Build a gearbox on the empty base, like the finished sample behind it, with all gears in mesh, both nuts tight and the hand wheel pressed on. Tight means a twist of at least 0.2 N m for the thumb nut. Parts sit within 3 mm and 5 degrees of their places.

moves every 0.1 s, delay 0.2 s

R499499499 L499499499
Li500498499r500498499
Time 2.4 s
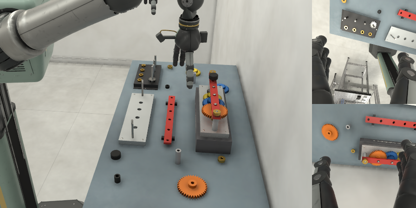C533 R529627497500600500490500600126t500425645i523574647m500574647r477574647e485547438 L501613627500600500510500400126t500576645i523426647m500426647r477426647e424521622

Li500490495r500490495
Li500486493r500486493
Li500480489r500480489
Li500485491r500485491
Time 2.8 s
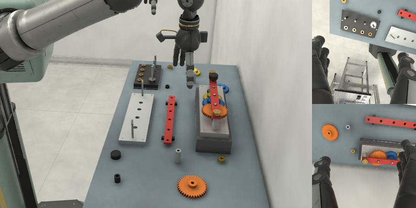C533 R529627497500600500490500600126t500425645i523574647m500574647r477574647e485547439 L501613627500600500510500400126t500576645i523421644m500426647r477421644e424521622

Li500487491r500487491
Li500491493r500491493
hold
hold
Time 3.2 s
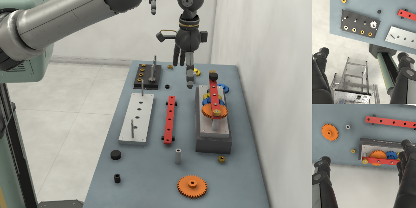C533 R529626497500600500490500600126t500425645i523574647m500574647r477574647e485547439 L501613627500600500510500400126t500576645i523400631m500426647r477400631e424521622

L498499499
L497498501500499500500
L496497504500498499500
L494496507500497499500
L492495510500496499500
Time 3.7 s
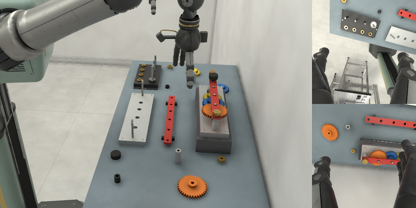C533 R529626497500600500490500600126t500425645i523574647m500574647r477574647e485547439 L500613627500600500511500401126t500576645i523398630m500426647r477398630e423521623

L490494513500494498500
L488494516500493498500
L486494518499492498500e486500506
L484494520499490497500e484501506
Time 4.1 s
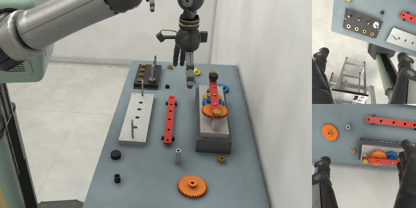C533 R529626497500600500490500600126t500425645i523574647m500574647r477574647e485547438 L498612632502600500517499401126t500576645i523398630m500426647r477398630e419521624

L481494522499489497500e481502508
L479496523498489498500
L477498523498488498500
L475500522497487497500
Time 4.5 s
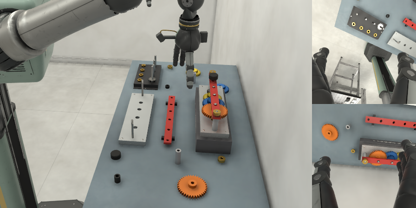C533 R529626497500600500490500600126t500425645i523574647m500574647r477574647e485547439 L490609642507600498533496406126t500576645i523398630m500426647r477398630e408522629

L474502521496487497500
L473505519495487498500e476511511
L473509517494487498500e476512511
L473512514493486498500e475517513
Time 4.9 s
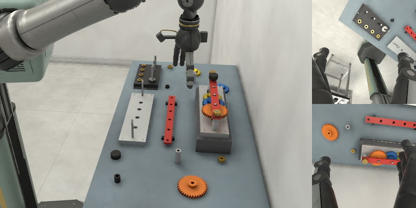C533 R529626497500600500490500600126t500425645i523574647m500574647r477574647e485547439 L479610652512599494550489414126t500576645i523398630m500426647r477398630e395527635

L473515511493486499500e475521515
L475519507492488499500
L477523503491488499500
L480525498490489500500e482528514
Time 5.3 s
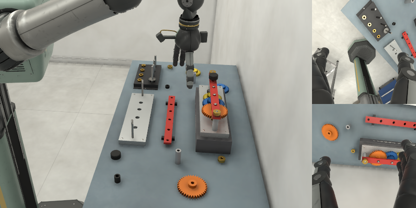C533 R529626497500600500490500600126t500425645i523574647m500574647r477574647e485547439 L468617658517598486567478429126t500576645i523398630m500426647r477398630e382536641

L483527493490490500500e485532515
L487529489489492501500e487534516
L491530485489493501500e492535515
L496531482490494501500e496536514
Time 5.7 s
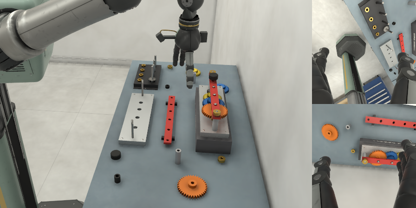C533 R529626497500600500490500600126t500425645i523574647m500574647r477574647e485547439 L460629657521594474577467445126t500576645i523398630m500426647r477398630e374550647

L500531478491496502500e500538514
L504530474492498502500e506537514
L507529471493499502500e510537513
L510525470494501502500e514534511
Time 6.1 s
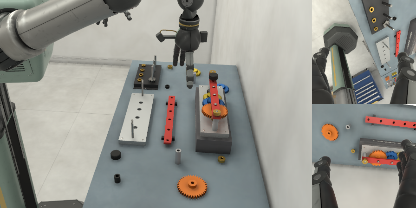C533 R529626497500600500490500600126t500425645i523574647m500574647r477574647e485547438 L459643648522589461581461456126t500576645i523398630m500426647r477398630e373566653

L512523467495502503500e519532510
L513520466496503503500e523529508
L515517466498505502500e526525507
L515514468500505502500e528521505
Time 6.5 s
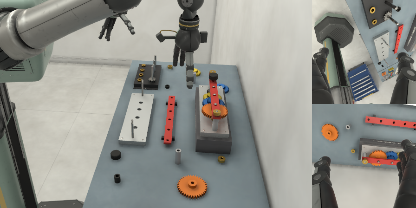C533 R529626497500600500490500600126t500425645i523574647m500574647r477574647e485547438 L464654635517586452582461459126t500576645i523398630m500426647r477398630e380579657

L513511469501506503500e530516504
L513508470502506503500
L512506472503506502500
L512503476505507501500e531505500
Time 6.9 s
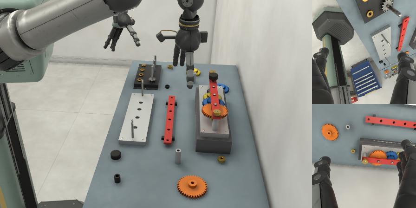C533 R529627497500600500490500600126t500425645i523574647m500574647r477574647e485548439 L471661621510587451580464452126t500576645i523398630m500426647r477398630e392587659

Re501498502 L511501480506507501500e531499499
L509499483507506501500e529495498
L510497485509506501500e531492497
L509496488509506501500e529488496
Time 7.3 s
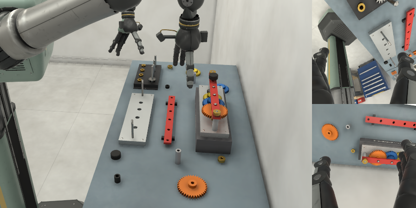C533 R529627497500600500490500600126t500425645i523574647m500574647r477574647e485547438 L476663612503590456576469442126t500576645i523398630m500426647r477398630e404587659

L507496492509505501500e526488496
L507494496510504500500e523487495
R498499499 L506495499509504499500e519486495
L505493501509503499500e518485494
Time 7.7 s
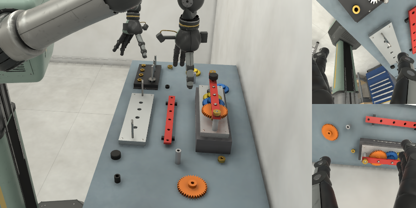C533 R529627497500600500490500600126t500425645i523574647m500574647r477574647e485547439 L480661608499595468571478433126t500576645i523398630m500426647r477398630e413583658

L504492502509503500500e517484494
L504493503509502499500e515485494
L504493504508502499500e513485494
L503493505508502499500e512485494
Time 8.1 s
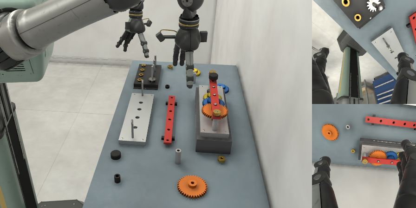C533 R529627497500600500490500600126t500425645i523574647m500574647r477574647e485547439 L483659610498598483567488427126t500576645i523398630m500426647r477398630e421576655

L502493505507501499500e509488494
L502492504506500499500e508489495
L502493504505500499500e507490495
L501495503504501499500e506491496
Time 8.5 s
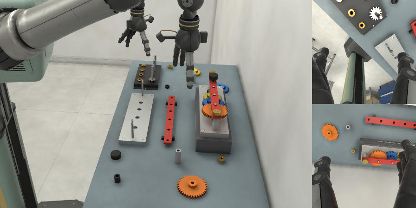C533 R529627497500600500490500600126t500425645i523574647m500574647r477574647e485547439 L485656612499600494566496425126t500576645i523398630m500426647r477398630e424570654

L500496502503501500500
L500497501502500500500
hold
L499499499501500500500
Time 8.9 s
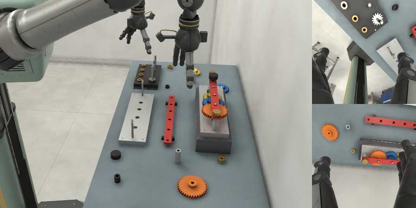C533 R529626497500600500490500600126t500425645i523574647m500574647r477574647e485547438 L486654614500600499565499424126t500576645i523398630m500426647r477398630e426568653

hold
hold
hold
hold
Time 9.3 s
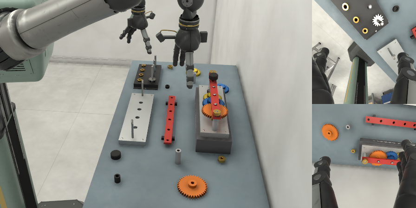C533 R529627497500600500490500600126t500425645i523574647m500574647r477574647e485547438 L486654614500600500565500424126t500576645i523398630m500426647r477398630e426567652

L498498498
L497498498
hold
hold
hold
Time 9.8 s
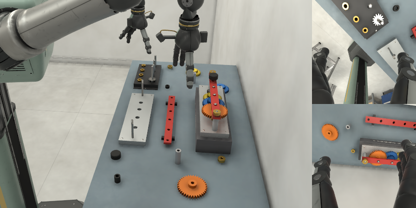C533 R529626497500600500490500600126t500425645i523574647m500574647r477574647e485547438 L485654614500600500565500424126t500576645i523398630m500426647r477398630e426568653

L500505499t500497500m500503500
L500512498t500493500m500507500
L500514498t500491500m500509500
L500514499t500490500m500510500
L499514499t500491500m500510500
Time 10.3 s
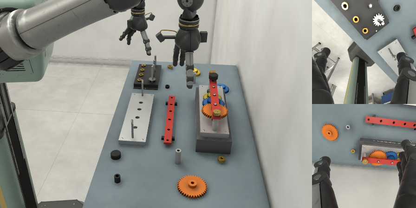C533 R529627497500600500490500600126t500425645i523574647m500574647r477574647e485547438 L486658614500600500565500424121t500571645i523398630m500431647r477398630e427569652

L499513499t500492500m500511500
L500513499t500493500m500511500
L500514499t500494500m500511500
L500514499t500494499m500511500
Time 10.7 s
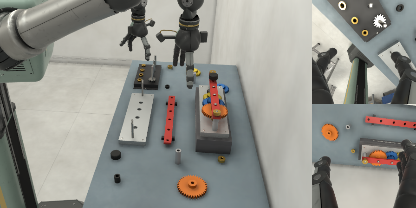C533 R529627497500600500490500600126t500425645i523574647m500574647r477574647e485547438 L486663614499600500565500424101t500561646i523398630m500443647r477398630e428571652

L499514499t500493499m500511500e505502498
L499514499t500492499m500511500e505501498
L500513499t500491500m500512500
L500513499t500491500m500512500
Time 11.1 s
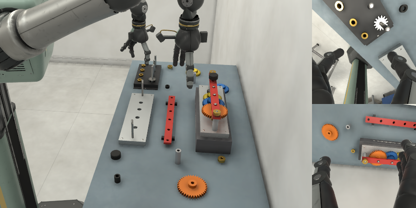C533 R529627497500600500490500600126t500425645i523574647m500574647r477574647e485547438 L486670614499600500565500424080t500554645i523398630m500456647r477398630e430573652

L500513499t500491500m500511500
L499514499t500491500m500505500
L499514498t500491500m500504500
L500514498t500490500e505512500
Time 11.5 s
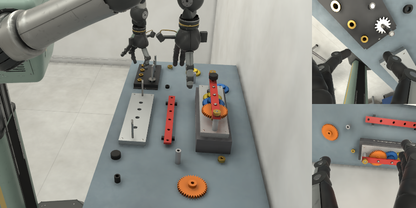C533 R529626497500600500490500600126t500425645i523574647m500574647r477574647e485547439 L487678614500600500565500424055t500544645i523398630m500471647r477398630e432575651

L500512499t500489500
L499507499t500497500m500506499
Lt500490498i500501501m500518495r500501501
Lt500498500i500499499m500499500r500499499
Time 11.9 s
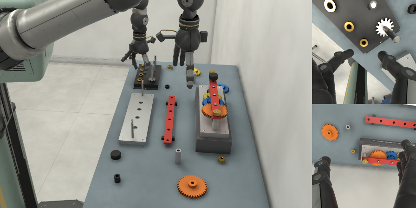C533 R529627497500600500490500600126t500425645i523574647m500574647r477574647e485547438 L487684614499600500565500424042t500533645i523398630m500473647r477398630e433579651

Lt500498500m500497501
L499500500t500499500m500491502
L498506500t500498500i500498498r500498498e500507501
L497512501e500513501
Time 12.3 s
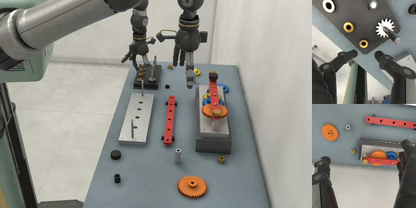C533 R529627497500600500490500600126t500425645i523574647m500574647r477574647e485547438 L487684614500600500565500424035t500530645i523399631m500477646r477399631e433579651

L497514501
L497514501
L498514500
L499512499
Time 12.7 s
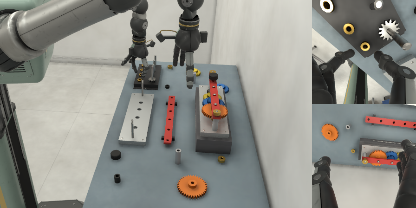C533 R529626497500600500490500600126t500425645i523574647m500574647r477574647e485547439 L486690615500600500565500424036t500528645i523399631m500474647r477399631e433583652

L498509499
L499506499
L499503499
hold
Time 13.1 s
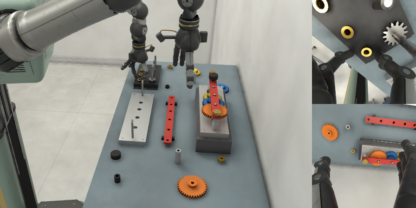C533 R529627497500600500490500600126t500425645i523574647m500574647r477574647e485547439 L486695615500600500565500424036t500528645i523399631m500474647r477399631e434585651

hold
Lt500497500i500498498m500503500r500498498
Lt500495500m500505500
hold
Lt500496500m500505500
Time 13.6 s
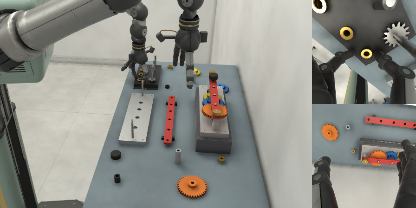C533 R529627497500600500490500600126t500425645i523574647m500574647r477574647e485547439 L486695615500600500565500424033t500527645i523399631m500476647r477399631e435585651

Lt500496500m500505500
Lt500496500i500498498m500505500r500498498
Lt500501500m500505500
Lt500501500m500505500
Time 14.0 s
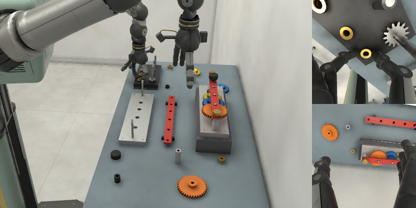C533 R529627497500600500490500600126t500425645i523574647m500574647r477574647e485547439 L486695615500600500565500424022t500522645i523400631m500482647r477400631e435585651

Lm500505500
L499500499m500505500
Lt500499500m500501500
Lt500494498i500498498m500507497r500498498
L499498499t500489496i500502501m500514493r500502501
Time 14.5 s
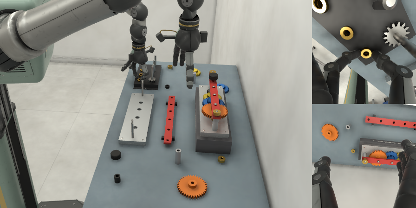C533 R529626497500600500490500600126t500425645i523574647m500574647r477574647e485547439 L486695615500600500565500424019t500524645i523400632m500487647r477400632e434585651

L499497499t500486495i500505504m500518491r500505504
L499494499t500488496i500506505m500516493r500506505
L499493499t500495499m500508497
L500491499t500496499m500507497
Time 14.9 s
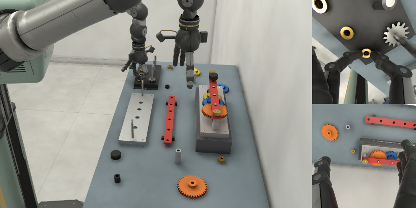C533 R529627497500600500490500600126t500425645i523574647m500574647r477574647e485547439 L486694615500600500565500424004t500516642i523406636m500494643r477406636e434585652

L500489499t500495499i500501500m500508497r500501500
L499487499t500494498i500501501m500509496r500501501
L499486499t500493497i500502501m500510495r500502501
L499485499i500505503r500505503
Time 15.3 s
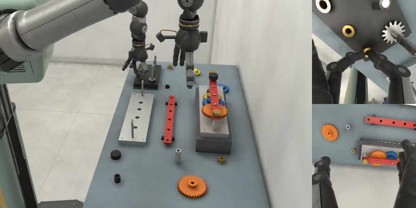C533 R529627497500600500490500600126t500425645i523574647m500574647r477574647e485547439 L486691615500600500565500424004t500517643i523409639m500495643r477409639e433584652

L499483499i500504503r500504503
L499487499i500505503r500505503
L499494499i500503502r500503502
Li500500499r500500499
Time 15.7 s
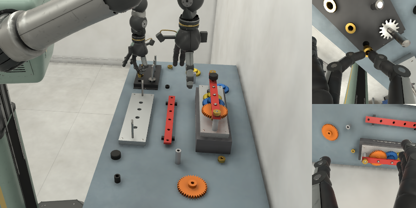C533 R529626497500600500490500600126t500425645i523574647m500574647r477574647e485547439 L486684615500600500565500424004t500517643i523412641m500495643r477412641e431582653

Li500501500r500501500
hold
L499495499i500505502r500505502
L499488498
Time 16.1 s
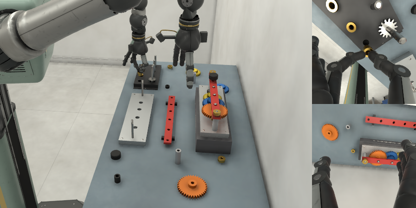C533 R529627497500600500490500600126t500425645i523574647m500574647r477574647e485547439 L486684615500600500565500424004t500517643i523415642m500495643r477415642e431582653

L499481497i500505502r500505502
L499475497
L499472494e499488500
L499471489500499500500e503487498
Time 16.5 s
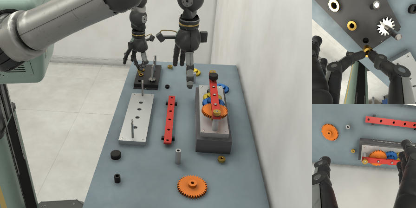C533 R529627497500600500490500600126t500425645i523574647m500574647r477574647e485547439 L486678614500600500565500424004t500517643i523420644m500495643r477420644e429580653

L500474483500497499500e506488496
L499479476500496498500e509485494
L498486472500495498500e513485491
L499492469499495499500e517489490
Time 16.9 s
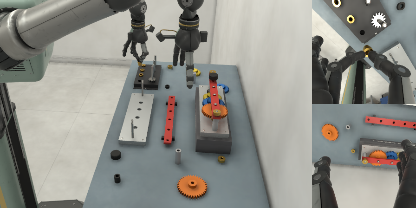C533 R529627497500600500490500600126t500425645i523574647m500574647r477574647e485547438 L486667609501600500568499426004t500517643i523421644m500495643r477421644e431574652

L498497468499495499500e520493489
L498498468500495498500
L499499466499495498500
L499499468499495498500
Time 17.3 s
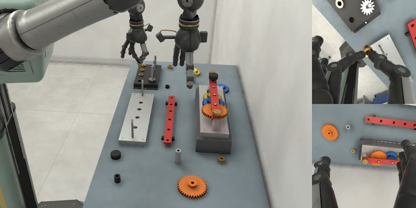C533 R529626497500600500490500600126t500425645i523574647m500574647r477574647e485547438 L486664596504600500573497432004t500517643i523421644m500495643r477421644e439569647

L499499468499495498500
L498499467499495498500
L499499467499495498500e523494480
L499499467500495498500
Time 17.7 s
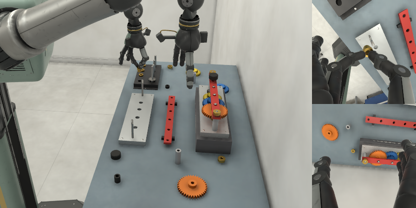C533 R529627497500600500490500600126t500425645i523574647m500574647r477574647e485547438 L486664582507600499578494438004t500517643i523421644m500495643r477421644e448568641

L499500468500495498500
L499501467499495498500
L499506469499495498500
L499512472499495498500
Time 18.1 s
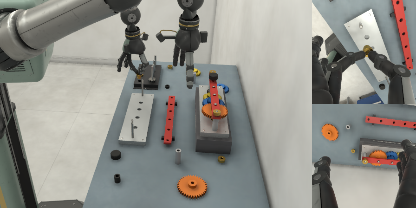C533 R529626497500600500490500600126t500425645i523574647m500574647r477574647e485547439 L486664567510600499583491444004t500517643i523421644m500495643r477421644e459566631

L499518477499496498500
L498524483500497498500
L498528490500498499500e513516485
L499530495
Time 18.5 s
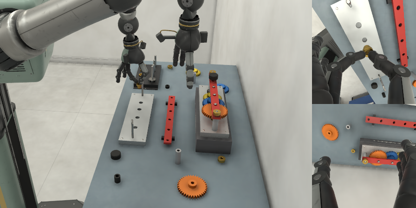C533 R529627497500600500490500600126t500425645i523574647m500574647r477574647e485547439 L487669557512599499586489450004t500517643i523421644m500495643r477421644e466569623

L499529498
L499525500e503525500
L498519500
L499514500
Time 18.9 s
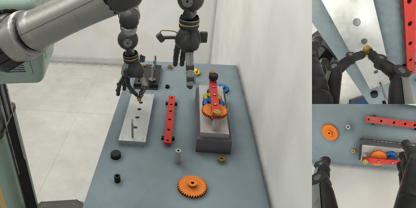C533 R529627497500600500490500600126t500425645i523574647m500574647r477574647e485547438 L487683554513599500587489451004t500517643i523421644m500495643r477421644e471577619

L499508500
hold
hold
hold
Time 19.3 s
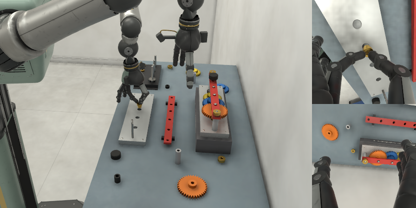C533 R529626497500600500490500600126t500425645i523574647m500574647r477574647e485547439 L487690554513599499586488451004t500517643i523421644m500495643r477421644e471584619

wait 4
L499502500
L499504500
L499504500
L499503500
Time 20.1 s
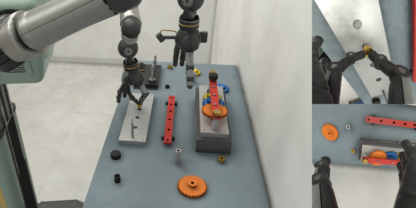C533 R529627497500600500490500600126t500425645i523574647m500574647r477574647e485547439 L487690554513599499586488451004t500517643i523421644m500495643r477421644e471585619

L499502499
L499502499
L499502499
L499502500
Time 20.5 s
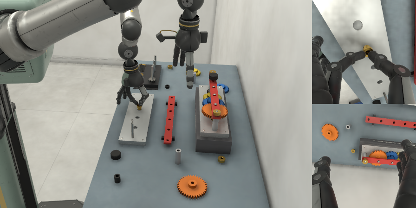C533 R529627497500600500490500600126t500425645i523574647m500574647r477574647e485547439 L487692554513599499586488451004t500517643i523421644m500495643r477421644e471585619

L499504500
L499504500
L499503500
L499502500
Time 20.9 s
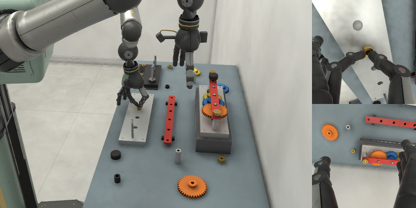C533 R529627497500600500490500600126t500425645i523574647m500574647r477574647e485547439 L487694554513599499586488451004t500517643i523421644m500495643r477421644e472587618

L499502500
L499502500
hold
hold
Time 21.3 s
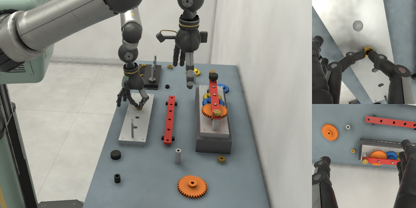C533 R529627497500600500490500600126t500425645i523574647m500574647r477574647e485547439 L487695554513599499586488451004t500517643i523421644m500495643r477421644e472587618

L499502499
L499503500
L499504500
L499505500
L499506500
hold
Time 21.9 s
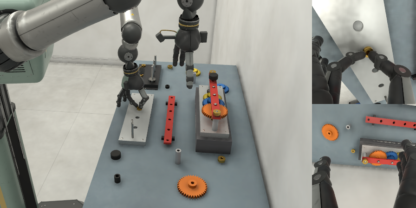C533 R529626497500600500490500600126t500425645i523574647m500574647r477574647e485547439 L486695554514599499586488451004t500517643i523421644m500496643r477421644e472588619

hold
L499503500t500494498i500499500m500507497r500499500
L499500500t500499500i500490495m500496501r500490495
L499499500t500507502i500483490m500484504r500483490
L499498500t500509502i500486492m500480504r500486492
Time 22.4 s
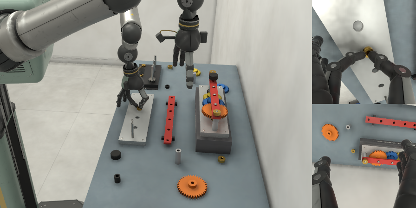C533 R529627497500600500490500600126t500425645i523574647m500574647r477574647e485547439 L486695554514599499586488451004t500517643i523420644m500496643r477420644e471588619

L499497499t500511502i500487491m500482503r500487491
L499495499t500510502i500491492m500491501r500491492
L500490500500502502500t500504500
L500485500501503505500t500501500
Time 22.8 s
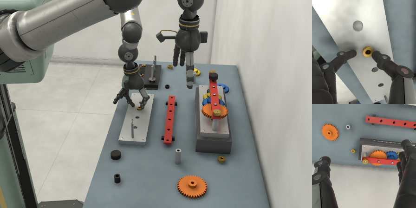C533 R529626497500600500490500600126t500425645i523574647m500574647r477574647e485547439 L487694554513599499586488451033t500527645i523401632m500476647r477401632e472587618

L500482500501504506500t500499500i500498498r500498498
L501482499501504506500
L501482499501504506500t500499500i500498498r500498498
L500484500501503505500
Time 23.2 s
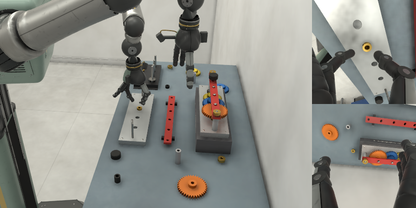C533 R529627497500600500490500600126t500425645i523574647m500574647r477574647e485547439 L487688554506600500585494447035t500528645i523402633m500475647r477402633e471583619

L499490500500502503500i500495495
Lr500497498
Li500494495
Lr500496497
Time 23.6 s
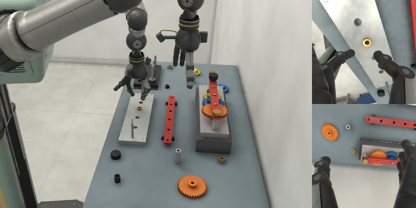C533 R529627497500600500490500600126t500425645i523574647m500574647r477574647e485547439 L487683554500600500583500444034t500527645i523403634m500475647r477403634e471579618

Li500497497r500496496
Li500498498
Lt500502501m500498501r500497497
Lt500514504m500486503
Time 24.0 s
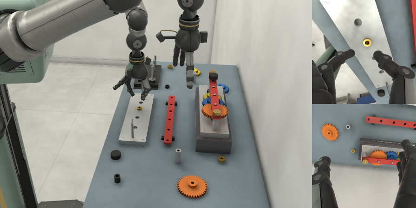C533 R529627497500600500490500600126t500425645i523574647m500574647r477574647e485547439 L487683554500600500583500444034t500527645i523399630m500475647r477401632e471579618

Lt500527505m500469504
Lt500539501m500461500
Lt500535497m500465496
hold
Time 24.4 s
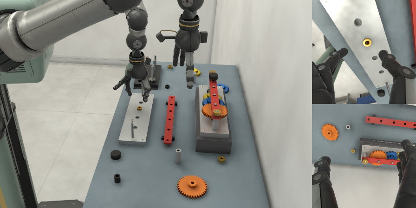C533 R529627497500600500490500600126t500425645i523574647m500574647r477574647e485547439 L487683554500600500583500444085t500550650i523398629m500447651r477400632e471579618

Lt500515495r500496496
Lt500509497
Lt500505499
L499493500t500498499m500504500r500497497
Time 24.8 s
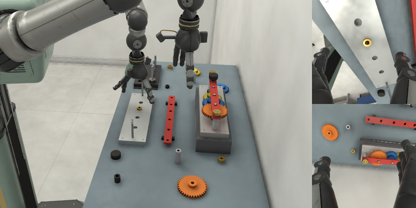C533 R529627497500600500490500600126t500425645i523574647m500574647r477574647e485547439 L487683554500600500583500444126t500574645i523398629m500427646r477400632e471579618

L500481500t500492500m500508500e498486500
L500471505500501500500t500490500m500510500
L499466513500503500500t500490499m500510500e487471511
L499469523500506500500t500491500m500510500e481469517
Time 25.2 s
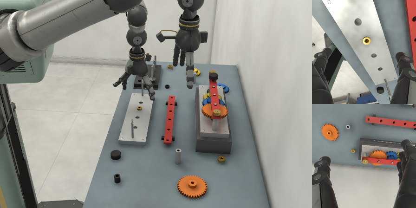C533 R529626497500600500490500600126t500425645i523574647m500574647r477574647e485547439 L488677554500600500582500443119t500570646i523398629m500433647r477401632e471576618

L499477534500509500500t500492500m500511500e476479524
L499488540500509501500t500493500m500511500
L500495543500509501500t500494499m500511500
L500499545500510500500t500493499m500511496
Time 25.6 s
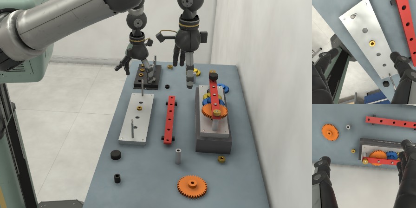C533 R529626497500600500490500600126t500425645i523574647m500574647r477574647e485547438 L487665569500600500575500434093t500559646i523398629m500448647r477401632e459565630

L500500544501510500500t500493500m500511492
L499500543501509500500t500492500m500511488
L499498542500510500500t500491498m500510488e472503521
L499498543500510500500t500491495m500510492e472503518
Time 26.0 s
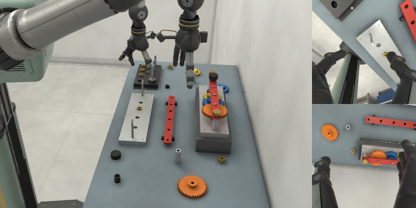C533 R529627497500600500490500600126t500425645i523574647m500574647r477574647e485547438 L488665589500600500564500423071t500551645i523398629m500463639r477401632e446567642

L500499543501510499500t500491492m500509496e474505516
L500500543501510500500t500491489m500503498
L501500542501509500500t500490488m500503500
L500505540501508500500t500490491m500502500
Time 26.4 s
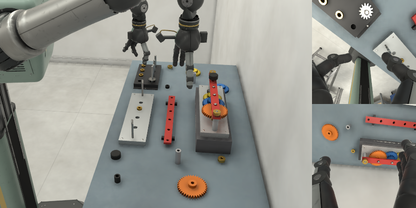C533 R529626497500600500490500600126t500425645i523574647m500574647r477574647e485547438 L487665608500600499552500414048t500539638i523398629m500473631r477401632e433569650

L500513538500506500500t500492495
L499524530500503500500t500496500
L499534519501501499500t500503504i500501501m500505498r500497498
L499537509t500497501i500499500m500501500
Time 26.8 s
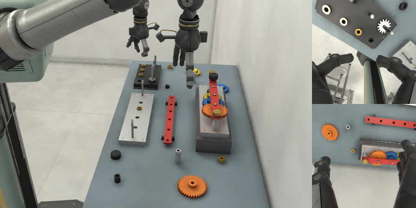C533 R529627497500600500490500600126t500425645i523574647m500574647r477574647e485547438 L488670624500600499544499410037t500529628i523398629m500475631r477401632e426573654

L499533502r500496497e507516499
L499527499t500496498e507516499
L499519499r500499499e505513499
L498512499
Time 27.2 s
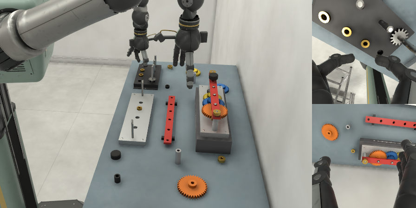C533 R529627497500600500490500600126t500425645i523574647m500574647r477574647e485547438 L488687628500600500543500410033t500527630i523398630m500476631r477398629e428581654

L499504499
Lr500498498
hold
hold
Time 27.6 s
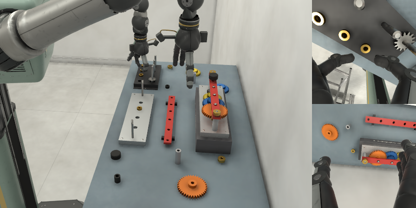C533 R529626497500600500490500600126t500425645i523574647m500574647r477574647e485547438 L488690628500600500544500410032t500526629i523398630m500476631r477399631e428583654

hold
hold
hold
L498499498
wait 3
L500503499
L500508498e506507498
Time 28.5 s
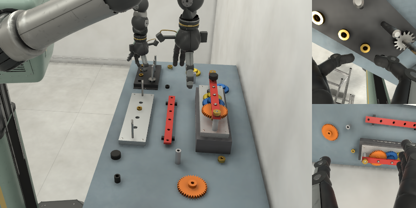C533 R529627497500600500490500600126t500425645i523574647m500574647r477574647e485547438 L487690627500600500544500410032t500526629i523398630m500476631r477399631e428583654

L500511498e506509498
L500511499500500500500e505508499
L499510498
L499507498
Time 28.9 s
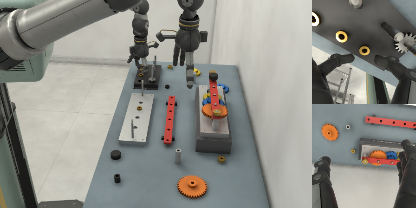C533 R529627497500600500490500600126t500425645i523574647m500574647r477574647e485547438 L488694627500600500544500410033t500526629i523398630m500476631r477399631e429586653

L500505499
L499504499
L499502499
L499500499
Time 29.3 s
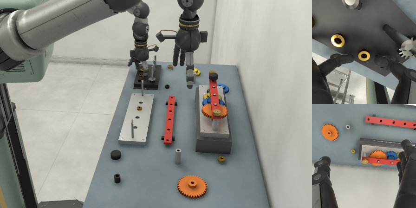C533 R529626497500600500490500600126t500425645i523574647m500574647r477574647e485547438 L488698627500600500544500410033t500526629i523398630m500476631r477399631e430588653

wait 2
Lt500497500m500504500r500498498
Lt500495500m500505500
Lm500505500
Lt500496500m500505500
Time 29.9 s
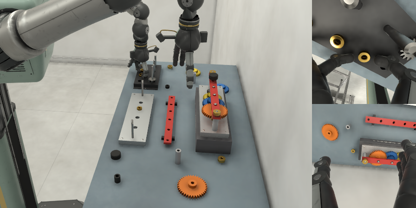C533 R529627497500600500490500600126t500425645i523574647m500574647r477574647e485547438 L488699627500600500544500410030t500525629i523398630m500478631r477400631e430588653

Lt500497500m500505500
Lt500497500m500505500
Lt500497500m500505500
Lt500496500m500502500
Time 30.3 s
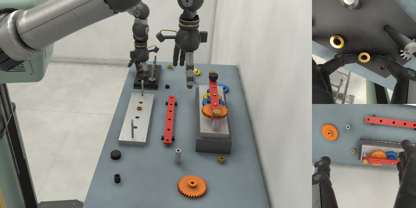C533 R529627497500600500490500600126t500425645i523574647m500574647r477574647e485547438 L488699627500600500544500410020t500521629i523398630m500484631r477400631e430588653

Lt500496500m500500499
Lt500500499m500503499
Lt500499498i500501500m500506497r500499499
Lt500499498i500503503m500507497r500502501
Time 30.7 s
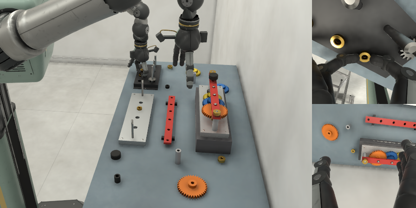C533 R529626497500600500490500600126t500425645i523574647m500574647r477574647e485547438 L488698627500600500544500410016t500518630i523398630m500485631r477400631e430588653

Lt500498498i500504503m500507497r500503502
Lt500497498i500503503m500507497r500503502
Lt500496498i500504503m500508497r500502501
Lt500495498i500506505m500509496r500501501
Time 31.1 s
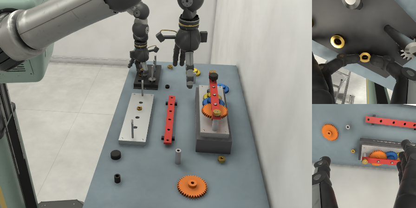C533 R529626497500600500490500600126t500425645i523574647m500574647r477574647e485547439 L488698627500600500544500410015t500519629i523403634m500486631r477406636e430588653

Li500507505r500501500
hold
Lr500501501
Li500505503r500506504
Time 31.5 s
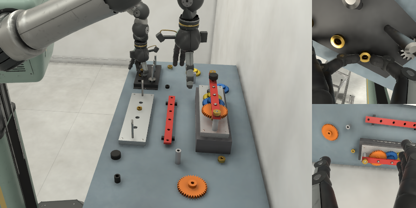C533 R529627497500600500490500600126t500425645i523574647m500574647r477574647e485547438 L488698627500600500544500410015t500519629i523408638m500486631r477410639e430588653

hold
L500498498i500506504r500503502
L500496499
L500493499i500506504
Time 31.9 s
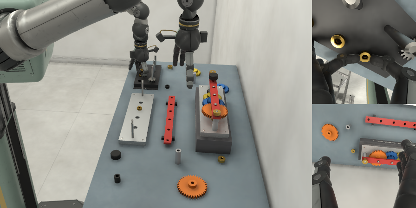C533 R529626497500600500490500600126t500425645i523574647m500574647r477574647e485547438 L488698627500600500544500410015t500519629i523409638m500486631r477415642e431588653

L499491498
L499490498
L500488499
L500485499
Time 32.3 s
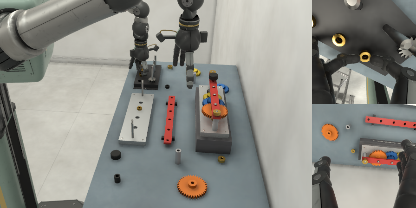C533 R529627497500600500490500600126t500425645i523574647m500574647r477574647e485547438 L488696627500600500543500410015t500519629i523414642m500486631r477414642e429587654

L498481499
L499474499
L499466499
L499461497
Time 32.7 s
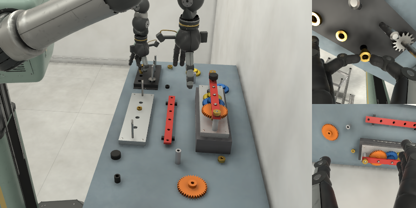C533 R529627497500600500490500600126t500425645i523574647m500574647r477574647e485547438 L488689627500600500544500410015t500519629i523415642m500486631r477414642e427584654

L499459495t500494497m500509496
L499462488500498501500e504483497
L499469477500494501500e511480494
L499477468500492500500e515481492
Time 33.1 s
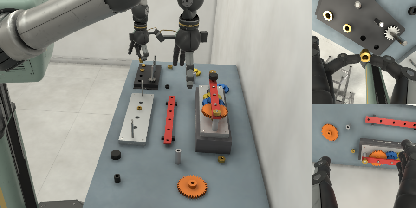C533 R529626497500600500490500600126t500425645i523574647m500574647r477574647e485547438 L488674626501600500544500410014t500519629i523415642m500487631r477414642e424581655

L498487463500491500500e519482490
L497494460500491500500e522486488
L497498459500491500500
L498500459500491500500
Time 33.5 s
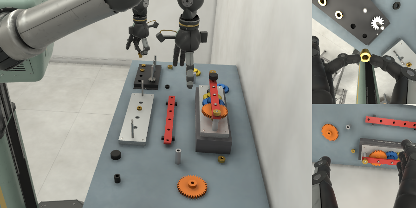C533 R529626497500600500490500600126t500425645i523574647m500574647r477574647e485547438 L488664611500600500555500416014t500519629i523415642m500487631r477414642e432571651

L498500458500491500500
L498499459499491500500
L498499459499491500500e528491479
L498499458500490500500e530484473
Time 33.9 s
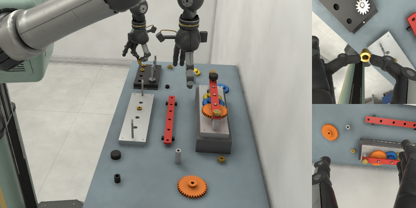C533 R529626497500600500490500600126t500425645i523574647m500574647r477574647e485547439 L487664593500600501566500425014t500519629i523415642m500487631r477414642e443569645

L498499459500491500500e529486472
L499498459500491500500e527493473
L498499459499491500500e527497472
L498499459499491500500e526498471
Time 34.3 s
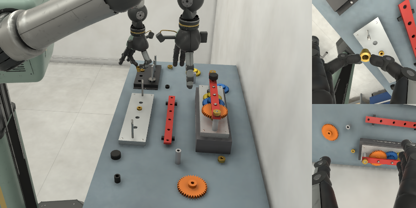C533 R529627497500600500490500600126t500425645i523574647m500574647r477574647e485547439 L487664578500600501575500434014t500519629i523415642m500487631r477414642e453564636

L498499459500491500500e525499469
L498500459500491500500e524501467
L498499460500491500500e521501467
L498499460500491500500e520502466
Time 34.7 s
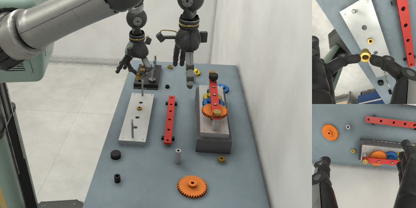C533 R529627497500600500490500600126t500425645i523574647m500574647r477574647e485547438 L487664560500600500583500445014t500519629i523415642m500487631r477414642e465563623

L498502460499492500500e519504466
L498506461499494500500
L498513463
L497520467
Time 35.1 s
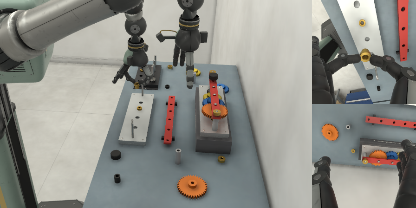C533 R529626497500600500490500600126t500425645i523574647m500574647r477574647e485547438 L487665540500600500591500458014t500519629i523415642m500487631r477414642e476564604

L497527473
L497533478
L497535483
L498532488
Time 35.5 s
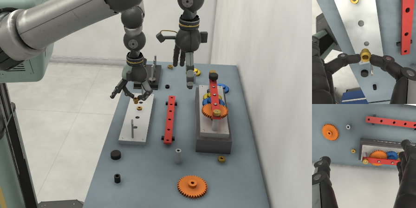C533 R529627497500600500490500600126t500425645i523574647m500574647r477574647e485547438 L487675526499600500591501459014t500519629i523415642m500487631r477414642e482573590

L498528494
L498522498
L499516500
L498510501
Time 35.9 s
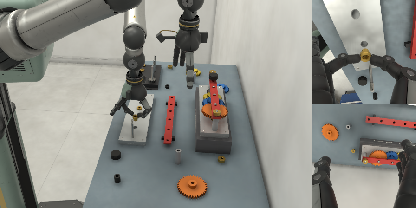C533 R529627497500600500490500600126t500425645i523574647m500574647r477574647e485547438 L486688521499600500591501459014t500519629i523415642m500487631r477414642e484581586

hold
hold
L499499500
hold
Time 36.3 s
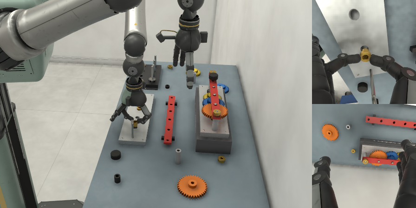C533 R529627497500600500490500600126t500425645i523574647m500574647r477574647e485547438 L486693521500600500591500459014t500519629i523415642m500487631r477414642e484584585

hold
hold
L499500501
L499500502
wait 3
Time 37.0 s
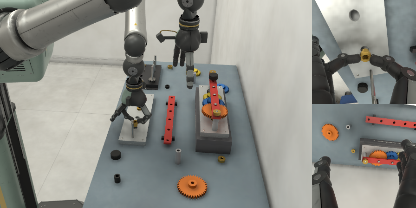C533 R529627497500600500490500600126t500425645i523574647m500574647r477574647e485547438 L486693522500600500591500459014t500519629i523415642m500487631r477414642e484584585

L499500501
L499501501
L498502501
L499502500
L499502500
L499502500
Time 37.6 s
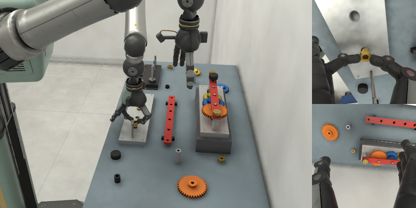C533 R529627497500600500490500600126t500425645i523574647m500574647r477574647e485547438 L486694522500600500591500459014t500519629i523415642m500487631r477414642e484585585

L499503501
L499504501
L499504500
L499504500
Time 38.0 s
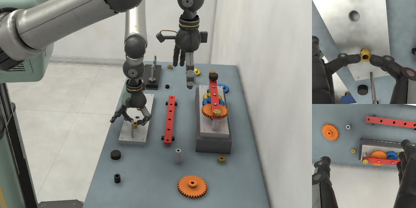C533 R529627497500600500490500600126t500425645i523574647m500574647r477574647e485547438 L486695522500600500591500459014t500519629i523415642m500487631r477414642e484586585

L499503501
L499503501
L499503500
L499503500
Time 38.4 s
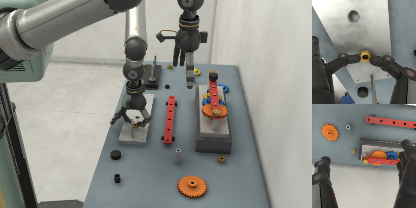C533 R529627497500600500490500600126t500425645i523574647m500574647r477574647e485547438 L486697522500600500591500459014t500519629i523415642m500487631r477414642e484588585

hold
L499502501
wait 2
L499501501t500497498m500505498
L499500501t500500501m500501500
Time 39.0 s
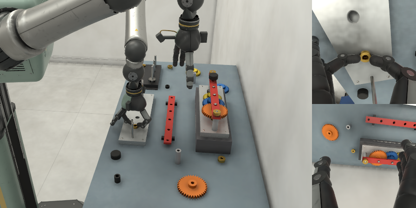C533 R529627497500600500490500600126t500425645i523574647m500574647r477574647e485547438 L486698522500600500591500459014t500519629i523415642m500487631r477414642e484588585

Lt500501500m500499500
hold
Lt500502500m500498500
Lt500502500m500498500
L499499500t500506500i500499499m500494500r500499499
Lt500508500i500491494m500490500r500492494
L499498500t500506500i500490493r500488491
L499494500t500503500i500489492r500489492
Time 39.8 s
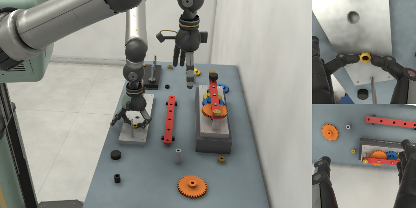C533 R529627497500600500490500600126t500425645i523574647m500574647r477574647e485547438 L486698522500600500591500459020t500521629i523415642m500484631r477414642e484588585

L499488501i500491493r500491493
L499481501i500492494r500494495
L499476500t500499500
L499467500i500498498
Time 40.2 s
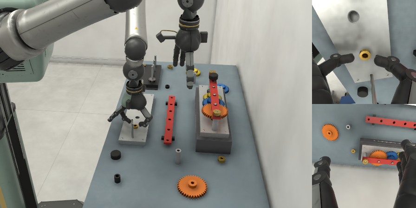C533 R529627497500600500490500600126t500425645i523574647m500574647r477574647e485547438 L486695522500600500591500459034t500527629i523401633m500476631r477401632e484585586

L498460502i500498498r500499499
L499456507500501500500r500499499
L499458514500503500500i500497497e491465515
L500467526500505500500e487463522
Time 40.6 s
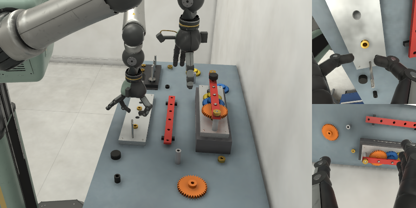C533 R529627497500600500490500600126t500425645i523574647m500574647r477574647e485547438 L486679523500600500591500458033t500526629i523400631m500475631r477398630e482574590

L500477538501508500500e484474533
L500488544500510500500i500496497e483488539
L501496547500510500500
L501499547500510501500i500498498
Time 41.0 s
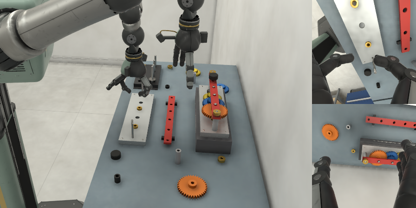C533 R529627496500600500490500600126t500425645i523574647m500574647r477574647e485547438 L486667535501600500586500450033t500526629i523400631m500475631r477398629e475563604

L501500547501510501500
L501500545501510500500
L501500545500510500500
L501499546500510500500
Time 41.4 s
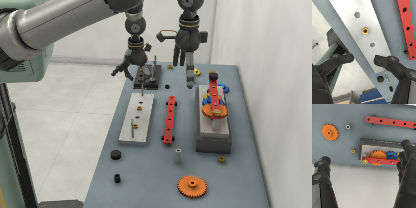C533 R529627497500600500490500600126t500425645i523574647m500574647r477574647e485547438 L487667556500600500578500437033t500526629i523397629m500475631r477397629e465563621

L501499547500510500500
L501500546501509499500
L501500545501509499500
L501499545500510500500
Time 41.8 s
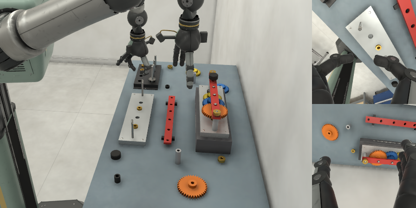C533 R529627497500600500490500600126t500425645i523574647m500574647r477574647e485547438 L487667577500600499567500426033t500526629i523397629m500475631r477397629e452564637

L501498545500510500500
L500498545501510500500
L500499545501510500500
L501499545501509500500e477504513
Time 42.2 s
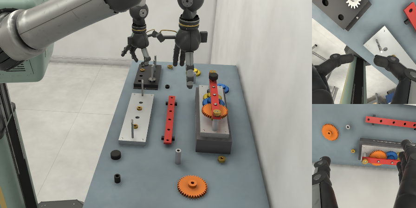C533 R529627497500600500490500600126t500425645i523574647m500574647r477574647e485547438 L488667597500600499555499417033t500526629i523397629m500475631r477397629e438568647

L501499545501508500500e479503510
L501499545501505500500e481505509
L501501545e483507508
L501506542e488507506
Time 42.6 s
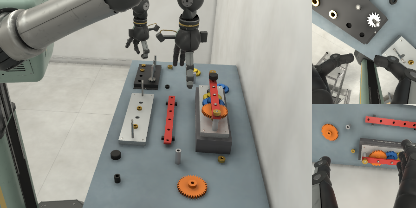C533 R529627497500600500490500600126t500425645i523574647m500574647r477574647e485547439 L488667618500600500544500410033t500526629i523397629m500475631r477397629e427571653

L500513538e492508505
L500525530e498513503
L500536519e503520502
L500541510e507523501
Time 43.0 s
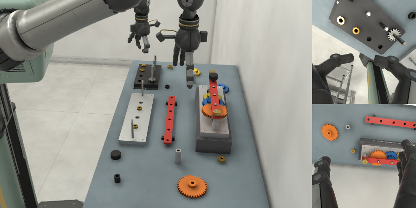C533 R529626497500600500490500600126t500425645i523574647m500574647r477574647e485547438 L489671636500600500544500410033t500526629i523397629m500475631r477397629e423575655

L500540503500500499500e509520499
L499535499e509517498
L499526498e507515498
L499518498
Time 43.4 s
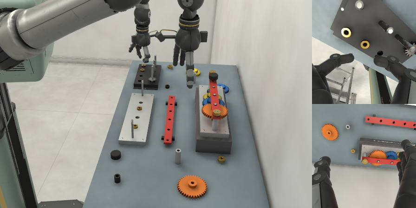C533 R529627497500600500490500600126t500425645i523574647m500574647r477574647e485547438 L489689641499600500543500410033t500526629i523397629m500475631r477397629e426584655

L498513499
L499508499
L499505499
L499502499
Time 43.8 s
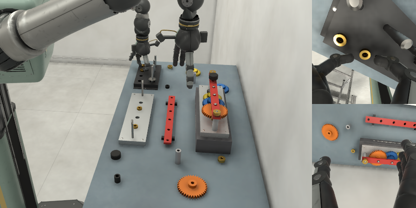C533 R529626497500600500490500600126t500425645i523574647m500574647r477574647e485547438 L489697640500600500544500410033t500526629i523397629m500475631r477397629e427587654

hold
hold
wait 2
L499498498
hold
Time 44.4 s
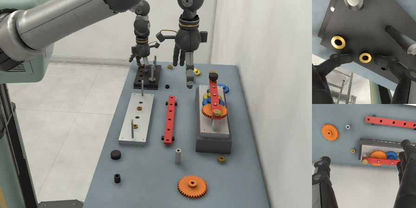C533 R529627497500600500490500600126t500425645i523574647m500574647r477574647e485547438 L489699640500600500544500410033t500526629i523397629m500475631r477397629e427587654

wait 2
Lt500497500m500504500
Lt500495500m500505500
Lm500505500
Lm500505500
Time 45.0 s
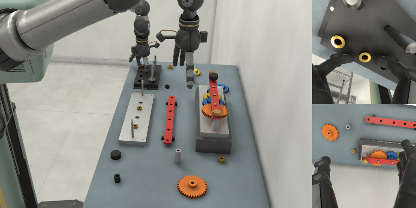C533 R529627497500600500490500600126t500425645i523574647m500574647r477574647e485547438 L489698640500600500544500410028t500524629i523397629m500478631r477397629e427587654

Lt500497500m500505500
Lm500505500
Lt500497500m500505500
Lt500496500m500505500
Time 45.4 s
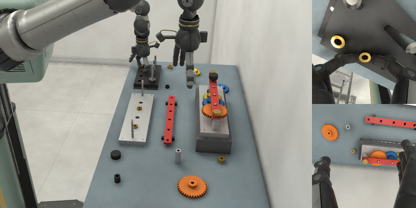C533 R529627497500600500490500600126t500425645i523574647m500574647r477574647e485547438 L489698640500600500544500410019t500521629i523397629m500484631r477397629e427587654

Lt500496500m500505500
L499499498t500499499i500501501m500503498r500501501
Lt500498498i500505504m500506496r500504504
Li500506505r500506505
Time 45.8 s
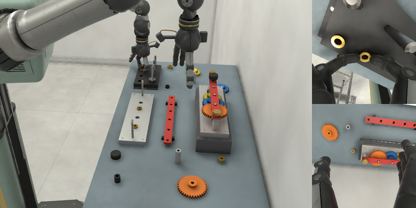C533 R529626497500600500490500600126t500425645i523574647m500574647r477574647e485547438 L489698640500600500544500410015t500519630i523397629m500486632r477398629e427587654

Lt500496498i500506505m500508497r500506505
Li500506505m500508496r500506505
Lt500495498i500506505m500509496r500506505
Lt500494497i500507505m500510495r500507505
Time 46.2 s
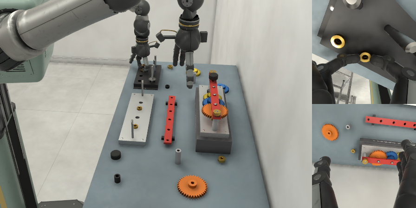C533 R529627497500600500490500600126t500425645i523574647m500574647r477574647e485547438 L489698640500600500544500410015t500519629i523404635m500486631r477404635e427587654

hold
hold
L499497499i500504503r500504502
L499494499i500505503r500504502
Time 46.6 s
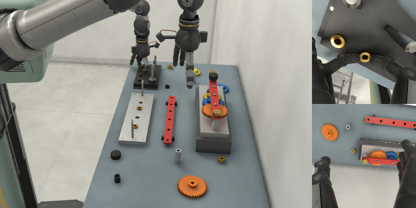C533 R529627497500600500490500600126t500425645i523574647m500574647r477574647e485547438 L489698640500600500544500410015t500519629i523411640m500486631r477411640e427587654

L500491499i500503502r500505503
L500490499i500500499r500505503
L499489499i500500499
L499488499i500501501
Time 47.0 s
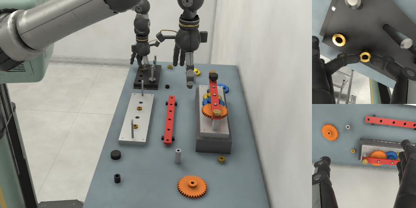C533 R529627497500600500490500600126t500425645i523574647m500574647r477574647e485547438 L489696640500600500543500410015t500519629i523415642m500486631r477416643e426587655

L500484499i500505503
L499478499
L499470499i500499499
L499464498i500499499
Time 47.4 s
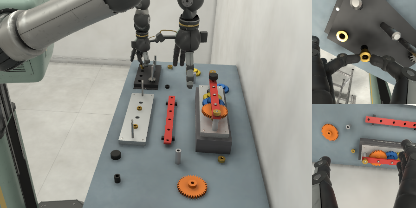C533 R529627497500600500490500600126t500425645i523574647m500574647r477574647e485547438 L489689640500600500543500410015t500519629i523418644m500486631r477418644e424585655

L499460495i500501500
L499460490
L499466479500495501500i500503501
L499474470500491501500i500503501e510485496
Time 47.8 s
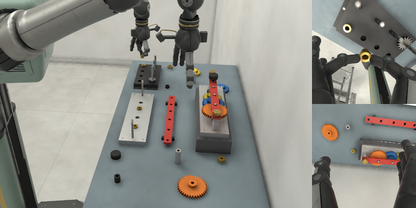C533 R529626497500600500490500600126t500425645i523574647m500574647r477574647e485547438 L489675639501600500544499410015t500519629i523418644m500486631r477418644e421582656

L498484463500490500500e514484494
L498493459500489500500e518488492
L497499459500489501500
L498499458500489500500e523491489
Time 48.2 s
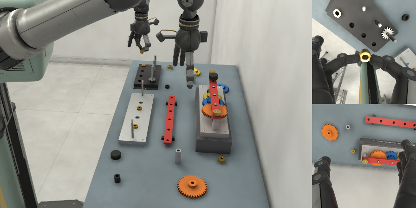C533 R529627497500600500490500600126t500425645i523574647m500574647r477574647e485547438 L489665623500600500557500418015t500519629i523422645m500486631r477418644e425575654

L498499457500489500500e524487488
L497499459500490500500e525489486
L497499458499490500500e526493485
L498499458499489500500e527495484
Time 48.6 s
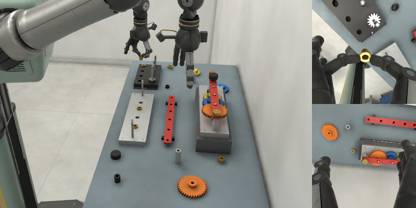C533 R529627497500600500490500600126t500425645i523574647m500574647r477574647e485547439 L488665605500600501569500428015t500519629i523422645m500486631r477418644e435571649

L498499459500489500500e528496482
L498499458500489500500e529496479
L498499457500490500500e529496477
L498498456499490500500e529490473
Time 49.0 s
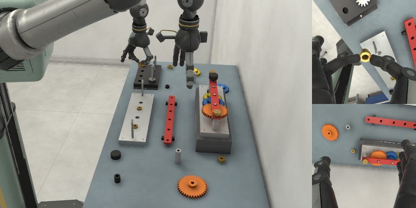C533 R529627497500600500490500600126t500425645i523574647m500574647r477574647e485547439 L488665587500600500580500441015t500519629i523422645m500486631r477418644e447569642

L497498458499489500500e527486471
L498499459500489500500e527490469
L498499460500490500500
L498498460500491500500
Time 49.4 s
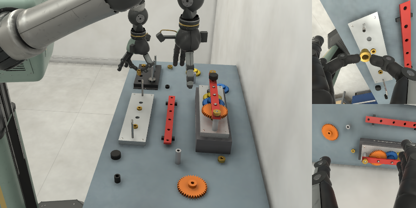C533 R529627497500600500490500600126t500425645i523574647m500574647r477574647e485547438 L488665568500600500589500454015t500519629i523422645m500486631r477418644e460564629

L497498459
L497501459
L498506462
L498513465e518508468
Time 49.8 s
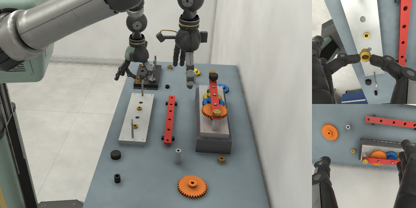C533 R529627497500600500490500600126t500425645i523574647m500574647r477574647e485547439 L487665550500600501592501462015t500519629i523422645m500486631r477418644e470564615

L498525475e515515474
L498534486e512523483
L499537495e509530493
L499536500e506531498
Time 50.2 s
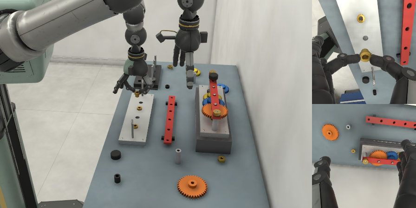C533 R529627496500600500490500600126t500425645i523574647m500574647r477574647e485547439 L487676539499600501592501462015t500519629i523422645m500487631r477418644e477571603

L498530501
L498523500
L499516499
L499511500
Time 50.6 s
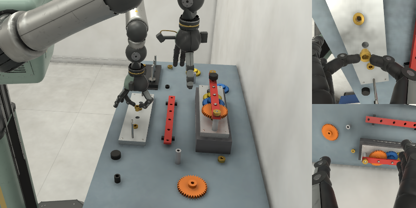C533 R529627497500600500490500600126t500425645i523574647m500574647r477574647e485547439 L487689538499600500592501462015t500519629i523422645m500487631r477418644e479581601

L499505500
hold
hold
hold
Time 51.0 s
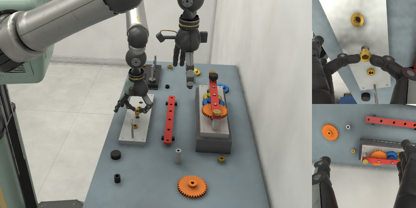C533 R529627497500600500490500600126t500425645i523574647m500574647r477574647e485547439 L487693538500600500592500462015t500519629i523422645m500487631r477418644e480584601

hold
L499500501
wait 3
L499501500
L499503500
L499503500
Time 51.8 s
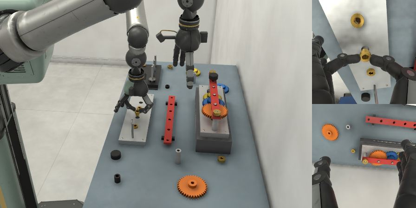C533 R529627497500600500490500600126t500425645i523574647m500574647r477574647e485547439 L487693539500600500592500462015t500519629i523422645m500487631r477418644e480584601

L500503501
L499503501
L499502500
L499503500
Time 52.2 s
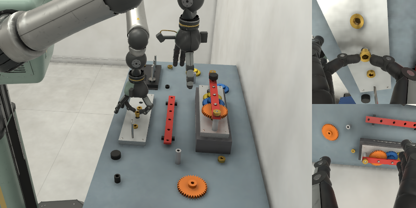C533 R529627497500600500490500600126t500425645i523574647m500574647r477574647e485547439 L487695539500600500592500462015t500519629i523422645m500487631r477418644e480585601

L499504500
L499504500
L499503500
L499503500
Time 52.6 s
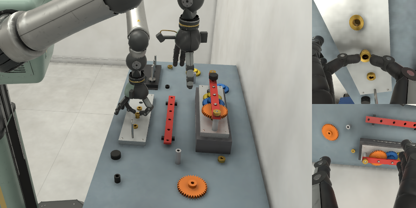C533 R529627497500600500490500600126t500425645i523574647m500574647r477574647e485547439 L487696539500600500592500462015t500519629i523422645m500487631r477418644e480586601

L499503500
L499503500
L499502500
hold
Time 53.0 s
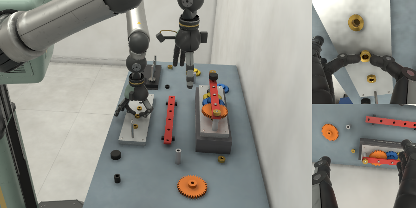C533 R529627497500600500490500600126t500425645i523574647m500574647r477574647e485547439 L487698539500600500592500462015t500519629i523422645m500487631r477418644e480588600

L499501501
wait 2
L499500501500499500500t500497498m500505498
L499499501t500499500m500501500
Lt500501500m500499500
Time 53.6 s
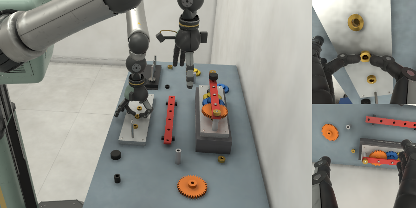C533 R529627497500600500490500600126t500425645i523574647m500574647r477574647e485547439 L487698539500600500592500462014t500519629i523422645m500487631r477418644e480588601

hold
Lt500502500m500498500
Lt500503500i500496498m500496500r500496498
Lt500505500i500487493m500493500r500489493
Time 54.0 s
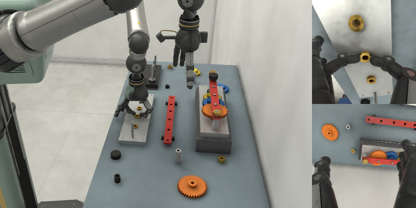C533 R529627497500600500490500600126t500425645i523574647m500574647r477574647e485547439 L487698539500600500593500462016t500520629i523422645m500486631r477418644e480588601

Lt500507500i500486492m500491500r500485490
Lt500505500i500487492r500486490
L499495499i500488492r500490492
L499490499t500501500i500491493r500494495
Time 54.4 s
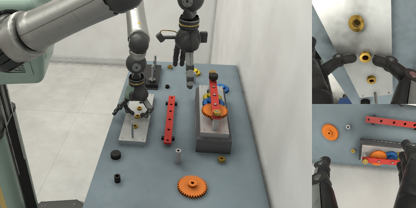C533 R529627497500600500490500600126t500425645i523574647m500574647r477574647e485547439 L487698539500600500593500462030t500525629i523408637m500477631r477405635e480588601

L499484500i500493495r500496496
L499478500
L498470500i500497497
L498462500e496473506
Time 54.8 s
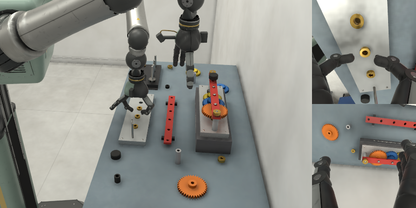C533 R529627497500600500490500600126t500425645i523574647m500574647r477574647e485547439 L487692539500600500593500462033t500527629i523399631m500476631r477399630e480584602

L499458504500501500500e494470508
L500458509500502500500e491472513
L500464520500505500500
L500473532500509500500
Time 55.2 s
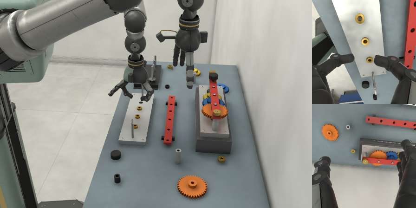C533 R529626497500600500490500600126t500425645i523574647m500574647r477574647e485547438 L487674540500600500592500461033t500527629i523398629m500476631r477398629e477571606

L501484540500510500500
L501493545500510500500
L501499546500510501500
L501499545501511500500e474499532
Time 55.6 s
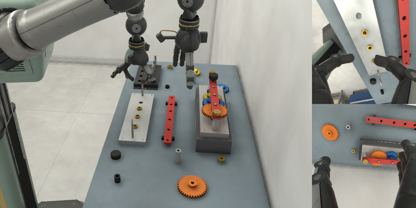C533 R529627497500600500490500600126t500425645i523574647m500574647r477574647e485547438 L488667557500600500586499448033t500527629i523398629m500476631r477398629e467566621

L500499545501511500500e473499529
L500499544500510500500e473502528
L501499544500510500500e473503526
L501500544501510500500
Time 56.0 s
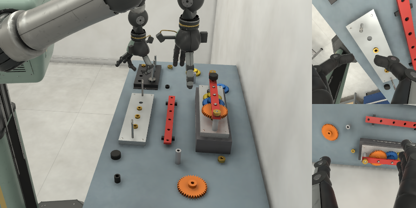C533 R529626497500600500490500600126t500425645i523574647m500574647r477574647e485547438 L488667575500600500577500436033t500527629i523398629m500476631r477398629e457566632

L501500544501510500500
L502499544500510500500
L501498545500511500500
L500499546501511500500
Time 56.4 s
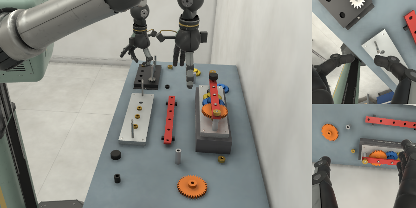C533 R529627497500600500490500600126t500425645i523574647m500574647r477574647e485547438 L489667597500600499565500424033t500527629i523398629m500476631r477398629e441569646

L501499544501510499500e478503511
L501498544501510499500
L501498544501510500500
L500499543501509500500
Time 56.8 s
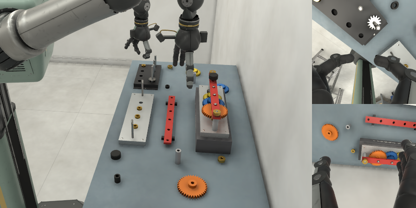C533 R529627497500600500490500600126t500425645i523574647m500574647r477574647e485547438 L489667618500600499552499414033t500527629i523398629m500476631r477398629e429572652

L500499544501506500500
L501499544
L501505542
L500513539e499503501
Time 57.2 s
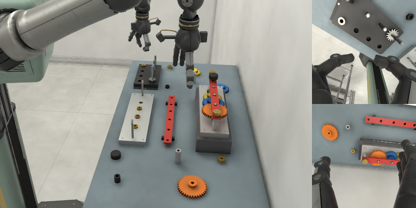C533 R529626497500600500490500600126t500425645i523574647m500574647r477574647e485547438 L490667638500600500544500410033t500527629i523398629m500476631r477398629e422575655

L500524531
L500534521
L499540510e509520499
L500540503e509522499
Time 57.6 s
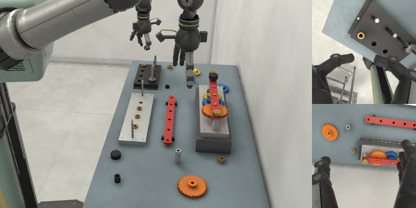C533 R529627497500600500490500600126t500425645i523574647m500574647r477574647e485547438 L490677652499600500544500410033t500527629i523398629m500476631r477398629e422577655

L499534500500500499500e509518498
L499526498e507514498
L498519498e506511498
L498513499
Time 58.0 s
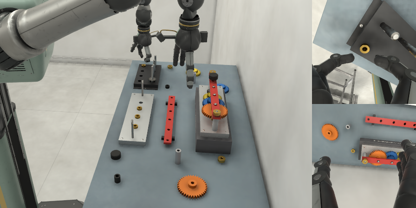C533 R529627497500600500490500600126t500425645i523574647m500574647r477574647e485547438 L490693653500600499544500410033t500527629i523398629m500476631r477398629e425586655

L499509499
L499506498
L499503498
L499500499
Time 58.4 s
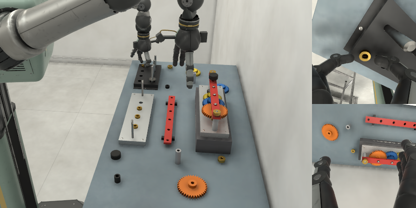C533 R529627497500600500490500600126t500425645i523574647m500574647r477574647e485547438 L490698653500600500544500410033t500527629i523398629m500476631r477398629e426588655

hold
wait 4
L499499498
hold
hold
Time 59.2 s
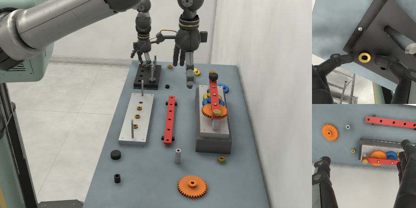C533 R529627497500600500490500600126t500425645i523574647m500574647r477574647e485547438 L490699653500600500544500410033t500527629i523398629m500476631r477398629e426588655

L499498499t500499500m500501500
Lt500496500m500505500
Lt500495500
Lm500505500
Lt500497500m500505500
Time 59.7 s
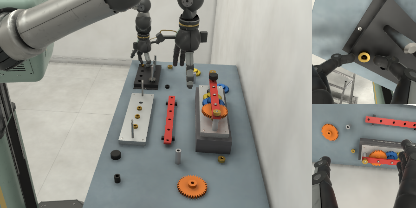C533 R529627497500600500490500600126t500425645i523574647m500574647r477574647e485547438 L490698653500600500544500410027t500524629i523398629m500479631r477398629e426588655

Lt500497500m500505500
Lt500497500m500505500
Lt500496500m500505500
Lt500496500m500501500
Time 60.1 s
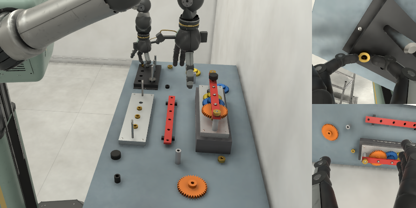C533 R529627497500600500490500600126t500425645i523574647m500574647r477574647e485547438 L490698653500600500544500410018t500521629i523398629m500484631r477398629e426588655

Lt500496500
Lt500500499m500504498r500500501
Lt500498498i500504503m500507496r500502502
Lt500499498i500506505r500505504
Lt500497498i500506505m500507497r500506505
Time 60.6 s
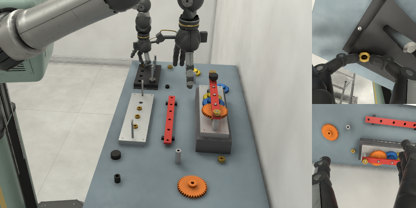C533 R529627497500600500490500600126t500425645i523574647m500574647r477574647e485547438 L490698653500600500544500410016t500519629i523398630m500485631r477398629e426588655

Li500506504m500508497r500506505
Lt500496498i500506505m500509496r500506505
Lt500495498i500507504r500507505
Li500507504m500510496r500507504
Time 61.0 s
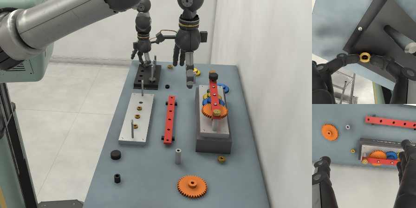C533 R529627497500600500490500600126t500425645i523574647m500574647r477574647e485547438 L490698653500600500544500410015t500519629i523405635m500486631r477404635e426588655

Li500507504r500507504
Li500506504r500507504
L499498498t500495497i500505503r500507504
L499495498i500506503r500507504
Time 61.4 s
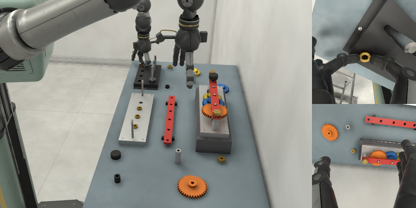C533 R529627497500600500490500600126t500425645i523574647m500574647r477574647e485547438 L490698653500600500544500410015t500519629i523413640m500486631r477413640e426588655

L499492498i500506503r500507503
L500490499
L500489499
L499488498
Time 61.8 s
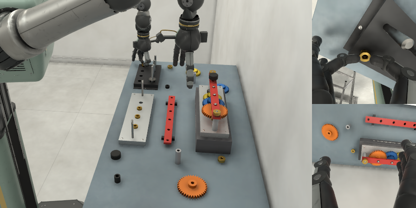C533 R529627497500600500490500600126t500425645i523574647m500574647r477574647e485547438 L490696653500600500544500410015t500519629i523421644m500486631r477422645e425587655

L499484499
L499480500
L499473499
L498464498
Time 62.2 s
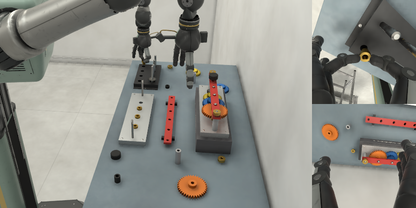C533 R529627497500600500490500600126t500425645i523574647m500574647r477574647e485547438 L490690653500600500544500410015t500519629i523422645m500486631r477423645e423585656

L498460495500499500500
L499460492500497501500
L500464482500494501500
L499472471500490500500e505488497
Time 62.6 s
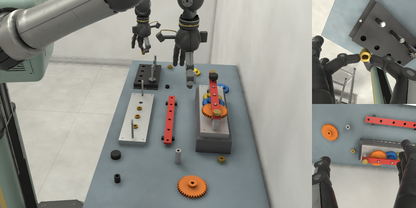C533 R529626497500600500490500600126t500425645i523574647m500574647r477574647e485547438 L490673651500600500546500411015t500519629i523422645m500486631r477423645e420582657

L499482463500488500500e509486496
L498491459500488501500e513490495
L498497457500488501500e516493494
L498499456500488500500e517496494
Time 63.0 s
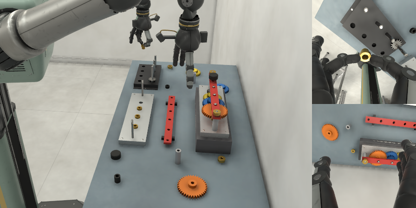C533 R529626497500600500490500600126t500425645i523574647m500574647r477574647e485547438 L490665637500600500560500420015t500519629i523422645m500486631r477423645e422577656

L498499457500488500500e518492493
L498500458499488500500e520488490
L498499458500488500500e522490489
L499497457500488500500e524493488
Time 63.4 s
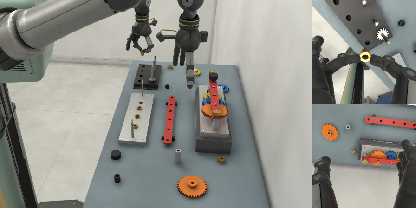C533 R529627497500600500490500600126t500425645i523574647m500574647r477574647e485547439 L490665618500600500573500432015t500519629i523422645m500486631r477423645e429574653

L498498457499488500500e525495487
L498499457499487500500e526495485
L498500457500488500500e528494482
L498499456500488500500e530488478
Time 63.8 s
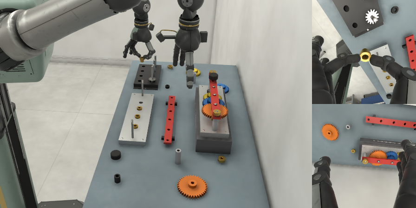C533 R529626497500600500490500600126t500425645i523574647m500574647r477574647e485547439 L490665602500600500584500445015t500519629i523422645m500486631r477423645e437571649

L499498456499490500500e529486476
L499499457500492500500e529491475
L498504460e528499474
L498509462e527503475
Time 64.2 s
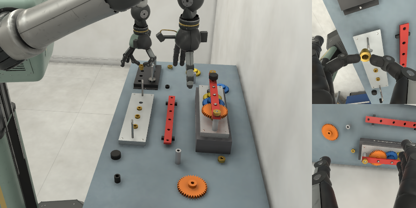C533 R529627497500600500490500600126t500425645i523574647m500574647r477574647e485547439 L490665580500600500592500461015t500519629i523422645m500487631r477423645e452566637

L498520469499500500500e524510478
L499531480
L499537490e514528491
L500537497
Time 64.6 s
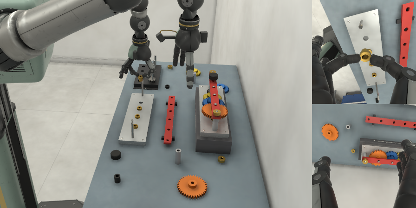C533 R529627497500600500490500600126t500425645i523574647m500574647r477574647e485547439 L490672568500600500592501462015t500519629i523422645m500487631r477423645e461568629

L499532500
L499525501
L499519500
L499513500
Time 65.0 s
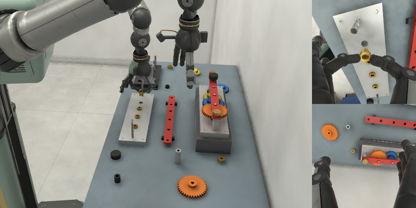C533 R529626497500600500490500600126t500425645i523574647m500574647r477574647e485547439 L490689566499600500592501462015t500519629i523422645m500487631r477423645e466580626

L499507499
hold
L499499500
hold
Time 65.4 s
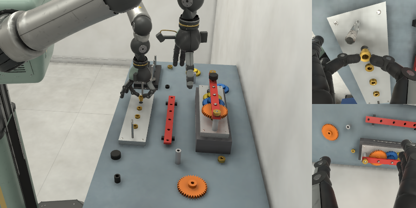C533 R529627497500600500490500600126t500425645i523574647m500574647r477574647e485547439 L490693566500600500592500462015t500519629i523422645m500487631r477423645e467583625

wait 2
L499501500
L499503500
L499503500
L498503500
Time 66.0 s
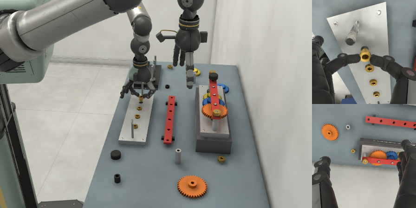C533 R529627497500600500490500600126t500425645i523574647m500574647r477574647e485547439 L490693567500600500592500462015t500519629i523422645m500487631r477423645e467583625

L498503499
L499503499
L499503499
L498503500
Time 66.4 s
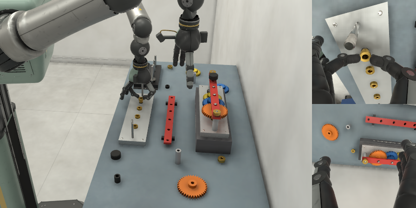C533 R529627497500600500490500600126t500425645i523574647m500574647r477574647e485547439 L490695567500600500592500462015t500519629i523422645m500487631r477423645e467584625

L499503500
L499504500
L499504499
L499503499
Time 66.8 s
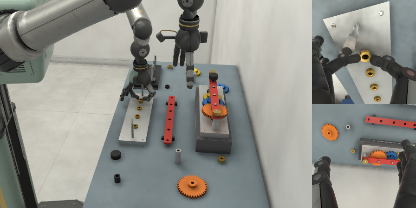C533 R529627497500600500490500600126t500425645i523574647m500574647r477574647e485547439 L489697567500600500592500462015t500519629i523422645m500487631r477423645e467586625

L499502500
L499502500
hold
hold
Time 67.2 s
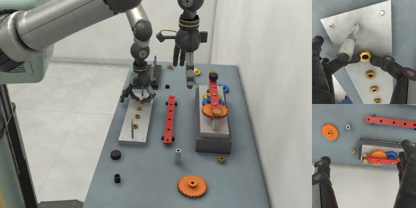C533 R529626497500600500490500600126t500425645i523574647m500574647r477574647e485547439 L490698566500600500592500462015t500519629i523422645m500487631r477423645e467586625

hold
L499500500t500497499m500505498
L499499500t500500501m500501500
Lt500501500m500499500
hold
Lt500502500m500498500
Lt500503500i500491495m500494500r500491495
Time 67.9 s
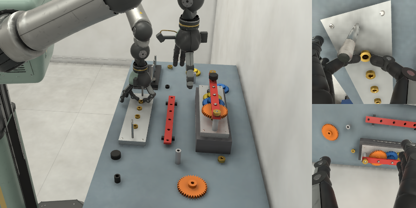C533 R529627497500600500490500600126t500425645i523574647m500574647r477574647e485547439 L490698567500600500592500462016t500520629i523422645m500486631r477423645e467586625

Lt500506500i500484491m500492500r500486493
Lt500507500i500483490m500491500r500482490
Lt500505500i500485490r500487492
Lt500502500i500491493r500489492
Li500494495m500499499r500493494
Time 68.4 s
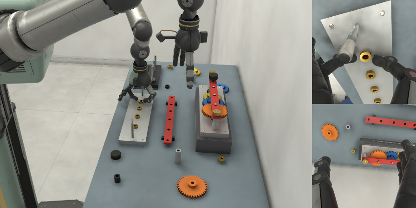C533 R529627497500600500490500600126t500425645i523574647m500574647r477574647e485547439 L490698567500600500592500462030t500525629i523406636m500478631r477407637e467586625

Lr500495496
Li500497497
Lr500497497
L499496500t500496500m500503500r500498498
L499491500t500497499i500498498m500503499r500500499
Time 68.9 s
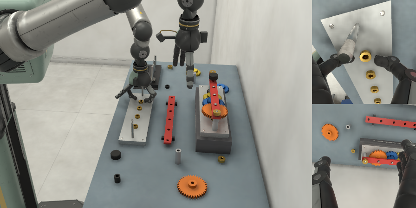C533 R529627497500600500490500600126t500425645i523574647m500574647r477574647e485547439 L490698567500600500592500462033t500527629i523399631m500476630r477399630e467586625

L499485500t500499500m500501500r500499499
L499480500m500501500r500498498
L499472499t500499499i500498498m500503499r500498498
L499464499t500499500i500497497m500501500r500497497e496477502
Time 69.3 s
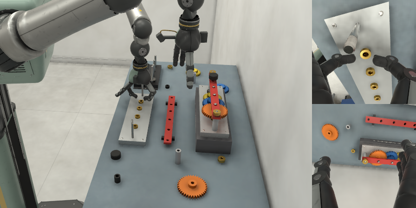C533 R529627497500600500490500600126t500425645i523574647m500574647r477574647e485547439 L490694567500600500592500462028t500524629i523400632m500478630r477401632e466583626

L499460503m500501500e493474504
L501459507t500497499i500498498m500503499r500498498
L504466517500497500500t500499500i500496497m500500501r500496496
L507479530500494500500m500499501r500496496
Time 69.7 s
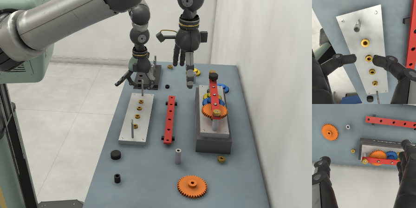C533 R529627497500600500490500600126t500425645i523574647m500574647r477574647e485547438 L490678568500600500592500462026t500524629i523401633m500480630r477401633e462573629

L509491537500492500500r500496496
L510497540501491500500
L510500541501492500500
L510500541500492500500r500493494e482501515
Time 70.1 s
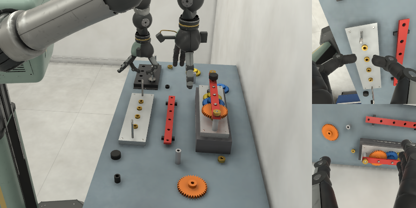C533 R529627497500600500490500600126t500425645i523574647m500574647r477574647e485547438 L493670581500600500596500471025t500523629i523398630m500480631r477402633e453571638

L510499541500492500500
L510498541501493500500r500496496
L509505538501495500500r500499499
L508515533
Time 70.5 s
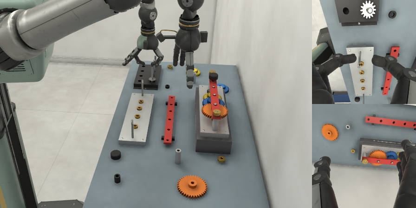C533 R529627497500600500490500600126t500425645i523574647m500574647r477574647e485547438 L498670600500600500598500483025t500523629i523398629m500479631r477397629e444572644

L506524522r500497497
L503530509r500497497
L500529501
L499522499e508508496
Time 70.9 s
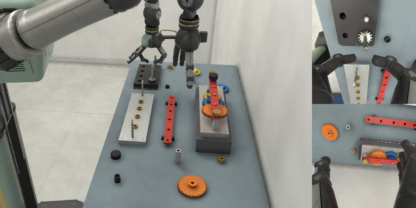C533 R529627497500600500490500600126t500425645i523574647m500574647r477574647e485547438 L501678613499600500599501486025t500523629i523397629m500479631r477399631e444577646

L499515499500500499500e506505496
L499511499
L498507499
hold
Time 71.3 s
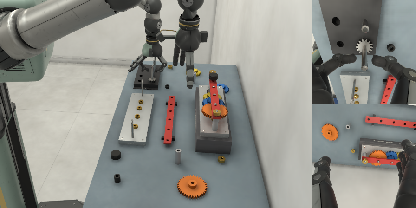C533 R529627497500600500490500600126t500425645i523574647m500574647r477574647e485548438 L501688613500600500599500486025t500523629i523397629m500479631r477399631e445580645

hold
hold
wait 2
L499498498
hold
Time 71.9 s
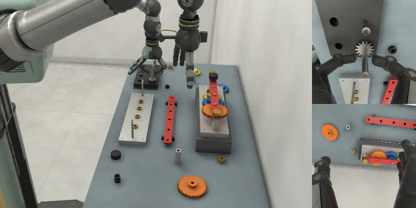C533 R529627497500600500490500600126t500425645i523574647m500574647r477574647e485547439 L501690613500600500599500486025t500523629i523397629m500479631r477399631e445581645

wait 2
Lt500497500m500503500r500498498
Lt500495500m500505500
Lm500505500
Lt500496500m500505500
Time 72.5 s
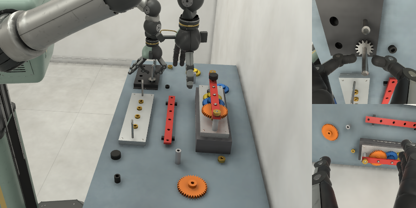C533 R529627497500600500490500600126t500425645i523574647m500574647r477574647e485547439 L501689612500600500599500486021t500521629i523397629m500482631r477400631e446581645

Lm500505500
Lt500497500m500505500
Lt500497500m500505500
Lt500496500m500505500
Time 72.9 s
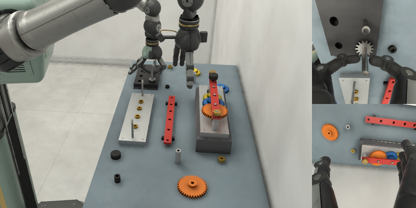C533 R529627497500600500490500600126t500425645i523574647m500574647r477574647e485547439 L501689612500600500599500486012t500517629i523397629m500487631r477400631e446581645

Lt500496500m500505500
Lt500500499m500502499
Lt500497498i500503502m500506496r500500499
Lt500495496i500506505m500510493r500503502
Lt500493496i500506505m500511493r500506504
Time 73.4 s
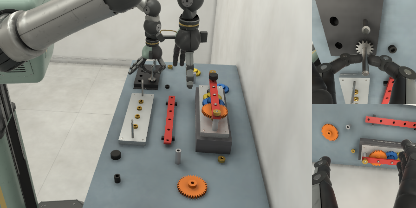C533 R529627497500600500490500600126t500425645i523574647m500574647r477574647e485547439 L501689612500600500599500486007t500515629i523398630m500491631r477400632e446581645

Lt500492496i500506505m500512493r500505504
Li500506505r500503502
L500498499i500507505r500501501
Li500507504r500501501
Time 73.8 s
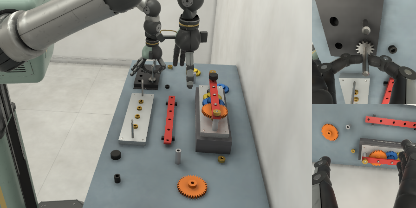C533 R529627497500600500490500600126t500425645i523574647m500574647r477574647e485547439 L501689613500600500599500486005t500514628i523405635m500492630r477409639e446581645

Li500505504r500503502
Li500506504r500502501
L499497499i500506504
L499494499i500503501
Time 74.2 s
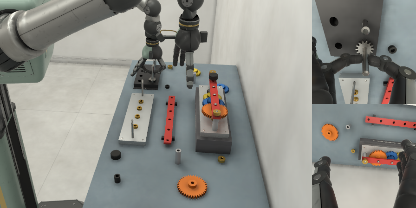C533 R529626497500600500490500600126t500425645i523574647m500574647r477574647e485547439 L501689613500600500599500486005t500514629i523412641m500491630r477413641e446581645

L499491499
L499489499i500500499
L499488499i500504502
L499487499i500506503
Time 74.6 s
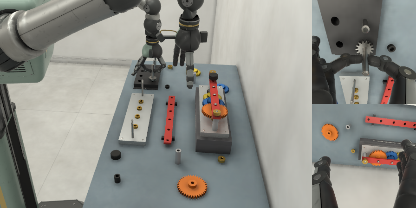C533 R529627497500600500490500600126t500425645i523574647m500574647r477574647e485547439 L501687613500600500599500486005t500514629i523416642m500491630r477416643e445580645

L499483499
L499478499
L499472499
L499464498
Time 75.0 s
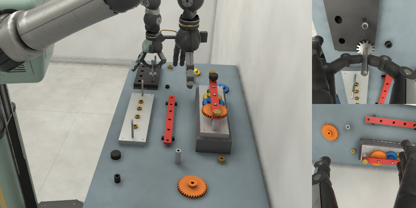C533 R529627497500600500490500600126t500425645i523574647m500574647r477574647e485547439 L501679613500600500599500486004t500514628i523422645m500492630r477416643e443577646

L497462493e498483498
L495463485e501482496
L493472474e506482492
L491484465e512482488
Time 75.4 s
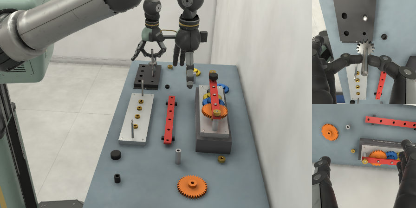C533 R529626497500600500490500600126t500425645i523574647m500574647r477574647e485547438 L501664610500600500599500486004t500514628i523422645m500492630r477416643e441570646

L489494460e516487486
L489498459e518493485
L488499460e518497485
L488498459e520497484
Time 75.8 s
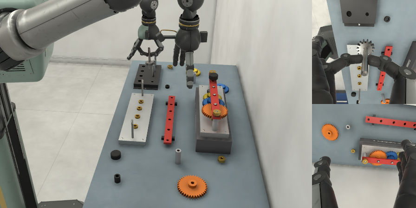C533 R529627497500600500490500600126t500425645i523574647m500574647r477574647e485547438 L497660596500600500599500486004t500514628i523422645m500492630r477416643e444565642

L488499459e521496481
L488499459
L489504462
L491514469
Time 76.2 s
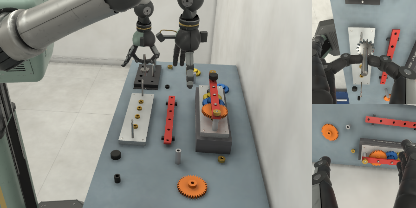C533 R529627497500600500490500600126t500425645i523574647m500574647r477574647e485547439 L492660576500600500599500486004t500514628i523422645m500492630r477416643e455562633

L493525478
L497532490
L499531498
L498526500
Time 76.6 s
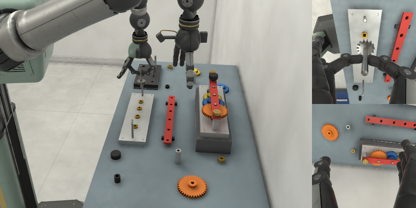C533 R529627497500600500490500600126t500425645i523574647m500574647r477574647e485547439 L490671566500600501599500486004t500514628i523422645m500492630r477416643e463568627

L498519501
L499513500
L499507500
L499502499
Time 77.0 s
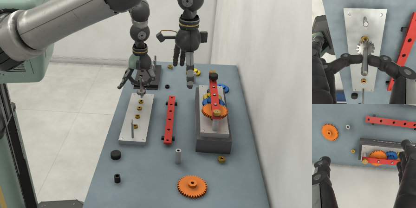C533 R529627497500600500490500600126t500425645i523574647m500574647r477574647e485547438 L490680566500600500599500486004t500514628i523422645m500492630r477416643e465574626

hold
L499499500
hold
L499500500500500501500
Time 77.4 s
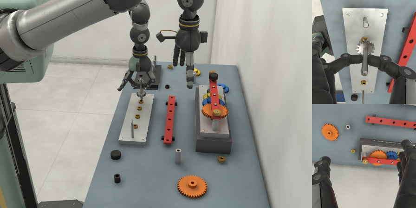C533 R529627497500600500490500600126t500425645i523574647m500574647r477574647e485547438 L490681566500600500599500486004t500514628i523422645m500492630r477416643e465575626

L498501499501500503500
L498502499502500503500
L499502499
L499502499
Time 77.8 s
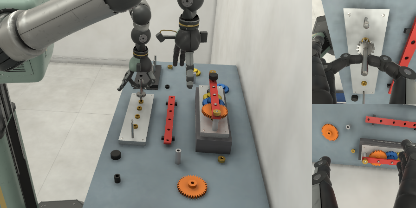C533 R529627497500600500490500600126t500425645i523574647m500574647r477574647e485547438 L489682566497600501599503486004t500514628i523422645m500492630r477416643e466575624

L499503500
L499503500
L499503500
L499503499
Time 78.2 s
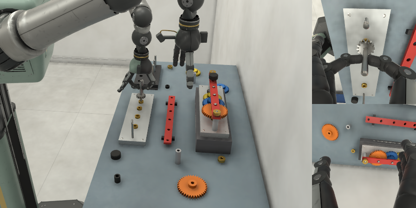C533 R529627497500600500490500600126t500425645i523574647m500574647r477574647e485547438 L490684566497600502599504486004t500514628i523422645m500492630r477416643e467576624

L499504499
L499505499
L499504500
L499503500
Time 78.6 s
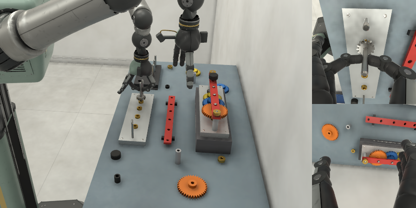C533 R529627497500600500490500600126t500425645i523574647m500574647r477574647e485547438 L489686566497600502599504486004t500514628i523422645m500492630r477416643e467578624

L499503499
L499503499
L499502499
L499501499
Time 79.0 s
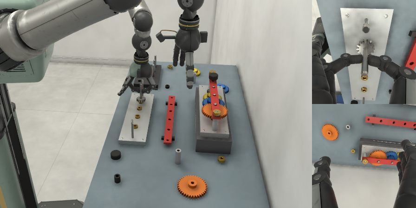C533 R529627497500600500490500600126t500425645i523574647m500574647r477574647e485547438 L490688566497600502599504486004t500514628i523422645m500492630r477416643e468579623

L499500500
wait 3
Lt500497498m500506497r500498499
L499498500t500500501m500501500r500499500
Lt500501500m500499500
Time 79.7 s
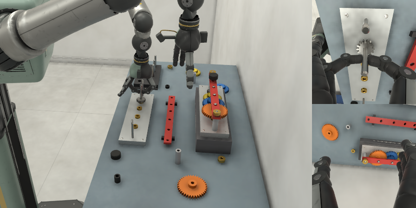C533 R529627497500600500490500600126t500425645i523574647m500574647r477574647e485547438 L490688566497600502599504486004t500514628i523422645m500492630r477416643e468579623

L499499499
Lt500501499m500500499r500501500
Lt500501499i500498499m500499499r500499500
Lt500505500i500494497m500494499r500497498
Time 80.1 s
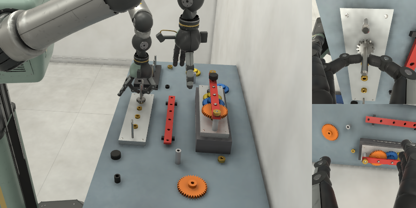C533 R529627497500600500490500600126t500425645i523574647m500574647r477574647e485547438 L490688566497600502599504486008t500516629i523422645m500490631r477416643e468579623

Lt500510501i500486492m500488500r500489493
Li500484491m500490500r500489492
L499500500t500504500i500485490r500490493
Li500489492m500498500
Lt500499500i500495496r500495496
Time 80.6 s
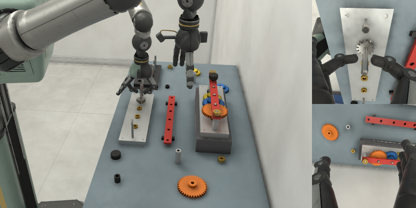C533 R529627497500600500490500600126t500425645i523574647m500574647r477574647e485547438 L490688566497600502599504486024t500522629i523410639m500481630r477407637e468579623

L499499500r500496496
Li500496497r500496496
L498495500
L498489500r500492493
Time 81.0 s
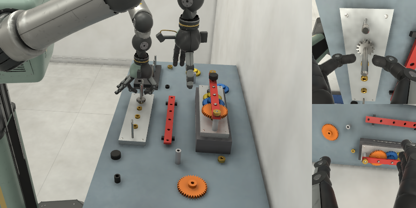C533 R529627497500600500490500600126t500425645i523574647m500574647r477574647e485547438 L490688566497600502599504486026t500523629i523400632m500479630r477403634e468579623

L499481500i500498498
L499474500r500494494
L500467502r500498498
L501462506i500497497
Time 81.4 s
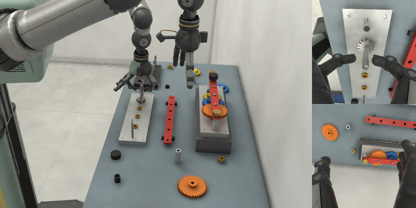C533 R529627497500600500490500600126t500425645i523574647m500574647r477574647e485547438 L490682566497600502599503486026t500523629i523399631m500479630r477398630e466575625

L503468518
L506483533r500497497
L508495542e478497522
L509500545500500499500e478500522
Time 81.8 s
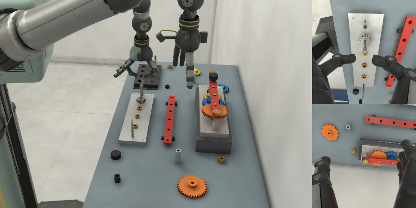C533 R529627497500600500490500600126t500425645i523574647m500574647r477574647e485547438 L491669572497600502599503486026t500523629i523399631m500479630r477399631e459569632

L509501543e478503521
L508502543500500499500e479505518
L509501543500500499500e480505517
L510500543500500498500e482504514
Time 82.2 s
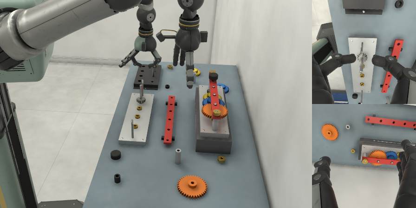C533 R529627497500600500490500600126t500425645i523574647m500574647r477574647e485547439 L495669592498600501599502485026t500523629i523399631m500479630r477399631e448570641

L509501543e485504511
L509501544500500499500e487504509
L509506540
L507516535
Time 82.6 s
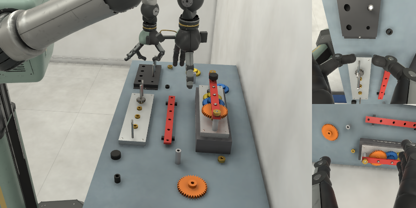C533 R529626497500600500490500600126t500425645i523574647m500574647r477574647e485547438 L499670612499600500599501485026t500523629i523399631m500479630r477399631e440571647

L505525525
L502531512
L499529502e507517498
L499523498e505517499
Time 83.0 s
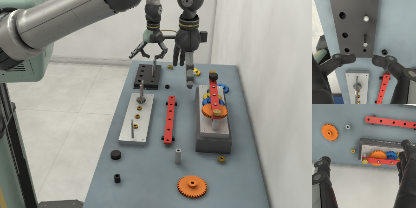C533 R529627497500600500490500600126t500425645i523574647m500574647r477574647e485547438 L502678626499600500599500485026t500523629i523399631m500479630r477399631e440576648

L499516499e504512499
L499511499e505506498
L498506499
L499502499
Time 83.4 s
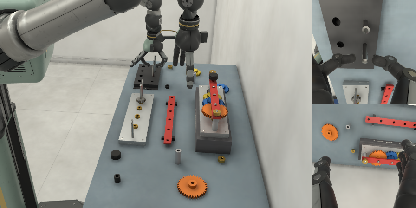C533 R529626497500600500490500600126t500425645i523574647m500574647r477574647e485547438 L502688626500600500599500485026t500523629i523399631m500479630r477399631e441582648

hold
hold
hold
hold
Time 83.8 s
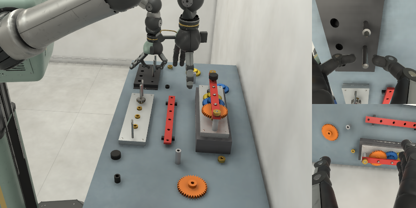C533 R529627497500600500490500600126t500425645i523574647m500574647r477574647e485547438 L502690626500600500599500485026t500523629i523399631m500479630r477399631e441582648

hold
L499498498
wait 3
Lt500497500i500498498m500503500r500498498
L499499498t500495500m500505500
hold
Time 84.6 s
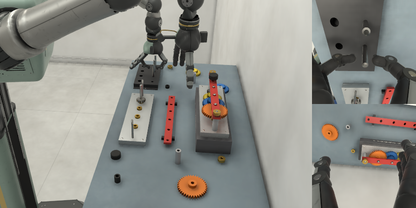C533 R529627497500600500490500600126t500425645i523574647m500574647r477574647e485547438 L502689626500600500599500485025t500522629i523400631m500479630r477399631e441582648

Lt500496500m500505500r500498498
Lt500497500m500505500
Lt500497500m500505500
Lt500497500m500505501
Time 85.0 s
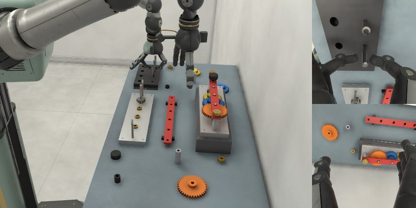C533 R529627497500600500490500600126t500425645i523574647m500574647r477574647e485547438 L502689625500600500599500485015t500518629i523400632m500485630r477400632e441582648

Lt500496499m500505500
Lt500496500m500505500
Lt500500499m500501499
L499498499t500498498i500498498m500505497r500498498
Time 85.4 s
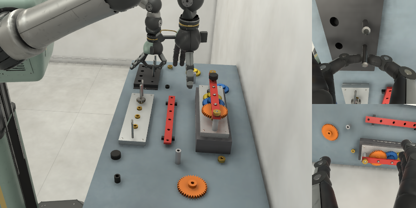C533 R529627497500600500490500600126t500425645i523574647m500574647r477574647e485547438 L502689626500600500599500485008t500515629i523400632m500490631r477400632e441582648

L499496499t500496496i500501501m500509494r500501501
L499493499t500493496i500505504m500512493r500505504
L499490499i500506505r500506505
L499488498t500493497i500507505m500511494r500507505
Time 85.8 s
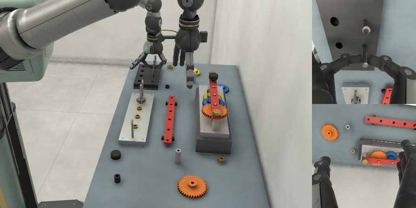C533 R529627497500600500490500600126t500425645i523574647m500574647r477574647e485547438 L502688626500600500599500485005t500514628i523402634m500491630r477402634e441581648

L499487498i500506504r500506504
L499486499
L498481499i500505503r500505503
L498475498i500506503r500506503
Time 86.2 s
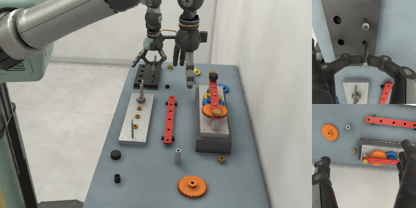C533 R529627497500600500490500600126t500425645i523574647m500574647r477574647e485547438 L502683625500600500599500485004t500514628i523410639m500491630r477410639e439579648

L499467499
L499461498i500505503r500505503
L497460491i500506503r500506503e498483498
L496465482e502479495
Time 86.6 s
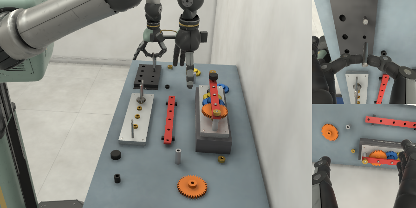C533 R529627497500600500490500600126t500425645i523574647m500574647r477574647e485547438 L502670625500600500599500485004t500514628i523416642m500491630r477416642e437575649

L493476471e507481492
L491488463e510488491
L490495460e513494491
L491498459e515495490
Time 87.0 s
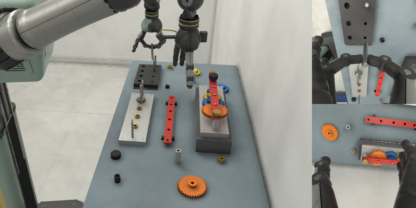C533 R529627497500600500490500600126t500425645i523574647m500574647r477574647e485547438 L500659614500600500599500485004t500514628i523421645m500491630r477421645e438567647

L491499459e518495488
L491498458e519491485
L491498458e520486481
L491499457e521489480
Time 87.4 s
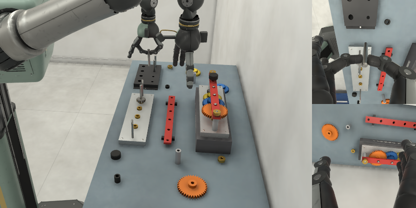C533 R529626497500600500490500600126t500425645i523574647m500574647r477574647e485547439 L496659596500600501599500485004t500514628i523421645m500492630r477421645e445564642

L491499458e521494480
L491500459e522496479
L490500460e522497478
L490499460e522497477
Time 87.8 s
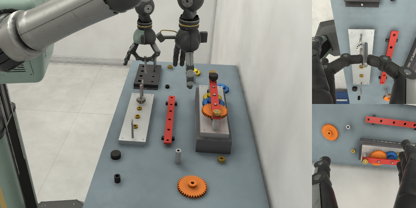C533 R529627497500600500490500600126t500425645i523574647m500574647r477574647e485547439 L493659578500600501599500486004t500514628i523421645m500492630r477421645e454561633

L490499459e522498474
L491502460e522499472
L492512467
L494523475
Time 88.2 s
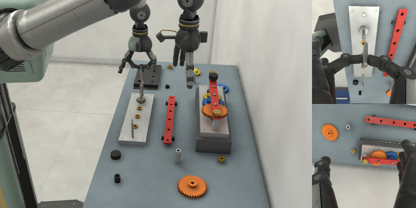C533 R529627497500600500490500600126t500425645i523574647m500574647r477574647e485547439 L489659560500600501599500485004t500514628i523421645m500492630r477421645e463559622

L496532486
L499535497
L499530501
L499522501
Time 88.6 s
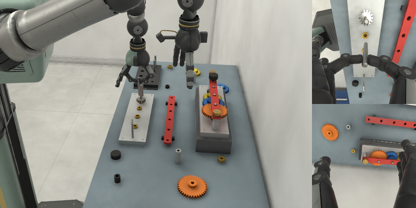C533 R529627497500600500490500600126t500425645i523574647m500574647r477574647e485547438 L488673553500600501599501486004t500514628i523421645m500492630r477421645e471567616

L498516500
L498510499
L499505500
hold
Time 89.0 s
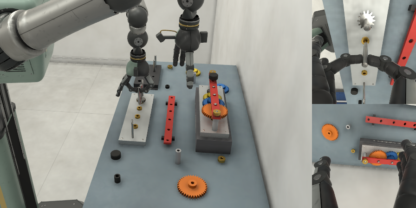C533 R529627497500600500490500600126t500425645i523574647m500574647r477574647e485547438 L488681553500600500599500485004t500514628i523421645m500492630r477421645e472573615

hold
hold
hold
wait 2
L499500500
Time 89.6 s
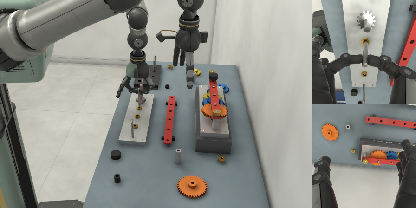C533 R529627497500600500490500600126t500425645i523574647m500574647r477574647e485547438 L488681553500600500599500485004t500514628i523421645m500492630r477421645e472573615

hold
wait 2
L500501499500500502500
L500502499500500504500
L500502499500500503500
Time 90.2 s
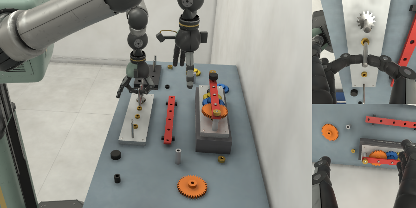C533 R529627497500600500490500600126t500425645i523574647m500574647r477574647e485547438 L488681553499600500599501485004t500514628i523421645m500492630r477421645e472574615

L500502499
L498503500
L498503500
L499503500
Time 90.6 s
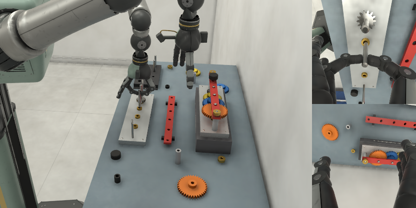C533 R529627497500600500490500600126t500425645i523574647m500574647r477574647e485547438 L489683553496600500599504485004t500514628i523421645m500492630r477421645e473575614

L499504499
L499504499
L499505500
L499505500
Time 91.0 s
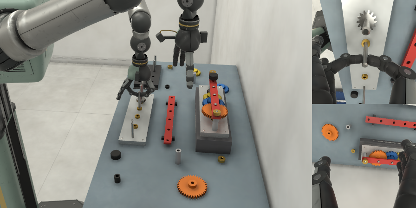C533 R529627497500600500490500600126t500425645i523574647m500574647r477574647e485547438 L488685553496600500599504485004t500514628i523421645m500492630r477421645e473576614

L499504499
L499504499
L499504500
L499503500
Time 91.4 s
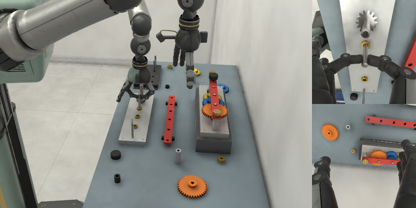C533 R529627497500600500490500600126t500425645i523574647m500574647r477574647e485547438 L488687553496600500599504485004t500514628i523421645m500492630r477421645e474578613

L499502500
hold
hold
L499499500t500497498m500506497
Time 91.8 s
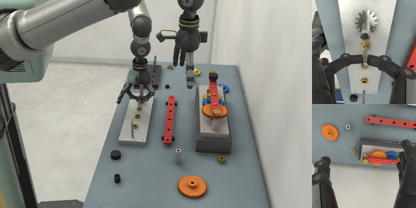C533 R529626497500600500490500600126t500425645i523574647m500574647r477574647e485547438 L488689553496600500599504485004t500514628i523421645m500492630r477421645e474578613

L499498500t500499500m500501500
Lt500501500m500499500
hold
Lt500501499m500500499
Lt500502499m500499499
Lt500506500i500498499m500495499r500498499
Lt500510500i500488493m500489500r500488493
Lt500508501i500484491r500484491
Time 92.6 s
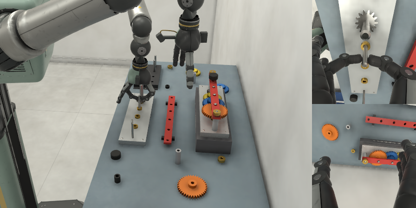C533 R529627497500600500490500600126t500425645i523574647m500574647r477574647e485547438 L488688553496600500599504485008t500516628i523421645m500489630r477421645e474578613

L499495500t500503501i500484490m500494501r500484490
L499488500i500488491r500488491
L499480500t500499500i500492493r500492493
L499474500
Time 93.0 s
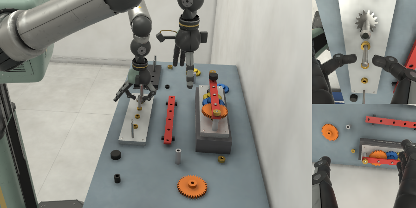C533 R529627497500600500490500600126t500425645i523574647m500574647r477574647e485547438 L489688553496600500599504485026t500523629i523406637m500480630r477406636e474578614

L500468502i500497497r500497497
L500461506
L502469518i500499499r500499499
L505482532
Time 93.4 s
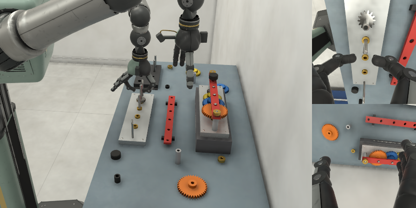C533 R529627497500600500490500600126t500425645i523574647m500574647r477574647e485547438 L489677553496600500599504485026t500523629i523399630m500479631r477399630e471571616

L507494542
L508500544
L507501543e479500524
L506500542500500499500e479500522
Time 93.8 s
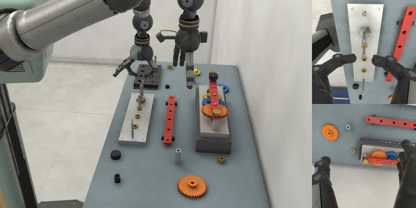C533 R529627497500600500490500600126t500425645i523574647m500574647r477574647e485547438 L491668569496600500599504485026t500523629i523398629m500479631r477398629e460567629

L506500542e478502521
L506502543501500499500
L507502544501500498500
L508501543
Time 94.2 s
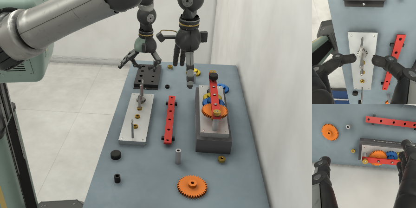C533 R529627497500600500490500600126t500425645i523574647m500574647r477574647e485547438 L494669588497600499599503485026t500523629i523398629m500479631r477398629e450568639

L507501543
L506500542500500499500
L506500542e486502510
L507500543501499498500e489500507
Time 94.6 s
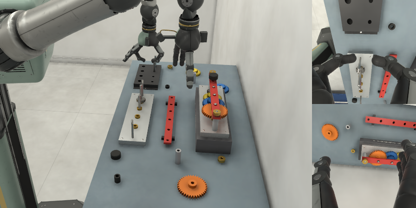C533 R529626497500600500490500600126t500425645i523574647m500574647r477574647e485547439 L497670605498600500599502485026t500523629i523398629m500479631r477398629e443570645

L507500542
L507501541
L507508538
L505519532
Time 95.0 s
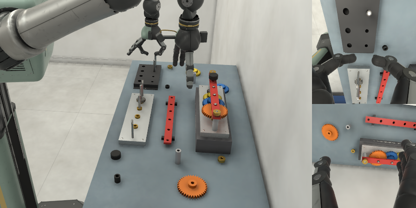C533 R529627497500600500490500600126t500425645i523574647m500574647r477574647e485547438 L501670624500600500599500486026t500523629i523398629m500479631r477398629e436571649

L503527520e507517499
L501530507e507521499
L500526500e506520499
L500519498e506514498
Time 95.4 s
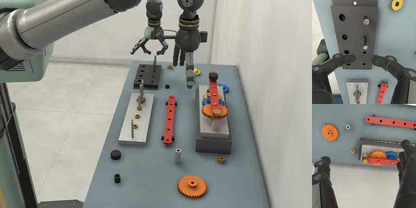C533 R529627497500600500490500600126t500425645i523574647m500574647r477574647e485547438 L503680639500600500599500486026t500523629i523398629m500479631r477398629e437578650

L499513498
L499509498
L499505499
hold
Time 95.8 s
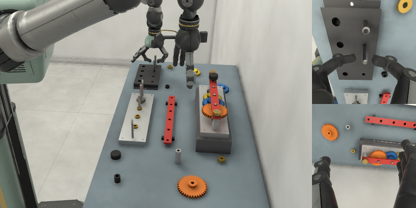C533 R529626497500600500490500600126t500425645i523574647m500574647r477574647e485547438 L503688639500600500599500486026t500523629i523398629m500479631r477398629e438582649

L499499499
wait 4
L499498498
hold
hold
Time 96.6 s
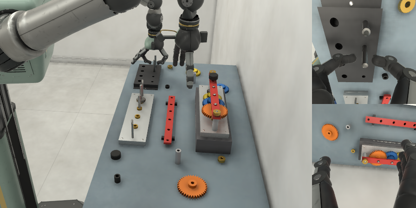C533 R529627497500600500490500600126t500425645i523574647m500574647r477574647e485547439 L503690639500600500599500486026t500523629i523398629m500479631r477398629e438583649

Lm500501500
Lt500496500m500504500
Lt500495500m500505500
Lm500505500
Lt500496500m500505500
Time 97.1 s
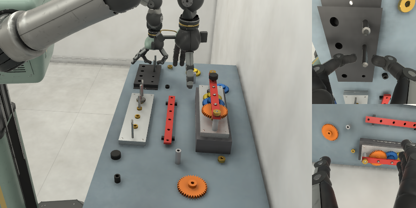C533 R529627497500600500490500600126t500425645i523574647m500574647r477574647e485547439 L503689639500600500599500486020t500520629i523398629m500482631r477398629e438583649

Lm500505500
Lt500497500m500505500
Lt500496500m500505500
Lt500496500m500505500
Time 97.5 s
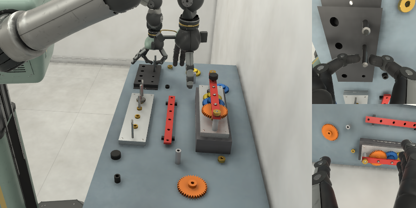C533 R529627497500600500490500600126t500425645i523574647m500574647r477574647e485547439 L503689639500600500599500486011t500517629i523398629m500488631r477398629e438583649

Lt500496500m500505500
Lt500499498i500500501m500504497r500500501
Lt500497496i500503502m500508494r500503503
Lt500494495i500506505m500512491r500506505
Li500506505m500511493r500506505
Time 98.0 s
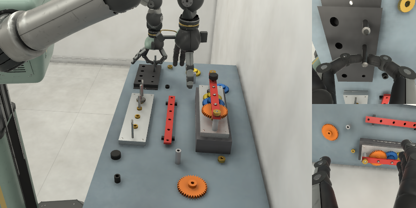C533 R529626497500600500490500600126t500425645i523574647m500574647r477574647e485547439 L503689639500600500599500486006t500515629i523398629m500491631r477397629e438583649

Lt500493497i500506505m500511494r500506505
Li500506505r500506505
Li500507505r500507505
Li500507504r500507504
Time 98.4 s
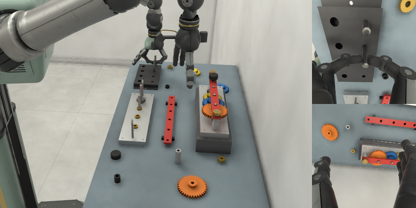C533 R529627497500600500490500600126t500425645i523574647m500574647r477574647e485547439 L503689639500600500599500486005t500514628i523405635m500492630r477404635e438583649

Li500507504r500506504
Li500507504r500507504
L499497499i500507504r500507504
L499494499i500507504r500504502
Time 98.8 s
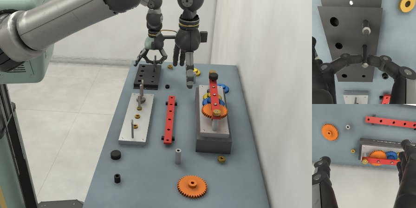C533 R529627497500600500490500600126t500425645i523574647m500574647r477574647e485547439 L503689639500600500599500486005t500514628i523413640m500491630r477412640e438583649

L499491499i500506503r500503502
L499489499r500503501
L499487499
L499486498
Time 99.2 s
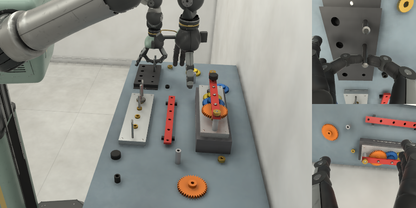C533 R529627497500600500490500600126t500425645i523574647m500574647r477574647e485547439 L503687639500600500599500486005t500514628i523421645m500491630r477418644e438582650

L498483499r500502501
L499477499
L499468498
L499460497
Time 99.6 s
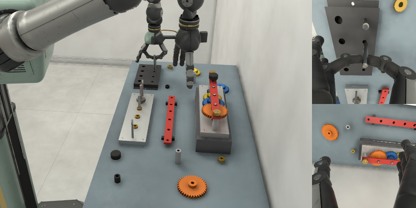C533 R529627497500600500490500600126t500425645i523574647m500574647r477574647e485547438 L503680639500600500599500486004t500514628i523422645m500492630r477421645e436579650

L498458491
L496461481500500501500e503479495
L494474469e507479493
L492487460
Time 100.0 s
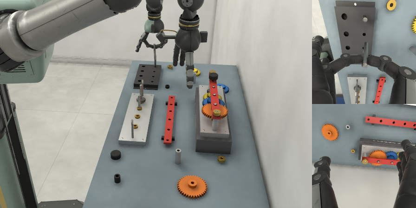C533 R529626497500600500490500600126t500425645i523574647m500574647r477574647e485547438 L503664636501600500599499486004t500514628i523422645m500492630r477422645e433572650

L491496456500500501500
L491499455e516490489
L491499455500500501500e517486487
L491498455e518490486
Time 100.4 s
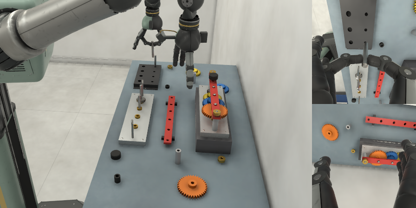C533 R529627497500600500490500600126t500425645i523574647m500574647r477574647e485547438 L500659619499600500599501486004t500514628i523422645m500492630r477422645e437567647

L491498455500500501500e519494486
L492498455e522495484
L492498455e523495482
L492499455499501501500e523496480
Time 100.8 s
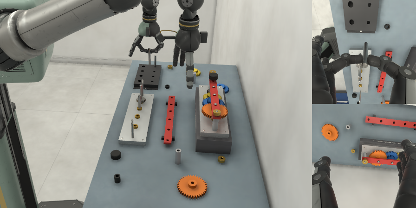C533 R529626497500600500490500600126t500425645i523574647m500574647r477574647e485547439 L497659599498600501599502486004t500514628i523422645m500492630r477422645e445564642

L492499455e524497478
L492499455500500501500e525497476
L491499455e525497474
L490499455e524497472
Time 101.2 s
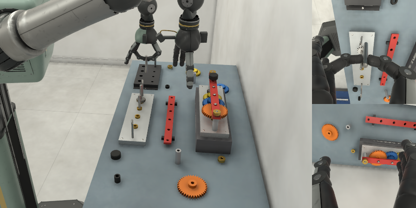C533 R529626497500600500490500600126t500425645i523574647m500574647r477574647e485547439 L494659579497600501599503485004t500514628i523422645m500492630r477422645e456562632

L491498455e523497470
L491499455e521491465
L491499455499500501500e519488462
L491499456e518493463
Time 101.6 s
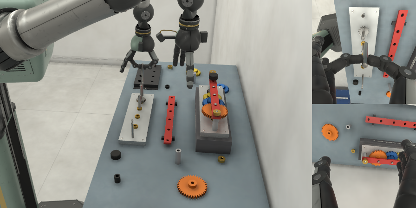C533 R529627497500600500490500600126t500425645i523574647m500574647r477574647e485547438 L491659562497600501599503486004t500514628i523422645m500492630r477422645e463560623

L492507461
L493518467
L496529481500500500500
L498536494
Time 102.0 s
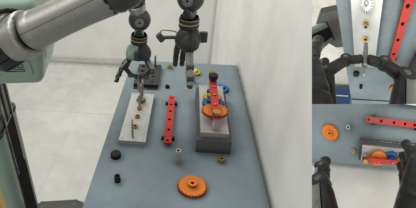C533 R529626497500600500490500600126t500425645i523574647m500574647r477574647e485547438 L488661541496600501599504486004t500514628i523422645m500492630r477422645e474559604

L499534500
L498527501e506524499
L498520501
L499513501
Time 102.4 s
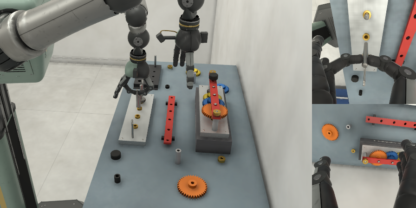C533 R529627497500600500490500600126t500425645i523574647m500574647r477574647e485547438 L487676538495600501599505486004t500514628i523422645m500492630r477422645e478570601

L499507500
hold
L499500500
hold
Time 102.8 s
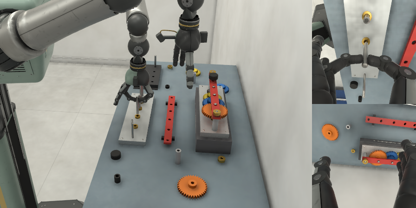C533 R529626497500600500490500600126t500425645i523574647m500574647r477574647e485547438 L487681538496600501599505486004t500514628i523422645m500492630r477422645e479573600

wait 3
L499499501
hold
hold
L499500500498500500500
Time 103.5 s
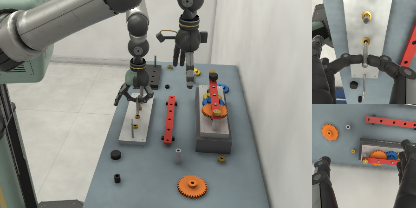C533 R529627497500600500490500600126t500425645i523574647m500574647r477574647e485547438 L487682538496600501599504486004t500514628i523422645m500492630r477422645e479573601

L499502501497500501500
L499503501
L499503501
L499503500
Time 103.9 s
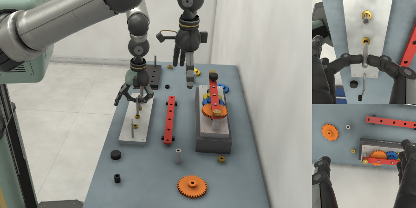C533 R529627497500600500490500600126t500425645i523574647m500574647r477574647e485547438 L487682538495600498599505486004t500514628i523422645m500492630r477422645e478574603

L499503500
L498504500
L498504500
L499504500
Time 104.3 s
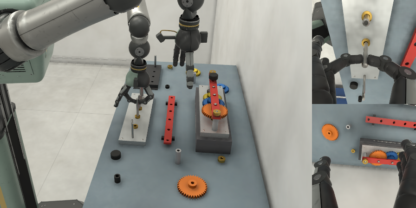C533 R529627497500600500490500600126t500425645i523574647m500574647r477574647e485547438 L487684538495600498599505486004t500514628i523422645m500492630r477422645e479575602

L500504500
L499504500
L498505500
L499504499
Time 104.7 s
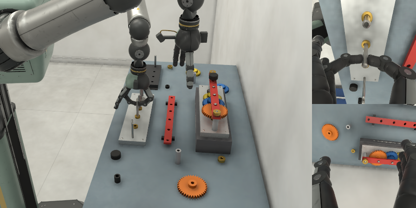C533 R529627497500600500490500600126t500425645i523574647m500574647r477574647e485547438 L487686539495600498599505486004t500514628i523422645m500492630r477422645e479577602

L499503499
L499503500
L499503500
hold
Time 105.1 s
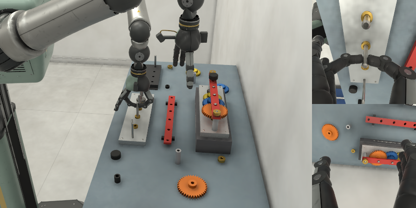C533 R529627497500600500490500600126t500425645i523574647m500574647r477574647e485547438 L487688538495600498599505486004t500514628i523422645m500492630r477422645e479578602

hold
L499500501t500496498m500509495
L499499501t500498499m500503498
Lt500501500m500500501
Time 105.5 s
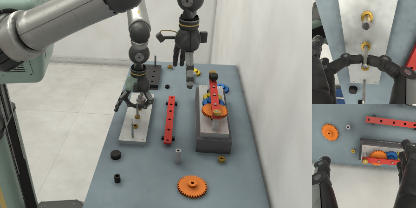C533 R529627497500600500490500600126t500425645i523574647m500574647r477574647e485547438 L487689538495600498599505486004t500514628i523422645m500492630r477422645e479579602

Lm500499500
Lt500501500
Lt500501500m500499500
Lt500503500m500497500
Lt500508500i500492496m500491499r500492496
L499498500t500510501i500486492m500489500r500486492
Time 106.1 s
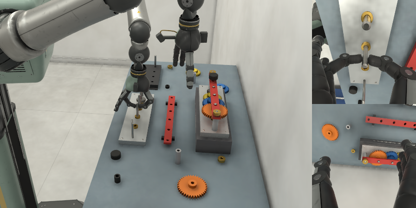C533 R529627497500600500490500600126t500425645i523574647m500574647r477574647e485547438 L487689538495600498599505486008t500516628i523422645m500490631r477422645e479578602

L499492500t500506500i500481488m500492500r500483489
L499485500t500502500i500487491r500487491
L499477500i500489492r500489492
L499470501i500493495
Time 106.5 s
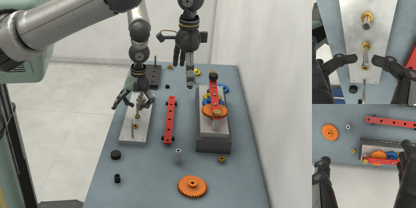C533 R529627497500600500490500600126t500425645i523574647m500574647r477574647e485547438 L487686539495600498599505486026t500523628i523407636m500480630r477408637e479576602

L501464506r500495496e492475509
L501463513
L503474528i500499499r500498498
L505489540
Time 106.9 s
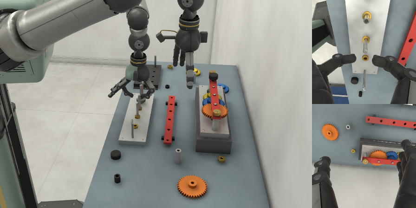C533 R529627497500600500490500600126t500425645i523574647m500574647r477574647e485547438 L487675539495600498599505486026t500523628i523398630m500479630r477400631e476569605

L506497545i500498498
L506500546
L507501545e479499529
L507500543501500499500e479498526
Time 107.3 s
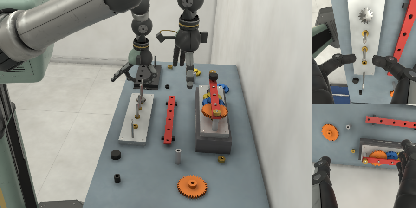C533 R529627497500600500490500600126t500425645i523574647m500574647r477574647e485547438 L490668558495600498599505485026t500523628i523399631m500479630r477398629e465565622

L506500543e479501525
L505500544501500499500e478502524
L506501545501500498500e478503522
L507500546e479504520
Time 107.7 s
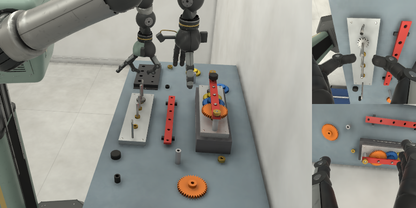C533 R529626497500600500490500600126t500425645i523574647m500574647r477574647e485547438 L493669578495600498599504485026t500523628i523399631m500479630r477398629e455565634

L507500546501500499500e480504518
L506500545501500499500e481504515
L506500544501500499500e483504513
L507500544501500498500e485504511
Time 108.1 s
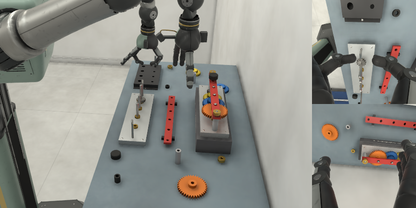C533 R529627497500600500490500600126t500425645i523574647m500574647r477574647e485547438 L496669599497600499599502485026t500523628i523399631m500479630r477398629e445567643

L507500544
L507500544
L507499544501499499500
L507499543
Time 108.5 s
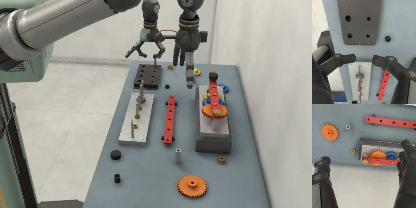C533 R529627497500600500490500600126t500425645i523574647m500574647r477574647e485547438 L499670619499600499599501485026t500523628i523399631m500479630r477398629e437569648

L507499544
L506502544e500508502
L506509540e504512500
L505518534e508516499
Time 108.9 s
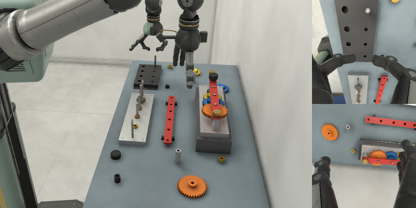C533 R529626497500600500490500600126t500425645i523574647m500574647r477574647e485547438 L503670639500600499599500486026t500523628i523399631m500479630r477398629e435572650

L503527520e509518498
L500532508e508519498
L499527500e506519499
L499519499
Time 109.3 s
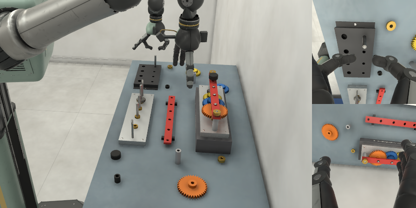C533 R529627497500600500490500600126t500425645i523574647m500574647r477574647e485547438 L505680652499600499599501486026t500523628i523399631m500479630r477398629e437579650

L498513499
L499510499
hold
L499500498
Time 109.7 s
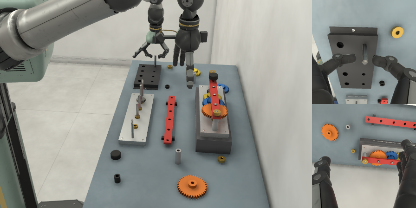C533 R529627497500600500490500600126t500425645i523574647m500574647r477574647e485547438 L505689652500600500599500486026t500523628i523399631m500479630r477398629e438583649

hold
hold
hold
hold
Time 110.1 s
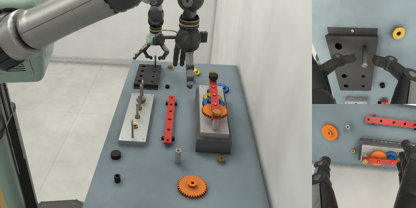C533 R529627497500600500490500600126t500425645i523574647m500574647r477574647e485547438 L505689652500600500599500486026t500523628i523399631m500479630r477398629e438583649

hold
hold
L499498498
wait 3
Lt500497500i500498498m500503500
Lt500495500m500505500
hold
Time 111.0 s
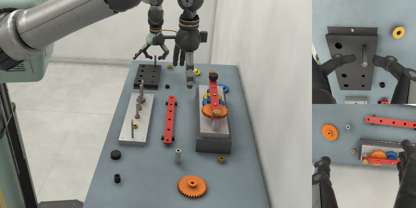C533 R529627497500600500490500600126t500425645i523574647m500574647r477574647e485547438 L505689652500600500599500486026t500523628i523399631m500479630r477398629e438583649

Lt500496500m500505500
Lm500505500
Lt500497500m500505500
Lt500497500m500505500
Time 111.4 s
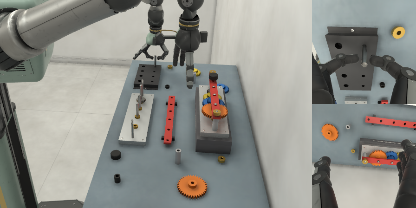C533 R529627497500600500490500600126t500425645i523574647m500574647r477574647e485547438 L505689652500600500599500486015t500518629i523400631m500486630r477398629e438583649

Lt500496500m500505500
Lt500496500m500505500
Lt500501500m500501500
Lt500498498i500498499m500504497r500501501
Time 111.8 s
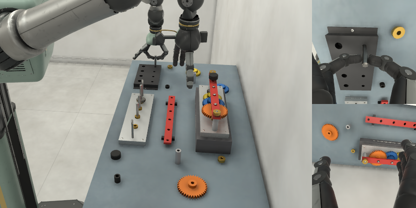C533 R529627497500600500490500600126t500425645i523574647m500574647r477574647e485547438 L505689652500600500599500486007t500515629i523400631m500490631r477398629e438583649

Lt500496496i500502501m500509494r500504504
Lt500493496i500505504m500511493r500506505
Li500506505r500506505
Lt500493497i500506505m500511494r500506505
Li500507505r500506505
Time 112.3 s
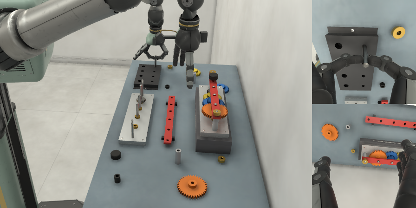C533 R529627497500600500490500600126t500425645i523574647m500574647r477574647e485547438 L505689652500600500599500486005t500515628i523402633m500492630r477401632e438583649

Li500507505r500507505
Li500506504
Li500505503
Lr500504502
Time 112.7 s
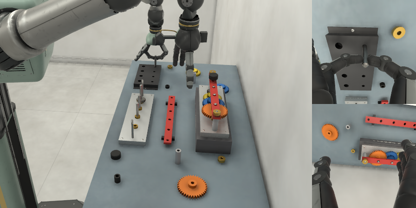C533 R529626497500600500490500600126t500425645i523574647m500574647r477574647e485547438 L505689652500600500599500486005t500514628i523410639m500491630r477409639e438583649

Li500503501r500505503
L499497499i500503502r500505503
L499494499i500504502r500505502
L499491499
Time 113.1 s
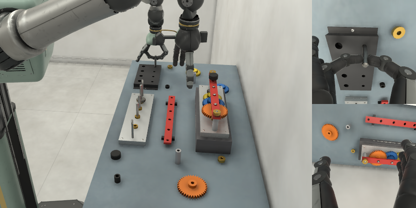C533 R529627497500600500490500600126t500425645i523574647m500574647r477574647e485547438 L505689652500600500599500486005t500514628i523416642m500491630r477415642e438583649

L499489499
L499488499i500502501r500504502
L499487499
L498483499
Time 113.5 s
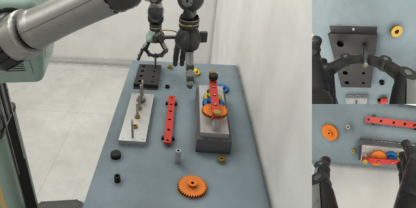C533 R529627497500600500490500600126t500425645i523574647m500574647r477574647e485547438 L505685652500600500599500486005t500514628i523419644m500492630r477419644e437582650

L499478499
L499470499
L499461498
L498458492
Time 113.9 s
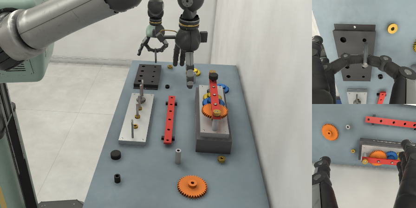C533 R529627497500600500490500600126t500425645i523574647m500574647r477574647e485547438 L505676652500600500599500486004t500514628i523420645m500492630r477422645e435579651

L496461482
L495471472e502483496
L494484462500500501500e505483494
L493494456
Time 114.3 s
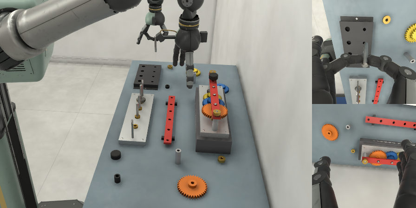C533 R529626497500600500490500600126t500425645i523574647m500574647r477574647e485547438 L504661647500600500599500486004t500514628i523420645m500492630r477422645e433574651

L492498453
L492499455500500501500
L492499455e514488490
L491498455e515485489
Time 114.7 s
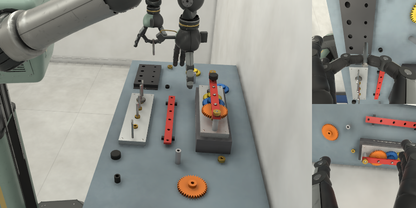C533 R529626497500600500490500600126t500425645i523574647m500574647r477574647e485547438 L501659625499600501599501486004t500514628i523420645m500492630r477422645e435570649

L491497455e516491489
L491499455500500501500e518496488
L492499455e520496485
L493499455e521495484
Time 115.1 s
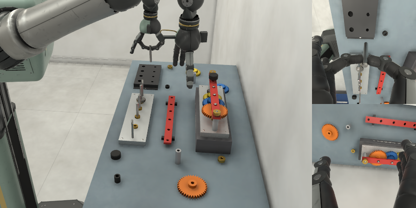C533 R529627497500600500490500600126t500425645i523574647m500574647r477574647e485547438 L498659606498600501599502486004t500514628i523420645m500492630r477422645e441565645

L493499454
L492499454499501501500
L492499455
L493499455e524489473
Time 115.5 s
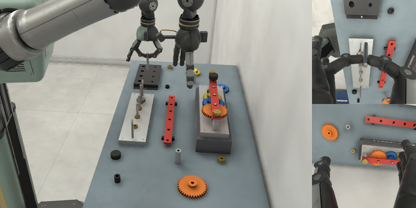C533 R529627497500600500490500600126t500425645i523574647m500574647r477574647e485547439 L495659586498600501599503486004t500514628i523420645m500492630r477422645e451563637

L493499455e523484469
L492499455e523490469
L491499456500500501500e523497469
L491499456e522499468
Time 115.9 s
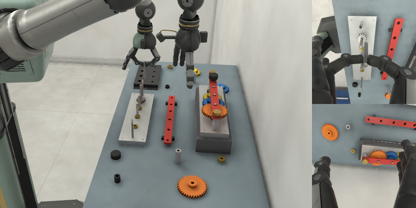C533 R529627497500600500490500600126t500425645i523574647m500574647r477574647e485547439 L493659566497600501599503485004t500514628i523420645m500492630r477422645e461558625

L492499456e520500467
L492498455e520500465
L492499456500500501500e518501464
L492499455e517501462
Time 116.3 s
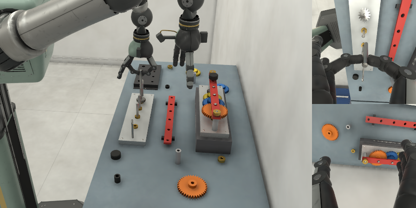C533 R529627497500600500490500600126t500425645i523574647m500574647r477574647e485547439 L490659547496600501599504485004t500514628i523420645m500492630r477422645e470557610

L491499455e515502461
L492505459e513506464
L493518466e513514468
L496528477e511520476
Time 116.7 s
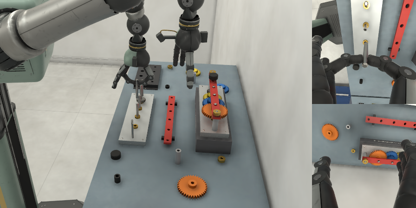C533 R529627497500600500490500600126t500425645i523574647m500574647r477574647e485547438 L487660527495600501599505485004t500514628i523420645m500492630r477422645e477558593

L497536491e509524486
L498535500
L499528501
L499520501
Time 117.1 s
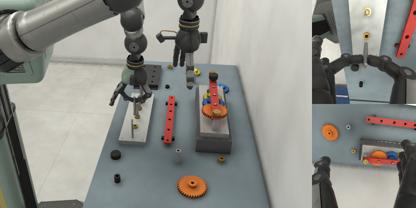C533 R529627496500600500490500600126t500425645i523574647m500574647r477574647e485547439 L486674521495600501599505485004t500514628i523420645m500492630r477422645e482568585

L499515501
L499508500
L499503500
hold
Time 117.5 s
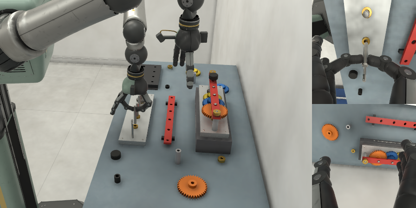C533 R529627497500600500490500600126t500425645i523574647m500574647r477574647e485547438 L486681521495600501599505485004t500514628i523420645m500492630r477422645e483573584

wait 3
L499499501
L499499502
hold
hold
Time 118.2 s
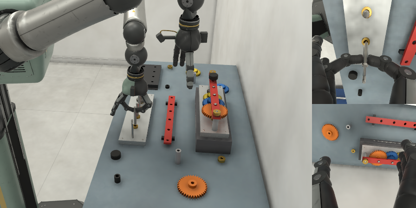C533 R529627497500600500490500600126t500425645i523574647m500574647r477574647e485547439 L486682521495600501599505485004t500514628i523420645m500492630r477422645e483573584

hold
L498500500499500500500
L498501500498500500500
L498502501
L498502501499500500500
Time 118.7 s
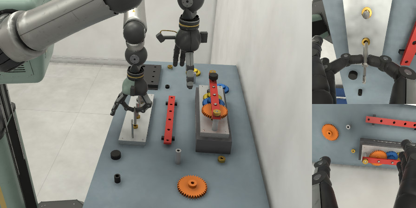C533 R529627497500600500490500600126t500425645i523574647m500574647r477574647e485547439 L486682521495600500599504485004t500514628i523420645m500492630r477422645e483573586

L499503500
L499503500
L499503500
L499503500
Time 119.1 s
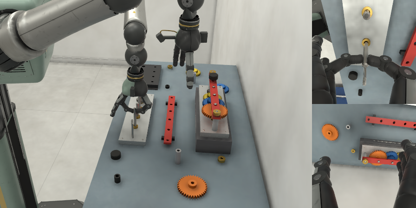C533 R529627497500600500490500600126t500425645i523574647m500574647r477574647e485547439 L486684521495600499599505485004t500514628i523420645m500492630r477422645e483575586

L499504500
L499505500
L499505500
L499504501
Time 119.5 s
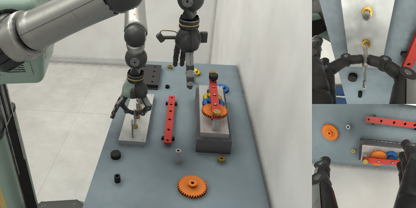C533 R529627497500600500490500600126t500425645i523574647m500574647r477574647e485547439 L486686521495600499599504485004t500514628i523420645m500492630r477422645e483576586

L499504501
L499504501
L498503500
L498502500
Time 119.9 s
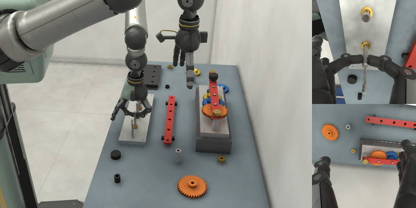C533 R529627497500600500490500600126t500425645i523574647m500574647r477574647e485547439 L486688522495600499599505485004t500514628i523420645m500492630r477422645e483578585

L499501500
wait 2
L499500501t500495498m500509495
L499499501t500498499m500503498
Lt500501500m500500501
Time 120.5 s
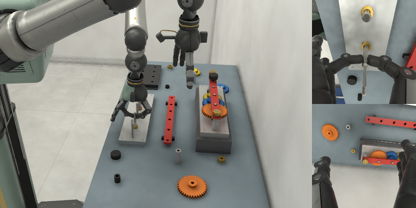C533 R529627497500600500490500600126t500425645i523574647m500574647r477574647e485547439 L486688521495600499599504485004t500514628i523420645m500492630r477422645e483578585

Lm500499500
Lt500501500
Lt500501500m500499500
Lt500503500m500497500
Lt500508500i500492496m500491499r500492496
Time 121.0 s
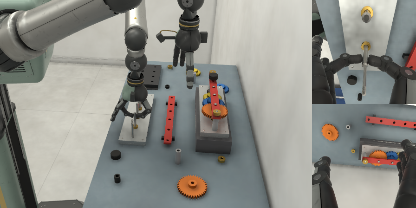C533 R529627497500600500490500600126t500425645i523574647m500574647r477574647e485547439 L486688521495600499599504485008t500515628i523420645m500490631r477422645e483578585

Lt500511501i500487492m500488499r500486492
Li500487492m500489500r500486492
Lt500505501i500489492r500487491
L499495500t500501500i500489492m500497501r500488492
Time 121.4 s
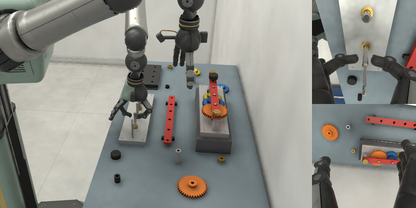C533 R529627497500600500490500600126t500425645i523574647m500574647r477574647e485547439 L486688521495600499599504485027t500524629i523409639m500479630r477411639e483578585

L499488500i500492493r500490493
L499480501i500494495
L499474500
L500467503r500499499e495477506
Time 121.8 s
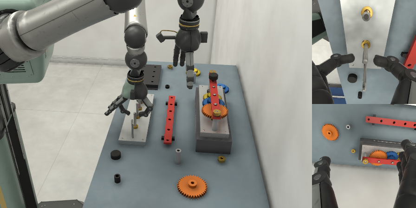C533 R529627497500600500490500600126t500425645i523574647m500574647r477574647e485547439 L486684522495600499599504485031t500525629i523399630m500476631r477398630e483575586

L502462508r500498498e493473511
L506469517500503500500e491478518
L510484527500508500500e491487524
L512495534500513500500r500497497
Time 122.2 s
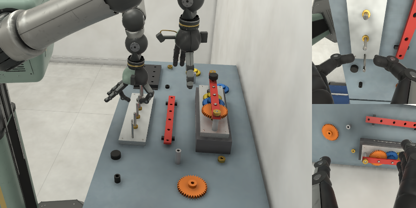C533 R529627496500600500490500600126t500425645i523574647m500574647r477574647e485547438 L487669525496600499599504483031t500525629i523397629m500476631r477399631e480564592

L513498535500516500500
L512500534500517500500
L512500533500517499500
L512500532500517499500
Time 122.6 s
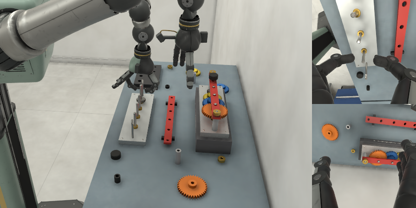C533 R529627497500600500490500600126t500425645i523574647m500574647r477574647e485547438 L493668540495600499592504461031t500525629i523397629m500476631r477399631e475562603

L512500533500517499500
L513500532500517499500e490495516
L513501532500518499500e491495514
L512500532500518499500e491497514
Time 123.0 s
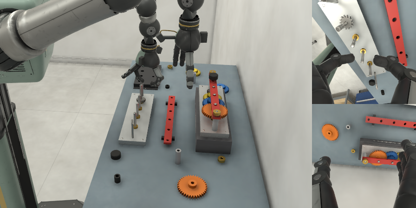C533 R529627497500600500490500600126t500425645i523574647m500574647r477574647e485547438 L499669555497600500579503439031t500525629i523397629m500476631r477399631e470560612

L512499532500517499500e491500516
L511500531500517500500e492508518
L512500533500518500500e491508517
L512501533500518499500e491509516
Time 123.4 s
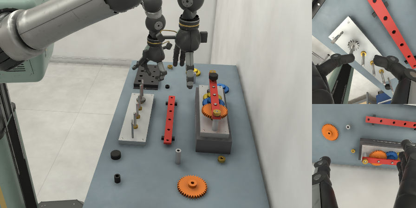C533 R529626497500600500490500600126t500425645i523574647m500574647r477574647e485547438 L504669567497600500562502422031t500525629i523397629m500476631r477399631e467559617

L512500532500517499500e492510516
L511500531500517499500e493508513
L512500531500518499500e493509512
L512500532500518499500e494509511
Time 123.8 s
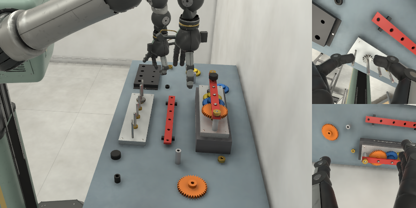C533 R529626497500600500490500600126t500425645i523574647m500574647r477574647e485547438 L510669584498600500536501407031t500525629i523397629m500476631r477399631e461564627

L512501531500517499500
L512504531500517499500e497507506
L511508530500517499500e498513506
L510516526500515499500e501516503
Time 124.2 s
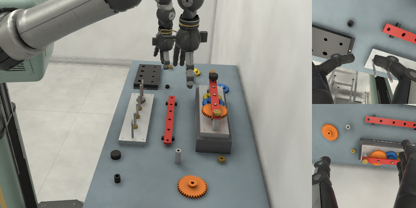C533 R529627497500600500490500600126t500425645i523574647m500574647r477574647e485547438 L516671598499600500510500401031t500525629i523397629m500476631r477399631e458567632

L508527520500511499500
L505535512500506499500
L501540505
L499539500
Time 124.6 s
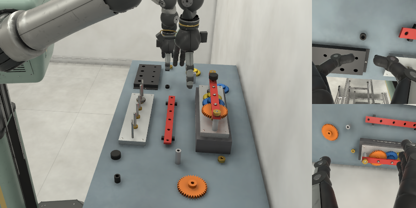C533 R529626497500600500490500600126t500425645i523574647m500574647r477574647e485547438 L520682608500600499493499400031t500525629i523397629m500476631r477399631e459574633

L499533498
L499525498
L499519500
L499512500
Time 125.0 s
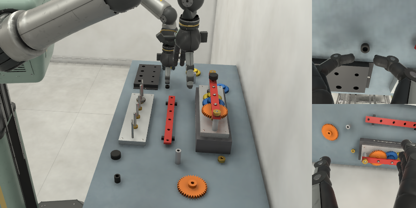C533 R529627497500600500490500600126t500425645i523574647m500574647r477574647e485547438 L520696608500600499493499400031t500525629i523397629m500476631r477399631e462581631

L498509499
L499504499
L499501499
hold
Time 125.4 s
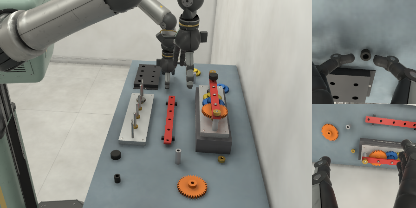C533 R529626497500600500490500600126t500425645i523574647m500574647r477574647e485547438 L520702608500600499493499400031t500525629i523397629m500476631r477399631e463585630

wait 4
L499498498
hold
L499499499
hold
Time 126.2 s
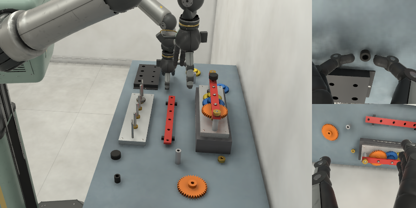C533 R529627497500600500490500600126t500425645i523574647m500574647r477574647e485547438 L520702608500600500493500400031t500525629i523397629m500476631r477399631e463586630

Lr500498498
Lt500496500m500504500
L498500499t500495500m500505500
Lm500505500
Lt500497500m500505500
Lt500497500m500505500
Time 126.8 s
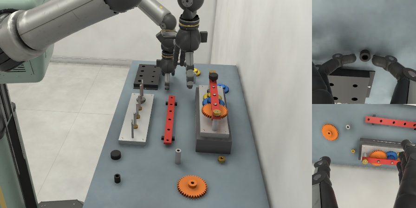C533 R529627497500600500490500600126t500425645i523574647m500574647r477574647e485547438 L519703608500600499493500400023t500522629i523397629m500481631r477400632e463586630

Lm500505500
Lt500497500m500505500
Lt500496500m500505500
Lt500501500m500501500
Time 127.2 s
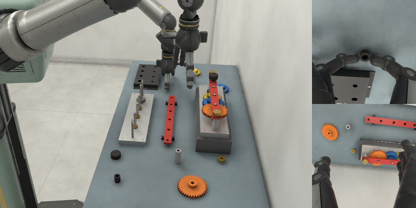C533 R529627497500600500490500600126t500425645i523574647m500574647r477574647e485547438 L519703608500600499493500400016t500519629i523397629m500485631r477400632e463586630

Lt500499499i500501501m500503498r500498498
Lt500498498i500503503m500505496r500501500
Li500505504m500505497r500502502
Lt500496498i500505505m500505498r500502502
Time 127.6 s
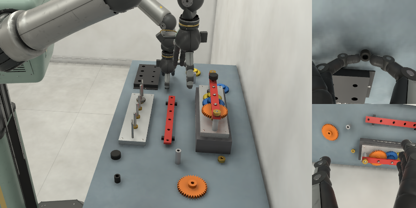C533 R529627497500600500490500600126t500425645i523574647m500574647r477574647e485547438 L520703608500600499493500400013t500519629i523398630m500487630r477401633e463586630

Li500505504m500506498r500502501
Li500506505m500507497r500503502
L499498500t500495498m500508497r500504503
L499496500t500494497i500503502m500508496r500507504
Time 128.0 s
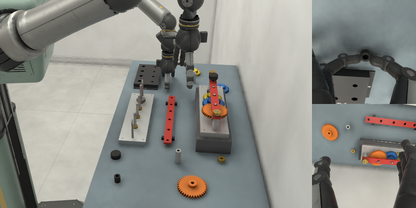C533 R529627497500600500490500600126t500425645i523574647m500574647r477574647e485547438 L520702608500600500493500400013t500519629i523406636m500488630r477406636e463586630

L499493499i500503502m500508496r500507504
L499490499r500506504
L499486499i500504502r500507504
L499480499
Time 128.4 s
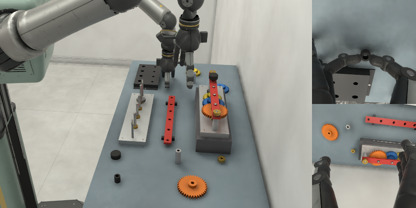C533 R529627497500600500490500600126t500425645i523574647m500574647r477574647e485547438 L519700608500600500493500400013t500518629i523409639m500488631r477413640e462584631

L499471500i500504502r500504502
L499464499i500505503r500503502
L499458498i500506503r500503501
L498456499e496475499
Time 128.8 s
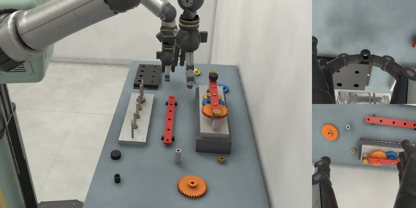C533 R529627497500600500490500600126t500425645i523574647m500574647r477574647e485547438 L520689608501600499493499400013t500518629i523415642m500488631r477418644e460578633

L497460496501496501500e497478498
L495467491501490501500i500503501r500502501e498486498
L492475484500485501500e499491499
L489482478500482500500
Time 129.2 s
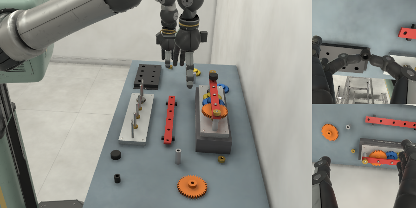C533 R529627497500600500490500600126t500425645i523574647m500574647r477574647e485547438 L519671606500600500500500400013t500518629i523420644m500488631r477421645e456569634

L487489475500482500500
L486495473500482501500
L486498472500482500500
L486499473500483500500
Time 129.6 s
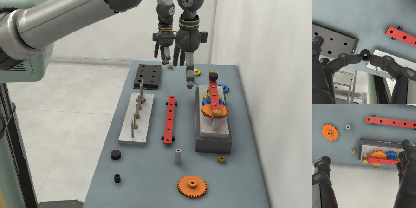C533 R529627497500600500490500600126t500425645i523574647m500574647r477574647e485547438 L514666596500600500528500404013t500518629i523422645m500488631r477423646e456567634

L486499472500482500500
L487499472500482500500
L487499472499482500500
L486499472499482500500e509497488
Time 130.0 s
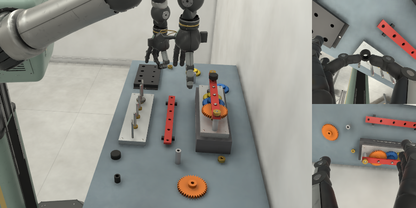C533 R529627497500600500490500600126t500425645i523574647m500574647r477574647e485547438 L508666584500600500552500415013t500518629i523422645m500488631r477423646e459569632

L486499472500482500500e510490484
L485499473500482501500e511493484
L485499473500482501500
L486500472500482500500
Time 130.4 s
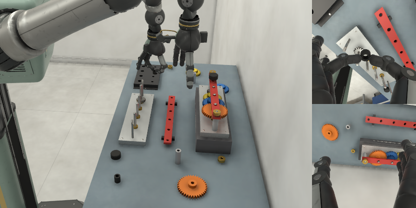C533 R529626497500600500490500600126t500425645i523574647m500574647r477574647e485547438 L503666572500600500574500432013t500518629i523422645m500488631r477423646e463566627

L486500473500482500500
L485499473500482500500
L486499473500483500500e511495482
L486499472500482500500e511489478
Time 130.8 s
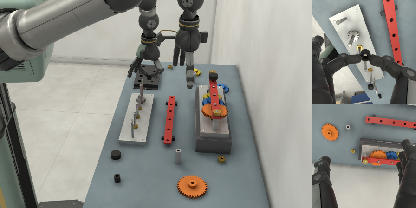C533 R529627497500600500490500600126t500425645i523574647m500574647r477574647e485547438 L497666560500600500589500455013t500518629i523422645m500488631r477423646e467567621

L486499472500482500500e510494478
L486499472499483500500e511501480
L486504473499488500500e512506479
L485512472500494500500
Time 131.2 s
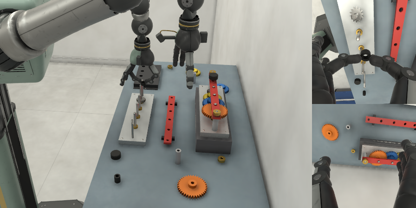C533 R529627497500600500490500600126t500425645i523574647m500574647r477574647e485547438 L491666547500600500598500481013t500518629i523422645m500488631r477423646e472564612

L489518479
L495520490
L497519498
L498514500
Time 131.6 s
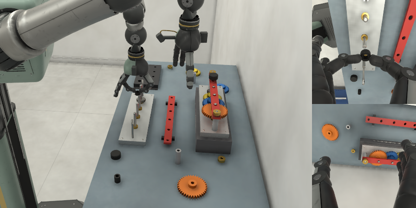C533 R529627496500600500490500600126t500425645i523574647m500574647r477574647e485547438 L487674538500600500599500486013t500518629i523422645m500488631r477423646e477570603

L499508500
L499503500
hold
hold
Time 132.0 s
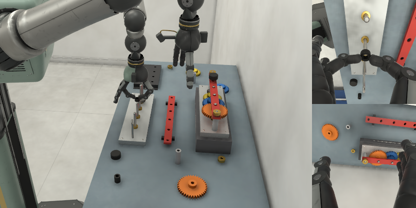C533 R529627497500600500490500600126t500425645i523574647m500574647r477574647e485547438 L487678538500600500599500486013t500518629i523422645m500488631r477423646e478573603

hold
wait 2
L499500501
hold
hold
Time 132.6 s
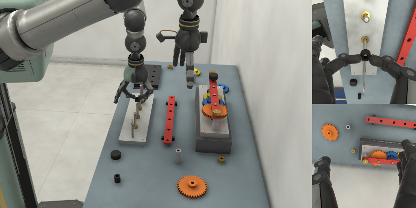C533 R529627497500600500490500600126t500425645i523574647m500574647r477574647e485547438 L487678538500600500599500486013t500518629i523422645m500488631r477423646e478573603

hold
L499500499
L498502499
L498503499
L499503499
L499503500
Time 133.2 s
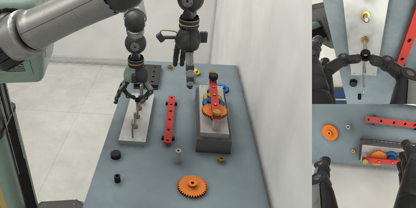C533 R529627497500600500490500600126t500425645i523574647m500574647r477574647e485547438 L487679538500600500599500486013t500518629i523422645m500488631r477423646e478573603

L498504500
L499504500
L499504500
L499506500
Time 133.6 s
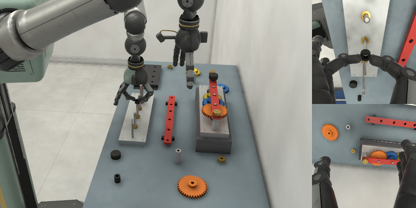C533 R529627497500600500490500600126t500425645i523574647m500574647r477574647e485547438 L487681538500600500599500486013t500518629i523422645m500488631r477423646e479575602

L499506500
L499504500
hold
hold
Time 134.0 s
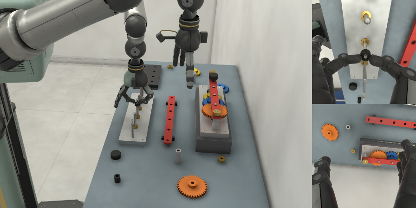C533 R529627497500600500490500600126t500425645i523574647m500574647r477574647e485547438 L487683538500600500599500486013t500518629i523422645m500488631r477423646e479576602

hold
L498505500
L499511500
L499513500
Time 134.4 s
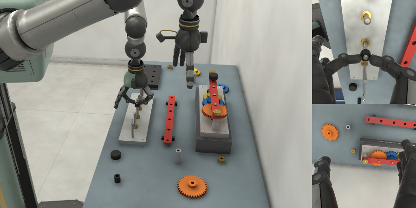C533 R529627497500600500490500600126t500425645i523574647m500574647r477574647e485547438 L487685538500600500599500486013t500518629i523422645m500488631r477423646e479577602

L499513500
L499514500
L499512500
L498510500
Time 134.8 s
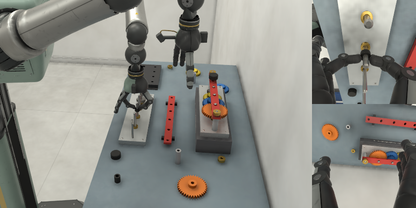C533 R529627497500600500490500600126t500425645i523574647m500574647r477574647e485547438 L487690538500600500599500486013t500518629i523422645m500488631r477423646e480581601

L499508500
L500505500
L499503500
hold
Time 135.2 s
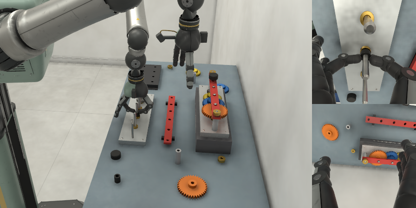C533 R529627497500600500490500600126t500425645i523574647m500574647r477574647e485547438 L487695538500600500599500486013t500518629i523422645m500488631r477423646e480584600

hold
hold
Lt500497498m500504498
Lt500499500m500501500
Lt500501500m500499500
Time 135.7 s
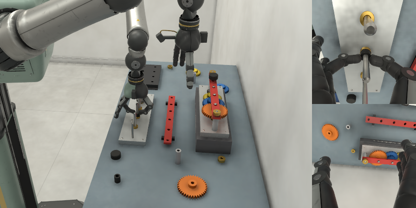C533 R529627497500600500490500600126t500425645i523574647m500574647r477574647e485547438 L487695538500600500599500486013t500518629i523422645m500488631r477423646e480585600

hold
Lt500502500m500498500
Lt500504500i500490495m500494500r500489495
Lt500507500i500484491m500491500r500486492
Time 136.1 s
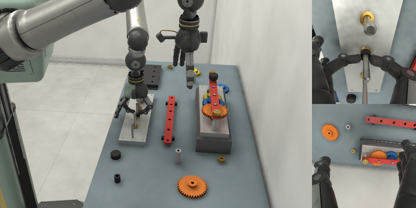C533 R529627497500600500490500600126t500425645i523574647m500574647r477574647e485547438 L487695538500600500599500486014t500519629i523422645m500487631r477423646e480585600

Lt500507500i500484490m500491500r500483489
Lt500504500i500487491r500486490
Lt500501500i500490493r500489491
Li500493495r500493494
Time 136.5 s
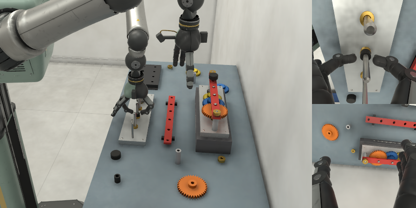C533 R529627497500600500490500600126t500425645i523574647m500574647r477574647e485547438 L487695538500600500599500486030t500525629i523405635m500478631r477405635e480585600

hold
Li500499499
hold
Li500498498
hold
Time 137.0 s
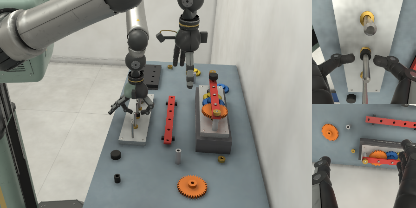C533 R529627497500600500490500600126t500425645i523574647m500574647r477574647e485547438 L487695538500600500599500486031t500525629i523400631m500477631r477398630e480585600

hold
L499491500e500492498
L499482500
L499473500
L499466501
L500460503
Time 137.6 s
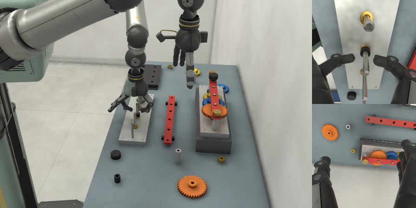C533 R529627497500600500490500600126t500425645i523574647m500574647r477574647e485547438 L487691538500600500599500486031t500525629i523399631m500477631r477398629e480581600

L500459506
L501462515
L502465524e483476524
L502471526
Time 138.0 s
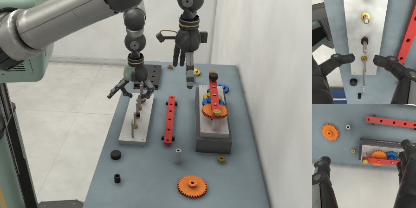C533 R529627497500600500490500600126t500425645i523574647m500574647r477574647e485547438 L487673540500600500599500486031t500525629i523399631m500477631r477398629e475569607

L501478523
L501488513
hold
hold
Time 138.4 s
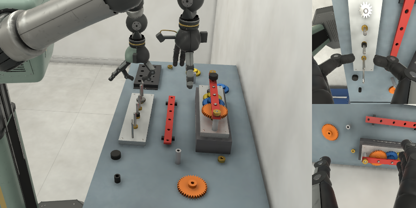C533 R529626497500600500490500600126t500425645i523574647m500574647r477574647e485547438 L488662551500600500599500486031t500525629i523399631m500477631r477398629e469562616

hold
hold
L498499500
hold
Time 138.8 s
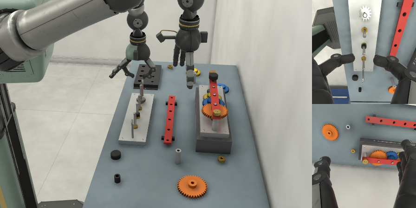C533 R529627497500600500490500600126t500425645i523574647m500574647r477574647e485547438 L489662551500600500599500486031t500525629i523399631m500477631r477398629e469562616

L498499500
hold
hold
hold
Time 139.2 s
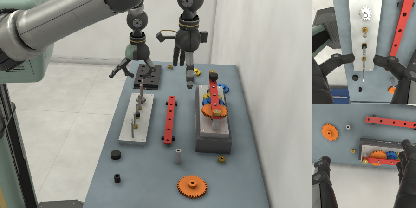C533 R529627497500600500490500600126t500425645i523574647m500574647r477574647e485547438 L488661551500600500599500486031t500525629i523399631m500477631r477398629e469562616

B506504500
B516511500
B527518500
B536523500
B543527500
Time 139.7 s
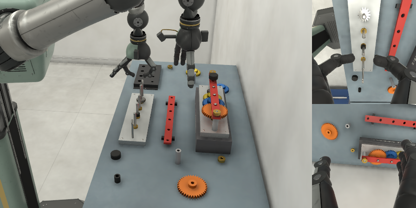C533 R532626499500600500490500600126t500425645i523574647m500574647r477574647e491547444 L491661553500600500599500486031t500525629i523399631m500477631r477398629e475562621

B544528500
B542527500
B538524500
B531520500
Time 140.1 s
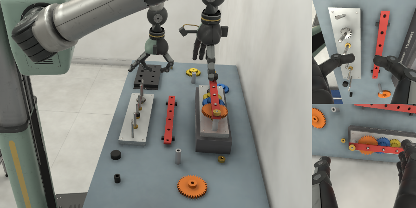C533 R552627514499600500490500600126t500425645i523574647m500574647r477574647e508547457 L511662568499600500599501486031t500525629i523399631m500477631r477398629e492562635

B520513500
B509506500
hold
hold
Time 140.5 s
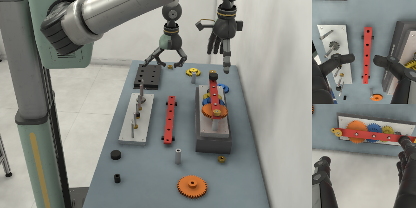C533 R562627523500600499490500600126t500425645i523574647m500574647r477574647e517547464 L521662577500600500599500486031t500525629i523399631m500477631r477398629e501562642

hold
hold
hold
hold
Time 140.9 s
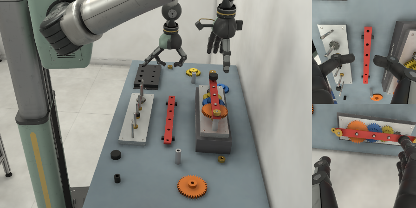C533 R561626522500600500490500600126t500425645i523574647m500574647r477574647e517547464 L520661576500600500599500486031t500525629i523399631m500477631r477398629e501562642

hold
hold
hold
L502501512
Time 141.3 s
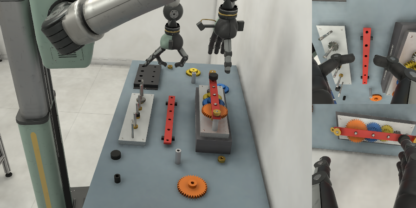C533 R562627523500600500490500600126t500425645i523574647m500574647r477574647e517547464 L521662577500600500599500486031t500525629i523399631m500477631r477398629e501562642

L507504525
L510505536
L510504541
L511504542
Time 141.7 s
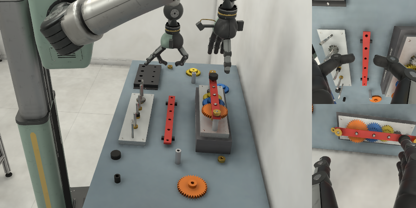C533 R562627522500600500490500600126t500425645i523574647m500574647r477574647e517547464 L522662582500600500599500486031t500525629i523399631m500477631r477398629e499563646

L513505540e483504521
L516508537e488504515
L522509534
L527512530
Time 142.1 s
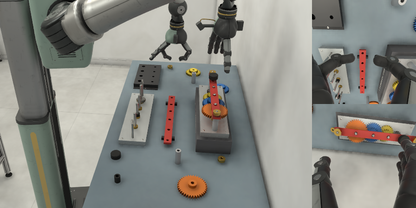C533 R561626523500600500490500600126t500425645i523574647m500574647r477574647e517547464 L528665602500600500599500486031t500525629i523399631m500477631r477398629e489566659

L531515524
L534517518
L532520514
L523528509
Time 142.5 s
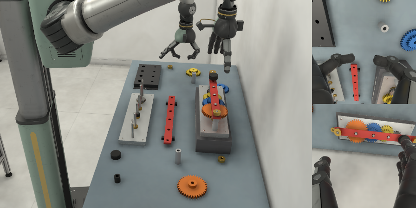C533 R562627523500600500490500600126t500425645i523574647m500574647r477574647e517547464 L541671615499600500599501486031t500525629i523399631m500477631r477398629e491570658

L512535504
L503533502e510517491
L499527500
L499520499
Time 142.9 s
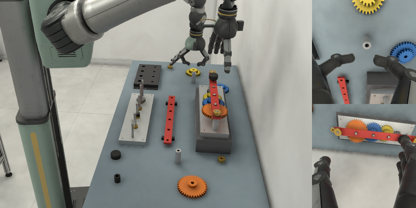C533 R562627523500600500490500600126t500425645i523574647m500574647r477574647e517547464 L550685619499600500599501486031t500525629i523399631m500477631r477398629e496578654

L499515499
L499511499
L499506499
L499503499
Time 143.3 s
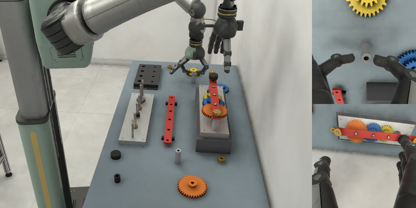C533 R562626523500600500490500600126t500425645i523574647m500574647r477574647e517547464 L550694619500600500599500486031t500525629i523399631m500477631r477398629e497582653

hold
hold
hold
hold
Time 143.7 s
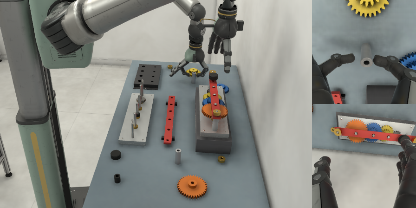C533 R562627523500600500490500600126t500425645i523574647m500574647r477574647e517547464 L550695619500600500599500486031t500525629i523399631m500477631r477398629e498582653

hold
L500498499
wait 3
L500500500t500496500i500498498m500504500
L501500500t500495500m500505500
L500500500m500505500
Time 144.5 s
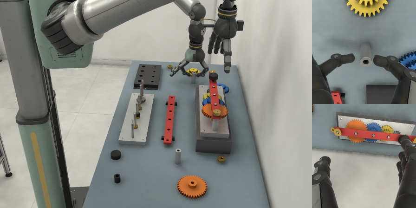C533 R562627523500600500490500600126t500425645i523574647m500574647r477574647e517547464 L551695619500600500599500486030t500525629i523399631m500477631r477398629e498582653

Lt500496500m500505500
Lm500505500
Lt500497500m500505500
Lt500497500m500505500
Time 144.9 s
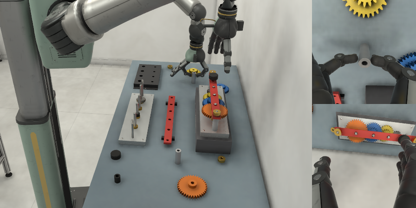C533 R562627523500600500490500600126t500425645i523574647m500574647r477574647e517547464 L551696619500600500599500486019t500520629i523400631m500484631r477398629e498583652

Lt500500499m500502499
Lt500497497i500500499m500506496r500503503
Lt500495496i500503502m500510493r500505504
Lt500493496i500506505m500511493r500506505
Lt500493497i500505504m500512495r500506505
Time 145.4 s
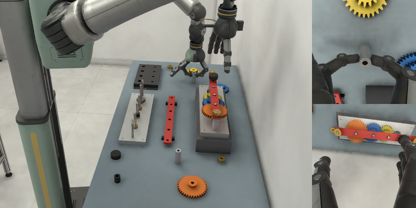C533 R562627523500600500490500600126t500425645i523574647m500574647r477574647e517547464 L551696619500600500599500486016t500519629i523400632m500486631r477398630e498583653

Li500504503m500511495r500506505
Lr500507505
Li500503502m500511494r500507504
L499496499r500507504
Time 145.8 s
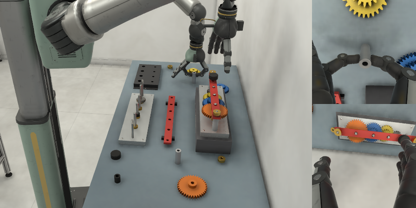C533 R562627523500600500490500600126t500425645i523574647m500574647r477574647e517547464 L551696619500600500599500486014t500518628i523408638m500487630r477406637e498583653

L500494499r500507504
L500491500i500501501r500507504
L499489500i500502501r500507504
L498485499
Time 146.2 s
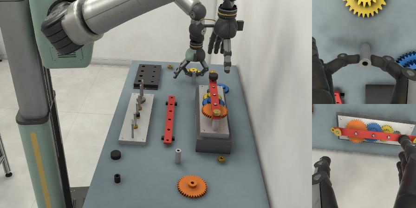C533 R562627523500600500490500600126t500425645i523574647m500574647r477574647e517547464 L551695619500600500599500486014t500518628i523411640m500487630r477414641e498582653

L499478499i500500499r500503501
L498470499
L496463497
L490462493i500495497r500501500
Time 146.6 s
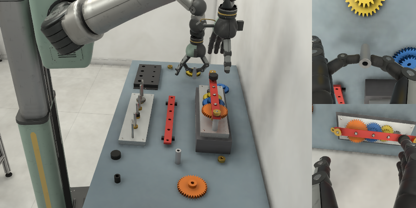C533 R562627523500600500490500600126t500425645i523574647m500574647r477574647e517547464 L551686619500600500599500486014t500518628i523416643m500487630r477421645e496577654

L483464489e492479503
L475471484
L468480480
L464487477
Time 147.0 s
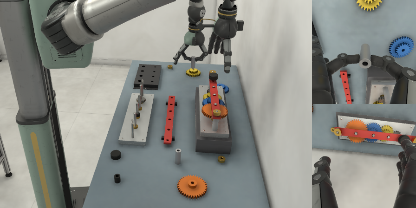C533 R562627523500600500490500600126t500425645i523574647m500574647r477574647e517547464 L546671616500600500599500486014t500518628i523413641m500487630r477422645e491568657

L463493478
L464494477
L463494476
L463494476e502494496
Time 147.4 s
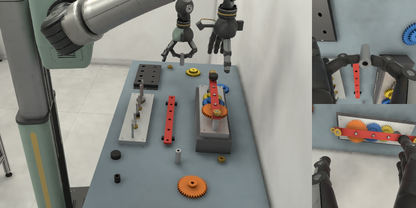C533 R561626523500600500490500600126t500425645i523574647m500574647r477574647e517547464 L531666606500600500599500486014t500518628i523411640m500487630r477422645e488567660

L464494477
L463494476
L463494476
L464495476
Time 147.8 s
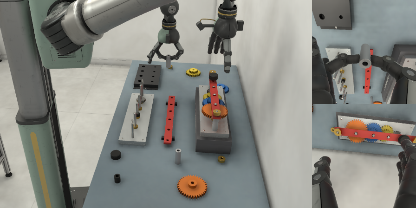C533 R561627523500600500490500600126t500425645i523574647m500574647r477574647e517547464 L515664596501600500599500486014t500518628i523411640m500487630r477422645e489564658

L464496477e512493484
L466498479e514503485
L476499484e513523493
L488500493e507522499
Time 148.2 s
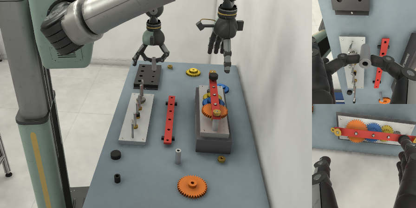C533 R562627523500600500490500600126t500425645i523574647m500574647r477574647e517547464 L501662587500600500599500486014t500518628i523411640m500487630r477422645e493562653

hold
hold
hold
hold
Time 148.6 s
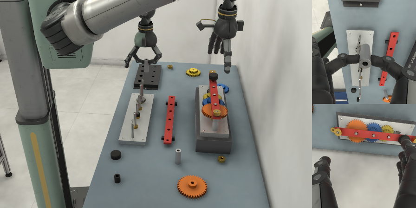C533 R562627523500600500490500600126t500425645i523574647m500574647r477574647e517547464 L495662583500600500599500486014t500518628i523411640m500487630r477422645e496568651

L499499498
L499499496 B500502500
L499500495 B500505500
L500500494 B500508500
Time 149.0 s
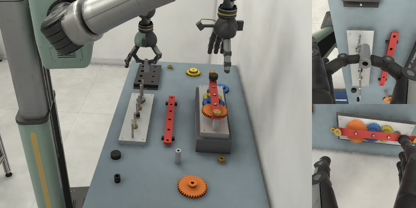C533 R561627523500600500490500600126t500425645i523574647m500574647r477574647e517547465 L495662582500600500599500486014t500518628i523411640m500487630r477422645e497568651

L500499492 B500509500
L500499490 B500511500
L500499487 B500513500
L500499486 B500514500
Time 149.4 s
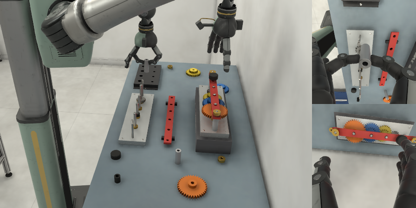C533 R561627526500600500490500600126t500425645i523574647m500574647r477574647e517547469 L495662582500600500599500486014t500518628i523411640m500487630r477422645e499568651

L500499486 B500514500
L500499485 B500515500
L500499484 B500515500
L500500485 B500515500
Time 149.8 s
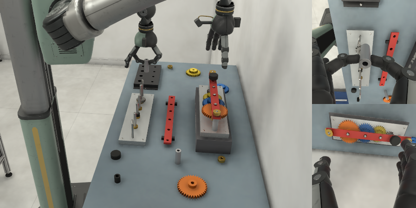C533 R561627532500600500490500600126t500425645i523574647m500574647r477574647e516547475 L495662582500600500599500486014t500518628i523411640m500487630r477422645e503568651

L500500486 B500514500
L500499488 B500513500
L500499489 B500511500
L499499491 B500509500
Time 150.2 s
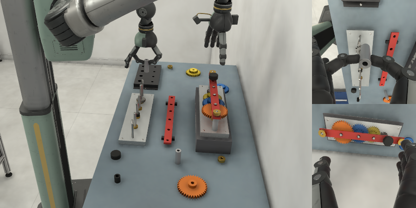C533 R560627538500600500490500600126t500425645i523574647m500574647r477574647e516547480 L495662582500600500599500486014t500518628i523411640m500487630r477422645e505568650

L499499492 B500507500
L499499495 B500505500
L499499497
hold
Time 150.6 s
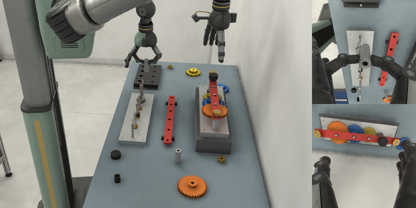C533 R560627542500600500490500600126t500425645i523574647m500574647r477574647e515547484 L495662583500600500599500486014t500518628i523411640m500487630r477422645e507568650

hold
L495503497e501499496
L492507495501500501500e503498491
L491508495e504498488
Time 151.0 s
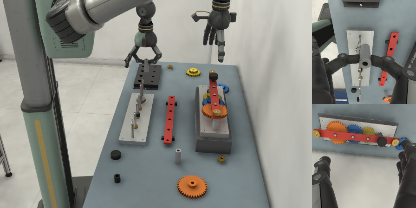C533 R560627543500600500490500600126t500425645i523574647m500574647r477574647e515547484 L495662582500600500599500486014t500518628i523411640m500487630r477422645e507568649

L491508495e504498489
L493508496500500501500e502498491
L495508498e501498493
L498506499e500497494
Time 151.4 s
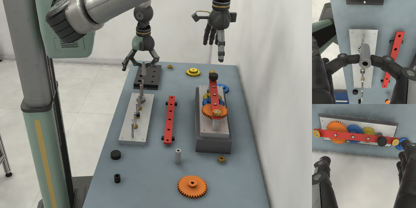C533 R560627543500600500490500600126t500425645i523574647m500574647r477574647e515547484 L491666580499600501599502486014t500518628i523411640m500487630r477422645e509566644

L499505500500500500500e500497495
Le499498498
L499500500
hold
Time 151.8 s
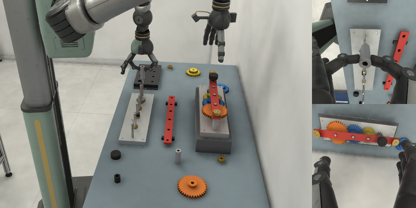C533 R560627543500600500490500600126t500425645i523574647m500574647r477574647e515547484 L491669580498600501599502486014t500518628i523411640m500487630r477422645e509565642

hold
hold
hold
L498500500
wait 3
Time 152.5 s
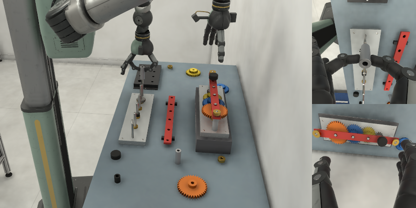C533 R560627543500600500490500600126t500425645i523574647m500574647r477574647e515547484 L491669580498600501599502486014t500518628i523411640m500487630r477422645e509565642

L499501501
L499502501
L499503501
L499502500
L499502500
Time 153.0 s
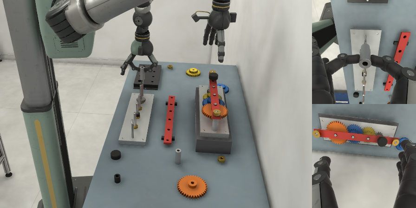C533 R560627543500600500490500600126t500425645i523574647m500574647r477574647e515547484 L491670580498600501599502486014t500518628i523411640m500487630r477422645e509566642

L499502500
L498502500
L498503500
L499504500
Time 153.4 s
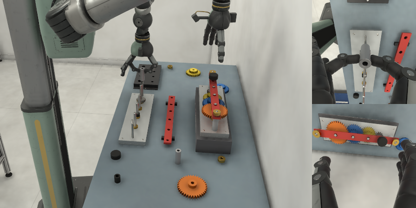C533 R560627543500600500490500600126t500425645i523574647m500574647r477574647e515547484 L491671580498600501599503486014t500518628i523411640m500487630r477422645e509567642

L499504500
hold
hold
hold
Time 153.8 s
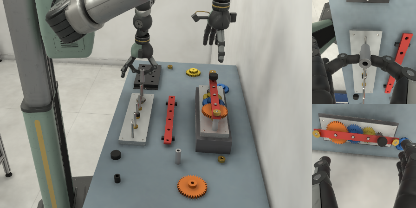C533 R560627543500600500490500600126t500425645i523574647m500574647r477574647e515547484 L491673580498600501599503486014t500518628i523411640m500487630r477422645e510568641

L499505500
L499512500
L499515500
L499515500
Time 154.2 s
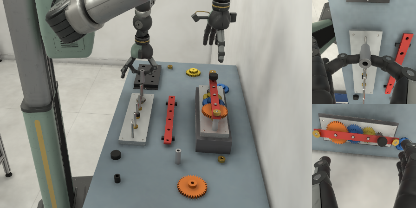C533 R559626543500600500490500600126t500425645i523574647m500574647r477574647e515547484 L491675580498600501599502486014t500518628i523411640m500487630r477422645e510570641

L499515500
L498516501
L498516501
L499516500
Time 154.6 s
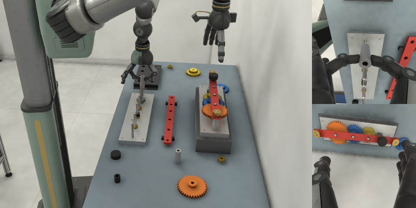C533 R560627543500600500490500600126t500425645i523574647m500574647r477574647e515547484 L491682580498600501599503486013t500518628i523411640m500487630r477422645e512576640

L499513500
L498511500
L498508500
L498505500
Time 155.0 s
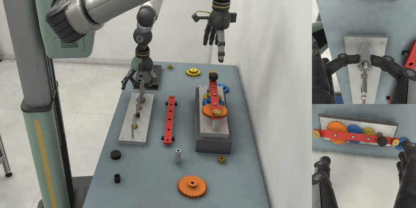C533 R560627543500600500490500600126t500425645i523574647m500574647r477574647e515547484 L491689580498600501599503486013t500518628i523411640m500487630r477422645e512582639

hold
hold
hold
Lt500497499m500506497
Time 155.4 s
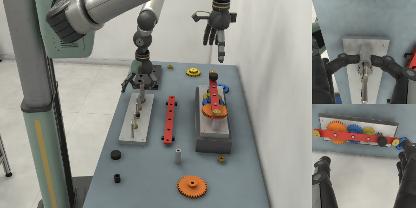C533 R560627542500600500490500600126t500425645i523574647m500574647r477574647e515547484 L490691580498600501599503486016t500520629i523411640m500486630r477422645e513583639

Lt500499500m500501500
L499500501t500501500m500499500
hold
L499500500501500500500t500501500m500499500
Lt500501500i500499499m500498500r500498499
Lt500505500i500498499m500494500r500497499
Lt500509500i500494496m500490500r500487493
Li500492494m500492500r500483491
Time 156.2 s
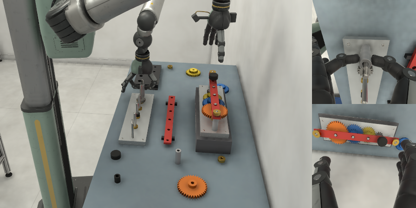C533 R560627542500600500490500600126t500425645i523574647m500574647r477574647e515547484 L490691580497600502599503486020t500521629i523412641m500484630r477421644e513583638

Lt500503500r500484490
Li500493495r500488491
Lt500498500i500492493r500496496
Lr500496497
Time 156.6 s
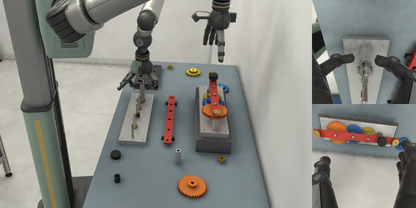C533 R560627543500600500490500600126t500425645i523574647m500574647r477574647e515547484 L490691580498600502599503486034t500527628i523404635m500476630r477404635e513583638

Lt500499501
Li500497498
Lr500496496
Li500496496r500496496
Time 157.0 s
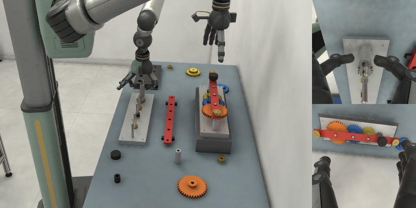C533 R560627543500600500490500600126t500425645i523574647m500574647r477574647e515547484 L490691580498600502599503486033t500526629i523401633m500476630r477402633e513583638

L499495500t500504500m500496500
L499487501t500507500m500493500
L499477501t500510504m500490504e497480505
L498468500m500491505e496473505
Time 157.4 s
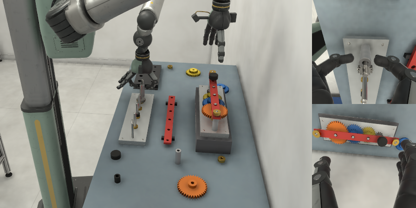C533 R560627543500600500490500600126t500425645i523574647m500574647r477574647e515547484 L491689580498600502599503486038t500529629i523398629m500473631r477402633e512581639

L501464503e493471511
L508464509e489472520
L517473518e486479530
L525487526499500500500e485490536
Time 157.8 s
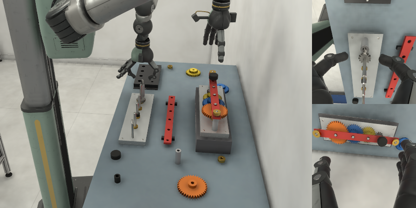C533 R559627542500600500490500600126t500425645i523574647m500574647r477574647e515547484 L492674582498600502599502486054t500536633i523397629m500464635r477402633e509568643

L531497532e484498539
L533501534e483501535
L531502533500500499500
L532500532
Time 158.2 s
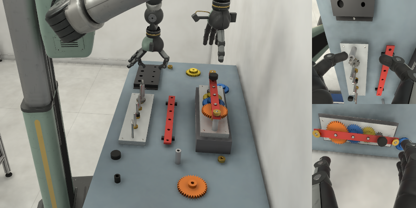C533 R560627543500600500490500600126t500425645i523574647m500574647r477574647e515547484 L503671593497600501599503486055t500536633i523397629m500464635r477402633e504566656

L532501533500500499500
L531501533
L532501533500500498500
L532500533
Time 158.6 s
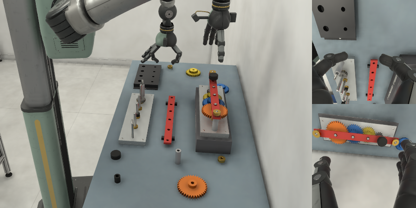C533 R559626543500600500490500600126t500425645i523574647m500574647r477574647e515547484 L519671610498600500599502486055t500537633i523397629m500464635r477402633e495567670

L531500533e493499508
L531500532e496499505
L531500532e498502503
L531502532e501503500
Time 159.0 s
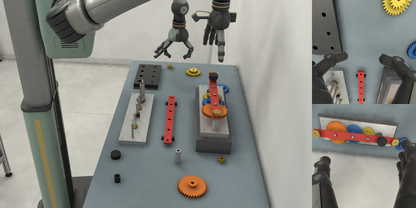C533 R560626543500600500490500600126t500425645i523574647m500574647r477574647e515547484 L534672625500600500599500485055t500537633i523397629m500464635r477402633e491567675

L532506532e504505497
L529512529e508509494
L524521524e509518495
L516530516e510527495
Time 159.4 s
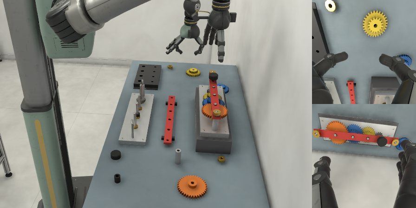C533 R560627543500600500490500600126t500425645i523574647m500574647r477574647e515547484 L546674638499600500599501486055t500537633i523397629m500464635r477402633e491568675

L508532508e509526495
L503526502
L499519499
L498514499
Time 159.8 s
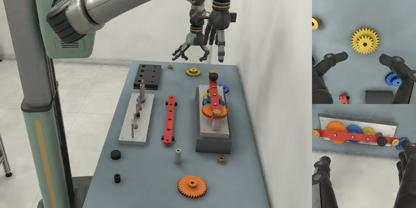C533 R560626543500600500490500600126t500425645i523574647m500574647r477574647e515547484 L553688644499600500599501485055t500537633i523397629m500464635r477402633e495579673

L498509499
L499503499
hold
hold
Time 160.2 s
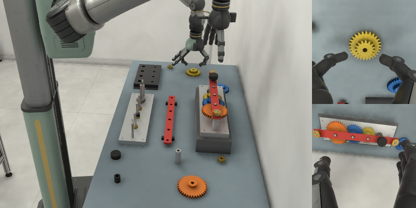C533 R560626543500600500490500600126t500425645i523574647m500574647r477574647e515547484 L553693644500600500599500485055t500537633i523397629m500464635r477402633e496582673

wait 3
L499498499
hold
hold
L499499499
hold
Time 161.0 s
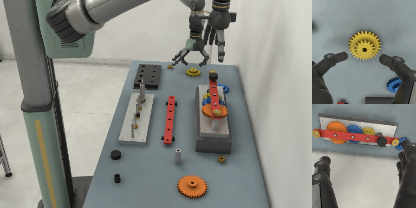C533 R560627543500600500490500600126t500425645i523574647m500574647r477574647e515547484 L553693644500600500599500486055t500537633i523397629m500464635r477402633e496582673

L499500499500499500500
L499504499500494500500
L499507498500489500500
L499508498500487500500
L499508499500489500500
L498509499500494500500
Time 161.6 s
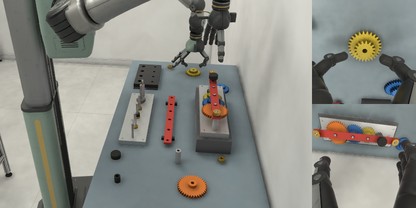C533 R560627543500600500490500600126t500425645i523574647m500574647r477574647e515547484 L553695644500600500600500497055t500537633i523397629m500464635r477402633e496584672

L499507499500498499500
L499506499
L498504500
L499501500500500500500
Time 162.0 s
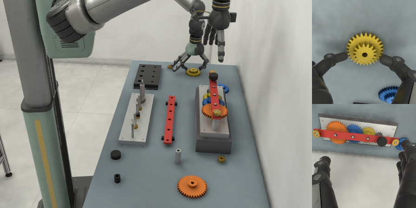C533 R560627543500600500490500600126t500425645i523574647m500574647r477574647e515547484 L553699643500600500600500505055t500537633i523397629m500464635r477402633e497587672

hold
L499499499
hold
Lt500499499m500502498
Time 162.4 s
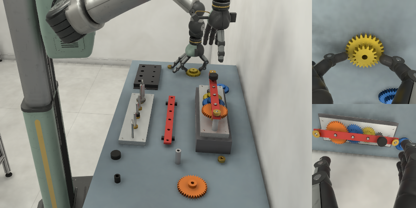C533 R560627543500600500490500600126t500425645i523574647m500574647r477574647e515547484 L553700644500600500600500505055t500537633i523397629m500464635r477402633e497587672

Lt500494496m500505495
Lm500505496
Lt500496496m500505497
Lt500499498m500504499
Lm500505500
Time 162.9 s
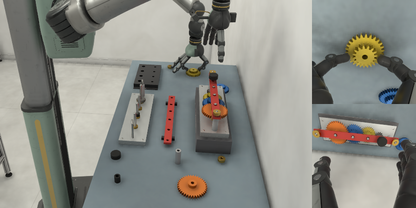C533 R560627543500600500490500600126t500425645i523574647m500574647r477574647e515547484 L553700644500600500600500505044t500531629i523397629m500469631r477402633e497587672

Lt500499501m500505500
Lt500496501m500505500
Lt500493501m500505500
Lt500497500m500502500
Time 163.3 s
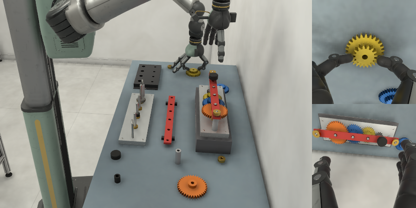C533 R560627543500600500490500600126t500425645i523574647m500574647r477574647e515547484 L553700644500600500600500505038t500530629i523397629m500475631r477402633e497587672

Lt500497498i500502502m500506497r500497497
Lt500494496i500504504m500512494r500499500
Lt500491495i500506505m500516492r500503502
L499500500t500490496i500506505r500505504
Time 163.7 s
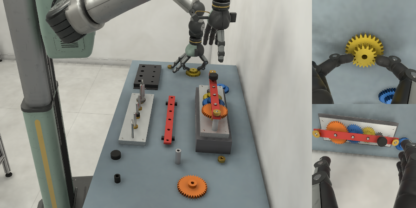C533 R560627543500600500490500600126t500425645i523574647m500574647r477574647e515547484 L553700644500600500600500505037t500530629i523399630m500475631r477402633e497587672

Li500506505m500516493r500506505
L499500499i500506505r500507505
Li500507505r500505503
hold
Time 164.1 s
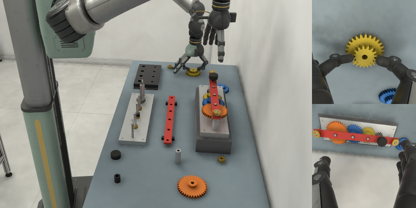C533 R559626543500600500490500600126t500425645i523574647m500574647r477574647e515547484 L553700644500600500600500505037t500530629i523404635m500475631r477407637e497588672

Lr500504503
Li500504502r500506503
Li500504503r500505503
Li500505503r500501500
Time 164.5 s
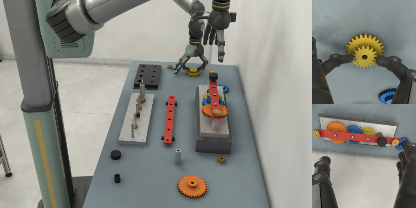C533 R560627543500600500490500600126t500425645i523574647m500574647r477574647e515547484 L553700644500600500600500505037t500530629i523411640m500475631r477412640e497588672

Li500503502r500502501
Li500499499
Li500499499r500504502
hold
L499499499i500502501
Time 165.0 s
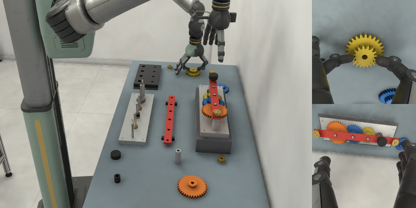C533 R560627543500600500490500600126t500425645i523574647m500574647r477574647e515547484 L553700644500600500600500505037t500530629i523415642m500475631r477419644e497588672

L499497499i500503502r500502501
L499494499
L499492500
L499490500i500500499
L499489499
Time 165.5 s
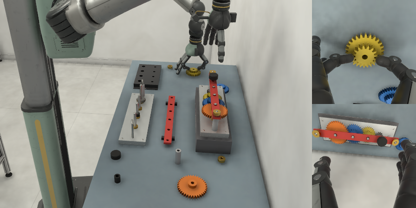C533 R560627543500600500490500600126t500425645i523574647m500574647r477574647e515547484 L553698644500600500600500505037t500530629i523417644m500475631r477421645e496587672

L499489499i500500499
L499489499i500504502
L499492499
hold
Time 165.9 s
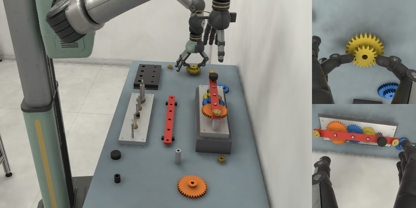C533 R560626543500600500490500600126t500425645i523574647m500574647r477574647e515547484 L553694644500600500600500505037t500530629i523419643m500475631r477421645e495584673

hold
hold
L498489498
L497477497
L496467496
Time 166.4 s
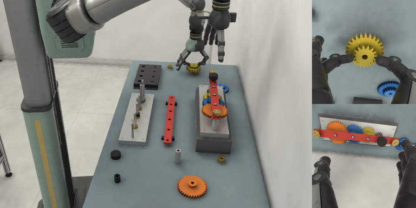C533 R560627543500600500490500600126t500425645i523574647m500574647r477574647e515547484 L553693644500600500600500505037t500530629i523422645m500475631r477421645e495583674

L495462495e497479500
L493461491
L490463486
L485469480
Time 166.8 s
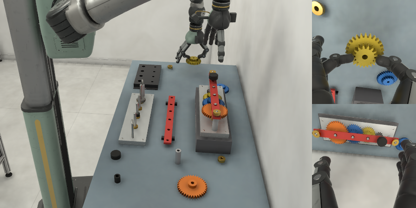C533 R559627543500600500490500600126t500425645i523574647m500574647r477574647e515547484 L551678642500600500600500505037t500530629i523422645m500475631r477421645e492574676

L480475474500501501500
L477484470500502501500
L476491467500503500500e505488491
L475496466e507486488
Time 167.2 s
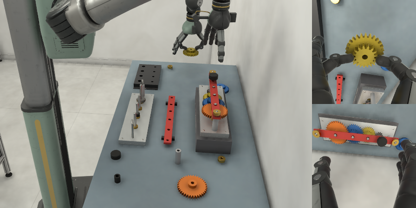C533 R560626543500600500490500600126t500425645i523574647m500574647r477574647e515547484 L545666632500600500600500504037t500530629i523422645m500475631r477421645e491569676

L475499466500502500500e508491487
L475500467500503501500
L476499467500503501500
L476499467500502500500
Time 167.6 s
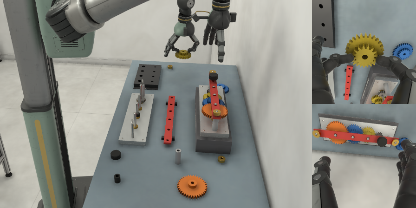C533 R559627543500600500490500600126t500425645i523574647m500574647r477574647e515547484 L535665619500600500600500501037t500530629i523422645m500475631r477421645e493565672

L474499466499503500500
L475499467499503500500
L475499467500502500500
L474499467500502500500
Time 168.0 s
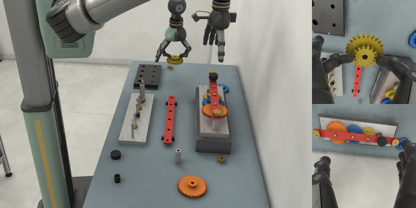C533 R560627543500600500490500600126t500425645i523574647m500574647r477574647e515547484 L525665605500600500600500497037t500530629i523422645m500475631r477421645e497565666

L475498467500503500500e512497474
L475499467500503501500e513497471
L475499466500503501500e513499470
L475499466e513500468
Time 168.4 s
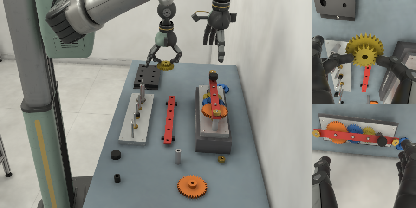C533 R560627543500600500490500600126t500425645i523574647m500574647r477574647e515547484 L513665588500600501600500492037t500530629i523422645m500475631r477421645e504564653

L475500466499502500500
L475499467499503500500
L475499468500502500500
L474499467
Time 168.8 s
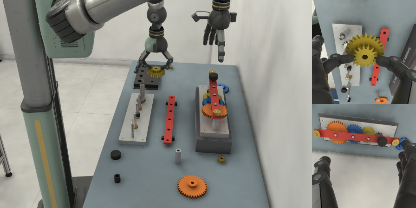C533 R560627543500600500490500600126t500425645i523574647m500574647r477574647e515547484 L503665573500600500599500489037t500530629i523422645m500475631r477421645e510564637

L474500467
L477505471
L481511476
L488516486
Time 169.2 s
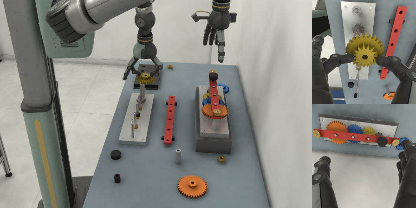C533 R560627542500600500490500600126t500425645i523574647m500574647r477574647e515547484 L492665558500600500599500488037t500530629i523422645m500475631r477421645e512566620

L495518496
L499515501
L499512502e501506499
hold
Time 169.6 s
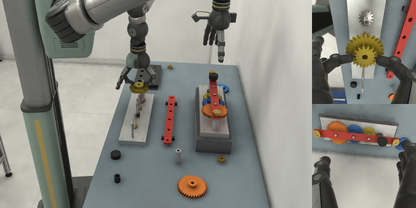C533 R560627542500600500490500600126t500425645i523574647m500574647r477574647e515547484 L488673553500600501599500488037t500530629i523422645m500475631r477421645e514571614

L499501500
hold
hold
hold
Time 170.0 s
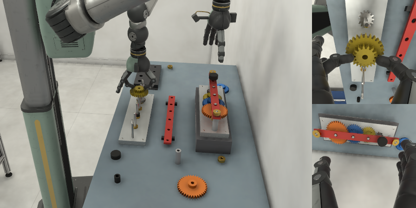C533 R560627542500600500490500600126t500425645i523574647m500574647r477574647e515547484 L488675553500600500599500488037t500530629i523422645m500475631r477421645e514572613

hold
L499499502
hold
hold
Lt500489495m500515494
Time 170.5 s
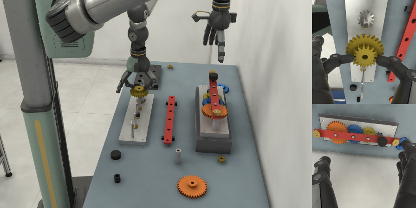C533 R560627542500600500490500600126t500425645i523574647m500574647r477574647e515547484 L489675553500600500599500488037t500530629i523422645m500475631r477421645e514572614

hold
hold
L499501501500501500500
L499503500
L499504500500501500500
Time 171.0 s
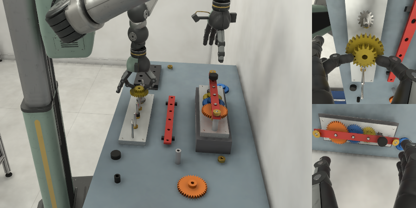C533 R560627542500600500490500600126t500425645i523574647m500574647r477574647e515547484 L489675553500600500599500487037t500529629i523422645m500475631r477421645e514572614

L499503500
L499503500
L498503501
L498503501
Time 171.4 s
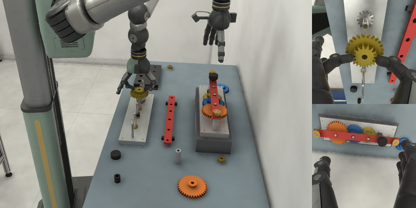C533 R560627542500600500490500600126t500425645i523574647m500574647r477574647e515547484 L489677553500600500599501486037t500529629i523422645m500475631r477421645e514573613

L499503501
L500503501
L499503500
L499502500
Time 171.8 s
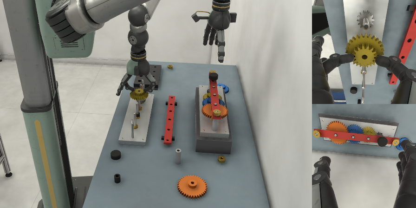C533 R560627542500600500490500600126t500425645i523574647m500574647r477574647e515547484 L489679553500600500599501486037t500529629i523422645m500475631r477421645e514574613

hold
hold
L499505501
L499510501
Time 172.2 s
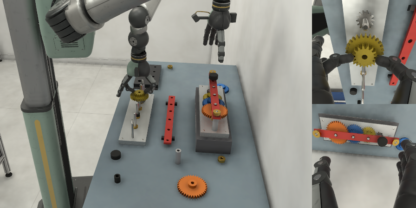C533 R560627542500600500490500600126t500425645i523574647m500574647r477574647e515547484 L489680553500600500599501486037t500529629i523422645m500475631r477421645e514575613

L499512501
L499512501
L498512501
L498512501
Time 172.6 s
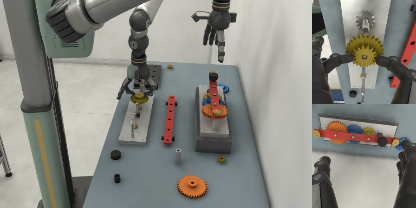C533 R560627542500600500490500600126t500425645i523574647m500574647r477574647e515547484 L489684553499600500599501486037t500529629i523422645m500475631r477421645e515579612

L499509500
L499507500
L498505501
L499503501
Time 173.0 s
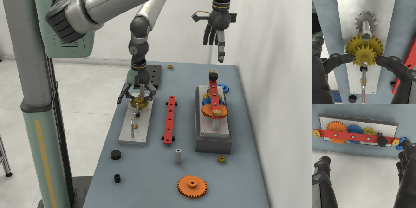C533 R560627542500600500490500600126t500425645i523574647m500574647r477574647e515547484 L489689553499600500599501486037t500529629i523422645m500475631r477421645e515582611

L499502500
L499502500
L499502501
L499502501
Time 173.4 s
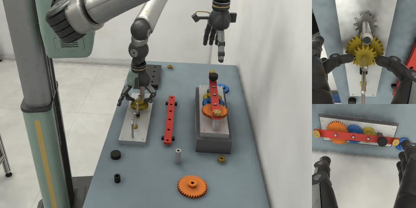C533 R560627542500600500490500600126t500425645i523574647m500574647r477574647e515547484 L489691553499600500599501486037t500529629i523422645m500475631r477421645e515583611

L499502501
L499503501
hold
L499501500
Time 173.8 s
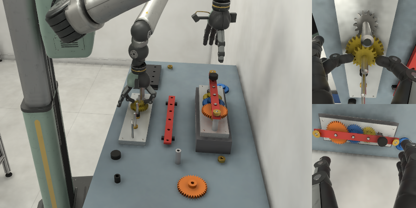C533 R560627542500600500490500600126t500425645i523574647m500574647r477574647e515547484 L489692553500600500599501486037t500529629i523422645m500475631r477421645e515585611

hold
hold
L499499501t500492497m500513495
L499498501t500497499m500505499
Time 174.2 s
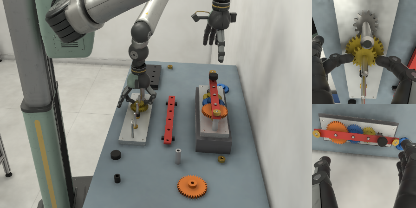C533 R560627542500600500490500600126t500425645i523574647m500574647r477574647e515547484 L489693553500600500599501486037t500529629i523422645m500475631r477421645e515585611

Lt500501500m500499500
L499498500
Lt500502500
Lt500502500i500496498m500497500r500496498
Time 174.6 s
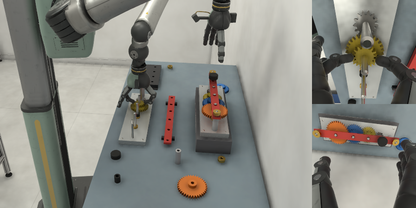C533 R560627542500600500490500600126t500425645i523574647m500574647r477574647e515547484 L489693553499600500599501486037t500529629i523422645m500474632r477421645e515584611

Lt500505501i500486492m500494500r500487492
Lt500508505i500486492m500491503r500483489
Lt500506505i500487491m500492505r500484489
Li500488491m500495504r500489492
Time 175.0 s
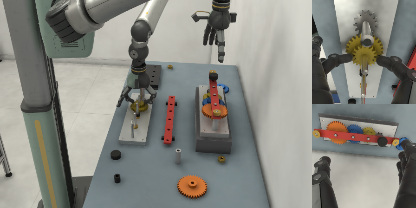C533 R560627542500600500490500600126t500425645i523574647m500574647r477574647e515547484 L489692553500600500599501486044t500532630i523414641m500470632r477413641e515584611

L499498501i500490493m500499501r500493494
L499491501t500503504m500497503
L499482501i500497497r500497498
L499473500i500499499m500498503
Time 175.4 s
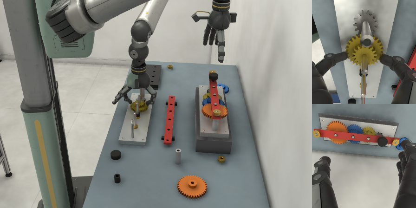C533 R560627542500600500490500600126t500425645i523574647m500574647r477574647e515547484 L489692553500600500599501486056t500537634i523401632m500464636r477400631e515584611

L499467500e498474506
L500461503i500499499
L504460508
L514472518
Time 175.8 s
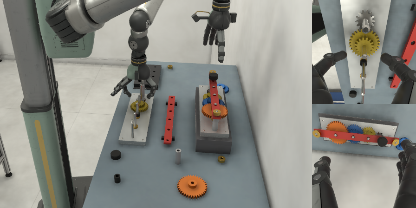C533 R560627542500600500490500600126t500425645i523574647m500574647r477574647e515547484 L489679553500600500599500486061t500540638i523398629m500461639r477397629e514573614

L523487529500500500500
L528496534
L529499535
L529500535
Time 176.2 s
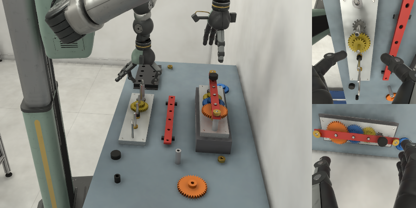C533 R560627542500600500490500600126t500425645i523574647m500574647r477574647e515547484 L496669562500600500599500486061t500540638i523398629m500461639r477397629e512567629

L528500534
L527500534
L527500534e489497530
L528500534e489497527
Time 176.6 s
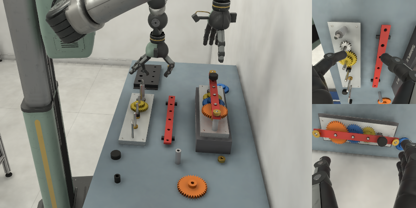C533 R560627543500600500490500600126t500425645i523574647m500574647r477574647e515547484 L509669578499600500599501486061t500540638i523398629m500461639r477397629e508567646

L529500532e490500523
L531501530e492501519
L533502526e494502512
L537503523e498503505
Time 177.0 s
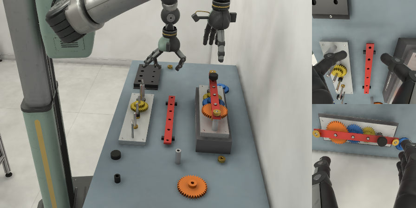C533 R560627543500600500490500600126t500425645i523574647m500574647r477574647e515547484 L521670591499600500599501486061t500540638i523398629m500461639r477397629e504566655

L539504519
L541505515
L541507510
L543507506
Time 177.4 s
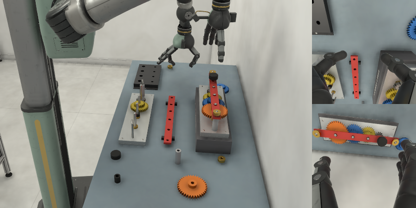C533 R560626543500600500490500600126t500425645i523574647m500574647r477574647e515547484 L539672602499600500599501486061t500540638i523398629m500461639r477397629e503568657

L542507503
L542506500
L543506500
L543508500
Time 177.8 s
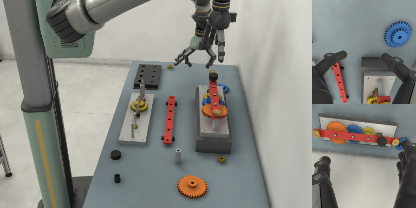C533 R560627543500600500490500600126t500425645i523574647m500574647r477574647e515547484 L559675605499600500599501486061t500540638i523398629m500461639r477397629e509572648

L539512500
L529521499
L518527496
L508526496
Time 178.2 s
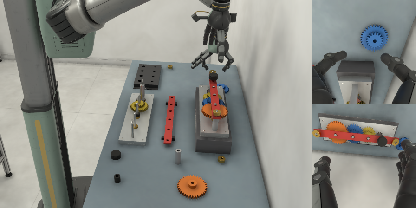C533 R560627543500600500490500600126t500425645i523574647m500574647r477574647e515547484 L577680605499600500599501486061t500540638i523398629m500461639r477397629e514580631

L501520498
L498515499
L498511499
L498505499
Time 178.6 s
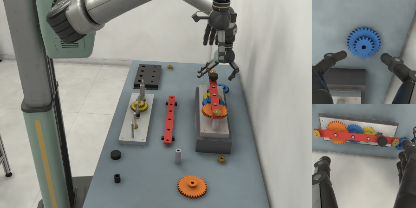C533 R560627542500600500490500600126t500425645i523574647m500574647r477574647e515547484 L581691604499600500599501486061t500540638i523398629m500461639r477397629e515589625

hold
hold
L498499501
hold
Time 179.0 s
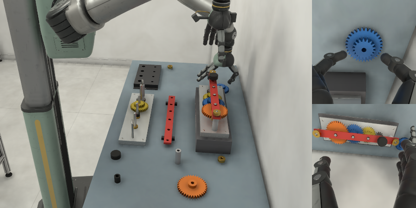C533 R560627542500600500490500600126t500425645i523574647m500574647r477574647e515547484 L581693604500600500599500486061t500540638i523398629m500461639r477397629e515590625

hold
L497499500
hold
hold
hold
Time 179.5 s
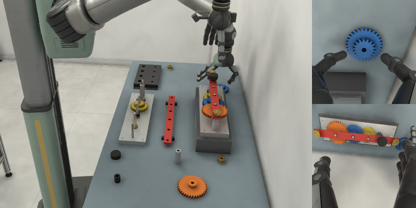C533 R560627543500600500490500600126t500425645i523574647m500574647r477574647e515547484 L581693604500600500599500486061t500540638i523398629m500461639r477397629e515590625

L498502501500497500500t500498499m500501500
L498506500500494500500t500496499i500502502m500506499r500501501
L497508500500493500500t500499498i500499500m500501498r500500499
L497507500500493500500t500499500i500500501m500503500r500501500
L498507500500495500500t500495499i500504503m500507499r500503503
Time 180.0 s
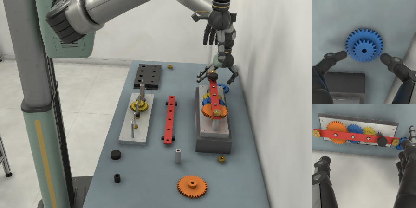C533 R560627543500600500490500600126t500425645i523574647m500574647r477574647e515547484 L581695604500600500600500491058t500539637i523398629m500463639r477397629e515591625

L498507500t500501499i500501500m500500498r500499499
L498506500t500500501i500499499m500500499r500499500
L498505500t500497499i500502502m500504498r500502502
Lt500502499i500498499m500497499r500498498
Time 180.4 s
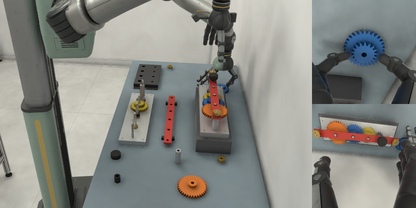C533 R560627543500600500490500600126t500425645i523574647m500574647r477574647e515547484 L581698604499600500600501498049t500535636i523401632m500468638r477398630e515594623

Lt500502499
hold
hold
Lt500497495m500503496
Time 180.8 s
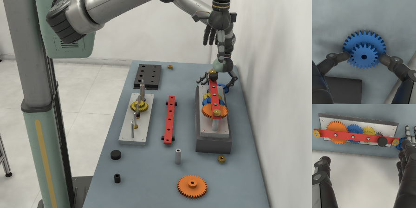C533 R560627543500600500490500600126t500425645i523574647m500574647r477574647e515547484 L581700603499600500600501498053t500536635i523398630m500466636r477399631e515595623

Lt500495494m500505494
Lm500505495
Lm500504498
Lm500504500
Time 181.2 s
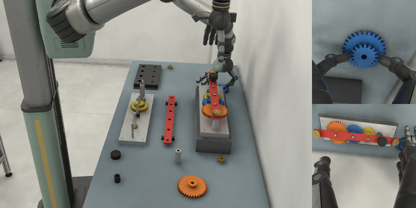C533 R560627543500600500490500600126t500425645i523574647m500574647r477574647e515547484 L581700603500600500600500498046t500533630i523397629m500469631r477400631e515595623

Lt500499500m500505500
Lt500498501m500505500
Lt500497501m500499500
Lt500495500m500504499r500498498
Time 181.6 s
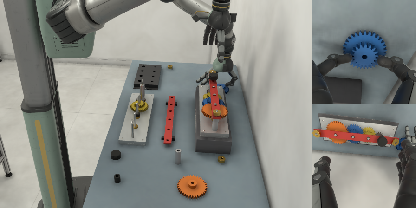C533 R560627543500600500490500600126t500425645i523574647m500574647r477574647e515547484 L581700603500600500600500498042t500532629i523397629m500472631r477400631e515595623

Lt500491498i500503503m500510496r500501501
Lt500489496i500506505m500516493r500504503
Lt500489496i500508506m500517493r500506505
Li500506505r500507505
Li500506505r500506505
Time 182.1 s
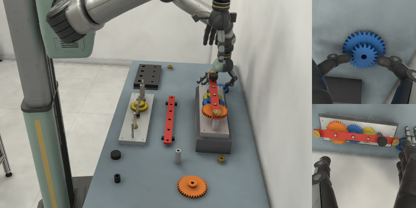C533 R560627543500600500490500600126t500425645i523574647m500574647r477574647e515547484 L581700604500600500600500498042t500531629i523403634m500471631r477403634e515595623

Li500507505r500506504
Li500505504r500506504
hold
Li500503502r500504502
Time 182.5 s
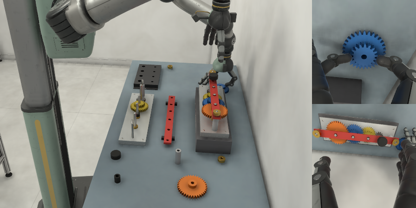C533 R560627543500600500490500600126t500425645i523574647m500574647r477574647e515547484 L581700604500600500600500498042t500531629i523409639m500471631r477410639e515595623

hold
Li500501501r500503501
Li500501500r500504502
Li500500499r500505502
hold
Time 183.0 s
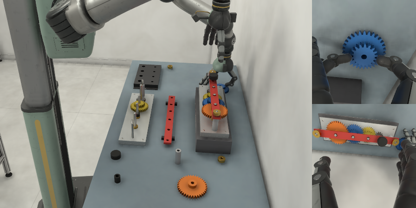C533 R560627543500600500490500600126t500425645i523574647m500574647r477574647e515547484 L581700604500600500600500498042t500531629i523412641m500471631r477417643e515595623

L497499501r500504502
L497497501
L498494501
L498492500
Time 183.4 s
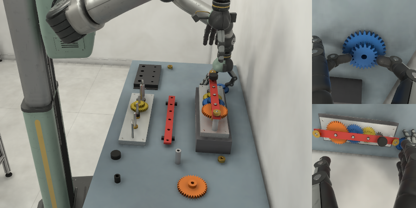C533 R560627542500600500490500600126t500425645i523574647m500574647r477574647e515547484 L581700604500600500600500498042t500531630i523417644m500471631r477421645e515595623

L497491500
L498490500
L499489500
L498488500
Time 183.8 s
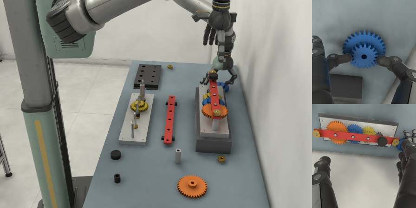C533 R560627543500600500490500600126t500425645i523574647m500574647r477574647e515547484 L581696604500600500600500498042t500531630i523417644m500472631r477422645e515593624

L497490501
hold
L498498501
hold
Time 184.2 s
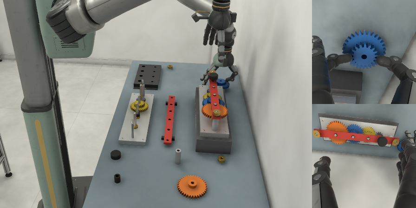C533 R560627542500600500490500600126t500425645i523574647m500574647r477574647e515547484 L581693604500600500600500498041t500531630i523417644m500472631r477422645e515590625

hold
L497488501
L495477503
L493467504
L490462504
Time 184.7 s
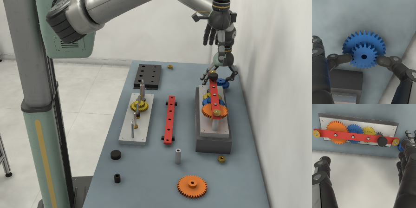C533 R560627542500600500490500600126t500425645i523574647m500574647r477574647e515547484 L581690604500600500600500498041t500531630i523417644m500472631r477422645e515587628

L483463504
L475468503
L467475502
L462483501
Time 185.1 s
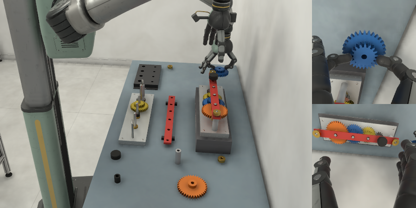C533 R560627543500600500490500600126t500425645i523574647m500574647r477574647e515547484 L575674605500600500600500498041t500531630i523417644m500472631r477422645e512575639

L460490501500501500500
L458493499
L457495497500501501500
L458495495500501501500t500488495m500516494e491493516
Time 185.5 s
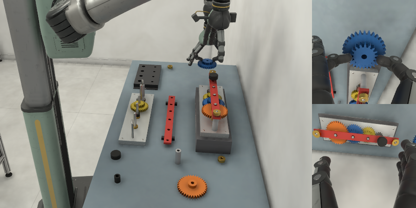C533 R560627543500600500490500600126t500425645i523574647m500574647r477574647e515547484 L561668606501600500600499497041t500531630i523417644m500472631r477422645e507571650

L459496491500502501500e492488509
L459496488e494491506
L461496484500501501500e498496502
L463497479e502498497
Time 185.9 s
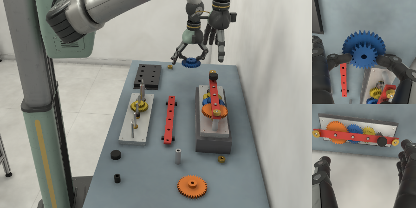C533 R560627543500600500490500600126t500425645i523574647m500574647r477574647e515547484 L543667603500600500600500495041t500530630i523417644m500471631r477422645e502567658

L466498475500502500500e505500490
L468498472e508500485
L472498469e510500480
L474499468500501501500e511500476
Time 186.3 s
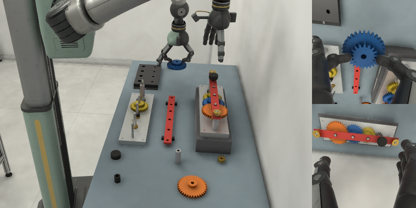C533 R560627543500600500490500600126t500425645i523574647m500574647r477574647e515547484 L525666593500600500600500493041t500530630i523417644m500471632r477422645e504565656

L474499466500502501500
L475498466500502500500
L475498466e507491466
L475499466499501500500e505487463
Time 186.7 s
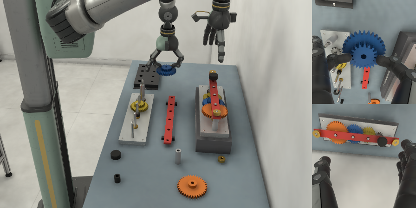C533 R560627543500600500490500600126t500425645i523574647m500574647r477574647e515547484 L516665580500600500600500492041t500530630i523417644m500471632r477422645e507565647

L476499466499502500500e505494465
L476499466
L476499467500501501500
L475498467
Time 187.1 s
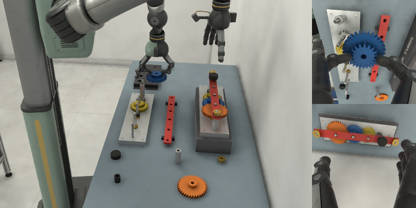C533 R559627542500600500490500600126t500425645i523574647m500574647r477574647e515547484 L504665563500600500599500489041t500530630i523417644m500471632r477422645e511562627

L475499467
L476500468
L478505470
L481511475
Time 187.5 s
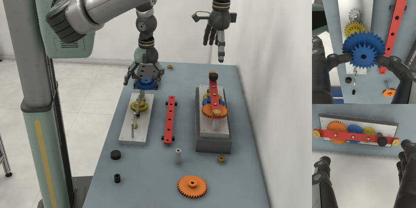C533 R560627542500600500490500600126t500425645i523574647m500574647r477574647e515547484 L495665550499600500599501489041t500530630i523417644m500471632r477422645e512563614

L488516485
L495518495
L499515500
L498511501
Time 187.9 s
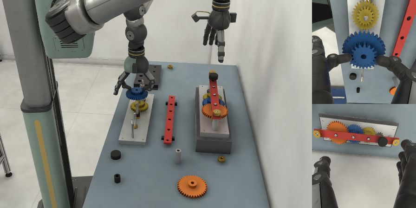C533 R560627542500600500490500600126t500425645i523574647m500574647r477574647e515547484 L487671538499600501599501489041t500530630i523417644m500471632r477422645e511569600

L498506501
hold
hold
hold
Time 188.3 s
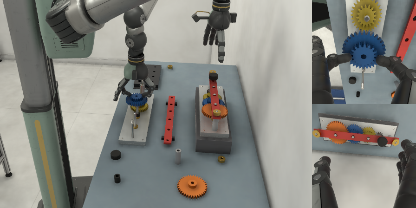C533 R560627542500600500490500600126t500425645i523574647m500574647r477574647e515547484 L487675538499600500599501488041t500530630i523417644m500471632r477422645e512571599

hold
hold
L500499501
hold
L500499501
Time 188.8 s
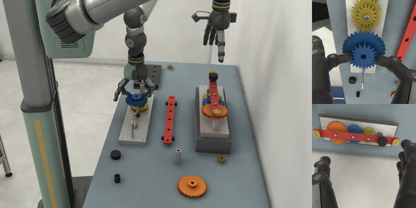C533 R560627542500600500490500600126t500425645i523574647m500574647r477574647e515547484 L487675538499600500599501488041t500530630i523417644m500471632r477422645e512571599

hold
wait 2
L499500501
L500502501
L500503501e499499499
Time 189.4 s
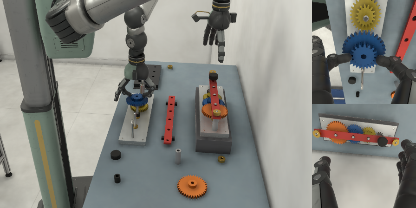C533 R560627542500600500490500600126t500425645i523574647m500574647r477574647e515547484 L488675538499600500599501488041t500530630i523417644m500471632r477422645e512571599

L499502501
L498502500
L499502500
L499503501
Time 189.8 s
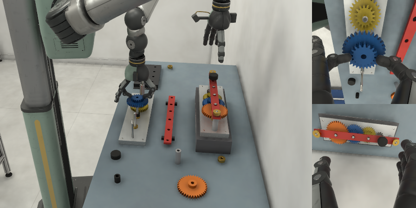C533 R560627542500600500490500600126t500425645i523574647m500574647r477574647e515547484 L488677538499600500599501488041t500530630i523417644m500471632r477422645e511571599

L499503501
L499503501
L499503501
L498502501
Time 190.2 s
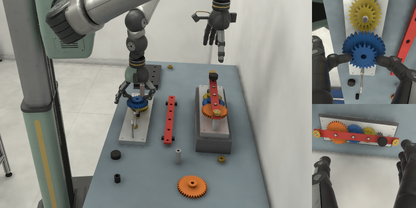C533 R560627542500600500490500600126t500425645i523574647m500574647r477574647e515547484 L488679538499600500599501489041t500530630i523417644m500471632r477422645e512572599

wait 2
L499499501
L499500501
L499505501
L499509501
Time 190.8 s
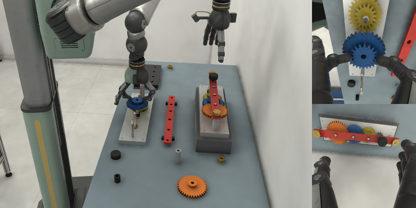C533 R560627542500600500490500600126t500425645i523574647m500574647r477574647e515547484 L488679538499600500599501488041t500530630i523417644m500471632r477422645e512573598

L499511501
L499511501
L499509501
L499507501
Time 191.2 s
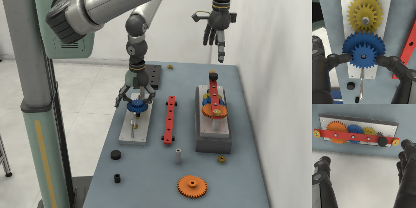C533 R560627542500600500490500600126t500425645i523574647m500574647r477574647e515547484 L488683538499600500599501488041t500530630i523417644m500471632r477422645e512575598

L499505501
L499503501
L499502501500500499500
L499503501
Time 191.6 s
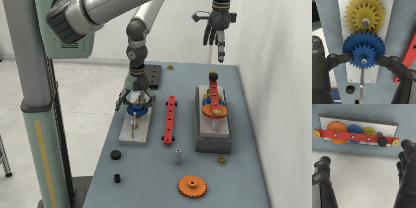C533 R560627542500600500490500600126t500425645i523574647m500574647r477574647e515547484 L488687538499600500599501488041t500530630i523417644m500471632r477422645e512578597

L499503501
L499503502
L500504502
L500505502
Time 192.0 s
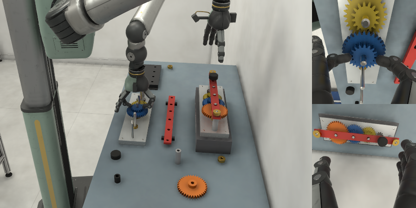C533 R559627542500600500490500600126t500425645i523574647m500574647r477574647e515547484 L488688538500600500599500488041t500530629i523417644m500471632r477422645e512579596

L500505503
L500505503
hold
hold
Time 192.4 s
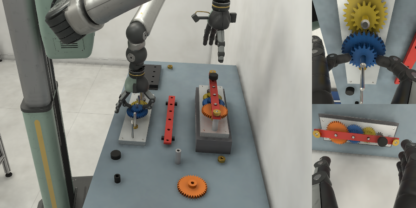C533 R559627542500600500490500600126t500425645i523574647m500574647r477574647e515547485 L488689537500600500599500488042t500530629i523417644m500470631r477422645e512579596

hold
L499501504
L500498504
L500496504
L499495503
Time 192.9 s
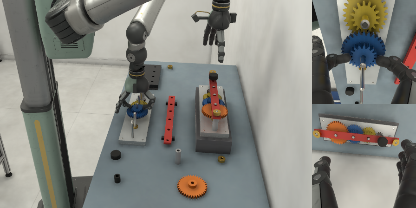C533 R560627542500600500490500600126t500425645i523574647m500574647r477574647e515547485 L488688538500600500599500488042t500529629i523417644m500470631r477422645e512579596

L499495502
L499495501
hold
hold
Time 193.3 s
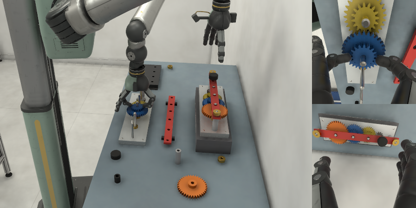C533 R560627542500600500490500600126t500425645i523574647m500574647r477574647e515547485 L488687538500600500599500488041t500529629i523417644m500470632r477422645e512578597

hold
hold
L499499500
L499500499
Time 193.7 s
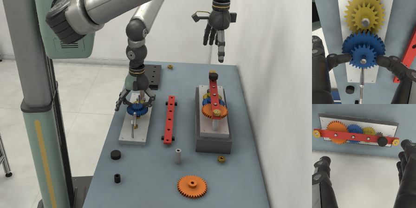C533 R560627542500600500490500600126t500425645i523574647m500574647r477574647e515547484 L488687538500600500599500488041t500529629i523417644m500470632r477422645e512578597

hold
L499501501
L499501501500499500500
L499501501
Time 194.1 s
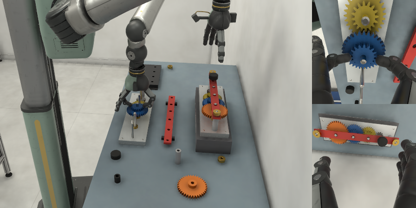C533 R560627542500600500490500600126t500425645i523574647m500574647r477574647e515547484 L488687538500600500599500488041t500529629i523417644m500470632r477422645e512578596

L499501501
L498501500500502500500
L498501500500501500500
L499501501
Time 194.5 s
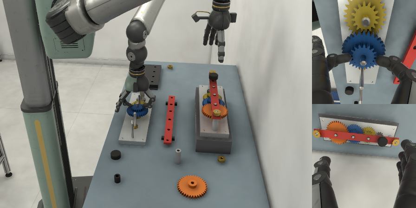C533 R560627542500600500490500600126t500425645i523574647m500574647r477574647e515547484 L488688538500600500599500488041t500529629i523417644m500470632r477422645e512579596

L499501501
hold
L499500501
hold
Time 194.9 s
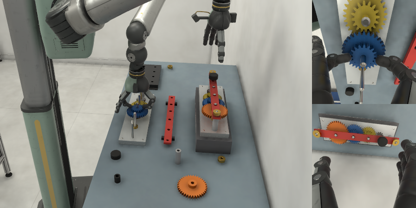C533 R560627542500600500490500600126t500425645i523574647m500574647r477574647e515547484 L488689538500600500599500488041t500529629i523417644m500470632r477422645e512579596

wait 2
L498500501
L499501501
L499502501
hold
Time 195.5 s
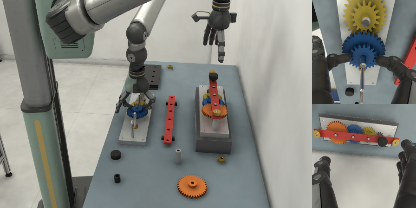C533 R560627542500600500490500600126t500425645i523574647m500574647r477574647e515547484 L488689538500600500599500488041t500529629i523417644m500470632r477422645e512580596

L499501501
hold
hold
L499498501t500492496i500495497m500514495
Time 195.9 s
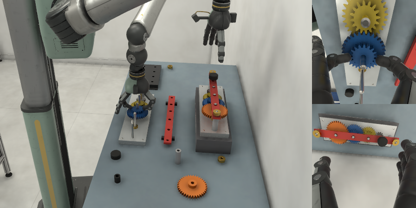C533 R560627542500600500490500600126t500425645i523574647m500574647r477574647e515547484 L488690538500600500599500488041t500529629i523417644m500470632r477422645e512580596

L499497501t500497499i500498499m500505499
L499497501t500501500i500501500m500499500
Li500501501
Lt500502500
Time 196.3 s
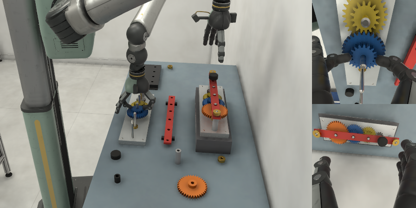C533 R560627542500600500490500600126t500425645i523574647m500574647r477574647e515547484 L488689538500600500599500488042t500529629i523416643m500470632r477422645e512580596

Lt500504500i500493496m500497500r500491495
Lt500507504i500489493m500494504r500486492
Lt500508507i500485489m500492507r500481488
Lt500506506i500490492m500495506r500485490
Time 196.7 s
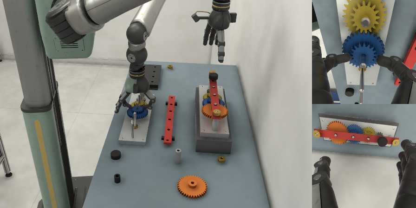C533 R560627542500600500490500600126t500425645i523574647m500574647r477574647e515547484 L488689538500600500599500488048t500533630i523411640m500467633r477415642e512580596

Li500495496r500490492
Li500496497r500494495
L498494501
L498485501
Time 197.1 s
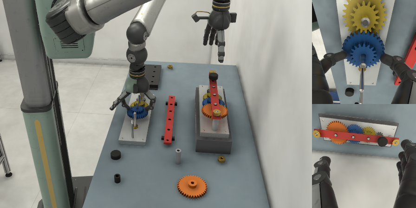C533 R560627542500600500490500600126t500425645i523574647m500574647r477574647e515547484 L488689538500600500599500488059t500539636i523405636m500462639r477401632e512580596

L499474501t500501500i500496496r500499499
L499463501i500496496
L499455502e497469511
L499452503i500498498e496467513
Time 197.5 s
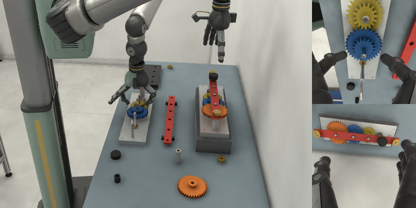C533 R560627542500600500490500600126t500425645i523574647m500574647r477574647e515547484 L488678538500600500599500489060t500540637i523402633m500462639r477398629e512573598

L502455510e497471520
L505461521e497472531
L509471534i500495495e494468539
L511484544e494476546
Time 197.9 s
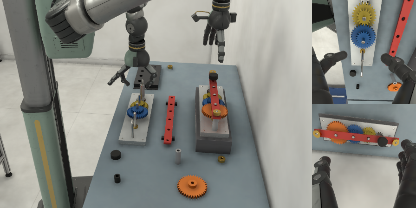C533 R559626542500600500490500600126t500425645i523574647m500574647r477574647e515547484 L489661541500600500599500488060t500540637i523403634m500462639r477398629e510562603

L512493548e496489550
L512497548e496497552
L513498548e493499552
L513499548e489500552
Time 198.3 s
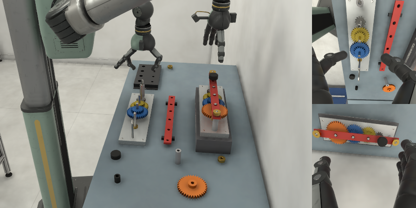C533 R560627542500600500490500600126t500425645i523574647m500574647r477574647e515547484 L494654560500600500599500488060t500540637i523402634m500462639r477398629e508552623

L512498549e486501552
L512498549e483502551
L513498549e479503549
L513498548e476504547
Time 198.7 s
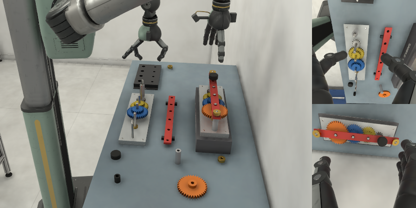C533 R560626542500600500490500600126t500425645i523574647m500574647r477574647e515547484 L500654582500600500599500488060t500540637i523402633m500462639r477398629e502552646

L513498548e474506545
L513498549e472506542
L513497548e471507537
L513497547e471508534
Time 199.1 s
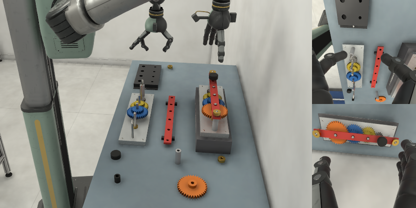C533 R560626543500600500490500600126t500425645i523574647m500574647r477574647e515547484 L507653606500600500599500488060t500540637i523402633m500462639r477398629e488554672

L513498547e472509529
L514498548e472509526
L514497547e475509522
L514497548e477509519
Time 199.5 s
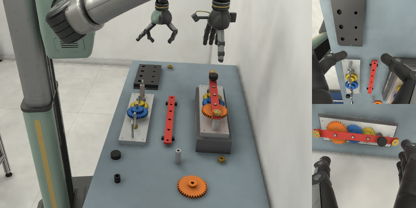C533 R560627543500600500490500600126t500425645i523574647m500574647r477574647e515547484 L512653625499600500599500488060t500540637i523402633m500462639r477398629e477557684

L513497544e481507514
L511497540e484507511
L507498528e491504506
L503498512
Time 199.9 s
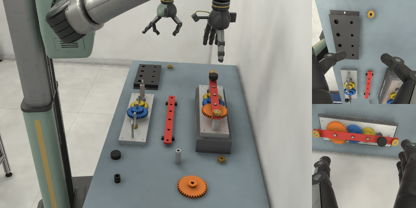C533 R559627543500600500490500600126t500425645i523574647m500574647r477574647e515547484 L518652646500600499599500488060t500540637i523402633m500462639r477398629e466562692

hold
L499499498
hold
hold
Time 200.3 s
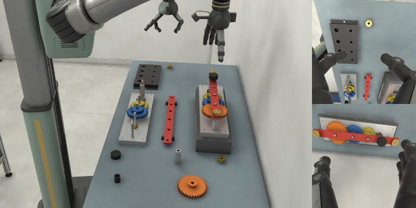C533 R560627543500600500490500600126t500425645i523574647m500574647r477574647e515547484 L519651652500600500599500488060t500540637i523402633m500462639r477398629e463563694

hold
L499499497
hold
hold
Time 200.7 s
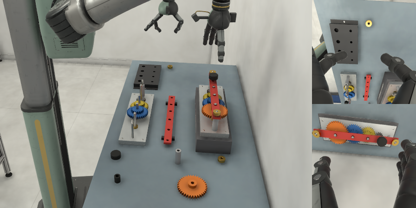C533 R560627543500600500490500600126t500425645i523574647m500574647r477574647e515547484 L519651652500600500599500489060t500540637i523402633m500462639r477398629e463563694

hold
hold
B498498500
B493490500
B485479500
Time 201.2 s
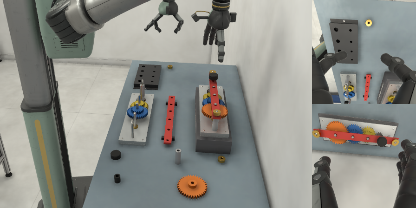C533 R560627543500600500490500600126t500425645i523574647m500574647r477574647e515547484 L519651651500600500599500488060t500540637i523402633m500462639r477398629e463563694

B477468500
B471460500
B466454500
B466453500
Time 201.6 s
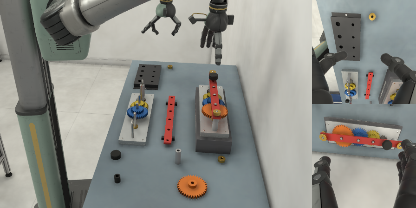C533 R553627532500600499490501600126t500425645i523574647m500574647r477574647e507547469 L513652641500600500599500488060t500540637i523402633m500462639r477398629e455562680

B467454500
B470458500
B475466500
B482476500
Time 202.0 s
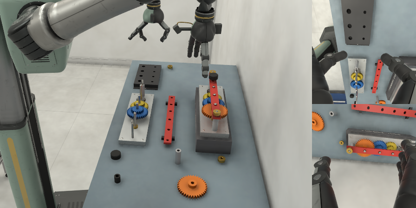C533 R540626509500600500490500600126t500425645i523574647m500574647r477574647e494547449 L500651617500600501599500489060t500540637i523402633m500462639r477398629e442563658

B491487500
hold
hold
hold
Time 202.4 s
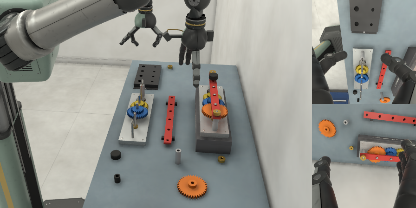C533 R534626498500600500490500600126t500425645i523574647m500574647r477574647e490547442 L494651607500600501599500488060t500540637i523402633m500462639r477398629e438563651

hold
hold
hold
hold
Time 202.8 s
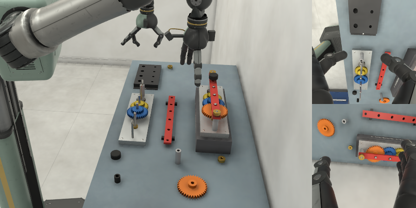C533 R535627501500600500490500600126t500425645i523574647m500574647r477574647e490547442 L495652609500600500599500489060t500540637i523402633m500462639r477398629e438563651

hold
hold
hold
Ri500502499r500502499
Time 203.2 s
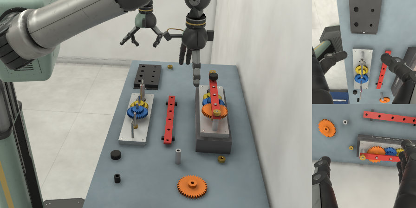C533 R535627500500600500490500600126t500425645i523574647m500574647r477574647e490547442 L494651608500600500599500488060t500540637i523402633m500462639r477398629e438563651

Ri500510496r500510496
Ri500517491r500517491
Ri500515492r500515492
Ri500520486r500520486
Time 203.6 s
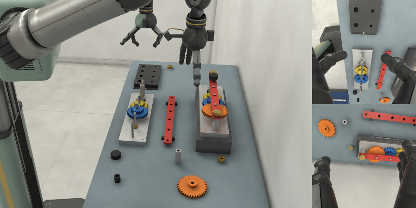C533 R535626500500600500490500600126t500425645i523580645m500574647r477580645e490547442 L494651608500600500599500488060t500540637i523402633m500462639r477398629e438563651

hold
hold
hold
hold
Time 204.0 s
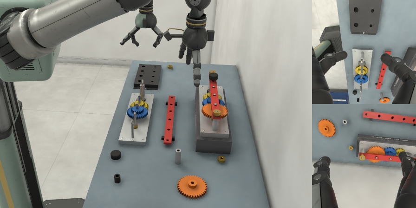C533 R535627500500600500490500600126t500424645i523600631m500574647r477600631e490547442 L495651608500600500599500488060t500540637i523402633m500462639r477398629e438563651

R488506491500493500500t500504500m500497500e495495490
R477513482500486500500t500507500m500493500e489491479
R472515478500483500500t500510500m500491500e489495473
R471516478501483500500t500510500m500490500e491502473
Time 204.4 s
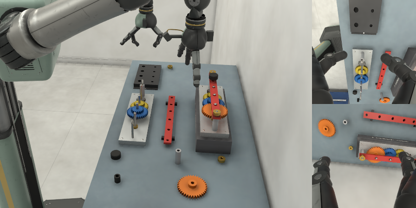C533 R532629498500600499483501598126t500426645i523602629m500572647r477602629e488545437 L495652609500600500599500488060t500540637i523402633m500462639r477398629e438563651

R471517478501482500500t500509500m500490500
R473517479500482500500t500508500m500489500
R473516479500483500500t500506499m500489499
R471517479500483501500t500506499m500489499
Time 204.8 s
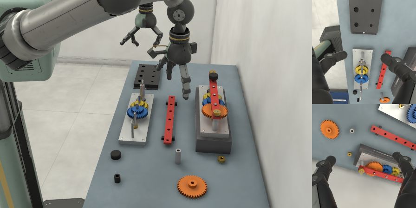C533 R519636488500600500457500590103t500438646i523602629m500559647r477602629e483547424 L494651608500600500599500488060t500540637i523402633m500462639r477398629e438563651

R471516479500482501500t500507499m500489498
R472516479500482500500t500508500m500489494
R472517479500483500500t500508500m500489490
R471518480500483500500t500509499m500490487e490508480
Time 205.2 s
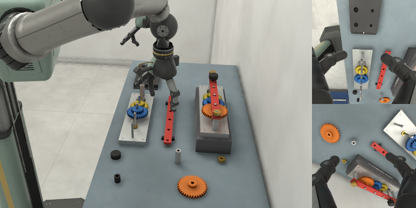C533 R507644479500600500434500575082t500445645i523602629m500545645r477602629e479551413 L494651608500600500599500488060t500540637i523402633m500462639r477398629e438563651

R471517480500482500500t500509496m500490490e489508481
R472516480500482500500t500509492m500490494e488510481
R472516480500483500500t500509490m500492498
R473516480500484500500t500509487m500497499
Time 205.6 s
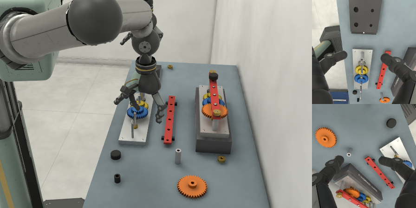C533 R495652470500600500416500555058t500455643i523602629m500531632r477602629e474555403 L494651608500600500599500488060t500540637i523402633m500462639r477398629e438562651

R481512485500488500500t500510491m500497500
R489507491499493500500t500509494
R493505495499495501500t500507498
R493506496500495501500t500499503
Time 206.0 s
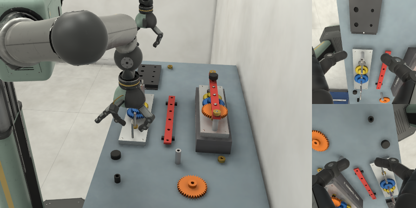C533 R486658463501600500407500536039t500468630i523602629m500525631r477602629e469559396 L494651608500600500599500488060t500540637i523402633m500462639r477398629e438562651

R492506497500495500500t500504501
R491506498500495500500e502528491
R492505496500495500500e501550485
R495504492e497541487
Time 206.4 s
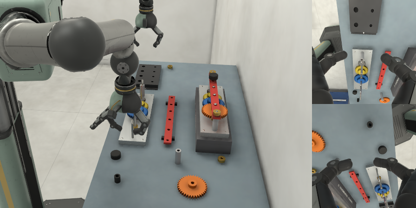C533 R484660461500600500404500529035t500471630i523602629m500524631r477602629e469561395 L495651608500600500599500488060t500540637i523402633m500462639r477398629e438562651

R498502494e498518494
R499500498
hold
hold
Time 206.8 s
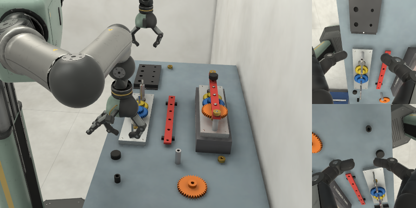C533 R482662459500600500403500525031t500475629i523602629m500524631r477602629e468577390 L495651608500600500599500488060t500540637i523402633m500462639r477398629e438563651

hold
hold
hold
hold
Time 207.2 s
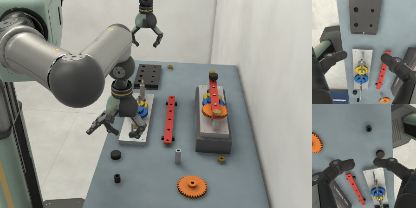C533 R482662459500600500403500525031t500475629i523602629m500524631r477602629e468577390 L494651608500600500599500488060t500540637i523402633m500462639r477398629e438563651

R498499499
hold
hold
R499502499500499500500
R495515497500496500500
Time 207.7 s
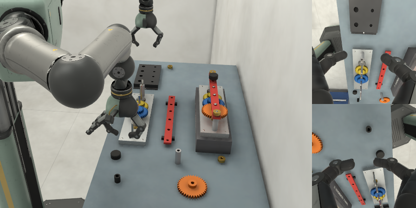C533 R481662459500600500403500525031t500475629i523602629m500524631r477602629e468577390 L494651608500600500599500488060t500540637i523402633m500462639r477398629e438563651

R491530494500493500500
R489540493501491499500e497513497
R489543492501491499500e497512497
R491540493500493500500
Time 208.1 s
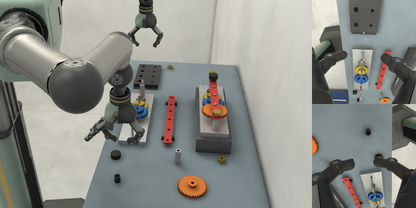C533 R479671457499600500402499518031t500475629i523602629m500524631r477602629e467582389 L494651608500600500599500488060t500540637i523402633m500462639r477398629e438562651

R492536494500496500500
R495527496
R496519498
R497509500
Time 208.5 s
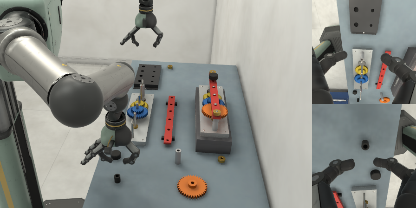C533 R476689455499600500400499509031t500475629i523602629m500524631r477602629e467589388 L494651608500600500599500488060t500540637i523402633m500462639r477398629e438562651

hold
R499499500
hold
R499501500
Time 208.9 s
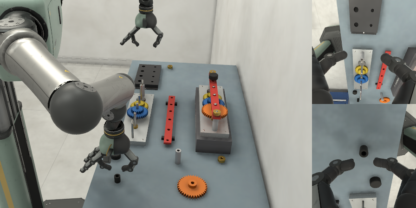C533 R475692454500600500400500509031t500475629i523602629m500524631r477602629e467590388 L494651608500600500599500488060t500540637i523402633m500462639r477398629e438562651

R499506500
R499512500
R499512500
R499510500
R499509500
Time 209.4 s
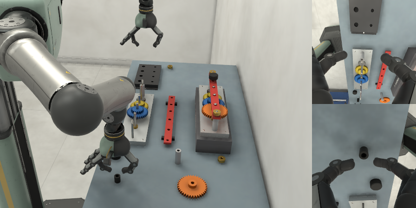C533 R475696454500600500400500509031t500475629i523602629m500524631r477602629e467593389 L494651608500600500599500488060t500540637i523402633m500462639r477398629e438562651

R499506500
R499503500
hold
hold
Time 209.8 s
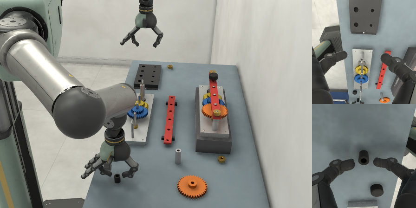C533 R475700454500600500400500509031t500475629i523602629m500524631r477602629e468594389 L494651608500600500599500488060t500540637i523402633m500462639r477398629e438562651

hold
Rt500502500m500496500
Rt500503500m500495500
Rt500504500m500495500
Rt500504500m500495500
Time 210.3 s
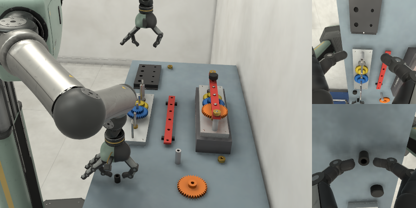C533 R475700454500600500400500509027t500476629i523602629m500521631r477602629e468594389 L494651608500600500599500488060t500540637i523402633m500462639r477398629e438562651

Rm500495500
Rt500503500m500495500
Rt500504499m500495500
Rt500504499m500495500
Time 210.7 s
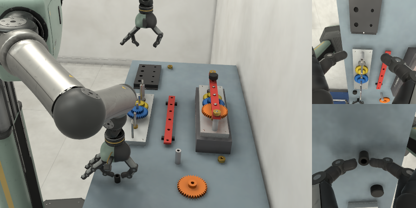C533 R475700454500600500400500509018t500479630i523602629m500515631r477602629e468594389 L494651608500600500599500488060t500540637i523402633m500462639r477398629e438562651

Rt500504500m500495500
Rt500500499m500498498
Rt500502498i500496503m500495497r500496503
Ri500494505m500495496r500494505
Rt500504499i500494505m500494498r500494505
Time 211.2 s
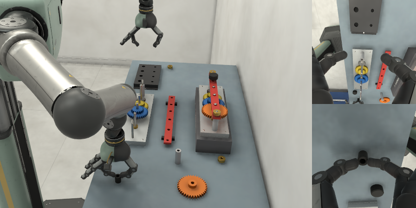C533 R475700455500600500400500509014t500481629i523602629m500513631r477602629e468594389 L494651608500600500599500488060t500540637i523402633m500462639r477398629e438562651

Rt500504499i500495504r500495504
Rt500504498i500494505m500494497r500494505
Rt500505498i500493505m500493497r500493505
Ri500493504m500492496r500493504
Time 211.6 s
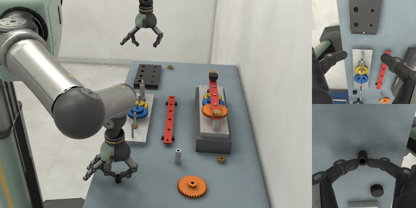C533 R475700455500600500400500509013t500481629i523595635m500512631r477595635e468594389 L494651608500600500599500488060t500540637i523402633m500462639r477398629e438562651

R499497500i500494504m500491496r500494504
R499492500i500493504r500493504
R499486500t500506497i500493504r500493504
R499480501e501488500
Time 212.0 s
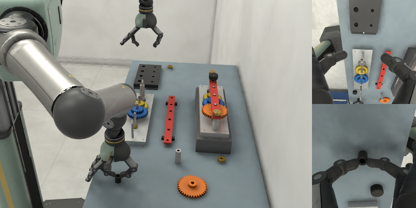C533 R475699454500600500400500509013t500481629i523588640m500512631r477588640e468593389 L494651608500600500599500488060t500540637i523402633m500462639r477398629e438562651

R502474508i500496502r500496502
R505469519i500496502r500496502
R508468529
R510473535e535476534
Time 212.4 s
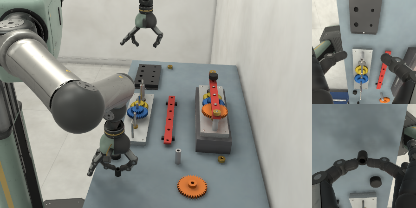C533 R476689457500600501400500509013t500481629i523581644m500512631r477581644e471588391 L494651608500600500599500488060t500540637i523402633m500462639r477398629e438563651

R512475539e536470541
R512475540e531473541
R511476541e526473543
R510479542e522472545
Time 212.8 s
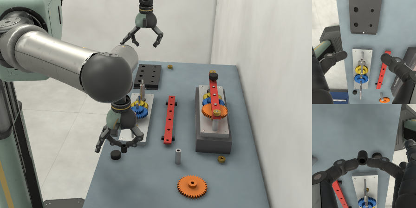C533 R481677473500600500400500509013t500481629i523579645m500512631r477579645e485576408 L495651608500600500599500489060t500540637i523402633m500462639r477398629e438562651

R508483544e520479546
R505488545e518489545
R503492547e516494547
R501496546
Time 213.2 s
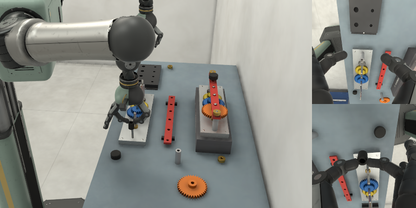C533 R485669492500600500400500509012t500481629i523579645m500512631r477579645e494567429 L494651608500600500599500488060t500540637i523402633m500462639r477398629e438562651

R500498546
R500501545
R499507534
R499514520
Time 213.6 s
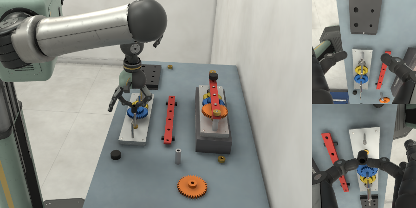C533 R486667511500600500400500509012t500481629i523579645m500512631r477579645e498566445 L494651608500600500599500488060t500540637i523402633m500462639r477398629e438563651

R499517507
R499515500
R499509498
R499503499
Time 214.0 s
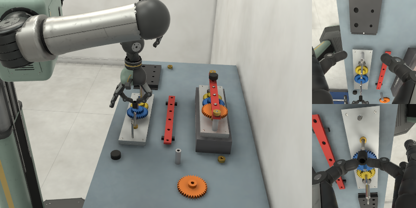C533 R486673522500600500400500509012t500481629i523579645m500512631r477579645e500572457 L494651609500600500599500488060t500540637i523402633m500462639r477398629e438563651

hold
hold
hold
hold
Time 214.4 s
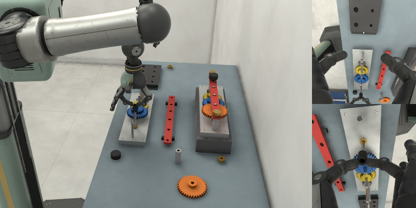C533 R486675522500600500400500509012t500481629i523579645m500512631r477579645e501573457 L494651608500600500599500488060t500540637i523402633m500462639r477398629e438563651

hold
R499499498
hold
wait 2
R499501498
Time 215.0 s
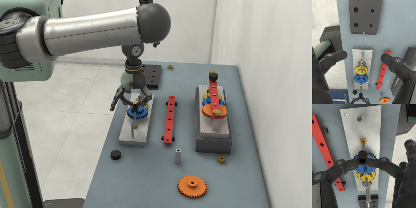C533 R486675522500600500400500509012t500481629i523579645m500512631r477579645e501573457 L494651608500600500599500488060t500540637i523402633m500462639r477398629e438563651

R498502498
R498502498
R498502498
R499503499
R499503499
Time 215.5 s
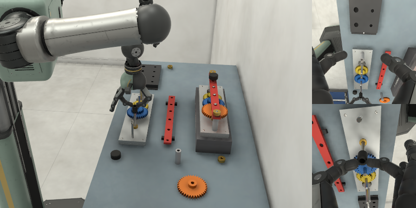C533 R486676521500600500400500509012t500481629i523579645m500512631r477579645e501573456 L494651608500600500599500488060t500540637i523402633m500462639r477398629e438563651

R499503499e500499502
R499503499
R499504499
R499504499
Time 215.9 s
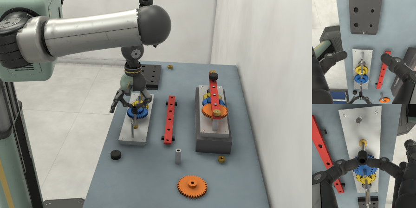C533 R486677521500600500400500509012t500481629i523579645m500512631r477579645e501574457 L494651608500600500599500488060t500540637i523402633m500462639r477398629e438563651

R499502499
hold
hold
R498505499
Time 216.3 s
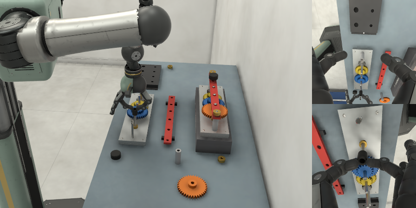C533 R486679521500600500400500509012t500481629i523579645m500512631r477579645e501574457 L494651608500600500599500488060t500540637i523402633m500462639r477398629e438563651

R499511499
R499514499
R499514499
R499514499
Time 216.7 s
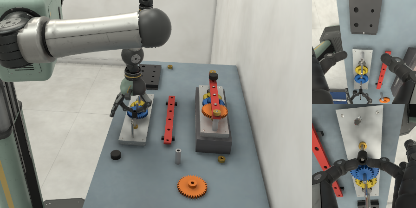C533 R486683521500600500400500509012t500481629i523579645m500512631r477579645e501577458 L494651608500600500599500488060t500540637i523402633m500462639r477398629e438563651

R499514499
R499512499
R499509499
R499507499
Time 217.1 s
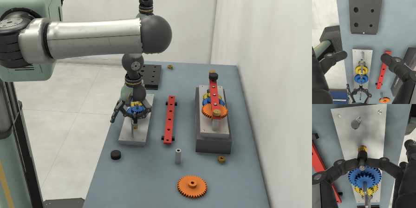C533 R485689521500600500400500509012t500481629i523579645m500512631r477579645e502581459 L494651608500600500599500488060t500540637i523402633m500462639r477398629e438563651

R499505498
R499502498
R499500499
hold
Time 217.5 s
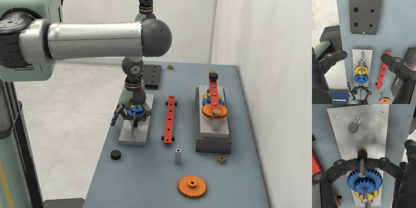C533 R485692521500600500400500509012t500481629i523579645m500512631r477579645e502584459 L494651608500600500599500488060t500540637i523402633m500462639r477398629e438563651

hold
R499498499t500503498m500496498
R499497499t500501500m500499500
Rt500499500m500501500
hold
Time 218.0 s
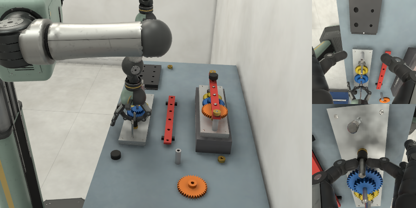C533 R485692521500600500400500509012t500481629i523579645m500512631r477579645e502584459 L494651608500600500599500488060t500540637i523402633m500462639r477398629e438563651

Rt500498500m500502500
Rt500496500i500510495m500506500r500510495
Rt500494500i500514492m500509500r500514492
Rt500491500i500514492m500511500r500514492
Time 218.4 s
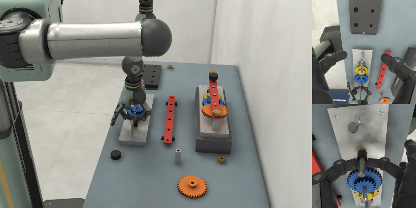C533 R485691521500600500400500509015t500480630i523579645m500513631r477579645e502583459 L494651608500600500599500488060t500540637i523402633m500462639r477398629e438563651

Rt500491500i500512492m500511500r500512492
Rt500494500i500510493r500509493
Rt500498500
R499494499i500505495r500504497
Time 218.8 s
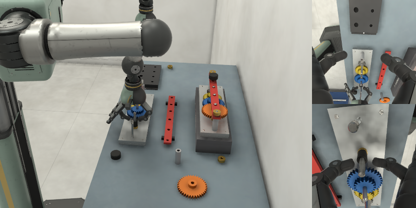C533 R485691521500600500400500509035t500472629i523596635m500525631r477596635e502583459 L494651608500600500599500488060t500540637i523402633m500462639r477398629e438563651

R499485499
R499475499r500504496
R499466498r500503497
R501460495e496471490
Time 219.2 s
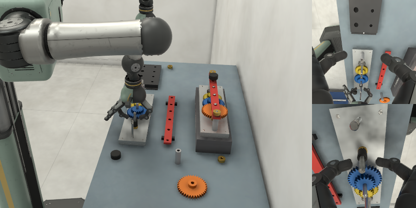C533 R485689521500600500400500509039t500471629i523601630m500528631r477599632e502582459 L494651608500600500599500488060t500540637i523402633m500462639r477398629e438563651

R505457490i500501500e494468484
R513466478
R521483465
R526495458
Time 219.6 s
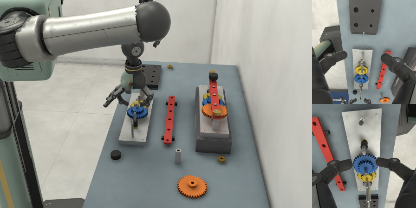C533 R487670518500600500400500509039t500471629i523603629m500528631r477602629e499567450 L494651609500600500599500488060t500540637i523402633m500462639r477398629e438562651

R528500457
R527502458
R527503459e488500466
R526503459e487500470
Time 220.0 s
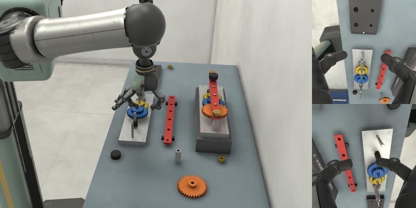C533 R500668500500600500400500509039t500471629i523603629m500528631r477602629e495567431 L495651608500600500599500488060t500540637i523402633m500462639r477398629e438562651

R527503458e487502472
R526504458
R527504458
R526504458
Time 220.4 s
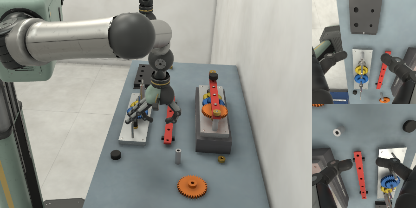C533 R512670483500600500400500509039t500471629i523603629m500528631r477602629e489568417 L494651608500600500599500488060t500540637i523402633m500462639r477398629e438563651

R526503458
R526503459
R526504459e494501491
R523513463
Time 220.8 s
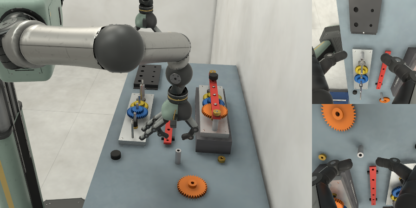C533 R524671464499600501400499509039t500471629i523603629m500528631r477602629e484570408 L494651608500600500599500488060t500540637i523402633m500462639r477398629e438563651

R520525469
R513534479
R506536490
R501531497
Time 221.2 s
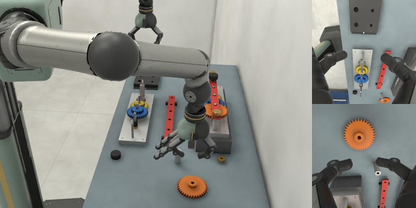C533 R535680449499600500400499509039t500471629i523603629m500528631r477602629e484575407 L494651608500600500599500489060t500540637i523402633m500462639r477398629e438563651

R498522500
R498512500
R498504500
R499500500
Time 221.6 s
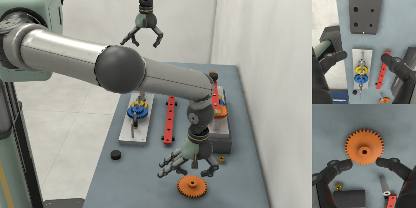C533 R535692448499600500400499509039t500471629i523603629m500528631r477602629e486581408 L495651608500600500599500488060t500540637i523402633m500462639r477398629e438563651

hold
hold
hold
hold
R498499501
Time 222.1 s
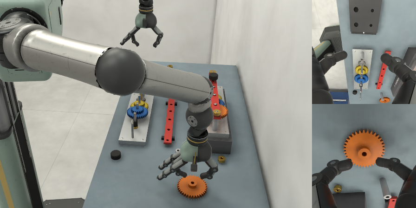C533 R536693448500600500400500509039t500471629i523603629m500528631r477602629e486581408 L494651608500600500599500488060t500540637i523402633m500462639r477398629e438563651

hold
hold
R498505500
R498512501
R498513500
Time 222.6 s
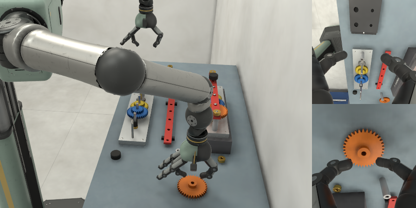C533 R535694448500600500400500509039t500471629i523603629m500528631r477602629e486581408 L494651608500600500599500488060t500540637i523402633m500462639r477398629e438563651

R499510500
R498508500
R498506500
hold
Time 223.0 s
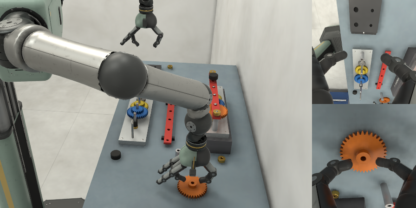C533 R535699448500600500400500509039t500471629i523603629m500528631r477602629e487584410 L495651608500600500599500488060t500540637i523402633m500462639r477398629e438563651

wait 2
Rt500504500m500496500
Rt500505500m500495500
Rm500495500
Rt500503500m500495500
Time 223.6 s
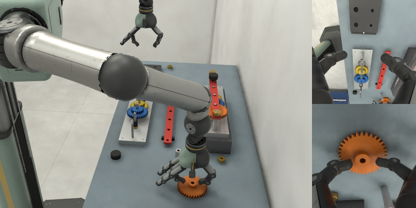C533 R535700448500600500400500509036t500472629i523603629m500526631r477602629e487585410 L494651608500600500599500488060t500540637i523402633m500462639r477398629e438563651

Rt500503500m500495500
Rm500495500
Rt500503499m500495499
Rt500504499m500495499
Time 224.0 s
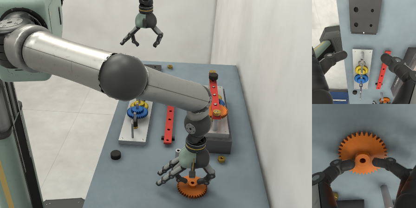C533 R535700448500600500400500509026t500476630i523603629m500520631r477602629e487585410 L494651608500600500599500488060t500540637i523402633m500462639r477398629e438563651

Rm500495500
Rt500500499m500498499
Rt500504497i500498502m500492496r500497503
Rt500507496i500494505m500487493r500494505
Rt500509496i500493506m500486492
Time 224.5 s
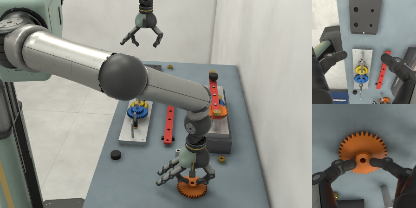C533 R535700448500600500400500509021t500478629i523603629m500517631r477602629e487585410 L494651608500600500599500488060t500540637i523402633m500462639r477398629e438563651

Rt500510495i500494505m500485491r500494505
Ri500494505r500494505
Ri500494505r500493505
Ri500494504r500494505
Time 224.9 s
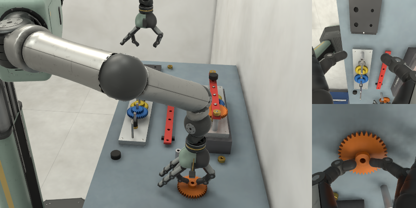C533 R535700448500600500400500509021t500478629i523597634m500517631r477596634e487585410 L494651608500600500599500488060t500540637i523402633m500462639r477398629e438563651

R499497500
R499491500r500497502
R500484499m500484492r500499501
R499477499
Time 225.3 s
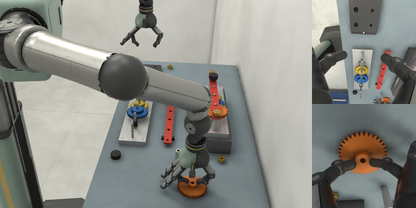C533 R535699448500600500400500509021t500478629i523586642m500516631r477589640e487584409 L494651608500600500599500488060t500540637i523402633m500462639r477398629e438563651

R498469501
R499461502
R495459508
R487464517
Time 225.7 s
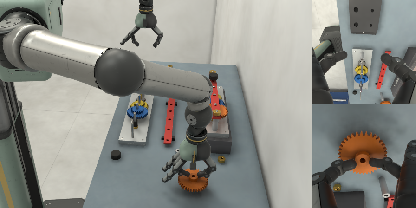C533 R535688449500600500400500509021t500478629i523585643m500516631r477589640e484578407 L494651608500600500599500488060t500540637i523402633m500462639r477398629e438563651

R482472527
R478485533
R475492536e509494514
R474494537e510494515
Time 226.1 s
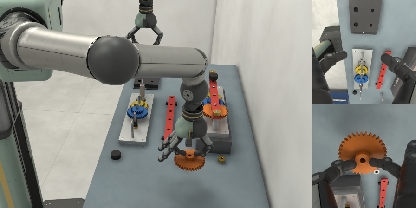C533 R529674457500600500400500509021t500478629i523585643m500516631r477589640e484573407 L494651608500600500599500488060t500540637i523402633m500462639r477398629e438563651

R474494538500501500500e511496518
R474495537e512498520
R475494537e512498521
R475494538e513497524
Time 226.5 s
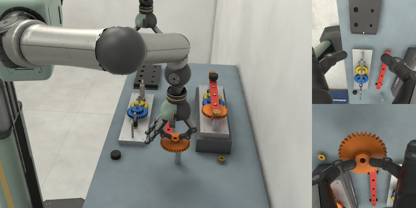C533 R518672474500600500401500510021t500478629i523585643m500516631r477589640e488570414 L494652608500600500599500489060t500540637i523402633m500462639r477398629e438563651

R475495537e513498526
R475496537e513498528
R474496537e512499531
R475495536e511496533
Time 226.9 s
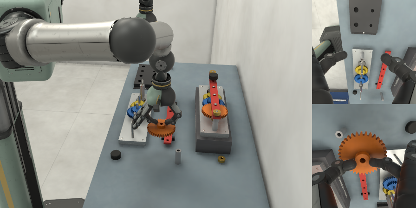C533 R507670491500600500401500510021t500478629i523585643m500516631r477589640e494569426 L494651608500600500599500488060t500540637i523402633m500462639r477398629e438563651

R474494537e508487538
R475495536501501500500e507487539
R474497536e506495538
R475499536
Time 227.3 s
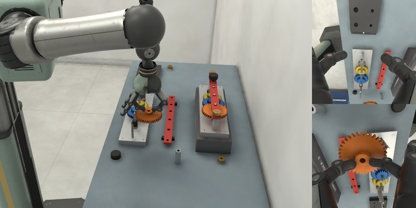C533 R496668507500600500401500510021t500478629i523585643m500516631r477589640e497565442 L494651608500600500599500488060t500540637i523402633m500462639r477398629e438563651

R480505528
R488513516
R494518506
R497515500
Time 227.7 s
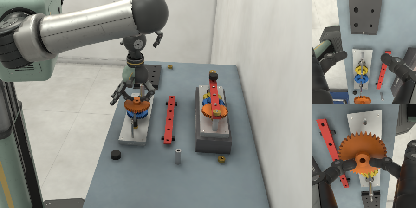C533 R487669521500600500401500511021t500478629i523585643m500516631r477589640e499567456 L494651609500600500599500488060t500540637i523402633m500462639r477398629e438563651

R498510498500500500500
hold
R499500500
hold
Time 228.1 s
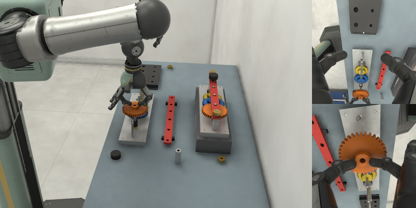C533 R486675522500600500401500511021t500478629i523585643m500516631r477589640e500571458 L495651608500600500599500488060t500540637i523402633m500462639r477398629e438563651

hold
hold
R499499498
R499499498
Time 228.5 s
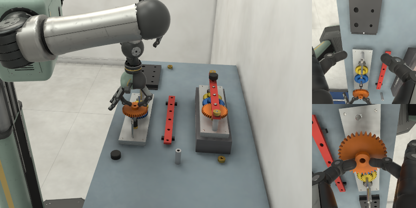C533 R486676522500600500401500511021t500478629i523585643m500516631r477589640e500571458 L494651608500600500599500488060t500540637i523402633m500462639r477398629e438563651

R499499498
hold
Rt500510495m500484490
hold
hold
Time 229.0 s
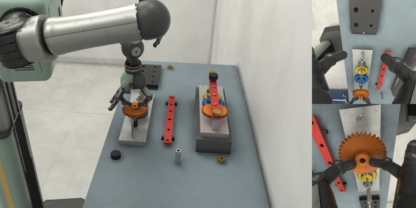C533 R486676522500600500401500511021t500478629i523585643m500516631r477589640e500571458 L494651608500600500599500488060t500540637i523402633m500462639r477398629e438563651

R499500498500501500500
hold
R498501499500501500500
R498502499
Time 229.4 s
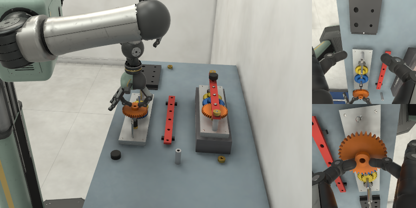C533 R486676521500600500401500512021t500478630i523585643m500516631r477589640e500571457 L494651608500600500599500488060t500540637i523402633m500462639r477398629e438563651

R499503499
R499503499
R499503499
R499502498
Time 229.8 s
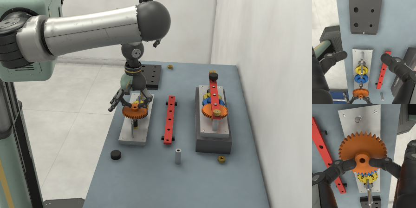C533 R486677522500600500401500513021t500477630i523585643m500516631r477589640e501572458 L494651608500600500599500488060t500540637i523402633m500462639r477398629e438563651

R499503498
R499504499
hold
hold
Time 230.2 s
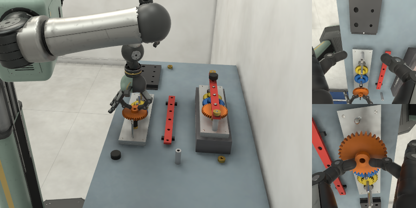C533 R486679521500600500401500513021t500477630i523585643m500516631r477589640e501574458 L494651608500600500599500488060t500540637i523402633m500462639r477398629e438563651

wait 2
R499503498
R499507498
R499508499
R499506499
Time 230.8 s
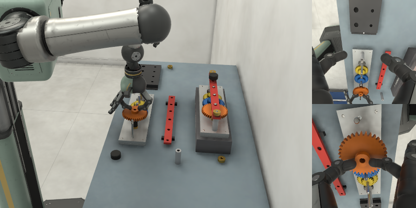C533 R486681521500600500401500513021t500477630i523585643m500516631r477589640e501575458 L494651608500600500599500488060t500540637i523402633m500462639r477398629e438563651

R499504499
R499502499
R499501499
R499501499
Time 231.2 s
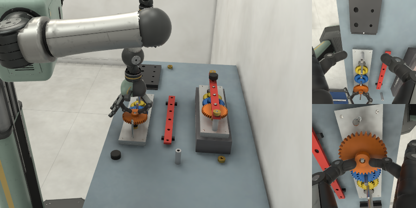C533 R486683521500600500401500513021t500477630i523585643m500516631r477589640e501577459 L494651608500600500599500488060t500540637i523402633m500462639r477398629e438563651

R499501499
R499501498500501500500
R499501498
R499501499
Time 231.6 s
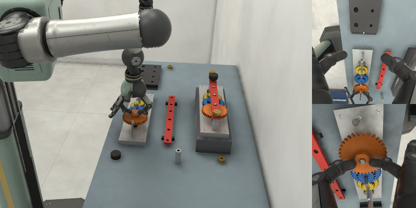C533 R486684521500600500401500513021t500477630i523585643m500516631r477589640e501577459 L494651608500600500599500488060t500540637i523402633m500462639r477398629e438563651

R498501499501499500500
hold
R499500499
hold
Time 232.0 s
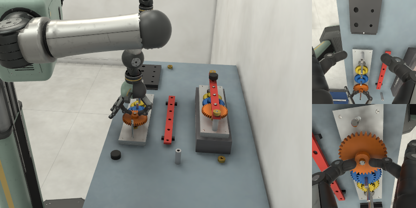C533 R485685521500600500401500513021t500477630i523585643m500516631r477589640e501578458 L494651608500600500599500488060t500540637i523402633m500462639r477398629e438563651

R499499499
hold
R499499499
R499501499
R499502499e500499503
R499502499
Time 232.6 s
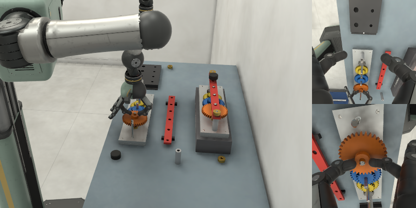C533 R486685521500600500401500513021t500477630i523585643m500516631r477589640e501578458 L494651608500600500599500488060t500540637i523402633m500462639r477398629e438563651

R499502500
R499502499
R499501499
hold
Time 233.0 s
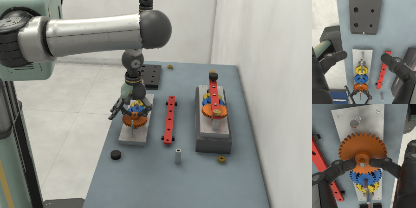C533 R485687521500600500401500513021t500477630i523585643m500516631r477589640e501578459 L494651608500600500599500488060t500540637i523402633m500462639r477398629e438562651

hold
hold
R499499498t500505498i500502499m500492496
R499497498t500500501i500501500m500499500
Rt500499500m500501500
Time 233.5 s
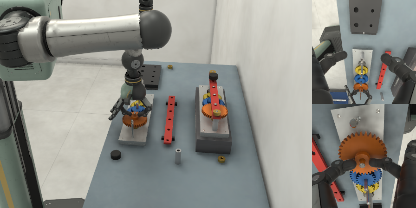C533 R485687521500600500401500513021t500477630i523585643m500516631r477589640e501578459 L494651608500600500599500488060t500540637i523402633m500462639r477398629e438562651

hold
Rt500498499i500504497m500504500r500503498
Rt500496499i500510493m500507500r500507495
Rt500493499i500511492m500510500r500510492
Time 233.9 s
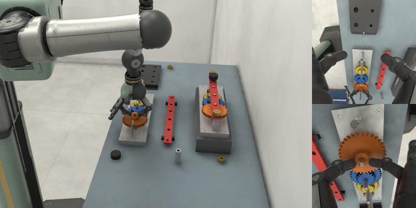C533 R485686521500600500401500513022t500477630i523585642m500516631r477589640e501578459 L494651608500600500599500488060t500540637i523402633m500462639r477398629e438562651

Ri500511492r500508493
Rt500497500i500509493m500505500r500507494
Ri500506495r500507494
Ri500503497r500506495
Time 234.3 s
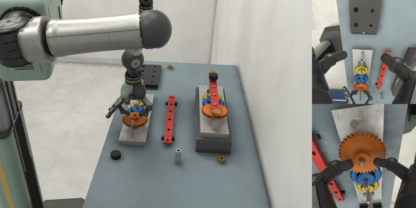C533 R485686521500600500401500513037t500471629i523598634m500526631r477596635e501578459 L494651608500600500599500488060t500540637i523402633m500462639r477398629e438562651

R499495499
R499487500i500503498r500503497
R499478499
R499471498i500503497r500502498
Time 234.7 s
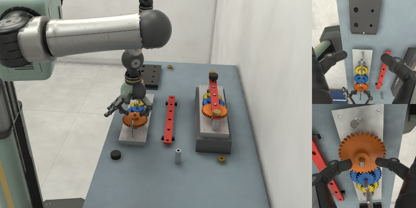C533 R486685521500600500401500513039t500471629i523599632m500527631r477601631e501576459 L494651608500600500599500488060t500540637i523402633m500462639r477398629e438562651

R505468492
R513469483r500504496
R521478473
R526493467500499500500r500503497e493492468
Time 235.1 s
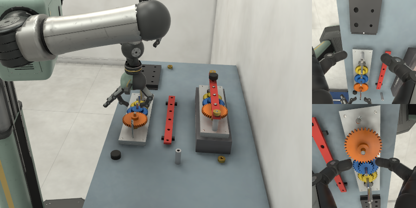C533 R487672519500600501401500512039t500471629i523603629m500527631r477600631e499567452 L494651609500600500599500488060t500540637i523402633m500462639r477398629e438562651

R530500464
R530501464r500504497
R530501463
R530502463r500502498
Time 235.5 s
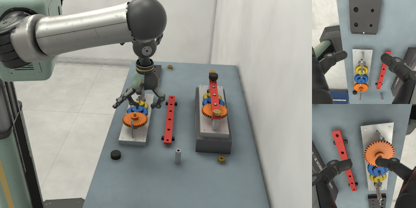C533 R500669505500600501401500512039t500471629i523603629m500527631r477600631e496565436 L495651608500600500599500488060t500540637i523402633m500462639r477398629e438562651

R530501463
R530501463
R529507465499499500500e494502485
R526516467e497506490
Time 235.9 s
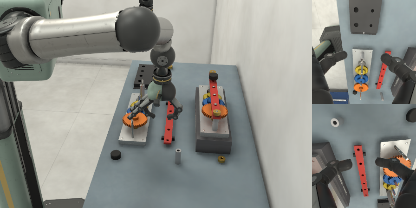C533 R512669492500600501401500512039t500471629i523603629m500527631r477603629e493566427 L494651608500600500599500488060t500540637i523402633m500462639r477398629e438562651

R519523476
R509529487500500499500
R503527495
R500521498
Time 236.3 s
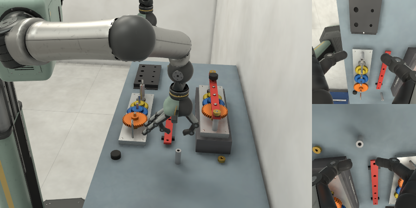C533 R524678478499600500401499511039t500471629i523603629m500527631r477603629e492572421 L494651608500600500599500488060t500540637i523402633m500462639r477398629e438562651

R499513500
hold
hold
R499499499
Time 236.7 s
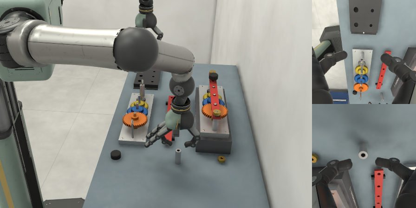C533 R525686477500600500401500511039t500471629i523603629m500527631r477603629e493575422 L494651608500600500599500488060t500540637i523402633m500462639r477398629e438562651

hold
R499502500
R499509500
R500516500
R500517500
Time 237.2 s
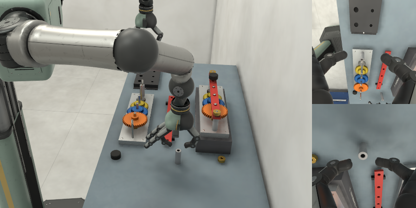C533 R525687477500600500401500511039t500471629i523603629m500527631r477603629e493577422 L494651608500600500599500488060t500540637i523402633m500462639r477398629e438562651

R499515500
R499511500
R499507499
R499503499
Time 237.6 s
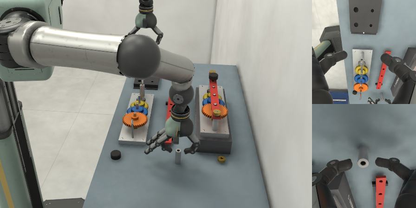C533 R525694477500600500401500511039t500471629i523603629m500527631r477603629e495581424 L495651608500600500599500488060t500540637i523402633m500462639r477398629e438562651

hold
hold
hold
hold
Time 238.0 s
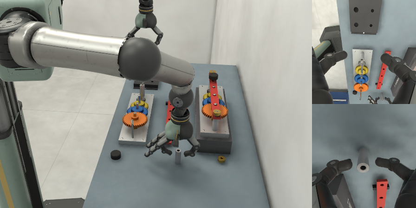C533 R525696477500600500401500511039t500471629i523603629m500527631r477603629e495582424 L494651608500600500599500488060t500540637i523402633m500462639r477398629e438562651

hold
R498499500
hold
R499499500
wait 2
Rt500503500m500498500
Rt500506500m500495500
Rm500495500
Rm500495500
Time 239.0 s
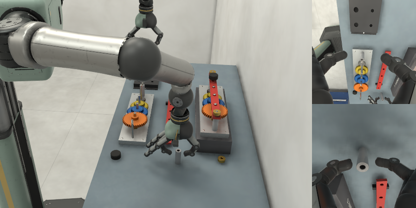C533 R525696477500600500401500511037t500472629i523603629m500526631r477603629e495582424 L494651608500600500599500488060t500540637i523402633m500462639r477398629e438562651

Rt500503500m500495500
Rm500495500
Rt500503500m500495500
Rt500504500m500495500
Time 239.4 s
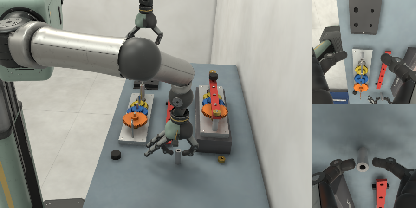C533 R525696477500600500401500511026t500476629i523603629m500520631r477603629e495582424 L494651608500600500599500488060t500540637i523402633m500462639r477398629e438562651

Rm500495500
Rt500504499m500495499
Rt500500499m500495500
Rt500502498i500499501m500497498r500499501
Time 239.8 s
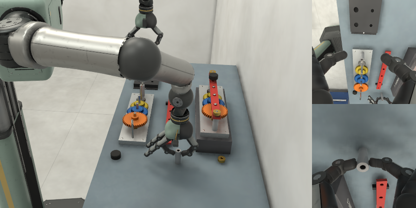C533 R525696477500600500401500511017t500479630i523603629m500515631r477603629e495582424 L494651608500600500599500488060t500540637i523402633m500462639r477398629e438562651

Rt500504497i500495504m500492495r500494505
Rt500508496i500494505m500489493
Ri500494505r500494505
Rt500508496i500494505m500489494r500494505
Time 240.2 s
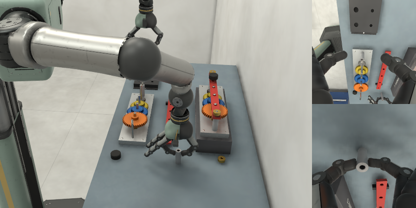C533 R525696477500600500401500511015t500480629i523600631m500513630r477600631e495582424 L494651608500600500599500488060t500540637i523402633m500462639r477398629e438562651

Rt500508497i500494505m500488494r500494505
Ri500493505r500493505
Ri500493504r500494504
R499498499i500494504
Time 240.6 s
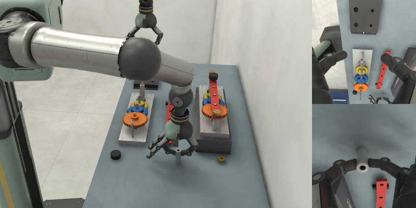C533 R525696477500600500401500511014t500481628i523593637m500513630r477593637e495582424 L494651608500600500599500488060t500540637i523402633m500462639r477398629e438562651

R499493499i500493504r500496502
R499487499i500493504r500496502e500491502
R499481500i500496502r500496502
R499474500i500497501r500495503
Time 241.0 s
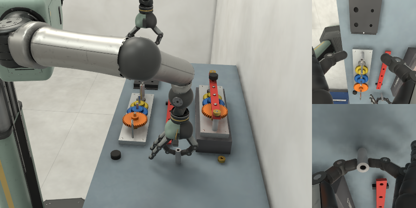C533 R525694477500600500401500511014t500481628i523585642m500513630r477587641e494579423 L495651608500600500599500488060t500540637i523402633m500462639r477398629e438562651

R498466500500500501500
R495460503i500497501r500496502
R486462509
R476467515e496481503
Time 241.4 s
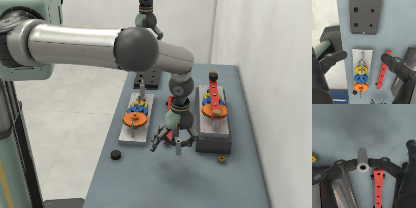C533 R524681478500600500401500511014t500481628i523580644m500513630r477582644e492572421 L494651608500600500599500488060t500540637i523402633m500462639r477398629e438562651

R468477521500500501500e499485508
R464485524t500507497i500499501r500499500
R463488525500500501500
R463490524
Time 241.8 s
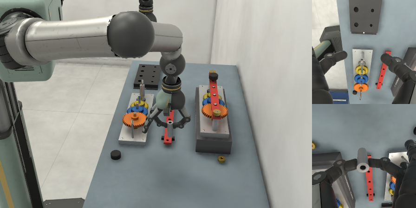C533 R513669485499600500401499511014t500481628i523579645m500513630r477580645e491565423 L494651608500600500599500488060t500540637i523402633m500462639r477398629e438563651

R463490525500500501500i500499500m500487493r500499500
R463490525
R463491524500500501500e506493524
R466494522e506494524
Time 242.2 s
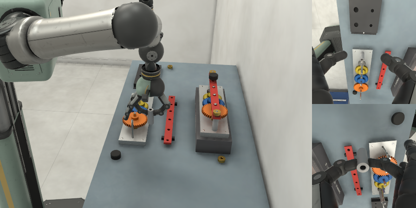C533 R497665496498600500401498511014t500481629i523578645m500513630r477578645e494563431 L494651608500600500599500488060t500540637i523402633m500462639r477398629e438563651

R476504515500500501500
R486513508
R495516502
R498512499501500501500
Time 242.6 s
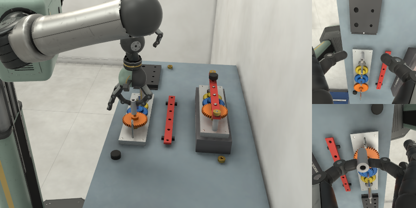C533 R484665505498600499401498511014t500481629i523578645m500513630r477578645e496563439 L494651609500600500599500488060t500540637i523402633m500462639r477398629e438563651

R499506498
hold
R499499499
hold
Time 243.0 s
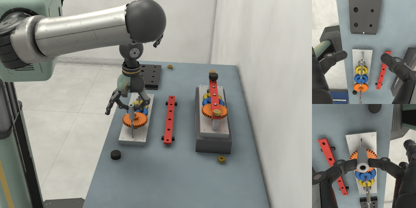C533 R484669505497600500401497511014t500481629i523578645m500513630r477578645e497566440 L495651608500600500599500488060t500540637i523402633m500462639r477398629e438563651

hold
R500501500499500501500
R501502500
R500503500
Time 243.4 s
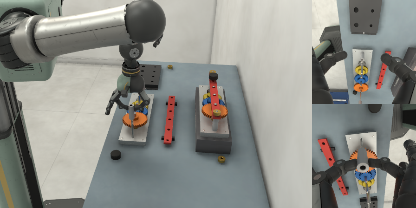C533 R484669505496600500401496511014t500481629i523578645m500513630r477578645e497566440 L494651608500600500599500489060t500540637i523402633m500462639r477398629e438563651

R499503499499500500500
R499502499
R499502500
R499503499
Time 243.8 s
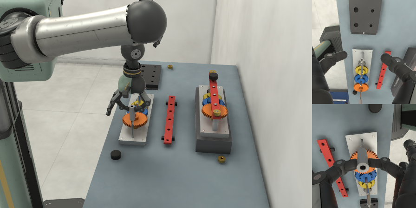C533 R484671505496600498401496511014t500481629i523578645m500513630r477578645e498567442 L494651608500600500599500488060t500540637i523402633m500462639r477398629e438563651

R499503499
R499504499
R499504499
R499502499
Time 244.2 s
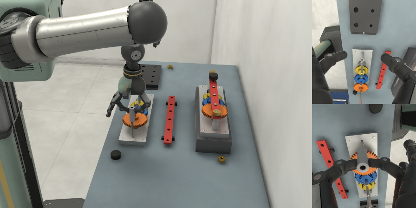C533 R484672506495600498401496511014t500481629i523578645m500513630r477578645e498568442 L494651608500600500599500488060t500540637i523402633m500462639r477398629e438563651

hold
hold
R499505499
R499512499
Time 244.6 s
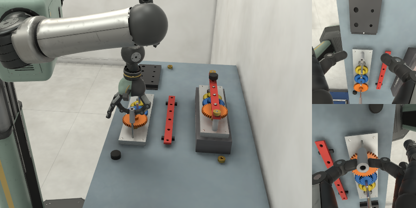C533 R484673506495600498401496511014t500481629i523578645m500513630r477578645e498568442 L494651608500600500599500488060t500540637i523402633m500462639r477398629e438563651

R499515499
R499515499
R499515499
R499516499e502509504
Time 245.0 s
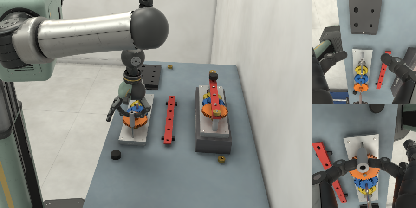C533 R484679506495600498401496511014t500481629i523578645m500513630r477578645e499573443 L494651608500600500599500488060t500540637i523402633m500462639r477398629e438563651

R499515500
R499515500
R499513500
R499510500
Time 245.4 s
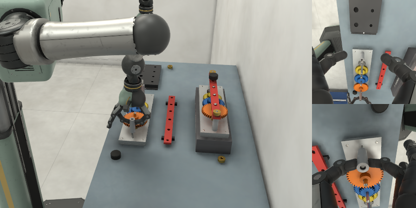C533 R484686506495600498401496511014t500481629i523578645m500513630r477578645e500577445 L494651608500600500599500488060t500540637i523402633m500462639r477398629e438563651

R499508500
R500506500
R500503500
hold
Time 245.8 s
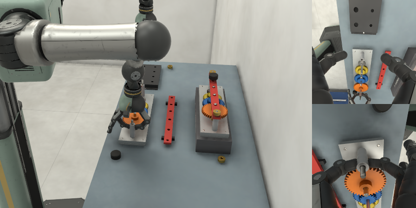C533 R484690506495600498401496511014t500481629i523578645m500513630r477578645e501580446 L494651608500600500599500488060t500540637i523402633m500462639r477398629e438563651

hold
Rt500505498m500490494
R499498500t500502499m500496498
Rt500499500m500500501
Rm500501500
Rt500499500
R499499499t500499500m500501499
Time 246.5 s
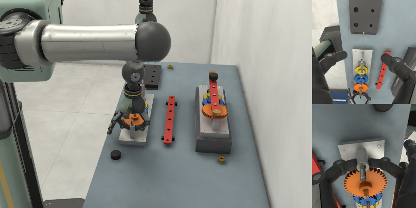C533 R484691506496600498401496511015t500480629i523578645m500513631r477578645e501581446 L494651608500600500599500488060t500540637i523402633m500462639r477398629e438563651

Rt500497499m500503499
Rt500493500i500508496m500509499r500508496
Rt500491501i500516491m500510500r500516491
Rt500495500i500517490r500517491
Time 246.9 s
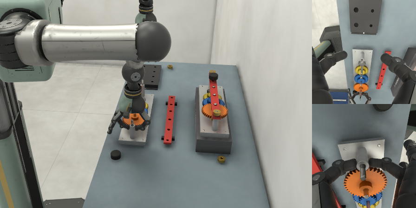C533 R484691506496600498401496511019t500479629i523578645m500515631r477578645e501580446 L494651609500600500599500488060t500540637i523402633m500462639r477398629e438563651

Rt500499500i500516490r500512492
Ri500510493r500510492
R499497499i500507495r500507494
R499491499
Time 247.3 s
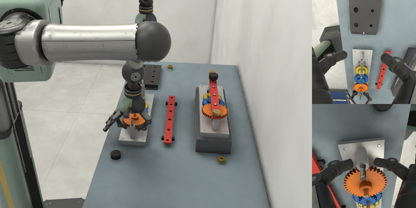C533 R484691506496600498401496511034t500473629i523597634m500525631r477595635e501580446 L494651608500600500599500488060t500540637i523402633m500462639r477398629e438563651

R500484499r500503498
R500477499i500502498
R499471499501499500500
R499464499501499499500e494474493
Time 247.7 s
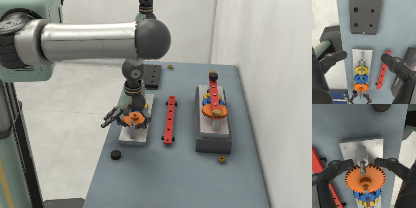C533 R485686506496600498401496511034t500473629i523600631m500525631r477603629e500576444 L494651608500600500599500488060t500540637i523402633m500462639r477398629e438563651

R500464500501499498500e494472496
R505471503501498497500e495479499
R508480505501499497500
R505491503
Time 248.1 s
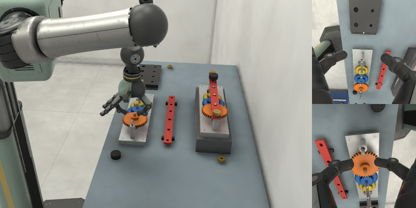C533 R485671506498600500400498509034t500473629i523601631m500525631r477603629e498565442 L494651608500600500599500488060t500540637i523402633m500462639r477398629e438562651

hold
R499500498
hold
hold
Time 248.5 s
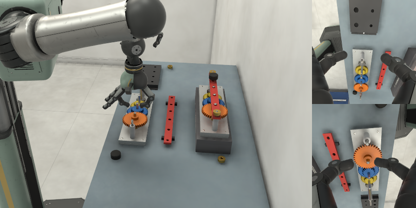C533 R487668508500600500400500509034t500473629i523601631m500525631r477602629e497564442 L495651609500600500599500489060t500540637i523402633m500462639r477398629e438562651

hold
Rt500496505i500500499m500504504r500497502
Rt500483514i500493506m500517513r500490508
Rt500465517i500483511m500534516r500482512
Rt500458511i500478512m500537511r500477513
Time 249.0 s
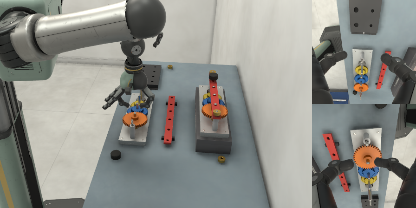C533 R487668507500600500400500509039t500471631i523599632m500528633r477600631e497564442 L494651608500600500599500488060t500540637i523402633m500462639r477398629e438562651

Rt500467503i500482509m500530503r500481510
hold
Rt500492498m500508499
Rm500503500
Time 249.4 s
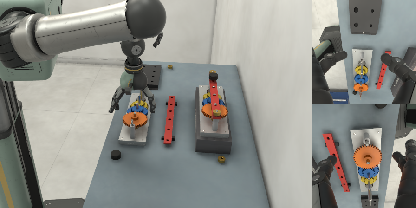C533 R487668507500600500400500509117t500432647i523577646m500566647r477579644e497564442 L494651608500600500599500488060t500540637i523402633m500462639r477398629e438562651

R500499500t500501500i500499500m500498500r500498500
R506499506t500505500i500495500m500494500r500495500
R515499514t500509500i500492500m500491500r500492500
R520499520t500510500i500490500m500490500r500490500
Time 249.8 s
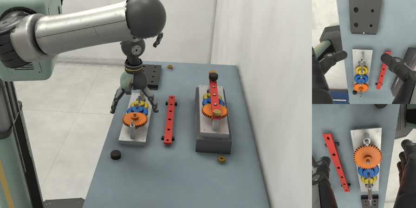C533 R488668508500600500400500509126t500426645i523573647m500572647r477573647e497564443 L494651608500600500599500488060t500540637i523402633m500462639r477398629e438562651

R523498523t500510500i500490500m500490500r500490500
R525498524t500508500i500490500m500489500r500490500
R525498524t500506500i500490500m500489500r500490500
R525498524t500506500i500490500m500489500r500489500
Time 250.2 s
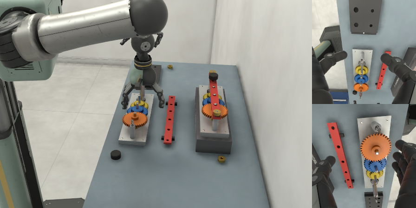C533 R497667517500600500400500509104t500438645i523561647m500560647r477561647e499565452 L495651609500600500599500489060t500540637i523402633m500462639r477398629e438562651

R525498524t500506500i500490500m500489500r500489500
R525499524t500507500i500490500m500489500r500488500
R525501523t500508499i500489499m500488500r500488500
R523507521t500509499i500489499m500488500r500488500e498505529
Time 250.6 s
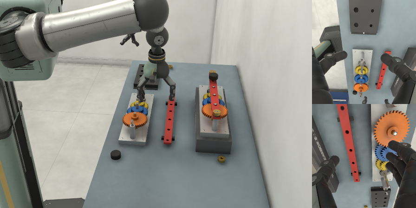C533 R507667527499600500400499509087t500443646i523550647m500548647r477550647e499565460 L494651608500600500599500488060t500540637i523402633m500462639r477398629e438562651

R520514519t500509500i500489500m500490500r500488500e499510528
R515522513t500510500i500495500m500495500r500495500
R507530506t500510500i500495500m500497500r500495500
R502533501t500510500i500496500m500498500
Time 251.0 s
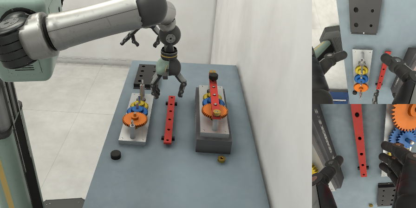C533 R518670538499600500400499509065t500452645i523537646m500534647r477536647e499568472 L494651608500600500599500488060t500540637i523402633m500462639r477398629e438562651

R500532499t500510500r500498500
R499526499t500505499i500497499m500496499r500496499
R498520499t500501500i500499500m500499500r500499500
R498511500t500502500
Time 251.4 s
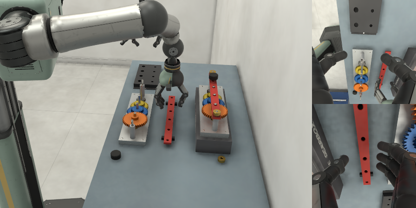C533 R520686540499600500400499509050t500464645i523532647m500531647r477531647e500580477 L494651608500600500599500488060t500540637i523402633m500462639r477398629e438562651

R499503499t500506499i500498500m500498500r500498500
Rt500501500i500500501m500501500r500501500
Rt500501500
Ri500501500
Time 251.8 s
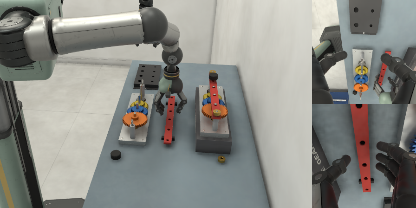C533 R520690540500600500400500509044t500467645i523530646m500529647r477529647e500582478 L494651609500600500599500488060t500540637i523402633m500462639r477398629e438562651

hold
R499502499
R499510499
R499516499
R499516499
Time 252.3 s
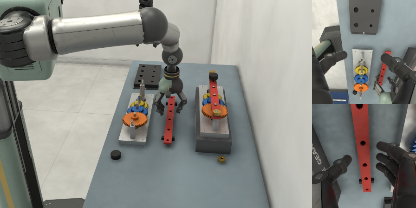C533 R520691540500600500400500509046t500467645i523531647m500531647r477531647e500583478 L494651608500600500599500488060t500540637i523402633m500462639r477398629e438562651

R499512499
R499509499
R499505499
R499502499
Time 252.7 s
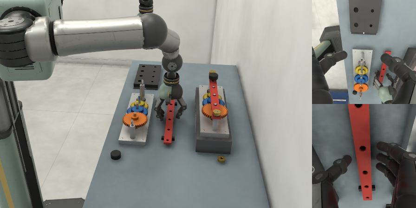C533 R520698540500600500400500509046t500467645i523531647m500531647r477531647e499588479 L494651608500600500599500488060t500540637i523402633m500462639r477398629e438562651

hold
hold
Rt500501500i500499500m500499500r500499500
Rt500504500i500496500m500495500r500496500
Rt500505500i500495500r500495500
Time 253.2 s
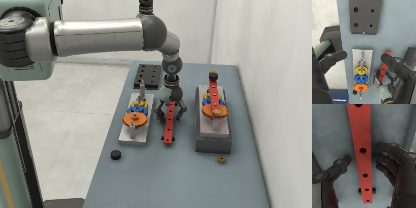C533 R520699540500600500400500509046t500467645i523531647m500531647r477531647e499588479 L494651608500600500599500488060t500540637i523402633m500462639r477398629e438562651

Rt500505500i500495500m500495500r500495500
Rt500505500i500495500m500495500r500495500
Rt500505500i500495500m500495500r500495500
Rt500505500i500495500m500495500r500495500
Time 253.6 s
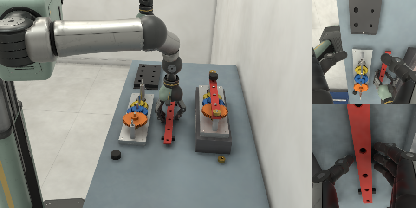C533 R520699540500600500400500509035t500472645i523526647m500525647r477525647e499588479 L494651608500600500599500488060t500540637i523402633m500462639r477398629e438562651

Rt500505500i500495500m500495500r500495500
Rt500505500i500495500m500495500r500495500
Rt500502500i500495500m500495500r500495500
Rt500502499i500499499m500498499r500499499
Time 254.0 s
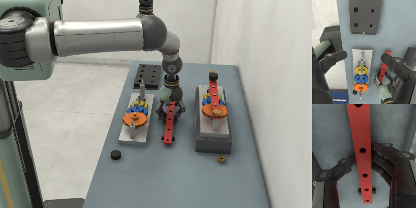C533 R520699540500600500400500509025t500477645i523520647m500520647r477520647e499588479 L494651608500600500599500488060t500540637i523402633m500462639r477398629e438562651

Rt500513496i500495498m500494498r500494498
Rt500523490i500490496m500490496r500490496
Rt500527488i500487496m500487495r500487495
Rm500486495
Ri500486495r500486495
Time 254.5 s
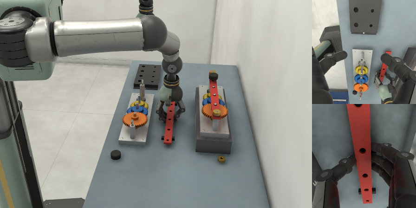C533 R520699540500600500400500509022t500479644i523519646m500519647r477519646e499588479 L494651608500600500599500488060t500540637i523402633m500462639r477398629e438562651

R498497499
R499495499
R499492499
R499490499
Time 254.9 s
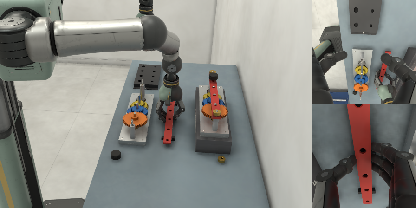C533 R520699540500600500400500509022t500479644i523519646m500519646r477519646e499588479 L494651608500600500599500488060t500540637i523402633m500462639r477398629e438562651

R499488499
R499487499
R499485499
R499485499e499488501
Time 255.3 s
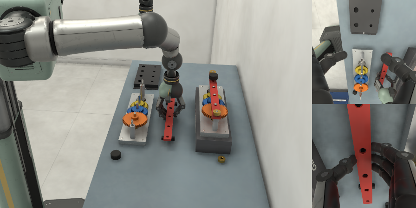C533 R520695540500600500400500509022t500479644i523519646m500519646r477519646e500586478 L494651608500600500599500488060t500540637i523402633m500462639r477398629e438562651

R499489499
R499495499
hold
hold
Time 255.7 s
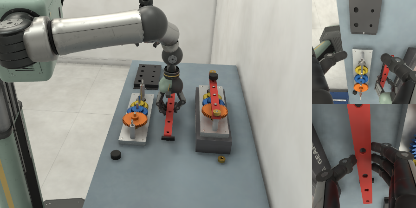C533 R520690540500600500400500509022t500479644i523519646m500519646r477519646e499581478 L494651608500600500599500488060t500540637i523402633m500462639r477398629e438563651

hold
hold
R499489499
R499479499500499500500
R499471499
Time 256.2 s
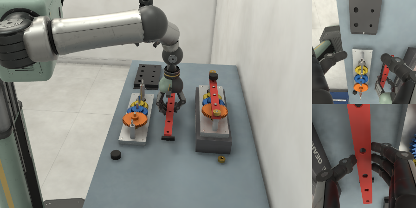C533 R520688540500600500400500509022t500479644i523519646m500519646r477519646e499580477 L495651608500600500599500488060t500540637i523402633m500462639r477398629e438563651

R498466499
R490465500
R481470500
R473481501
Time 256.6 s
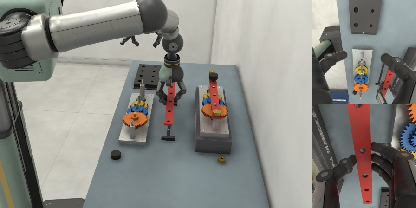C533 R519675540500600500400500508022t500479644i523519646m500519646r477519646e499571475 L494651608500600500599500488060t500540637i523402633m500462639r477398629e438563651

R466490502
R462497502
R462499502
R462499502e499499506
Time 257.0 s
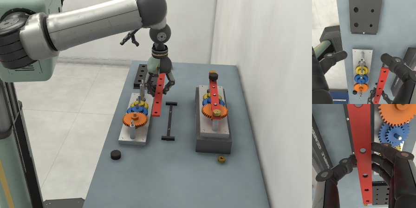C533 R505669541500600500400500508022t500479644i523519646m500519646r477519646e498568473 L494651608500600500599500489060t500540637i523402633m500462639r477398629e438563651

R464500502e499498507
R472502502
R479506501
R489508500
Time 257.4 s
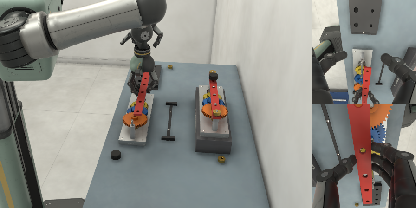C533 R490670542500600500400500508022t500479644i523519646m500519646r477519646e498568475 L494651608500600500599500488060t500540637i523402633m500462639r477398629e438562651

R496508499
R499505499
hold
hold
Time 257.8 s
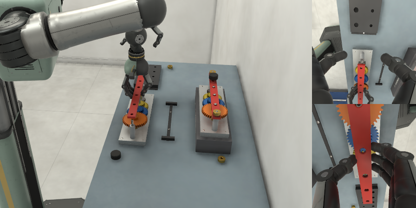C533 R488674543500600500400500508022t500479644i523519646m500519646r477519646e498571476 L495651608500600500599500488060t500540637i523402633m500462639r477398629e438562651

hold
R499500499
R500502499
R500503499
R499503499
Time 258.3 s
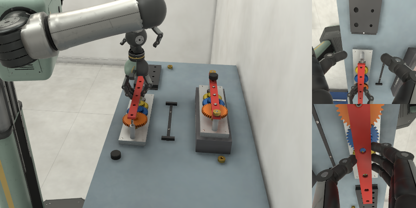C533 R488674543500600500400500508022t500479644i523519646m500519646r477519646e498571477 L494651608500600500599500488060t500540637i523402633m500462639r477398629e438562651

R498503498
R499502498
R499502499
R499502499
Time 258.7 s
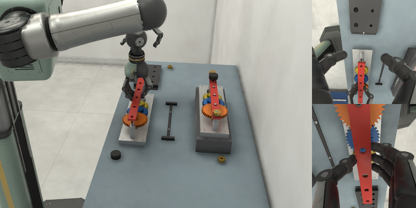C533 R488676543500600500400500508022t500479644i523519646m500519646r477519646e499572477 L494651608500600500599500488060t500540637i523402633m500462639r477398629e438562651

R499502499
R499502499
R499502499
R499501499
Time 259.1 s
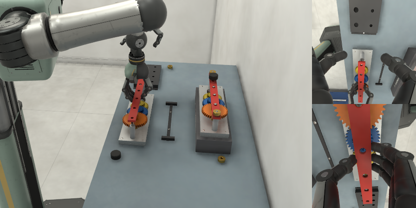C533 R488677543500600500400500508022t500479644i523519646m500519646r477519646e499573477 L494651608500600500599500488060t500540637i523402633m500462639r477398629e438562651

R499501499
R499501499
R499501499
Rt500524489m500485494
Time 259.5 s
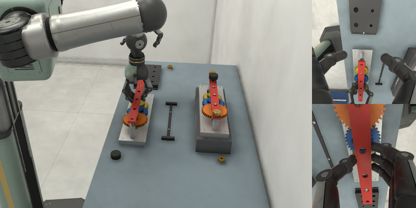C533 R488678543500600500400500508022t500479644i523519646m500519646r477519646e499574477 L494651608500600500599500488060t500540637i523402633m500462639r477398629e438562651

hold
hold
R499500499
R499502498
R499502498
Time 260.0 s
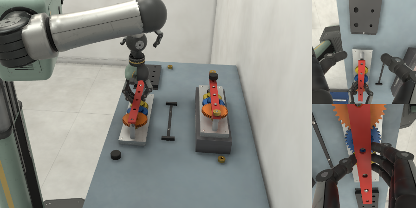C533 R488679543500600500400500508022t500479644i523519646m500519646r477519646e499574477 L494651608500600500599500488060t500540637i523402633m500462639r477398629e438562651

R499502499
R499502499
R499501499
R499501499
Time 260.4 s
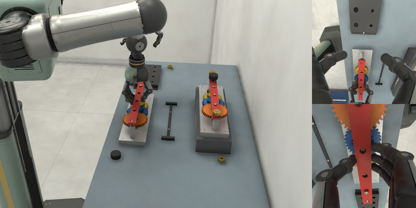C533 R488680543500600500400500508022t500479644i523519646m500519646r477519646e499575477 L494651608500600500599500488060t500540637i523402633m500462639r477398629e438562651

R499501499
R499501499
R499501499
hold
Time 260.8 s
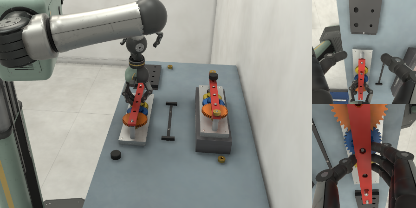C533 R488681543500600500400500508022t500479644i523519646m500519646r477519646e499576478 L494651608500600500599500488060t500540637i523402633m500462639r477398629e438562651

hold
hold
R499501498
R499502498
R499503499
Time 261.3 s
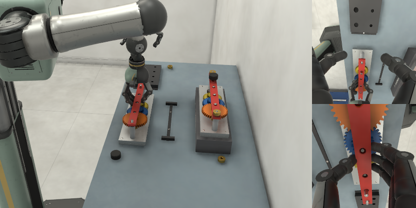C533 R488682543500600500400500508022t500479644i523519646m500519646r477519646e499576478 L494651608500600500599500488060t500540637i523402633m500462639r477398629e438562651

R499503499
R499502499
R499501498
hold
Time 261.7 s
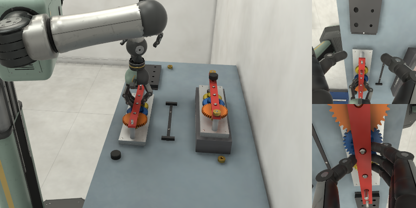C533 R488683543500600500400500508022t500479644i523519646m500519646r477519646e499577478 L494651608500600500599500488060t500540637i523402633m500462639r477398629e438562651

hold
R499500499t500518493i500489497m500489496r500490497
Rt500506498i500496499m500496499r500496499
R499499499t500499500i500501500m500501500r500501500
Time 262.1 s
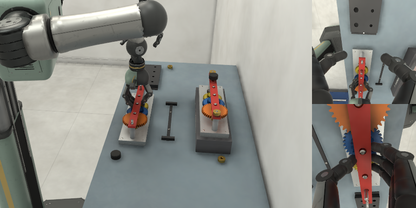C533 R488683543500600500400500508022t500479644i523519646m500519646r477519646e499577478 L494651608500600500599500488060t500540637i523402633m500462639r477398629e438562651

hold
Ri500501500m500501500r500501500
Rt500500499i500501500m500501500r500501500
Rt500498500i500503500m500503500r500503500
Rt500493500i500508500m500508500r500508500
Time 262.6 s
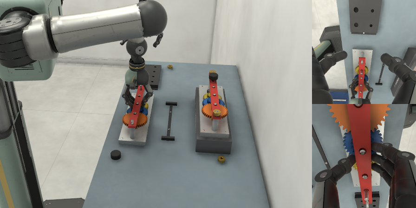C533 R488683543500600500400500508027t500476644i523521646m500521647r477521646e499577478 L494651608500600500599500488060t500540637i523402633m500462639r477398629e438562651

Rt500490500i500508500m500509500r500509500
Rt500493500
Rt500497500i500503500m500503500
Rr500501500
hold
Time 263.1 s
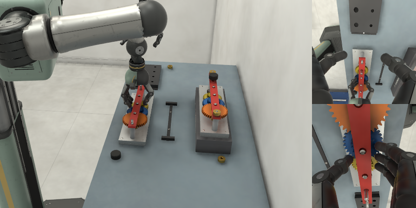C533 R488683543500600500400500508042t500469644i523528647m500529647r477529647e499577478 L494651608500600500599500488060t500540637i523402633m500462639r477398629e438562651

hold
R499495498
R499489498
R499484499
R499481500
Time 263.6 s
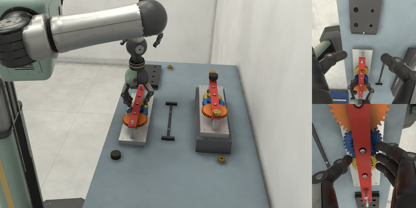C533 R488681542500600500400500508044t500468644i523530647m500530647r477530647e499576477 L494651608500600500599500488060t500540637i523402633m500462639r477398629e438562651

R501474498
R503469494
R507472488
R510480484e499485484
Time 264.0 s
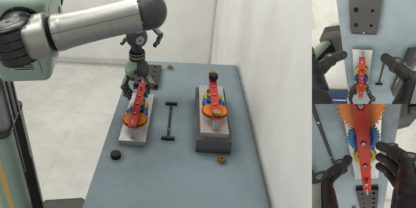C533 R488672542500600500400500508044t500468644i523530647m500530647r477530647e499572476 L494651609500600500599500488060t500540637i523402633m500462639r477398629e438562651

R507490488
R502497496
hold
hold
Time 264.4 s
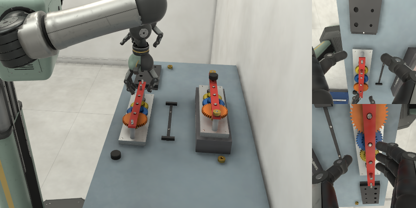C533 R492665537500600500400500508044t500468644i523530647m500530647r477530647e498565469 L494651608500600500599500488060t500540637i523402633m500462639r477398629e438562651

Rt500500501i500501500r500501500
Rt500493503i500510502m500507502r500510502
Rt500479505i500531502m500521504r500531502
R499499498t500465502i500550496m500533502r500553494
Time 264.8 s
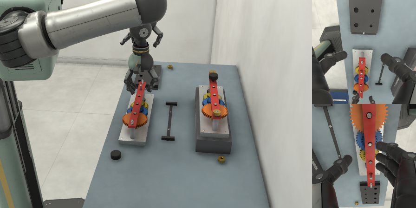C533 R492665538500600500400500508044t500468645i523530647m500530647r477530647e498565470 L494651609500600500599500489060t500540637i523402633m500462639r477398629e438562651

Rt500466499i500557484m500536498r500560481
Rt500473496i500536486m500525496r500540483
Ri500518490
Rt500492497i500512491r500508493
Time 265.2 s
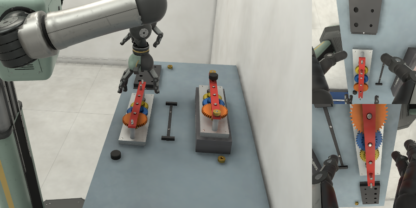C533 R492665537500600500400500508120t500432648i523591638m500570648r477595636e498565469 L494651608500600500599500488060t500540637i523402633m500462639r477398629e438562651

hold
R500500496t500500499m500499500
R505500485t500504500m500495500
R511499471500499500500t500507500m500492500
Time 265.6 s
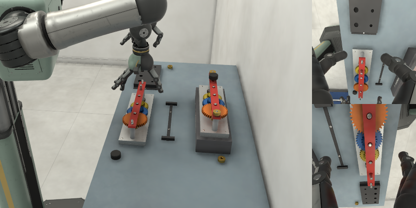C533 R492665537500600500400500508126t500426645i523602630m500573647r477599633e498565469 L494651608500600500599500488060t500540637i523402633m500462639r477398629e438562651

R516499460500498500500t500510499m500490499
R518499455500498500500t500510499m500490499
R519499452500498500500t500508499m500490499e495496458
R519499452500498500500t500507500m500490500e493495458
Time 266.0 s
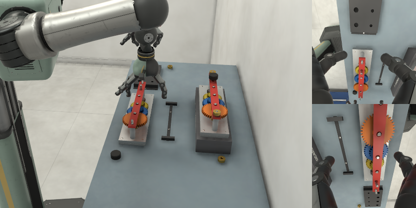C533 R499665522500600500400500506108t500436645i523602629m500561647r477598633e499565454 L494651608500600500599500488060t500540637i523402633m500462639r477398629e438562651

R518499453500498500500t500506500m500489500
R518499452500498499500t500507500m500489500
R519500453500498499500t500507500m500489496
R520500452499498500500t500508499m500489491
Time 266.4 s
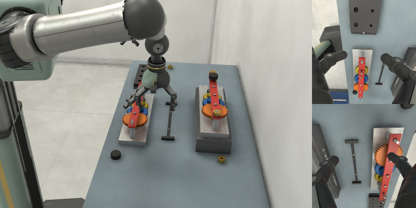C533 R508665501500600501400500502087t500443645i523602629m500549646r477598633e495563434 L494651608500600500599500488060t500540637i523402633m500462639r477398629e438562651

R521500454499498500500t500508500m500489488
R525501457500498500500t500509497m500490488e488500476
R532503464500498500500t500509494m500490492
R540503471500498500500t500509491m500496496
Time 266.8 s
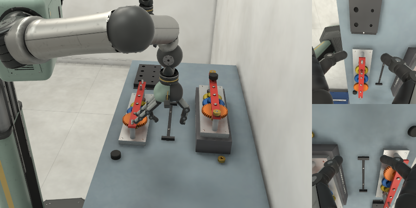C533 R518666481500600500400500499064t500452645i523602629m500533634r477598633e489564420 L494651608500600500599500488060t500540637i523402633m500462639r477398629e438563651

R544506482t500509489m500497499
R548507492499499499500t500510489m500498500
R549508499t500510492
R547509502500500499500t500504500m500497499r500504496
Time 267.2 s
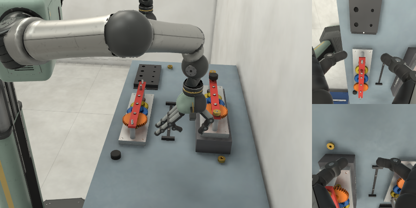C533 R538668473499600500400499497045t500465633i523602629m500528630r477598633e492566423 L494651608500600500599500489060t500540637i523402633m500462639r477398629e438563651

R547511504t500503503i500498502m500488496r500502498e517513542
R543514506t500496501i500500499m500500501r500504496e517521545
R529525512t500500498m500503501e514532538
R513537515t500501498
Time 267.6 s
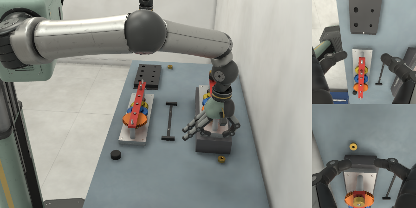C533 R557673474499600500400499496034t500470631i523602630m500521629r477597634e497570435 L494651608500600500599500488060t500540637i523402633m500462639r477398629e438563651

R503538511t500502498
R499533506t500503499
R497525501r500504496
R498517499i500504496
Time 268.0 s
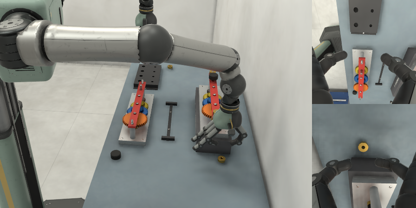C533 R563690480500600500400500497039t500470629i523598633m500526630r477598634e501585449 L495651608500600500599500488060t500540637i523402633m500462639r477398629e438563651

R499509499
R499502499
Ri500504496
Rr500504497
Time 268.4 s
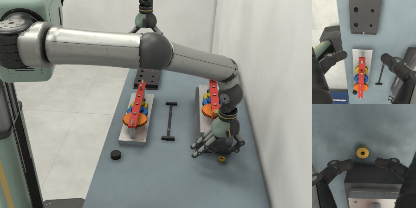C533 R563695480500600500400500497037t500472629i523598633m500527630r477597634e502589450 L494651608500600500599500488060t500540637i523402633m500462639r477398629e438563651

hold
Ri500506494
R498502499r500504496
R499509499i500504496
R499513499i500504496r500504497
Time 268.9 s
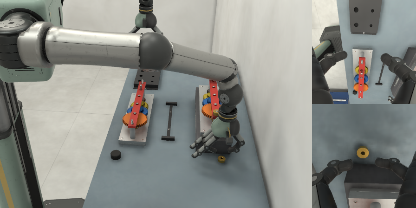C533 R563695480500600500400500497037t500472629i523598633m500527630r477600632e502589450 L494651608500600500599500488060t500540637i523402633m500462639r477398629e438563651

R498512499r500502498
R499509498i500504496r500503497
R499507499
R498505500
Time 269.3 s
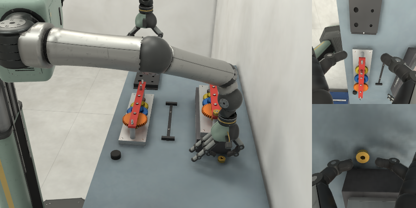C533 R563699479500600500400500497037t500472629i523598633m500527630r477601631e502592451 L494651608500600500599500488060t500540637i523402633m500462639r477398629e438563651

hold
R499499499i500504496
hold
hold
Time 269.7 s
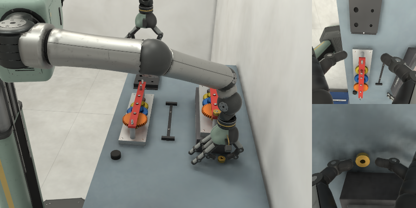C533 R563702479500600500400500497037t500472629i523598633m500527630r477603629e502594452 L494651608500600500599500488060t500540637i523402633m500462639r477398629e438563651

Rt500503500m500497500
Rt500507500m500493500
Rt500510500i500505496m500490500
Rt500510500m500489500
Rt500509500m500495500
Rt500504500
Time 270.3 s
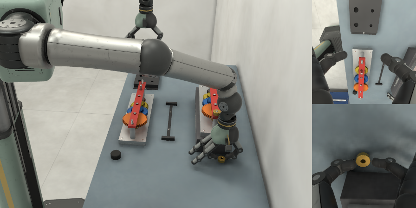C533 R563702479500600500400500497020t500480629i523600632m500518630r477603629e502594452 L494651608500600500599500488060t500540637i523402633m500462639r477398629e438563651

Rt500498498i500501499m500494497r500498502
Rt500500496i500497502m500488494r500494505
Rt500504495i500494505m500484491
Ri500493506m500487493r500494505
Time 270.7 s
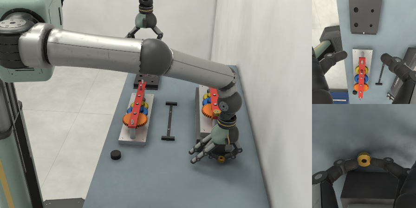C533 R563702479500600500400500497019t500479629i523600632m500516630r477601631e502594452 L494651608500600500599500488060t500540637i523402633m500462639r477398629e438563651

Rt500510495i500495504m500486494r500494505
Ri500496503r500493505
Ri500496502r500493505
Rt500510495i500497502m500486492r500493504
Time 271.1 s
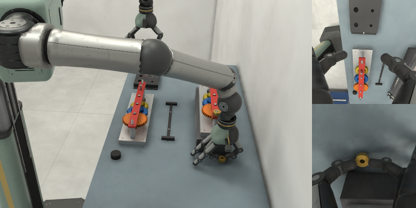C533 R563702479500600500400500497019t500478629i523592638m500515631r477593637e502594452 L494651608500600500599500488060t500540637i523402633m500462639r477398629e438563651

Ri500498501r500493504
R498496499i500496503r500494503
R498491498i500496502r500494503
R499485498i500498501r500494503
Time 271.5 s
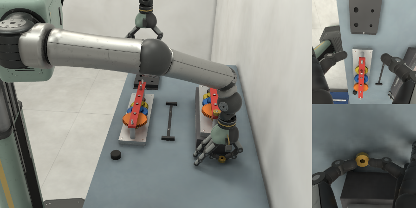C533 R563701479500600500400500497019t500478629i523588640m500515631r477585642e502593451 L494651608500600500599500488060t500540637i523402633m500462639r477398629e438563651

R499479498i500501499r500495502
R496471497
R490464495
R481463494
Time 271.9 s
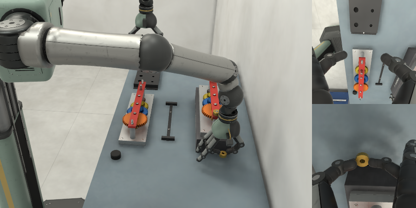C533 R563694479500600500400500497019t500478629i523583644m500515631r477579644e502590450 L494651608500600500599500488060t500540637i523402633m500462639r477398629e438563651

R469469493
R461476492
R458480492
R461483494500497501500e488485474
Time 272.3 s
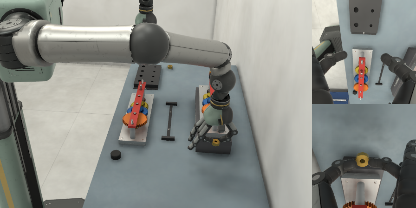C533 R553680477501600500400501497019t500478629i523584643m500515631r477578645e499578437 L494651608500600500599500488060t500540637i523402633m500462639r477398629e438563651

R469487496500492501500e491487483
R477492499500488501500
R483495501500484501500
R486496501500482501500
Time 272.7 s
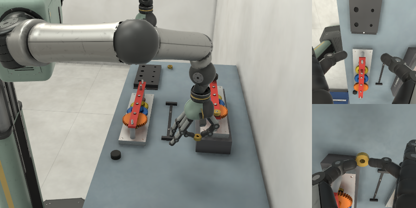C533 R537673474500600500401500486019t500478629i523584643m500515631r477578645e493571423 L494651608500600500599500489060t500540637i523402633m500462639r477398629e438562651

R486496501500481500500
R486496502500482500500
R486496503500482500500
R486496504500482500500
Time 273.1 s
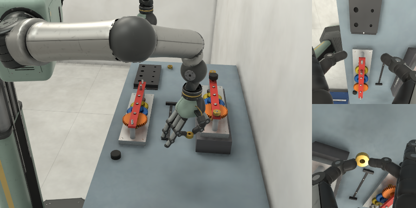C533 R531672475500600500409500459019t500478629i523584643m500515631r477578645e491568421 L494651608500600500599500488060t500540637i523402633m500462639r477398629e438563651

R486497504500482501500
R486497505500482501500
R487497506500482500500e500493503
R487497506500482500500e500493504
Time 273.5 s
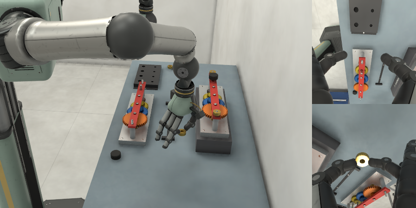C533 R525670477499600500424499435019t500478629i523584643m500515631r477578645e490566420 L494651608500600500599500488060t500540637i523402633m500462639r477398629e438563651

R487498506500481500500e500495503
R487498506501481500500e500496503
R488498507501482500500
R488498508500482500500
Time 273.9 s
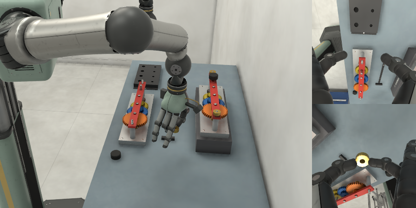C533 R520670480500600500446500416019t500478629i523584643m500515631r477578645e490563421 L494651608500600500599500488060t500540637i523402633m500462639r477398629e438563651

R488499508500482500500
R488499508500482500500
R489498507500482500500
R488498507500482500500
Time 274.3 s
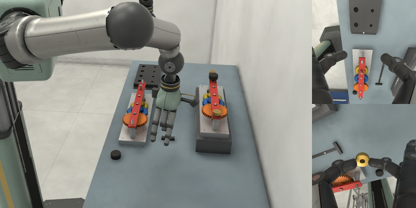C533 R516670483500600500468500405019t500478629i523584643m500515631r477578645e490562423 L494651608500600500599500488060t500540637i523402633m500462639r477398629e438562651

R488499507500482500500
R487499508500482500500
R488498508501482500500
R488498507501482500500
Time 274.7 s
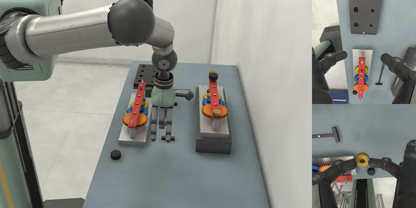C533 R510669487500600500499500400019t500478629i523584643m500515631r477578645e491561426 L494651608500600500599500488060t500540637i523402633m500462639r477398629e438562651

R487499507500482500500e502494509
R488499507500482500500
R489499508500482500500
R489498508500482500500
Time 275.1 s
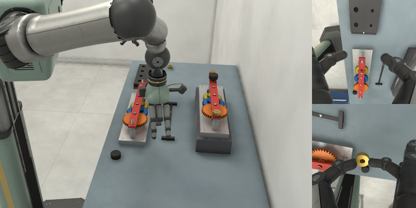C533 R505669491500600500527500404019t500479629i523584643m500515631r477578645e492558429 L494651608500600500599500488060t500540637i523402633m500462639r477398629e438562651

R488498507500482500500
R488498507500482500500
R488499507500482500500
R488499507500482500500
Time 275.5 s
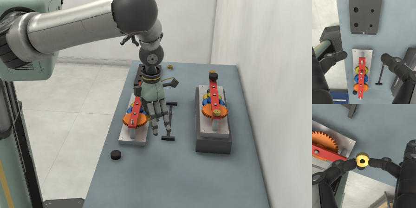C533 R500669494500600500552500415019t500479629i523584643m500515631r477578645e492557432 L494651608500600500599500488060t500540637i523402633m500462639r477398629e438562651

R488499507501482500500
R488498507501481500500
R488498507500482500500e501494512
R488499507500482500500e501494513
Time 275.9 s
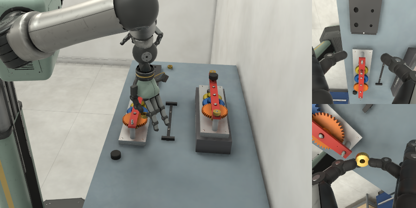C533 R496668498500600500572500430019t500479629i523584643m500515631r477578645e493556435 L494651608500600500599500488060t500540637i523402633m500462639r477398629e438562651

R487499507500482500500e501497511
R488498508500482500500e501498510
R489499508500482500500e501498511
R489501506500481501500e502499511
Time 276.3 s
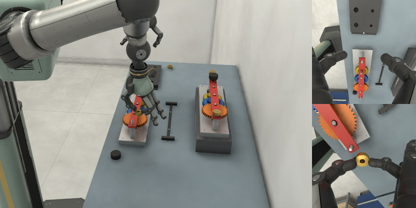C533 R491668502500600500590500456019t500479629i523584643m500515631r477578645e493554441 L494651608500600500599500488060t500540637i523402633m500462639r477398629e438563651

R489504506500482501500
R491508505500483500500
R494511502501485500500
R496512501501489500500
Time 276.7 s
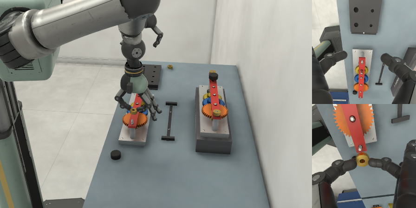C533 R487669505499600499598501480019t500479629i523584643m500515631r477578645e494553444 L494651608500600500599500488060t500540637i523402633m500462639r477398629e438562651

R497512500
R499508499
R499503499500500499500
hold
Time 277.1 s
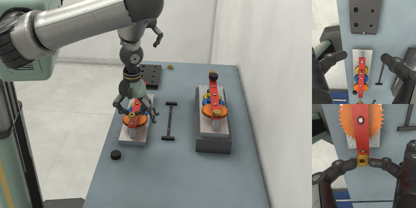C533 R485675505499600500600501493019t500479629i523584643m500515631r477578645e496557447 L494651608500600500599500488060t500540637i523402633m500462639r477398629e438562651

hold
hold
R500500498
hold
R499501498
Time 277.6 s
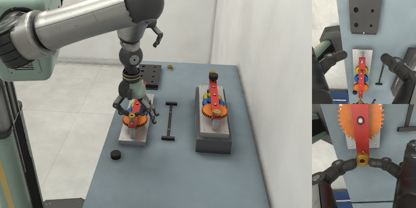C533 R486675505500600500600500493019t500479629i523584643m500515631r477578645e496557448 L494651608500600500599500488060t500540637i523402633m500462639r477398629e438562651

R499501498
R499501498
R499501499
R499502499
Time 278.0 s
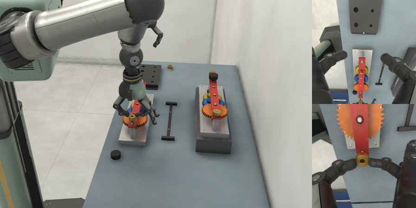C533 R486676505500600500600500493019t500479629i523584643m500515631r477578645e496558448 L494651608500600500599500488060t500540637i523402633m500462639r477398629e438562651

R499502499
hold
hold
hold
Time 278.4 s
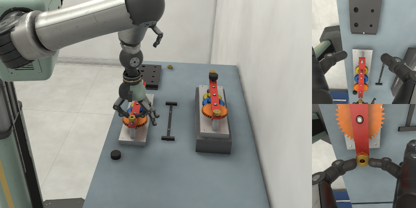C533 R486677505500600500600500493019t500479629i523584643m500515631r477578645e496559448 L494651608500600500599500488060t500540637i523402633m500462639r477398629e438562651

R499500499
hold
R499501499
hold
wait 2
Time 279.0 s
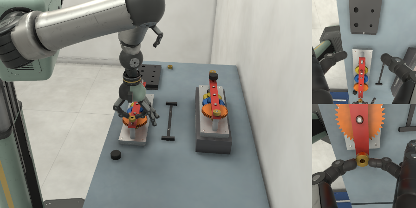C533 R486678505500600500600500493019t500479629i523584643m500515631r477578645e497559448 L494651608500600500599500488060t500540637i523402633m500462639r477398629e438562651

R499500499
R499501499
R499502499
R499502499
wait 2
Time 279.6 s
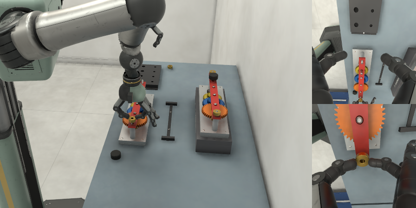C533 R486678505500600500600500493019t500479629i523584643m500515631r477578645e497560448 L494651608500600500599500488060t500540637i523402633m500462639r477398629e438562651

hold
R499500499
R499501499
R499501499
R499501499
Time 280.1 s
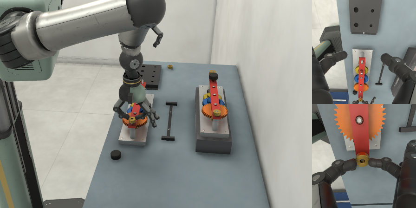C533 R486679505500600500600500493018t500479629i523584643m500515631r477578645e497560448 L494651608500600500599500488060t500540637i523402633m500462639r477398629e438562651

hold
hold
R499501499500509500500
R499501498500520500500
R499501498500531500500e501505497
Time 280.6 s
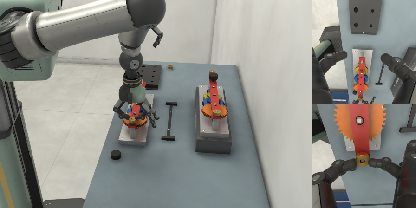C533 R486679505500600500600500491018t500479629i523584643m500515631r477578645e497561448 L494651608500600500599500488060t500540637i523402633m500462639r477398629e438562651

R499501498500540500500e501506496
R499501498500543500500e502508495
R498501498500544500500e502509495
R498501498500545500500e502508495
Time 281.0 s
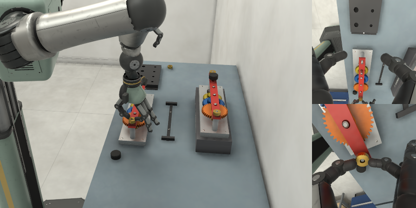C533 R486679505500600500583500444018t500479629i523584643m500515631r477578645e498563447 L494651608500600500599500488060t500540637i523402633m500462639r477398629e438563651

R498501498500545500500e501508495
R498501498500544500500e502508496
R498501499500544500500e502509496
R498501499500544500500e502509497
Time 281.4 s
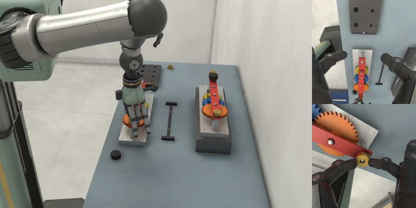C533 R485679504500600500530500405018t500479629i523584643m500515631r477578645e498566444 L494652608500600500599500488060t500540637i523402633m500462639r477398629e438563651

R498501499500544500500e501508497
R498501499500544500500
R498501500500544500500
R498501500500544500500
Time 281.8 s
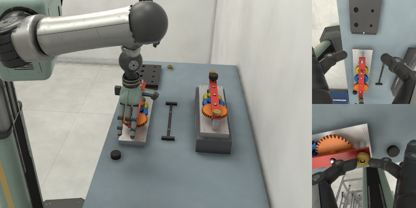C533 R485679504500600500472500404018t500479629i523584643m500515630r477578645e499568443 L494651608500600500599500488060t500540637i523402633m500462639r477398629e438562651

R498501500500544500500
R498501500500544500500e501506501
R498501501500544500500
R499501501500544500500
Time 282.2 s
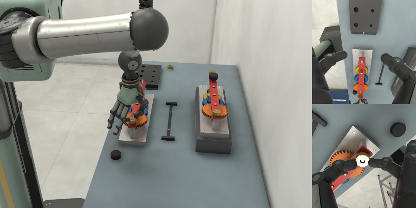C533 R484679505500600500414500449018t500479629i523584643m500515630r477578645e499572442 L494651608500600500599500488060t500540637i523402633m500462639r477398629e438562651

R499501501500543500500
R499501501500543500500
R500501501500543500500e501505500
R500501501500544500500e501504500
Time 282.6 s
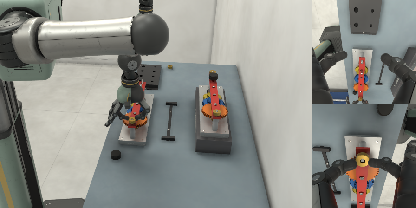C533 R484679505500600500401500513018t500479629i523584643m500515630r477578645e500576441 L494651608500600500599500488060t500540637i523402633m500462639r477398629e438562651

R500501501500543500500e501506499
R500501500500534500500
R500501500500524500500
R500501500500513500500
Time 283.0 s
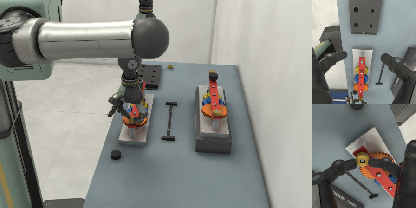C533 R484679506500600500429500570018t500479629i523584643m500515630r477578645e500577441 L494651608500600500599500488060t500540637i523402633m500462639r477398629e438562651

hold
hold
Rt500507497i500503498m500489494
R500500500t500502499i500501499m500496498
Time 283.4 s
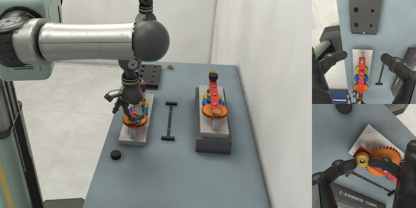C533 R484679506500600500442500581018t500479629i523584643m500515630r477578645e500578441 L494651608500600500599500488060t500540637i523402633m500462639r477398629e438562651

Rt500499500i500501500m500500501
Rm500501500
Rt500499500i500502499
R499499499t500498500m500502500
Rt500496500i500504498m500505500r500504498
Rt500497500i500508494m500506500r500511494
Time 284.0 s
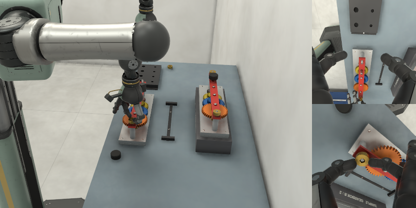C533 R485680506500600500441500581020t500478629i523585643m500515630r477578645e500578441 L495651608500600500599500488060t500540637i523402633m500462639r477398629e438562651

Rt500499500i500510493r500514492
Ri500513490r500513492
R499500499501498500500t500501500i500512491r500511493
R499500499501490500500i500507495r500508494
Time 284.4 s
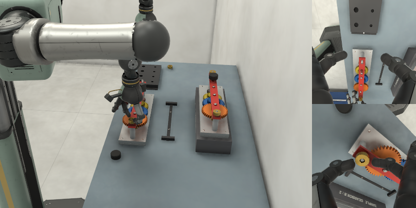C533 R485679506500600500441500581028t500475629i523592638m500521631r477591637e500578441 L494651608500600500599500488060t500540637i523402633m500462639r477398629e438562651

R498499498500479500500r500507495
R498499498500466499500i500505496r500505496
R498500498500456499500e499492502
R499500498500452500500e499491502
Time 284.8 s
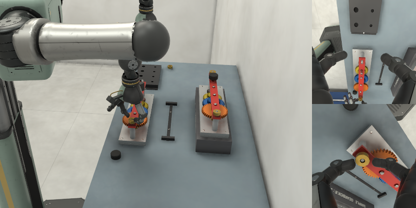C533 R484679506500600500419500559028t500476629i523599632m500522631r477601631e500577441 L494651608500600500599500488060t500540637i523402633m500462639r477398629e438562651

R499499498500452500500r500501499e499493501
R499499498500451500500i500502498e500493501
R499500497500451500500e499494501
R500499498500452500500e499494501
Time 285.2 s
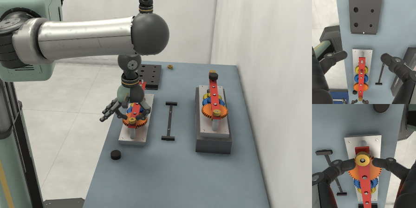C533 R484680505500600500401500488028t500476629i523601631m500522631r477602629e499574442 L494651608500600500599500488060t500540637i523402633m500462639r477398629e438562651

R499500498500451500500e499494502
R500500498500452500500e499493502
R500500499500452500500e500494502
R500499499500451500500e500494502
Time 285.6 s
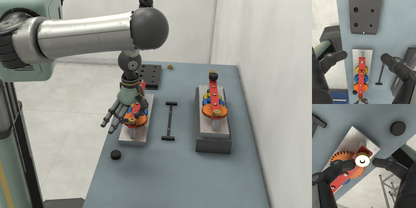C533 R484680505500600500434500425028t500476629i523601631m500522631r477602629e499570443 L494651608500600500599500488060t500540637i523402633m500462639r477398629e438563651

R500499499500452500500e499493503
R500500499500452500500e499493503
R500499499500451500500e499492503
R500499499501452500500e499492503
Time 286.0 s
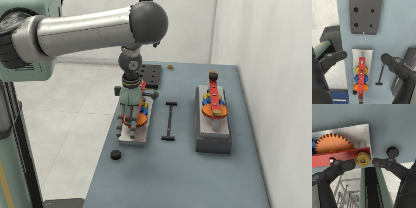C533 R485680504500600499503499400028t500476629i523601631m500522631r477602629e498567445 L494651608500600500599500489060t500540637i523402633m500462639r477398629e438563651

R500500499501451500500
R500500500500452500500
R499500499500452500500
R499499500500451500500
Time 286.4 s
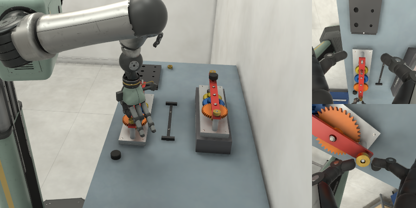C533 R485680505500600500570500429028t500476629i523601631m500522631r477602629e498564446 L494651608500600500599500488060t500540637i523402633m500462639r477398629e438562651

R499499500500453500500e498491506
R500499499500462500500e498492506
R499499499500472500500e498495503
R499499499500485500500e499498501
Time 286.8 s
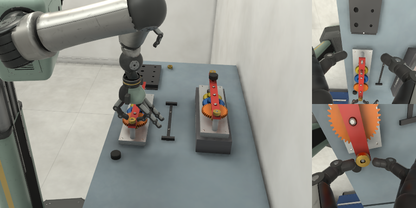C533 R485680505500600499599500489028t500476629i523601631m500522631r477602629e497561449 L494651608500600500599500488060t500540637i523402633m500462639r477398629e438562651

hold
hold
hold
Rt500502500i500502498m500498500
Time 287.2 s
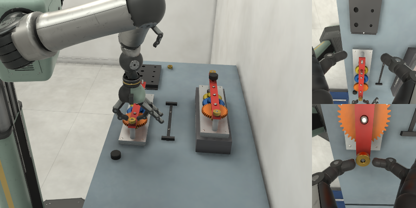C533 R485680505500600499600500502028t500476629i523601631m500522631r477602629e497560449 L494651608500600500599500488060t500540637i523402633m500462639r477398629e438563651

Rt500505500m500495500
Rt500508500
R499500499t500506500i500502498m500495500
Rt500498500m500495500
Rt500499499m500497499
Rt500503497i500500499m500492496r500496503
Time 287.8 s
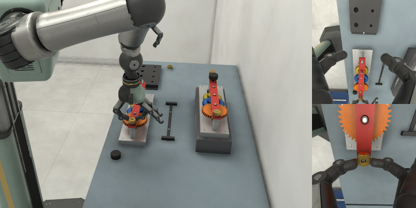C533 R485680505500600499600500502019t500480630i523600631m500518631r477602629e497560449 L494651608500600500599500488060t500540637i523402633m500462639r477398629e438563651

Rt500503498i500498501m500496497r500494505
Rt500505498m500495498r500494505
Ri500499500m500494497r500495504
Rt500506498i500501499m500493497r500494504
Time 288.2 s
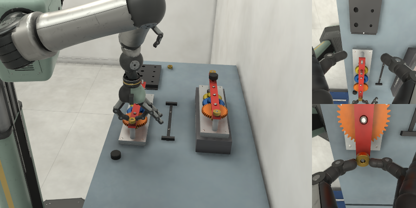C533 R485680505500600499600500502019t500479629i523596635m500516630r477598633e497560449 L494651608500600500599500488060t500540637i523402633m500462639r477398629e438563651

Ri500502499m500492497r500494504
Rt500507497i500502499m500491496r500494504
R499500499501502500500
R499500499501510500500i500499501m500489495r500495503
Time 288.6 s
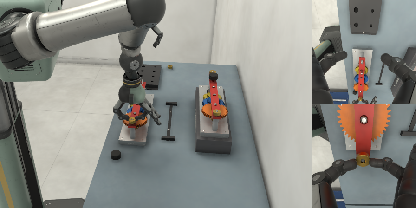C533 R485680505500600499600500502019t500479629i523593638m500516630r477592637e497560449 L494651608500600500599500488060t500540637i523402633m500462639r477398629e438563651

R499500499500519500500t500508496m500488494r500495503
R499500499500531500500t500509496i500499501m500487494r500495503
R499500499500540500500i500498501m500487493r500495503
R499500499500544500500e502506498
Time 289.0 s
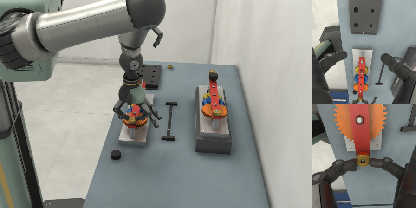C533 R485680505500600500598500481019t500479629i523593637m500516631r477586641e497562447 L494651608500600500599500488060t500540637i523402633m500462639r477398629e438563651

R499500499500545500500t500510495i500498501m500485492r500496502
R499500499500544499500
R499500499500544499500i500502499r500496502
R499500499500545500500
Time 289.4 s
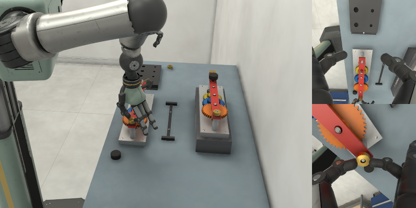C533 R485680505499600500565500424019t500480629i523586642m500516631r477581644e498565446 L494651608500600500599500488060t500540637i523402633m500462639r477398629e438562651

R499500499500545500500e501506498
R499500499500545500500e501505498
R498500499500545500500e501507497
R498500499500545500500e501508497
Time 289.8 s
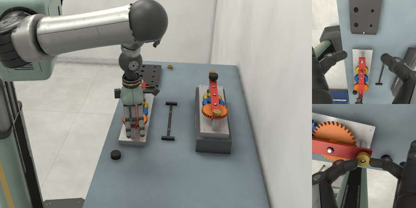C533 R485680505500600500502500400019t500480629i523588641m500516631r477578645e499568444 L494651608500600500599500488060t500540637i523402633m500462639r477398629e438562651

R498500499500544500500e501508498
R498500499500544500500e501508498
R498500499500544500500e501507498
R499500499500544500500e501507498
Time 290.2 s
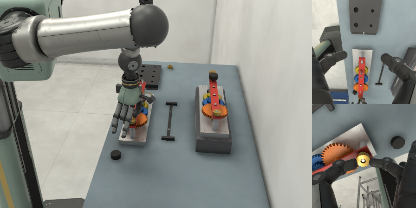C533 R484680505500600500438500421019t500480629i523589640m500516631r477578645e499571443 L494651608500600500599500488060t500540637i523402633m500462639r477398629e438562651

R499500500500545500500e501508498
R499500500500545500500e501508498
R499500500500545501500e501507498
R499500500500545500500e501506498
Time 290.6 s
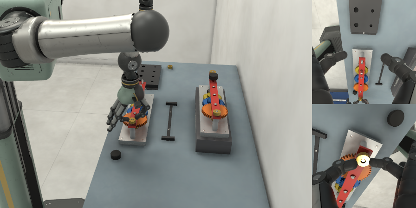C533 R484680505500600500405500469019t500480629i523589640m500516631r477578645e499573442 L494651608500600500599500488060t500540637i523402633m500462639r477398629e438563651

R499500500500545500500e501507498
R499500500500544500500e501507497
R499500500500543500500e501507498
R499500500500535500500e500506499
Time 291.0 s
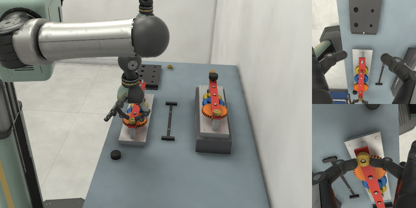C533 R484680505500600500411500545019t500480629i523589640m500516631r477578645e500577441 L494651608500600500599500488060t500540637i523402633m500462639r477398629e438562651

R499500500500525500500e500504499
R499500499501513500500e499502499
Re500502499
hold
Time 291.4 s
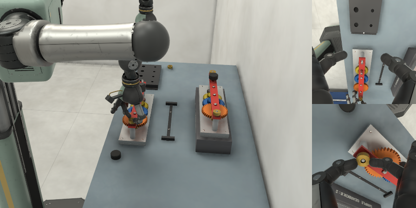C533 R485680505500600500440500580019t500480629i523589640m500516631r477578645e500578441 L494651608500600500599500488060t500540637i523402633m500462639r477398629e438563651

hold
Rt500507496m500488494
Rt500503499m500496498
Rt500499500m500501500
hold
Rt500499500
Rt500498500m500502500
Rt500496500m500504500
Rt500495500m500504500
Rt500498500i500506496m500504500r500510495
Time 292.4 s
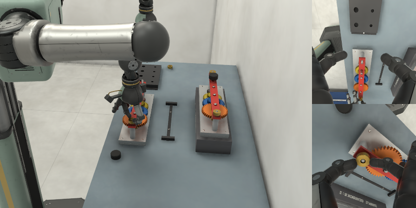C533 R485680506500600500441500581022t500478629i523589640m500518631r477578645e500578441 L494651608500600500599500488060t500540637i523402633m500462639r477398629e438563651

Rr500514492
R499499499500498500500i500510492m500501500r500514492
R499499499500490500500t500501500r500513491
R499499499500479500500i500507494r500511492
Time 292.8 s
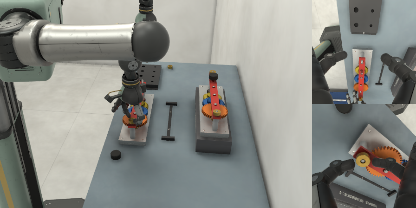C533 R485680506500600500441500581029t500475629i523592638m500522631r477586641e500578441 L494651608500600500599500488060t500540637i523402633m500462639r477398629e438563651

R498500499500466500500i500507494r500508493
R498500498500456500500
R498500498500452499500i500506495e500493502
R499499498500451499500e500491502
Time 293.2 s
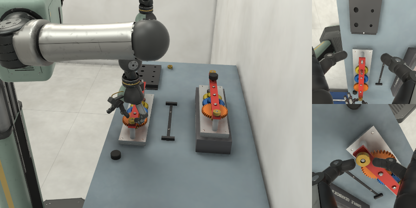C533 R484680505500600500414500552028t500476629i523597634m500522631r477600631e500577441 L494651608500600500599500488060t500540637i523402633m500462639r477398629e438563651

R500499498500452500500r500501499e499492501
R499500498500451501500e499493501
R499499498500451500500
R500499499501451500500
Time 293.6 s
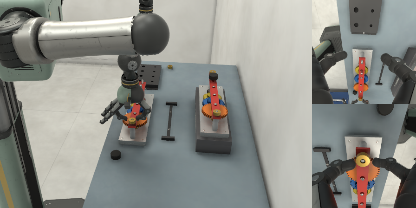C533 R484680505500600500402500480028t500476629i523602630m500522631r477602629e499573442 L494652608500600500599500489060t500540637i523402633m500462639r477398629e438563651

R500500499500452500500
R500499498500451500500e499492503
R500499498500451500500e499490503
R500499499501452500500e499492503
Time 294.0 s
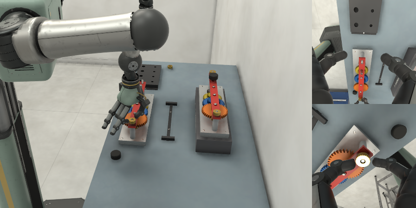C533 R484680505500600500434500424028t500476629i523602629m500522631r477602629e499571443 L494651608500600500599500488060t500540637i523402633m500462639r477398629e438563651

R500499499501452500500
R500500499500452500500
R499500499500452500500
R499500499500452500500
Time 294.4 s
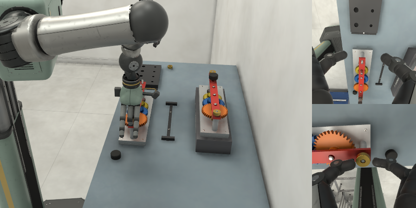C533 R485680505500600500513500401028t500476629i523602629m500522631r477602629e499567445 L494651608500600500599500488060t500540637i523402633m500462639r477398629e438562651

R500499500500451500500e498491506
R500499500501451500500e498490506
R499499499500451500500e498491505
R500499500500453500500e498493506
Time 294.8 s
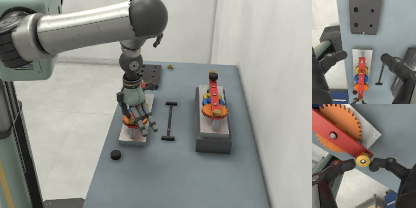C533 R485680505500600500570500429028t500476629i523602629m500522631r477602629e498564447 L494651608500600500599500488060t500540637i523402633m500462639r477398629e438562651

R499500500500462500500e499495504
R499499500501473500500e499495503
R499500499500486500500e500498501
R499500498500495500500
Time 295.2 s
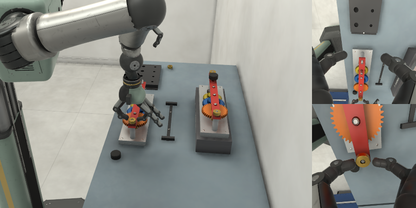C533 R485680505500600499599500489028t500476629i523602629m500522631r477602629e497561449 L494651608500600500599500488060t500540637i523402633m500462639r477398629e438563651

hold
R499499499
Rt500502500m500498500
Rt500505500m500495500
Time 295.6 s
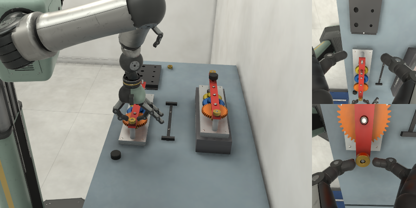C533 R485680505500600500600500502028t500476629i523602629m500522631r477602629e497560449 L494651608500600500599500488060t500540637i523402633m500462639r477398629e438563651

Rt500508500m500491500
Rt500509500m500495500
Rt500498500
Rt500501498i500499501m500494497r500499502
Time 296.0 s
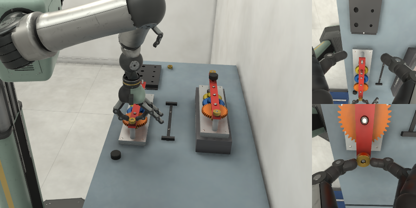C533 R485680505500600500600500502020t500480630i523602629m500517631r477602629e497560449 L494651608500600500599500488060t500540637i523402633m500462639r477398629e438563651

R501501499500502500500i500497502m500493496r500497503
R500500499500510500500t500504498i500496503r500496504
R499500499500520499500m500495498r500494505
R499500498500531499500i500495504r500496503
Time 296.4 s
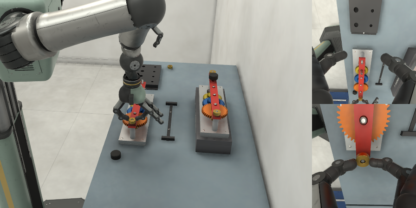C533 R485680505499600500600501499020t500479629i523600631m500516630r477601631e497560449 L495651608500600500599500488060t500540637i523402633m500462639r477398629e438563651

R499500498500540500500r500498501
R499500498500544500500i500496503r500498502e502507495
R499500498500544500500e501506496
R498500498500545500500e501507496
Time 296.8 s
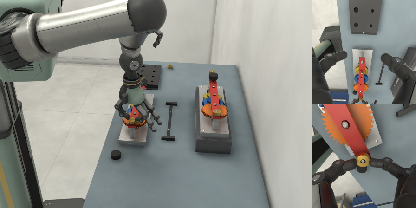C533 R485680505500600500582500443020t500479629i523595635m500516631r477596634e498564447 L494651608500600500599500488060t500540637i523402633m500462639r477398629e438563651

R498500498500544500500r500501499e502508495
R498500499500544500500e502508496
R498500499500545499500e501508496
R498500499500544499500e501508496
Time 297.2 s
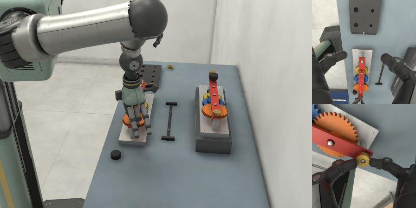C533 R485680505499600500527500404019t500479629i523594636m500516631r477595636e498566445 L495651608500600500599500488060t500540637i523402633m500462639r477398629e438562651

R498500499500544500500e502508497
R498500499500544500500e502507497
R498500499500545500500t500504498i500499501m500494497e501507497
R498500499500545500500e501508497
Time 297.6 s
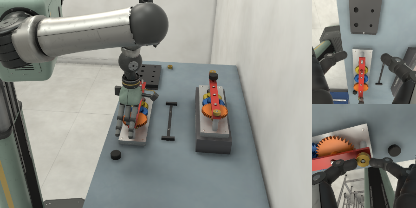C533 R485680505500600500461500408019t500479629i523594636m500516631r477594636e499570443 L494651608500600500599500488060t500540637i523402633m500462639r477398629e438562651

R498500499500545500500i500497502r500502498e501508497
R498500500500544500500t500505498m500493497e501507498
R498500500500544500500t500505497i500497502m500492496r500502499e501507498
R498500500500544500500t500506497i500497502m500491496r500502498e501507498
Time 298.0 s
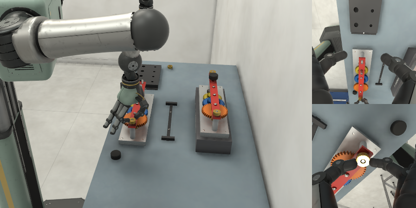C533 R484680505500600500411500454019t500479629i523591638m500516631r477592638e499573442 L494651608500600500599500488060t500540637i523402633m500462639r477398629e438563651

R499500500500544500500e501507498
R499500500500545500500t500507496i500496502m500490495r500499501e501507498
R499500500500544500500t500508496i500496502m500488494r500494504e501507498
R499500500500545500500i500496502e500507499
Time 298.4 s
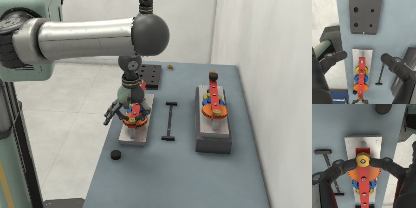C533 R484680505500600500402500519019t500479629i523588640m500516631r477594636e500575442 L494651608500600500599500488060t500540637i523402633m500462639r477398629e438562651

R499500500500543500500t500509496i500496502m500487494r500497502e500507499
R500500500500535500500t500509495i500496502m500486493r500497502
R500500500500525500500t500510495i500496502m500485493r500496502
R499500500500513499500i500496502m500485492
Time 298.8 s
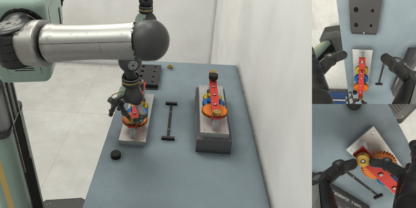C533 R484680505500600500432500574019t500479629i523583642m500516631r477589640e500578441 L494651608500600500599500488060t500540637i523402633m500462639r477398629e438563651

Ri500496502r500497502
Rr500496502
hold
Rt500508496m500489494r500499501
Rt500503499i500501500m500496499r500502499
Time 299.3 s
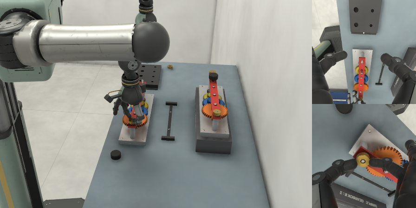C533 R484680505500600499442501581019t500479629i523579644m500516631r477583643e500579441 L494651608500600500599500488060t500540637i523402633m500462639r477398629e438563651

Rt500499500m500500501r500503499
Rm500501500
Rt500499500
Rt500498500m500502500r500501499
Rt500496500m500504500r500502498
Rt500495500m500504500r500501499
Rt500497500i500506496m500504500r500504497
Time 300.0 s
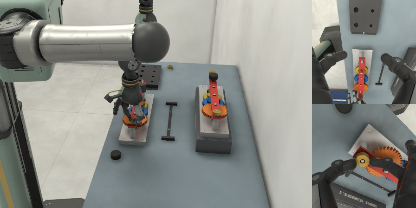C533 R485680506500600500441501581023t500477629i523580644m500518631r477585642e500579441 L494651608500600500599500488060t500540637i523402633m500462639r477398629e438563651

Rt500501500i500513492r500510493
R499499499501499500500i500515491r500512492
R499499498501490500500i500515490r500511492
R499500498500478500500i500510493r500508494
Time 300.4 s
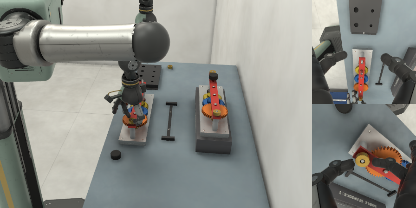C533 R484680506500600500441500581029t500475629i523588640m500522631r477592638e500579441 L494651608500600500599500488060t500540637i523402633m500462639r477398629e438563651

R499500498500466500500i500507494
R499499499500456500500e500492503
R499499499500451500500i500502498r500502498e500490504
R499500498500451500500e499492503
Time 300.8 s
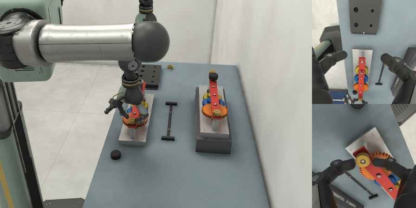C533 R484680505500600500410500543028t500476629i523601631m500522631r477601631e500577441 L494651608500600500599500488060t500540637i523402633m500462639r477398629e438562651

R498500498500451500500
R499499498500451500500
R500499498500451500500
R500500498501451500500e499492502
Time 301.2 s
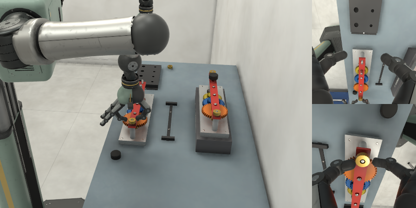C533 R484680505500600500405500469028t500476629i523602629m500522631r477601631e499574442 L494651608500600500599500488060t500540637i523402633m500462639r477398629e438563651

R499500498501452500500
R500499499500450500500
R500499499500450500500
R500499499500450500500
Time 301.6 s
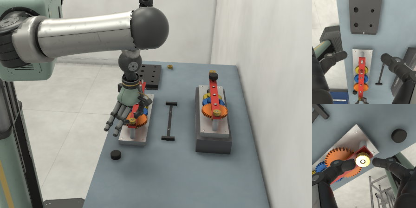C533 R484680505500600500443500418028t500476629i523602629m500522631r477601631e499571443 L494651608500600500599500488060t500540637i523402633m500462639r477398629e438562651

R499500499500451500500e499492504
R500500499501451500500e498491504
R500499499501451500500e498491504
R499499499500451500500
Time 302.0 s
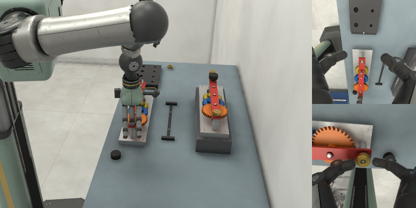C533 R485680505500600500525500403028t500476629i523602629m500522631r477601631e498567445 L494651608500600500599500488060t500540637i523402633m500462639r477398629e438563651

R499499500500450500500
R500500499500451500500
R500500499501452500500
R500499500501453500500e498491506
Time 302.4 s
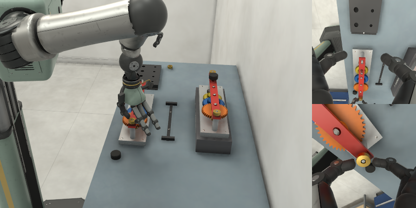C533 R485680505500600499585500447028t500476629i523602629m500522631r477601631e498564447 L494651608500600500599500488060t500540637i523402633m500462639r477398629e438563651

R499499499500461500500
R499499499500472500500
R499499499500485500500
hold
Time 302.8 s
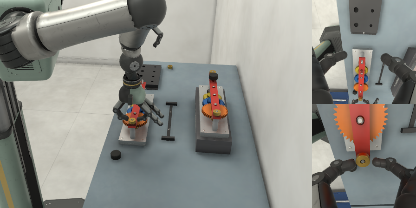C533 R485680505500600500600500503028t500476629i523602629m500522631r477601631e497561449 L494651608500600500599500488060t500540637i523402633m500462639r477398629e438562651

R499500499
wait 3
Rt500503500m500496500r500502498
Rt500507500m500493500
Rt500510500m500490500
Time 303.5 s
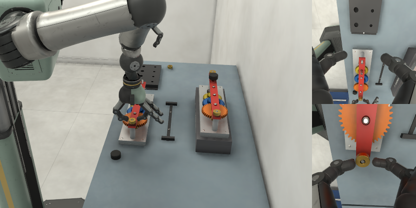C533 R485680505500600500600500507028t500476629i523602629m500522631r477601631e497560450 L494651608500600500599500488060t500540637i523402633m500462639r477398629e438562651

Rt500499500m500495500
Rt500501498m500494497r500502498
Rt500502497i500497503m500494496r500501499
R499500499500505500500t500505497i500496504m500494496r500499500
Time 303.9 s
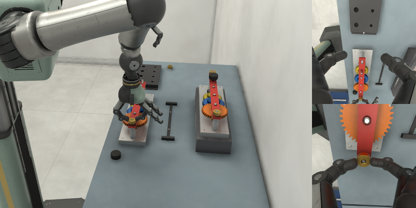C533 R485680505500600500600500507020t500479630i523602629m500517632r477600631e497560450 L494651608500600500599500489060t500540637i523402633m500462639r477398629e438562651

R499500499500514500500t500505498i500495504m500495498
R499500498500525500500i500498501
R499500498500537499500
R499500498500543499500i500499501
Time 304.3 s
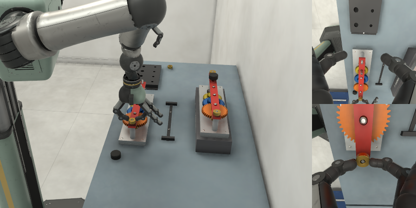C533 R485680505499600499600501492020t500479629i523598633m500516631r477596635e498562449 L494651608500600500599500488060t500540637i523402633m500462639r477398629e438562651

R499500498500545500500e501507495
R499500498500545500500e501506496
R498500498500545500500e501507495
R498500498500546500500e501508495
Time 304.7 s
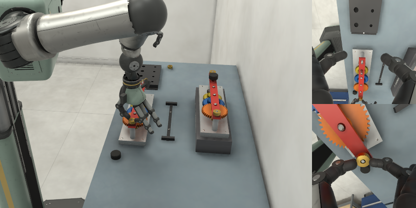C533 R485680505499600500574500433020t500479629i523597634m500516631r477595636e498565446 L494651608500600500599500489060t500540637i523402633m500462639r477398629e438563651

R498500499500544500500e502508496
R498501499500545499500e502509497
R498501499500545499500e501508497
R498500499500545500500e501508497
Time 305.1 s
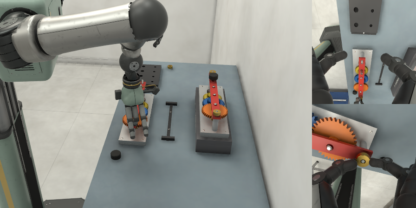C533 R485680505499600500514500401020t500479629i523596634m500516631r477595636e499568444 L495651608500600500599500488060t500540637i523402633m500462639r477398629e438562651

R498501499500545500500e502508497
R498501500500545500500e502508497
R498500500500545500500e501508497
R498500500500545500500e501508497
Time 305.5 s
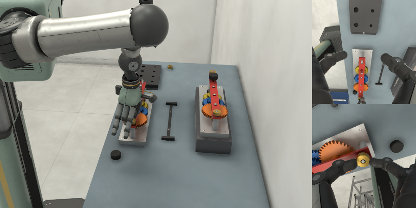C533 R485680505500600500455500411020t500479629i523596634m500516631r477595636e499570443 L494651608500600500599500488060t500540637i523402633m500462639r477398629e438562651

R498500500500545500500e501508498
R498500500500545500500e501507498
R499500500500545500500e501507498
R499500500500545500500e501507498
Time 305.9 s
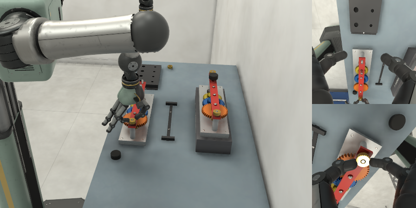C533 R484680505500600500405500468020t500479629i523596634m500516631r477595636e499574442 L495651608500600500599500488060t500540637i523402633m500462639r477398629e438563651

R499500500500544500500e501507498
R499500500500544500500e501507498
R499500500500545500500m500493497r500504497e500507499
R499500500500540499500e500507500
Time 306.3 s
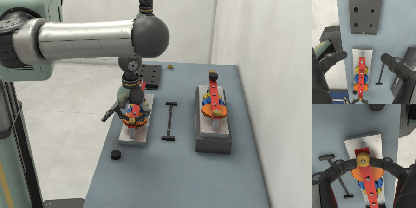C533 R484680505500600500407500536020t500479629i523596634m500516631r477595636e500577441 L494651608500600500599500488060t500540637i523402633m500462639r477398629e438562651

R499500500500531499500t500505498i500499501m500492496r500503498e501505499
R499500500501519500500
R499500500501508500500t500506497m500491495
R499500500500502500500i500501499m500490495r500499500
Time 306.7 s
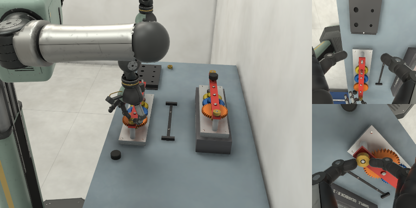C533 R484680505500600500438500579019t500479629i523596635m500516631r477598634e500579441 L494651608500600500599500488060t500540637i523402633m500462639r477398629e438562651

hold
Rt500508497i500501499m500488494r500497502
Rt500504498m500494497r500499501
Rt500501500i500499501m500500501r500501500
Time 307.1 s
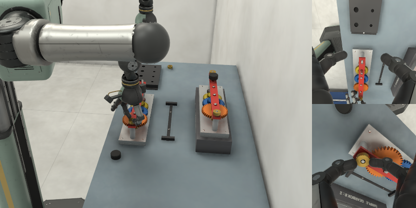C533 R484680505500600500442500581019t500479629i523597634m500516631r477596634e500579441 L494651608500600500599500488060t500540637i523402633m500462639r477398629e438562651

Rt500499500m500501500
hold
Rt500498500m500502500
Rt500498500m500502500
Rt500496500m500504500
Rt500496500
Rt500498500i500502498m500504500r500502498
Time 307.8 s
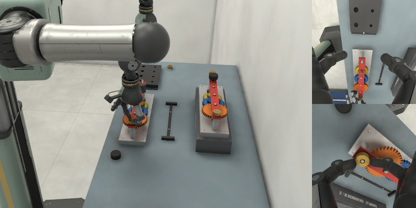C533 R485680506500600500442500581023t500477629i523596635m500518631r477597634e500579441 L494651608500600500599500488060t500540637i523402633m500462639r477398629e438562651

Rt500501500i500504496m500502500r500504497
R499500498500494500500i500506495
R499500498500484500500
R499499499500471500500i500503497r500504496
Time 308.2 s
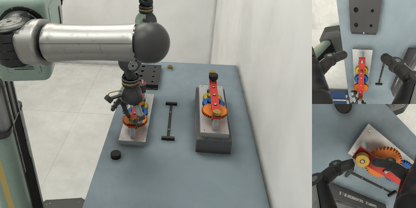C533 R484680506500600500440500580029t500475629i523598633m500522631r477597634e500579441 L494651608500600500599500488060t500540637i523402633m500462639r477398629e438562651

R499499499500458500500i500501499
R499499498500451500500i500501499r500504496e499492502
R499500498500449500500i500504497r500502498e499490502
R499499498501449500500e499492501
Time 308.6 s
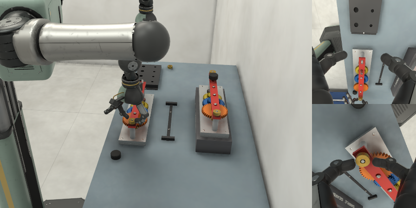C533 R484681505500600500409500541028t500476629i523600632m500522631r477598633e500577442 L494651608500600500599500488060t500540637i523402633m500462639r477398629e438563651

R499499498501449500500i500501498e499493501
R499500498500448500500r500505495e499494502
R499500498500448500500e499494503
R500498498500450500500i500501500e499492502
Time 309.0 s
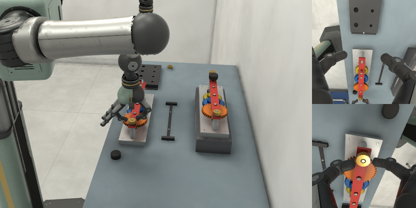C533 R484681505500600500407500464028t500476629i523602629m500522631r477597634e499573442 L494651608500600500599500489060t500540637i523402633m500462639r477398629e438563651

R500499499500450500500i500499501e500493503
R500500499500448500500i500500501e499493503
R500500499501449500500e499492503
R499500499501449500500
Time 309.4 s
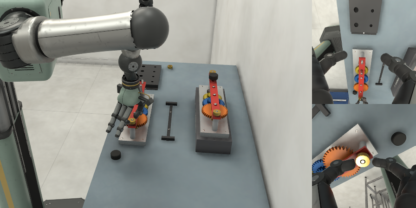C533 R485680505500600500459499409028t500476629i523602629m500522631r477598633e499570444 L494651608500600500599500488060t500540637i523402633m500462639r477398629e438563651

R500499499500449500500
R500500499500455500500
R500499499500466500500
R499499499500479500500
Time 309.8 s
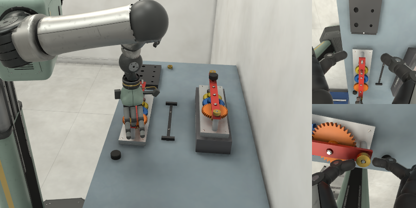C533 R485681505500600500535500406028t500476629i523603629m500522631r477598633e499567445 L494651608500600500599500489060t500540637i523402633m500462639r477398629e438562651

R499499499501491500500
R499500499501498500500
hold
hold
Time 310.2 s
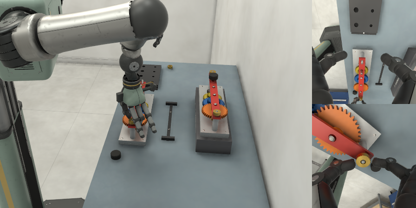C533 R485681505499600500559500419028t500476629i523603629m500522631r477598633e498566445 L494651608500600500599500488060t500540637i523402633m500462639r477398629e438562651

R499499499t500503500m500496500
Rt500507500m500493500
Rt500510500m500490500
Rt500501500m500495500
Rt500501498i500499501m500494496r500504496
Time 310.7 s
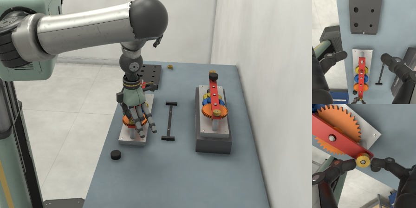C533 R485681505499600500559500419023t500478629i523603629m500519631r477598633e498566445 L494651608500600500599500488060t500540637i523402633m500462639r477398629e438562651

Ri500498502r500503497
R499500499500504500500t500504498m500493497r500502498
R498500499500511500500i500497502m500495498r500502498
R498500499500519500500e500501501
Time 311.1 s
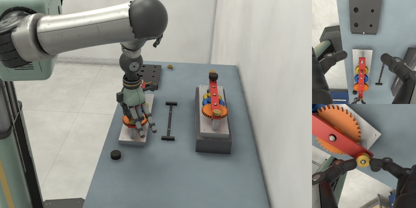C533 R485681505499600500558500419020t500478629i523602630m500516630r477597634e498566445 L494651608500600500599500488060t500540637i523402633m500462639r477398629e438562651

R498500499500528500500
R498500499500533500500i500497502m500494498
R498500498500534500500
R498500498500534500500
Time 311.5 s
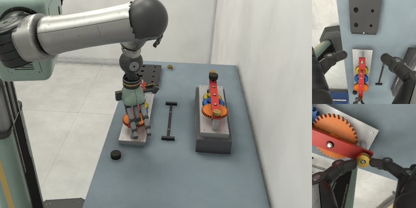C533 R485680505500600500527500404020t500479629i523599632m500517631r477595635e499567445 L494651609500600500599500488060t500540637i523402633m500462639r477398629e438562651

R498501499500534500500
R498501499500534500500e501505500
R498501499500533500500
R498501499500533500500
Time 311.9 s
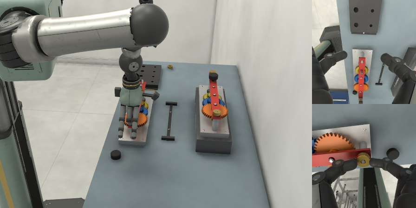C533 R485680505500600500475500403020t500479629i523596634m500516631r477595635e499570443 L494651608500600500599500488060t500540637i523402633m500462639r477398629e438562651

R498500500500535500500
R498500500500534500500
R498501500500534500500
R498500500500534500500e500504501
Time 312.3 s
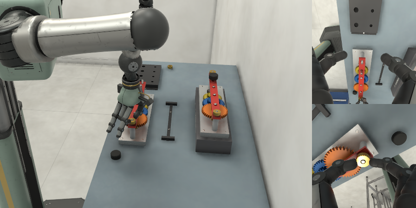C533 R485680505500600500430500428020t500479629i523596634m500516631r477595635e499573442 L494651608500600500599500488060t500540637i523402633m500462639r477398629e438562651

R498500500500534500500e500503501
R499500500500534500500e500505500
R499500500500534500500e501506500
R499500500500534500500e501506500
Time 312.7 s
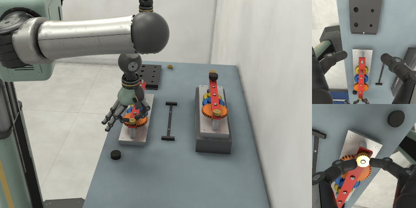C533 R484680505500600500406500466020t500479629i523596634m500516631r477595635e499574442 L494651608500600500599500488060t500540637i523402633m500462639r477398629e438563651

R499501500500534500500e501506499
R499500500500534500500
R499500500500533500500t500505498i500499501r500503497
R499500500500533500500m500493497
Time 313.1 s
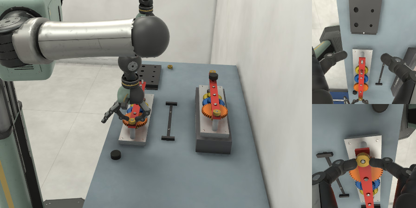C533 R484680505500600500403500525020t500479629i523596634m500516631r477595635e500576441 L494651608500600500599500489060t500540637i523402633m500462639r477398629e438562651

R500500500500534500500t500506497i500498502m500492496r500503498
R500501500500531500500
R500500500500523499500t500507497i500497502m500490496r500503498e500502501
R499500500500514499500
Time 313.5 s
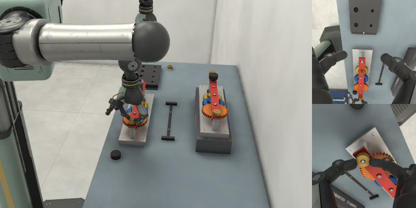C533 R484680505500600500424500565019t500479629i523595635m500516631r477594636e500579441 L494651608500600500599500488060t500540637i523402633m500462639r477398629e438562651

R499500500501506500500t500508496i500498502m500489495
Ri500498501m500488494r500499500
hold
Rt500509495i500499500m500487493r500498502
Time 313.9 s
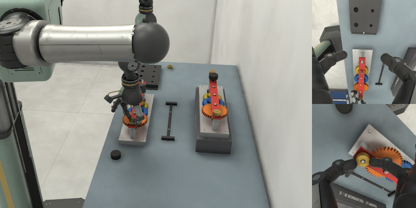C533 R484680505500600500442500581019t500479629i523593637m500516631r477597634e500579440 L494651608500600500599500488060t500540637i523402633m500462639r477398629e438563651

Rt500505498i500502499m500493497r500500501
Rt500500501i500501500m500499500r500501500
Rt500499500i500501500m500501500
hold
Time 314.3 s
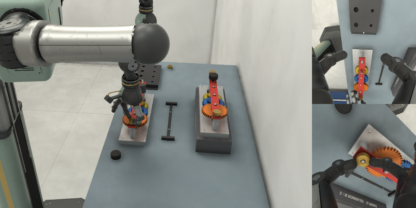C533 R484680505500600500442500581019t500479629i523592637m500516631r477596635e500579440 L494651608500600500599500488060t500540637i523402633m500462639r477398629e438563651

Rt500498500m500502500
Rt500498500m500502500
Rt500495500m500504500
Rt500495500
Rt500497500i500502498m500504500r500501499
Rt500501500i500506495r500504497
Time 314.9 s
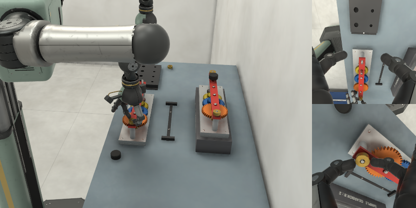C533 R484681506500600500441500581026t500476629i523593638m500519631r477596635e500579440 L494651608500600500599500488060t500540637i523402633m500462639r477398629e438563651

R499500499500494500500i500508494m500501500r500505496
R499500499500484500500t500502500i500507494r500505496
R499499498500470500500i500505496r500503497
R499499498500457500500t500501500r500502498e500492502
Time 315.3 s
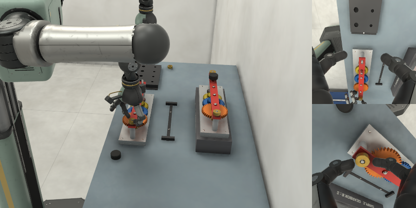C533 R484681506500600500432500574029t500475629i523599632m500522631r477600631e500579441 L494651608500600500599500488060t500540637i523402633m500462639r477398629e438563651

R499499498500451500500e500490503
R499500499500448499500r500504497e500492503
R498500499500447500500e500494502
R499499498500448500500r500502498e499493501
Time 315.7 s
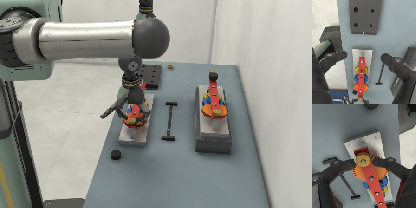C533 R484681505500600500401500511028t500476629i523602629m500522631r477601631e500576442 L494651608500600500599500489060t500540637i523402633m500462639r477398629e438562651

R500499498500448500500e499492501
R499500498500448500500e499493502
R500499498500448500500e499492502
R500499498500448500500e499492502
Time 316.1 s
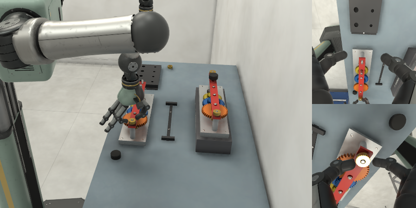C533 R484681505500600500417500444028t500476629i523602630m500522631r477603629e499573443 L494651608500600500599500489060t500540637i523402633m500462639r477398629e438563651

R500499499501448500500e499492502
R499500499501448500500e499493503
R500500499500447500500e499493504
R500499499500448500500e499493505
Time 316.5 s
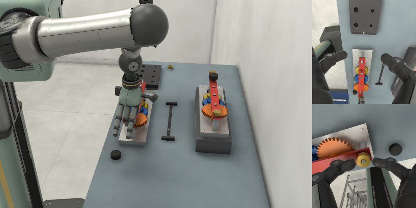C533 R485681505500600500493500400028t500476629i523602630m500522631r477603629e499569444 L494651608500600500599500488060t500540637i523402633m500462639r477398629e438563651

R500499499500448500500e499492504
R500500499500447500500e499492505
R499500500500448500500e499492506
R499499500500448500500e499492505
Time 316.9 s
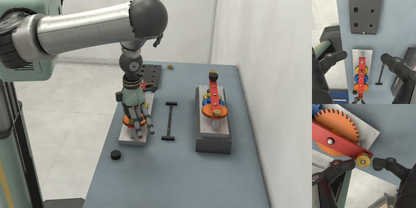C533 R485681505500600500567500426028t500476629i523602630m500522631r477603629e498565447 L494651608500600500599500488060t500540637i523402633m500462639r477398629e438563651

R500499500501453500500e499493504
R500500499500465500500
R499500499500478500500
R499499499500490500500
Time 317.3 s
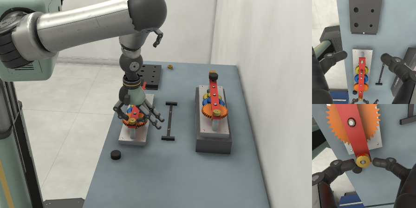C533 R486681505500600500599500484028t500476629i523602630m500522631r477603629e498562449 L494651608500600500599500488060t500540637i523402633m500462639r477398629e438562651

hold
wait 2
Rt500503500m500496500
Rt500507500m500492500
Rt500510500m500490500
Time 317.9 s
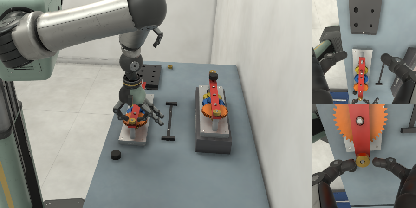C533 R485681505500600499600500493028t500476629i523602630m500522631r477603629e498561449 L494651608500600500599500488060t500540637i523402633m500462639r477398629e438562651

R499500499t500499500m500494500
Rt500501498m500495497
Ri500499501m500494496r500497503
R499501499500505500500t500504498i500498502m500494496r500495504
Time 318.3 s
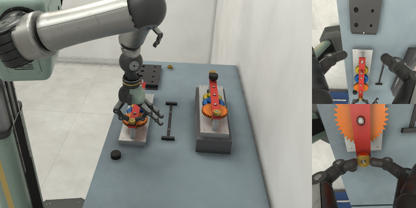C533 R485680505500600499600500493020t500480630i523602630m500517632r477603629e498561449 L494651608500600500599500488060t500540637i523402633m500462639r477398629e438562651

R498500498500513500500m500494498
R498500498501523500500i500498502r500498502
R499500498500533500500r500498501
R499500498500538500500
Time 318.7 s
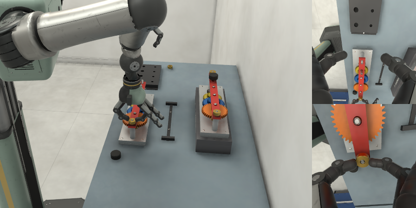C533 R485681505500600500598500479019t500479629i523601631m500516631r477598633e498563448 L494651608500600500599500488060t500540637i523402633m500462639r477398629e438562651

R498501498500540500500e501506497
R498501499500541500500
R498500499500540500500
R498501499500541500500
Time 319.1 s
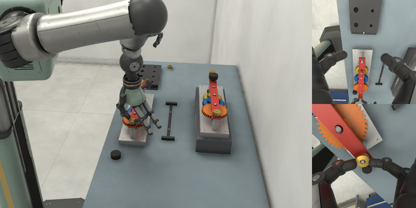C533 R485681505500600500571500429019t500479629i523600632m500516631r477596634e498565446 L494651608500600500599500488060t500540637i523402633m500462639r477398629e438562651

R498501499500540500500
R498501499500540500500e501506498
R498501499500541500500
R498501500500541500500
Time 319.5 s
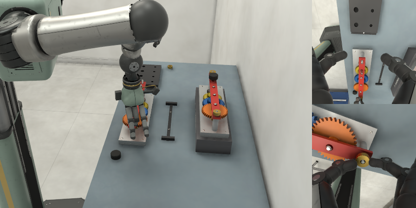C533 R485681505499600500517500401019t500479629i523599632m500516631r477596634e499568444 L494651608500600500599500488060t500540637i523402633m500462639r477398629e438562651

R498501500500540500500
R498501500500540500500
R498501500500541500500e501506500
R498501500500541500500
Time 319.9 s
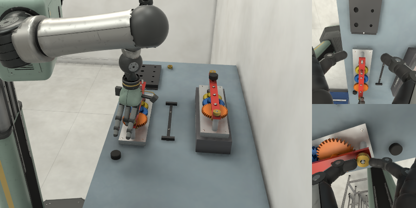C533 R485681505500600500464500407019t500479629i523599632m500516631r477596634e499571443 L494651608500600500599500488060t500540637i523402633m500462639r477398629e438562651

R498501501500540500500
R498500501500540500500
R499500500500541500500
R499501500500540500500e500505500
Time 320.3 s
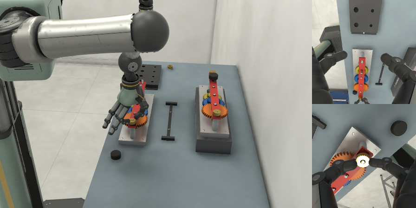C533 R484681505500600500412500452019t500479629i523599632m500516631r477596634e499574442 L494651608500600500599500488060t500540637i523402633m500462639r477398629e438562651

R499501500500540500500
R499500500500540500500
R500501500500540500500
R500501500500541500500
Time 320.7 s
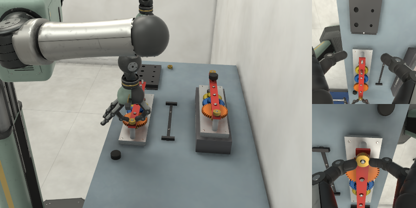C533 R484681505500600500400500505019t500479629i523599632m500516631r477596634e499576441 L494651608500600500599500489060t500540637i523402633m500462639r477398629e438563651

R500500500500540500500e501505499
R500500500500535500500e501503499
R500501500500527499500e500503501
R500501500500518499500i500499501m500493496r500499501
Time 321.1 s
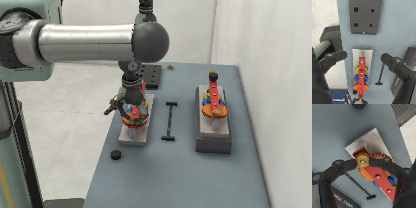C533 R484681505500600500425500566019t500479629i523599632m500516631r477596634e500579441 L494651608500600500599500488060t500540637i523402633m500462639r477398629e438562651

R500500499500507500500
Rt500505498i500498501m500492496r500498502
hold
Rt500506497i500499501m500490495r500497502
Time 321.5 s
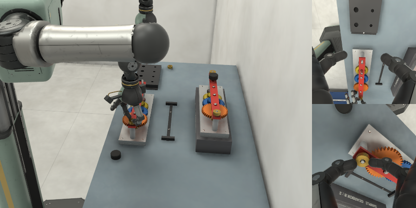C533 R484681506500600500442500581019t500479629i523599633m500515631r477596635e500579441 L494651608500600500599500488060t500540637i523402633m500462639r477398629e438563651

Rt500503499m500495498r500499501
Rt500499500i500501500m500499500r500501499
Rm500501500
hold
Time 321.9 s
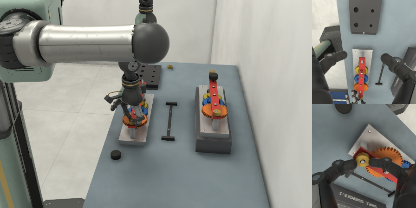C533 R484681506500600500442500581019t500479629i523598633m500516631r477593636e500579441 L494651608500600500599500489060t500540637i523402633m500462639r477398629e438563651

R499500499t500498500m500502500
R499500499t500498500m500502500
Rt500496500m500505500
Rt500498500m500504500
Rt500499500i500503497m500504500r500503498
Ri500504497r500505496
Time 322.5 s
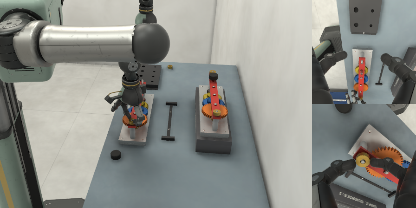C533 R485681506500600500441500581026t500476629i523596635m500519630r477595635e500579441 L494651608500600500599500488060t500540637i523402633m500462639r477398629e438563651

R499499499500494500500t500501500m500501500r500506496
R499500499500484500500r500505496
R499500499500472500500i500504496
R499499499500460500500i500504496
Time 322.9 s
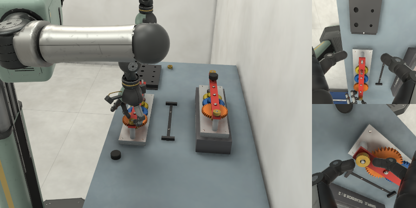C533 R485681506500600500435500576028t500476628i523598633m500522631r477601631e500579441 L494651608500600500599500488060t500540637i523402633m500462639r477398629e438563651

R498499498500453500500e500492501
R498499498501450500500e499491501
R499500498501451500500e499493501
R499500498500451500500
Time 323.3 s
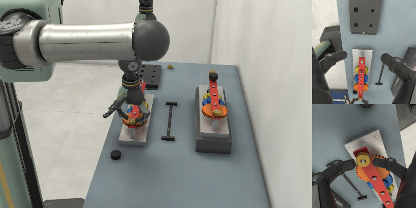C533 R484681505500600500403500524028t500476628i523598633m500522631r477602629e500576442 L494651608500600500599500488060t500540637i523402633m500462639r477398629e438563651

R499499498500451500500
R499499498500450500500
R500499498500450500500e499492503
R500499499500451500500e499491504
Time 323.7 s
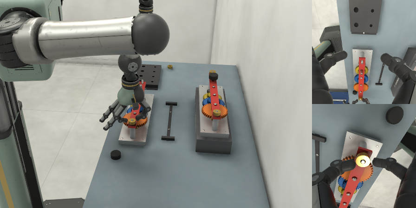C533 R484681505500600500413500451028t500476628i523598633m500522631r477602629e499574442 L494651608500600500599500488060t500540637i523402633m500462639r477398629e438562651

R500499499500450500500e499492503
R500500499500450500500e499493503
R500500499501450500500e499492503
R500499499501450500500
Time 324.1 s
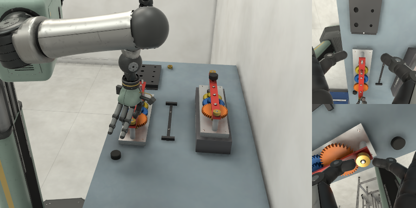C533 R485681505500600500462499408028t500476628i523598633m500522631r477602629e499571444 L494651608500600500599500488060t500540637i523402633m500462639r477398629e438563651

R500499499500450500500
R499500499500450500500
R499499500500451500500
R499499500500451500500e498491506
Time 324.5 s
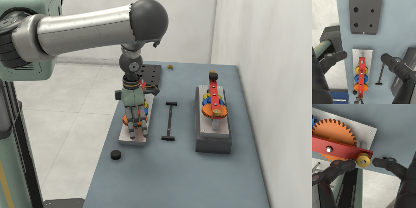C533 R485681505500600500545500411028t500476628i523598633m500522631r477602629e499567446 L494651608500600500599500488060t500540637i523402633m500462639r477398629e438562651

R500499499500450500500e498490506
R500499499501450500500e498491505
R500499499500456500500
R499500499500466500500
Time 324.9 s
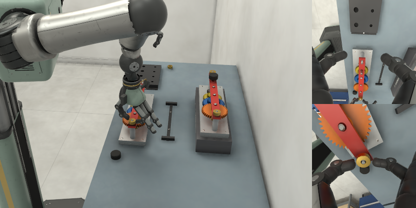C533 R485681505500600500594500466028t500476628i523598633m500522631r477602629e498562448 L494651608500600500599500488060t500540637i523402633m500462639r477398629e438562651

R499500499500478500500
hold
hold
hold
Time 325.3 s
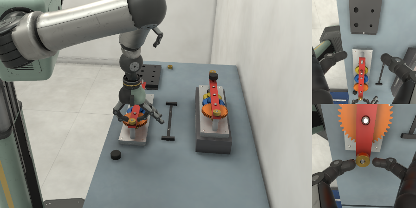C533 R485681505500600499600500509028t500476628i523598633m500522631r477602629e497561450 L494651608500600500599500488060t500540637i523402633m500462639r477398629e438562651

Rt500503501m500497500
Rt500507501m500493500
Rt500510500m500490500
Rt500500499m500498499
Rt500501498i500503497m500497497r500498502
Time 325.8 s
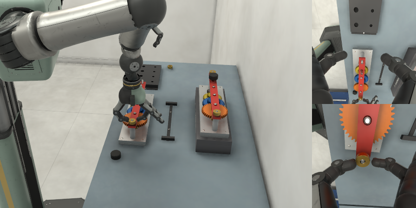C533 R485681505500600499599500510021t500479629i523598633m500518631r477602629e497561450 L494651608500600500599500488060t500540637i523402633m500462639r477398629e438562651

Rt500503497i500502498m500494496r500496503
R500500499500504500500m500495498r500496504
R499500499500512500500i500502498m500496499r500497503
R499500499501522500500r500497502
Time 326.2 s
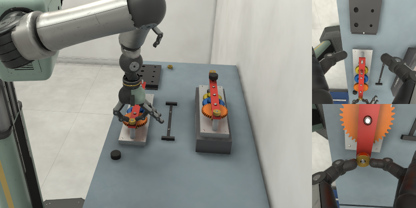C533 R485681505500600499600500509019t500479629i523597634m500516629r477599632e497561450 L494651608500600500599500488060t500540637i523402633m500462639r477398629e438562651

R499500499501532500500t500504499r500499500
R499500498500538500500r500501499
R499500498500539500500e501506498
R499500498500539500500
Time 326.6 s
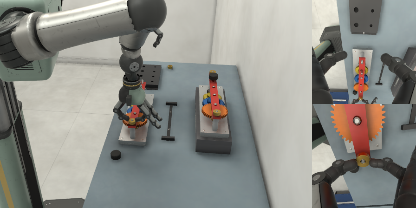C533 R485681505500600500596500471019t500479629i523595636m500516630r477594636e498564447 L494651608500600500599500488060t500540637i523402633m500462639r477398629e438562651

R499500498500539500500
R499500498500539500500
R499500499500539500500
R499500499499539500500
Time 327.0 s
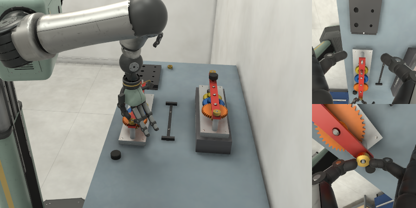C533 R485681505499600500563501422019t500480629i523595636m500516630r477596635e498566445 L494651609500600500599500489060t500540637i523402633m500462639r477398629e438562651

R499500499500539500500e500505499
R499500499500539500500e500504498
R499500498500539500500e500506498
R499500499500539500500
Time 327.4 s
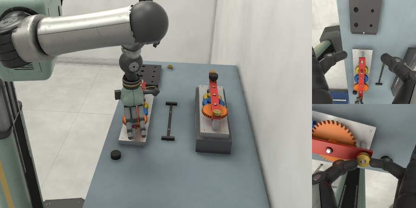C533 R485681505500600500508500400019t500480629i523595636m500516630r477596635e499569444 L494651608500600500599500488060t500540637i523402633m500462639r477398629e438563651

R498501499500539500500
R498501499500539500500
R498500499500539500500
R498500499500539500500e501505500
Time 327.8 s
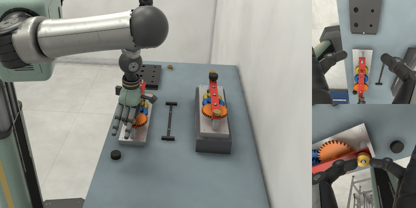C533 R485681505500600500450500413019t500480629i523595636m500517630r477596635e499572443 L494651608500600500599500488060t500540637i523402633m500462639r477398629e438563651

R498501499500539500500t500505498i500504497m500495498r500502498e501504500
R498501499500539500500i500503497m500494497
R498501499500539500500
R499501499500539500500t500506497i500501499m500492497r500502498
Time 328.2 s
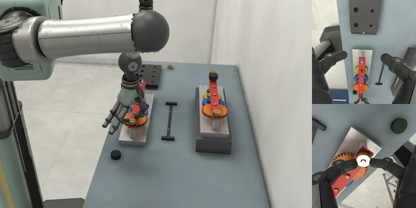C533 R484681505500600500414500449019t500480629i523595636m500517630r477596635e499573442 L494651609500600500599500488060t500540637i523402633m500462639r477398629e438562651

R498501499500539500500t500507496i500496503m500491496
R498501499500540500500
R498501499500539500500t500508496i500495504m500490495r500503497e500504501
R498500499500539500500
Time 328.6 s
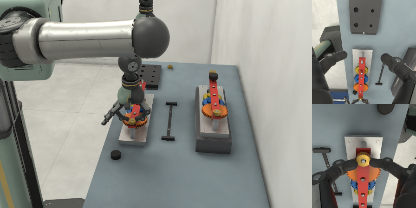C533 R485681505500600500401500514019t500480629i523596635m500517630r477593637e500577441 L494651608500600500599500489060t500540637i523402633m500462639r477398629e438562651

R498500500500539500500t500509496i500497502m500488495r500503497
R499501500500535501500i500499500m500487494
R499501499500526501500t500510495i500499500m500487494r500504497
R498501499500517500500i500498501m500486493r500504497
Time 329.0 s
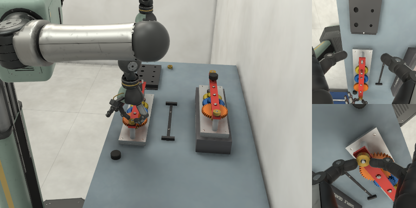C533 R485681506500600500426501567019t500480629i523591638m500516630r477591639e500579441 L494651608500600500599500488060t500540637i523402633m500462639r477398629e438563651

Rt500511494i500497502m500485492r500503498
hold
Rt500512493i500497502m500483491
hold
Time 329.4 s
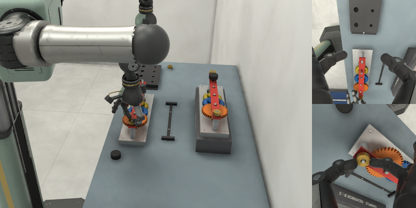C533 R485681505500600499441500581019t500480629i523589639m500517630r477592638e500580441 L494651608500600500599500488060t500540637i523402633m500462639r477398629e438563651

Rt500507497i500499500m500491496r500499500
Rt500500501i500501499m500499500
Rt500499500i500502499m500501500
Rr500501500
Rt500498500m500502500
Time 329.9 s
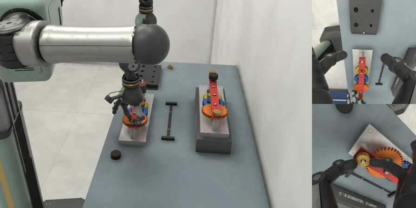C533 R485681505500600499441500581020t500479629i523588640m500517630r477592637e500580441 L494651608500600500599500488060t500540637i523402633m500462639r477398629e438563651

Rt500498500m500502500
Rt500494500i500501500m500506500r500501500
Rt500493501i500507495m500506500r500505496
Rt500495500i500510493r500506495
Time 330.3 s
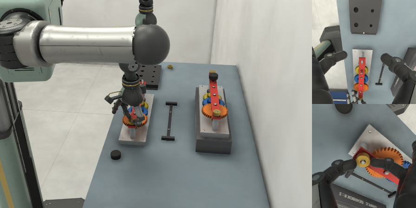C533 R485681505500600499441500581025t500477629i523589639m500519630r477593637e500580441 L494651608500600500599500488060t500540637i523402633m500462639r477398629e438563651

Rt500499500i500509493r500507494
Ri500507494r500507494
Ri500504497r500507494
R499499499501496500500r500504496
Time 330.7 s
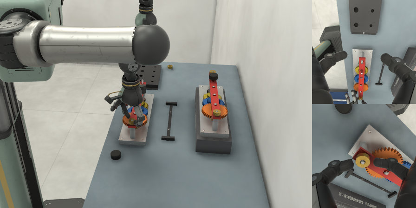C533 R484681506500600500441500581033t500473629i523599633m500524630r477598633e500580441 L494651608500600500599500488060t500540637i523402633m500462639r477398629e438563651

R499500499501489500500i500504496r500503497
R499500499500481500500i500502498e500495503
R499501498500473499500r500501499
R499501498500467499500
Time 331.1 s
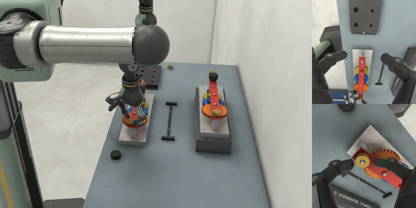C533 R484681506500600500429500570033t500474629i523602630m500524630r477602629e500579441 L494651608500600500599500488060t500540637i523402633m500462639r477398629e438563651

R498501499500466500500
R499500499500466500500
R499501498500467500500e500495502
R499501499500470500500e500495502
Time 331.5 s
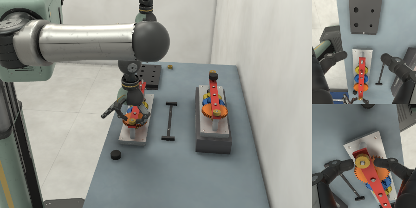C533 R484682505500600500403500526033t500474629i523602629m500524630r477602629e500578441 L494651608500600500599500488060t500540637i523402633m500462639r477398629e438563651

R499500499500477500500e500497501
R499500499500485500500e500498500
hold
hold
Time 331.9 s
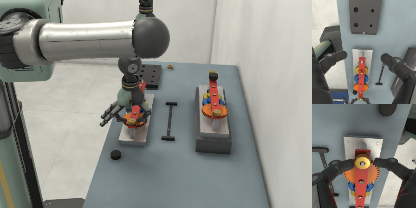C533 R484682505500600500400500490033t500474629i523602629m500524630r477602629e500576442 L494651608500600500599500488060t500540637i523402633m500462639r477398629e438563651

hold
Rt500504500m500497500
Rt500507500m500493500
Rt500510500m500490500
Rt500505500m500489500
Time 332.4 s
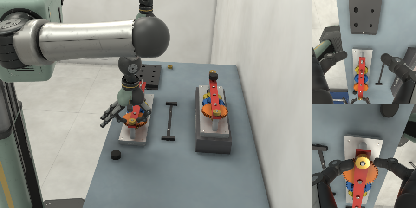C533 R484682505500600500401500490030t500475629i523602629m500523630r477602629e500576442 L494651608500600500599500488060t500540637i523402633m500462639r477398629e438563651

Rt500501498i500499501m500497498r500499501
Rt500507494i500494505m500488491r500495504
Rt500513491m500479485r500494505
Rt500515491i500494505m500479485r500494505
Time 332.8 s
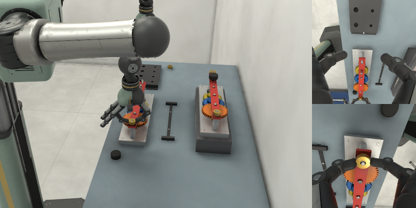C533 R484682505500600500401500490021t500478629i523601631m500517630r477601630e500576442 L494651608500600500599500488060t500540637i523402633m500462639r477398629e438563651

R499499499500502500500t500517492i500494505m500477486r500494505
R499499498500506500500i500493505m500476486r500493505
R499499498500511500500t500517491i500493505r500493505
R499499499500516500500i500493504m500476485r500493504
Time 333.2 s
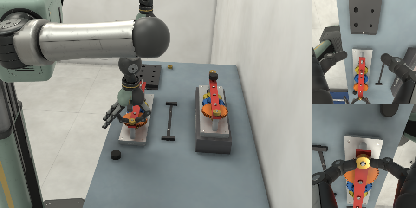C533 R484683505500600500400500492020t500479628i523595636m500517629r477595636e500576442 L494651608500600500599500488060t500540637i523402633m500462639r477398629e438563651

R499499499500519499500i500494504r500493504
R498499499500520499500i500494503r500493504
R498499500501521500500i500495503r500493504
R498499501501520500500
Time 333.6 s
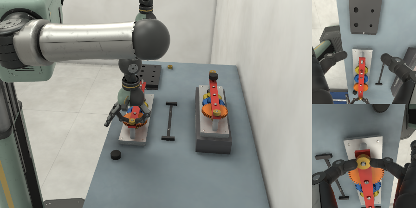C533 R484682505500600499402500520019t500480629i523586642m500517630r477585642e500578442 L494651608500600500599500488060t500540637i523402633m500462639r477398629e438563651

R499499501500520500500i500497502m500476484r500496502
R499499501500520500500
R499500501500520499500t500516491i500499500r500498501e501501501
R499500501500521499500e501500501
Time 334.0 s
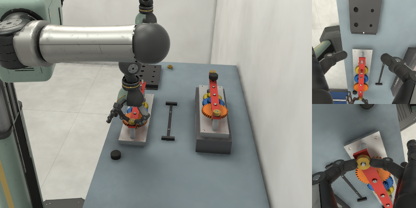C533 R484682505499600500410500544019t500480629i523582644m500517630r477580644e500579441 L494651608500600500599500488060t500540637i523402633m500462639r477398629e438563651

R499500501500521500500
R499500501500520500500i500498500r500499500
R499500501500518500500
R499500501501515499500i500497501
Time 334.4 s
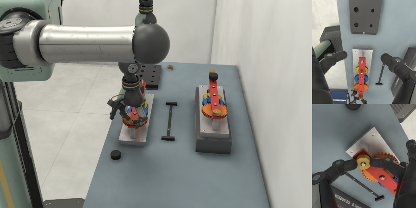C533 R484682505500600500427500569020t500480629i523581644m500517630r477579645e500580441 L494651608500600500599500489060t500540637i523402633m500462639r477398629e438563651

R500500501501510499500
R501500501500504500500
hold
hold
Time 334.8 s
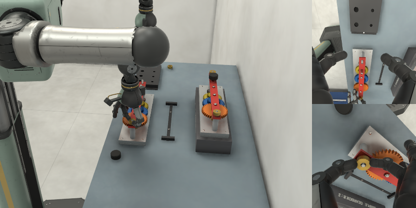C533 R484682505500600500441500581019t500480629i523578645m500517630r477578645e500581440 L494651608500600500599500488060t500540637i523402633m500462639r477398629e438563651

Rt500509496m500486493
Rt500501500m500499500
Rt500499500m500500501
Rm500501500
Rt500499500
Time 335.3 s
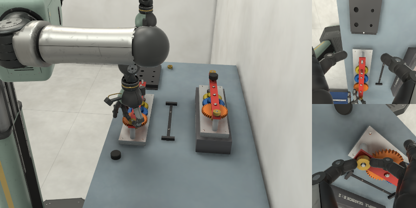C533 R484682505500600500441500581021t500479629i523577645m500517630r477578645e500581440 L494651608500600500599500488060t500540637i523402633m500462639r477398629e438563651

Rm500501499
Rt500495500i500502499m500505499r500502499
Rt500491501i500512494m500510500r500512493
Rt500487500i500514492m500511500r500514492
Rt500491501i500517490m500509501r500514492
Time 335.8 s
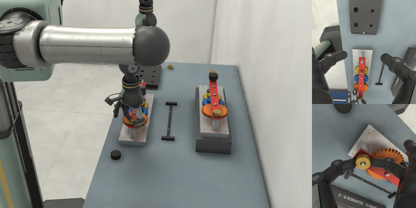C533 R485683506500600500441500581028t500475629i523578644m500521630r477579645e500581441 L494651608500600500599500488060t500540637i523402633m500462639r477398629e438563651

Rt500496500i500514490m500505500r500514491
Ri500510492r500511492
Rt500501499i500506495
hold
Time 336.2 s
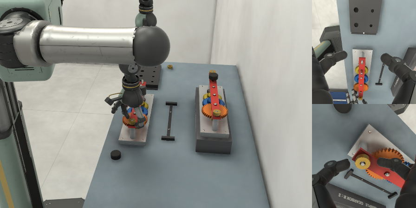C533 R485683506500600500441500581047t500466630i523596634m500531631r477595635e500581441 L494651609500600500599500488060t500540637i523402633m500462639r477398629e438563651

Rr500503497
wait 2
R499493499 L507504512500505500500t500496495m500503495
R499486500e499482502 L515510525500510500500t500493492m500507492
R498480499500498500500e497471503 L519514532500512500500t500490493m500509493
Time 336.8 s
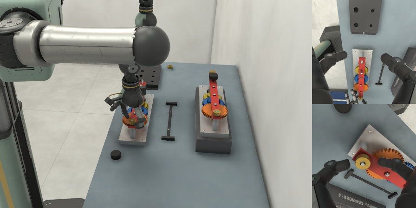C533 R485682505500600500441500581047t500467629i523602629m500531630r477600632e500580441 L495652609500600500599500487060t500540637i523402633m500462639r477398629e438563651

R497477497500495500500e495474498 L521515535500513500500t500495500m500501501
R494482492500490500500e495484491 L521515536500513499500t500499502i500497497m500504500r500503503
R491488486500486500500 L522514536501514499500t500504502i500495496m500501499r500499500
R489497482500484500500 L522513535501514499500t500501498m500502497
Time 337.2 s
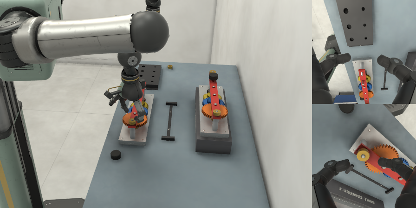C533 R484674505500600500437500577047t500467629i523602629m500531630r477600632e498570440 L504658624499600500595501469045t500531631i523402633m500469633r477398629e440566651

R488505480500483500500 L521515535501514499500t500499497m500501498r500499499
R488508480500483500500 L522515535501513499500t500497498m500502499
R487508481500483500500 L522516536500513500500e521512490
R487508482500483500500 L520519533500514499500t500496500e521519491
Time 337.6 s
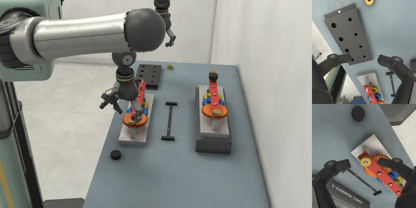C533 R480674497500600500419500559047t500467629i523602629m500531630r477600632e496570433 L514665641500600500586500449043t500532629i523399631m500472631r477399630e446568649

R487508482500484500500 L517525529501513499500t500495499m500504498r500499499e521523490
R487510482500484500500 L513533523501510499500t500498500m500501500r500498498e521527489
R489513483500483500500 L509537515501507499500t500498499m500503499r500499499e518529490
R491516487500483500500 L505535507t500500501m500499501r500497497e513529492
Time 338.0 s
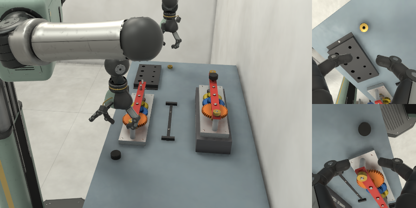C533 R474678489500600500407500537047t500467629i523602629m500531630r477600632e495573427 L523676656500600500575500434036t500528629i523398630m500474630r477400631e455578645

R493520492500484500500e501521495 L501531501e509525495
R495522495500489500500 L498524500
R497523497500493500500 L498516499
R497520498 L499507498
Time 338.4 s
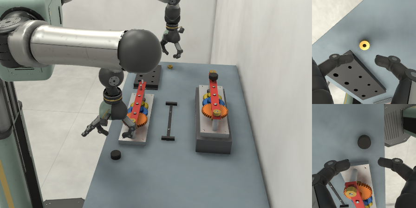C533 R471684485500600500401500515047t500467629i523602629m500531630r477600632e495579424 L525690659500600500572500430036t500528629i523398630m500474630r477400631e458587643

R497515498 L499501499500500500500
R499507499
R499502499
hold
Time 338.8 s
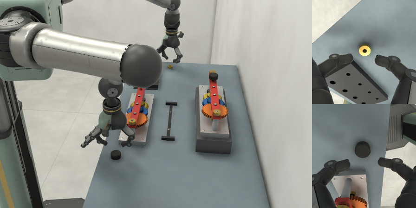C533 R470693484500600500400500509047t500467629i523602629m500531630r477600632e495587425 L525694659500600500572500430037t500528629i523398630m500474630r477400631e459589642

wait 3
L499498498
hold
L499498498
hold
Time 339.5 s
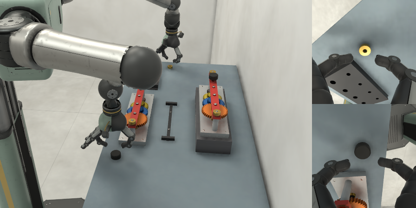C533 R470694484500600500400500509047t500467629i523602629m500531630r477600632e495587424 L525694659500600500572500430037t500528629i523398630m500474630r477400631e459589642

hold
L497505498
L496512498
L497514499
L499511499
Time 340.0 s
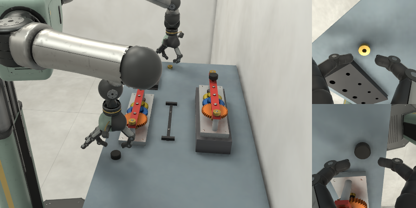C533 R470694484500600500400500509047t500467629i523602629m500531630r477600632e495587424 L524696658500600500572500430037t500528629i523398630m500474630r477400631e459591642

L498508498
L498505498
L499502499
hold
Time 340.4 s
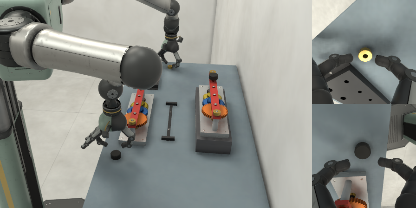C533 R470694484500600500400500509047t500467629i523602629m500531630r477600632e495587424 L524701658500600500572500430037t500528629i523398630m500474630r477400631e460593642

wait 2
Lt500496499m500503500r500498498
Lt500492499m500507500
Lt500489500m500510500
Lt500490500m500511500
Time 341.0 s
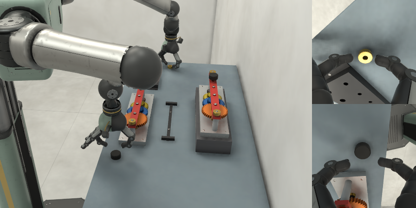C533 R470694484500600500400500509047t500467629i523602629m500531630r477600632e495587424 L524702658500600500572500430034t500527629i523398630m500475630r477400632e460593641

Lt500495500m500505500r500497497
Lt500504499m500501499
Lt500502497i500501500m500506496r500498498
Li500502502m500505497r500500499
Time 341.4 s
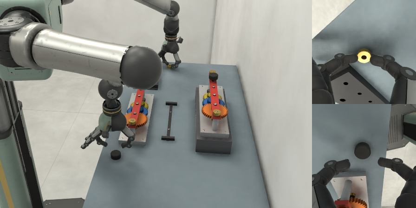C533 R470694484500600500400500509047t500467629i523602629m500531630r477600632e495587424 L524701658500600500572500430019t500519630i523398630m500482632r477401632e460593641

Lt500497499i500503502m500506498r500501500
Lt500496499i500502501m500506499r500501501
Lt500495499i500502502m500507498
Lt500494498i500506505m500509497r500499500
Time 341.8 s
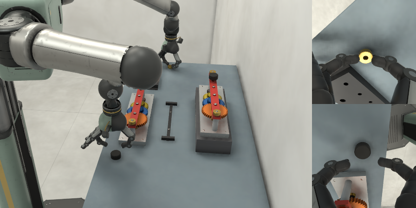C533 R470694484500600500400500509047t500467629i523602629m500531630r477600632e495587425 L524702658500600500572500430019t500522628i523402633m500485630r477405635e460593641

Lt500493497m500510495r500501501
L499496498i500504503m500511495
L499491498t500492496i500501500r500504502
L498484499m500512494r500503502
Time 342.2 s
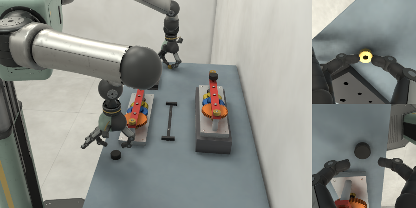C533 R470694484500600500400500509047t500467629i523602629m500531630r477600632e495587424 L524701658500600500572500430019t500522629i523407637m500485630r477405636e460593641

L498478499t500491496i500499499m500513493r500503502
L498469499t500490495i500498499m500514492r500506504
L498461498
L497459494500498500500t500489495i500499499m500516491r500505503
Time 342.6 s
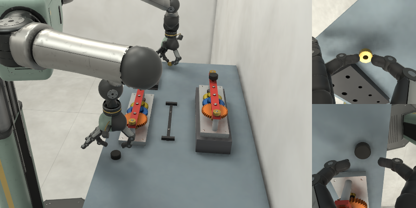C533 R470694484500600500400500509047t500467629i523602629m500531630r477600632e495587424 L524694658500600500572500430019t500522629i523412640m500485631r477409638e457588644

L494461487500494500500r500504502
L490469481500489500500
L488479475500485501500i500504502r500504502
L487487472500483501500
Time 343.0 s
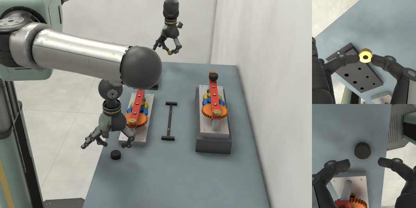C533 R470694484500600500400500509047t500467629i523602629m500531630r477600632e495587424 L522677655501600500576500435018t500521630i523411640m500485631r477415642e451580648

L487492470500482500500i500505503r500504502e494497503
L487495469500481500500i500505503e495493502
L486496468499481500500e497494501
R499499499 L486495469499482500500e498497501
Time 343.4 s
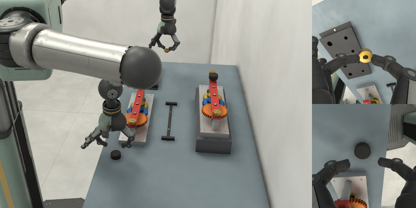C533 R470694484500600500400500509047t500467629i523602629m500531630r477600632e495587424 L517673642500600501591500457018t500521630i523415642m500485631r477419644e447578650

L485496469500481500500e499496500
L486496469500481500500e502493498
L486496469499482501500
L486496469499482501500
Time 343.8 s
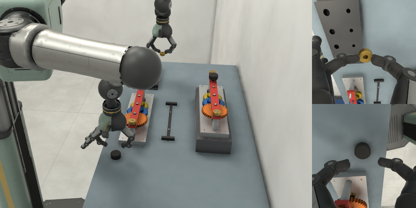C533 R470694484500600500400500509047t500467629i523602629m500531630r477600632e495587424 L512671631500600501598500481018t500521630i523418644m500485631r477420645e445576651

L486497469500482500500
L487496468500481500500e506492495
L486496469500481500500e508489493
L486495469500482500500
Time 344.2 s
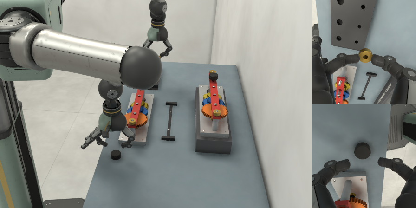C533 R470694484500600500400500509047t500467629i523602629m500531630r477600632e495587424 L506670615500600501599500513018t500521630i523418644m500485631r477420645e446574650

L486496469500482500500
L486496470499481500500
L486495469499481500500e512491489
L486496469500482501500e514487487
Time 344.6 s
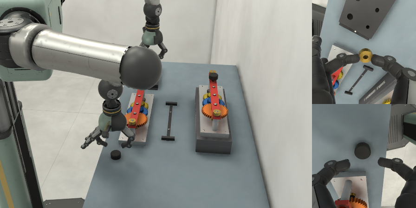C533 R470694484500600500400500509047t500467629i523602629m500531630r477600632e495587424 L500669602500600501591500540018t500521630i523418644m500485631r477420645e449573648

L486495470500482501500e514492488
L486497469500483500500e514497489
L486500470500484500500e516499487
L488506475499488500500e515503488
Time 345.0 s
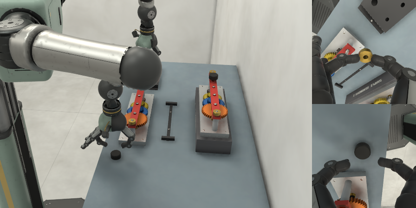C533 R470693484500600500400500509047t500467629i523602629m500531630r477600632e495587424 L495667588500600501577500564018t500521630i523418644m500485631r477420645e455569643

L492513484
L495516493
L498514498
L499508500500500500500
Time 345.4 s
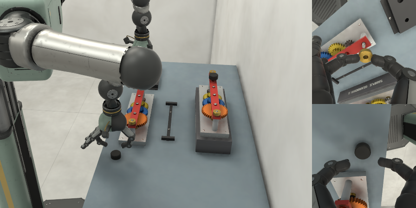C533 R470694484500600500400500509047t500467629i523602629m500531630r477600632e495587424 L491670580500600500567500574018t500521630i523418644m500485631r477420645e460570639

L499503500
hold
hold
L499500500
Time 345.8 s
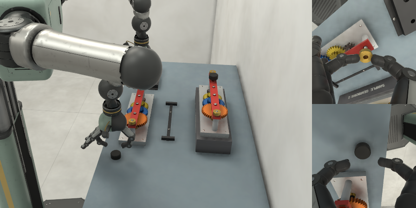C533 R470694484500600500400500509047t500467629i523602629m500531630r477600632e495587424 L491675579499600500567500574018t500521630i523418644m500485631r477420645e461573639

L500501500
L500502500
L499502499
L499502499
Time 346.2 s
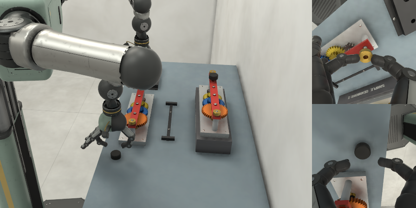C533 R470694484500600500400500509047t500467629i523602629m500531630r477600632e495587424 L491675579499600500567500574018t500521630i523418644m500485631r477420645e461573639

L499502499
L499502499
L498502499
hold
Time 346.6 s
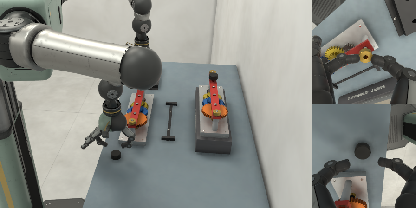C533 R470694484500600500400500509047t500467629i523602629m500531630r477600632e495587424 L491677579499600500567500574018t500521630i523418644m500485631r477420645e462574639

L499500499
hold
hold
L499501499
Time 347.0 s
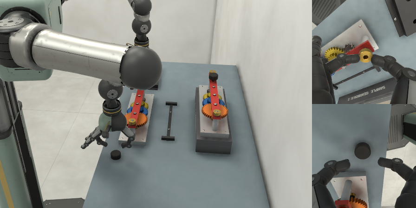C533 R470694484500600500400500509047t500467629i523602629m500531630r477600632e495587424 L491677579499600500567500574018t500521630i523418644m500486631r477420645e462574639

L499503500
L499503500
L499502499
L499502499
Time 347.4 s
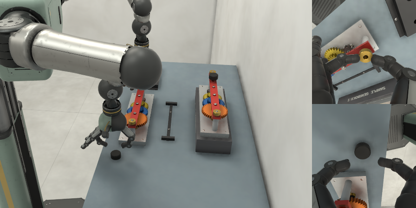C533 R470694484500600500400500509047t500467629i523602629m500531630r477600632e495587424 L491678579499600500567500574018t500521630i523418644m500486631r477420645e462575639

Lt500489494m500515492r500502500
L499500499
hold
hold
L499500499500510500500
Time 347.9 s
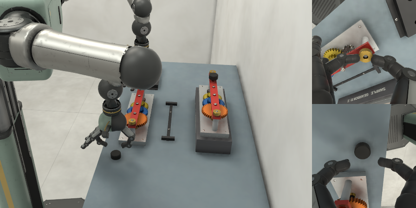C533 R470694484500600500400500509047t500467629i523602629m500531630r477600632e495587424 L491679579500600500567500574018t500521630i523418644m500485631r477422645e462575639

L499500499500521500500
L499500500500533500500e502496497
L499501500500542500500e502494496
L499501500500545500500e502495496
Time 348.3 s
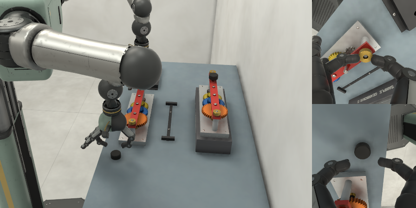C533 R470694484500600500400500509047t500467629i523602629m500531630r477600632e495587424 L491679579500600500586500551018t500521630i523418644m500485631r477422645e462574638

L499500500500545500500
L499500500500545500500
L499500500500545500500
L499500499500545500500e503494496
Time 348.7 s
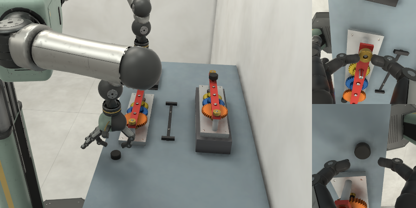C533 R470694484500600500400500509047t500467629i523602629m500531630r477600632e495587424 L491679580500600500599500484018t500521630i523418644m500485631r477422645e462572638

L500500499500546500500e503493495
L500500499500546499500e501500498
L500500499500546499500e500507502
L500500499500546500500
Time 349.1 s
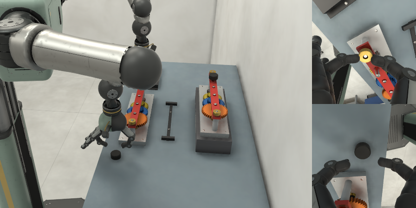C533 R470694484500600500400500509047t500467629i523602629m500531630r477600632e495587424 L491679580500600500572500431018t500521630i523418644m500485631r477422645e462570637

L500500499500544500500
L499500499500536500500
L499500499500525500500
L499500499500514500500
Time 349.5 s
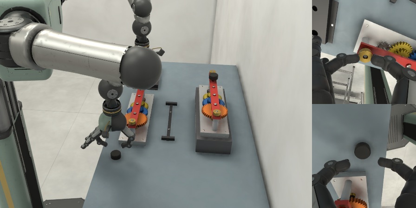C533 R470694484500600500400500509047t500467629i523602629m500531630r477600632e495587424 L491679581500600500508500400018t500521630i523418644m500485631r477422645e462571637

hold
hold
L499500499500507500500
L499500499500516500500
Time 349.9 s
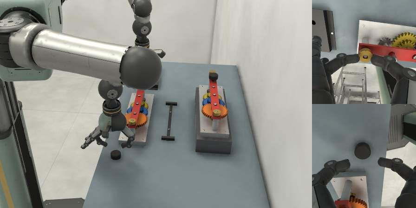C533 R470694484500600500400500509047t500467629i523602629m500531630r477600632e495587424 L491679581500600500496500400018t500521630i523418644m500485631r477422645e462571637

L499500499500525500500
L499500499500532500500e500507501
L499500499500535500500
L499500499500535500500
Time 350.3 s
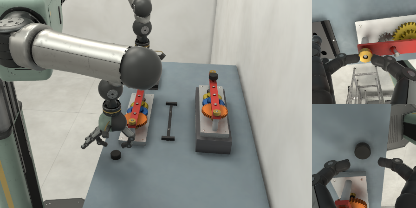C533 R470694484500600500400500509047t500467629i523602629m500531630r477600632e495587424 L492679580500600500461500408018t500521630i523418644m500485631r477422645e462572637

L499500499500535500500
L499500499500534500500
L499500498500528500500e504486492
L499500498500520500500e508464480
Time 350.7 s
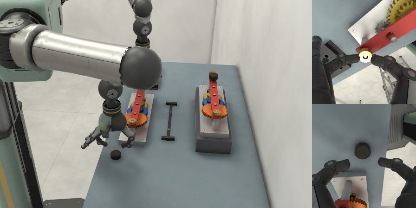C533 R470694484500600500400500509047t500467629i523602629m500531630r477600632e495587424 L492679580500600500419500441018t500521630i523418644m500485631r477422645e462571637

L499500499500510500500e506468481
Le503487491
hold
hold
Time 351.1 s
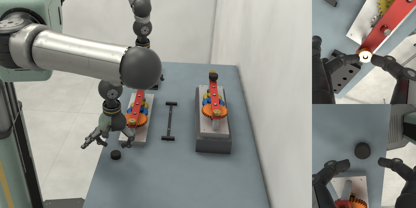C533 R470694484500600500400500509047t500467629i523602629m500531630r477600632e495587424 L492679580500600500410500457018t500521630i523418644m500485631r477422645e464561631

Lt500492496m500512494
L499500499500500500500t500497498m500504498
Lt500501500m500500501
Lm500499500
Lt500502500
Lt500502500m500498500
Lt500504500i500497499m500495500r500497499
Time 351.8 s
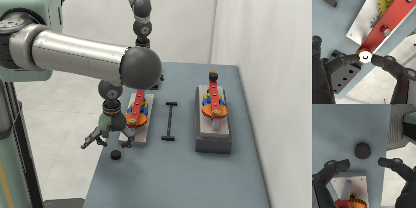C533 R470694484500600500400500509047t500467629i523602629m500531630r477600632e495587424 L492679580500600500410500457020t500522630i523418644m500484631r477422645e464561631

Lt500504500i500491495m500493500r500490495
Lt500502500i500490494r500486493
Lt500500499i500487490m500497500r500486492
L499499500500498500500i500489492r500487491
L498497500500489500500t500499500i500492493r500489492e498509506
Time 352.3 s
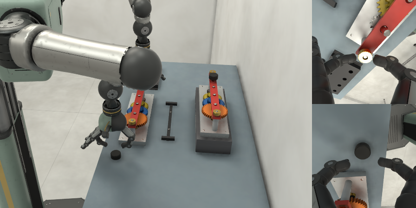C533 R470694484500600500400500509047t500467629i523602629m500531630r477600632e495587424 L492679580500600500410500457029t500525629i523410639m500478631r477411639e464561631

L498496500500477500500e496520513
L498496500500464500500i500493494r500496496e496521513
L499497501500453499500i500492493r500498498e498513508
L499498501500450499500i500493494e499507503
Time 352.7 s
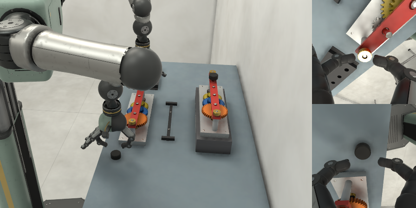C533 R470694484500600500400500509047t500467629i523602629m500531630r477600632e495587424 L492678580500600500424500436029t500524629i523404635m500478631r477399631e463567636

L498498500500449500500i500497497
L497499499500449500500
L498499499500448500500
L498500499500448500500e502505500
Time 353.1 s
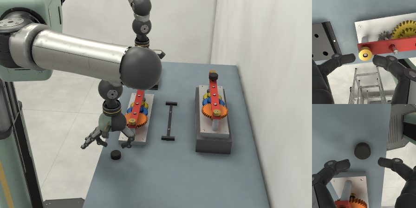C533 R470694484500600500400500509047t500467629i523602629m500531630r477600632e495587424 L491678580501600500490500401029t500524629i523398630m500478631r477397629e462570638

L498500499500449500500e502504499
L499500499500449500500e501505500
L498500499500448500500e501506500
L498500499500449500500e501506500
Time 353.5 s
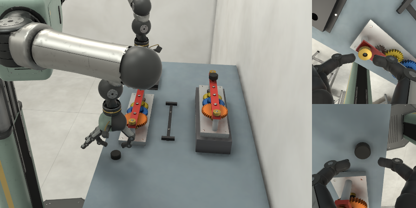C533 R470694484500600500400500509047t500467629i523602629m500531630r477600632e495587424 L491678580501600500564500423029t500524629i523398629m500478631r477397629e462572638

L498501499500448500500e501507500
L499501499500449500500e502506499
L500501498500449500500e503501498
L500501499500448500500e502501498
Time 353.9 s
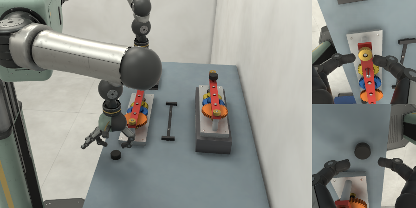C533 R470694484500600500400500509047t500467629i523602629m500531630r477600632e495587424 L491679580500600500600500491029t500524629i523397629m500478631r477397629e462575639

L499501499500450500500e501504499
L499500499500460500500
L499500499500471500500
L499500500500485500500
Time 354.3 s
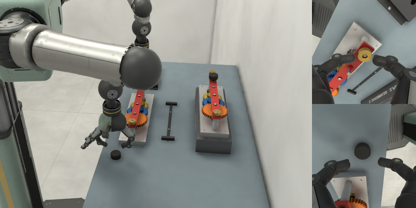C533 R470694484500600500400500509047t500467629i523602629m500531630r477600632e495587424 L491679579500600500579500562029t500524629i523397629m500478631r477397629e462576639

L499500500500495500500
hold
hold
hold
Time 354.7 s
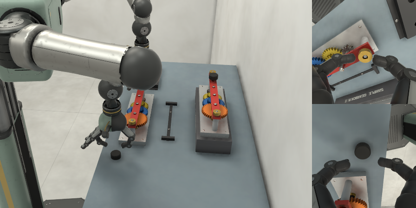C533 R470694484500600500400500509047t500467629i523602629m500531630r477600632e495587424 L491679579500600500565500576029t500524629i523397629m500478631r477397629e462577639

hold
hold
L499500500
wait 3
Lt500496500m500504500
Lt500493500m500508500
Lt500490500m500511500
Lt500496500m500506499
Lt500499498m500505497
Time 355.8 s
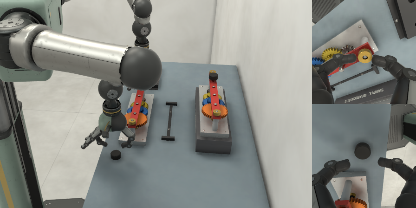C533 R470694484500600500400500509047t500467629i523602629m500531630r477600632e495587424 L491680579500600500565500576021t500521629i523397629m500482631r477397629e462577639

Lt500499497i500503503m500507496r500503503
L499500499500505500500i500504504m500506496r500504504
L499500500500515500500t500496498i500505504r500505504
L499500500500526500500i500502501m500506498r500502501
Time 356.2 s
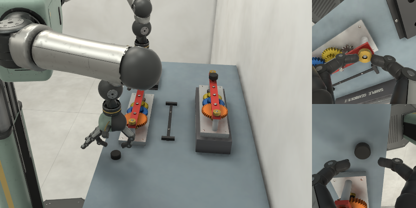C533 R470694484500600500400500509047t500467629i523602629m500531630r477600632e495587424 L491680579500600500565500576019t500521629i523398629m500484631r477398629e462577639

L499499501500537500500e502495497
L499499501500543500500i500501501r500502501e502493497
L499500500500545500500e502495497
L499500500500545500500t500495498i500503503m500508497r500502502e501496498
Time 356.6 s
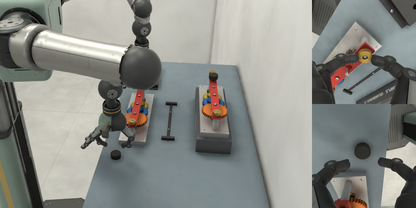C533 R470693484500600500400500509047t500467629i523602629m500531630r477600632e495587424 L491680580499600500592500539019t500521629i523402632m500484631r477402632e462575638

L499500500500545500500e501496498
L499500500500545500500t500494497m500509495r500503502e501496498
L499500500500546500500i500500499m500510495r500503503e501495498
L499500500500545500500e502495498
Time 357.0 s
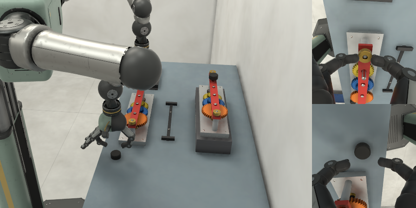C533 R470694484500600500400500509047t500467629i523602629m500531630r477600632e495587424 L491680580500600500596500471019t500521629i523404635m500484631r477404634e462573638

L499500500500545500500t500493496i500501500m500512494r500503502e502496498
L499500500500545500500t500492496i500504503r500499499e501496498
L499500500500544499500m500513493r500499499e499505502
L499500500500546499500t500491496i500504503m500514493r500501501e499507503
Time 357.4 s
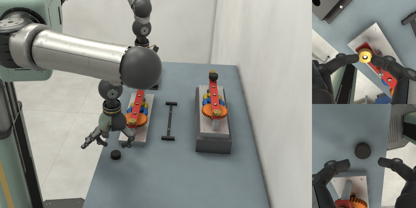C533 R470694484500600500400500509047t500467629i523602629m500531630r477600632e495587424 L491680580500600500555500417019t500521629i523405635m500484631r477408637e463571637

L500500500500545500500
L500500500500546500500t500490495i500503502m500515492
L500500499500545500500i500503502m500516491r500500499
L500500499500545500500
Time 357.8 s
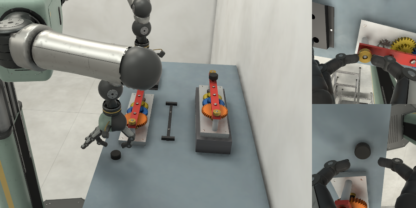C533 R470694484500600500400500509047t500467629i523602629m500531630r477600632e495587424 L491680580500600500489500401019t500521629i523409638m500484631r477408638e462572637

L500500499500546500500t500489494i500503501m500518490r500501500e503493495
L499500499500540500500t500488494i500503501r500505503
L499500499500531500500t500488493i500502501m500519489
L499500500500520500500t500487493i500501501m500520488r500505503
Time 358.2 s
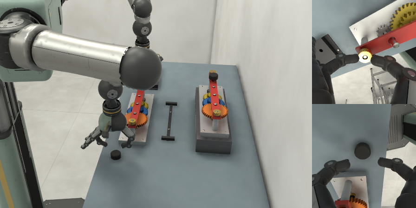C533 R470694484500600500400500509047t500467629i523602629m500531630r477600632e495587424 L492680580500600500429500430019t500521629i523413640m500484631r477409637e463569636

Li500502501r500504502
L499500500t500486492m500521487r500503502
L499500500500500500500i500502501m500522487r500503502
hold
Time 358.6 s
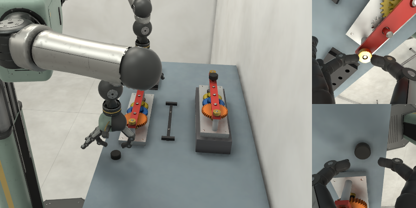C533 R470694484500600500400500509047t500467629i523602629m500531630r477600632e495587424 L492680580500600500414500449019t500521629i523416642m500484631r477415641e463569636

Lt500485491i500502502m500523485r500503501
Lt500492496i500501501m500513494r500501500
Lt500500499i500500499m500501500r500498499
Lt500501500i500499499m500499500
Lt500501500
Lt500501500m500498500
Lt500502500m500498500
Lt500506500m500495500
Lt500504500i500497498m500495500r500497498
Lt500501500i500490494r500490494
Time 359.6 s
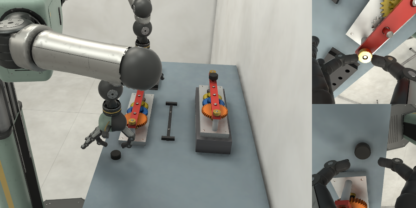C533 R470694484500600500400500509047t500467629i523602629m500531630r477600632e495587424 L492680580500600499414500449022t500522629i523416642m500482631r477415642e463569636

Li500488493r500488492
L499498500500496499500i500490493r500488492
L499495500500489499500t500499500i500491493r500492493
L499495500500476500500r500494495
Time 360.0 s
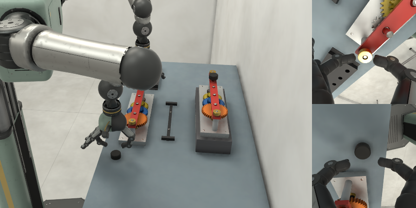C533 R470694484500600500400500509047t500467629i523602629m500531630r477600632e495587424 L492680580500600499414500448029t500525629i523405636m500478631r477405636e463569636

L499497499500461500500i500495496
L498499499500452500500e502504500
L498499500500450500500e501503500
L499499500500449500500e501505500
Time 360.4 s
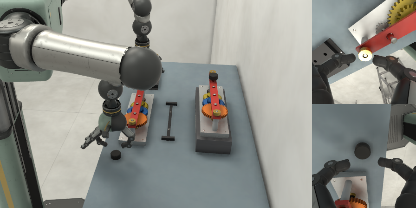C533 R470694484500600500400500509047t500467629i523602629m500531630r477600632e495587424 L492679580500600500446500416028t500524629i523398630m500478631r477398629e462570637

L498500500500449500500e500507501
L498499500500450500500e500506501
L498499499500449500500e501506500
L498499499500449500500e501505500
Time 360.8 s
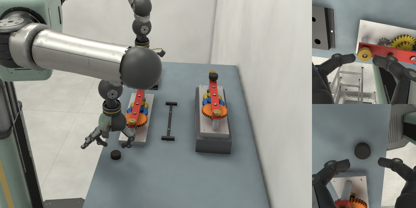C533 R470694484500600500400500509047t500467629i523602629m500531630r477600632e495587424 L491679580500600500520500402028t500524629i523398629m500478631r477398629e462572638

L498500499500448500500e501506500
L498500499500449500500e501506500
L499500499500450500500e501506500
L499500499500449500500e501506500
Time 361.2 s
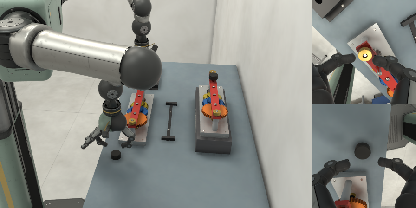C533 R470694484500600500400500509047t500467629i523602629m500531630r477600632e495587424 L491679580500600500584500445028t500524629i523398629m500478631r477398629e462575639

L499501499500449500500e501506500
L499501499500448500500e501506500
L499501499500450500500e501506500
L500500499500455500500
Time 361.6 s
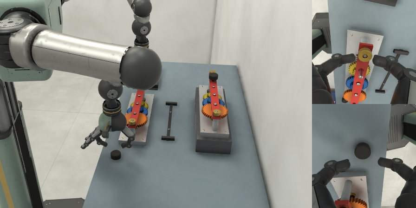C533 R470694484500600500400500509047t500467629i523602629m500531630r477600632e495587424 L491679580500600500598500520028t500524629i523398629m500478631r477398629e462577639

L500500499500464500500
L499500499500477500500
L499500499500490500500
hold
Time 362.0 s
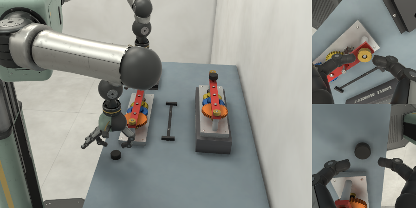C533 R470694484500600500400500509047t500467629i523602629m500531630r477600632e495587424 L491680579500600500568500573028t500524629i523398629m500478631r477398629e461579640

hold
Lt500498500m500502500
Lt500495500m500506500
Lt500492500m500509500
Lt500490500m500505500
Lt500502500m500501500
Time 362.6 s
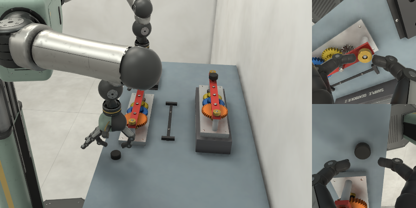C533 R470694484500600500400500509047t500467629i523602629m500531630r477600632e495587424 L491680579500600500565500576023t500521629i523398629m500481631r477398629e462579640

L498500499t500496496i500502502m500511493r500502502
Lt500493494i500505505m500517490r500506505
Lt500494496i500506505m500511494
L499499500500501500500t500492496m500513494r500505504
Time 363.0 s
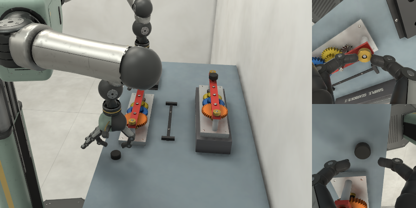C533 R470694484500600500400500509047t500467629i523602629m500531630r477600632e495587424 L491680579500600500565500576020t500521629i523398630m500484630r477398630e461579640

L499499500500509500500t500491496i500504503r500505504
L498500500500520500500i500504503m500514493r500505504
L498500500500532500500t500490495i500505503m500515492e502496498
L498500501500541500500e502494497
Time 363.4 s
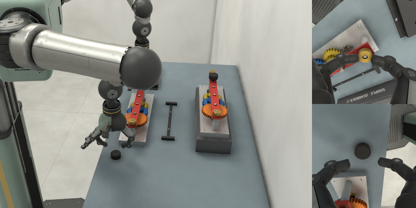C533 R470694484500600500400500509047t500467629i523602629m500531630r477600632e495587424 L491680579500600500569500572019t500521629i523404634m500484631r477404635e462579640

L499500501500544500500t500489494i500504503m500517491e501495498
L499500501500545500500i500505503e501497498
L499500501500545500500t500488493m500518490e501497498
L499500501500546500500e501496499
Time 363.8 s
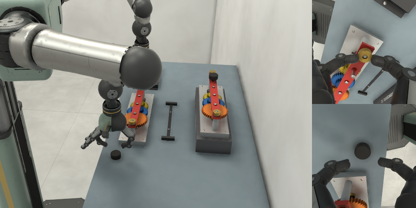C533 R470694484500600500400500509047t500467629i523602629m500531630r477600632e495587424 L491680580500600500597500523019t500521629i523409638m500484631r477408638e462577639

L499500501500546499500t500487493i500502501m500520489r500501501e501496498
L499500501500546499500i500502501m500520488
L500500501500545500500t500486492i500503502m500521488
L500500501500545500500
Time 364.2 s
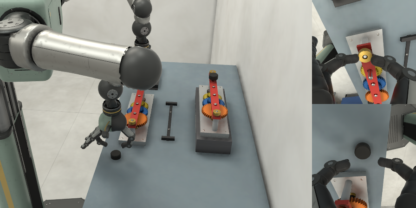C533 R470694484500600500400500509047t500467629i523602629m500531630r477600632e495587424 L491680580500600500585500448019t500521629i523414641m500484631r477408638e462575639

L500500501500545500500t500485491i500503501m500522486e502494497
L500500500500545500500
L500500500500545500500t500484490i500502501m500523485
L500500500500545499500
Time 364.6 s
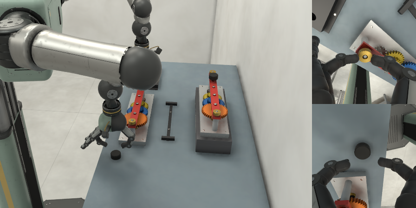C533 R470694484500600500400500509047t500467629i523602629m500531630r477600632e495587424 L491680580500600500532500405019t500521629i523418643m500484631r477409639e462573638

L500500500500545499500t500483490i500502501m500525484r500501501
L500500500500546500500e503493495
L500500499500545500500t500482489i500503501m500526483r500502501
L500500499500543500500
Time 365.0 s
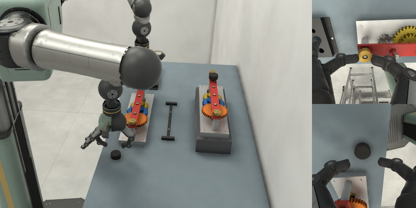C533 R470694484500600500400500509047t500467629i523602629m500531630r477600632e495587424 L491680580501600500472500404019t500521629i523419643m500484631r477409639e462572638

L500500499500535500500
L500500499500526500500i500501501r500503502
L499500500500514499500r500504503
L499500500
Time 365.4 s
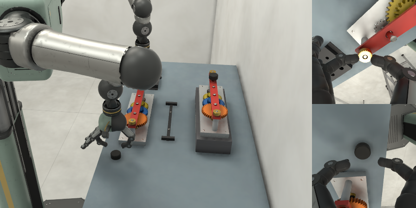C533 R470694484500600500400500509047t500467629i523602629m500531630r477600632e495587424 L492680580500600500418500443019t500521629i523421644m500484631r477411640e463569636

L499500500500500500500r500501500
Lr500497498
Lt500486492m500520488r500497498
Lt500495498m500508497r500498499
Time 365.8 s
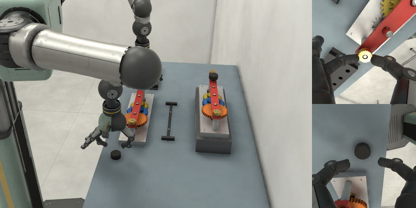C533 R470694484500600500400500509047t500467629i523602629m500531630r477600632e495587424 L492680580500600499414500449019t500521629i523422645m500484631r477416643e463569636

Lt500501500m500500501
Lm500499500
Lt500501500
Lt500502500m500498500
Lt500504500m500496500
Lt500506500m500494500
Lt500503500i500492496r500495496
Lt500500499i500485491r500490493
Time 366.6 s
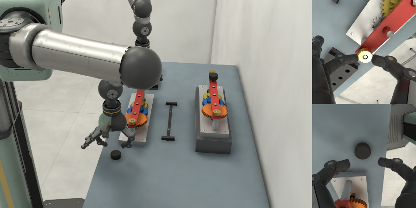C533 R470694484500600500400500509047t500467629i523602629m500531630r477600632e495587424 L492680580500600500414500449024t500524629i523422645m500481631r477414642e463569636

L499499499500499500500t500498500i500481488m500499500r500492494
L499497499500493500500i500485490r500487490
L499495500500483500500i500489492
L499496500500468500500e499500500
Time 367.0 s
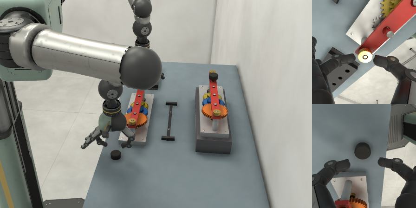C533 R470694484500600500400500509047t500467629i523602629m500531630r477600632e495587424 L492680580500600499414500448030t500525629i523409638m500478631r477409638e463569636

L498498500500455500500e500502500
L498499500500451500500i500498498r500496497e500505501
L498499500500450500500e501506501
L498499500500449500500e500507501
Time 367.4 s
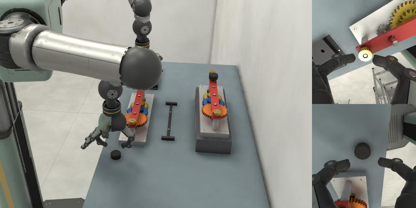C533 R470693484500600500400500509047t500467629i523602629m500531630r477600632e495587424 L492679580500600500454500411029t500524629i523399630m500478631r477400632e462570637

L498499499500449500500e500506501
L498500499500448500500e501507500
L499499499501449500500e502505500
L498500499500450500500e501506500
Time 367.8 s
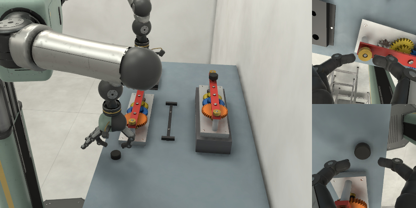C533 R470694484500600500400500509047t500467629i523602629m500531630r477600632e495587424 L491679580500600500531500405029t500524629i523397629m500478631r477398629e462572638

L498500499500450500500e501506500
L499500499500449500500e501506500
L499501499500449500500e501506500
L499501499500449500500
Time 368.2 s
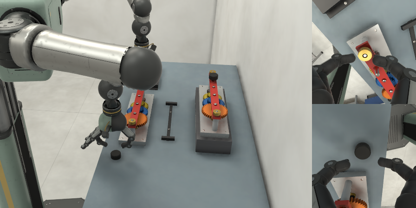C533 R470694484500600500400500509047t500467629i523602629m500531630r477600632e495587424 L491679580500600500588500453029t500524629i523397629m500478631r477397629e462575639

L499500499500450500500
L499500499500449500500
L499501499500451500500e502504498
L499501499500459500500
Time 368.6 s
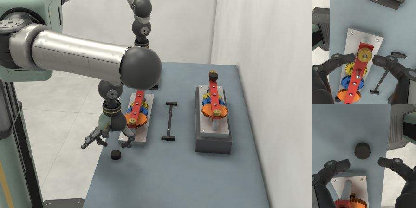C533 R470694484500600500400500509047t500467629i523602629m500531630r477600632e495587424 L491679580500600500598500520029t500524629i523397629m500478631r477397629e461577639

L499500499500470500500
L499500499500483500500
L499499500
hold
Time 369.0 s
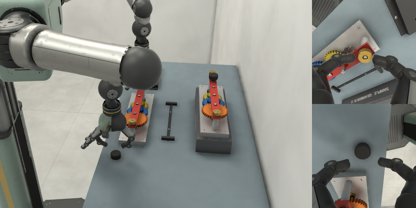C533 R470694484500600500400500509047t500467629i523602629m500531630r477600632e495587424 L491680579500600500566500575029t500524629i523397629m500478631r477397629e461579640

hold
Lt500498500m500502500
Lt500495500m500506500
Lt500492500m500509500
Lt500490500m500505500
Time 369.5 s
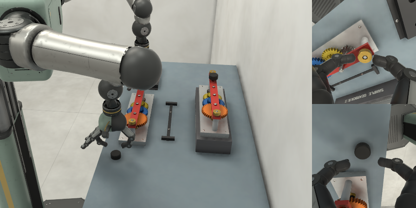C533 R470694484500600500400500509047t500467629i523602629m500531630r477600632e495587424 L491680579500600500565500576028t500524629i523397629m500478631r477397629e461579640

Lt500502500m500506500
Lt500499497i500501501m500507496r500501501
L498501498500502500500i500503503r500503503
L499500499501509500500t500496498i500504504m500506497r500504504
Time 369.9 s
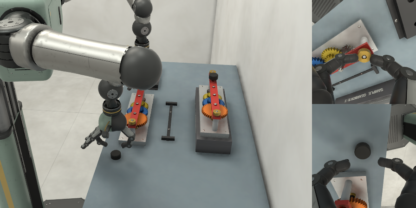C533 R470694484500600500400500509047t500467629i523602629m500531630r477600632e495587424 L491680580500600500565500576019t500520630i523397629m500484632r477397629e461579640

L499500500500519500500t500495498i500505504r500503502
L499500500500532500500i500503502m500506498
L499500500500541500500t500494498i500502501m500507497r500502501e502495498
L499500500500544500500t500494497i500503502m500508496r500504503e502494497
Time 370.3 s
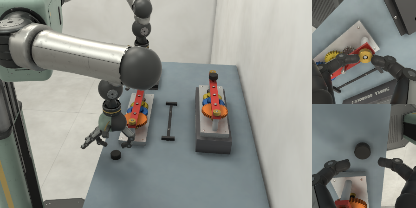C533 R470694484500600500400500509047t500467629i523602629m500531630r477600632e495587424 L491680579500600500580500560019t500521629i523402633m500485631r477402633e462579639

L499500500500545500500e501495498
L499500500500545500500t500493497i500504503m500510495r500504503e501496498
L499500500500546500500e501496499
L499500500500546500500t500492496i500503502m500512494r500503502e502496498
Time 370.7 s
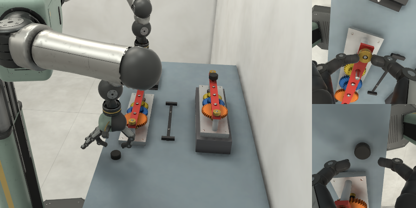C533 R470694484500600500400500509047t500467629i523602629m500531630r477600632e495587424 L491680580500600500600500497019t500521629i523405635m500484631r477405635e462576639

L499500500500545500500e502496498
L499500500500545500500t500491495i500503502m500513493r500503502e502496497
L499500500500545500500
L499500500500545500500t500490495i500503502m500515492r500503502
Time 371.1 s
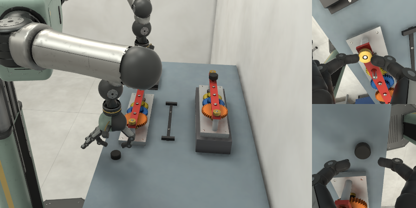C533 R470694484500600500400500509047t500467629i523602629m500531630r477600632e495587424 L491680580500600500575500434019t500521629i523408637m500484631r477408637e462574638

L499500500500546500500
L499500500500546499500t500489494i500502502m500516491r500503502e502494496
L499500499500546499500i500502502m500517490
L499500499500545500500
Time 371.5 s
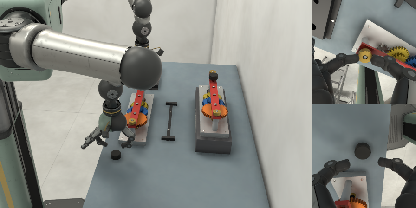C533 R470694484500600500400500509047t500467629i523602629m500531630r477600632e495587424 L491680580500600500515500401019t500521629i523411639m500484631r477411639e462572638

L499500499500545500500t500488493i500501500m500519489r500502501
L499500499500546500500
L499500499500543500500t500487493m500520488r500503502e503494495
L499500500500536500500t500486493i500503502m500521488
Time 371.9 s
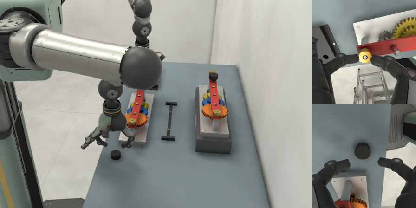C533 R470694484500600500400500509047t500467629i523602629m500531630r477600632e495587424 L492680580501600500448500414019t500521629i523413641m500484631r477413640e463570637

L499500500500526500500
L499500500500514500500t500485492i500504502m500522486r500503501
hold
Lt500485491i500503501m500524485r500502501
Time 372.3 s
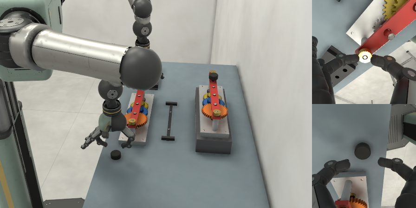C533 R470694484500600500400500509047t500467629i523602629m500531630r477600632e495587424 L492680580500600500416500446018t500520629i523414641m500484631r477415642e463568636

hold
Lt500488493m500519489r500501501
Lt500496498i500499500m500507497r500501500
Lt500501500m500500501r500500499
Lm500499500r500499499
Lt500501500
Lt500502500m500498500
Lt500504500m500496500
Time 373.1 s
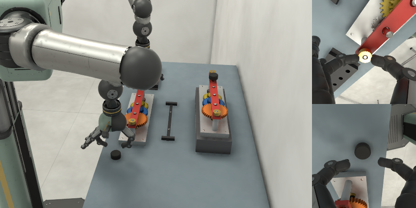C533 R470694484500600500400500509047t500467629i523602629m500531630r477600632e495587424 L492680580500600500414500450020t500521629i523417643m500484631r477418642e463568636

Lt500505500i500494496m500493500r500493497
Lt500502500i500488492m500495500r500487492
Li500487491r500486491
L499498500500499500500t500499500i500487491r500488491
L499496500500492500500i500492494r500492494
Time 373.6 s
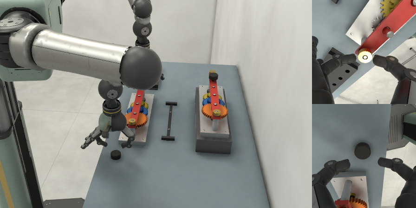C533 R470694484500600500400500509047t500467629i523602629m500531630r477600632e495587424 L492680580500600499414500449029t500525629i523409638m500478631r477409638e463569636

L499495500500483499500i500495496r500495496
L498497500500469500500i500497498
L498499500500455500500r500499499
L499499500500449500500e501504500
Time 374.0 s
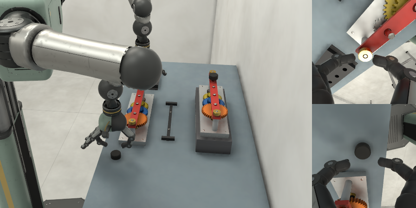C533 R470694484500600500400500509047t500467629i523602629m500531630r477600632e495587424 L492679580501600499425500434029t500524629i523399631m500478631r477398630e462569637

L498499500500450500500e501502499
L498499499500449500500i500498498
L498500499500448500500i500498498
L498499499500448500500
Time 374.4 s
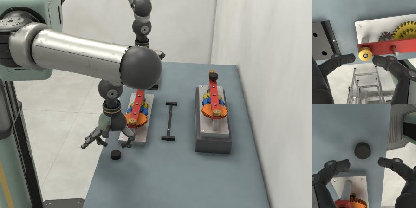C533 R470694484500600500400500509047t500467629i523602629m500531630r477600632e495587424 L491679580500600500481500402029t500524629i523399631m500478631r477398629e462570637

L498499499500450500500
L498500499500449500500e502504498
L499500499501449500500e503503498
L499500499500449500500e502505498
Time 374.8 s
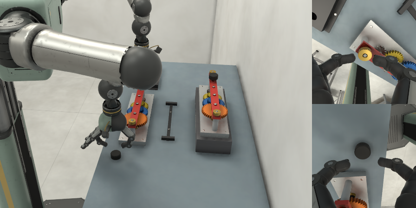C533 R470694484500600500400500509047t500467629i523602629m500531630r477600632e495587424 L491679580500600500556500417029t500524629i523399631m500478631r477398629e461574639

L498501499500449500500i500497497e501506500
L499501499500449500500e501506500
L499500499500450500500e501506500
L499500499500449500500e501506500
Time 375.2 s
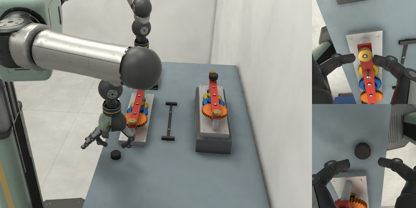C533 R470694484500600500400500509047t500467629i523602629m500531630r477600632e495587424 L491679580500600500600500491029t500524629i523399631m500478631r477398629e462576639

L500501499500451500500e501506500
L500501499500459500500e501505500
L499500499500469500500
L499499500500484500500
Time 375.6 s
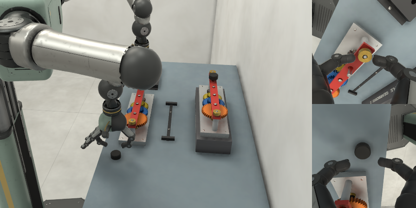C533 R470694484500600500400500509047t500467629i523602629m500531630r477600632e495587424 L491680579500600500579500561029t500524629i523399631m500478631r477398629e462578639

L499499500500495500500
hold
hold
Lt500498500i500498498m500502500
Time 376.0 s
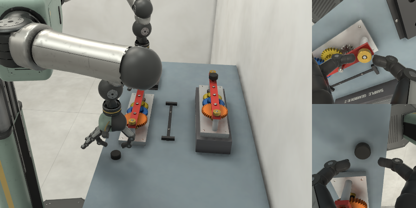C533 R470694484500600500400500509047t500467629i523602629m500531630r477600632e495587424 L491680579500600500564500577029t500524629i523399631m500478631r477398629e462579639

Lt500495500m500506500
Lt500492500m500509500
Lt500490500m500505500
L498500499t500502500
Lt500496496i500499499m500511494r500502502
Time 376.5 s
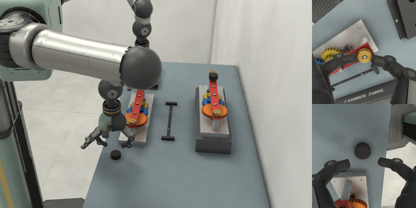C533 R470694484500600500400500509047t500467629i523602629m500531630r477600632e495587424 L491680580500600500565500576020t500520630i523400632m500482631r477398629e462579639

Lt500495495i500501501m500514492r500506505
Lt500496497i500502502m500508496
L499500500500502500500r500505504
L499500500500510500500t500495497i500501501m500508496r500505504
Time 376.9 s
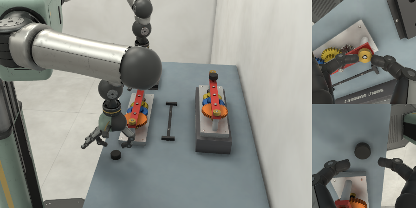C533 R470694484500600500400500509047t500467629i523602629m500531630r477600632e495587424 L491680579500600500565500576019t500521629i523401633m500484630r477401632e462579639

L499499500500520500500t500493497m500511495r500505503
L498499500500532500500
L498499500500541500500t500492496i500502501m500512494r500503502e501495498
L499500501500545500500e501494498
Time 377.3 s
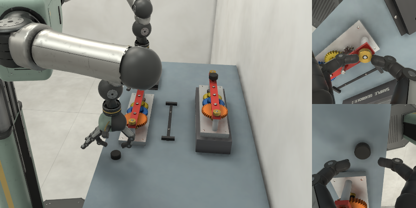C533 R470694484500600500400500509047t500467629i523602629m500531630r477600632e495587424 L491680579499600500580500561019t500521629i523403634m500484631r477407637e462579639

L499500501500545500500t500490495i500501501m500514493r500502502e501495498
L499500501500545500500i500505503e501496499
L499499501500545500500t500489495m500515492r500503501e501496499
L499500501500545499500e501495498
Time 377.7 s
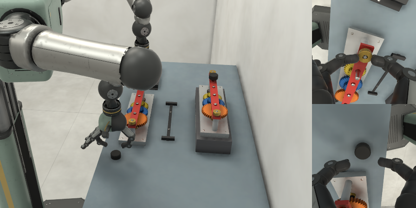C533 R470694484500600500400500509047t500467629i523602629m500531630r477600632e495587424 L491680580500600500600500497019t500521629i523404635m500484631r477409638e462576639

L499500501500545499500t500488494i500504503m500517491r500502501
L499500500500545500500
L500500500500545500500t500487493i500504502m500518489r500502501
L500500500500545500500
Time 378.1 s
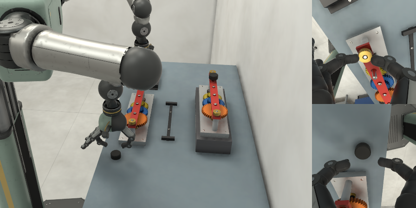C533 R470694484500600500400500509047t500467629i523602629m500531630r477600632e495587424 L491680580500600500575500434019t500521629i523410639m500484631r477412640e462574638

L500500500500545500500i500502501m500520488r500503502e503494496
L500500500500545500500t500486492i500502501e503492496
L500500500500546499500m500521487r500502502
L500500500500545499500t500485492i500503502m500522487r500502501
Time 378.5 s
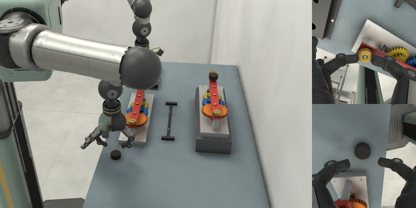C533 R470693484500600500400500509047t500467629i523602629m500531630r477600632e495587424 L491680580500600500515500401019t500521629i523414641m500484631r477415641e463572637

L500500499500546500500e500505501
L500500499500546500500t500484491i500503501m500523485r500502501e501506500
L500500499500543500500
L500500499500535500500t500483490i500502501m500524484r500503501
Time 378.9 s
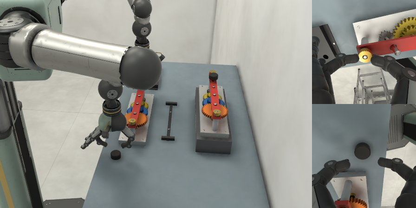C533 R470694484500600500400500509047t500467629i523602629m500531630r477600632e495587424 L492680580500600500448500415019t500521629i523417643m500484631r477417643e462572638

L499500500500526500500i500502501m500525483r500503501
L499500500500514500500
Lt500482489i500502501m500526482r500502501
hold
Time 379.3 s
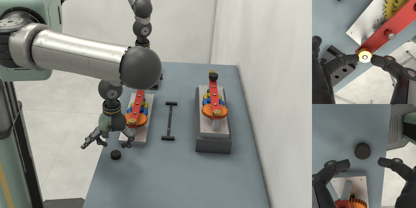C533 R470694484500600500400500509047t500467629i523602629m500531630r477600632e495587424 L492680580500600500414500448019t500521629i523420644m500484631r477420644e463572637

hold
Lt500491495m500514492
Lt500501500i500499500m500501500r500499499
Lm500499500
Lt500501500
Lt500501500m500498500
Lt500502500m500498500
Lt500506500m500495500
hold
Lt500502500i500489494m500496500r500491495
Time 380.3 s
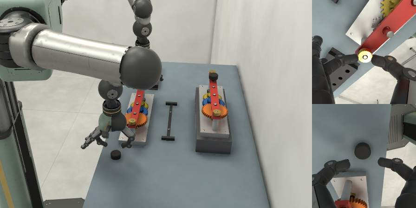C533 R470694484500600500400500509047t500467629i523602629m500531630r477600632e495587424 L492680580500600500414500449022t500522629i523420644m500482631r477421644e463572637

Lt500499500i500484490m500498500r500483490
L499498499500496499500t500498500i500483489r500483490
L499495499500488499500i500489492
L499495500500476500500i500492494r500493495
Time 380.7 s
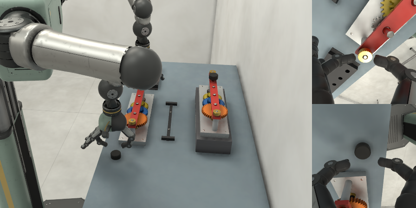C533 R470694484500600500400500509047t500467629i523602629m500531630r477600632e495587424 L492680580500600500414500448030t500525629i523409638m500478631r477409638e462572637

L499497500500461500500t500499500r500495496
L499499500500452500500i500497497r500496496e500504500
L498500500500450500500e500503500
L498499500500449500500e500505501
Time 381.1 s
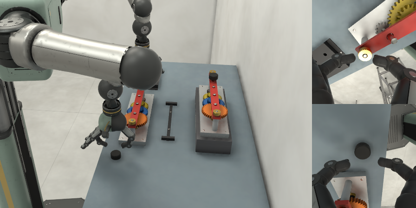C533 R470694484500600500400500509047t500467629i523602629m500531630r477600632e495587424 L492679580501600500438500421029t500524629i523399631m500478631r477400632e462573638

L498499500500449500500i500499499e501506501
L498500500500450500500e501505500
L498500499500448500500
L498499499500449500500r500500501
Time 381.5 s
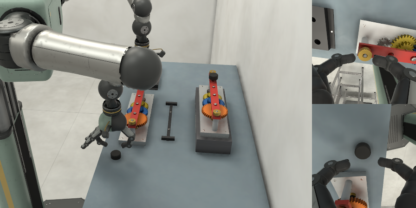C533 R470693484500600500400500509047t500467629i523602629m500531630r477600632e495587424 L491679580500600500520500402028t500524629i523398629m500478631r477398629e462575639

L498499499500449500500
L499500499500449500500r500500501e502505499
L499501499500449500500e502503499
L499501499500449500500
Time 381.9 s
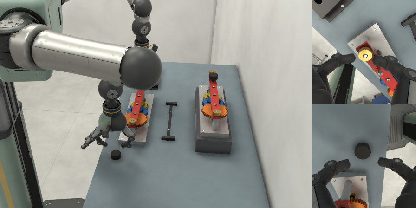C533 R470694484500600500400500509047t500467629i523602629m500531630r477600632e495587424 L491679580500600500584500445028t500524629i523398629m500478631r477397629e461577640

L498501499500449500500r500499499
L499500499500449500500r500498498
L499500498500449500500e502504498
L499500499500455500500e502502497
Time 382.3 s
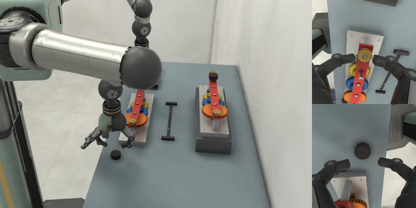C533 R470694484500600500400500509047t500467629i523602629m500531630r477600632e495587424 L491680580500600500598500520028t500524629i523398629m500478631r477399631e461580640

L500500499500465500500
L499500499500477500500
hold
L499500500500498500500
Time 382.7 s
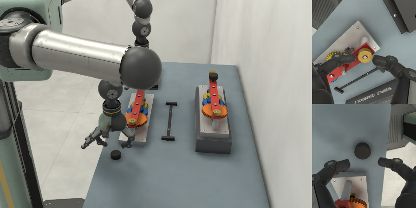C533 R470694484500600500400500509047t500467629i523602629m500531630r477600632e495587424 L491680579500600500568500573028t500524629i523398629m500478631r477399631e461581640

hold
hold
Lt500497500m500504500r500498498
Lt500493500m500507500
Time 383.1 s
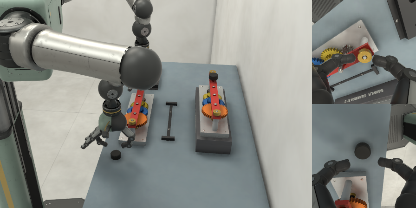C533 R470694484500600500400500509047t500467629i523602629m500531630r477600632e495587424 L491680579500600500565500576028t500524629i523398629m500478631r477399631e461581640

Lt500490500m500510500
Lt500491500m500505500
Lt500499498m500505497
Li500503502m500507496r500499499
L498500498500506500500i500504504r500500499
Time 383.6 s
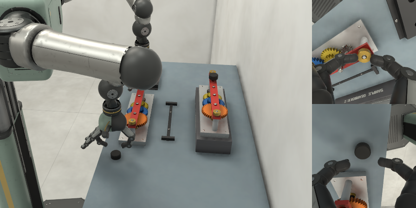C533 R470694484500600500400500509047t500467629i523602629m500531630r477600632e495587424 L491680580500600500565500576019t500519631i523398629m500482632r477400631e461581640

L498500499500515500500t500497498m500507497r500501500
L499499500500525500500t500496498i500504503
L499499501500537500500t500495498i500502501r500498499
L499500501500543500500t500494498i500501501m500507497e502494497
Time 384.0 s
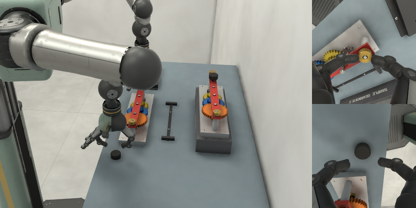C533 R470694484500600500400500509047t500467629i523602629m500531630r477600632e495587424 L491680579500600500572500569019t500521629i523400632m500484630r477403634e461581640

L499500501500544500500t500494497i500503502m500508496r500498498
L499500501500545500500
L499500501500545500500t500493497i500503502m500510495r500503502
L499500501500545499500i500503502m500511495r500505503
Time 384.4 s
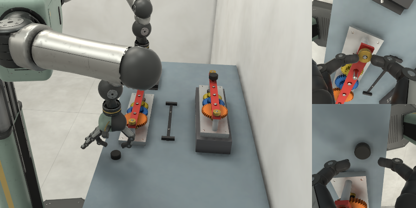C533 R470694484500600500400500509047t500467629i523602629m500531630r477600632e495587424 L491680580499600500600500506019t500521629i523404635m500484631r477403634e461579640

L499500501500546499500t500492496m500512494r500505504e501494498
L499500501500545500500
L499500500500546500500t500491495i500502502m500513493r500503502
L499500500500545500500
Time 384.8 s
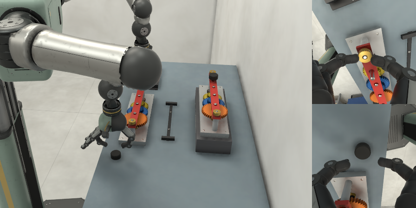C533 R470694484500600500400500509047t500467629i523602629m500531630r477600632e495587424 L491680580500600500580500440019t500521629i523408637m500484631r477407637e461577639

L500500500500545500500t500490495i500503502m500515492
L500500500500546500500i500501500r500502501e502494497
L499500500500545499500t500489494m500516491r500502502e502492496
L499500500500546499500i500502501m500517491r500503502
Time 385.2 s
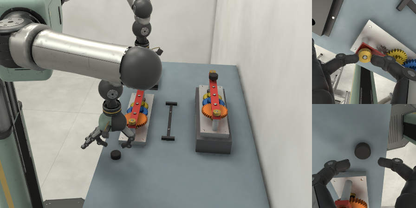C533 R470694484500600500400500509047t500467629i523602629m500531630r477600632e495587424 L491680580500600500524500403019t500521629i523410639m500484631r477410639e462575639

L499500500500546500500
L499500500500545500500t500488493i500504502m500518490r500501500
L499500500500545500500t500487493i500503502m500519489r500502501
L499500500501540500500
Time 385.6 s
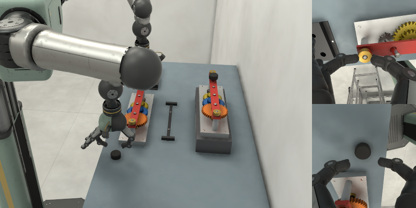C533 R470694484500600500400500509047t500467629i523602629m500531630r477600632e495587424 L492680580500600499456500410019t500521629i523412640m500484631r477413641e462573638

L499500500500531500500t500486492i500502501m500520488r500503502e503495496
L499500500500519500500i500503501m500521487
L499500500500508500500
Lt500485491i500502501m500523486r500502501
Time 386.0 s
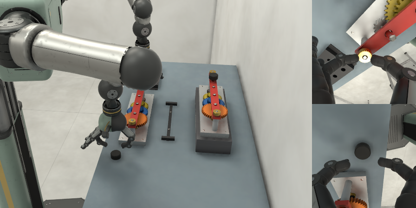C533 R470694484500600500400500509047t500467629i523602629m500531630r477600632e495587424 L492680580500600500416500446019t500521629i523415642m500484631r477415642e463571637

hold
Lt500484490i500502501m500524485r500502501
Lt500491496i500501500m500513494r500501500
Lt500500499i500499500m500501500r500499500
Lt500501500m500499500
hold
Lt500502500m500498500
Lm500498500
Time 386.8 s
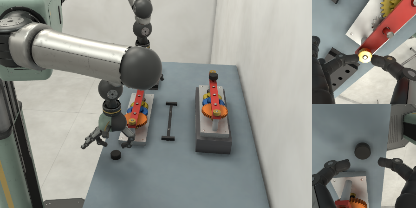C533 R470694484500600500400500509047t500467629i523602629m500531630r477600632e495587424 L492681580500600500414500449021t500522629i523417643m500483631r477416643e463571637

Lt500505500m500495500
Lt500503500i500493496r500493495
Lt500501500i500488492r500490494
Li500487491r500489492
L499498500500496499500i500488491r500489492
L499495500500489499500i500492494r500491493
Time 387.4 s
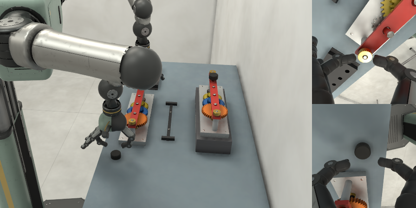C533 R470694484500600500400500509047t500467629i523602629m500531630r477600632e495587424 L492681580500600500414500449028t500525629i523409638m500478631r477409638e463571637

L499495500500476500500i500495496r500493494
L499497500500461500500i500497498
L498499500500452500500
L498500500500449500500i500499499r500497497e500504500
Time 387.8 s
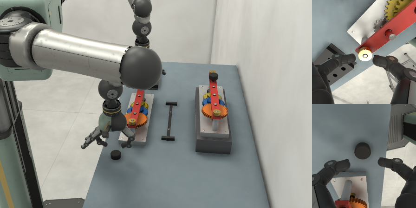C533 R470694484500600500400500509047t500467629i523602629m500531630r477600632e495587424 L492679580500600500425500433028t500524629i523399631m500478631r477399631e462572638

L499499499500449500500e501503499
L499498499500449500500e501505500
L498499500500450500500e500505501
L498500500500449500500e500505500
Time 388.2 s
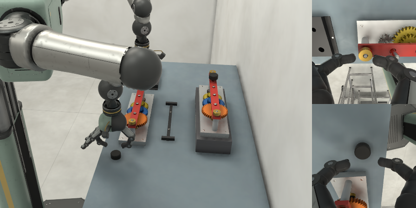C533 R470693484500600500400500509047t500467629i523602629m500531630r477600632e495587424 L491679580500600500501500400028t500524629i523398629m500478631r477400632e462574639

L498500499500449500500e501506500
L498500499500449500500e501506500
L498501499500449500500e501506500
L499500499500450500500e501506500
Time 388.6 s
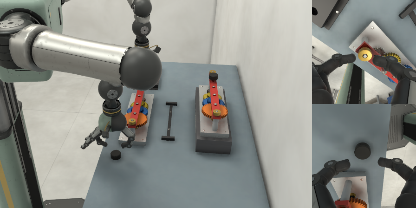C533 R470693484500600500400500509047t500467629i523602629m500531630r477600632e495587424 L491679580500600500572500430028t500524629i523398629m500478631r477400632e461576639

L499500499500449500500e502505498
L499501499500448500500
L499501498500449500500
L499500499500450500500
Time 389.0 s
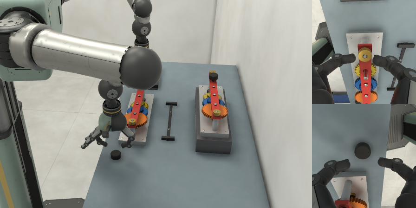C533 R470694484500600500400500509047t500467629i523602629m500531630r477600632e495587424 L491680580500600500600500501028t500524629i523398629m500478631r477400632e461579640

L499500499500454500500
L499500499501463500500e502502499
L499500499500477500500e502500497
L499500499500491500500
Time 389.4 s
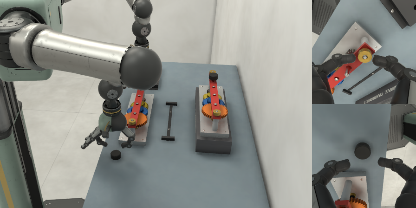C533 R470694484500600500400500509047t500467629i523602629m500531630r477600632e495587424 L491680580500600500579500561028t500524629i523398629m500478631r477400632e461581640

hold
hold
L499499500500500500500
Lt500496500m500504500r500497497
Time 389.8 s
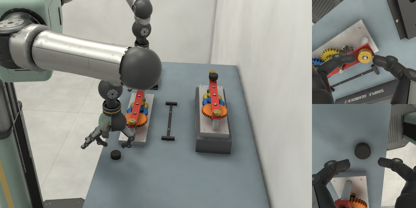C533 R470694484500600500400500509047t500467629i523602629m500531630r477600632e495587424 L491681579500600500565500576028t500524629i523398629m500478631r477400632e461581640

Lt500493500m500507500
Lt500490500m500510500
Lt500491500m500505500r500497497
Lt500499498m500505497
Lt500493494i500505504m500516490r500499499
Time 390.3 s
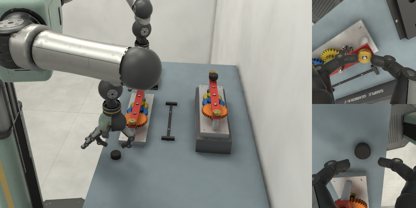C533 R470694484500600500400500509047t500467629i523602629m500531630r477600632e495587424 L491680580500600500565500576020t500520630i523398629m500483631r477401632e461581640

Lt500488490i500506505m500524483r500502502
Lt500485490i500506505m500525483r500505504
L499499499500505500500t500483490i500506505m500526483r500506505
L499499499500515500500i500506505r500506504
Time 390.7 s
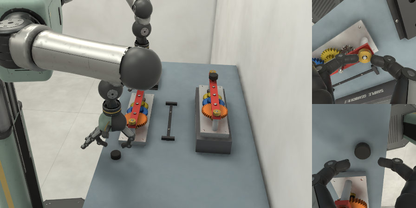C533 R470694484500600500400500509047t500467629i523602629m500531630r477600632e495587424 L491680580500600500565500576019t500520629i523402633m500484630r477403634e461581640

L499500500500526500500i500507505r500505503
L499500500500537500500t500483489i500507504m500526482
L499500500500544500500e502495498
L499500500500545500500i500506504r500497498e502494498
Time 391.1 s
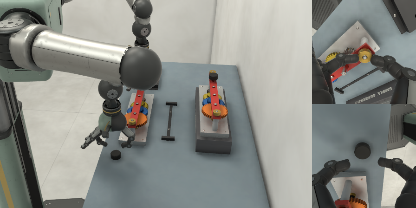C533 R470694484500600500400500509047t500467629i523602629m500531630r477600632e495587424 L491680580500600500584500554019t500520629i523409639m500484631r477413641e461581640

L499500500500546500500i500507504e501496498
L499500500500545500500e501497498
L499500500500546500500i500502501e501496499
L499500500500545500500i500502501e502496498
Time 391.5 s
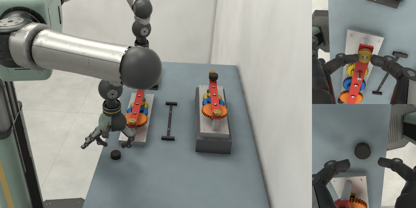C533 R470694484500600500400500509047t500467629i523602629m500531630r477600632e495588424 L491680580500600500599500488019t500520629i523417643m500484631r477415642e461578639

L499500500500545500500e502496498
L499500500500546500500
L499500500500545500500
L499500500500545500500
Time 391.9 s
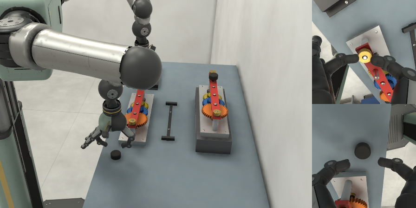C533 R470694484500600500400500509047t500467629i523602629m500531630r477600632e495587424 L491680580500600500569500427019t500520629i523419644m500484631r477414642e462576639

L499500500500545500500
L499500500500546500500e502494496
L499500500500545499500e502493496
L500500500500545499500e502495497
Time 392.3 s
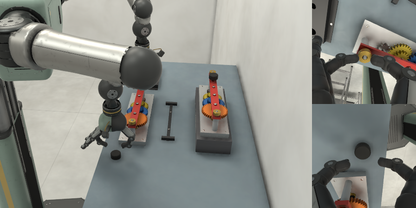C533 R470694484500600500400500509047t500467629i523602629m500531630r477600632e495587424 L491680580500600500506500400019t500520629i523420644m500484631r477414642e462575638

L500500500500545500500e503495496
L500500500501545500500
L499500500500540500500
L499500500500532500500
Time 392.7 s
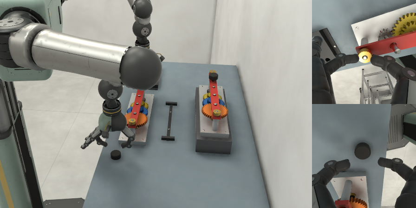C533 R470694484500600500400500509047t500467629i523602629m500531630r477600632e495587424 L492680580500600500442500419019t500520629i523420644m500484631r477414642e463572637

L499500500500520499500
L499500501500508499500
hold
L499500501500500500500
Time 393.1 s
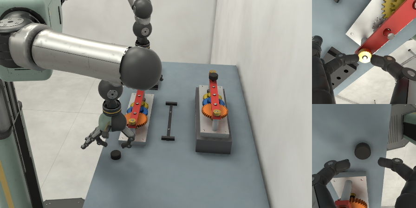C533 R470694484500600500400500509047t500467629i523602629m500531630r477600632e495587424 L492681580500600500415500448019t500520629i523420644m500484631r477414642e463571637

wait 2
Lt500491495m500515493r500499499
Lt500499500m500501500r500499500
Lt500501500m500499500r500499500
Lt500501500
Lt500502500m500498500
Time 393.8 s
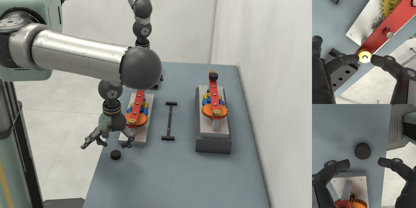C533 R470694484500600500400500509047t500467629i523602629m500531630r477600632e495587424 L492680580500600499414500450019t500521630i523420644m500484631r477414642e463571637

Li500499499m500498500r500499499
Lt500505500i500497499m500495500r500497498
Lt500505500i500488493r500494496
Lt500503500i500486492r500488491
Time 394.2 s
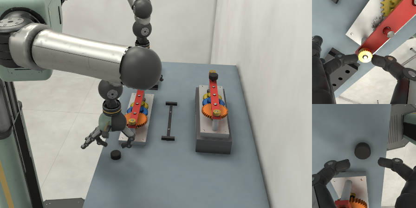C533 R470694484500600500400500509047t500467629i523602629m500531630r477600632e495587424 L492681580500600499414500449024t500523629i523419644m500481631r477416643e462572637

Lt500499500i500486490r500490493
L499497499500496500500i500490492r500486489
L499495499500488500500i500492493
L499495500500476500500
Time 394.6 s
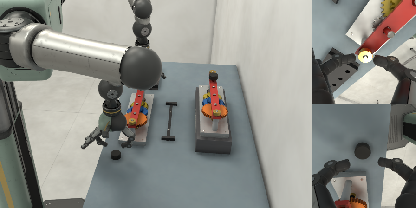C533 R470694484500600500400500509047t500467629i523602629m500531630r477600632e495587424 L492680580500600499415500447028t500525629i523403634m500478631r477408638e462572637

L498498500500461500500e500502500
L498499500500452500500i500498499r500494495e500503500
L499499500500449500500e500505501
L498499500500449500500e500506501
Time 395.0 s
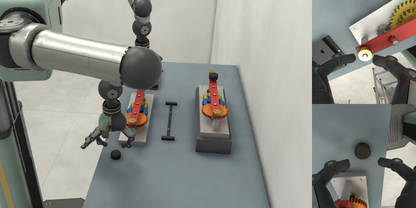C533 R470694484500600500400500509047t500467629i523602629m500531630r477600632e495587424 L492679580500600500454500411028t500524629i523398629m500478631r477402633e462572638

L498500500500450500500e501506500
L498500499500449500500e501506500
L498499499500449500500
L498500499500450500500
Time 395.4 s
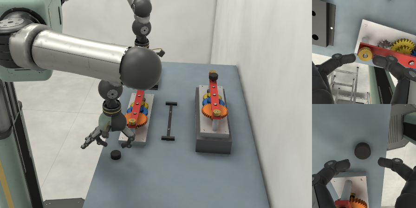C533 R470694484500600500400500509047t500467629i523602629m500531630r477600632e495587424 L491679580500600500531500405028t500524629i523397629m500478631r477398630e461575639

L499500499500450500500
L499500500500450500500e502504498
L499500499500448500500e502503498
L499501498500449500500e502505499
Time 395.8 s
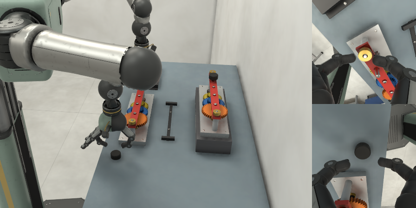C533 R470694484500600500400500509047t500467629i523602629m500531630r477600632e495587424 L491680580500600500588500453028t500524629i523397629m500478631r477398629e461577640

L498501498500450500500e502506498
L499500499500449500500
L499500499500448500500
L499500499500454500500
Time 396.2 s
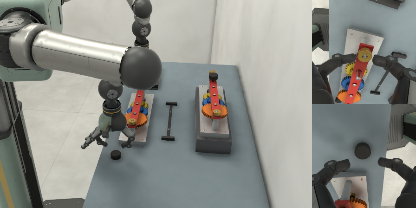C533 R470694484500600500400500509047t500467629i523602629m500531630r477600632e495587424 L491680580500600500596500529028t500524629i523397629m500478631r477398629e461580640

L499501499500465500500
L500500499500477500500
L499499499500490500500
hold
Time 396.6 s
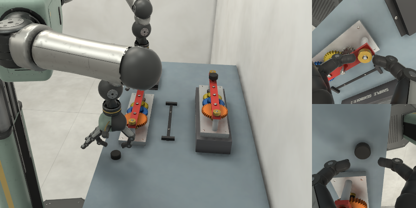C533 R470694484500600500400500509047t500467629i523602629m500531630r477600632e495587424 L491681579500600500566500575028t500524629i523397629m500478631r477398629e461582640

hold
L499500500
Lt500502500m500497500
hold
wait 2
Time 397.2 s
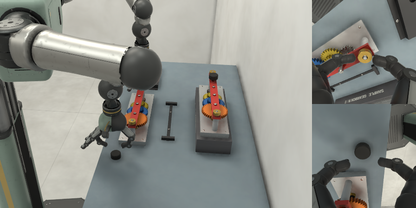C533 R470694484500600500400500509047t500467629i523602629m500531630r477600632e495587424 L491681579500600500565500576031t500525629i523397629m500476631r477398629e461582640

L499500499
L499501499
L499503500
L499503500
L499502500
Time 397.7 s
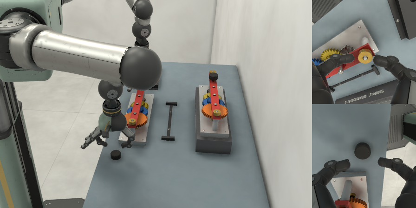C533 R470694484500600500400500509047t500467629i523602629m500531630r477600632e495587424 L491682579500600500565500576033t500526629i523397629m500475631r477398629e461583640

hold
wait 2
L499499499t500495500m500504500
Lt500492500m500507500e502496498
Lt500489500m500510500
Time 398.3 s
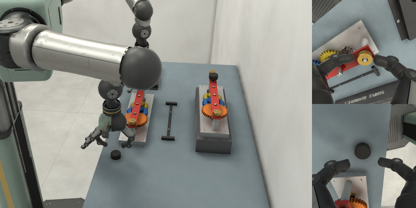C533 R470694484500600500400500509047t500467629i523602629m500531630r477600632e495587424 L491682579500600500565500576032t500526629i523397629m500475631r477398629e461583640

Lt500501499m500511499
Lt500498497i500501501m500506496r500501501
Lt500491493i500504503m500515490r500503503
Lt500484490i500506505m500521484r500507506
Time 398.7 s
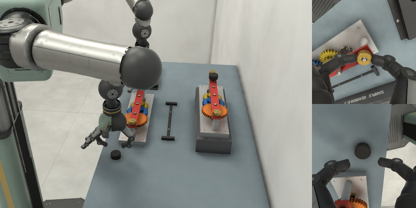C533 R470694484500600500400500509047t500467629i523602629m500531630r477600632e495587424 L491682579500600500565500576022t500522630i523397629m500482632r477398629e462582640

Li500506505r500508506
L499498500500503500500t500482490i500506505m500524485r500507506
L499498500500510500500t500482491i500506505r500506505
L499498500500518500500i500507505r500507504
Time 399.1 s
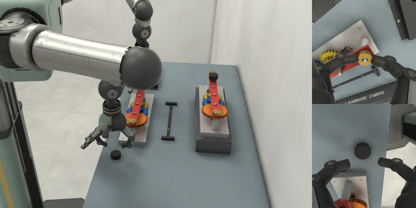C533 R470694484500600500400500509047t500467629i523602629m500531630r477600632e495587424 L491683579500600500565500576020t500521628i523403634m500483630r477405636e462582640

L498499500500525500500r500505503
L498499500501529499500
L498499500501531499500i500503502m500525484r500497498
L498499500500531500500
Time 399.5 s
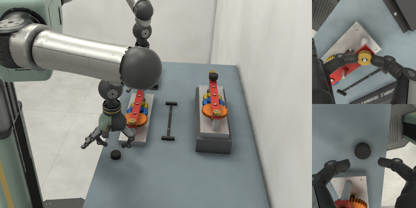C533 R470694484500600500400500509047t500467629i523602629m500531630r477600632e495587424 L491682580499600500585501552020t500520629i523411640m500483630r477415643e462582640

L498499500500531500500e502495497
L498499500500530499500e502494497
L498499500500530499500
L498499500500531500500
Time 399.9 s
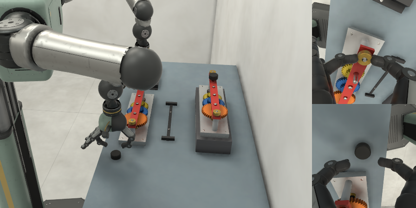C533 R470694484500600500400500509047t500467629i523602629m500531630r477600632e495587424 L491682580499600500600501508020t500520629i523413641m500483630r477414642e462580639

L498499501500531500500
L499499501500531499500
L499499501500530499500
L499499501500530500500e501495498
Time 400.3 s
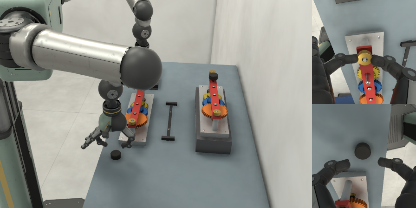C533 R470694484500600500400500509047t500467629i523602629m500531630r477600632e495587424 L491682580500600500592501461020t500520629i523413641m500483630r477414642e462579639

L499499501500531500500e501494498
L499499501500531499500e500496499
L499499501500531499500e501497498
L499499501500527500500
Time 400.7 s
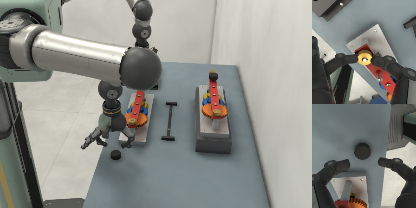C533 R470694484500600500400500509047t500467629i523602629m500531630r477600632e495587424 L491683580500600500564500423020t500520629i523413641m500483630r477414642e462577638

L500499501500521500500
L500499501500513500500
L499499501500506500500
hold
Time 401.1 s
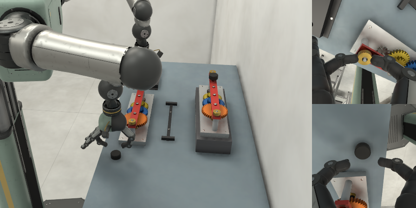C533 R470694484500600500400500509047t500467629i523602629m500531630r477600632e495587424 L491683580500600501533500406019t500520629i523413641m500483630r477414642e463576638

hold
Lt500491496m500513493r500499499
Lt500499500m500501500r500499500
Lt500501500m500500501
Lm500499500
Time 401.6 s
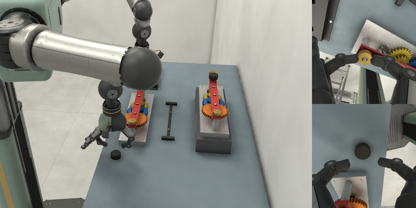C533 R470694484500600500400500509047t500467629i523602629m500531630r477600632e495587424 L491683580500600501530501405019t500521629i523413641m500483630r477415642e463576638

Lt500501499
Li500499499m500499499
Lt500504500i500498499m500494500
Lt500506500i500491494m500493500r500491494
Li500491493m500495500r500489492
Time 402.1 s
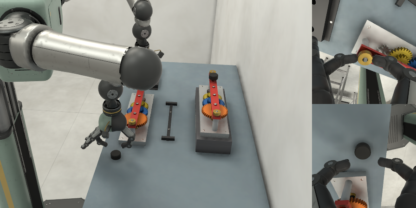C533 R470694484500600500400500509047t500467629i523602629m500531630r477600632e495587424 L491682580500600501530501405023t500523629i523413641m500482631r477413641e463576638

Lt500502500i500494495r500488491
Lt500499500i500496497r500492493
L500499499i500495496
L500498499500496499500
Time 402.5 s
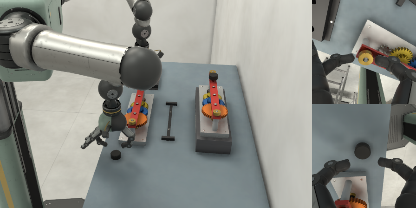C533 R470694484500600500400500509047t500467629i523602629m500531630r477600632e495587424 L491682581500600500530500405034t500528629i523407637m500476631r477403634e462576638

L499497499500488500500i500496497r500496496
L498497500500477500500i500496497r500497498
L498498500500464500500i500496497
L498499499500456500500i500496496r500496496e500503501
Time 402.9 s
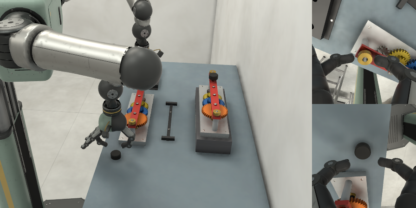C533 R470694484500600500400500509047t500467629i523602629m500531630r477600632e495587424 L491682580500600500542500409033t500526629i523403635m500476631r477402633e462577639

L499500499500454500500i500496496e501502499
L499500499500454500500r500498498e501504500
L499500499500454500500e501505500
L499500499500453500500
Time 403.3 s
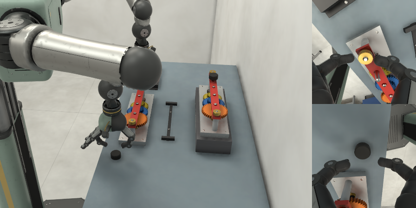C533 R470694484500600500400500509047t500467629i523602629m500531630r477600632e495587424 L491682580500600500589500454033t500527629i523399630m500476631r477398630e462578639

L499500499500453500500
L499499499500454500500
L499500499501454500500
L500500499501459500500e502502499
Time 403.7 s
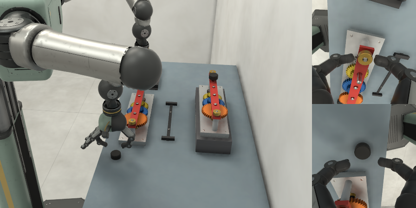C533 R470694484500600500400500509047t500467629i523602629m500531630r477600632e495587424 L491682580500600500597500524033t500527629i523398629m500476631r477397629e461581640

L499500499500467500500e501501499
L499500499500478500500e501501499
L499500499500490500500
hold
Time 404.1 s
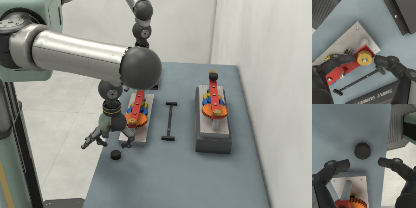C533 R470693484500600500400500509047t500467629i523602629m500531630r477600632e495587424 L491682579499600500569500573033t500527629i523398629m500476631r477397629e462582640

hold
L499499500
Lt500496500m500503500
Lt500493500m500507500
Lt500490500m500510500
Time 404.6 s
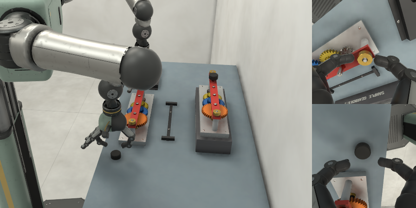C533 R470694484500600500400500509047t500467629i523602629m500531630r477600632e495587424 L491682579499600500565500576032t500526629i523398629m500476631r477397629e462582640

Lt500490500m500511500
Lt500501499m500501499r500501501
Lt500496495i500503503m500511492r500504504
Lt500489491i500506505m500520485r500506505
Lt500486490i500506505m500523484r500506505
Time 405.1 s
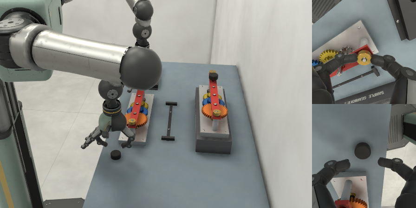C533 R470694484500600500400500509047t500467629i523602629m500531630r477600632e495587424 L491682580499600500565500576021t500521630i523398629m500482632r477398629e462582640

L499498499500503499500t500486492i500506505m500521486r500506505
L499498499500509499500t500484492i500506505m500524486r500506505
L499498499500516500500i500507505r500507505
L499498499500522500500i500507505m500524485
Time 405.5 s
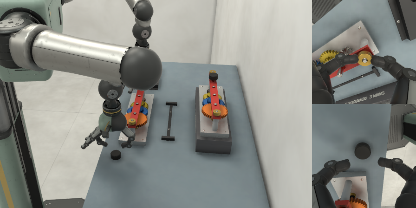C533 R470694484500600500400500509047t500467629i523602629m500531630r477600632e495587424 L491683579500600500568500573019t500521628i523404635m500483629r477404635e462582640

L499498500500526500500t500484491i500507504
L499499500500528500500i500506504r500504502
L498499500501528499500i500505503r500505503
L498499500501529499500i500504502r500505503e502495498
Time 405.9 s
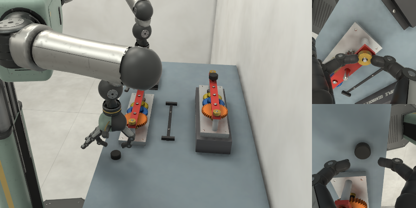C533 R470694484500600500400500509047t500467629i523602629m500531630r477600632e495587424 L491683580499600500589501546019t500520629i523413641m500483630r477411640e462582640

L499499500500529500500i500502501r500505502e502494497
L499499501500529500500
L498499501500528499500i500502501m500525484r500503501
L499499502501528499500r500504502
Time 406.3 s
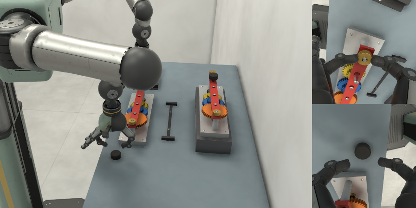C533 R470694484500600500400500509047t500467629i523602629m500531630r477600632e495587424 L491683579499600500599501511020t500521629i523417643m500483630r477417643e462580639

L499499503501528500500
L499500503500528500500
L500500504500529500500
L501500505500529499500e500495499
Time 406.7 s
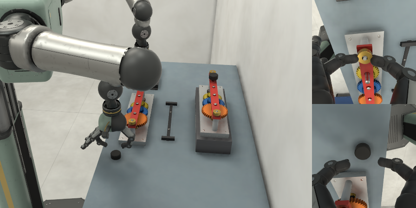C533 R470694484500600500400500509047t500467629i523602629m500531630r477600632e495587424 L491682579500600500593501464019t500520629i523419644m500483631r477422645e463579638

L502500506500528499500
L503500506500528499500
L505500507500528499500
L507500507500528499500
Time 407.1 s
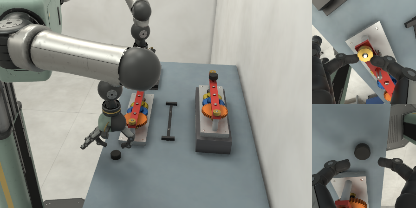C533 R470694484500600501400500509047t500467629i523602629m500531630r477600632e495587424 L489682578500600500570500428017t500520629i523419644m500485630r477422645e463578638

L508499506500524499500
L510499506500518499500
L511499505500512499500
Li500501500m500519486
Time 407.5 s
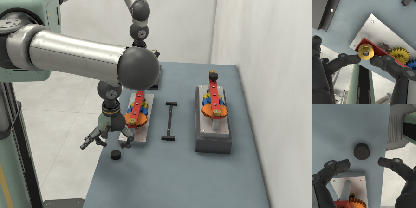C533 R470693484500600500400500509047t500467629i523602629m500531630r477600632e495587424 L488683579499600500537500407013t500518628i523419644m500488629r477422645e462577638

Lt500484491m500522486
Li500502500m500521487
Lt500485492i500503501m500520487
Lt500492496i500501500m500511494
Lt500500499i500498500m500501500
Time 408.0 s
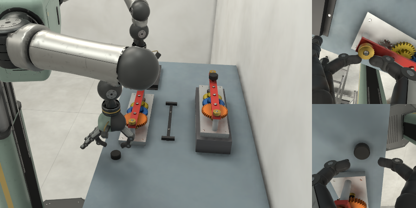C533 R470693484500600500400500509047t500467629i523602629m500531630r477600632e495587424 L488683579499600500530500404011t500518629i523422645m500488630r477422645e462577639

Lt500501500m500500499
Li500499500m500499500
Lt500502500m500498500
Lm500498500
Lt500506500i500499499m500493500r500498499
Lt500510500i500488493m500486501r500487493
L512498503501499498500t500513501i500486492m500482501r500484491
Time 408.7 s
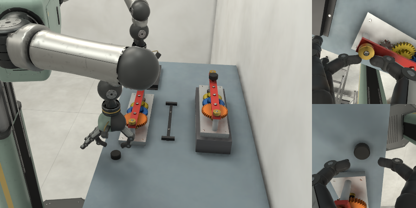C533 R470693484500600500400500509047t500467629i523602629m500531630r477600632e495587424 L488683579499600500530500404013t500519628i523420644m500488629r477422645e462577639

Lt500514503i500485490m500480502r500484490
Lt500511502i500489491m500489502r500487491
Lt500500501i500491493m500500501r500491493
L496498499t500495499i500494495m500504500r500494495
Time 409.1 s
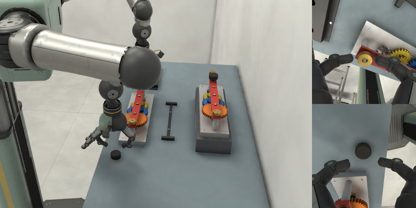C533 R471694484500600500400500509047t500467629i523602629m500531630r477600632e495587424 L492683580500600500530500405040t500530629i523405636m500472630r477406636e462577639

Lm500504500
hold
Li500498498r500499499
L500500500500496500500i500498498
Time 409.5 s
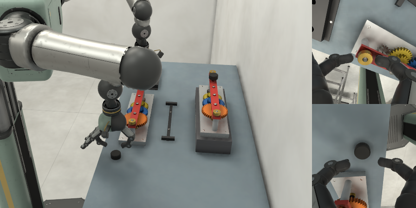C533 R470693484500600500400500509047t500467629i523602629m500531630r477600632e495587424 L491682580501600500530500405034t500527628i523401632m500475630r477398630e462577638

L499498500500489500500e501498499
L498498499500477500500e501499499
L498498499500464500500e500503500
L498499499500457500500i500497498e500505501
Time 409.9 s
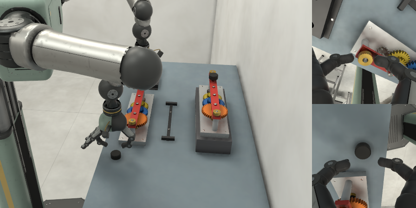C533 R470694484500600500400500509047t500467629i523602629m500531630r477600632e495587424 L491682580500600500548500412033t500526629i523402634m500475631r477398629e462576638

L499500499500455500500e500505502
L499500499500460500500i500496496e501505500
L499500499500469500500i500496497e501504499
L499500499500480500500
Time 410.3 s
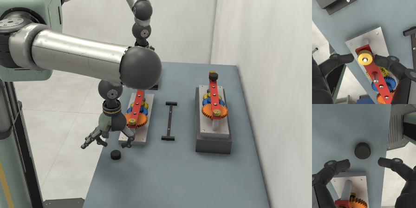C533 R470694484500600500400500509047t500467629i523602629m500531630r477600632e495587424 L491682580500600500591500458033t500526629i523400632m500475631r477398629e462578639

hold
hold
L499499500
hold
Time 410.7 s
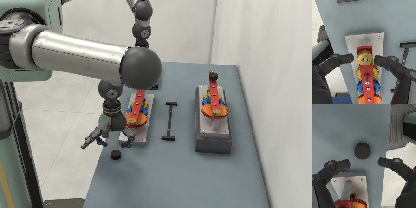C533 R470694484500600500400500509047t500467629i523602629m500531630r477600632e495587424 L491682580500600500597500475033t500526629i523398629m500475631r477398629e462579639

Lt500497500m500503500
Lt500493500m500507500
Lt500490500m500510500
Lt500490500m500511500
Lt500501499i500501500m500501498r500501501
Lt500496496i500504504m500510493r500504503
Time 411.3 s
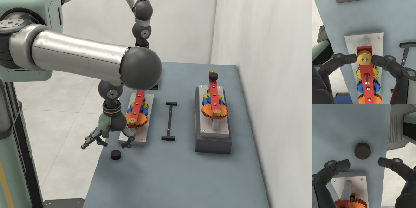C533 R470694484500600500400500509047t500467629i523602629m500531630r477600632e495587424 L491682580500600500597500475021t500520630i523398629m500482631r477398629e462579639

Lt500490492i500506505m500520486r500506505
Lt500486491i500506505m500522485r500506505
L499499500500502499500i500508507m500520487r500506505
L499499500500505499500t500483491i500505503m500524486r500506505
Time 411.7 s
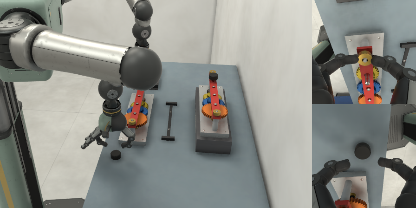C533 R470694484500600500400500509047t500467629i523602629m500531630r477600632e495587424 L491683580500600500597501475020t500521628i523405635m500484629r477403634e462579639

L499498500500510500500i500503502r500507505
L499499500500515500500i500504503r500507504
L498499500500518500500i500506504m500524485r500504503
L498499500500519500500i500503502r500505503
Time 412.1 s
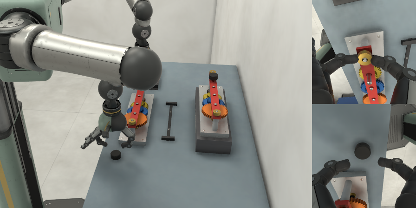C533 R470694484500600500400500509047t500467629i523602629m500531630r477600632e495587424 L491683580500600500592500462020t500521629i523410639m500483630r477411640e462579639

L498499499500517500500i500500499r500505503
L498499499500514499500i500500499r500502501
L498499499500509499500i500502501r500501501
Li500506503r500501501
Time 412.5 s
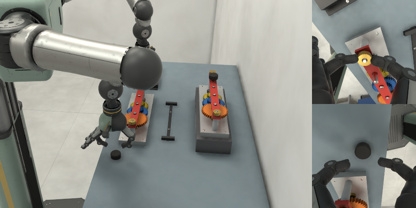C533 R470694484500600500400500509047t500467629i523602629m500531630r477600632e495587424 L491682580500600500580500441019t500520628i523414641m500483630r477416643e462578639

Li500506503r500501500
Lr500497498
Li500504502r500497498
L498499500500503500500r500501500
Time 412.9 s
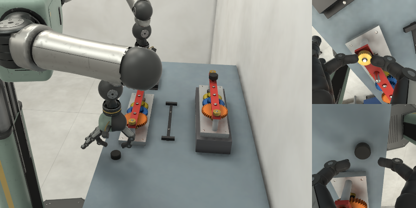C533 R470694484500600500400500509047t500467629i523602629m500531630r477600632e495587424 L491682580500600500579500438019t500520628i523419644m500483630r477416643e462578639

L498499500500506500500r500501501
L498499500500511500500m500524484r500502501
L498499500500515500500e502496498
L499500501500516499500r500499499e501496498
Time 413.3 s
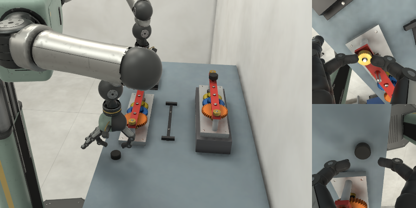C533 R470694484500600500400500509047t500467629i523602629m500531630r477600632e495587424 L491682580500600500573500432019t500520628i523422645m500483630r477415642e462578639

L499500501500514499500r500501500
L499499501500509500500
L499500501500504500500r500503501
L499500501r500504502
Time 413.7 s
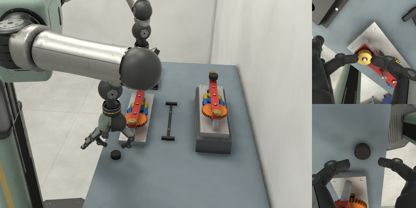C533 R470694484500600500400500509047t500467629i523602629m500531630r477600632e495587424 L491682580500600500560500420020t500520629i523422645m500483630r477416643e462577639

hold
Lr500504502
Lt500491496m500514493r500501500
L498500500t500500501m500501500r500498499
Lt500501500m500500501
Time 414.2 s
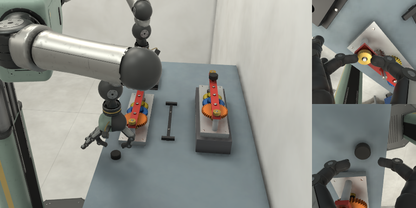C533 R470694484500600500400500509047t500467629i523602629m500531630r477600632e495587424 L491682580500600500559500419020t500520629i523422645m500483630r477421645e462577638

Lm500499500
L499500500500501500500t500501499m500499500
Lm500499499
Lt500505500i500498499m500495500r500498499
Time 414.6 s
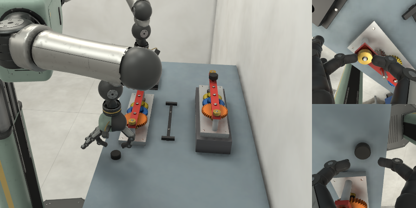C533 R470694484500600500400500509047t500467629i523602629m500531630r477600632e495587424 L491682580500600500559500419023t500523629i523422645m500482631r477419644e462577638

Lt500507500i500487493m500491499r500489493
Lt500507500i500486492m500493500r500486492
Lt500502500i500486492r500487491
Li500488491m500499500r500489492
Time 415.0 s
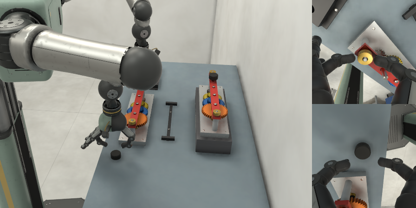C533 R470694484500600500400500509047t500467629i523602629m500531630r477600632e495587424 L491683580500600500558500419036t500528629i523413640m500475630r477410639e463577638

L499494500i500490492r500492494
L499487500i500493494
L499478500i500495496r500498498
L499470502r500498498
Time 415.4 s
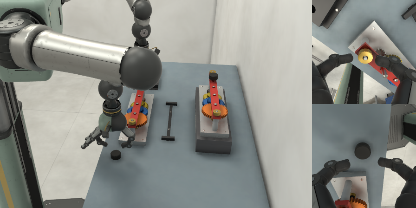C533 R470694484500600500400500509047t500467629i523602629m500531630r477600632e495587424 L490680580500600500558500419037t500528629i523400631m500474630r477399631e462576639

L499472508500496500500
L502478516500491500500r500497497
L503485520500487500500
L502491522500484500500
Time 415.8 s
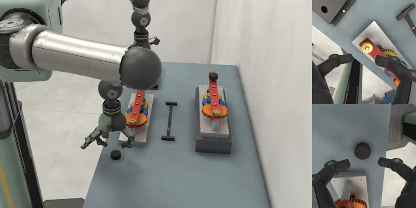C533 R470694484500600500400500509047t500467629i523602629m500531630r477600632e495587424 L491669584500600500563500423037t500528629i523397629m500474630r477400631e456571642

L502494521500483500500e487498509
L503495521500483500500
L503495521501483500500
L502495521501483500500e490494505
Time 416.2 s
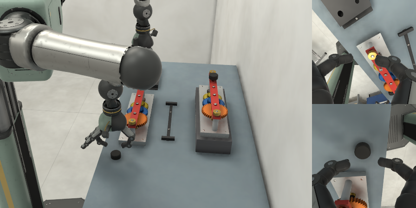C533 R470694484500600500400500509047t500467629i523602629m500531630r477600632e495587424 L492666593500600500581500441036t500528629i523397629m500474630r477400631e449570647

L502494520500483500500e489491504
L502494520500483500500
L502495521500483500500
L503495521500484500500
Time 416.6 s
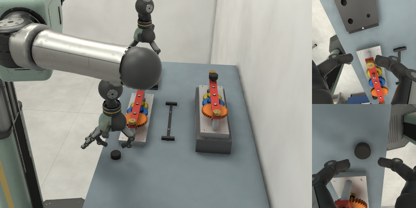C533 R470694484500600500400500509047t500467629i523602629m500531630r477600632e495587424 L494664603500600500593500464036t500528629i523397629m500474630r477400631e443569650

L502495520501484500500
L502495519501484500500
L501496513500489500500
L499497504500496500500
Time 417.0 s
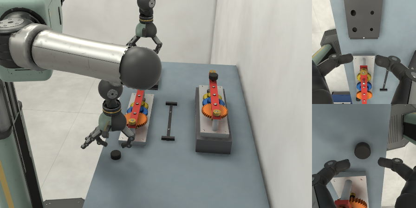C533 R470694484500600500400500509047t500467629i523602629m500531630r477600632e495587424 L495662612500600500599500489036t500528629i523397629m500474630r477400631e438570653

L499498500
hold
Rt500499501r500503497
R500491501t500503500m500496500
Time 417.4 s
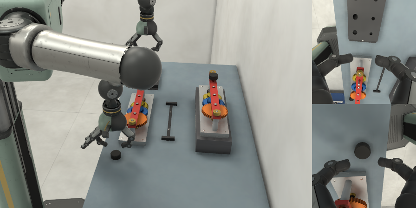C533 R470694484500600500400500509047t500467629i523602629m500531630r477600632e495587424 L495661614500600500600500492036t500528629i523397629m500474630r477400631e437570654

R502477504500499500500t500504500m500495500
R505466508m500495500r500503497e500470505
R506460509500499500500t500504500
R510464515500498500500t500503499m500498499r500503498 L499499499
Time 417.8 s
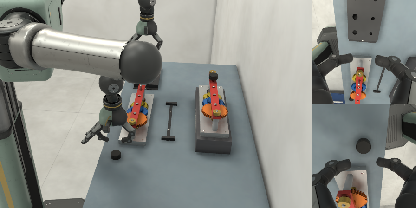C533 R472685486500600500400500508040t500469629i523602629m500527630r477600632e495580425 L495661614500600500600500492036t500528629i523397629m500474630r477400631e438570654

R516474523t500506499i500496504m500493498r500500499
R520485530500499500500t500499500i500501500m500500501r500503497
R522494533500499500500t500502500i500499501m500496500r500501499
R518504528500499500500t500500501i500502498m500503501r500503498
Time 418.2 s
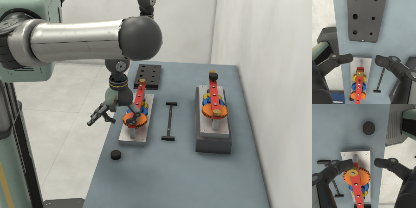C533 R478673496500600500400500506032t500473628i523601631m500523629r477600631e496571432 L495661613500600500600500492036t500528629i523397629m500474630r477400631e438570653

R511513518500499500500
R505517508
R501517501500499499500
R499513499e503506504
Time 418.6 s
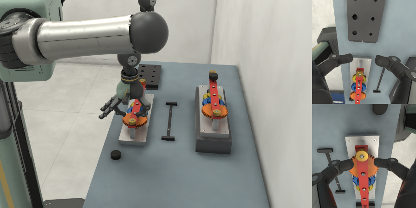C533 R484678505499600500400499505035t500473629i523601631m500525630r477603629e499574441 L495662614500600500600500492036t500528629i523397629m500474630r477400631e438570653

R499509499
R499505499
hold
R499500499
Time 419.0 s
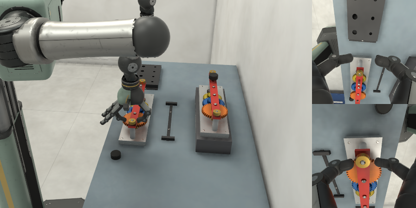C533 R484682505500600500400500504035t500473629i523601631m500526630r477603629e500576443 L495662614500600500600500492036t500528629i523397629m500474630r477400631e438570653

hold
Rt500501499i500502498
Rt500505499m500496500
Rt500508499m500493500
R499500498t500511500m500490500
Rt500504500m500489500
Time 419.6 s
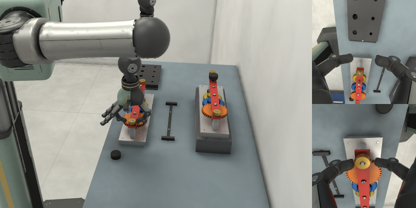C533 R484682505500600500400500504029t500476629i523600632m500523630r477603629e500577443 L495662614500600500600500492036t500528629i523397629m500474630r477400631e438570653

R498500499501502500500t500498499m500498499
R497500499501506500500t500504496i500500499m500490493r500497502
R498500499500511500500t500511493i500497502m500482487r500494505
R499499499500515500500t500515492i500495504m500479486r500494505
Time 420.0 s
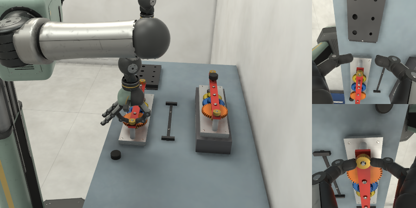C533 R484683505500600500400500508021t500478629i523599632m500517630r477602630e500577442 L495662614500600500600500492036t500528629i523397629m500474630r477400631e438570653

R499499499500515500500t500516492i500495504m500478487r500494505
R499499499500512500500t500517491i500496503m500477486r500494505
R499499499500508500500r500493505
Ri500498501r500493505
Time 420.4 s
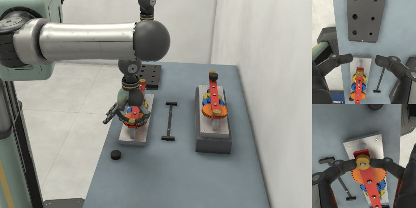C533 R484683505500600500404500528020t500479628i523592638m500517629r477595636e500578442 L495662614500600500600500492036t500528629i523397629m500474630r477400631e438570653

hold
Ri500499501m500476485r500496503
Ri500496502r500498501
R498499500500504500500
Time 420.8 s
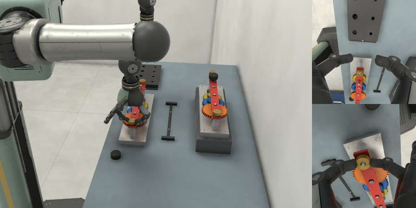C533 R484683505500600500405500530020t500479628i523589640m500517629r477588640e500578441 L495661614500600500600500492036t500528629i523397629m500474630r477400631e438570653

R498499500500508500500r500501499
R499500500500511499500i500496502
R499500501500512499500
R499499501500509500500i500496502
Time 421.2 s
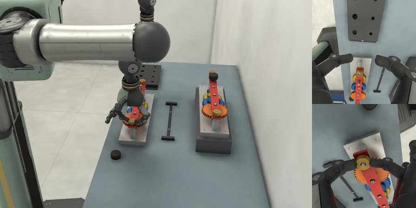C533 R484683505500600500408500539020t500479628i523584642m500517630r477584643e500579441 L495661613500600500600500492036t500528629i523397629m500474630r477400631e438570653

R499499501500505500500
Ri500497501
hold
Rt500516491i500498501m500477486
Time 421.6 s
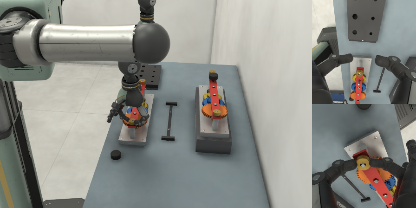C533 R484683505500600500412500547019t500479628i523581644m500516630r477584643e500579441 L495662613500600500600500492036t500528629i523397629m500474630r477400631e438570653

Rt500508496i500500501m500488494r500502499
R499499500t500499500i500501500m500499500r500501500
Rm500501500
Rt500499500
Rm500501500r500499500
Rt500499500i500503498m500502500r500502499
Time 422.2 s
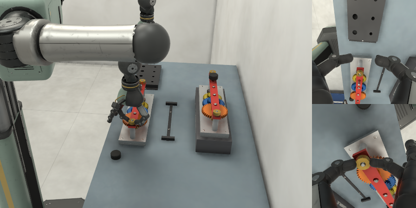C533 R484682505500600500412500547022t500477629i523580645m500517630r477584643e500579441 L495662614500600500600500492036t500528629i523397629m500474630r477400631e438570654

Rt500495500i500507496m500507500r500505497
Rt500491500i500513492m500510500r500512492
Rt500488500i500513491m500511500r500511492
Rt500492500i500513491m500509500r500507494
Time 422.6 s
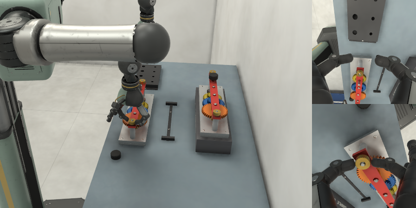C533 R484682505500600500412500547032t500473629i523586641m500523630r477589640e500579441 L495662614500600500600500492036t500528629i523397629m500474630r477400631e438570654

Rt500496500i500510493r500505496
R499499498i500507495r500506494
R499493498i500504497r500506495
R499484498e498486497
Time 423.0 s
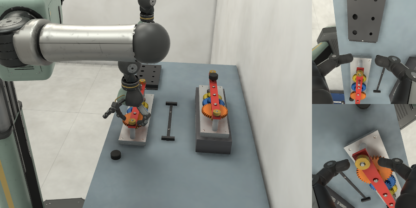C533 R484682505500600500412500547048t500466628i523601631m500532630r477598633e500579441 L495662614500600500600500492036t500528629i523397629m500474630r477400631e438570653

R495477493500499500500
R490476486500497500500i500501499
R483484475501493500500
R477496466500488500500
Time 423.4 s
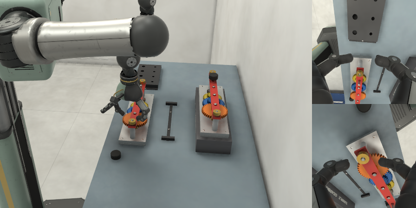C533 R482674502500600500411500545049t500466629i523601630m500532630r477602629e498573437 L495662614500600500600500492036t500528629i523397629m500474630r477400631e438570653

R475508463500486500500
R478517468500486500500i500502498
R485529478500485500500
R494538490500486500500e501528497
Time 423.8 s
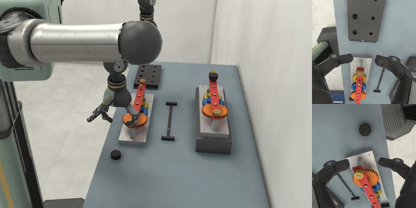C533 R474675489500600501404500530049t500466629i523601631m500532630r477602629e495573427 L495661613500600500600500492036t500528629i523397629m500474630r477400631e438570653

R497537496499489500500
R498530497499493500500
R498523497500496500500
R498516497
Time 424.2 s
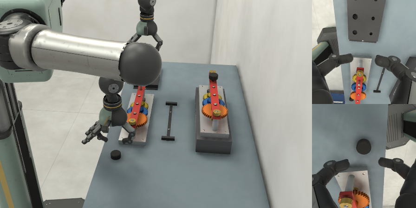C533 R471692485500600500400500510049t500466629i523601631m500532630r477602629e495587424 L495662614500600500600500492036t500528629i523397629m500474630r477400631e438571653

R498509498
hold
hold
hold
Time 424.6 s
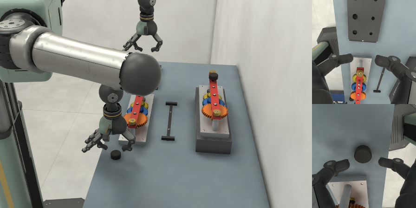C533 R471697484500600500400500509049t500466629i523601631m500532630r477602629e495591424 L495661613500600500600500492036t500528629i523397629m500474630r477400631e438571653

hold
R499504499
R499509499
R499510500
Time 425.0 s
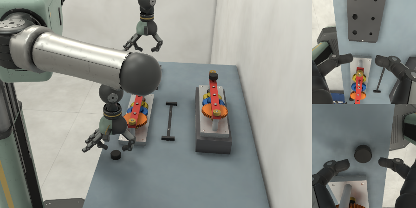C533 R471697484500600500400500509049t500466629i523601631m500532630r477602629e495591424 L495662614500600500600500492036t500528629i523397629m500474630r477400631e438571653

R499508500
R499505499
R499503499
hold
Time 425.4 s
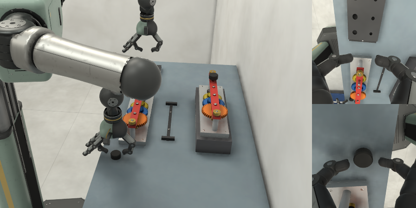C533 R471701484500600500400500509049t500466629i523601631m500532630r477602629e495594425 L495662614500600500600500492036t500528629i523397629m500474630r477400631e438571653

hold
R499500500
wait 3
Rt500503500i500502498m500496500
Rt500505500m500495500
hold
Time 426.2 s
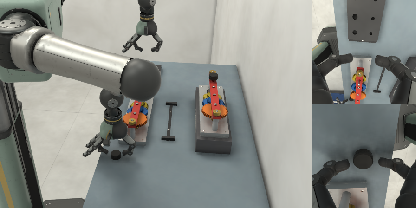C533 R471702484500600500400500509048t500466629i523601631m500532630r477602629e495595425 L495662614500600500600500492036t500528629i523397629m500474630r477400631e438571653

Ri500502498m500495500
Rt500506500m500495500
Rm500495500
Rm500495500
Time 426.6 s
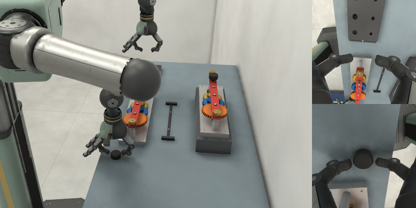C533 R471702484500600500400500509037t500471629i523600631m500526630r477602629e495595425 L495662614500600500600500492036t500528629i523397629m500474630r477400631e438571653

Rt500503500m500495500
Rt500500499m500498499
Rt500501499i500501499m500496498r500497502
R499500499t500503499i500499500m500494498r500496503
Rt500503499i500499501r500495504
Rr500496503
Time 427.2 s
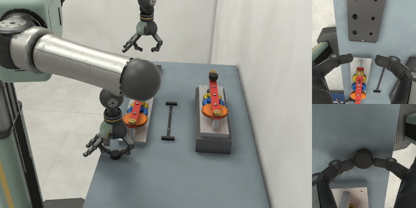C533 R471702484500600500400500509030t500474629i523599632m500522630r477600631e495595425 L495662614500600500600500492036t500528629i523397629m500474630r477400631e438571653

Rt500504499i500501499r500496503
hold
R499499499
R499497499i500498501r500499501
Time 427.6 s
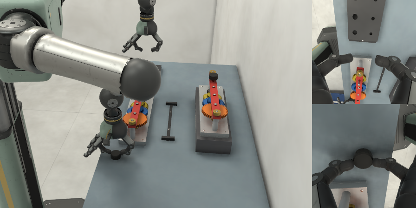C533 R471702484500600500400500509030t500474629i523598634m500522630r477596635e495595425 L495662614500600500600500492036t500528629i523397629m500474630r477400631e438571653

R499495499
R499492499t500504498i500496502m500493498r500499501
R499491499t500505498i500497503m500492497r500498502
R499490499i500496503m500491497r500497502
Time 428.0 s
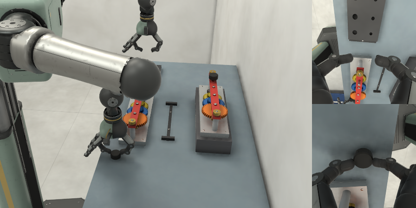C533 R471700484500600500400500509029t500474629i523595635m500521630r477595636e495593424 L495662614500600500600500492036t500528629i523397629m500474630r477400631e438571653

R499490500t500506497i500496503m500490496r500497502
R499489500t500507497i500498501e501489500
R499491499t500508497i500497501m500489495r500497502
Ri500497502m500488494r500496502
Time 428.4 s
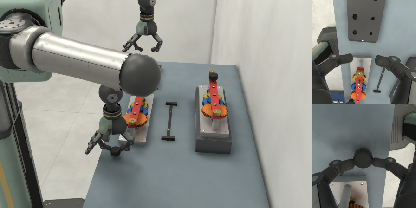C533 R470696484500600500400500509029t500474629i523591638m500521631r477591638e495590424 L495661614500600500600500492036t500528629i523397629m500474630r477400631e438570653

R499499499t500509496i500496503m500487494r500496503
Ri500496502m500486494r500496502
Rt500510496i500496502m500485493r500496502
R499495501
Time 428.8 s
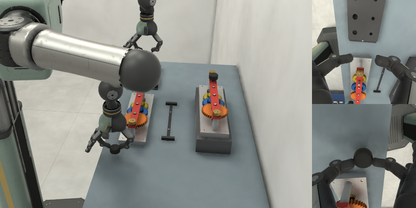C533 R470694484500600500400500509029t500475630i523588640m500521631r477588640e495589424 L495662614500600500600500492036t500528629i523397629m500474630r477400631e438570653

R500487503t500511495i500497502m500484492r500496502
R501478506i500496502m500483491r500496502
R502470509t500512494i500495502m500482491r500496502
R503466515
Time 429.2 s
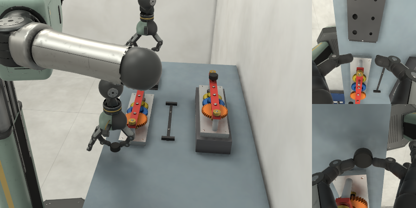C533 R471692485500600500400500509029t500475630i523584642m500521631r477584642e495587425 L495661613500600500600500492036t500528629i523397629m500474630r477400631e438570653

R505467521i500497501r500497501e504472518
R507468526e504473522
R508471530e504477524
R509476533e503476530
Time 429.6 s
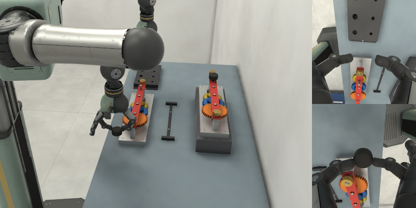C533 R473676493500600500400500509029t500475630i523579644m500521631r477579644e497573433 L495662613500600500600500492036t500528629i523397629m500474630r477400631e438570653

R509483535e502474535
R510486538e502481536
R509490539e502491535
R508492539e502497534
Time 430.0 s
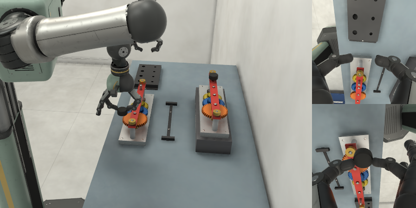C533 R477667509500600500400500509029t500475630i523578644m500521631r477578645e498563448 L495661614500600500600500492036t500528629i523397629m500474630r477400631e438570653

R509492539e501498534
R509492540e499498534
R509493539e498498533
R509492539
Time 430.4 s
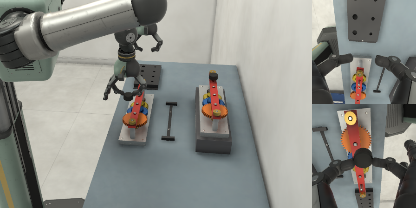C533 R481663527500600500400500509029t500475630i523578644m500521631r477578645e498561464 L495661614500600500600500492036t500528629i523397629m500474630r477400631e438570653

R508492540
R507495539
R508497540
R507500537
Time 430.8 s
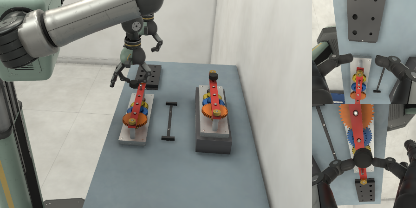C533 R485660545500600499400500509029t500475630i523578644m500521631r477578645e495561479 L495662614500600500600500492036t500528629i523397629m500474630r477400631e438570653

R506502534
R504503527
R503503521
R501502513
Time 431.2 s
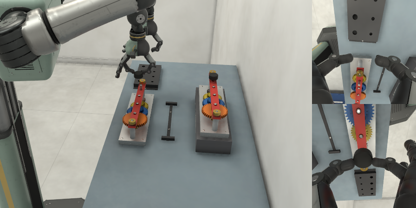C533 R489661561500600499400500509029t500475630i523578644m500521631r477578645e491563493 L495662614500600500600500492036t500528629i523397629m500474630r477400631e438570653

hold
hold
hold
R499499499
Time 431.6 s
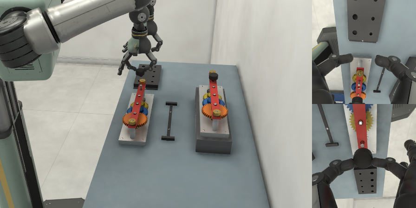C533 R489662566500600500400500509029t500475630i523578644m500521631r477578645e490564497 L495662614500600500600500492036t500528629i523397629m500474630r477400631e438570653

R499500499
R500506499
R500513499
R500517499
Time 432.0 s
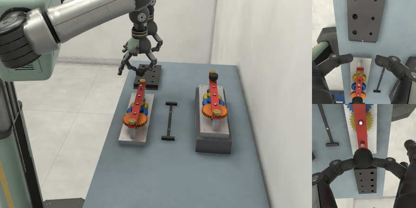C533 R489662566500600500400500509029t500475630i523578644m500521631r477578645e490565497 L495662614500600500600500492036t500528629i523397629m500474630r477400631e438570653

R500519499e500510505
R500516499
R499512499
R499508498
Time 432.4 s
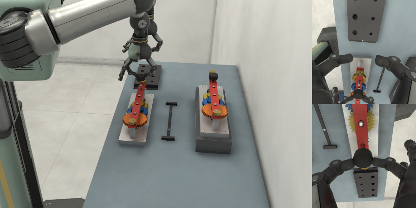C533 R490670567500600500400500509029t500475630i523578644m500521631r477578645e490569498 L495662614500600500600500492036t500528629i523397629m500474630r477400631e438570653

R499505498
hold
hold
hold
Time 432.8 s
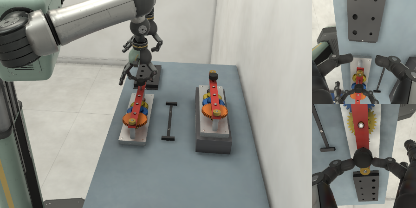C533 R490674567500600500400500509029t500475630i523578644m500521631r477578645e490571499 L495662614500600500600500492036t500528629i523397629m500474630r477400631e438570653

R499500499
R499501499
R499502499
R499502499
R499502499
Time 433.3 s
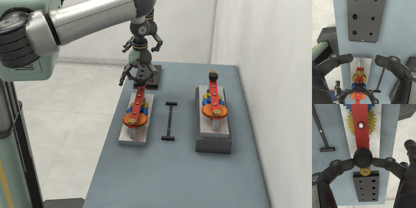C533 R490674567500600500400500509029t500475630i523578644m500521631r477578645e490571499 L495662614500600500600500492036t500528629i523397629m500474630r477400631e438570653

R499502499
R499503499
R498503499
R499503498
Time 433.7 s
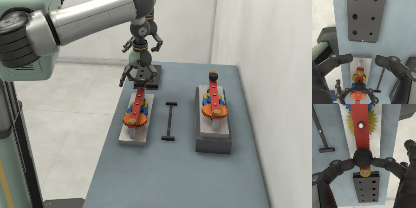C533 R490676567500600500400500509028t500475630i523578644m500521631r477578645e490572499 L495661614500600500600500492036t500528629i523397629m500474630r477400631e438570653

R499504498
R499504498
R498504498
hold
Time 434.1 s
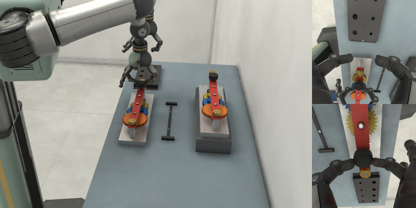C533 R490676567500600500400500509028t500475630i523578644m500521631r477578645e490573499 L495661614500600500600500492036t500528629i523397629m500474630r477400631e438570653

hold
R499504498t500514493m500480489
Rt500518490m500474484
R499505498
R499506498m500473484
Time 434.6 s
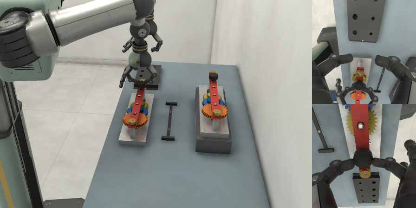C533 R490676567500600500400500509029t500475629i523578644m500521630r477578645e490573499 L495662614500600500600500492036t500528629i523397629m500474630r477400631e438570653

R499506498
R499505499r500500501
R498505499
R498505498
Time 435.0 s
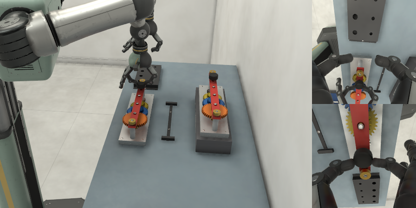C533 R490677567500600500400500509029t500475629i523578644m500521630r477578645e490574499 L495662614500600500600500492036t500528629i523397629m500474630r477400631e438570653

hold
hold
R499506498
R499507498
R499508498
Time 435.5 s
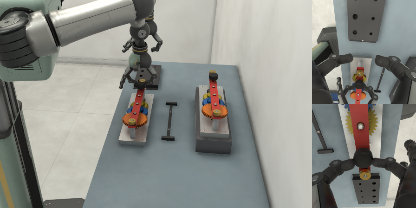C533 R490678567500600500400500509029t500475629i523578644m500521630r477578645e490574499 L495661614500600500600500492036t500528629i523397629m500474630r477400631e438570653

R499509498
R498510499
hold
R499510499
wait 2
R498508498
R498505498
R499503499
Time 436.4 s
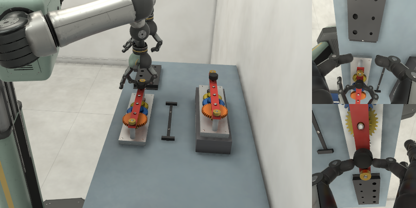C533 R490678567500600500400500509029t500474628i523578644m500521629r477578645e490574500 L495661613500600500600500492036t500528629i523397629m500474630r477400631e438570653

R499501499
R498499498
R498498498
R499497499
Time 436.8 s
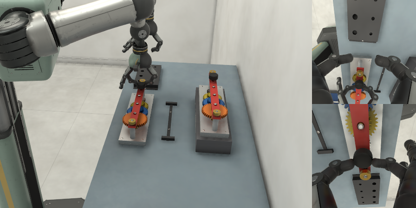C533 R490678567500600500400500509029t500474629i523578644m500521630r477578645e490574499 L495662614500600500600500492036t500528629i523397629m500474630r477400631e438570653

R499496499t500515492i500498501m500478487
R499496499t500512494i500496502m500483491r500498500
Rt500511495i500497501m500484492r500499500
R499498499i500500501r500499500
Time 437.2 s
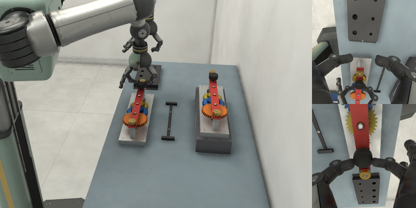C533 R490677567500600500400500509028t500474630i523577645m500520631r477578645e490573499 L495661614500600500600500492036t500528629i523397629m500474630r477400631e438570653

Ri500501500
hold
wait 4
R499500498
R499502498
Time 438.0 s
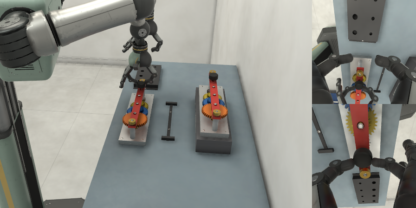C533 R490677567500600500400500509028t500474630i523576646m500520631r477576646e490573499 L495661614500600500600500492036t500528629i523397629m500474630r477400631e438570653

R499503498
R499503498
R499503498t500512494i500501499m500482491r500501499
R499504498t500514493m500480489
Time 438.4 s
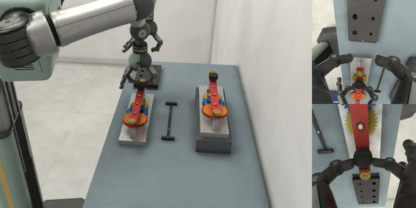C533 R490677567500600500400500509028t500474630i523576646m500521631r477576646e491574499 L495661614500600500600500492036t500528629i523397629m500474630r477400631e438570653

R499502499t500515492m500478487
R499500499t500517491m500475485
R499499498t500518490m500473483
hold
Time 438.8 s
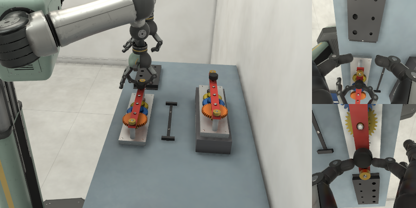C533 R490677567500600500400500509028t500474630i523577645m500521631r477577645e490574499 L495662614500600500600500492036t500528629i523397629m500474630r477400631e438570653

hold
Rt500515492i500499501m500478487r500499501
Rt500510495m500485492
Rt500504499m500494498
Rt500499500i500500499m500500501r500500499
Rm500501500
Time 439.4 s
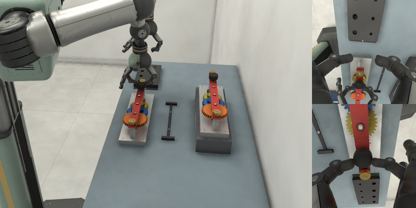C533 R490677566500600500400500509029t500474630i523576646m500520631r477576646e491574499 L495661614500600500600500492036t500528629i523397629m500474630r477400631e438570653

Rt500499500i500501499r500501499
Rt500498500m500502500
Rt500497500i500504499m500505500r500504499
Rt500494500i500511495m500508500r500511495
Rt500492501i500516492m500510500r500513493
Ri500516490m500508501r500516490
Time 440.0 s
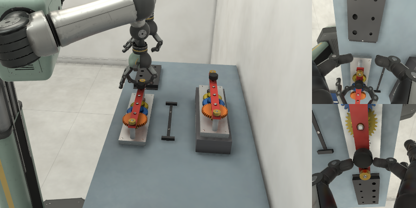C533 R490677566500600500400500509034t500472630i523579644m500524631r477579644e491574499 L495662614500600500600500492036t500528629i523397629m500474630r477400631e438570653

Rt500496500i500513491r500514490
Ri500509493r500511492
Ri500506495r500507495
hold
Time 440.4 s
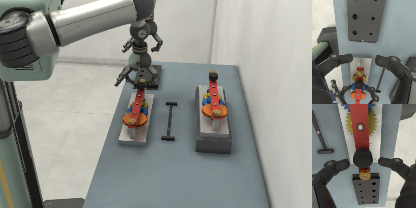C533 R490677566500600500400500509049t500465630i523599632m500533632r477598632e491574499 L495662614500600500600500492036t500528629i523397629m500474630r477400631e438570653

hold
R499491499t500497505i500501499m500504505
R499481499t500493509i500501499m500507509
R499472498t500491513m500506511
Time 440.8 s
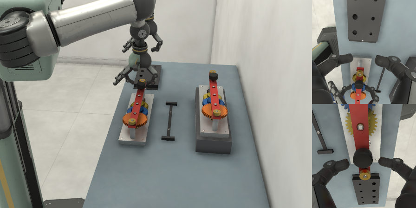C533 R490676566500600500400500509052t500464631i523602630m500534633r477602629e490573499 L495662614500600500600500492036t500528629i523397629m500474630r477400631e438570653

R499464496t500489511m500510510e497477493
R498457488t500489506m500511506e499472486
R497456480t500489502m500512503e501472478
R497459475t500489500m500511501r500500499e499468475
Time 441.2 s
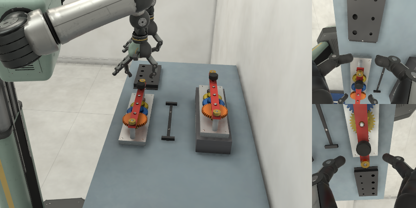C533 R490661564500600500400500509077t500452645i523603629m500547646r477602630e490563494 L495662614500600500600500492036t500528629i523397629m500474630r477400631e438570653

R497464474t500492500m500508500e495467476
R497471479r500501499e495475480
R497480485
R499489492
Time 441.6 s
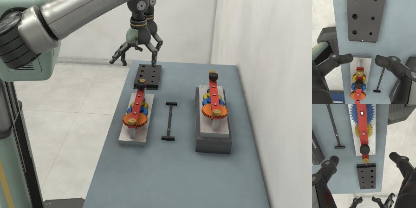C533 R489646555500600500400500509098t500441645i523603629m500557647r477601630e490552485 L495662613500600500600500492036t500528629i523397629m500474630r477400631e438570653

hold
hold
hold
hold
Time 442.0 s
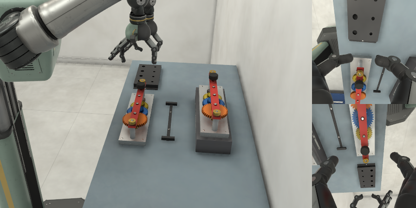C533 R489643553500600500400500509099t500440645i523603629m500558646r477603629e489548481 L495662614500600500600500492036t500528629i523397629m500474630r477400631e438570653

hold
hold
hold
hold
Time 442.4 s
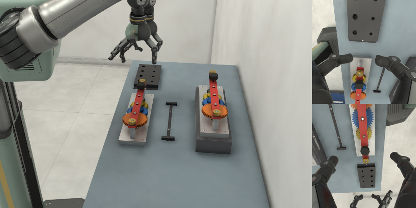C533 R489643553500600500400500509099t500440645i523603629m500558646r477603629e489548481 L495661614500600500600500492036t500528629i523397629m500474630r477400631e438570653

hold
hold
hold
hold
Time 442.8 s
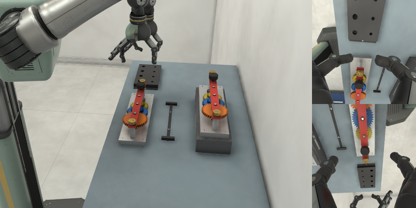C533 R489643553500600500400500509099t500440645i523603629m500558646r477603629e489548481 L495662614500600500600500492036t500528629i523397629m500474630r477400631e438570653

done
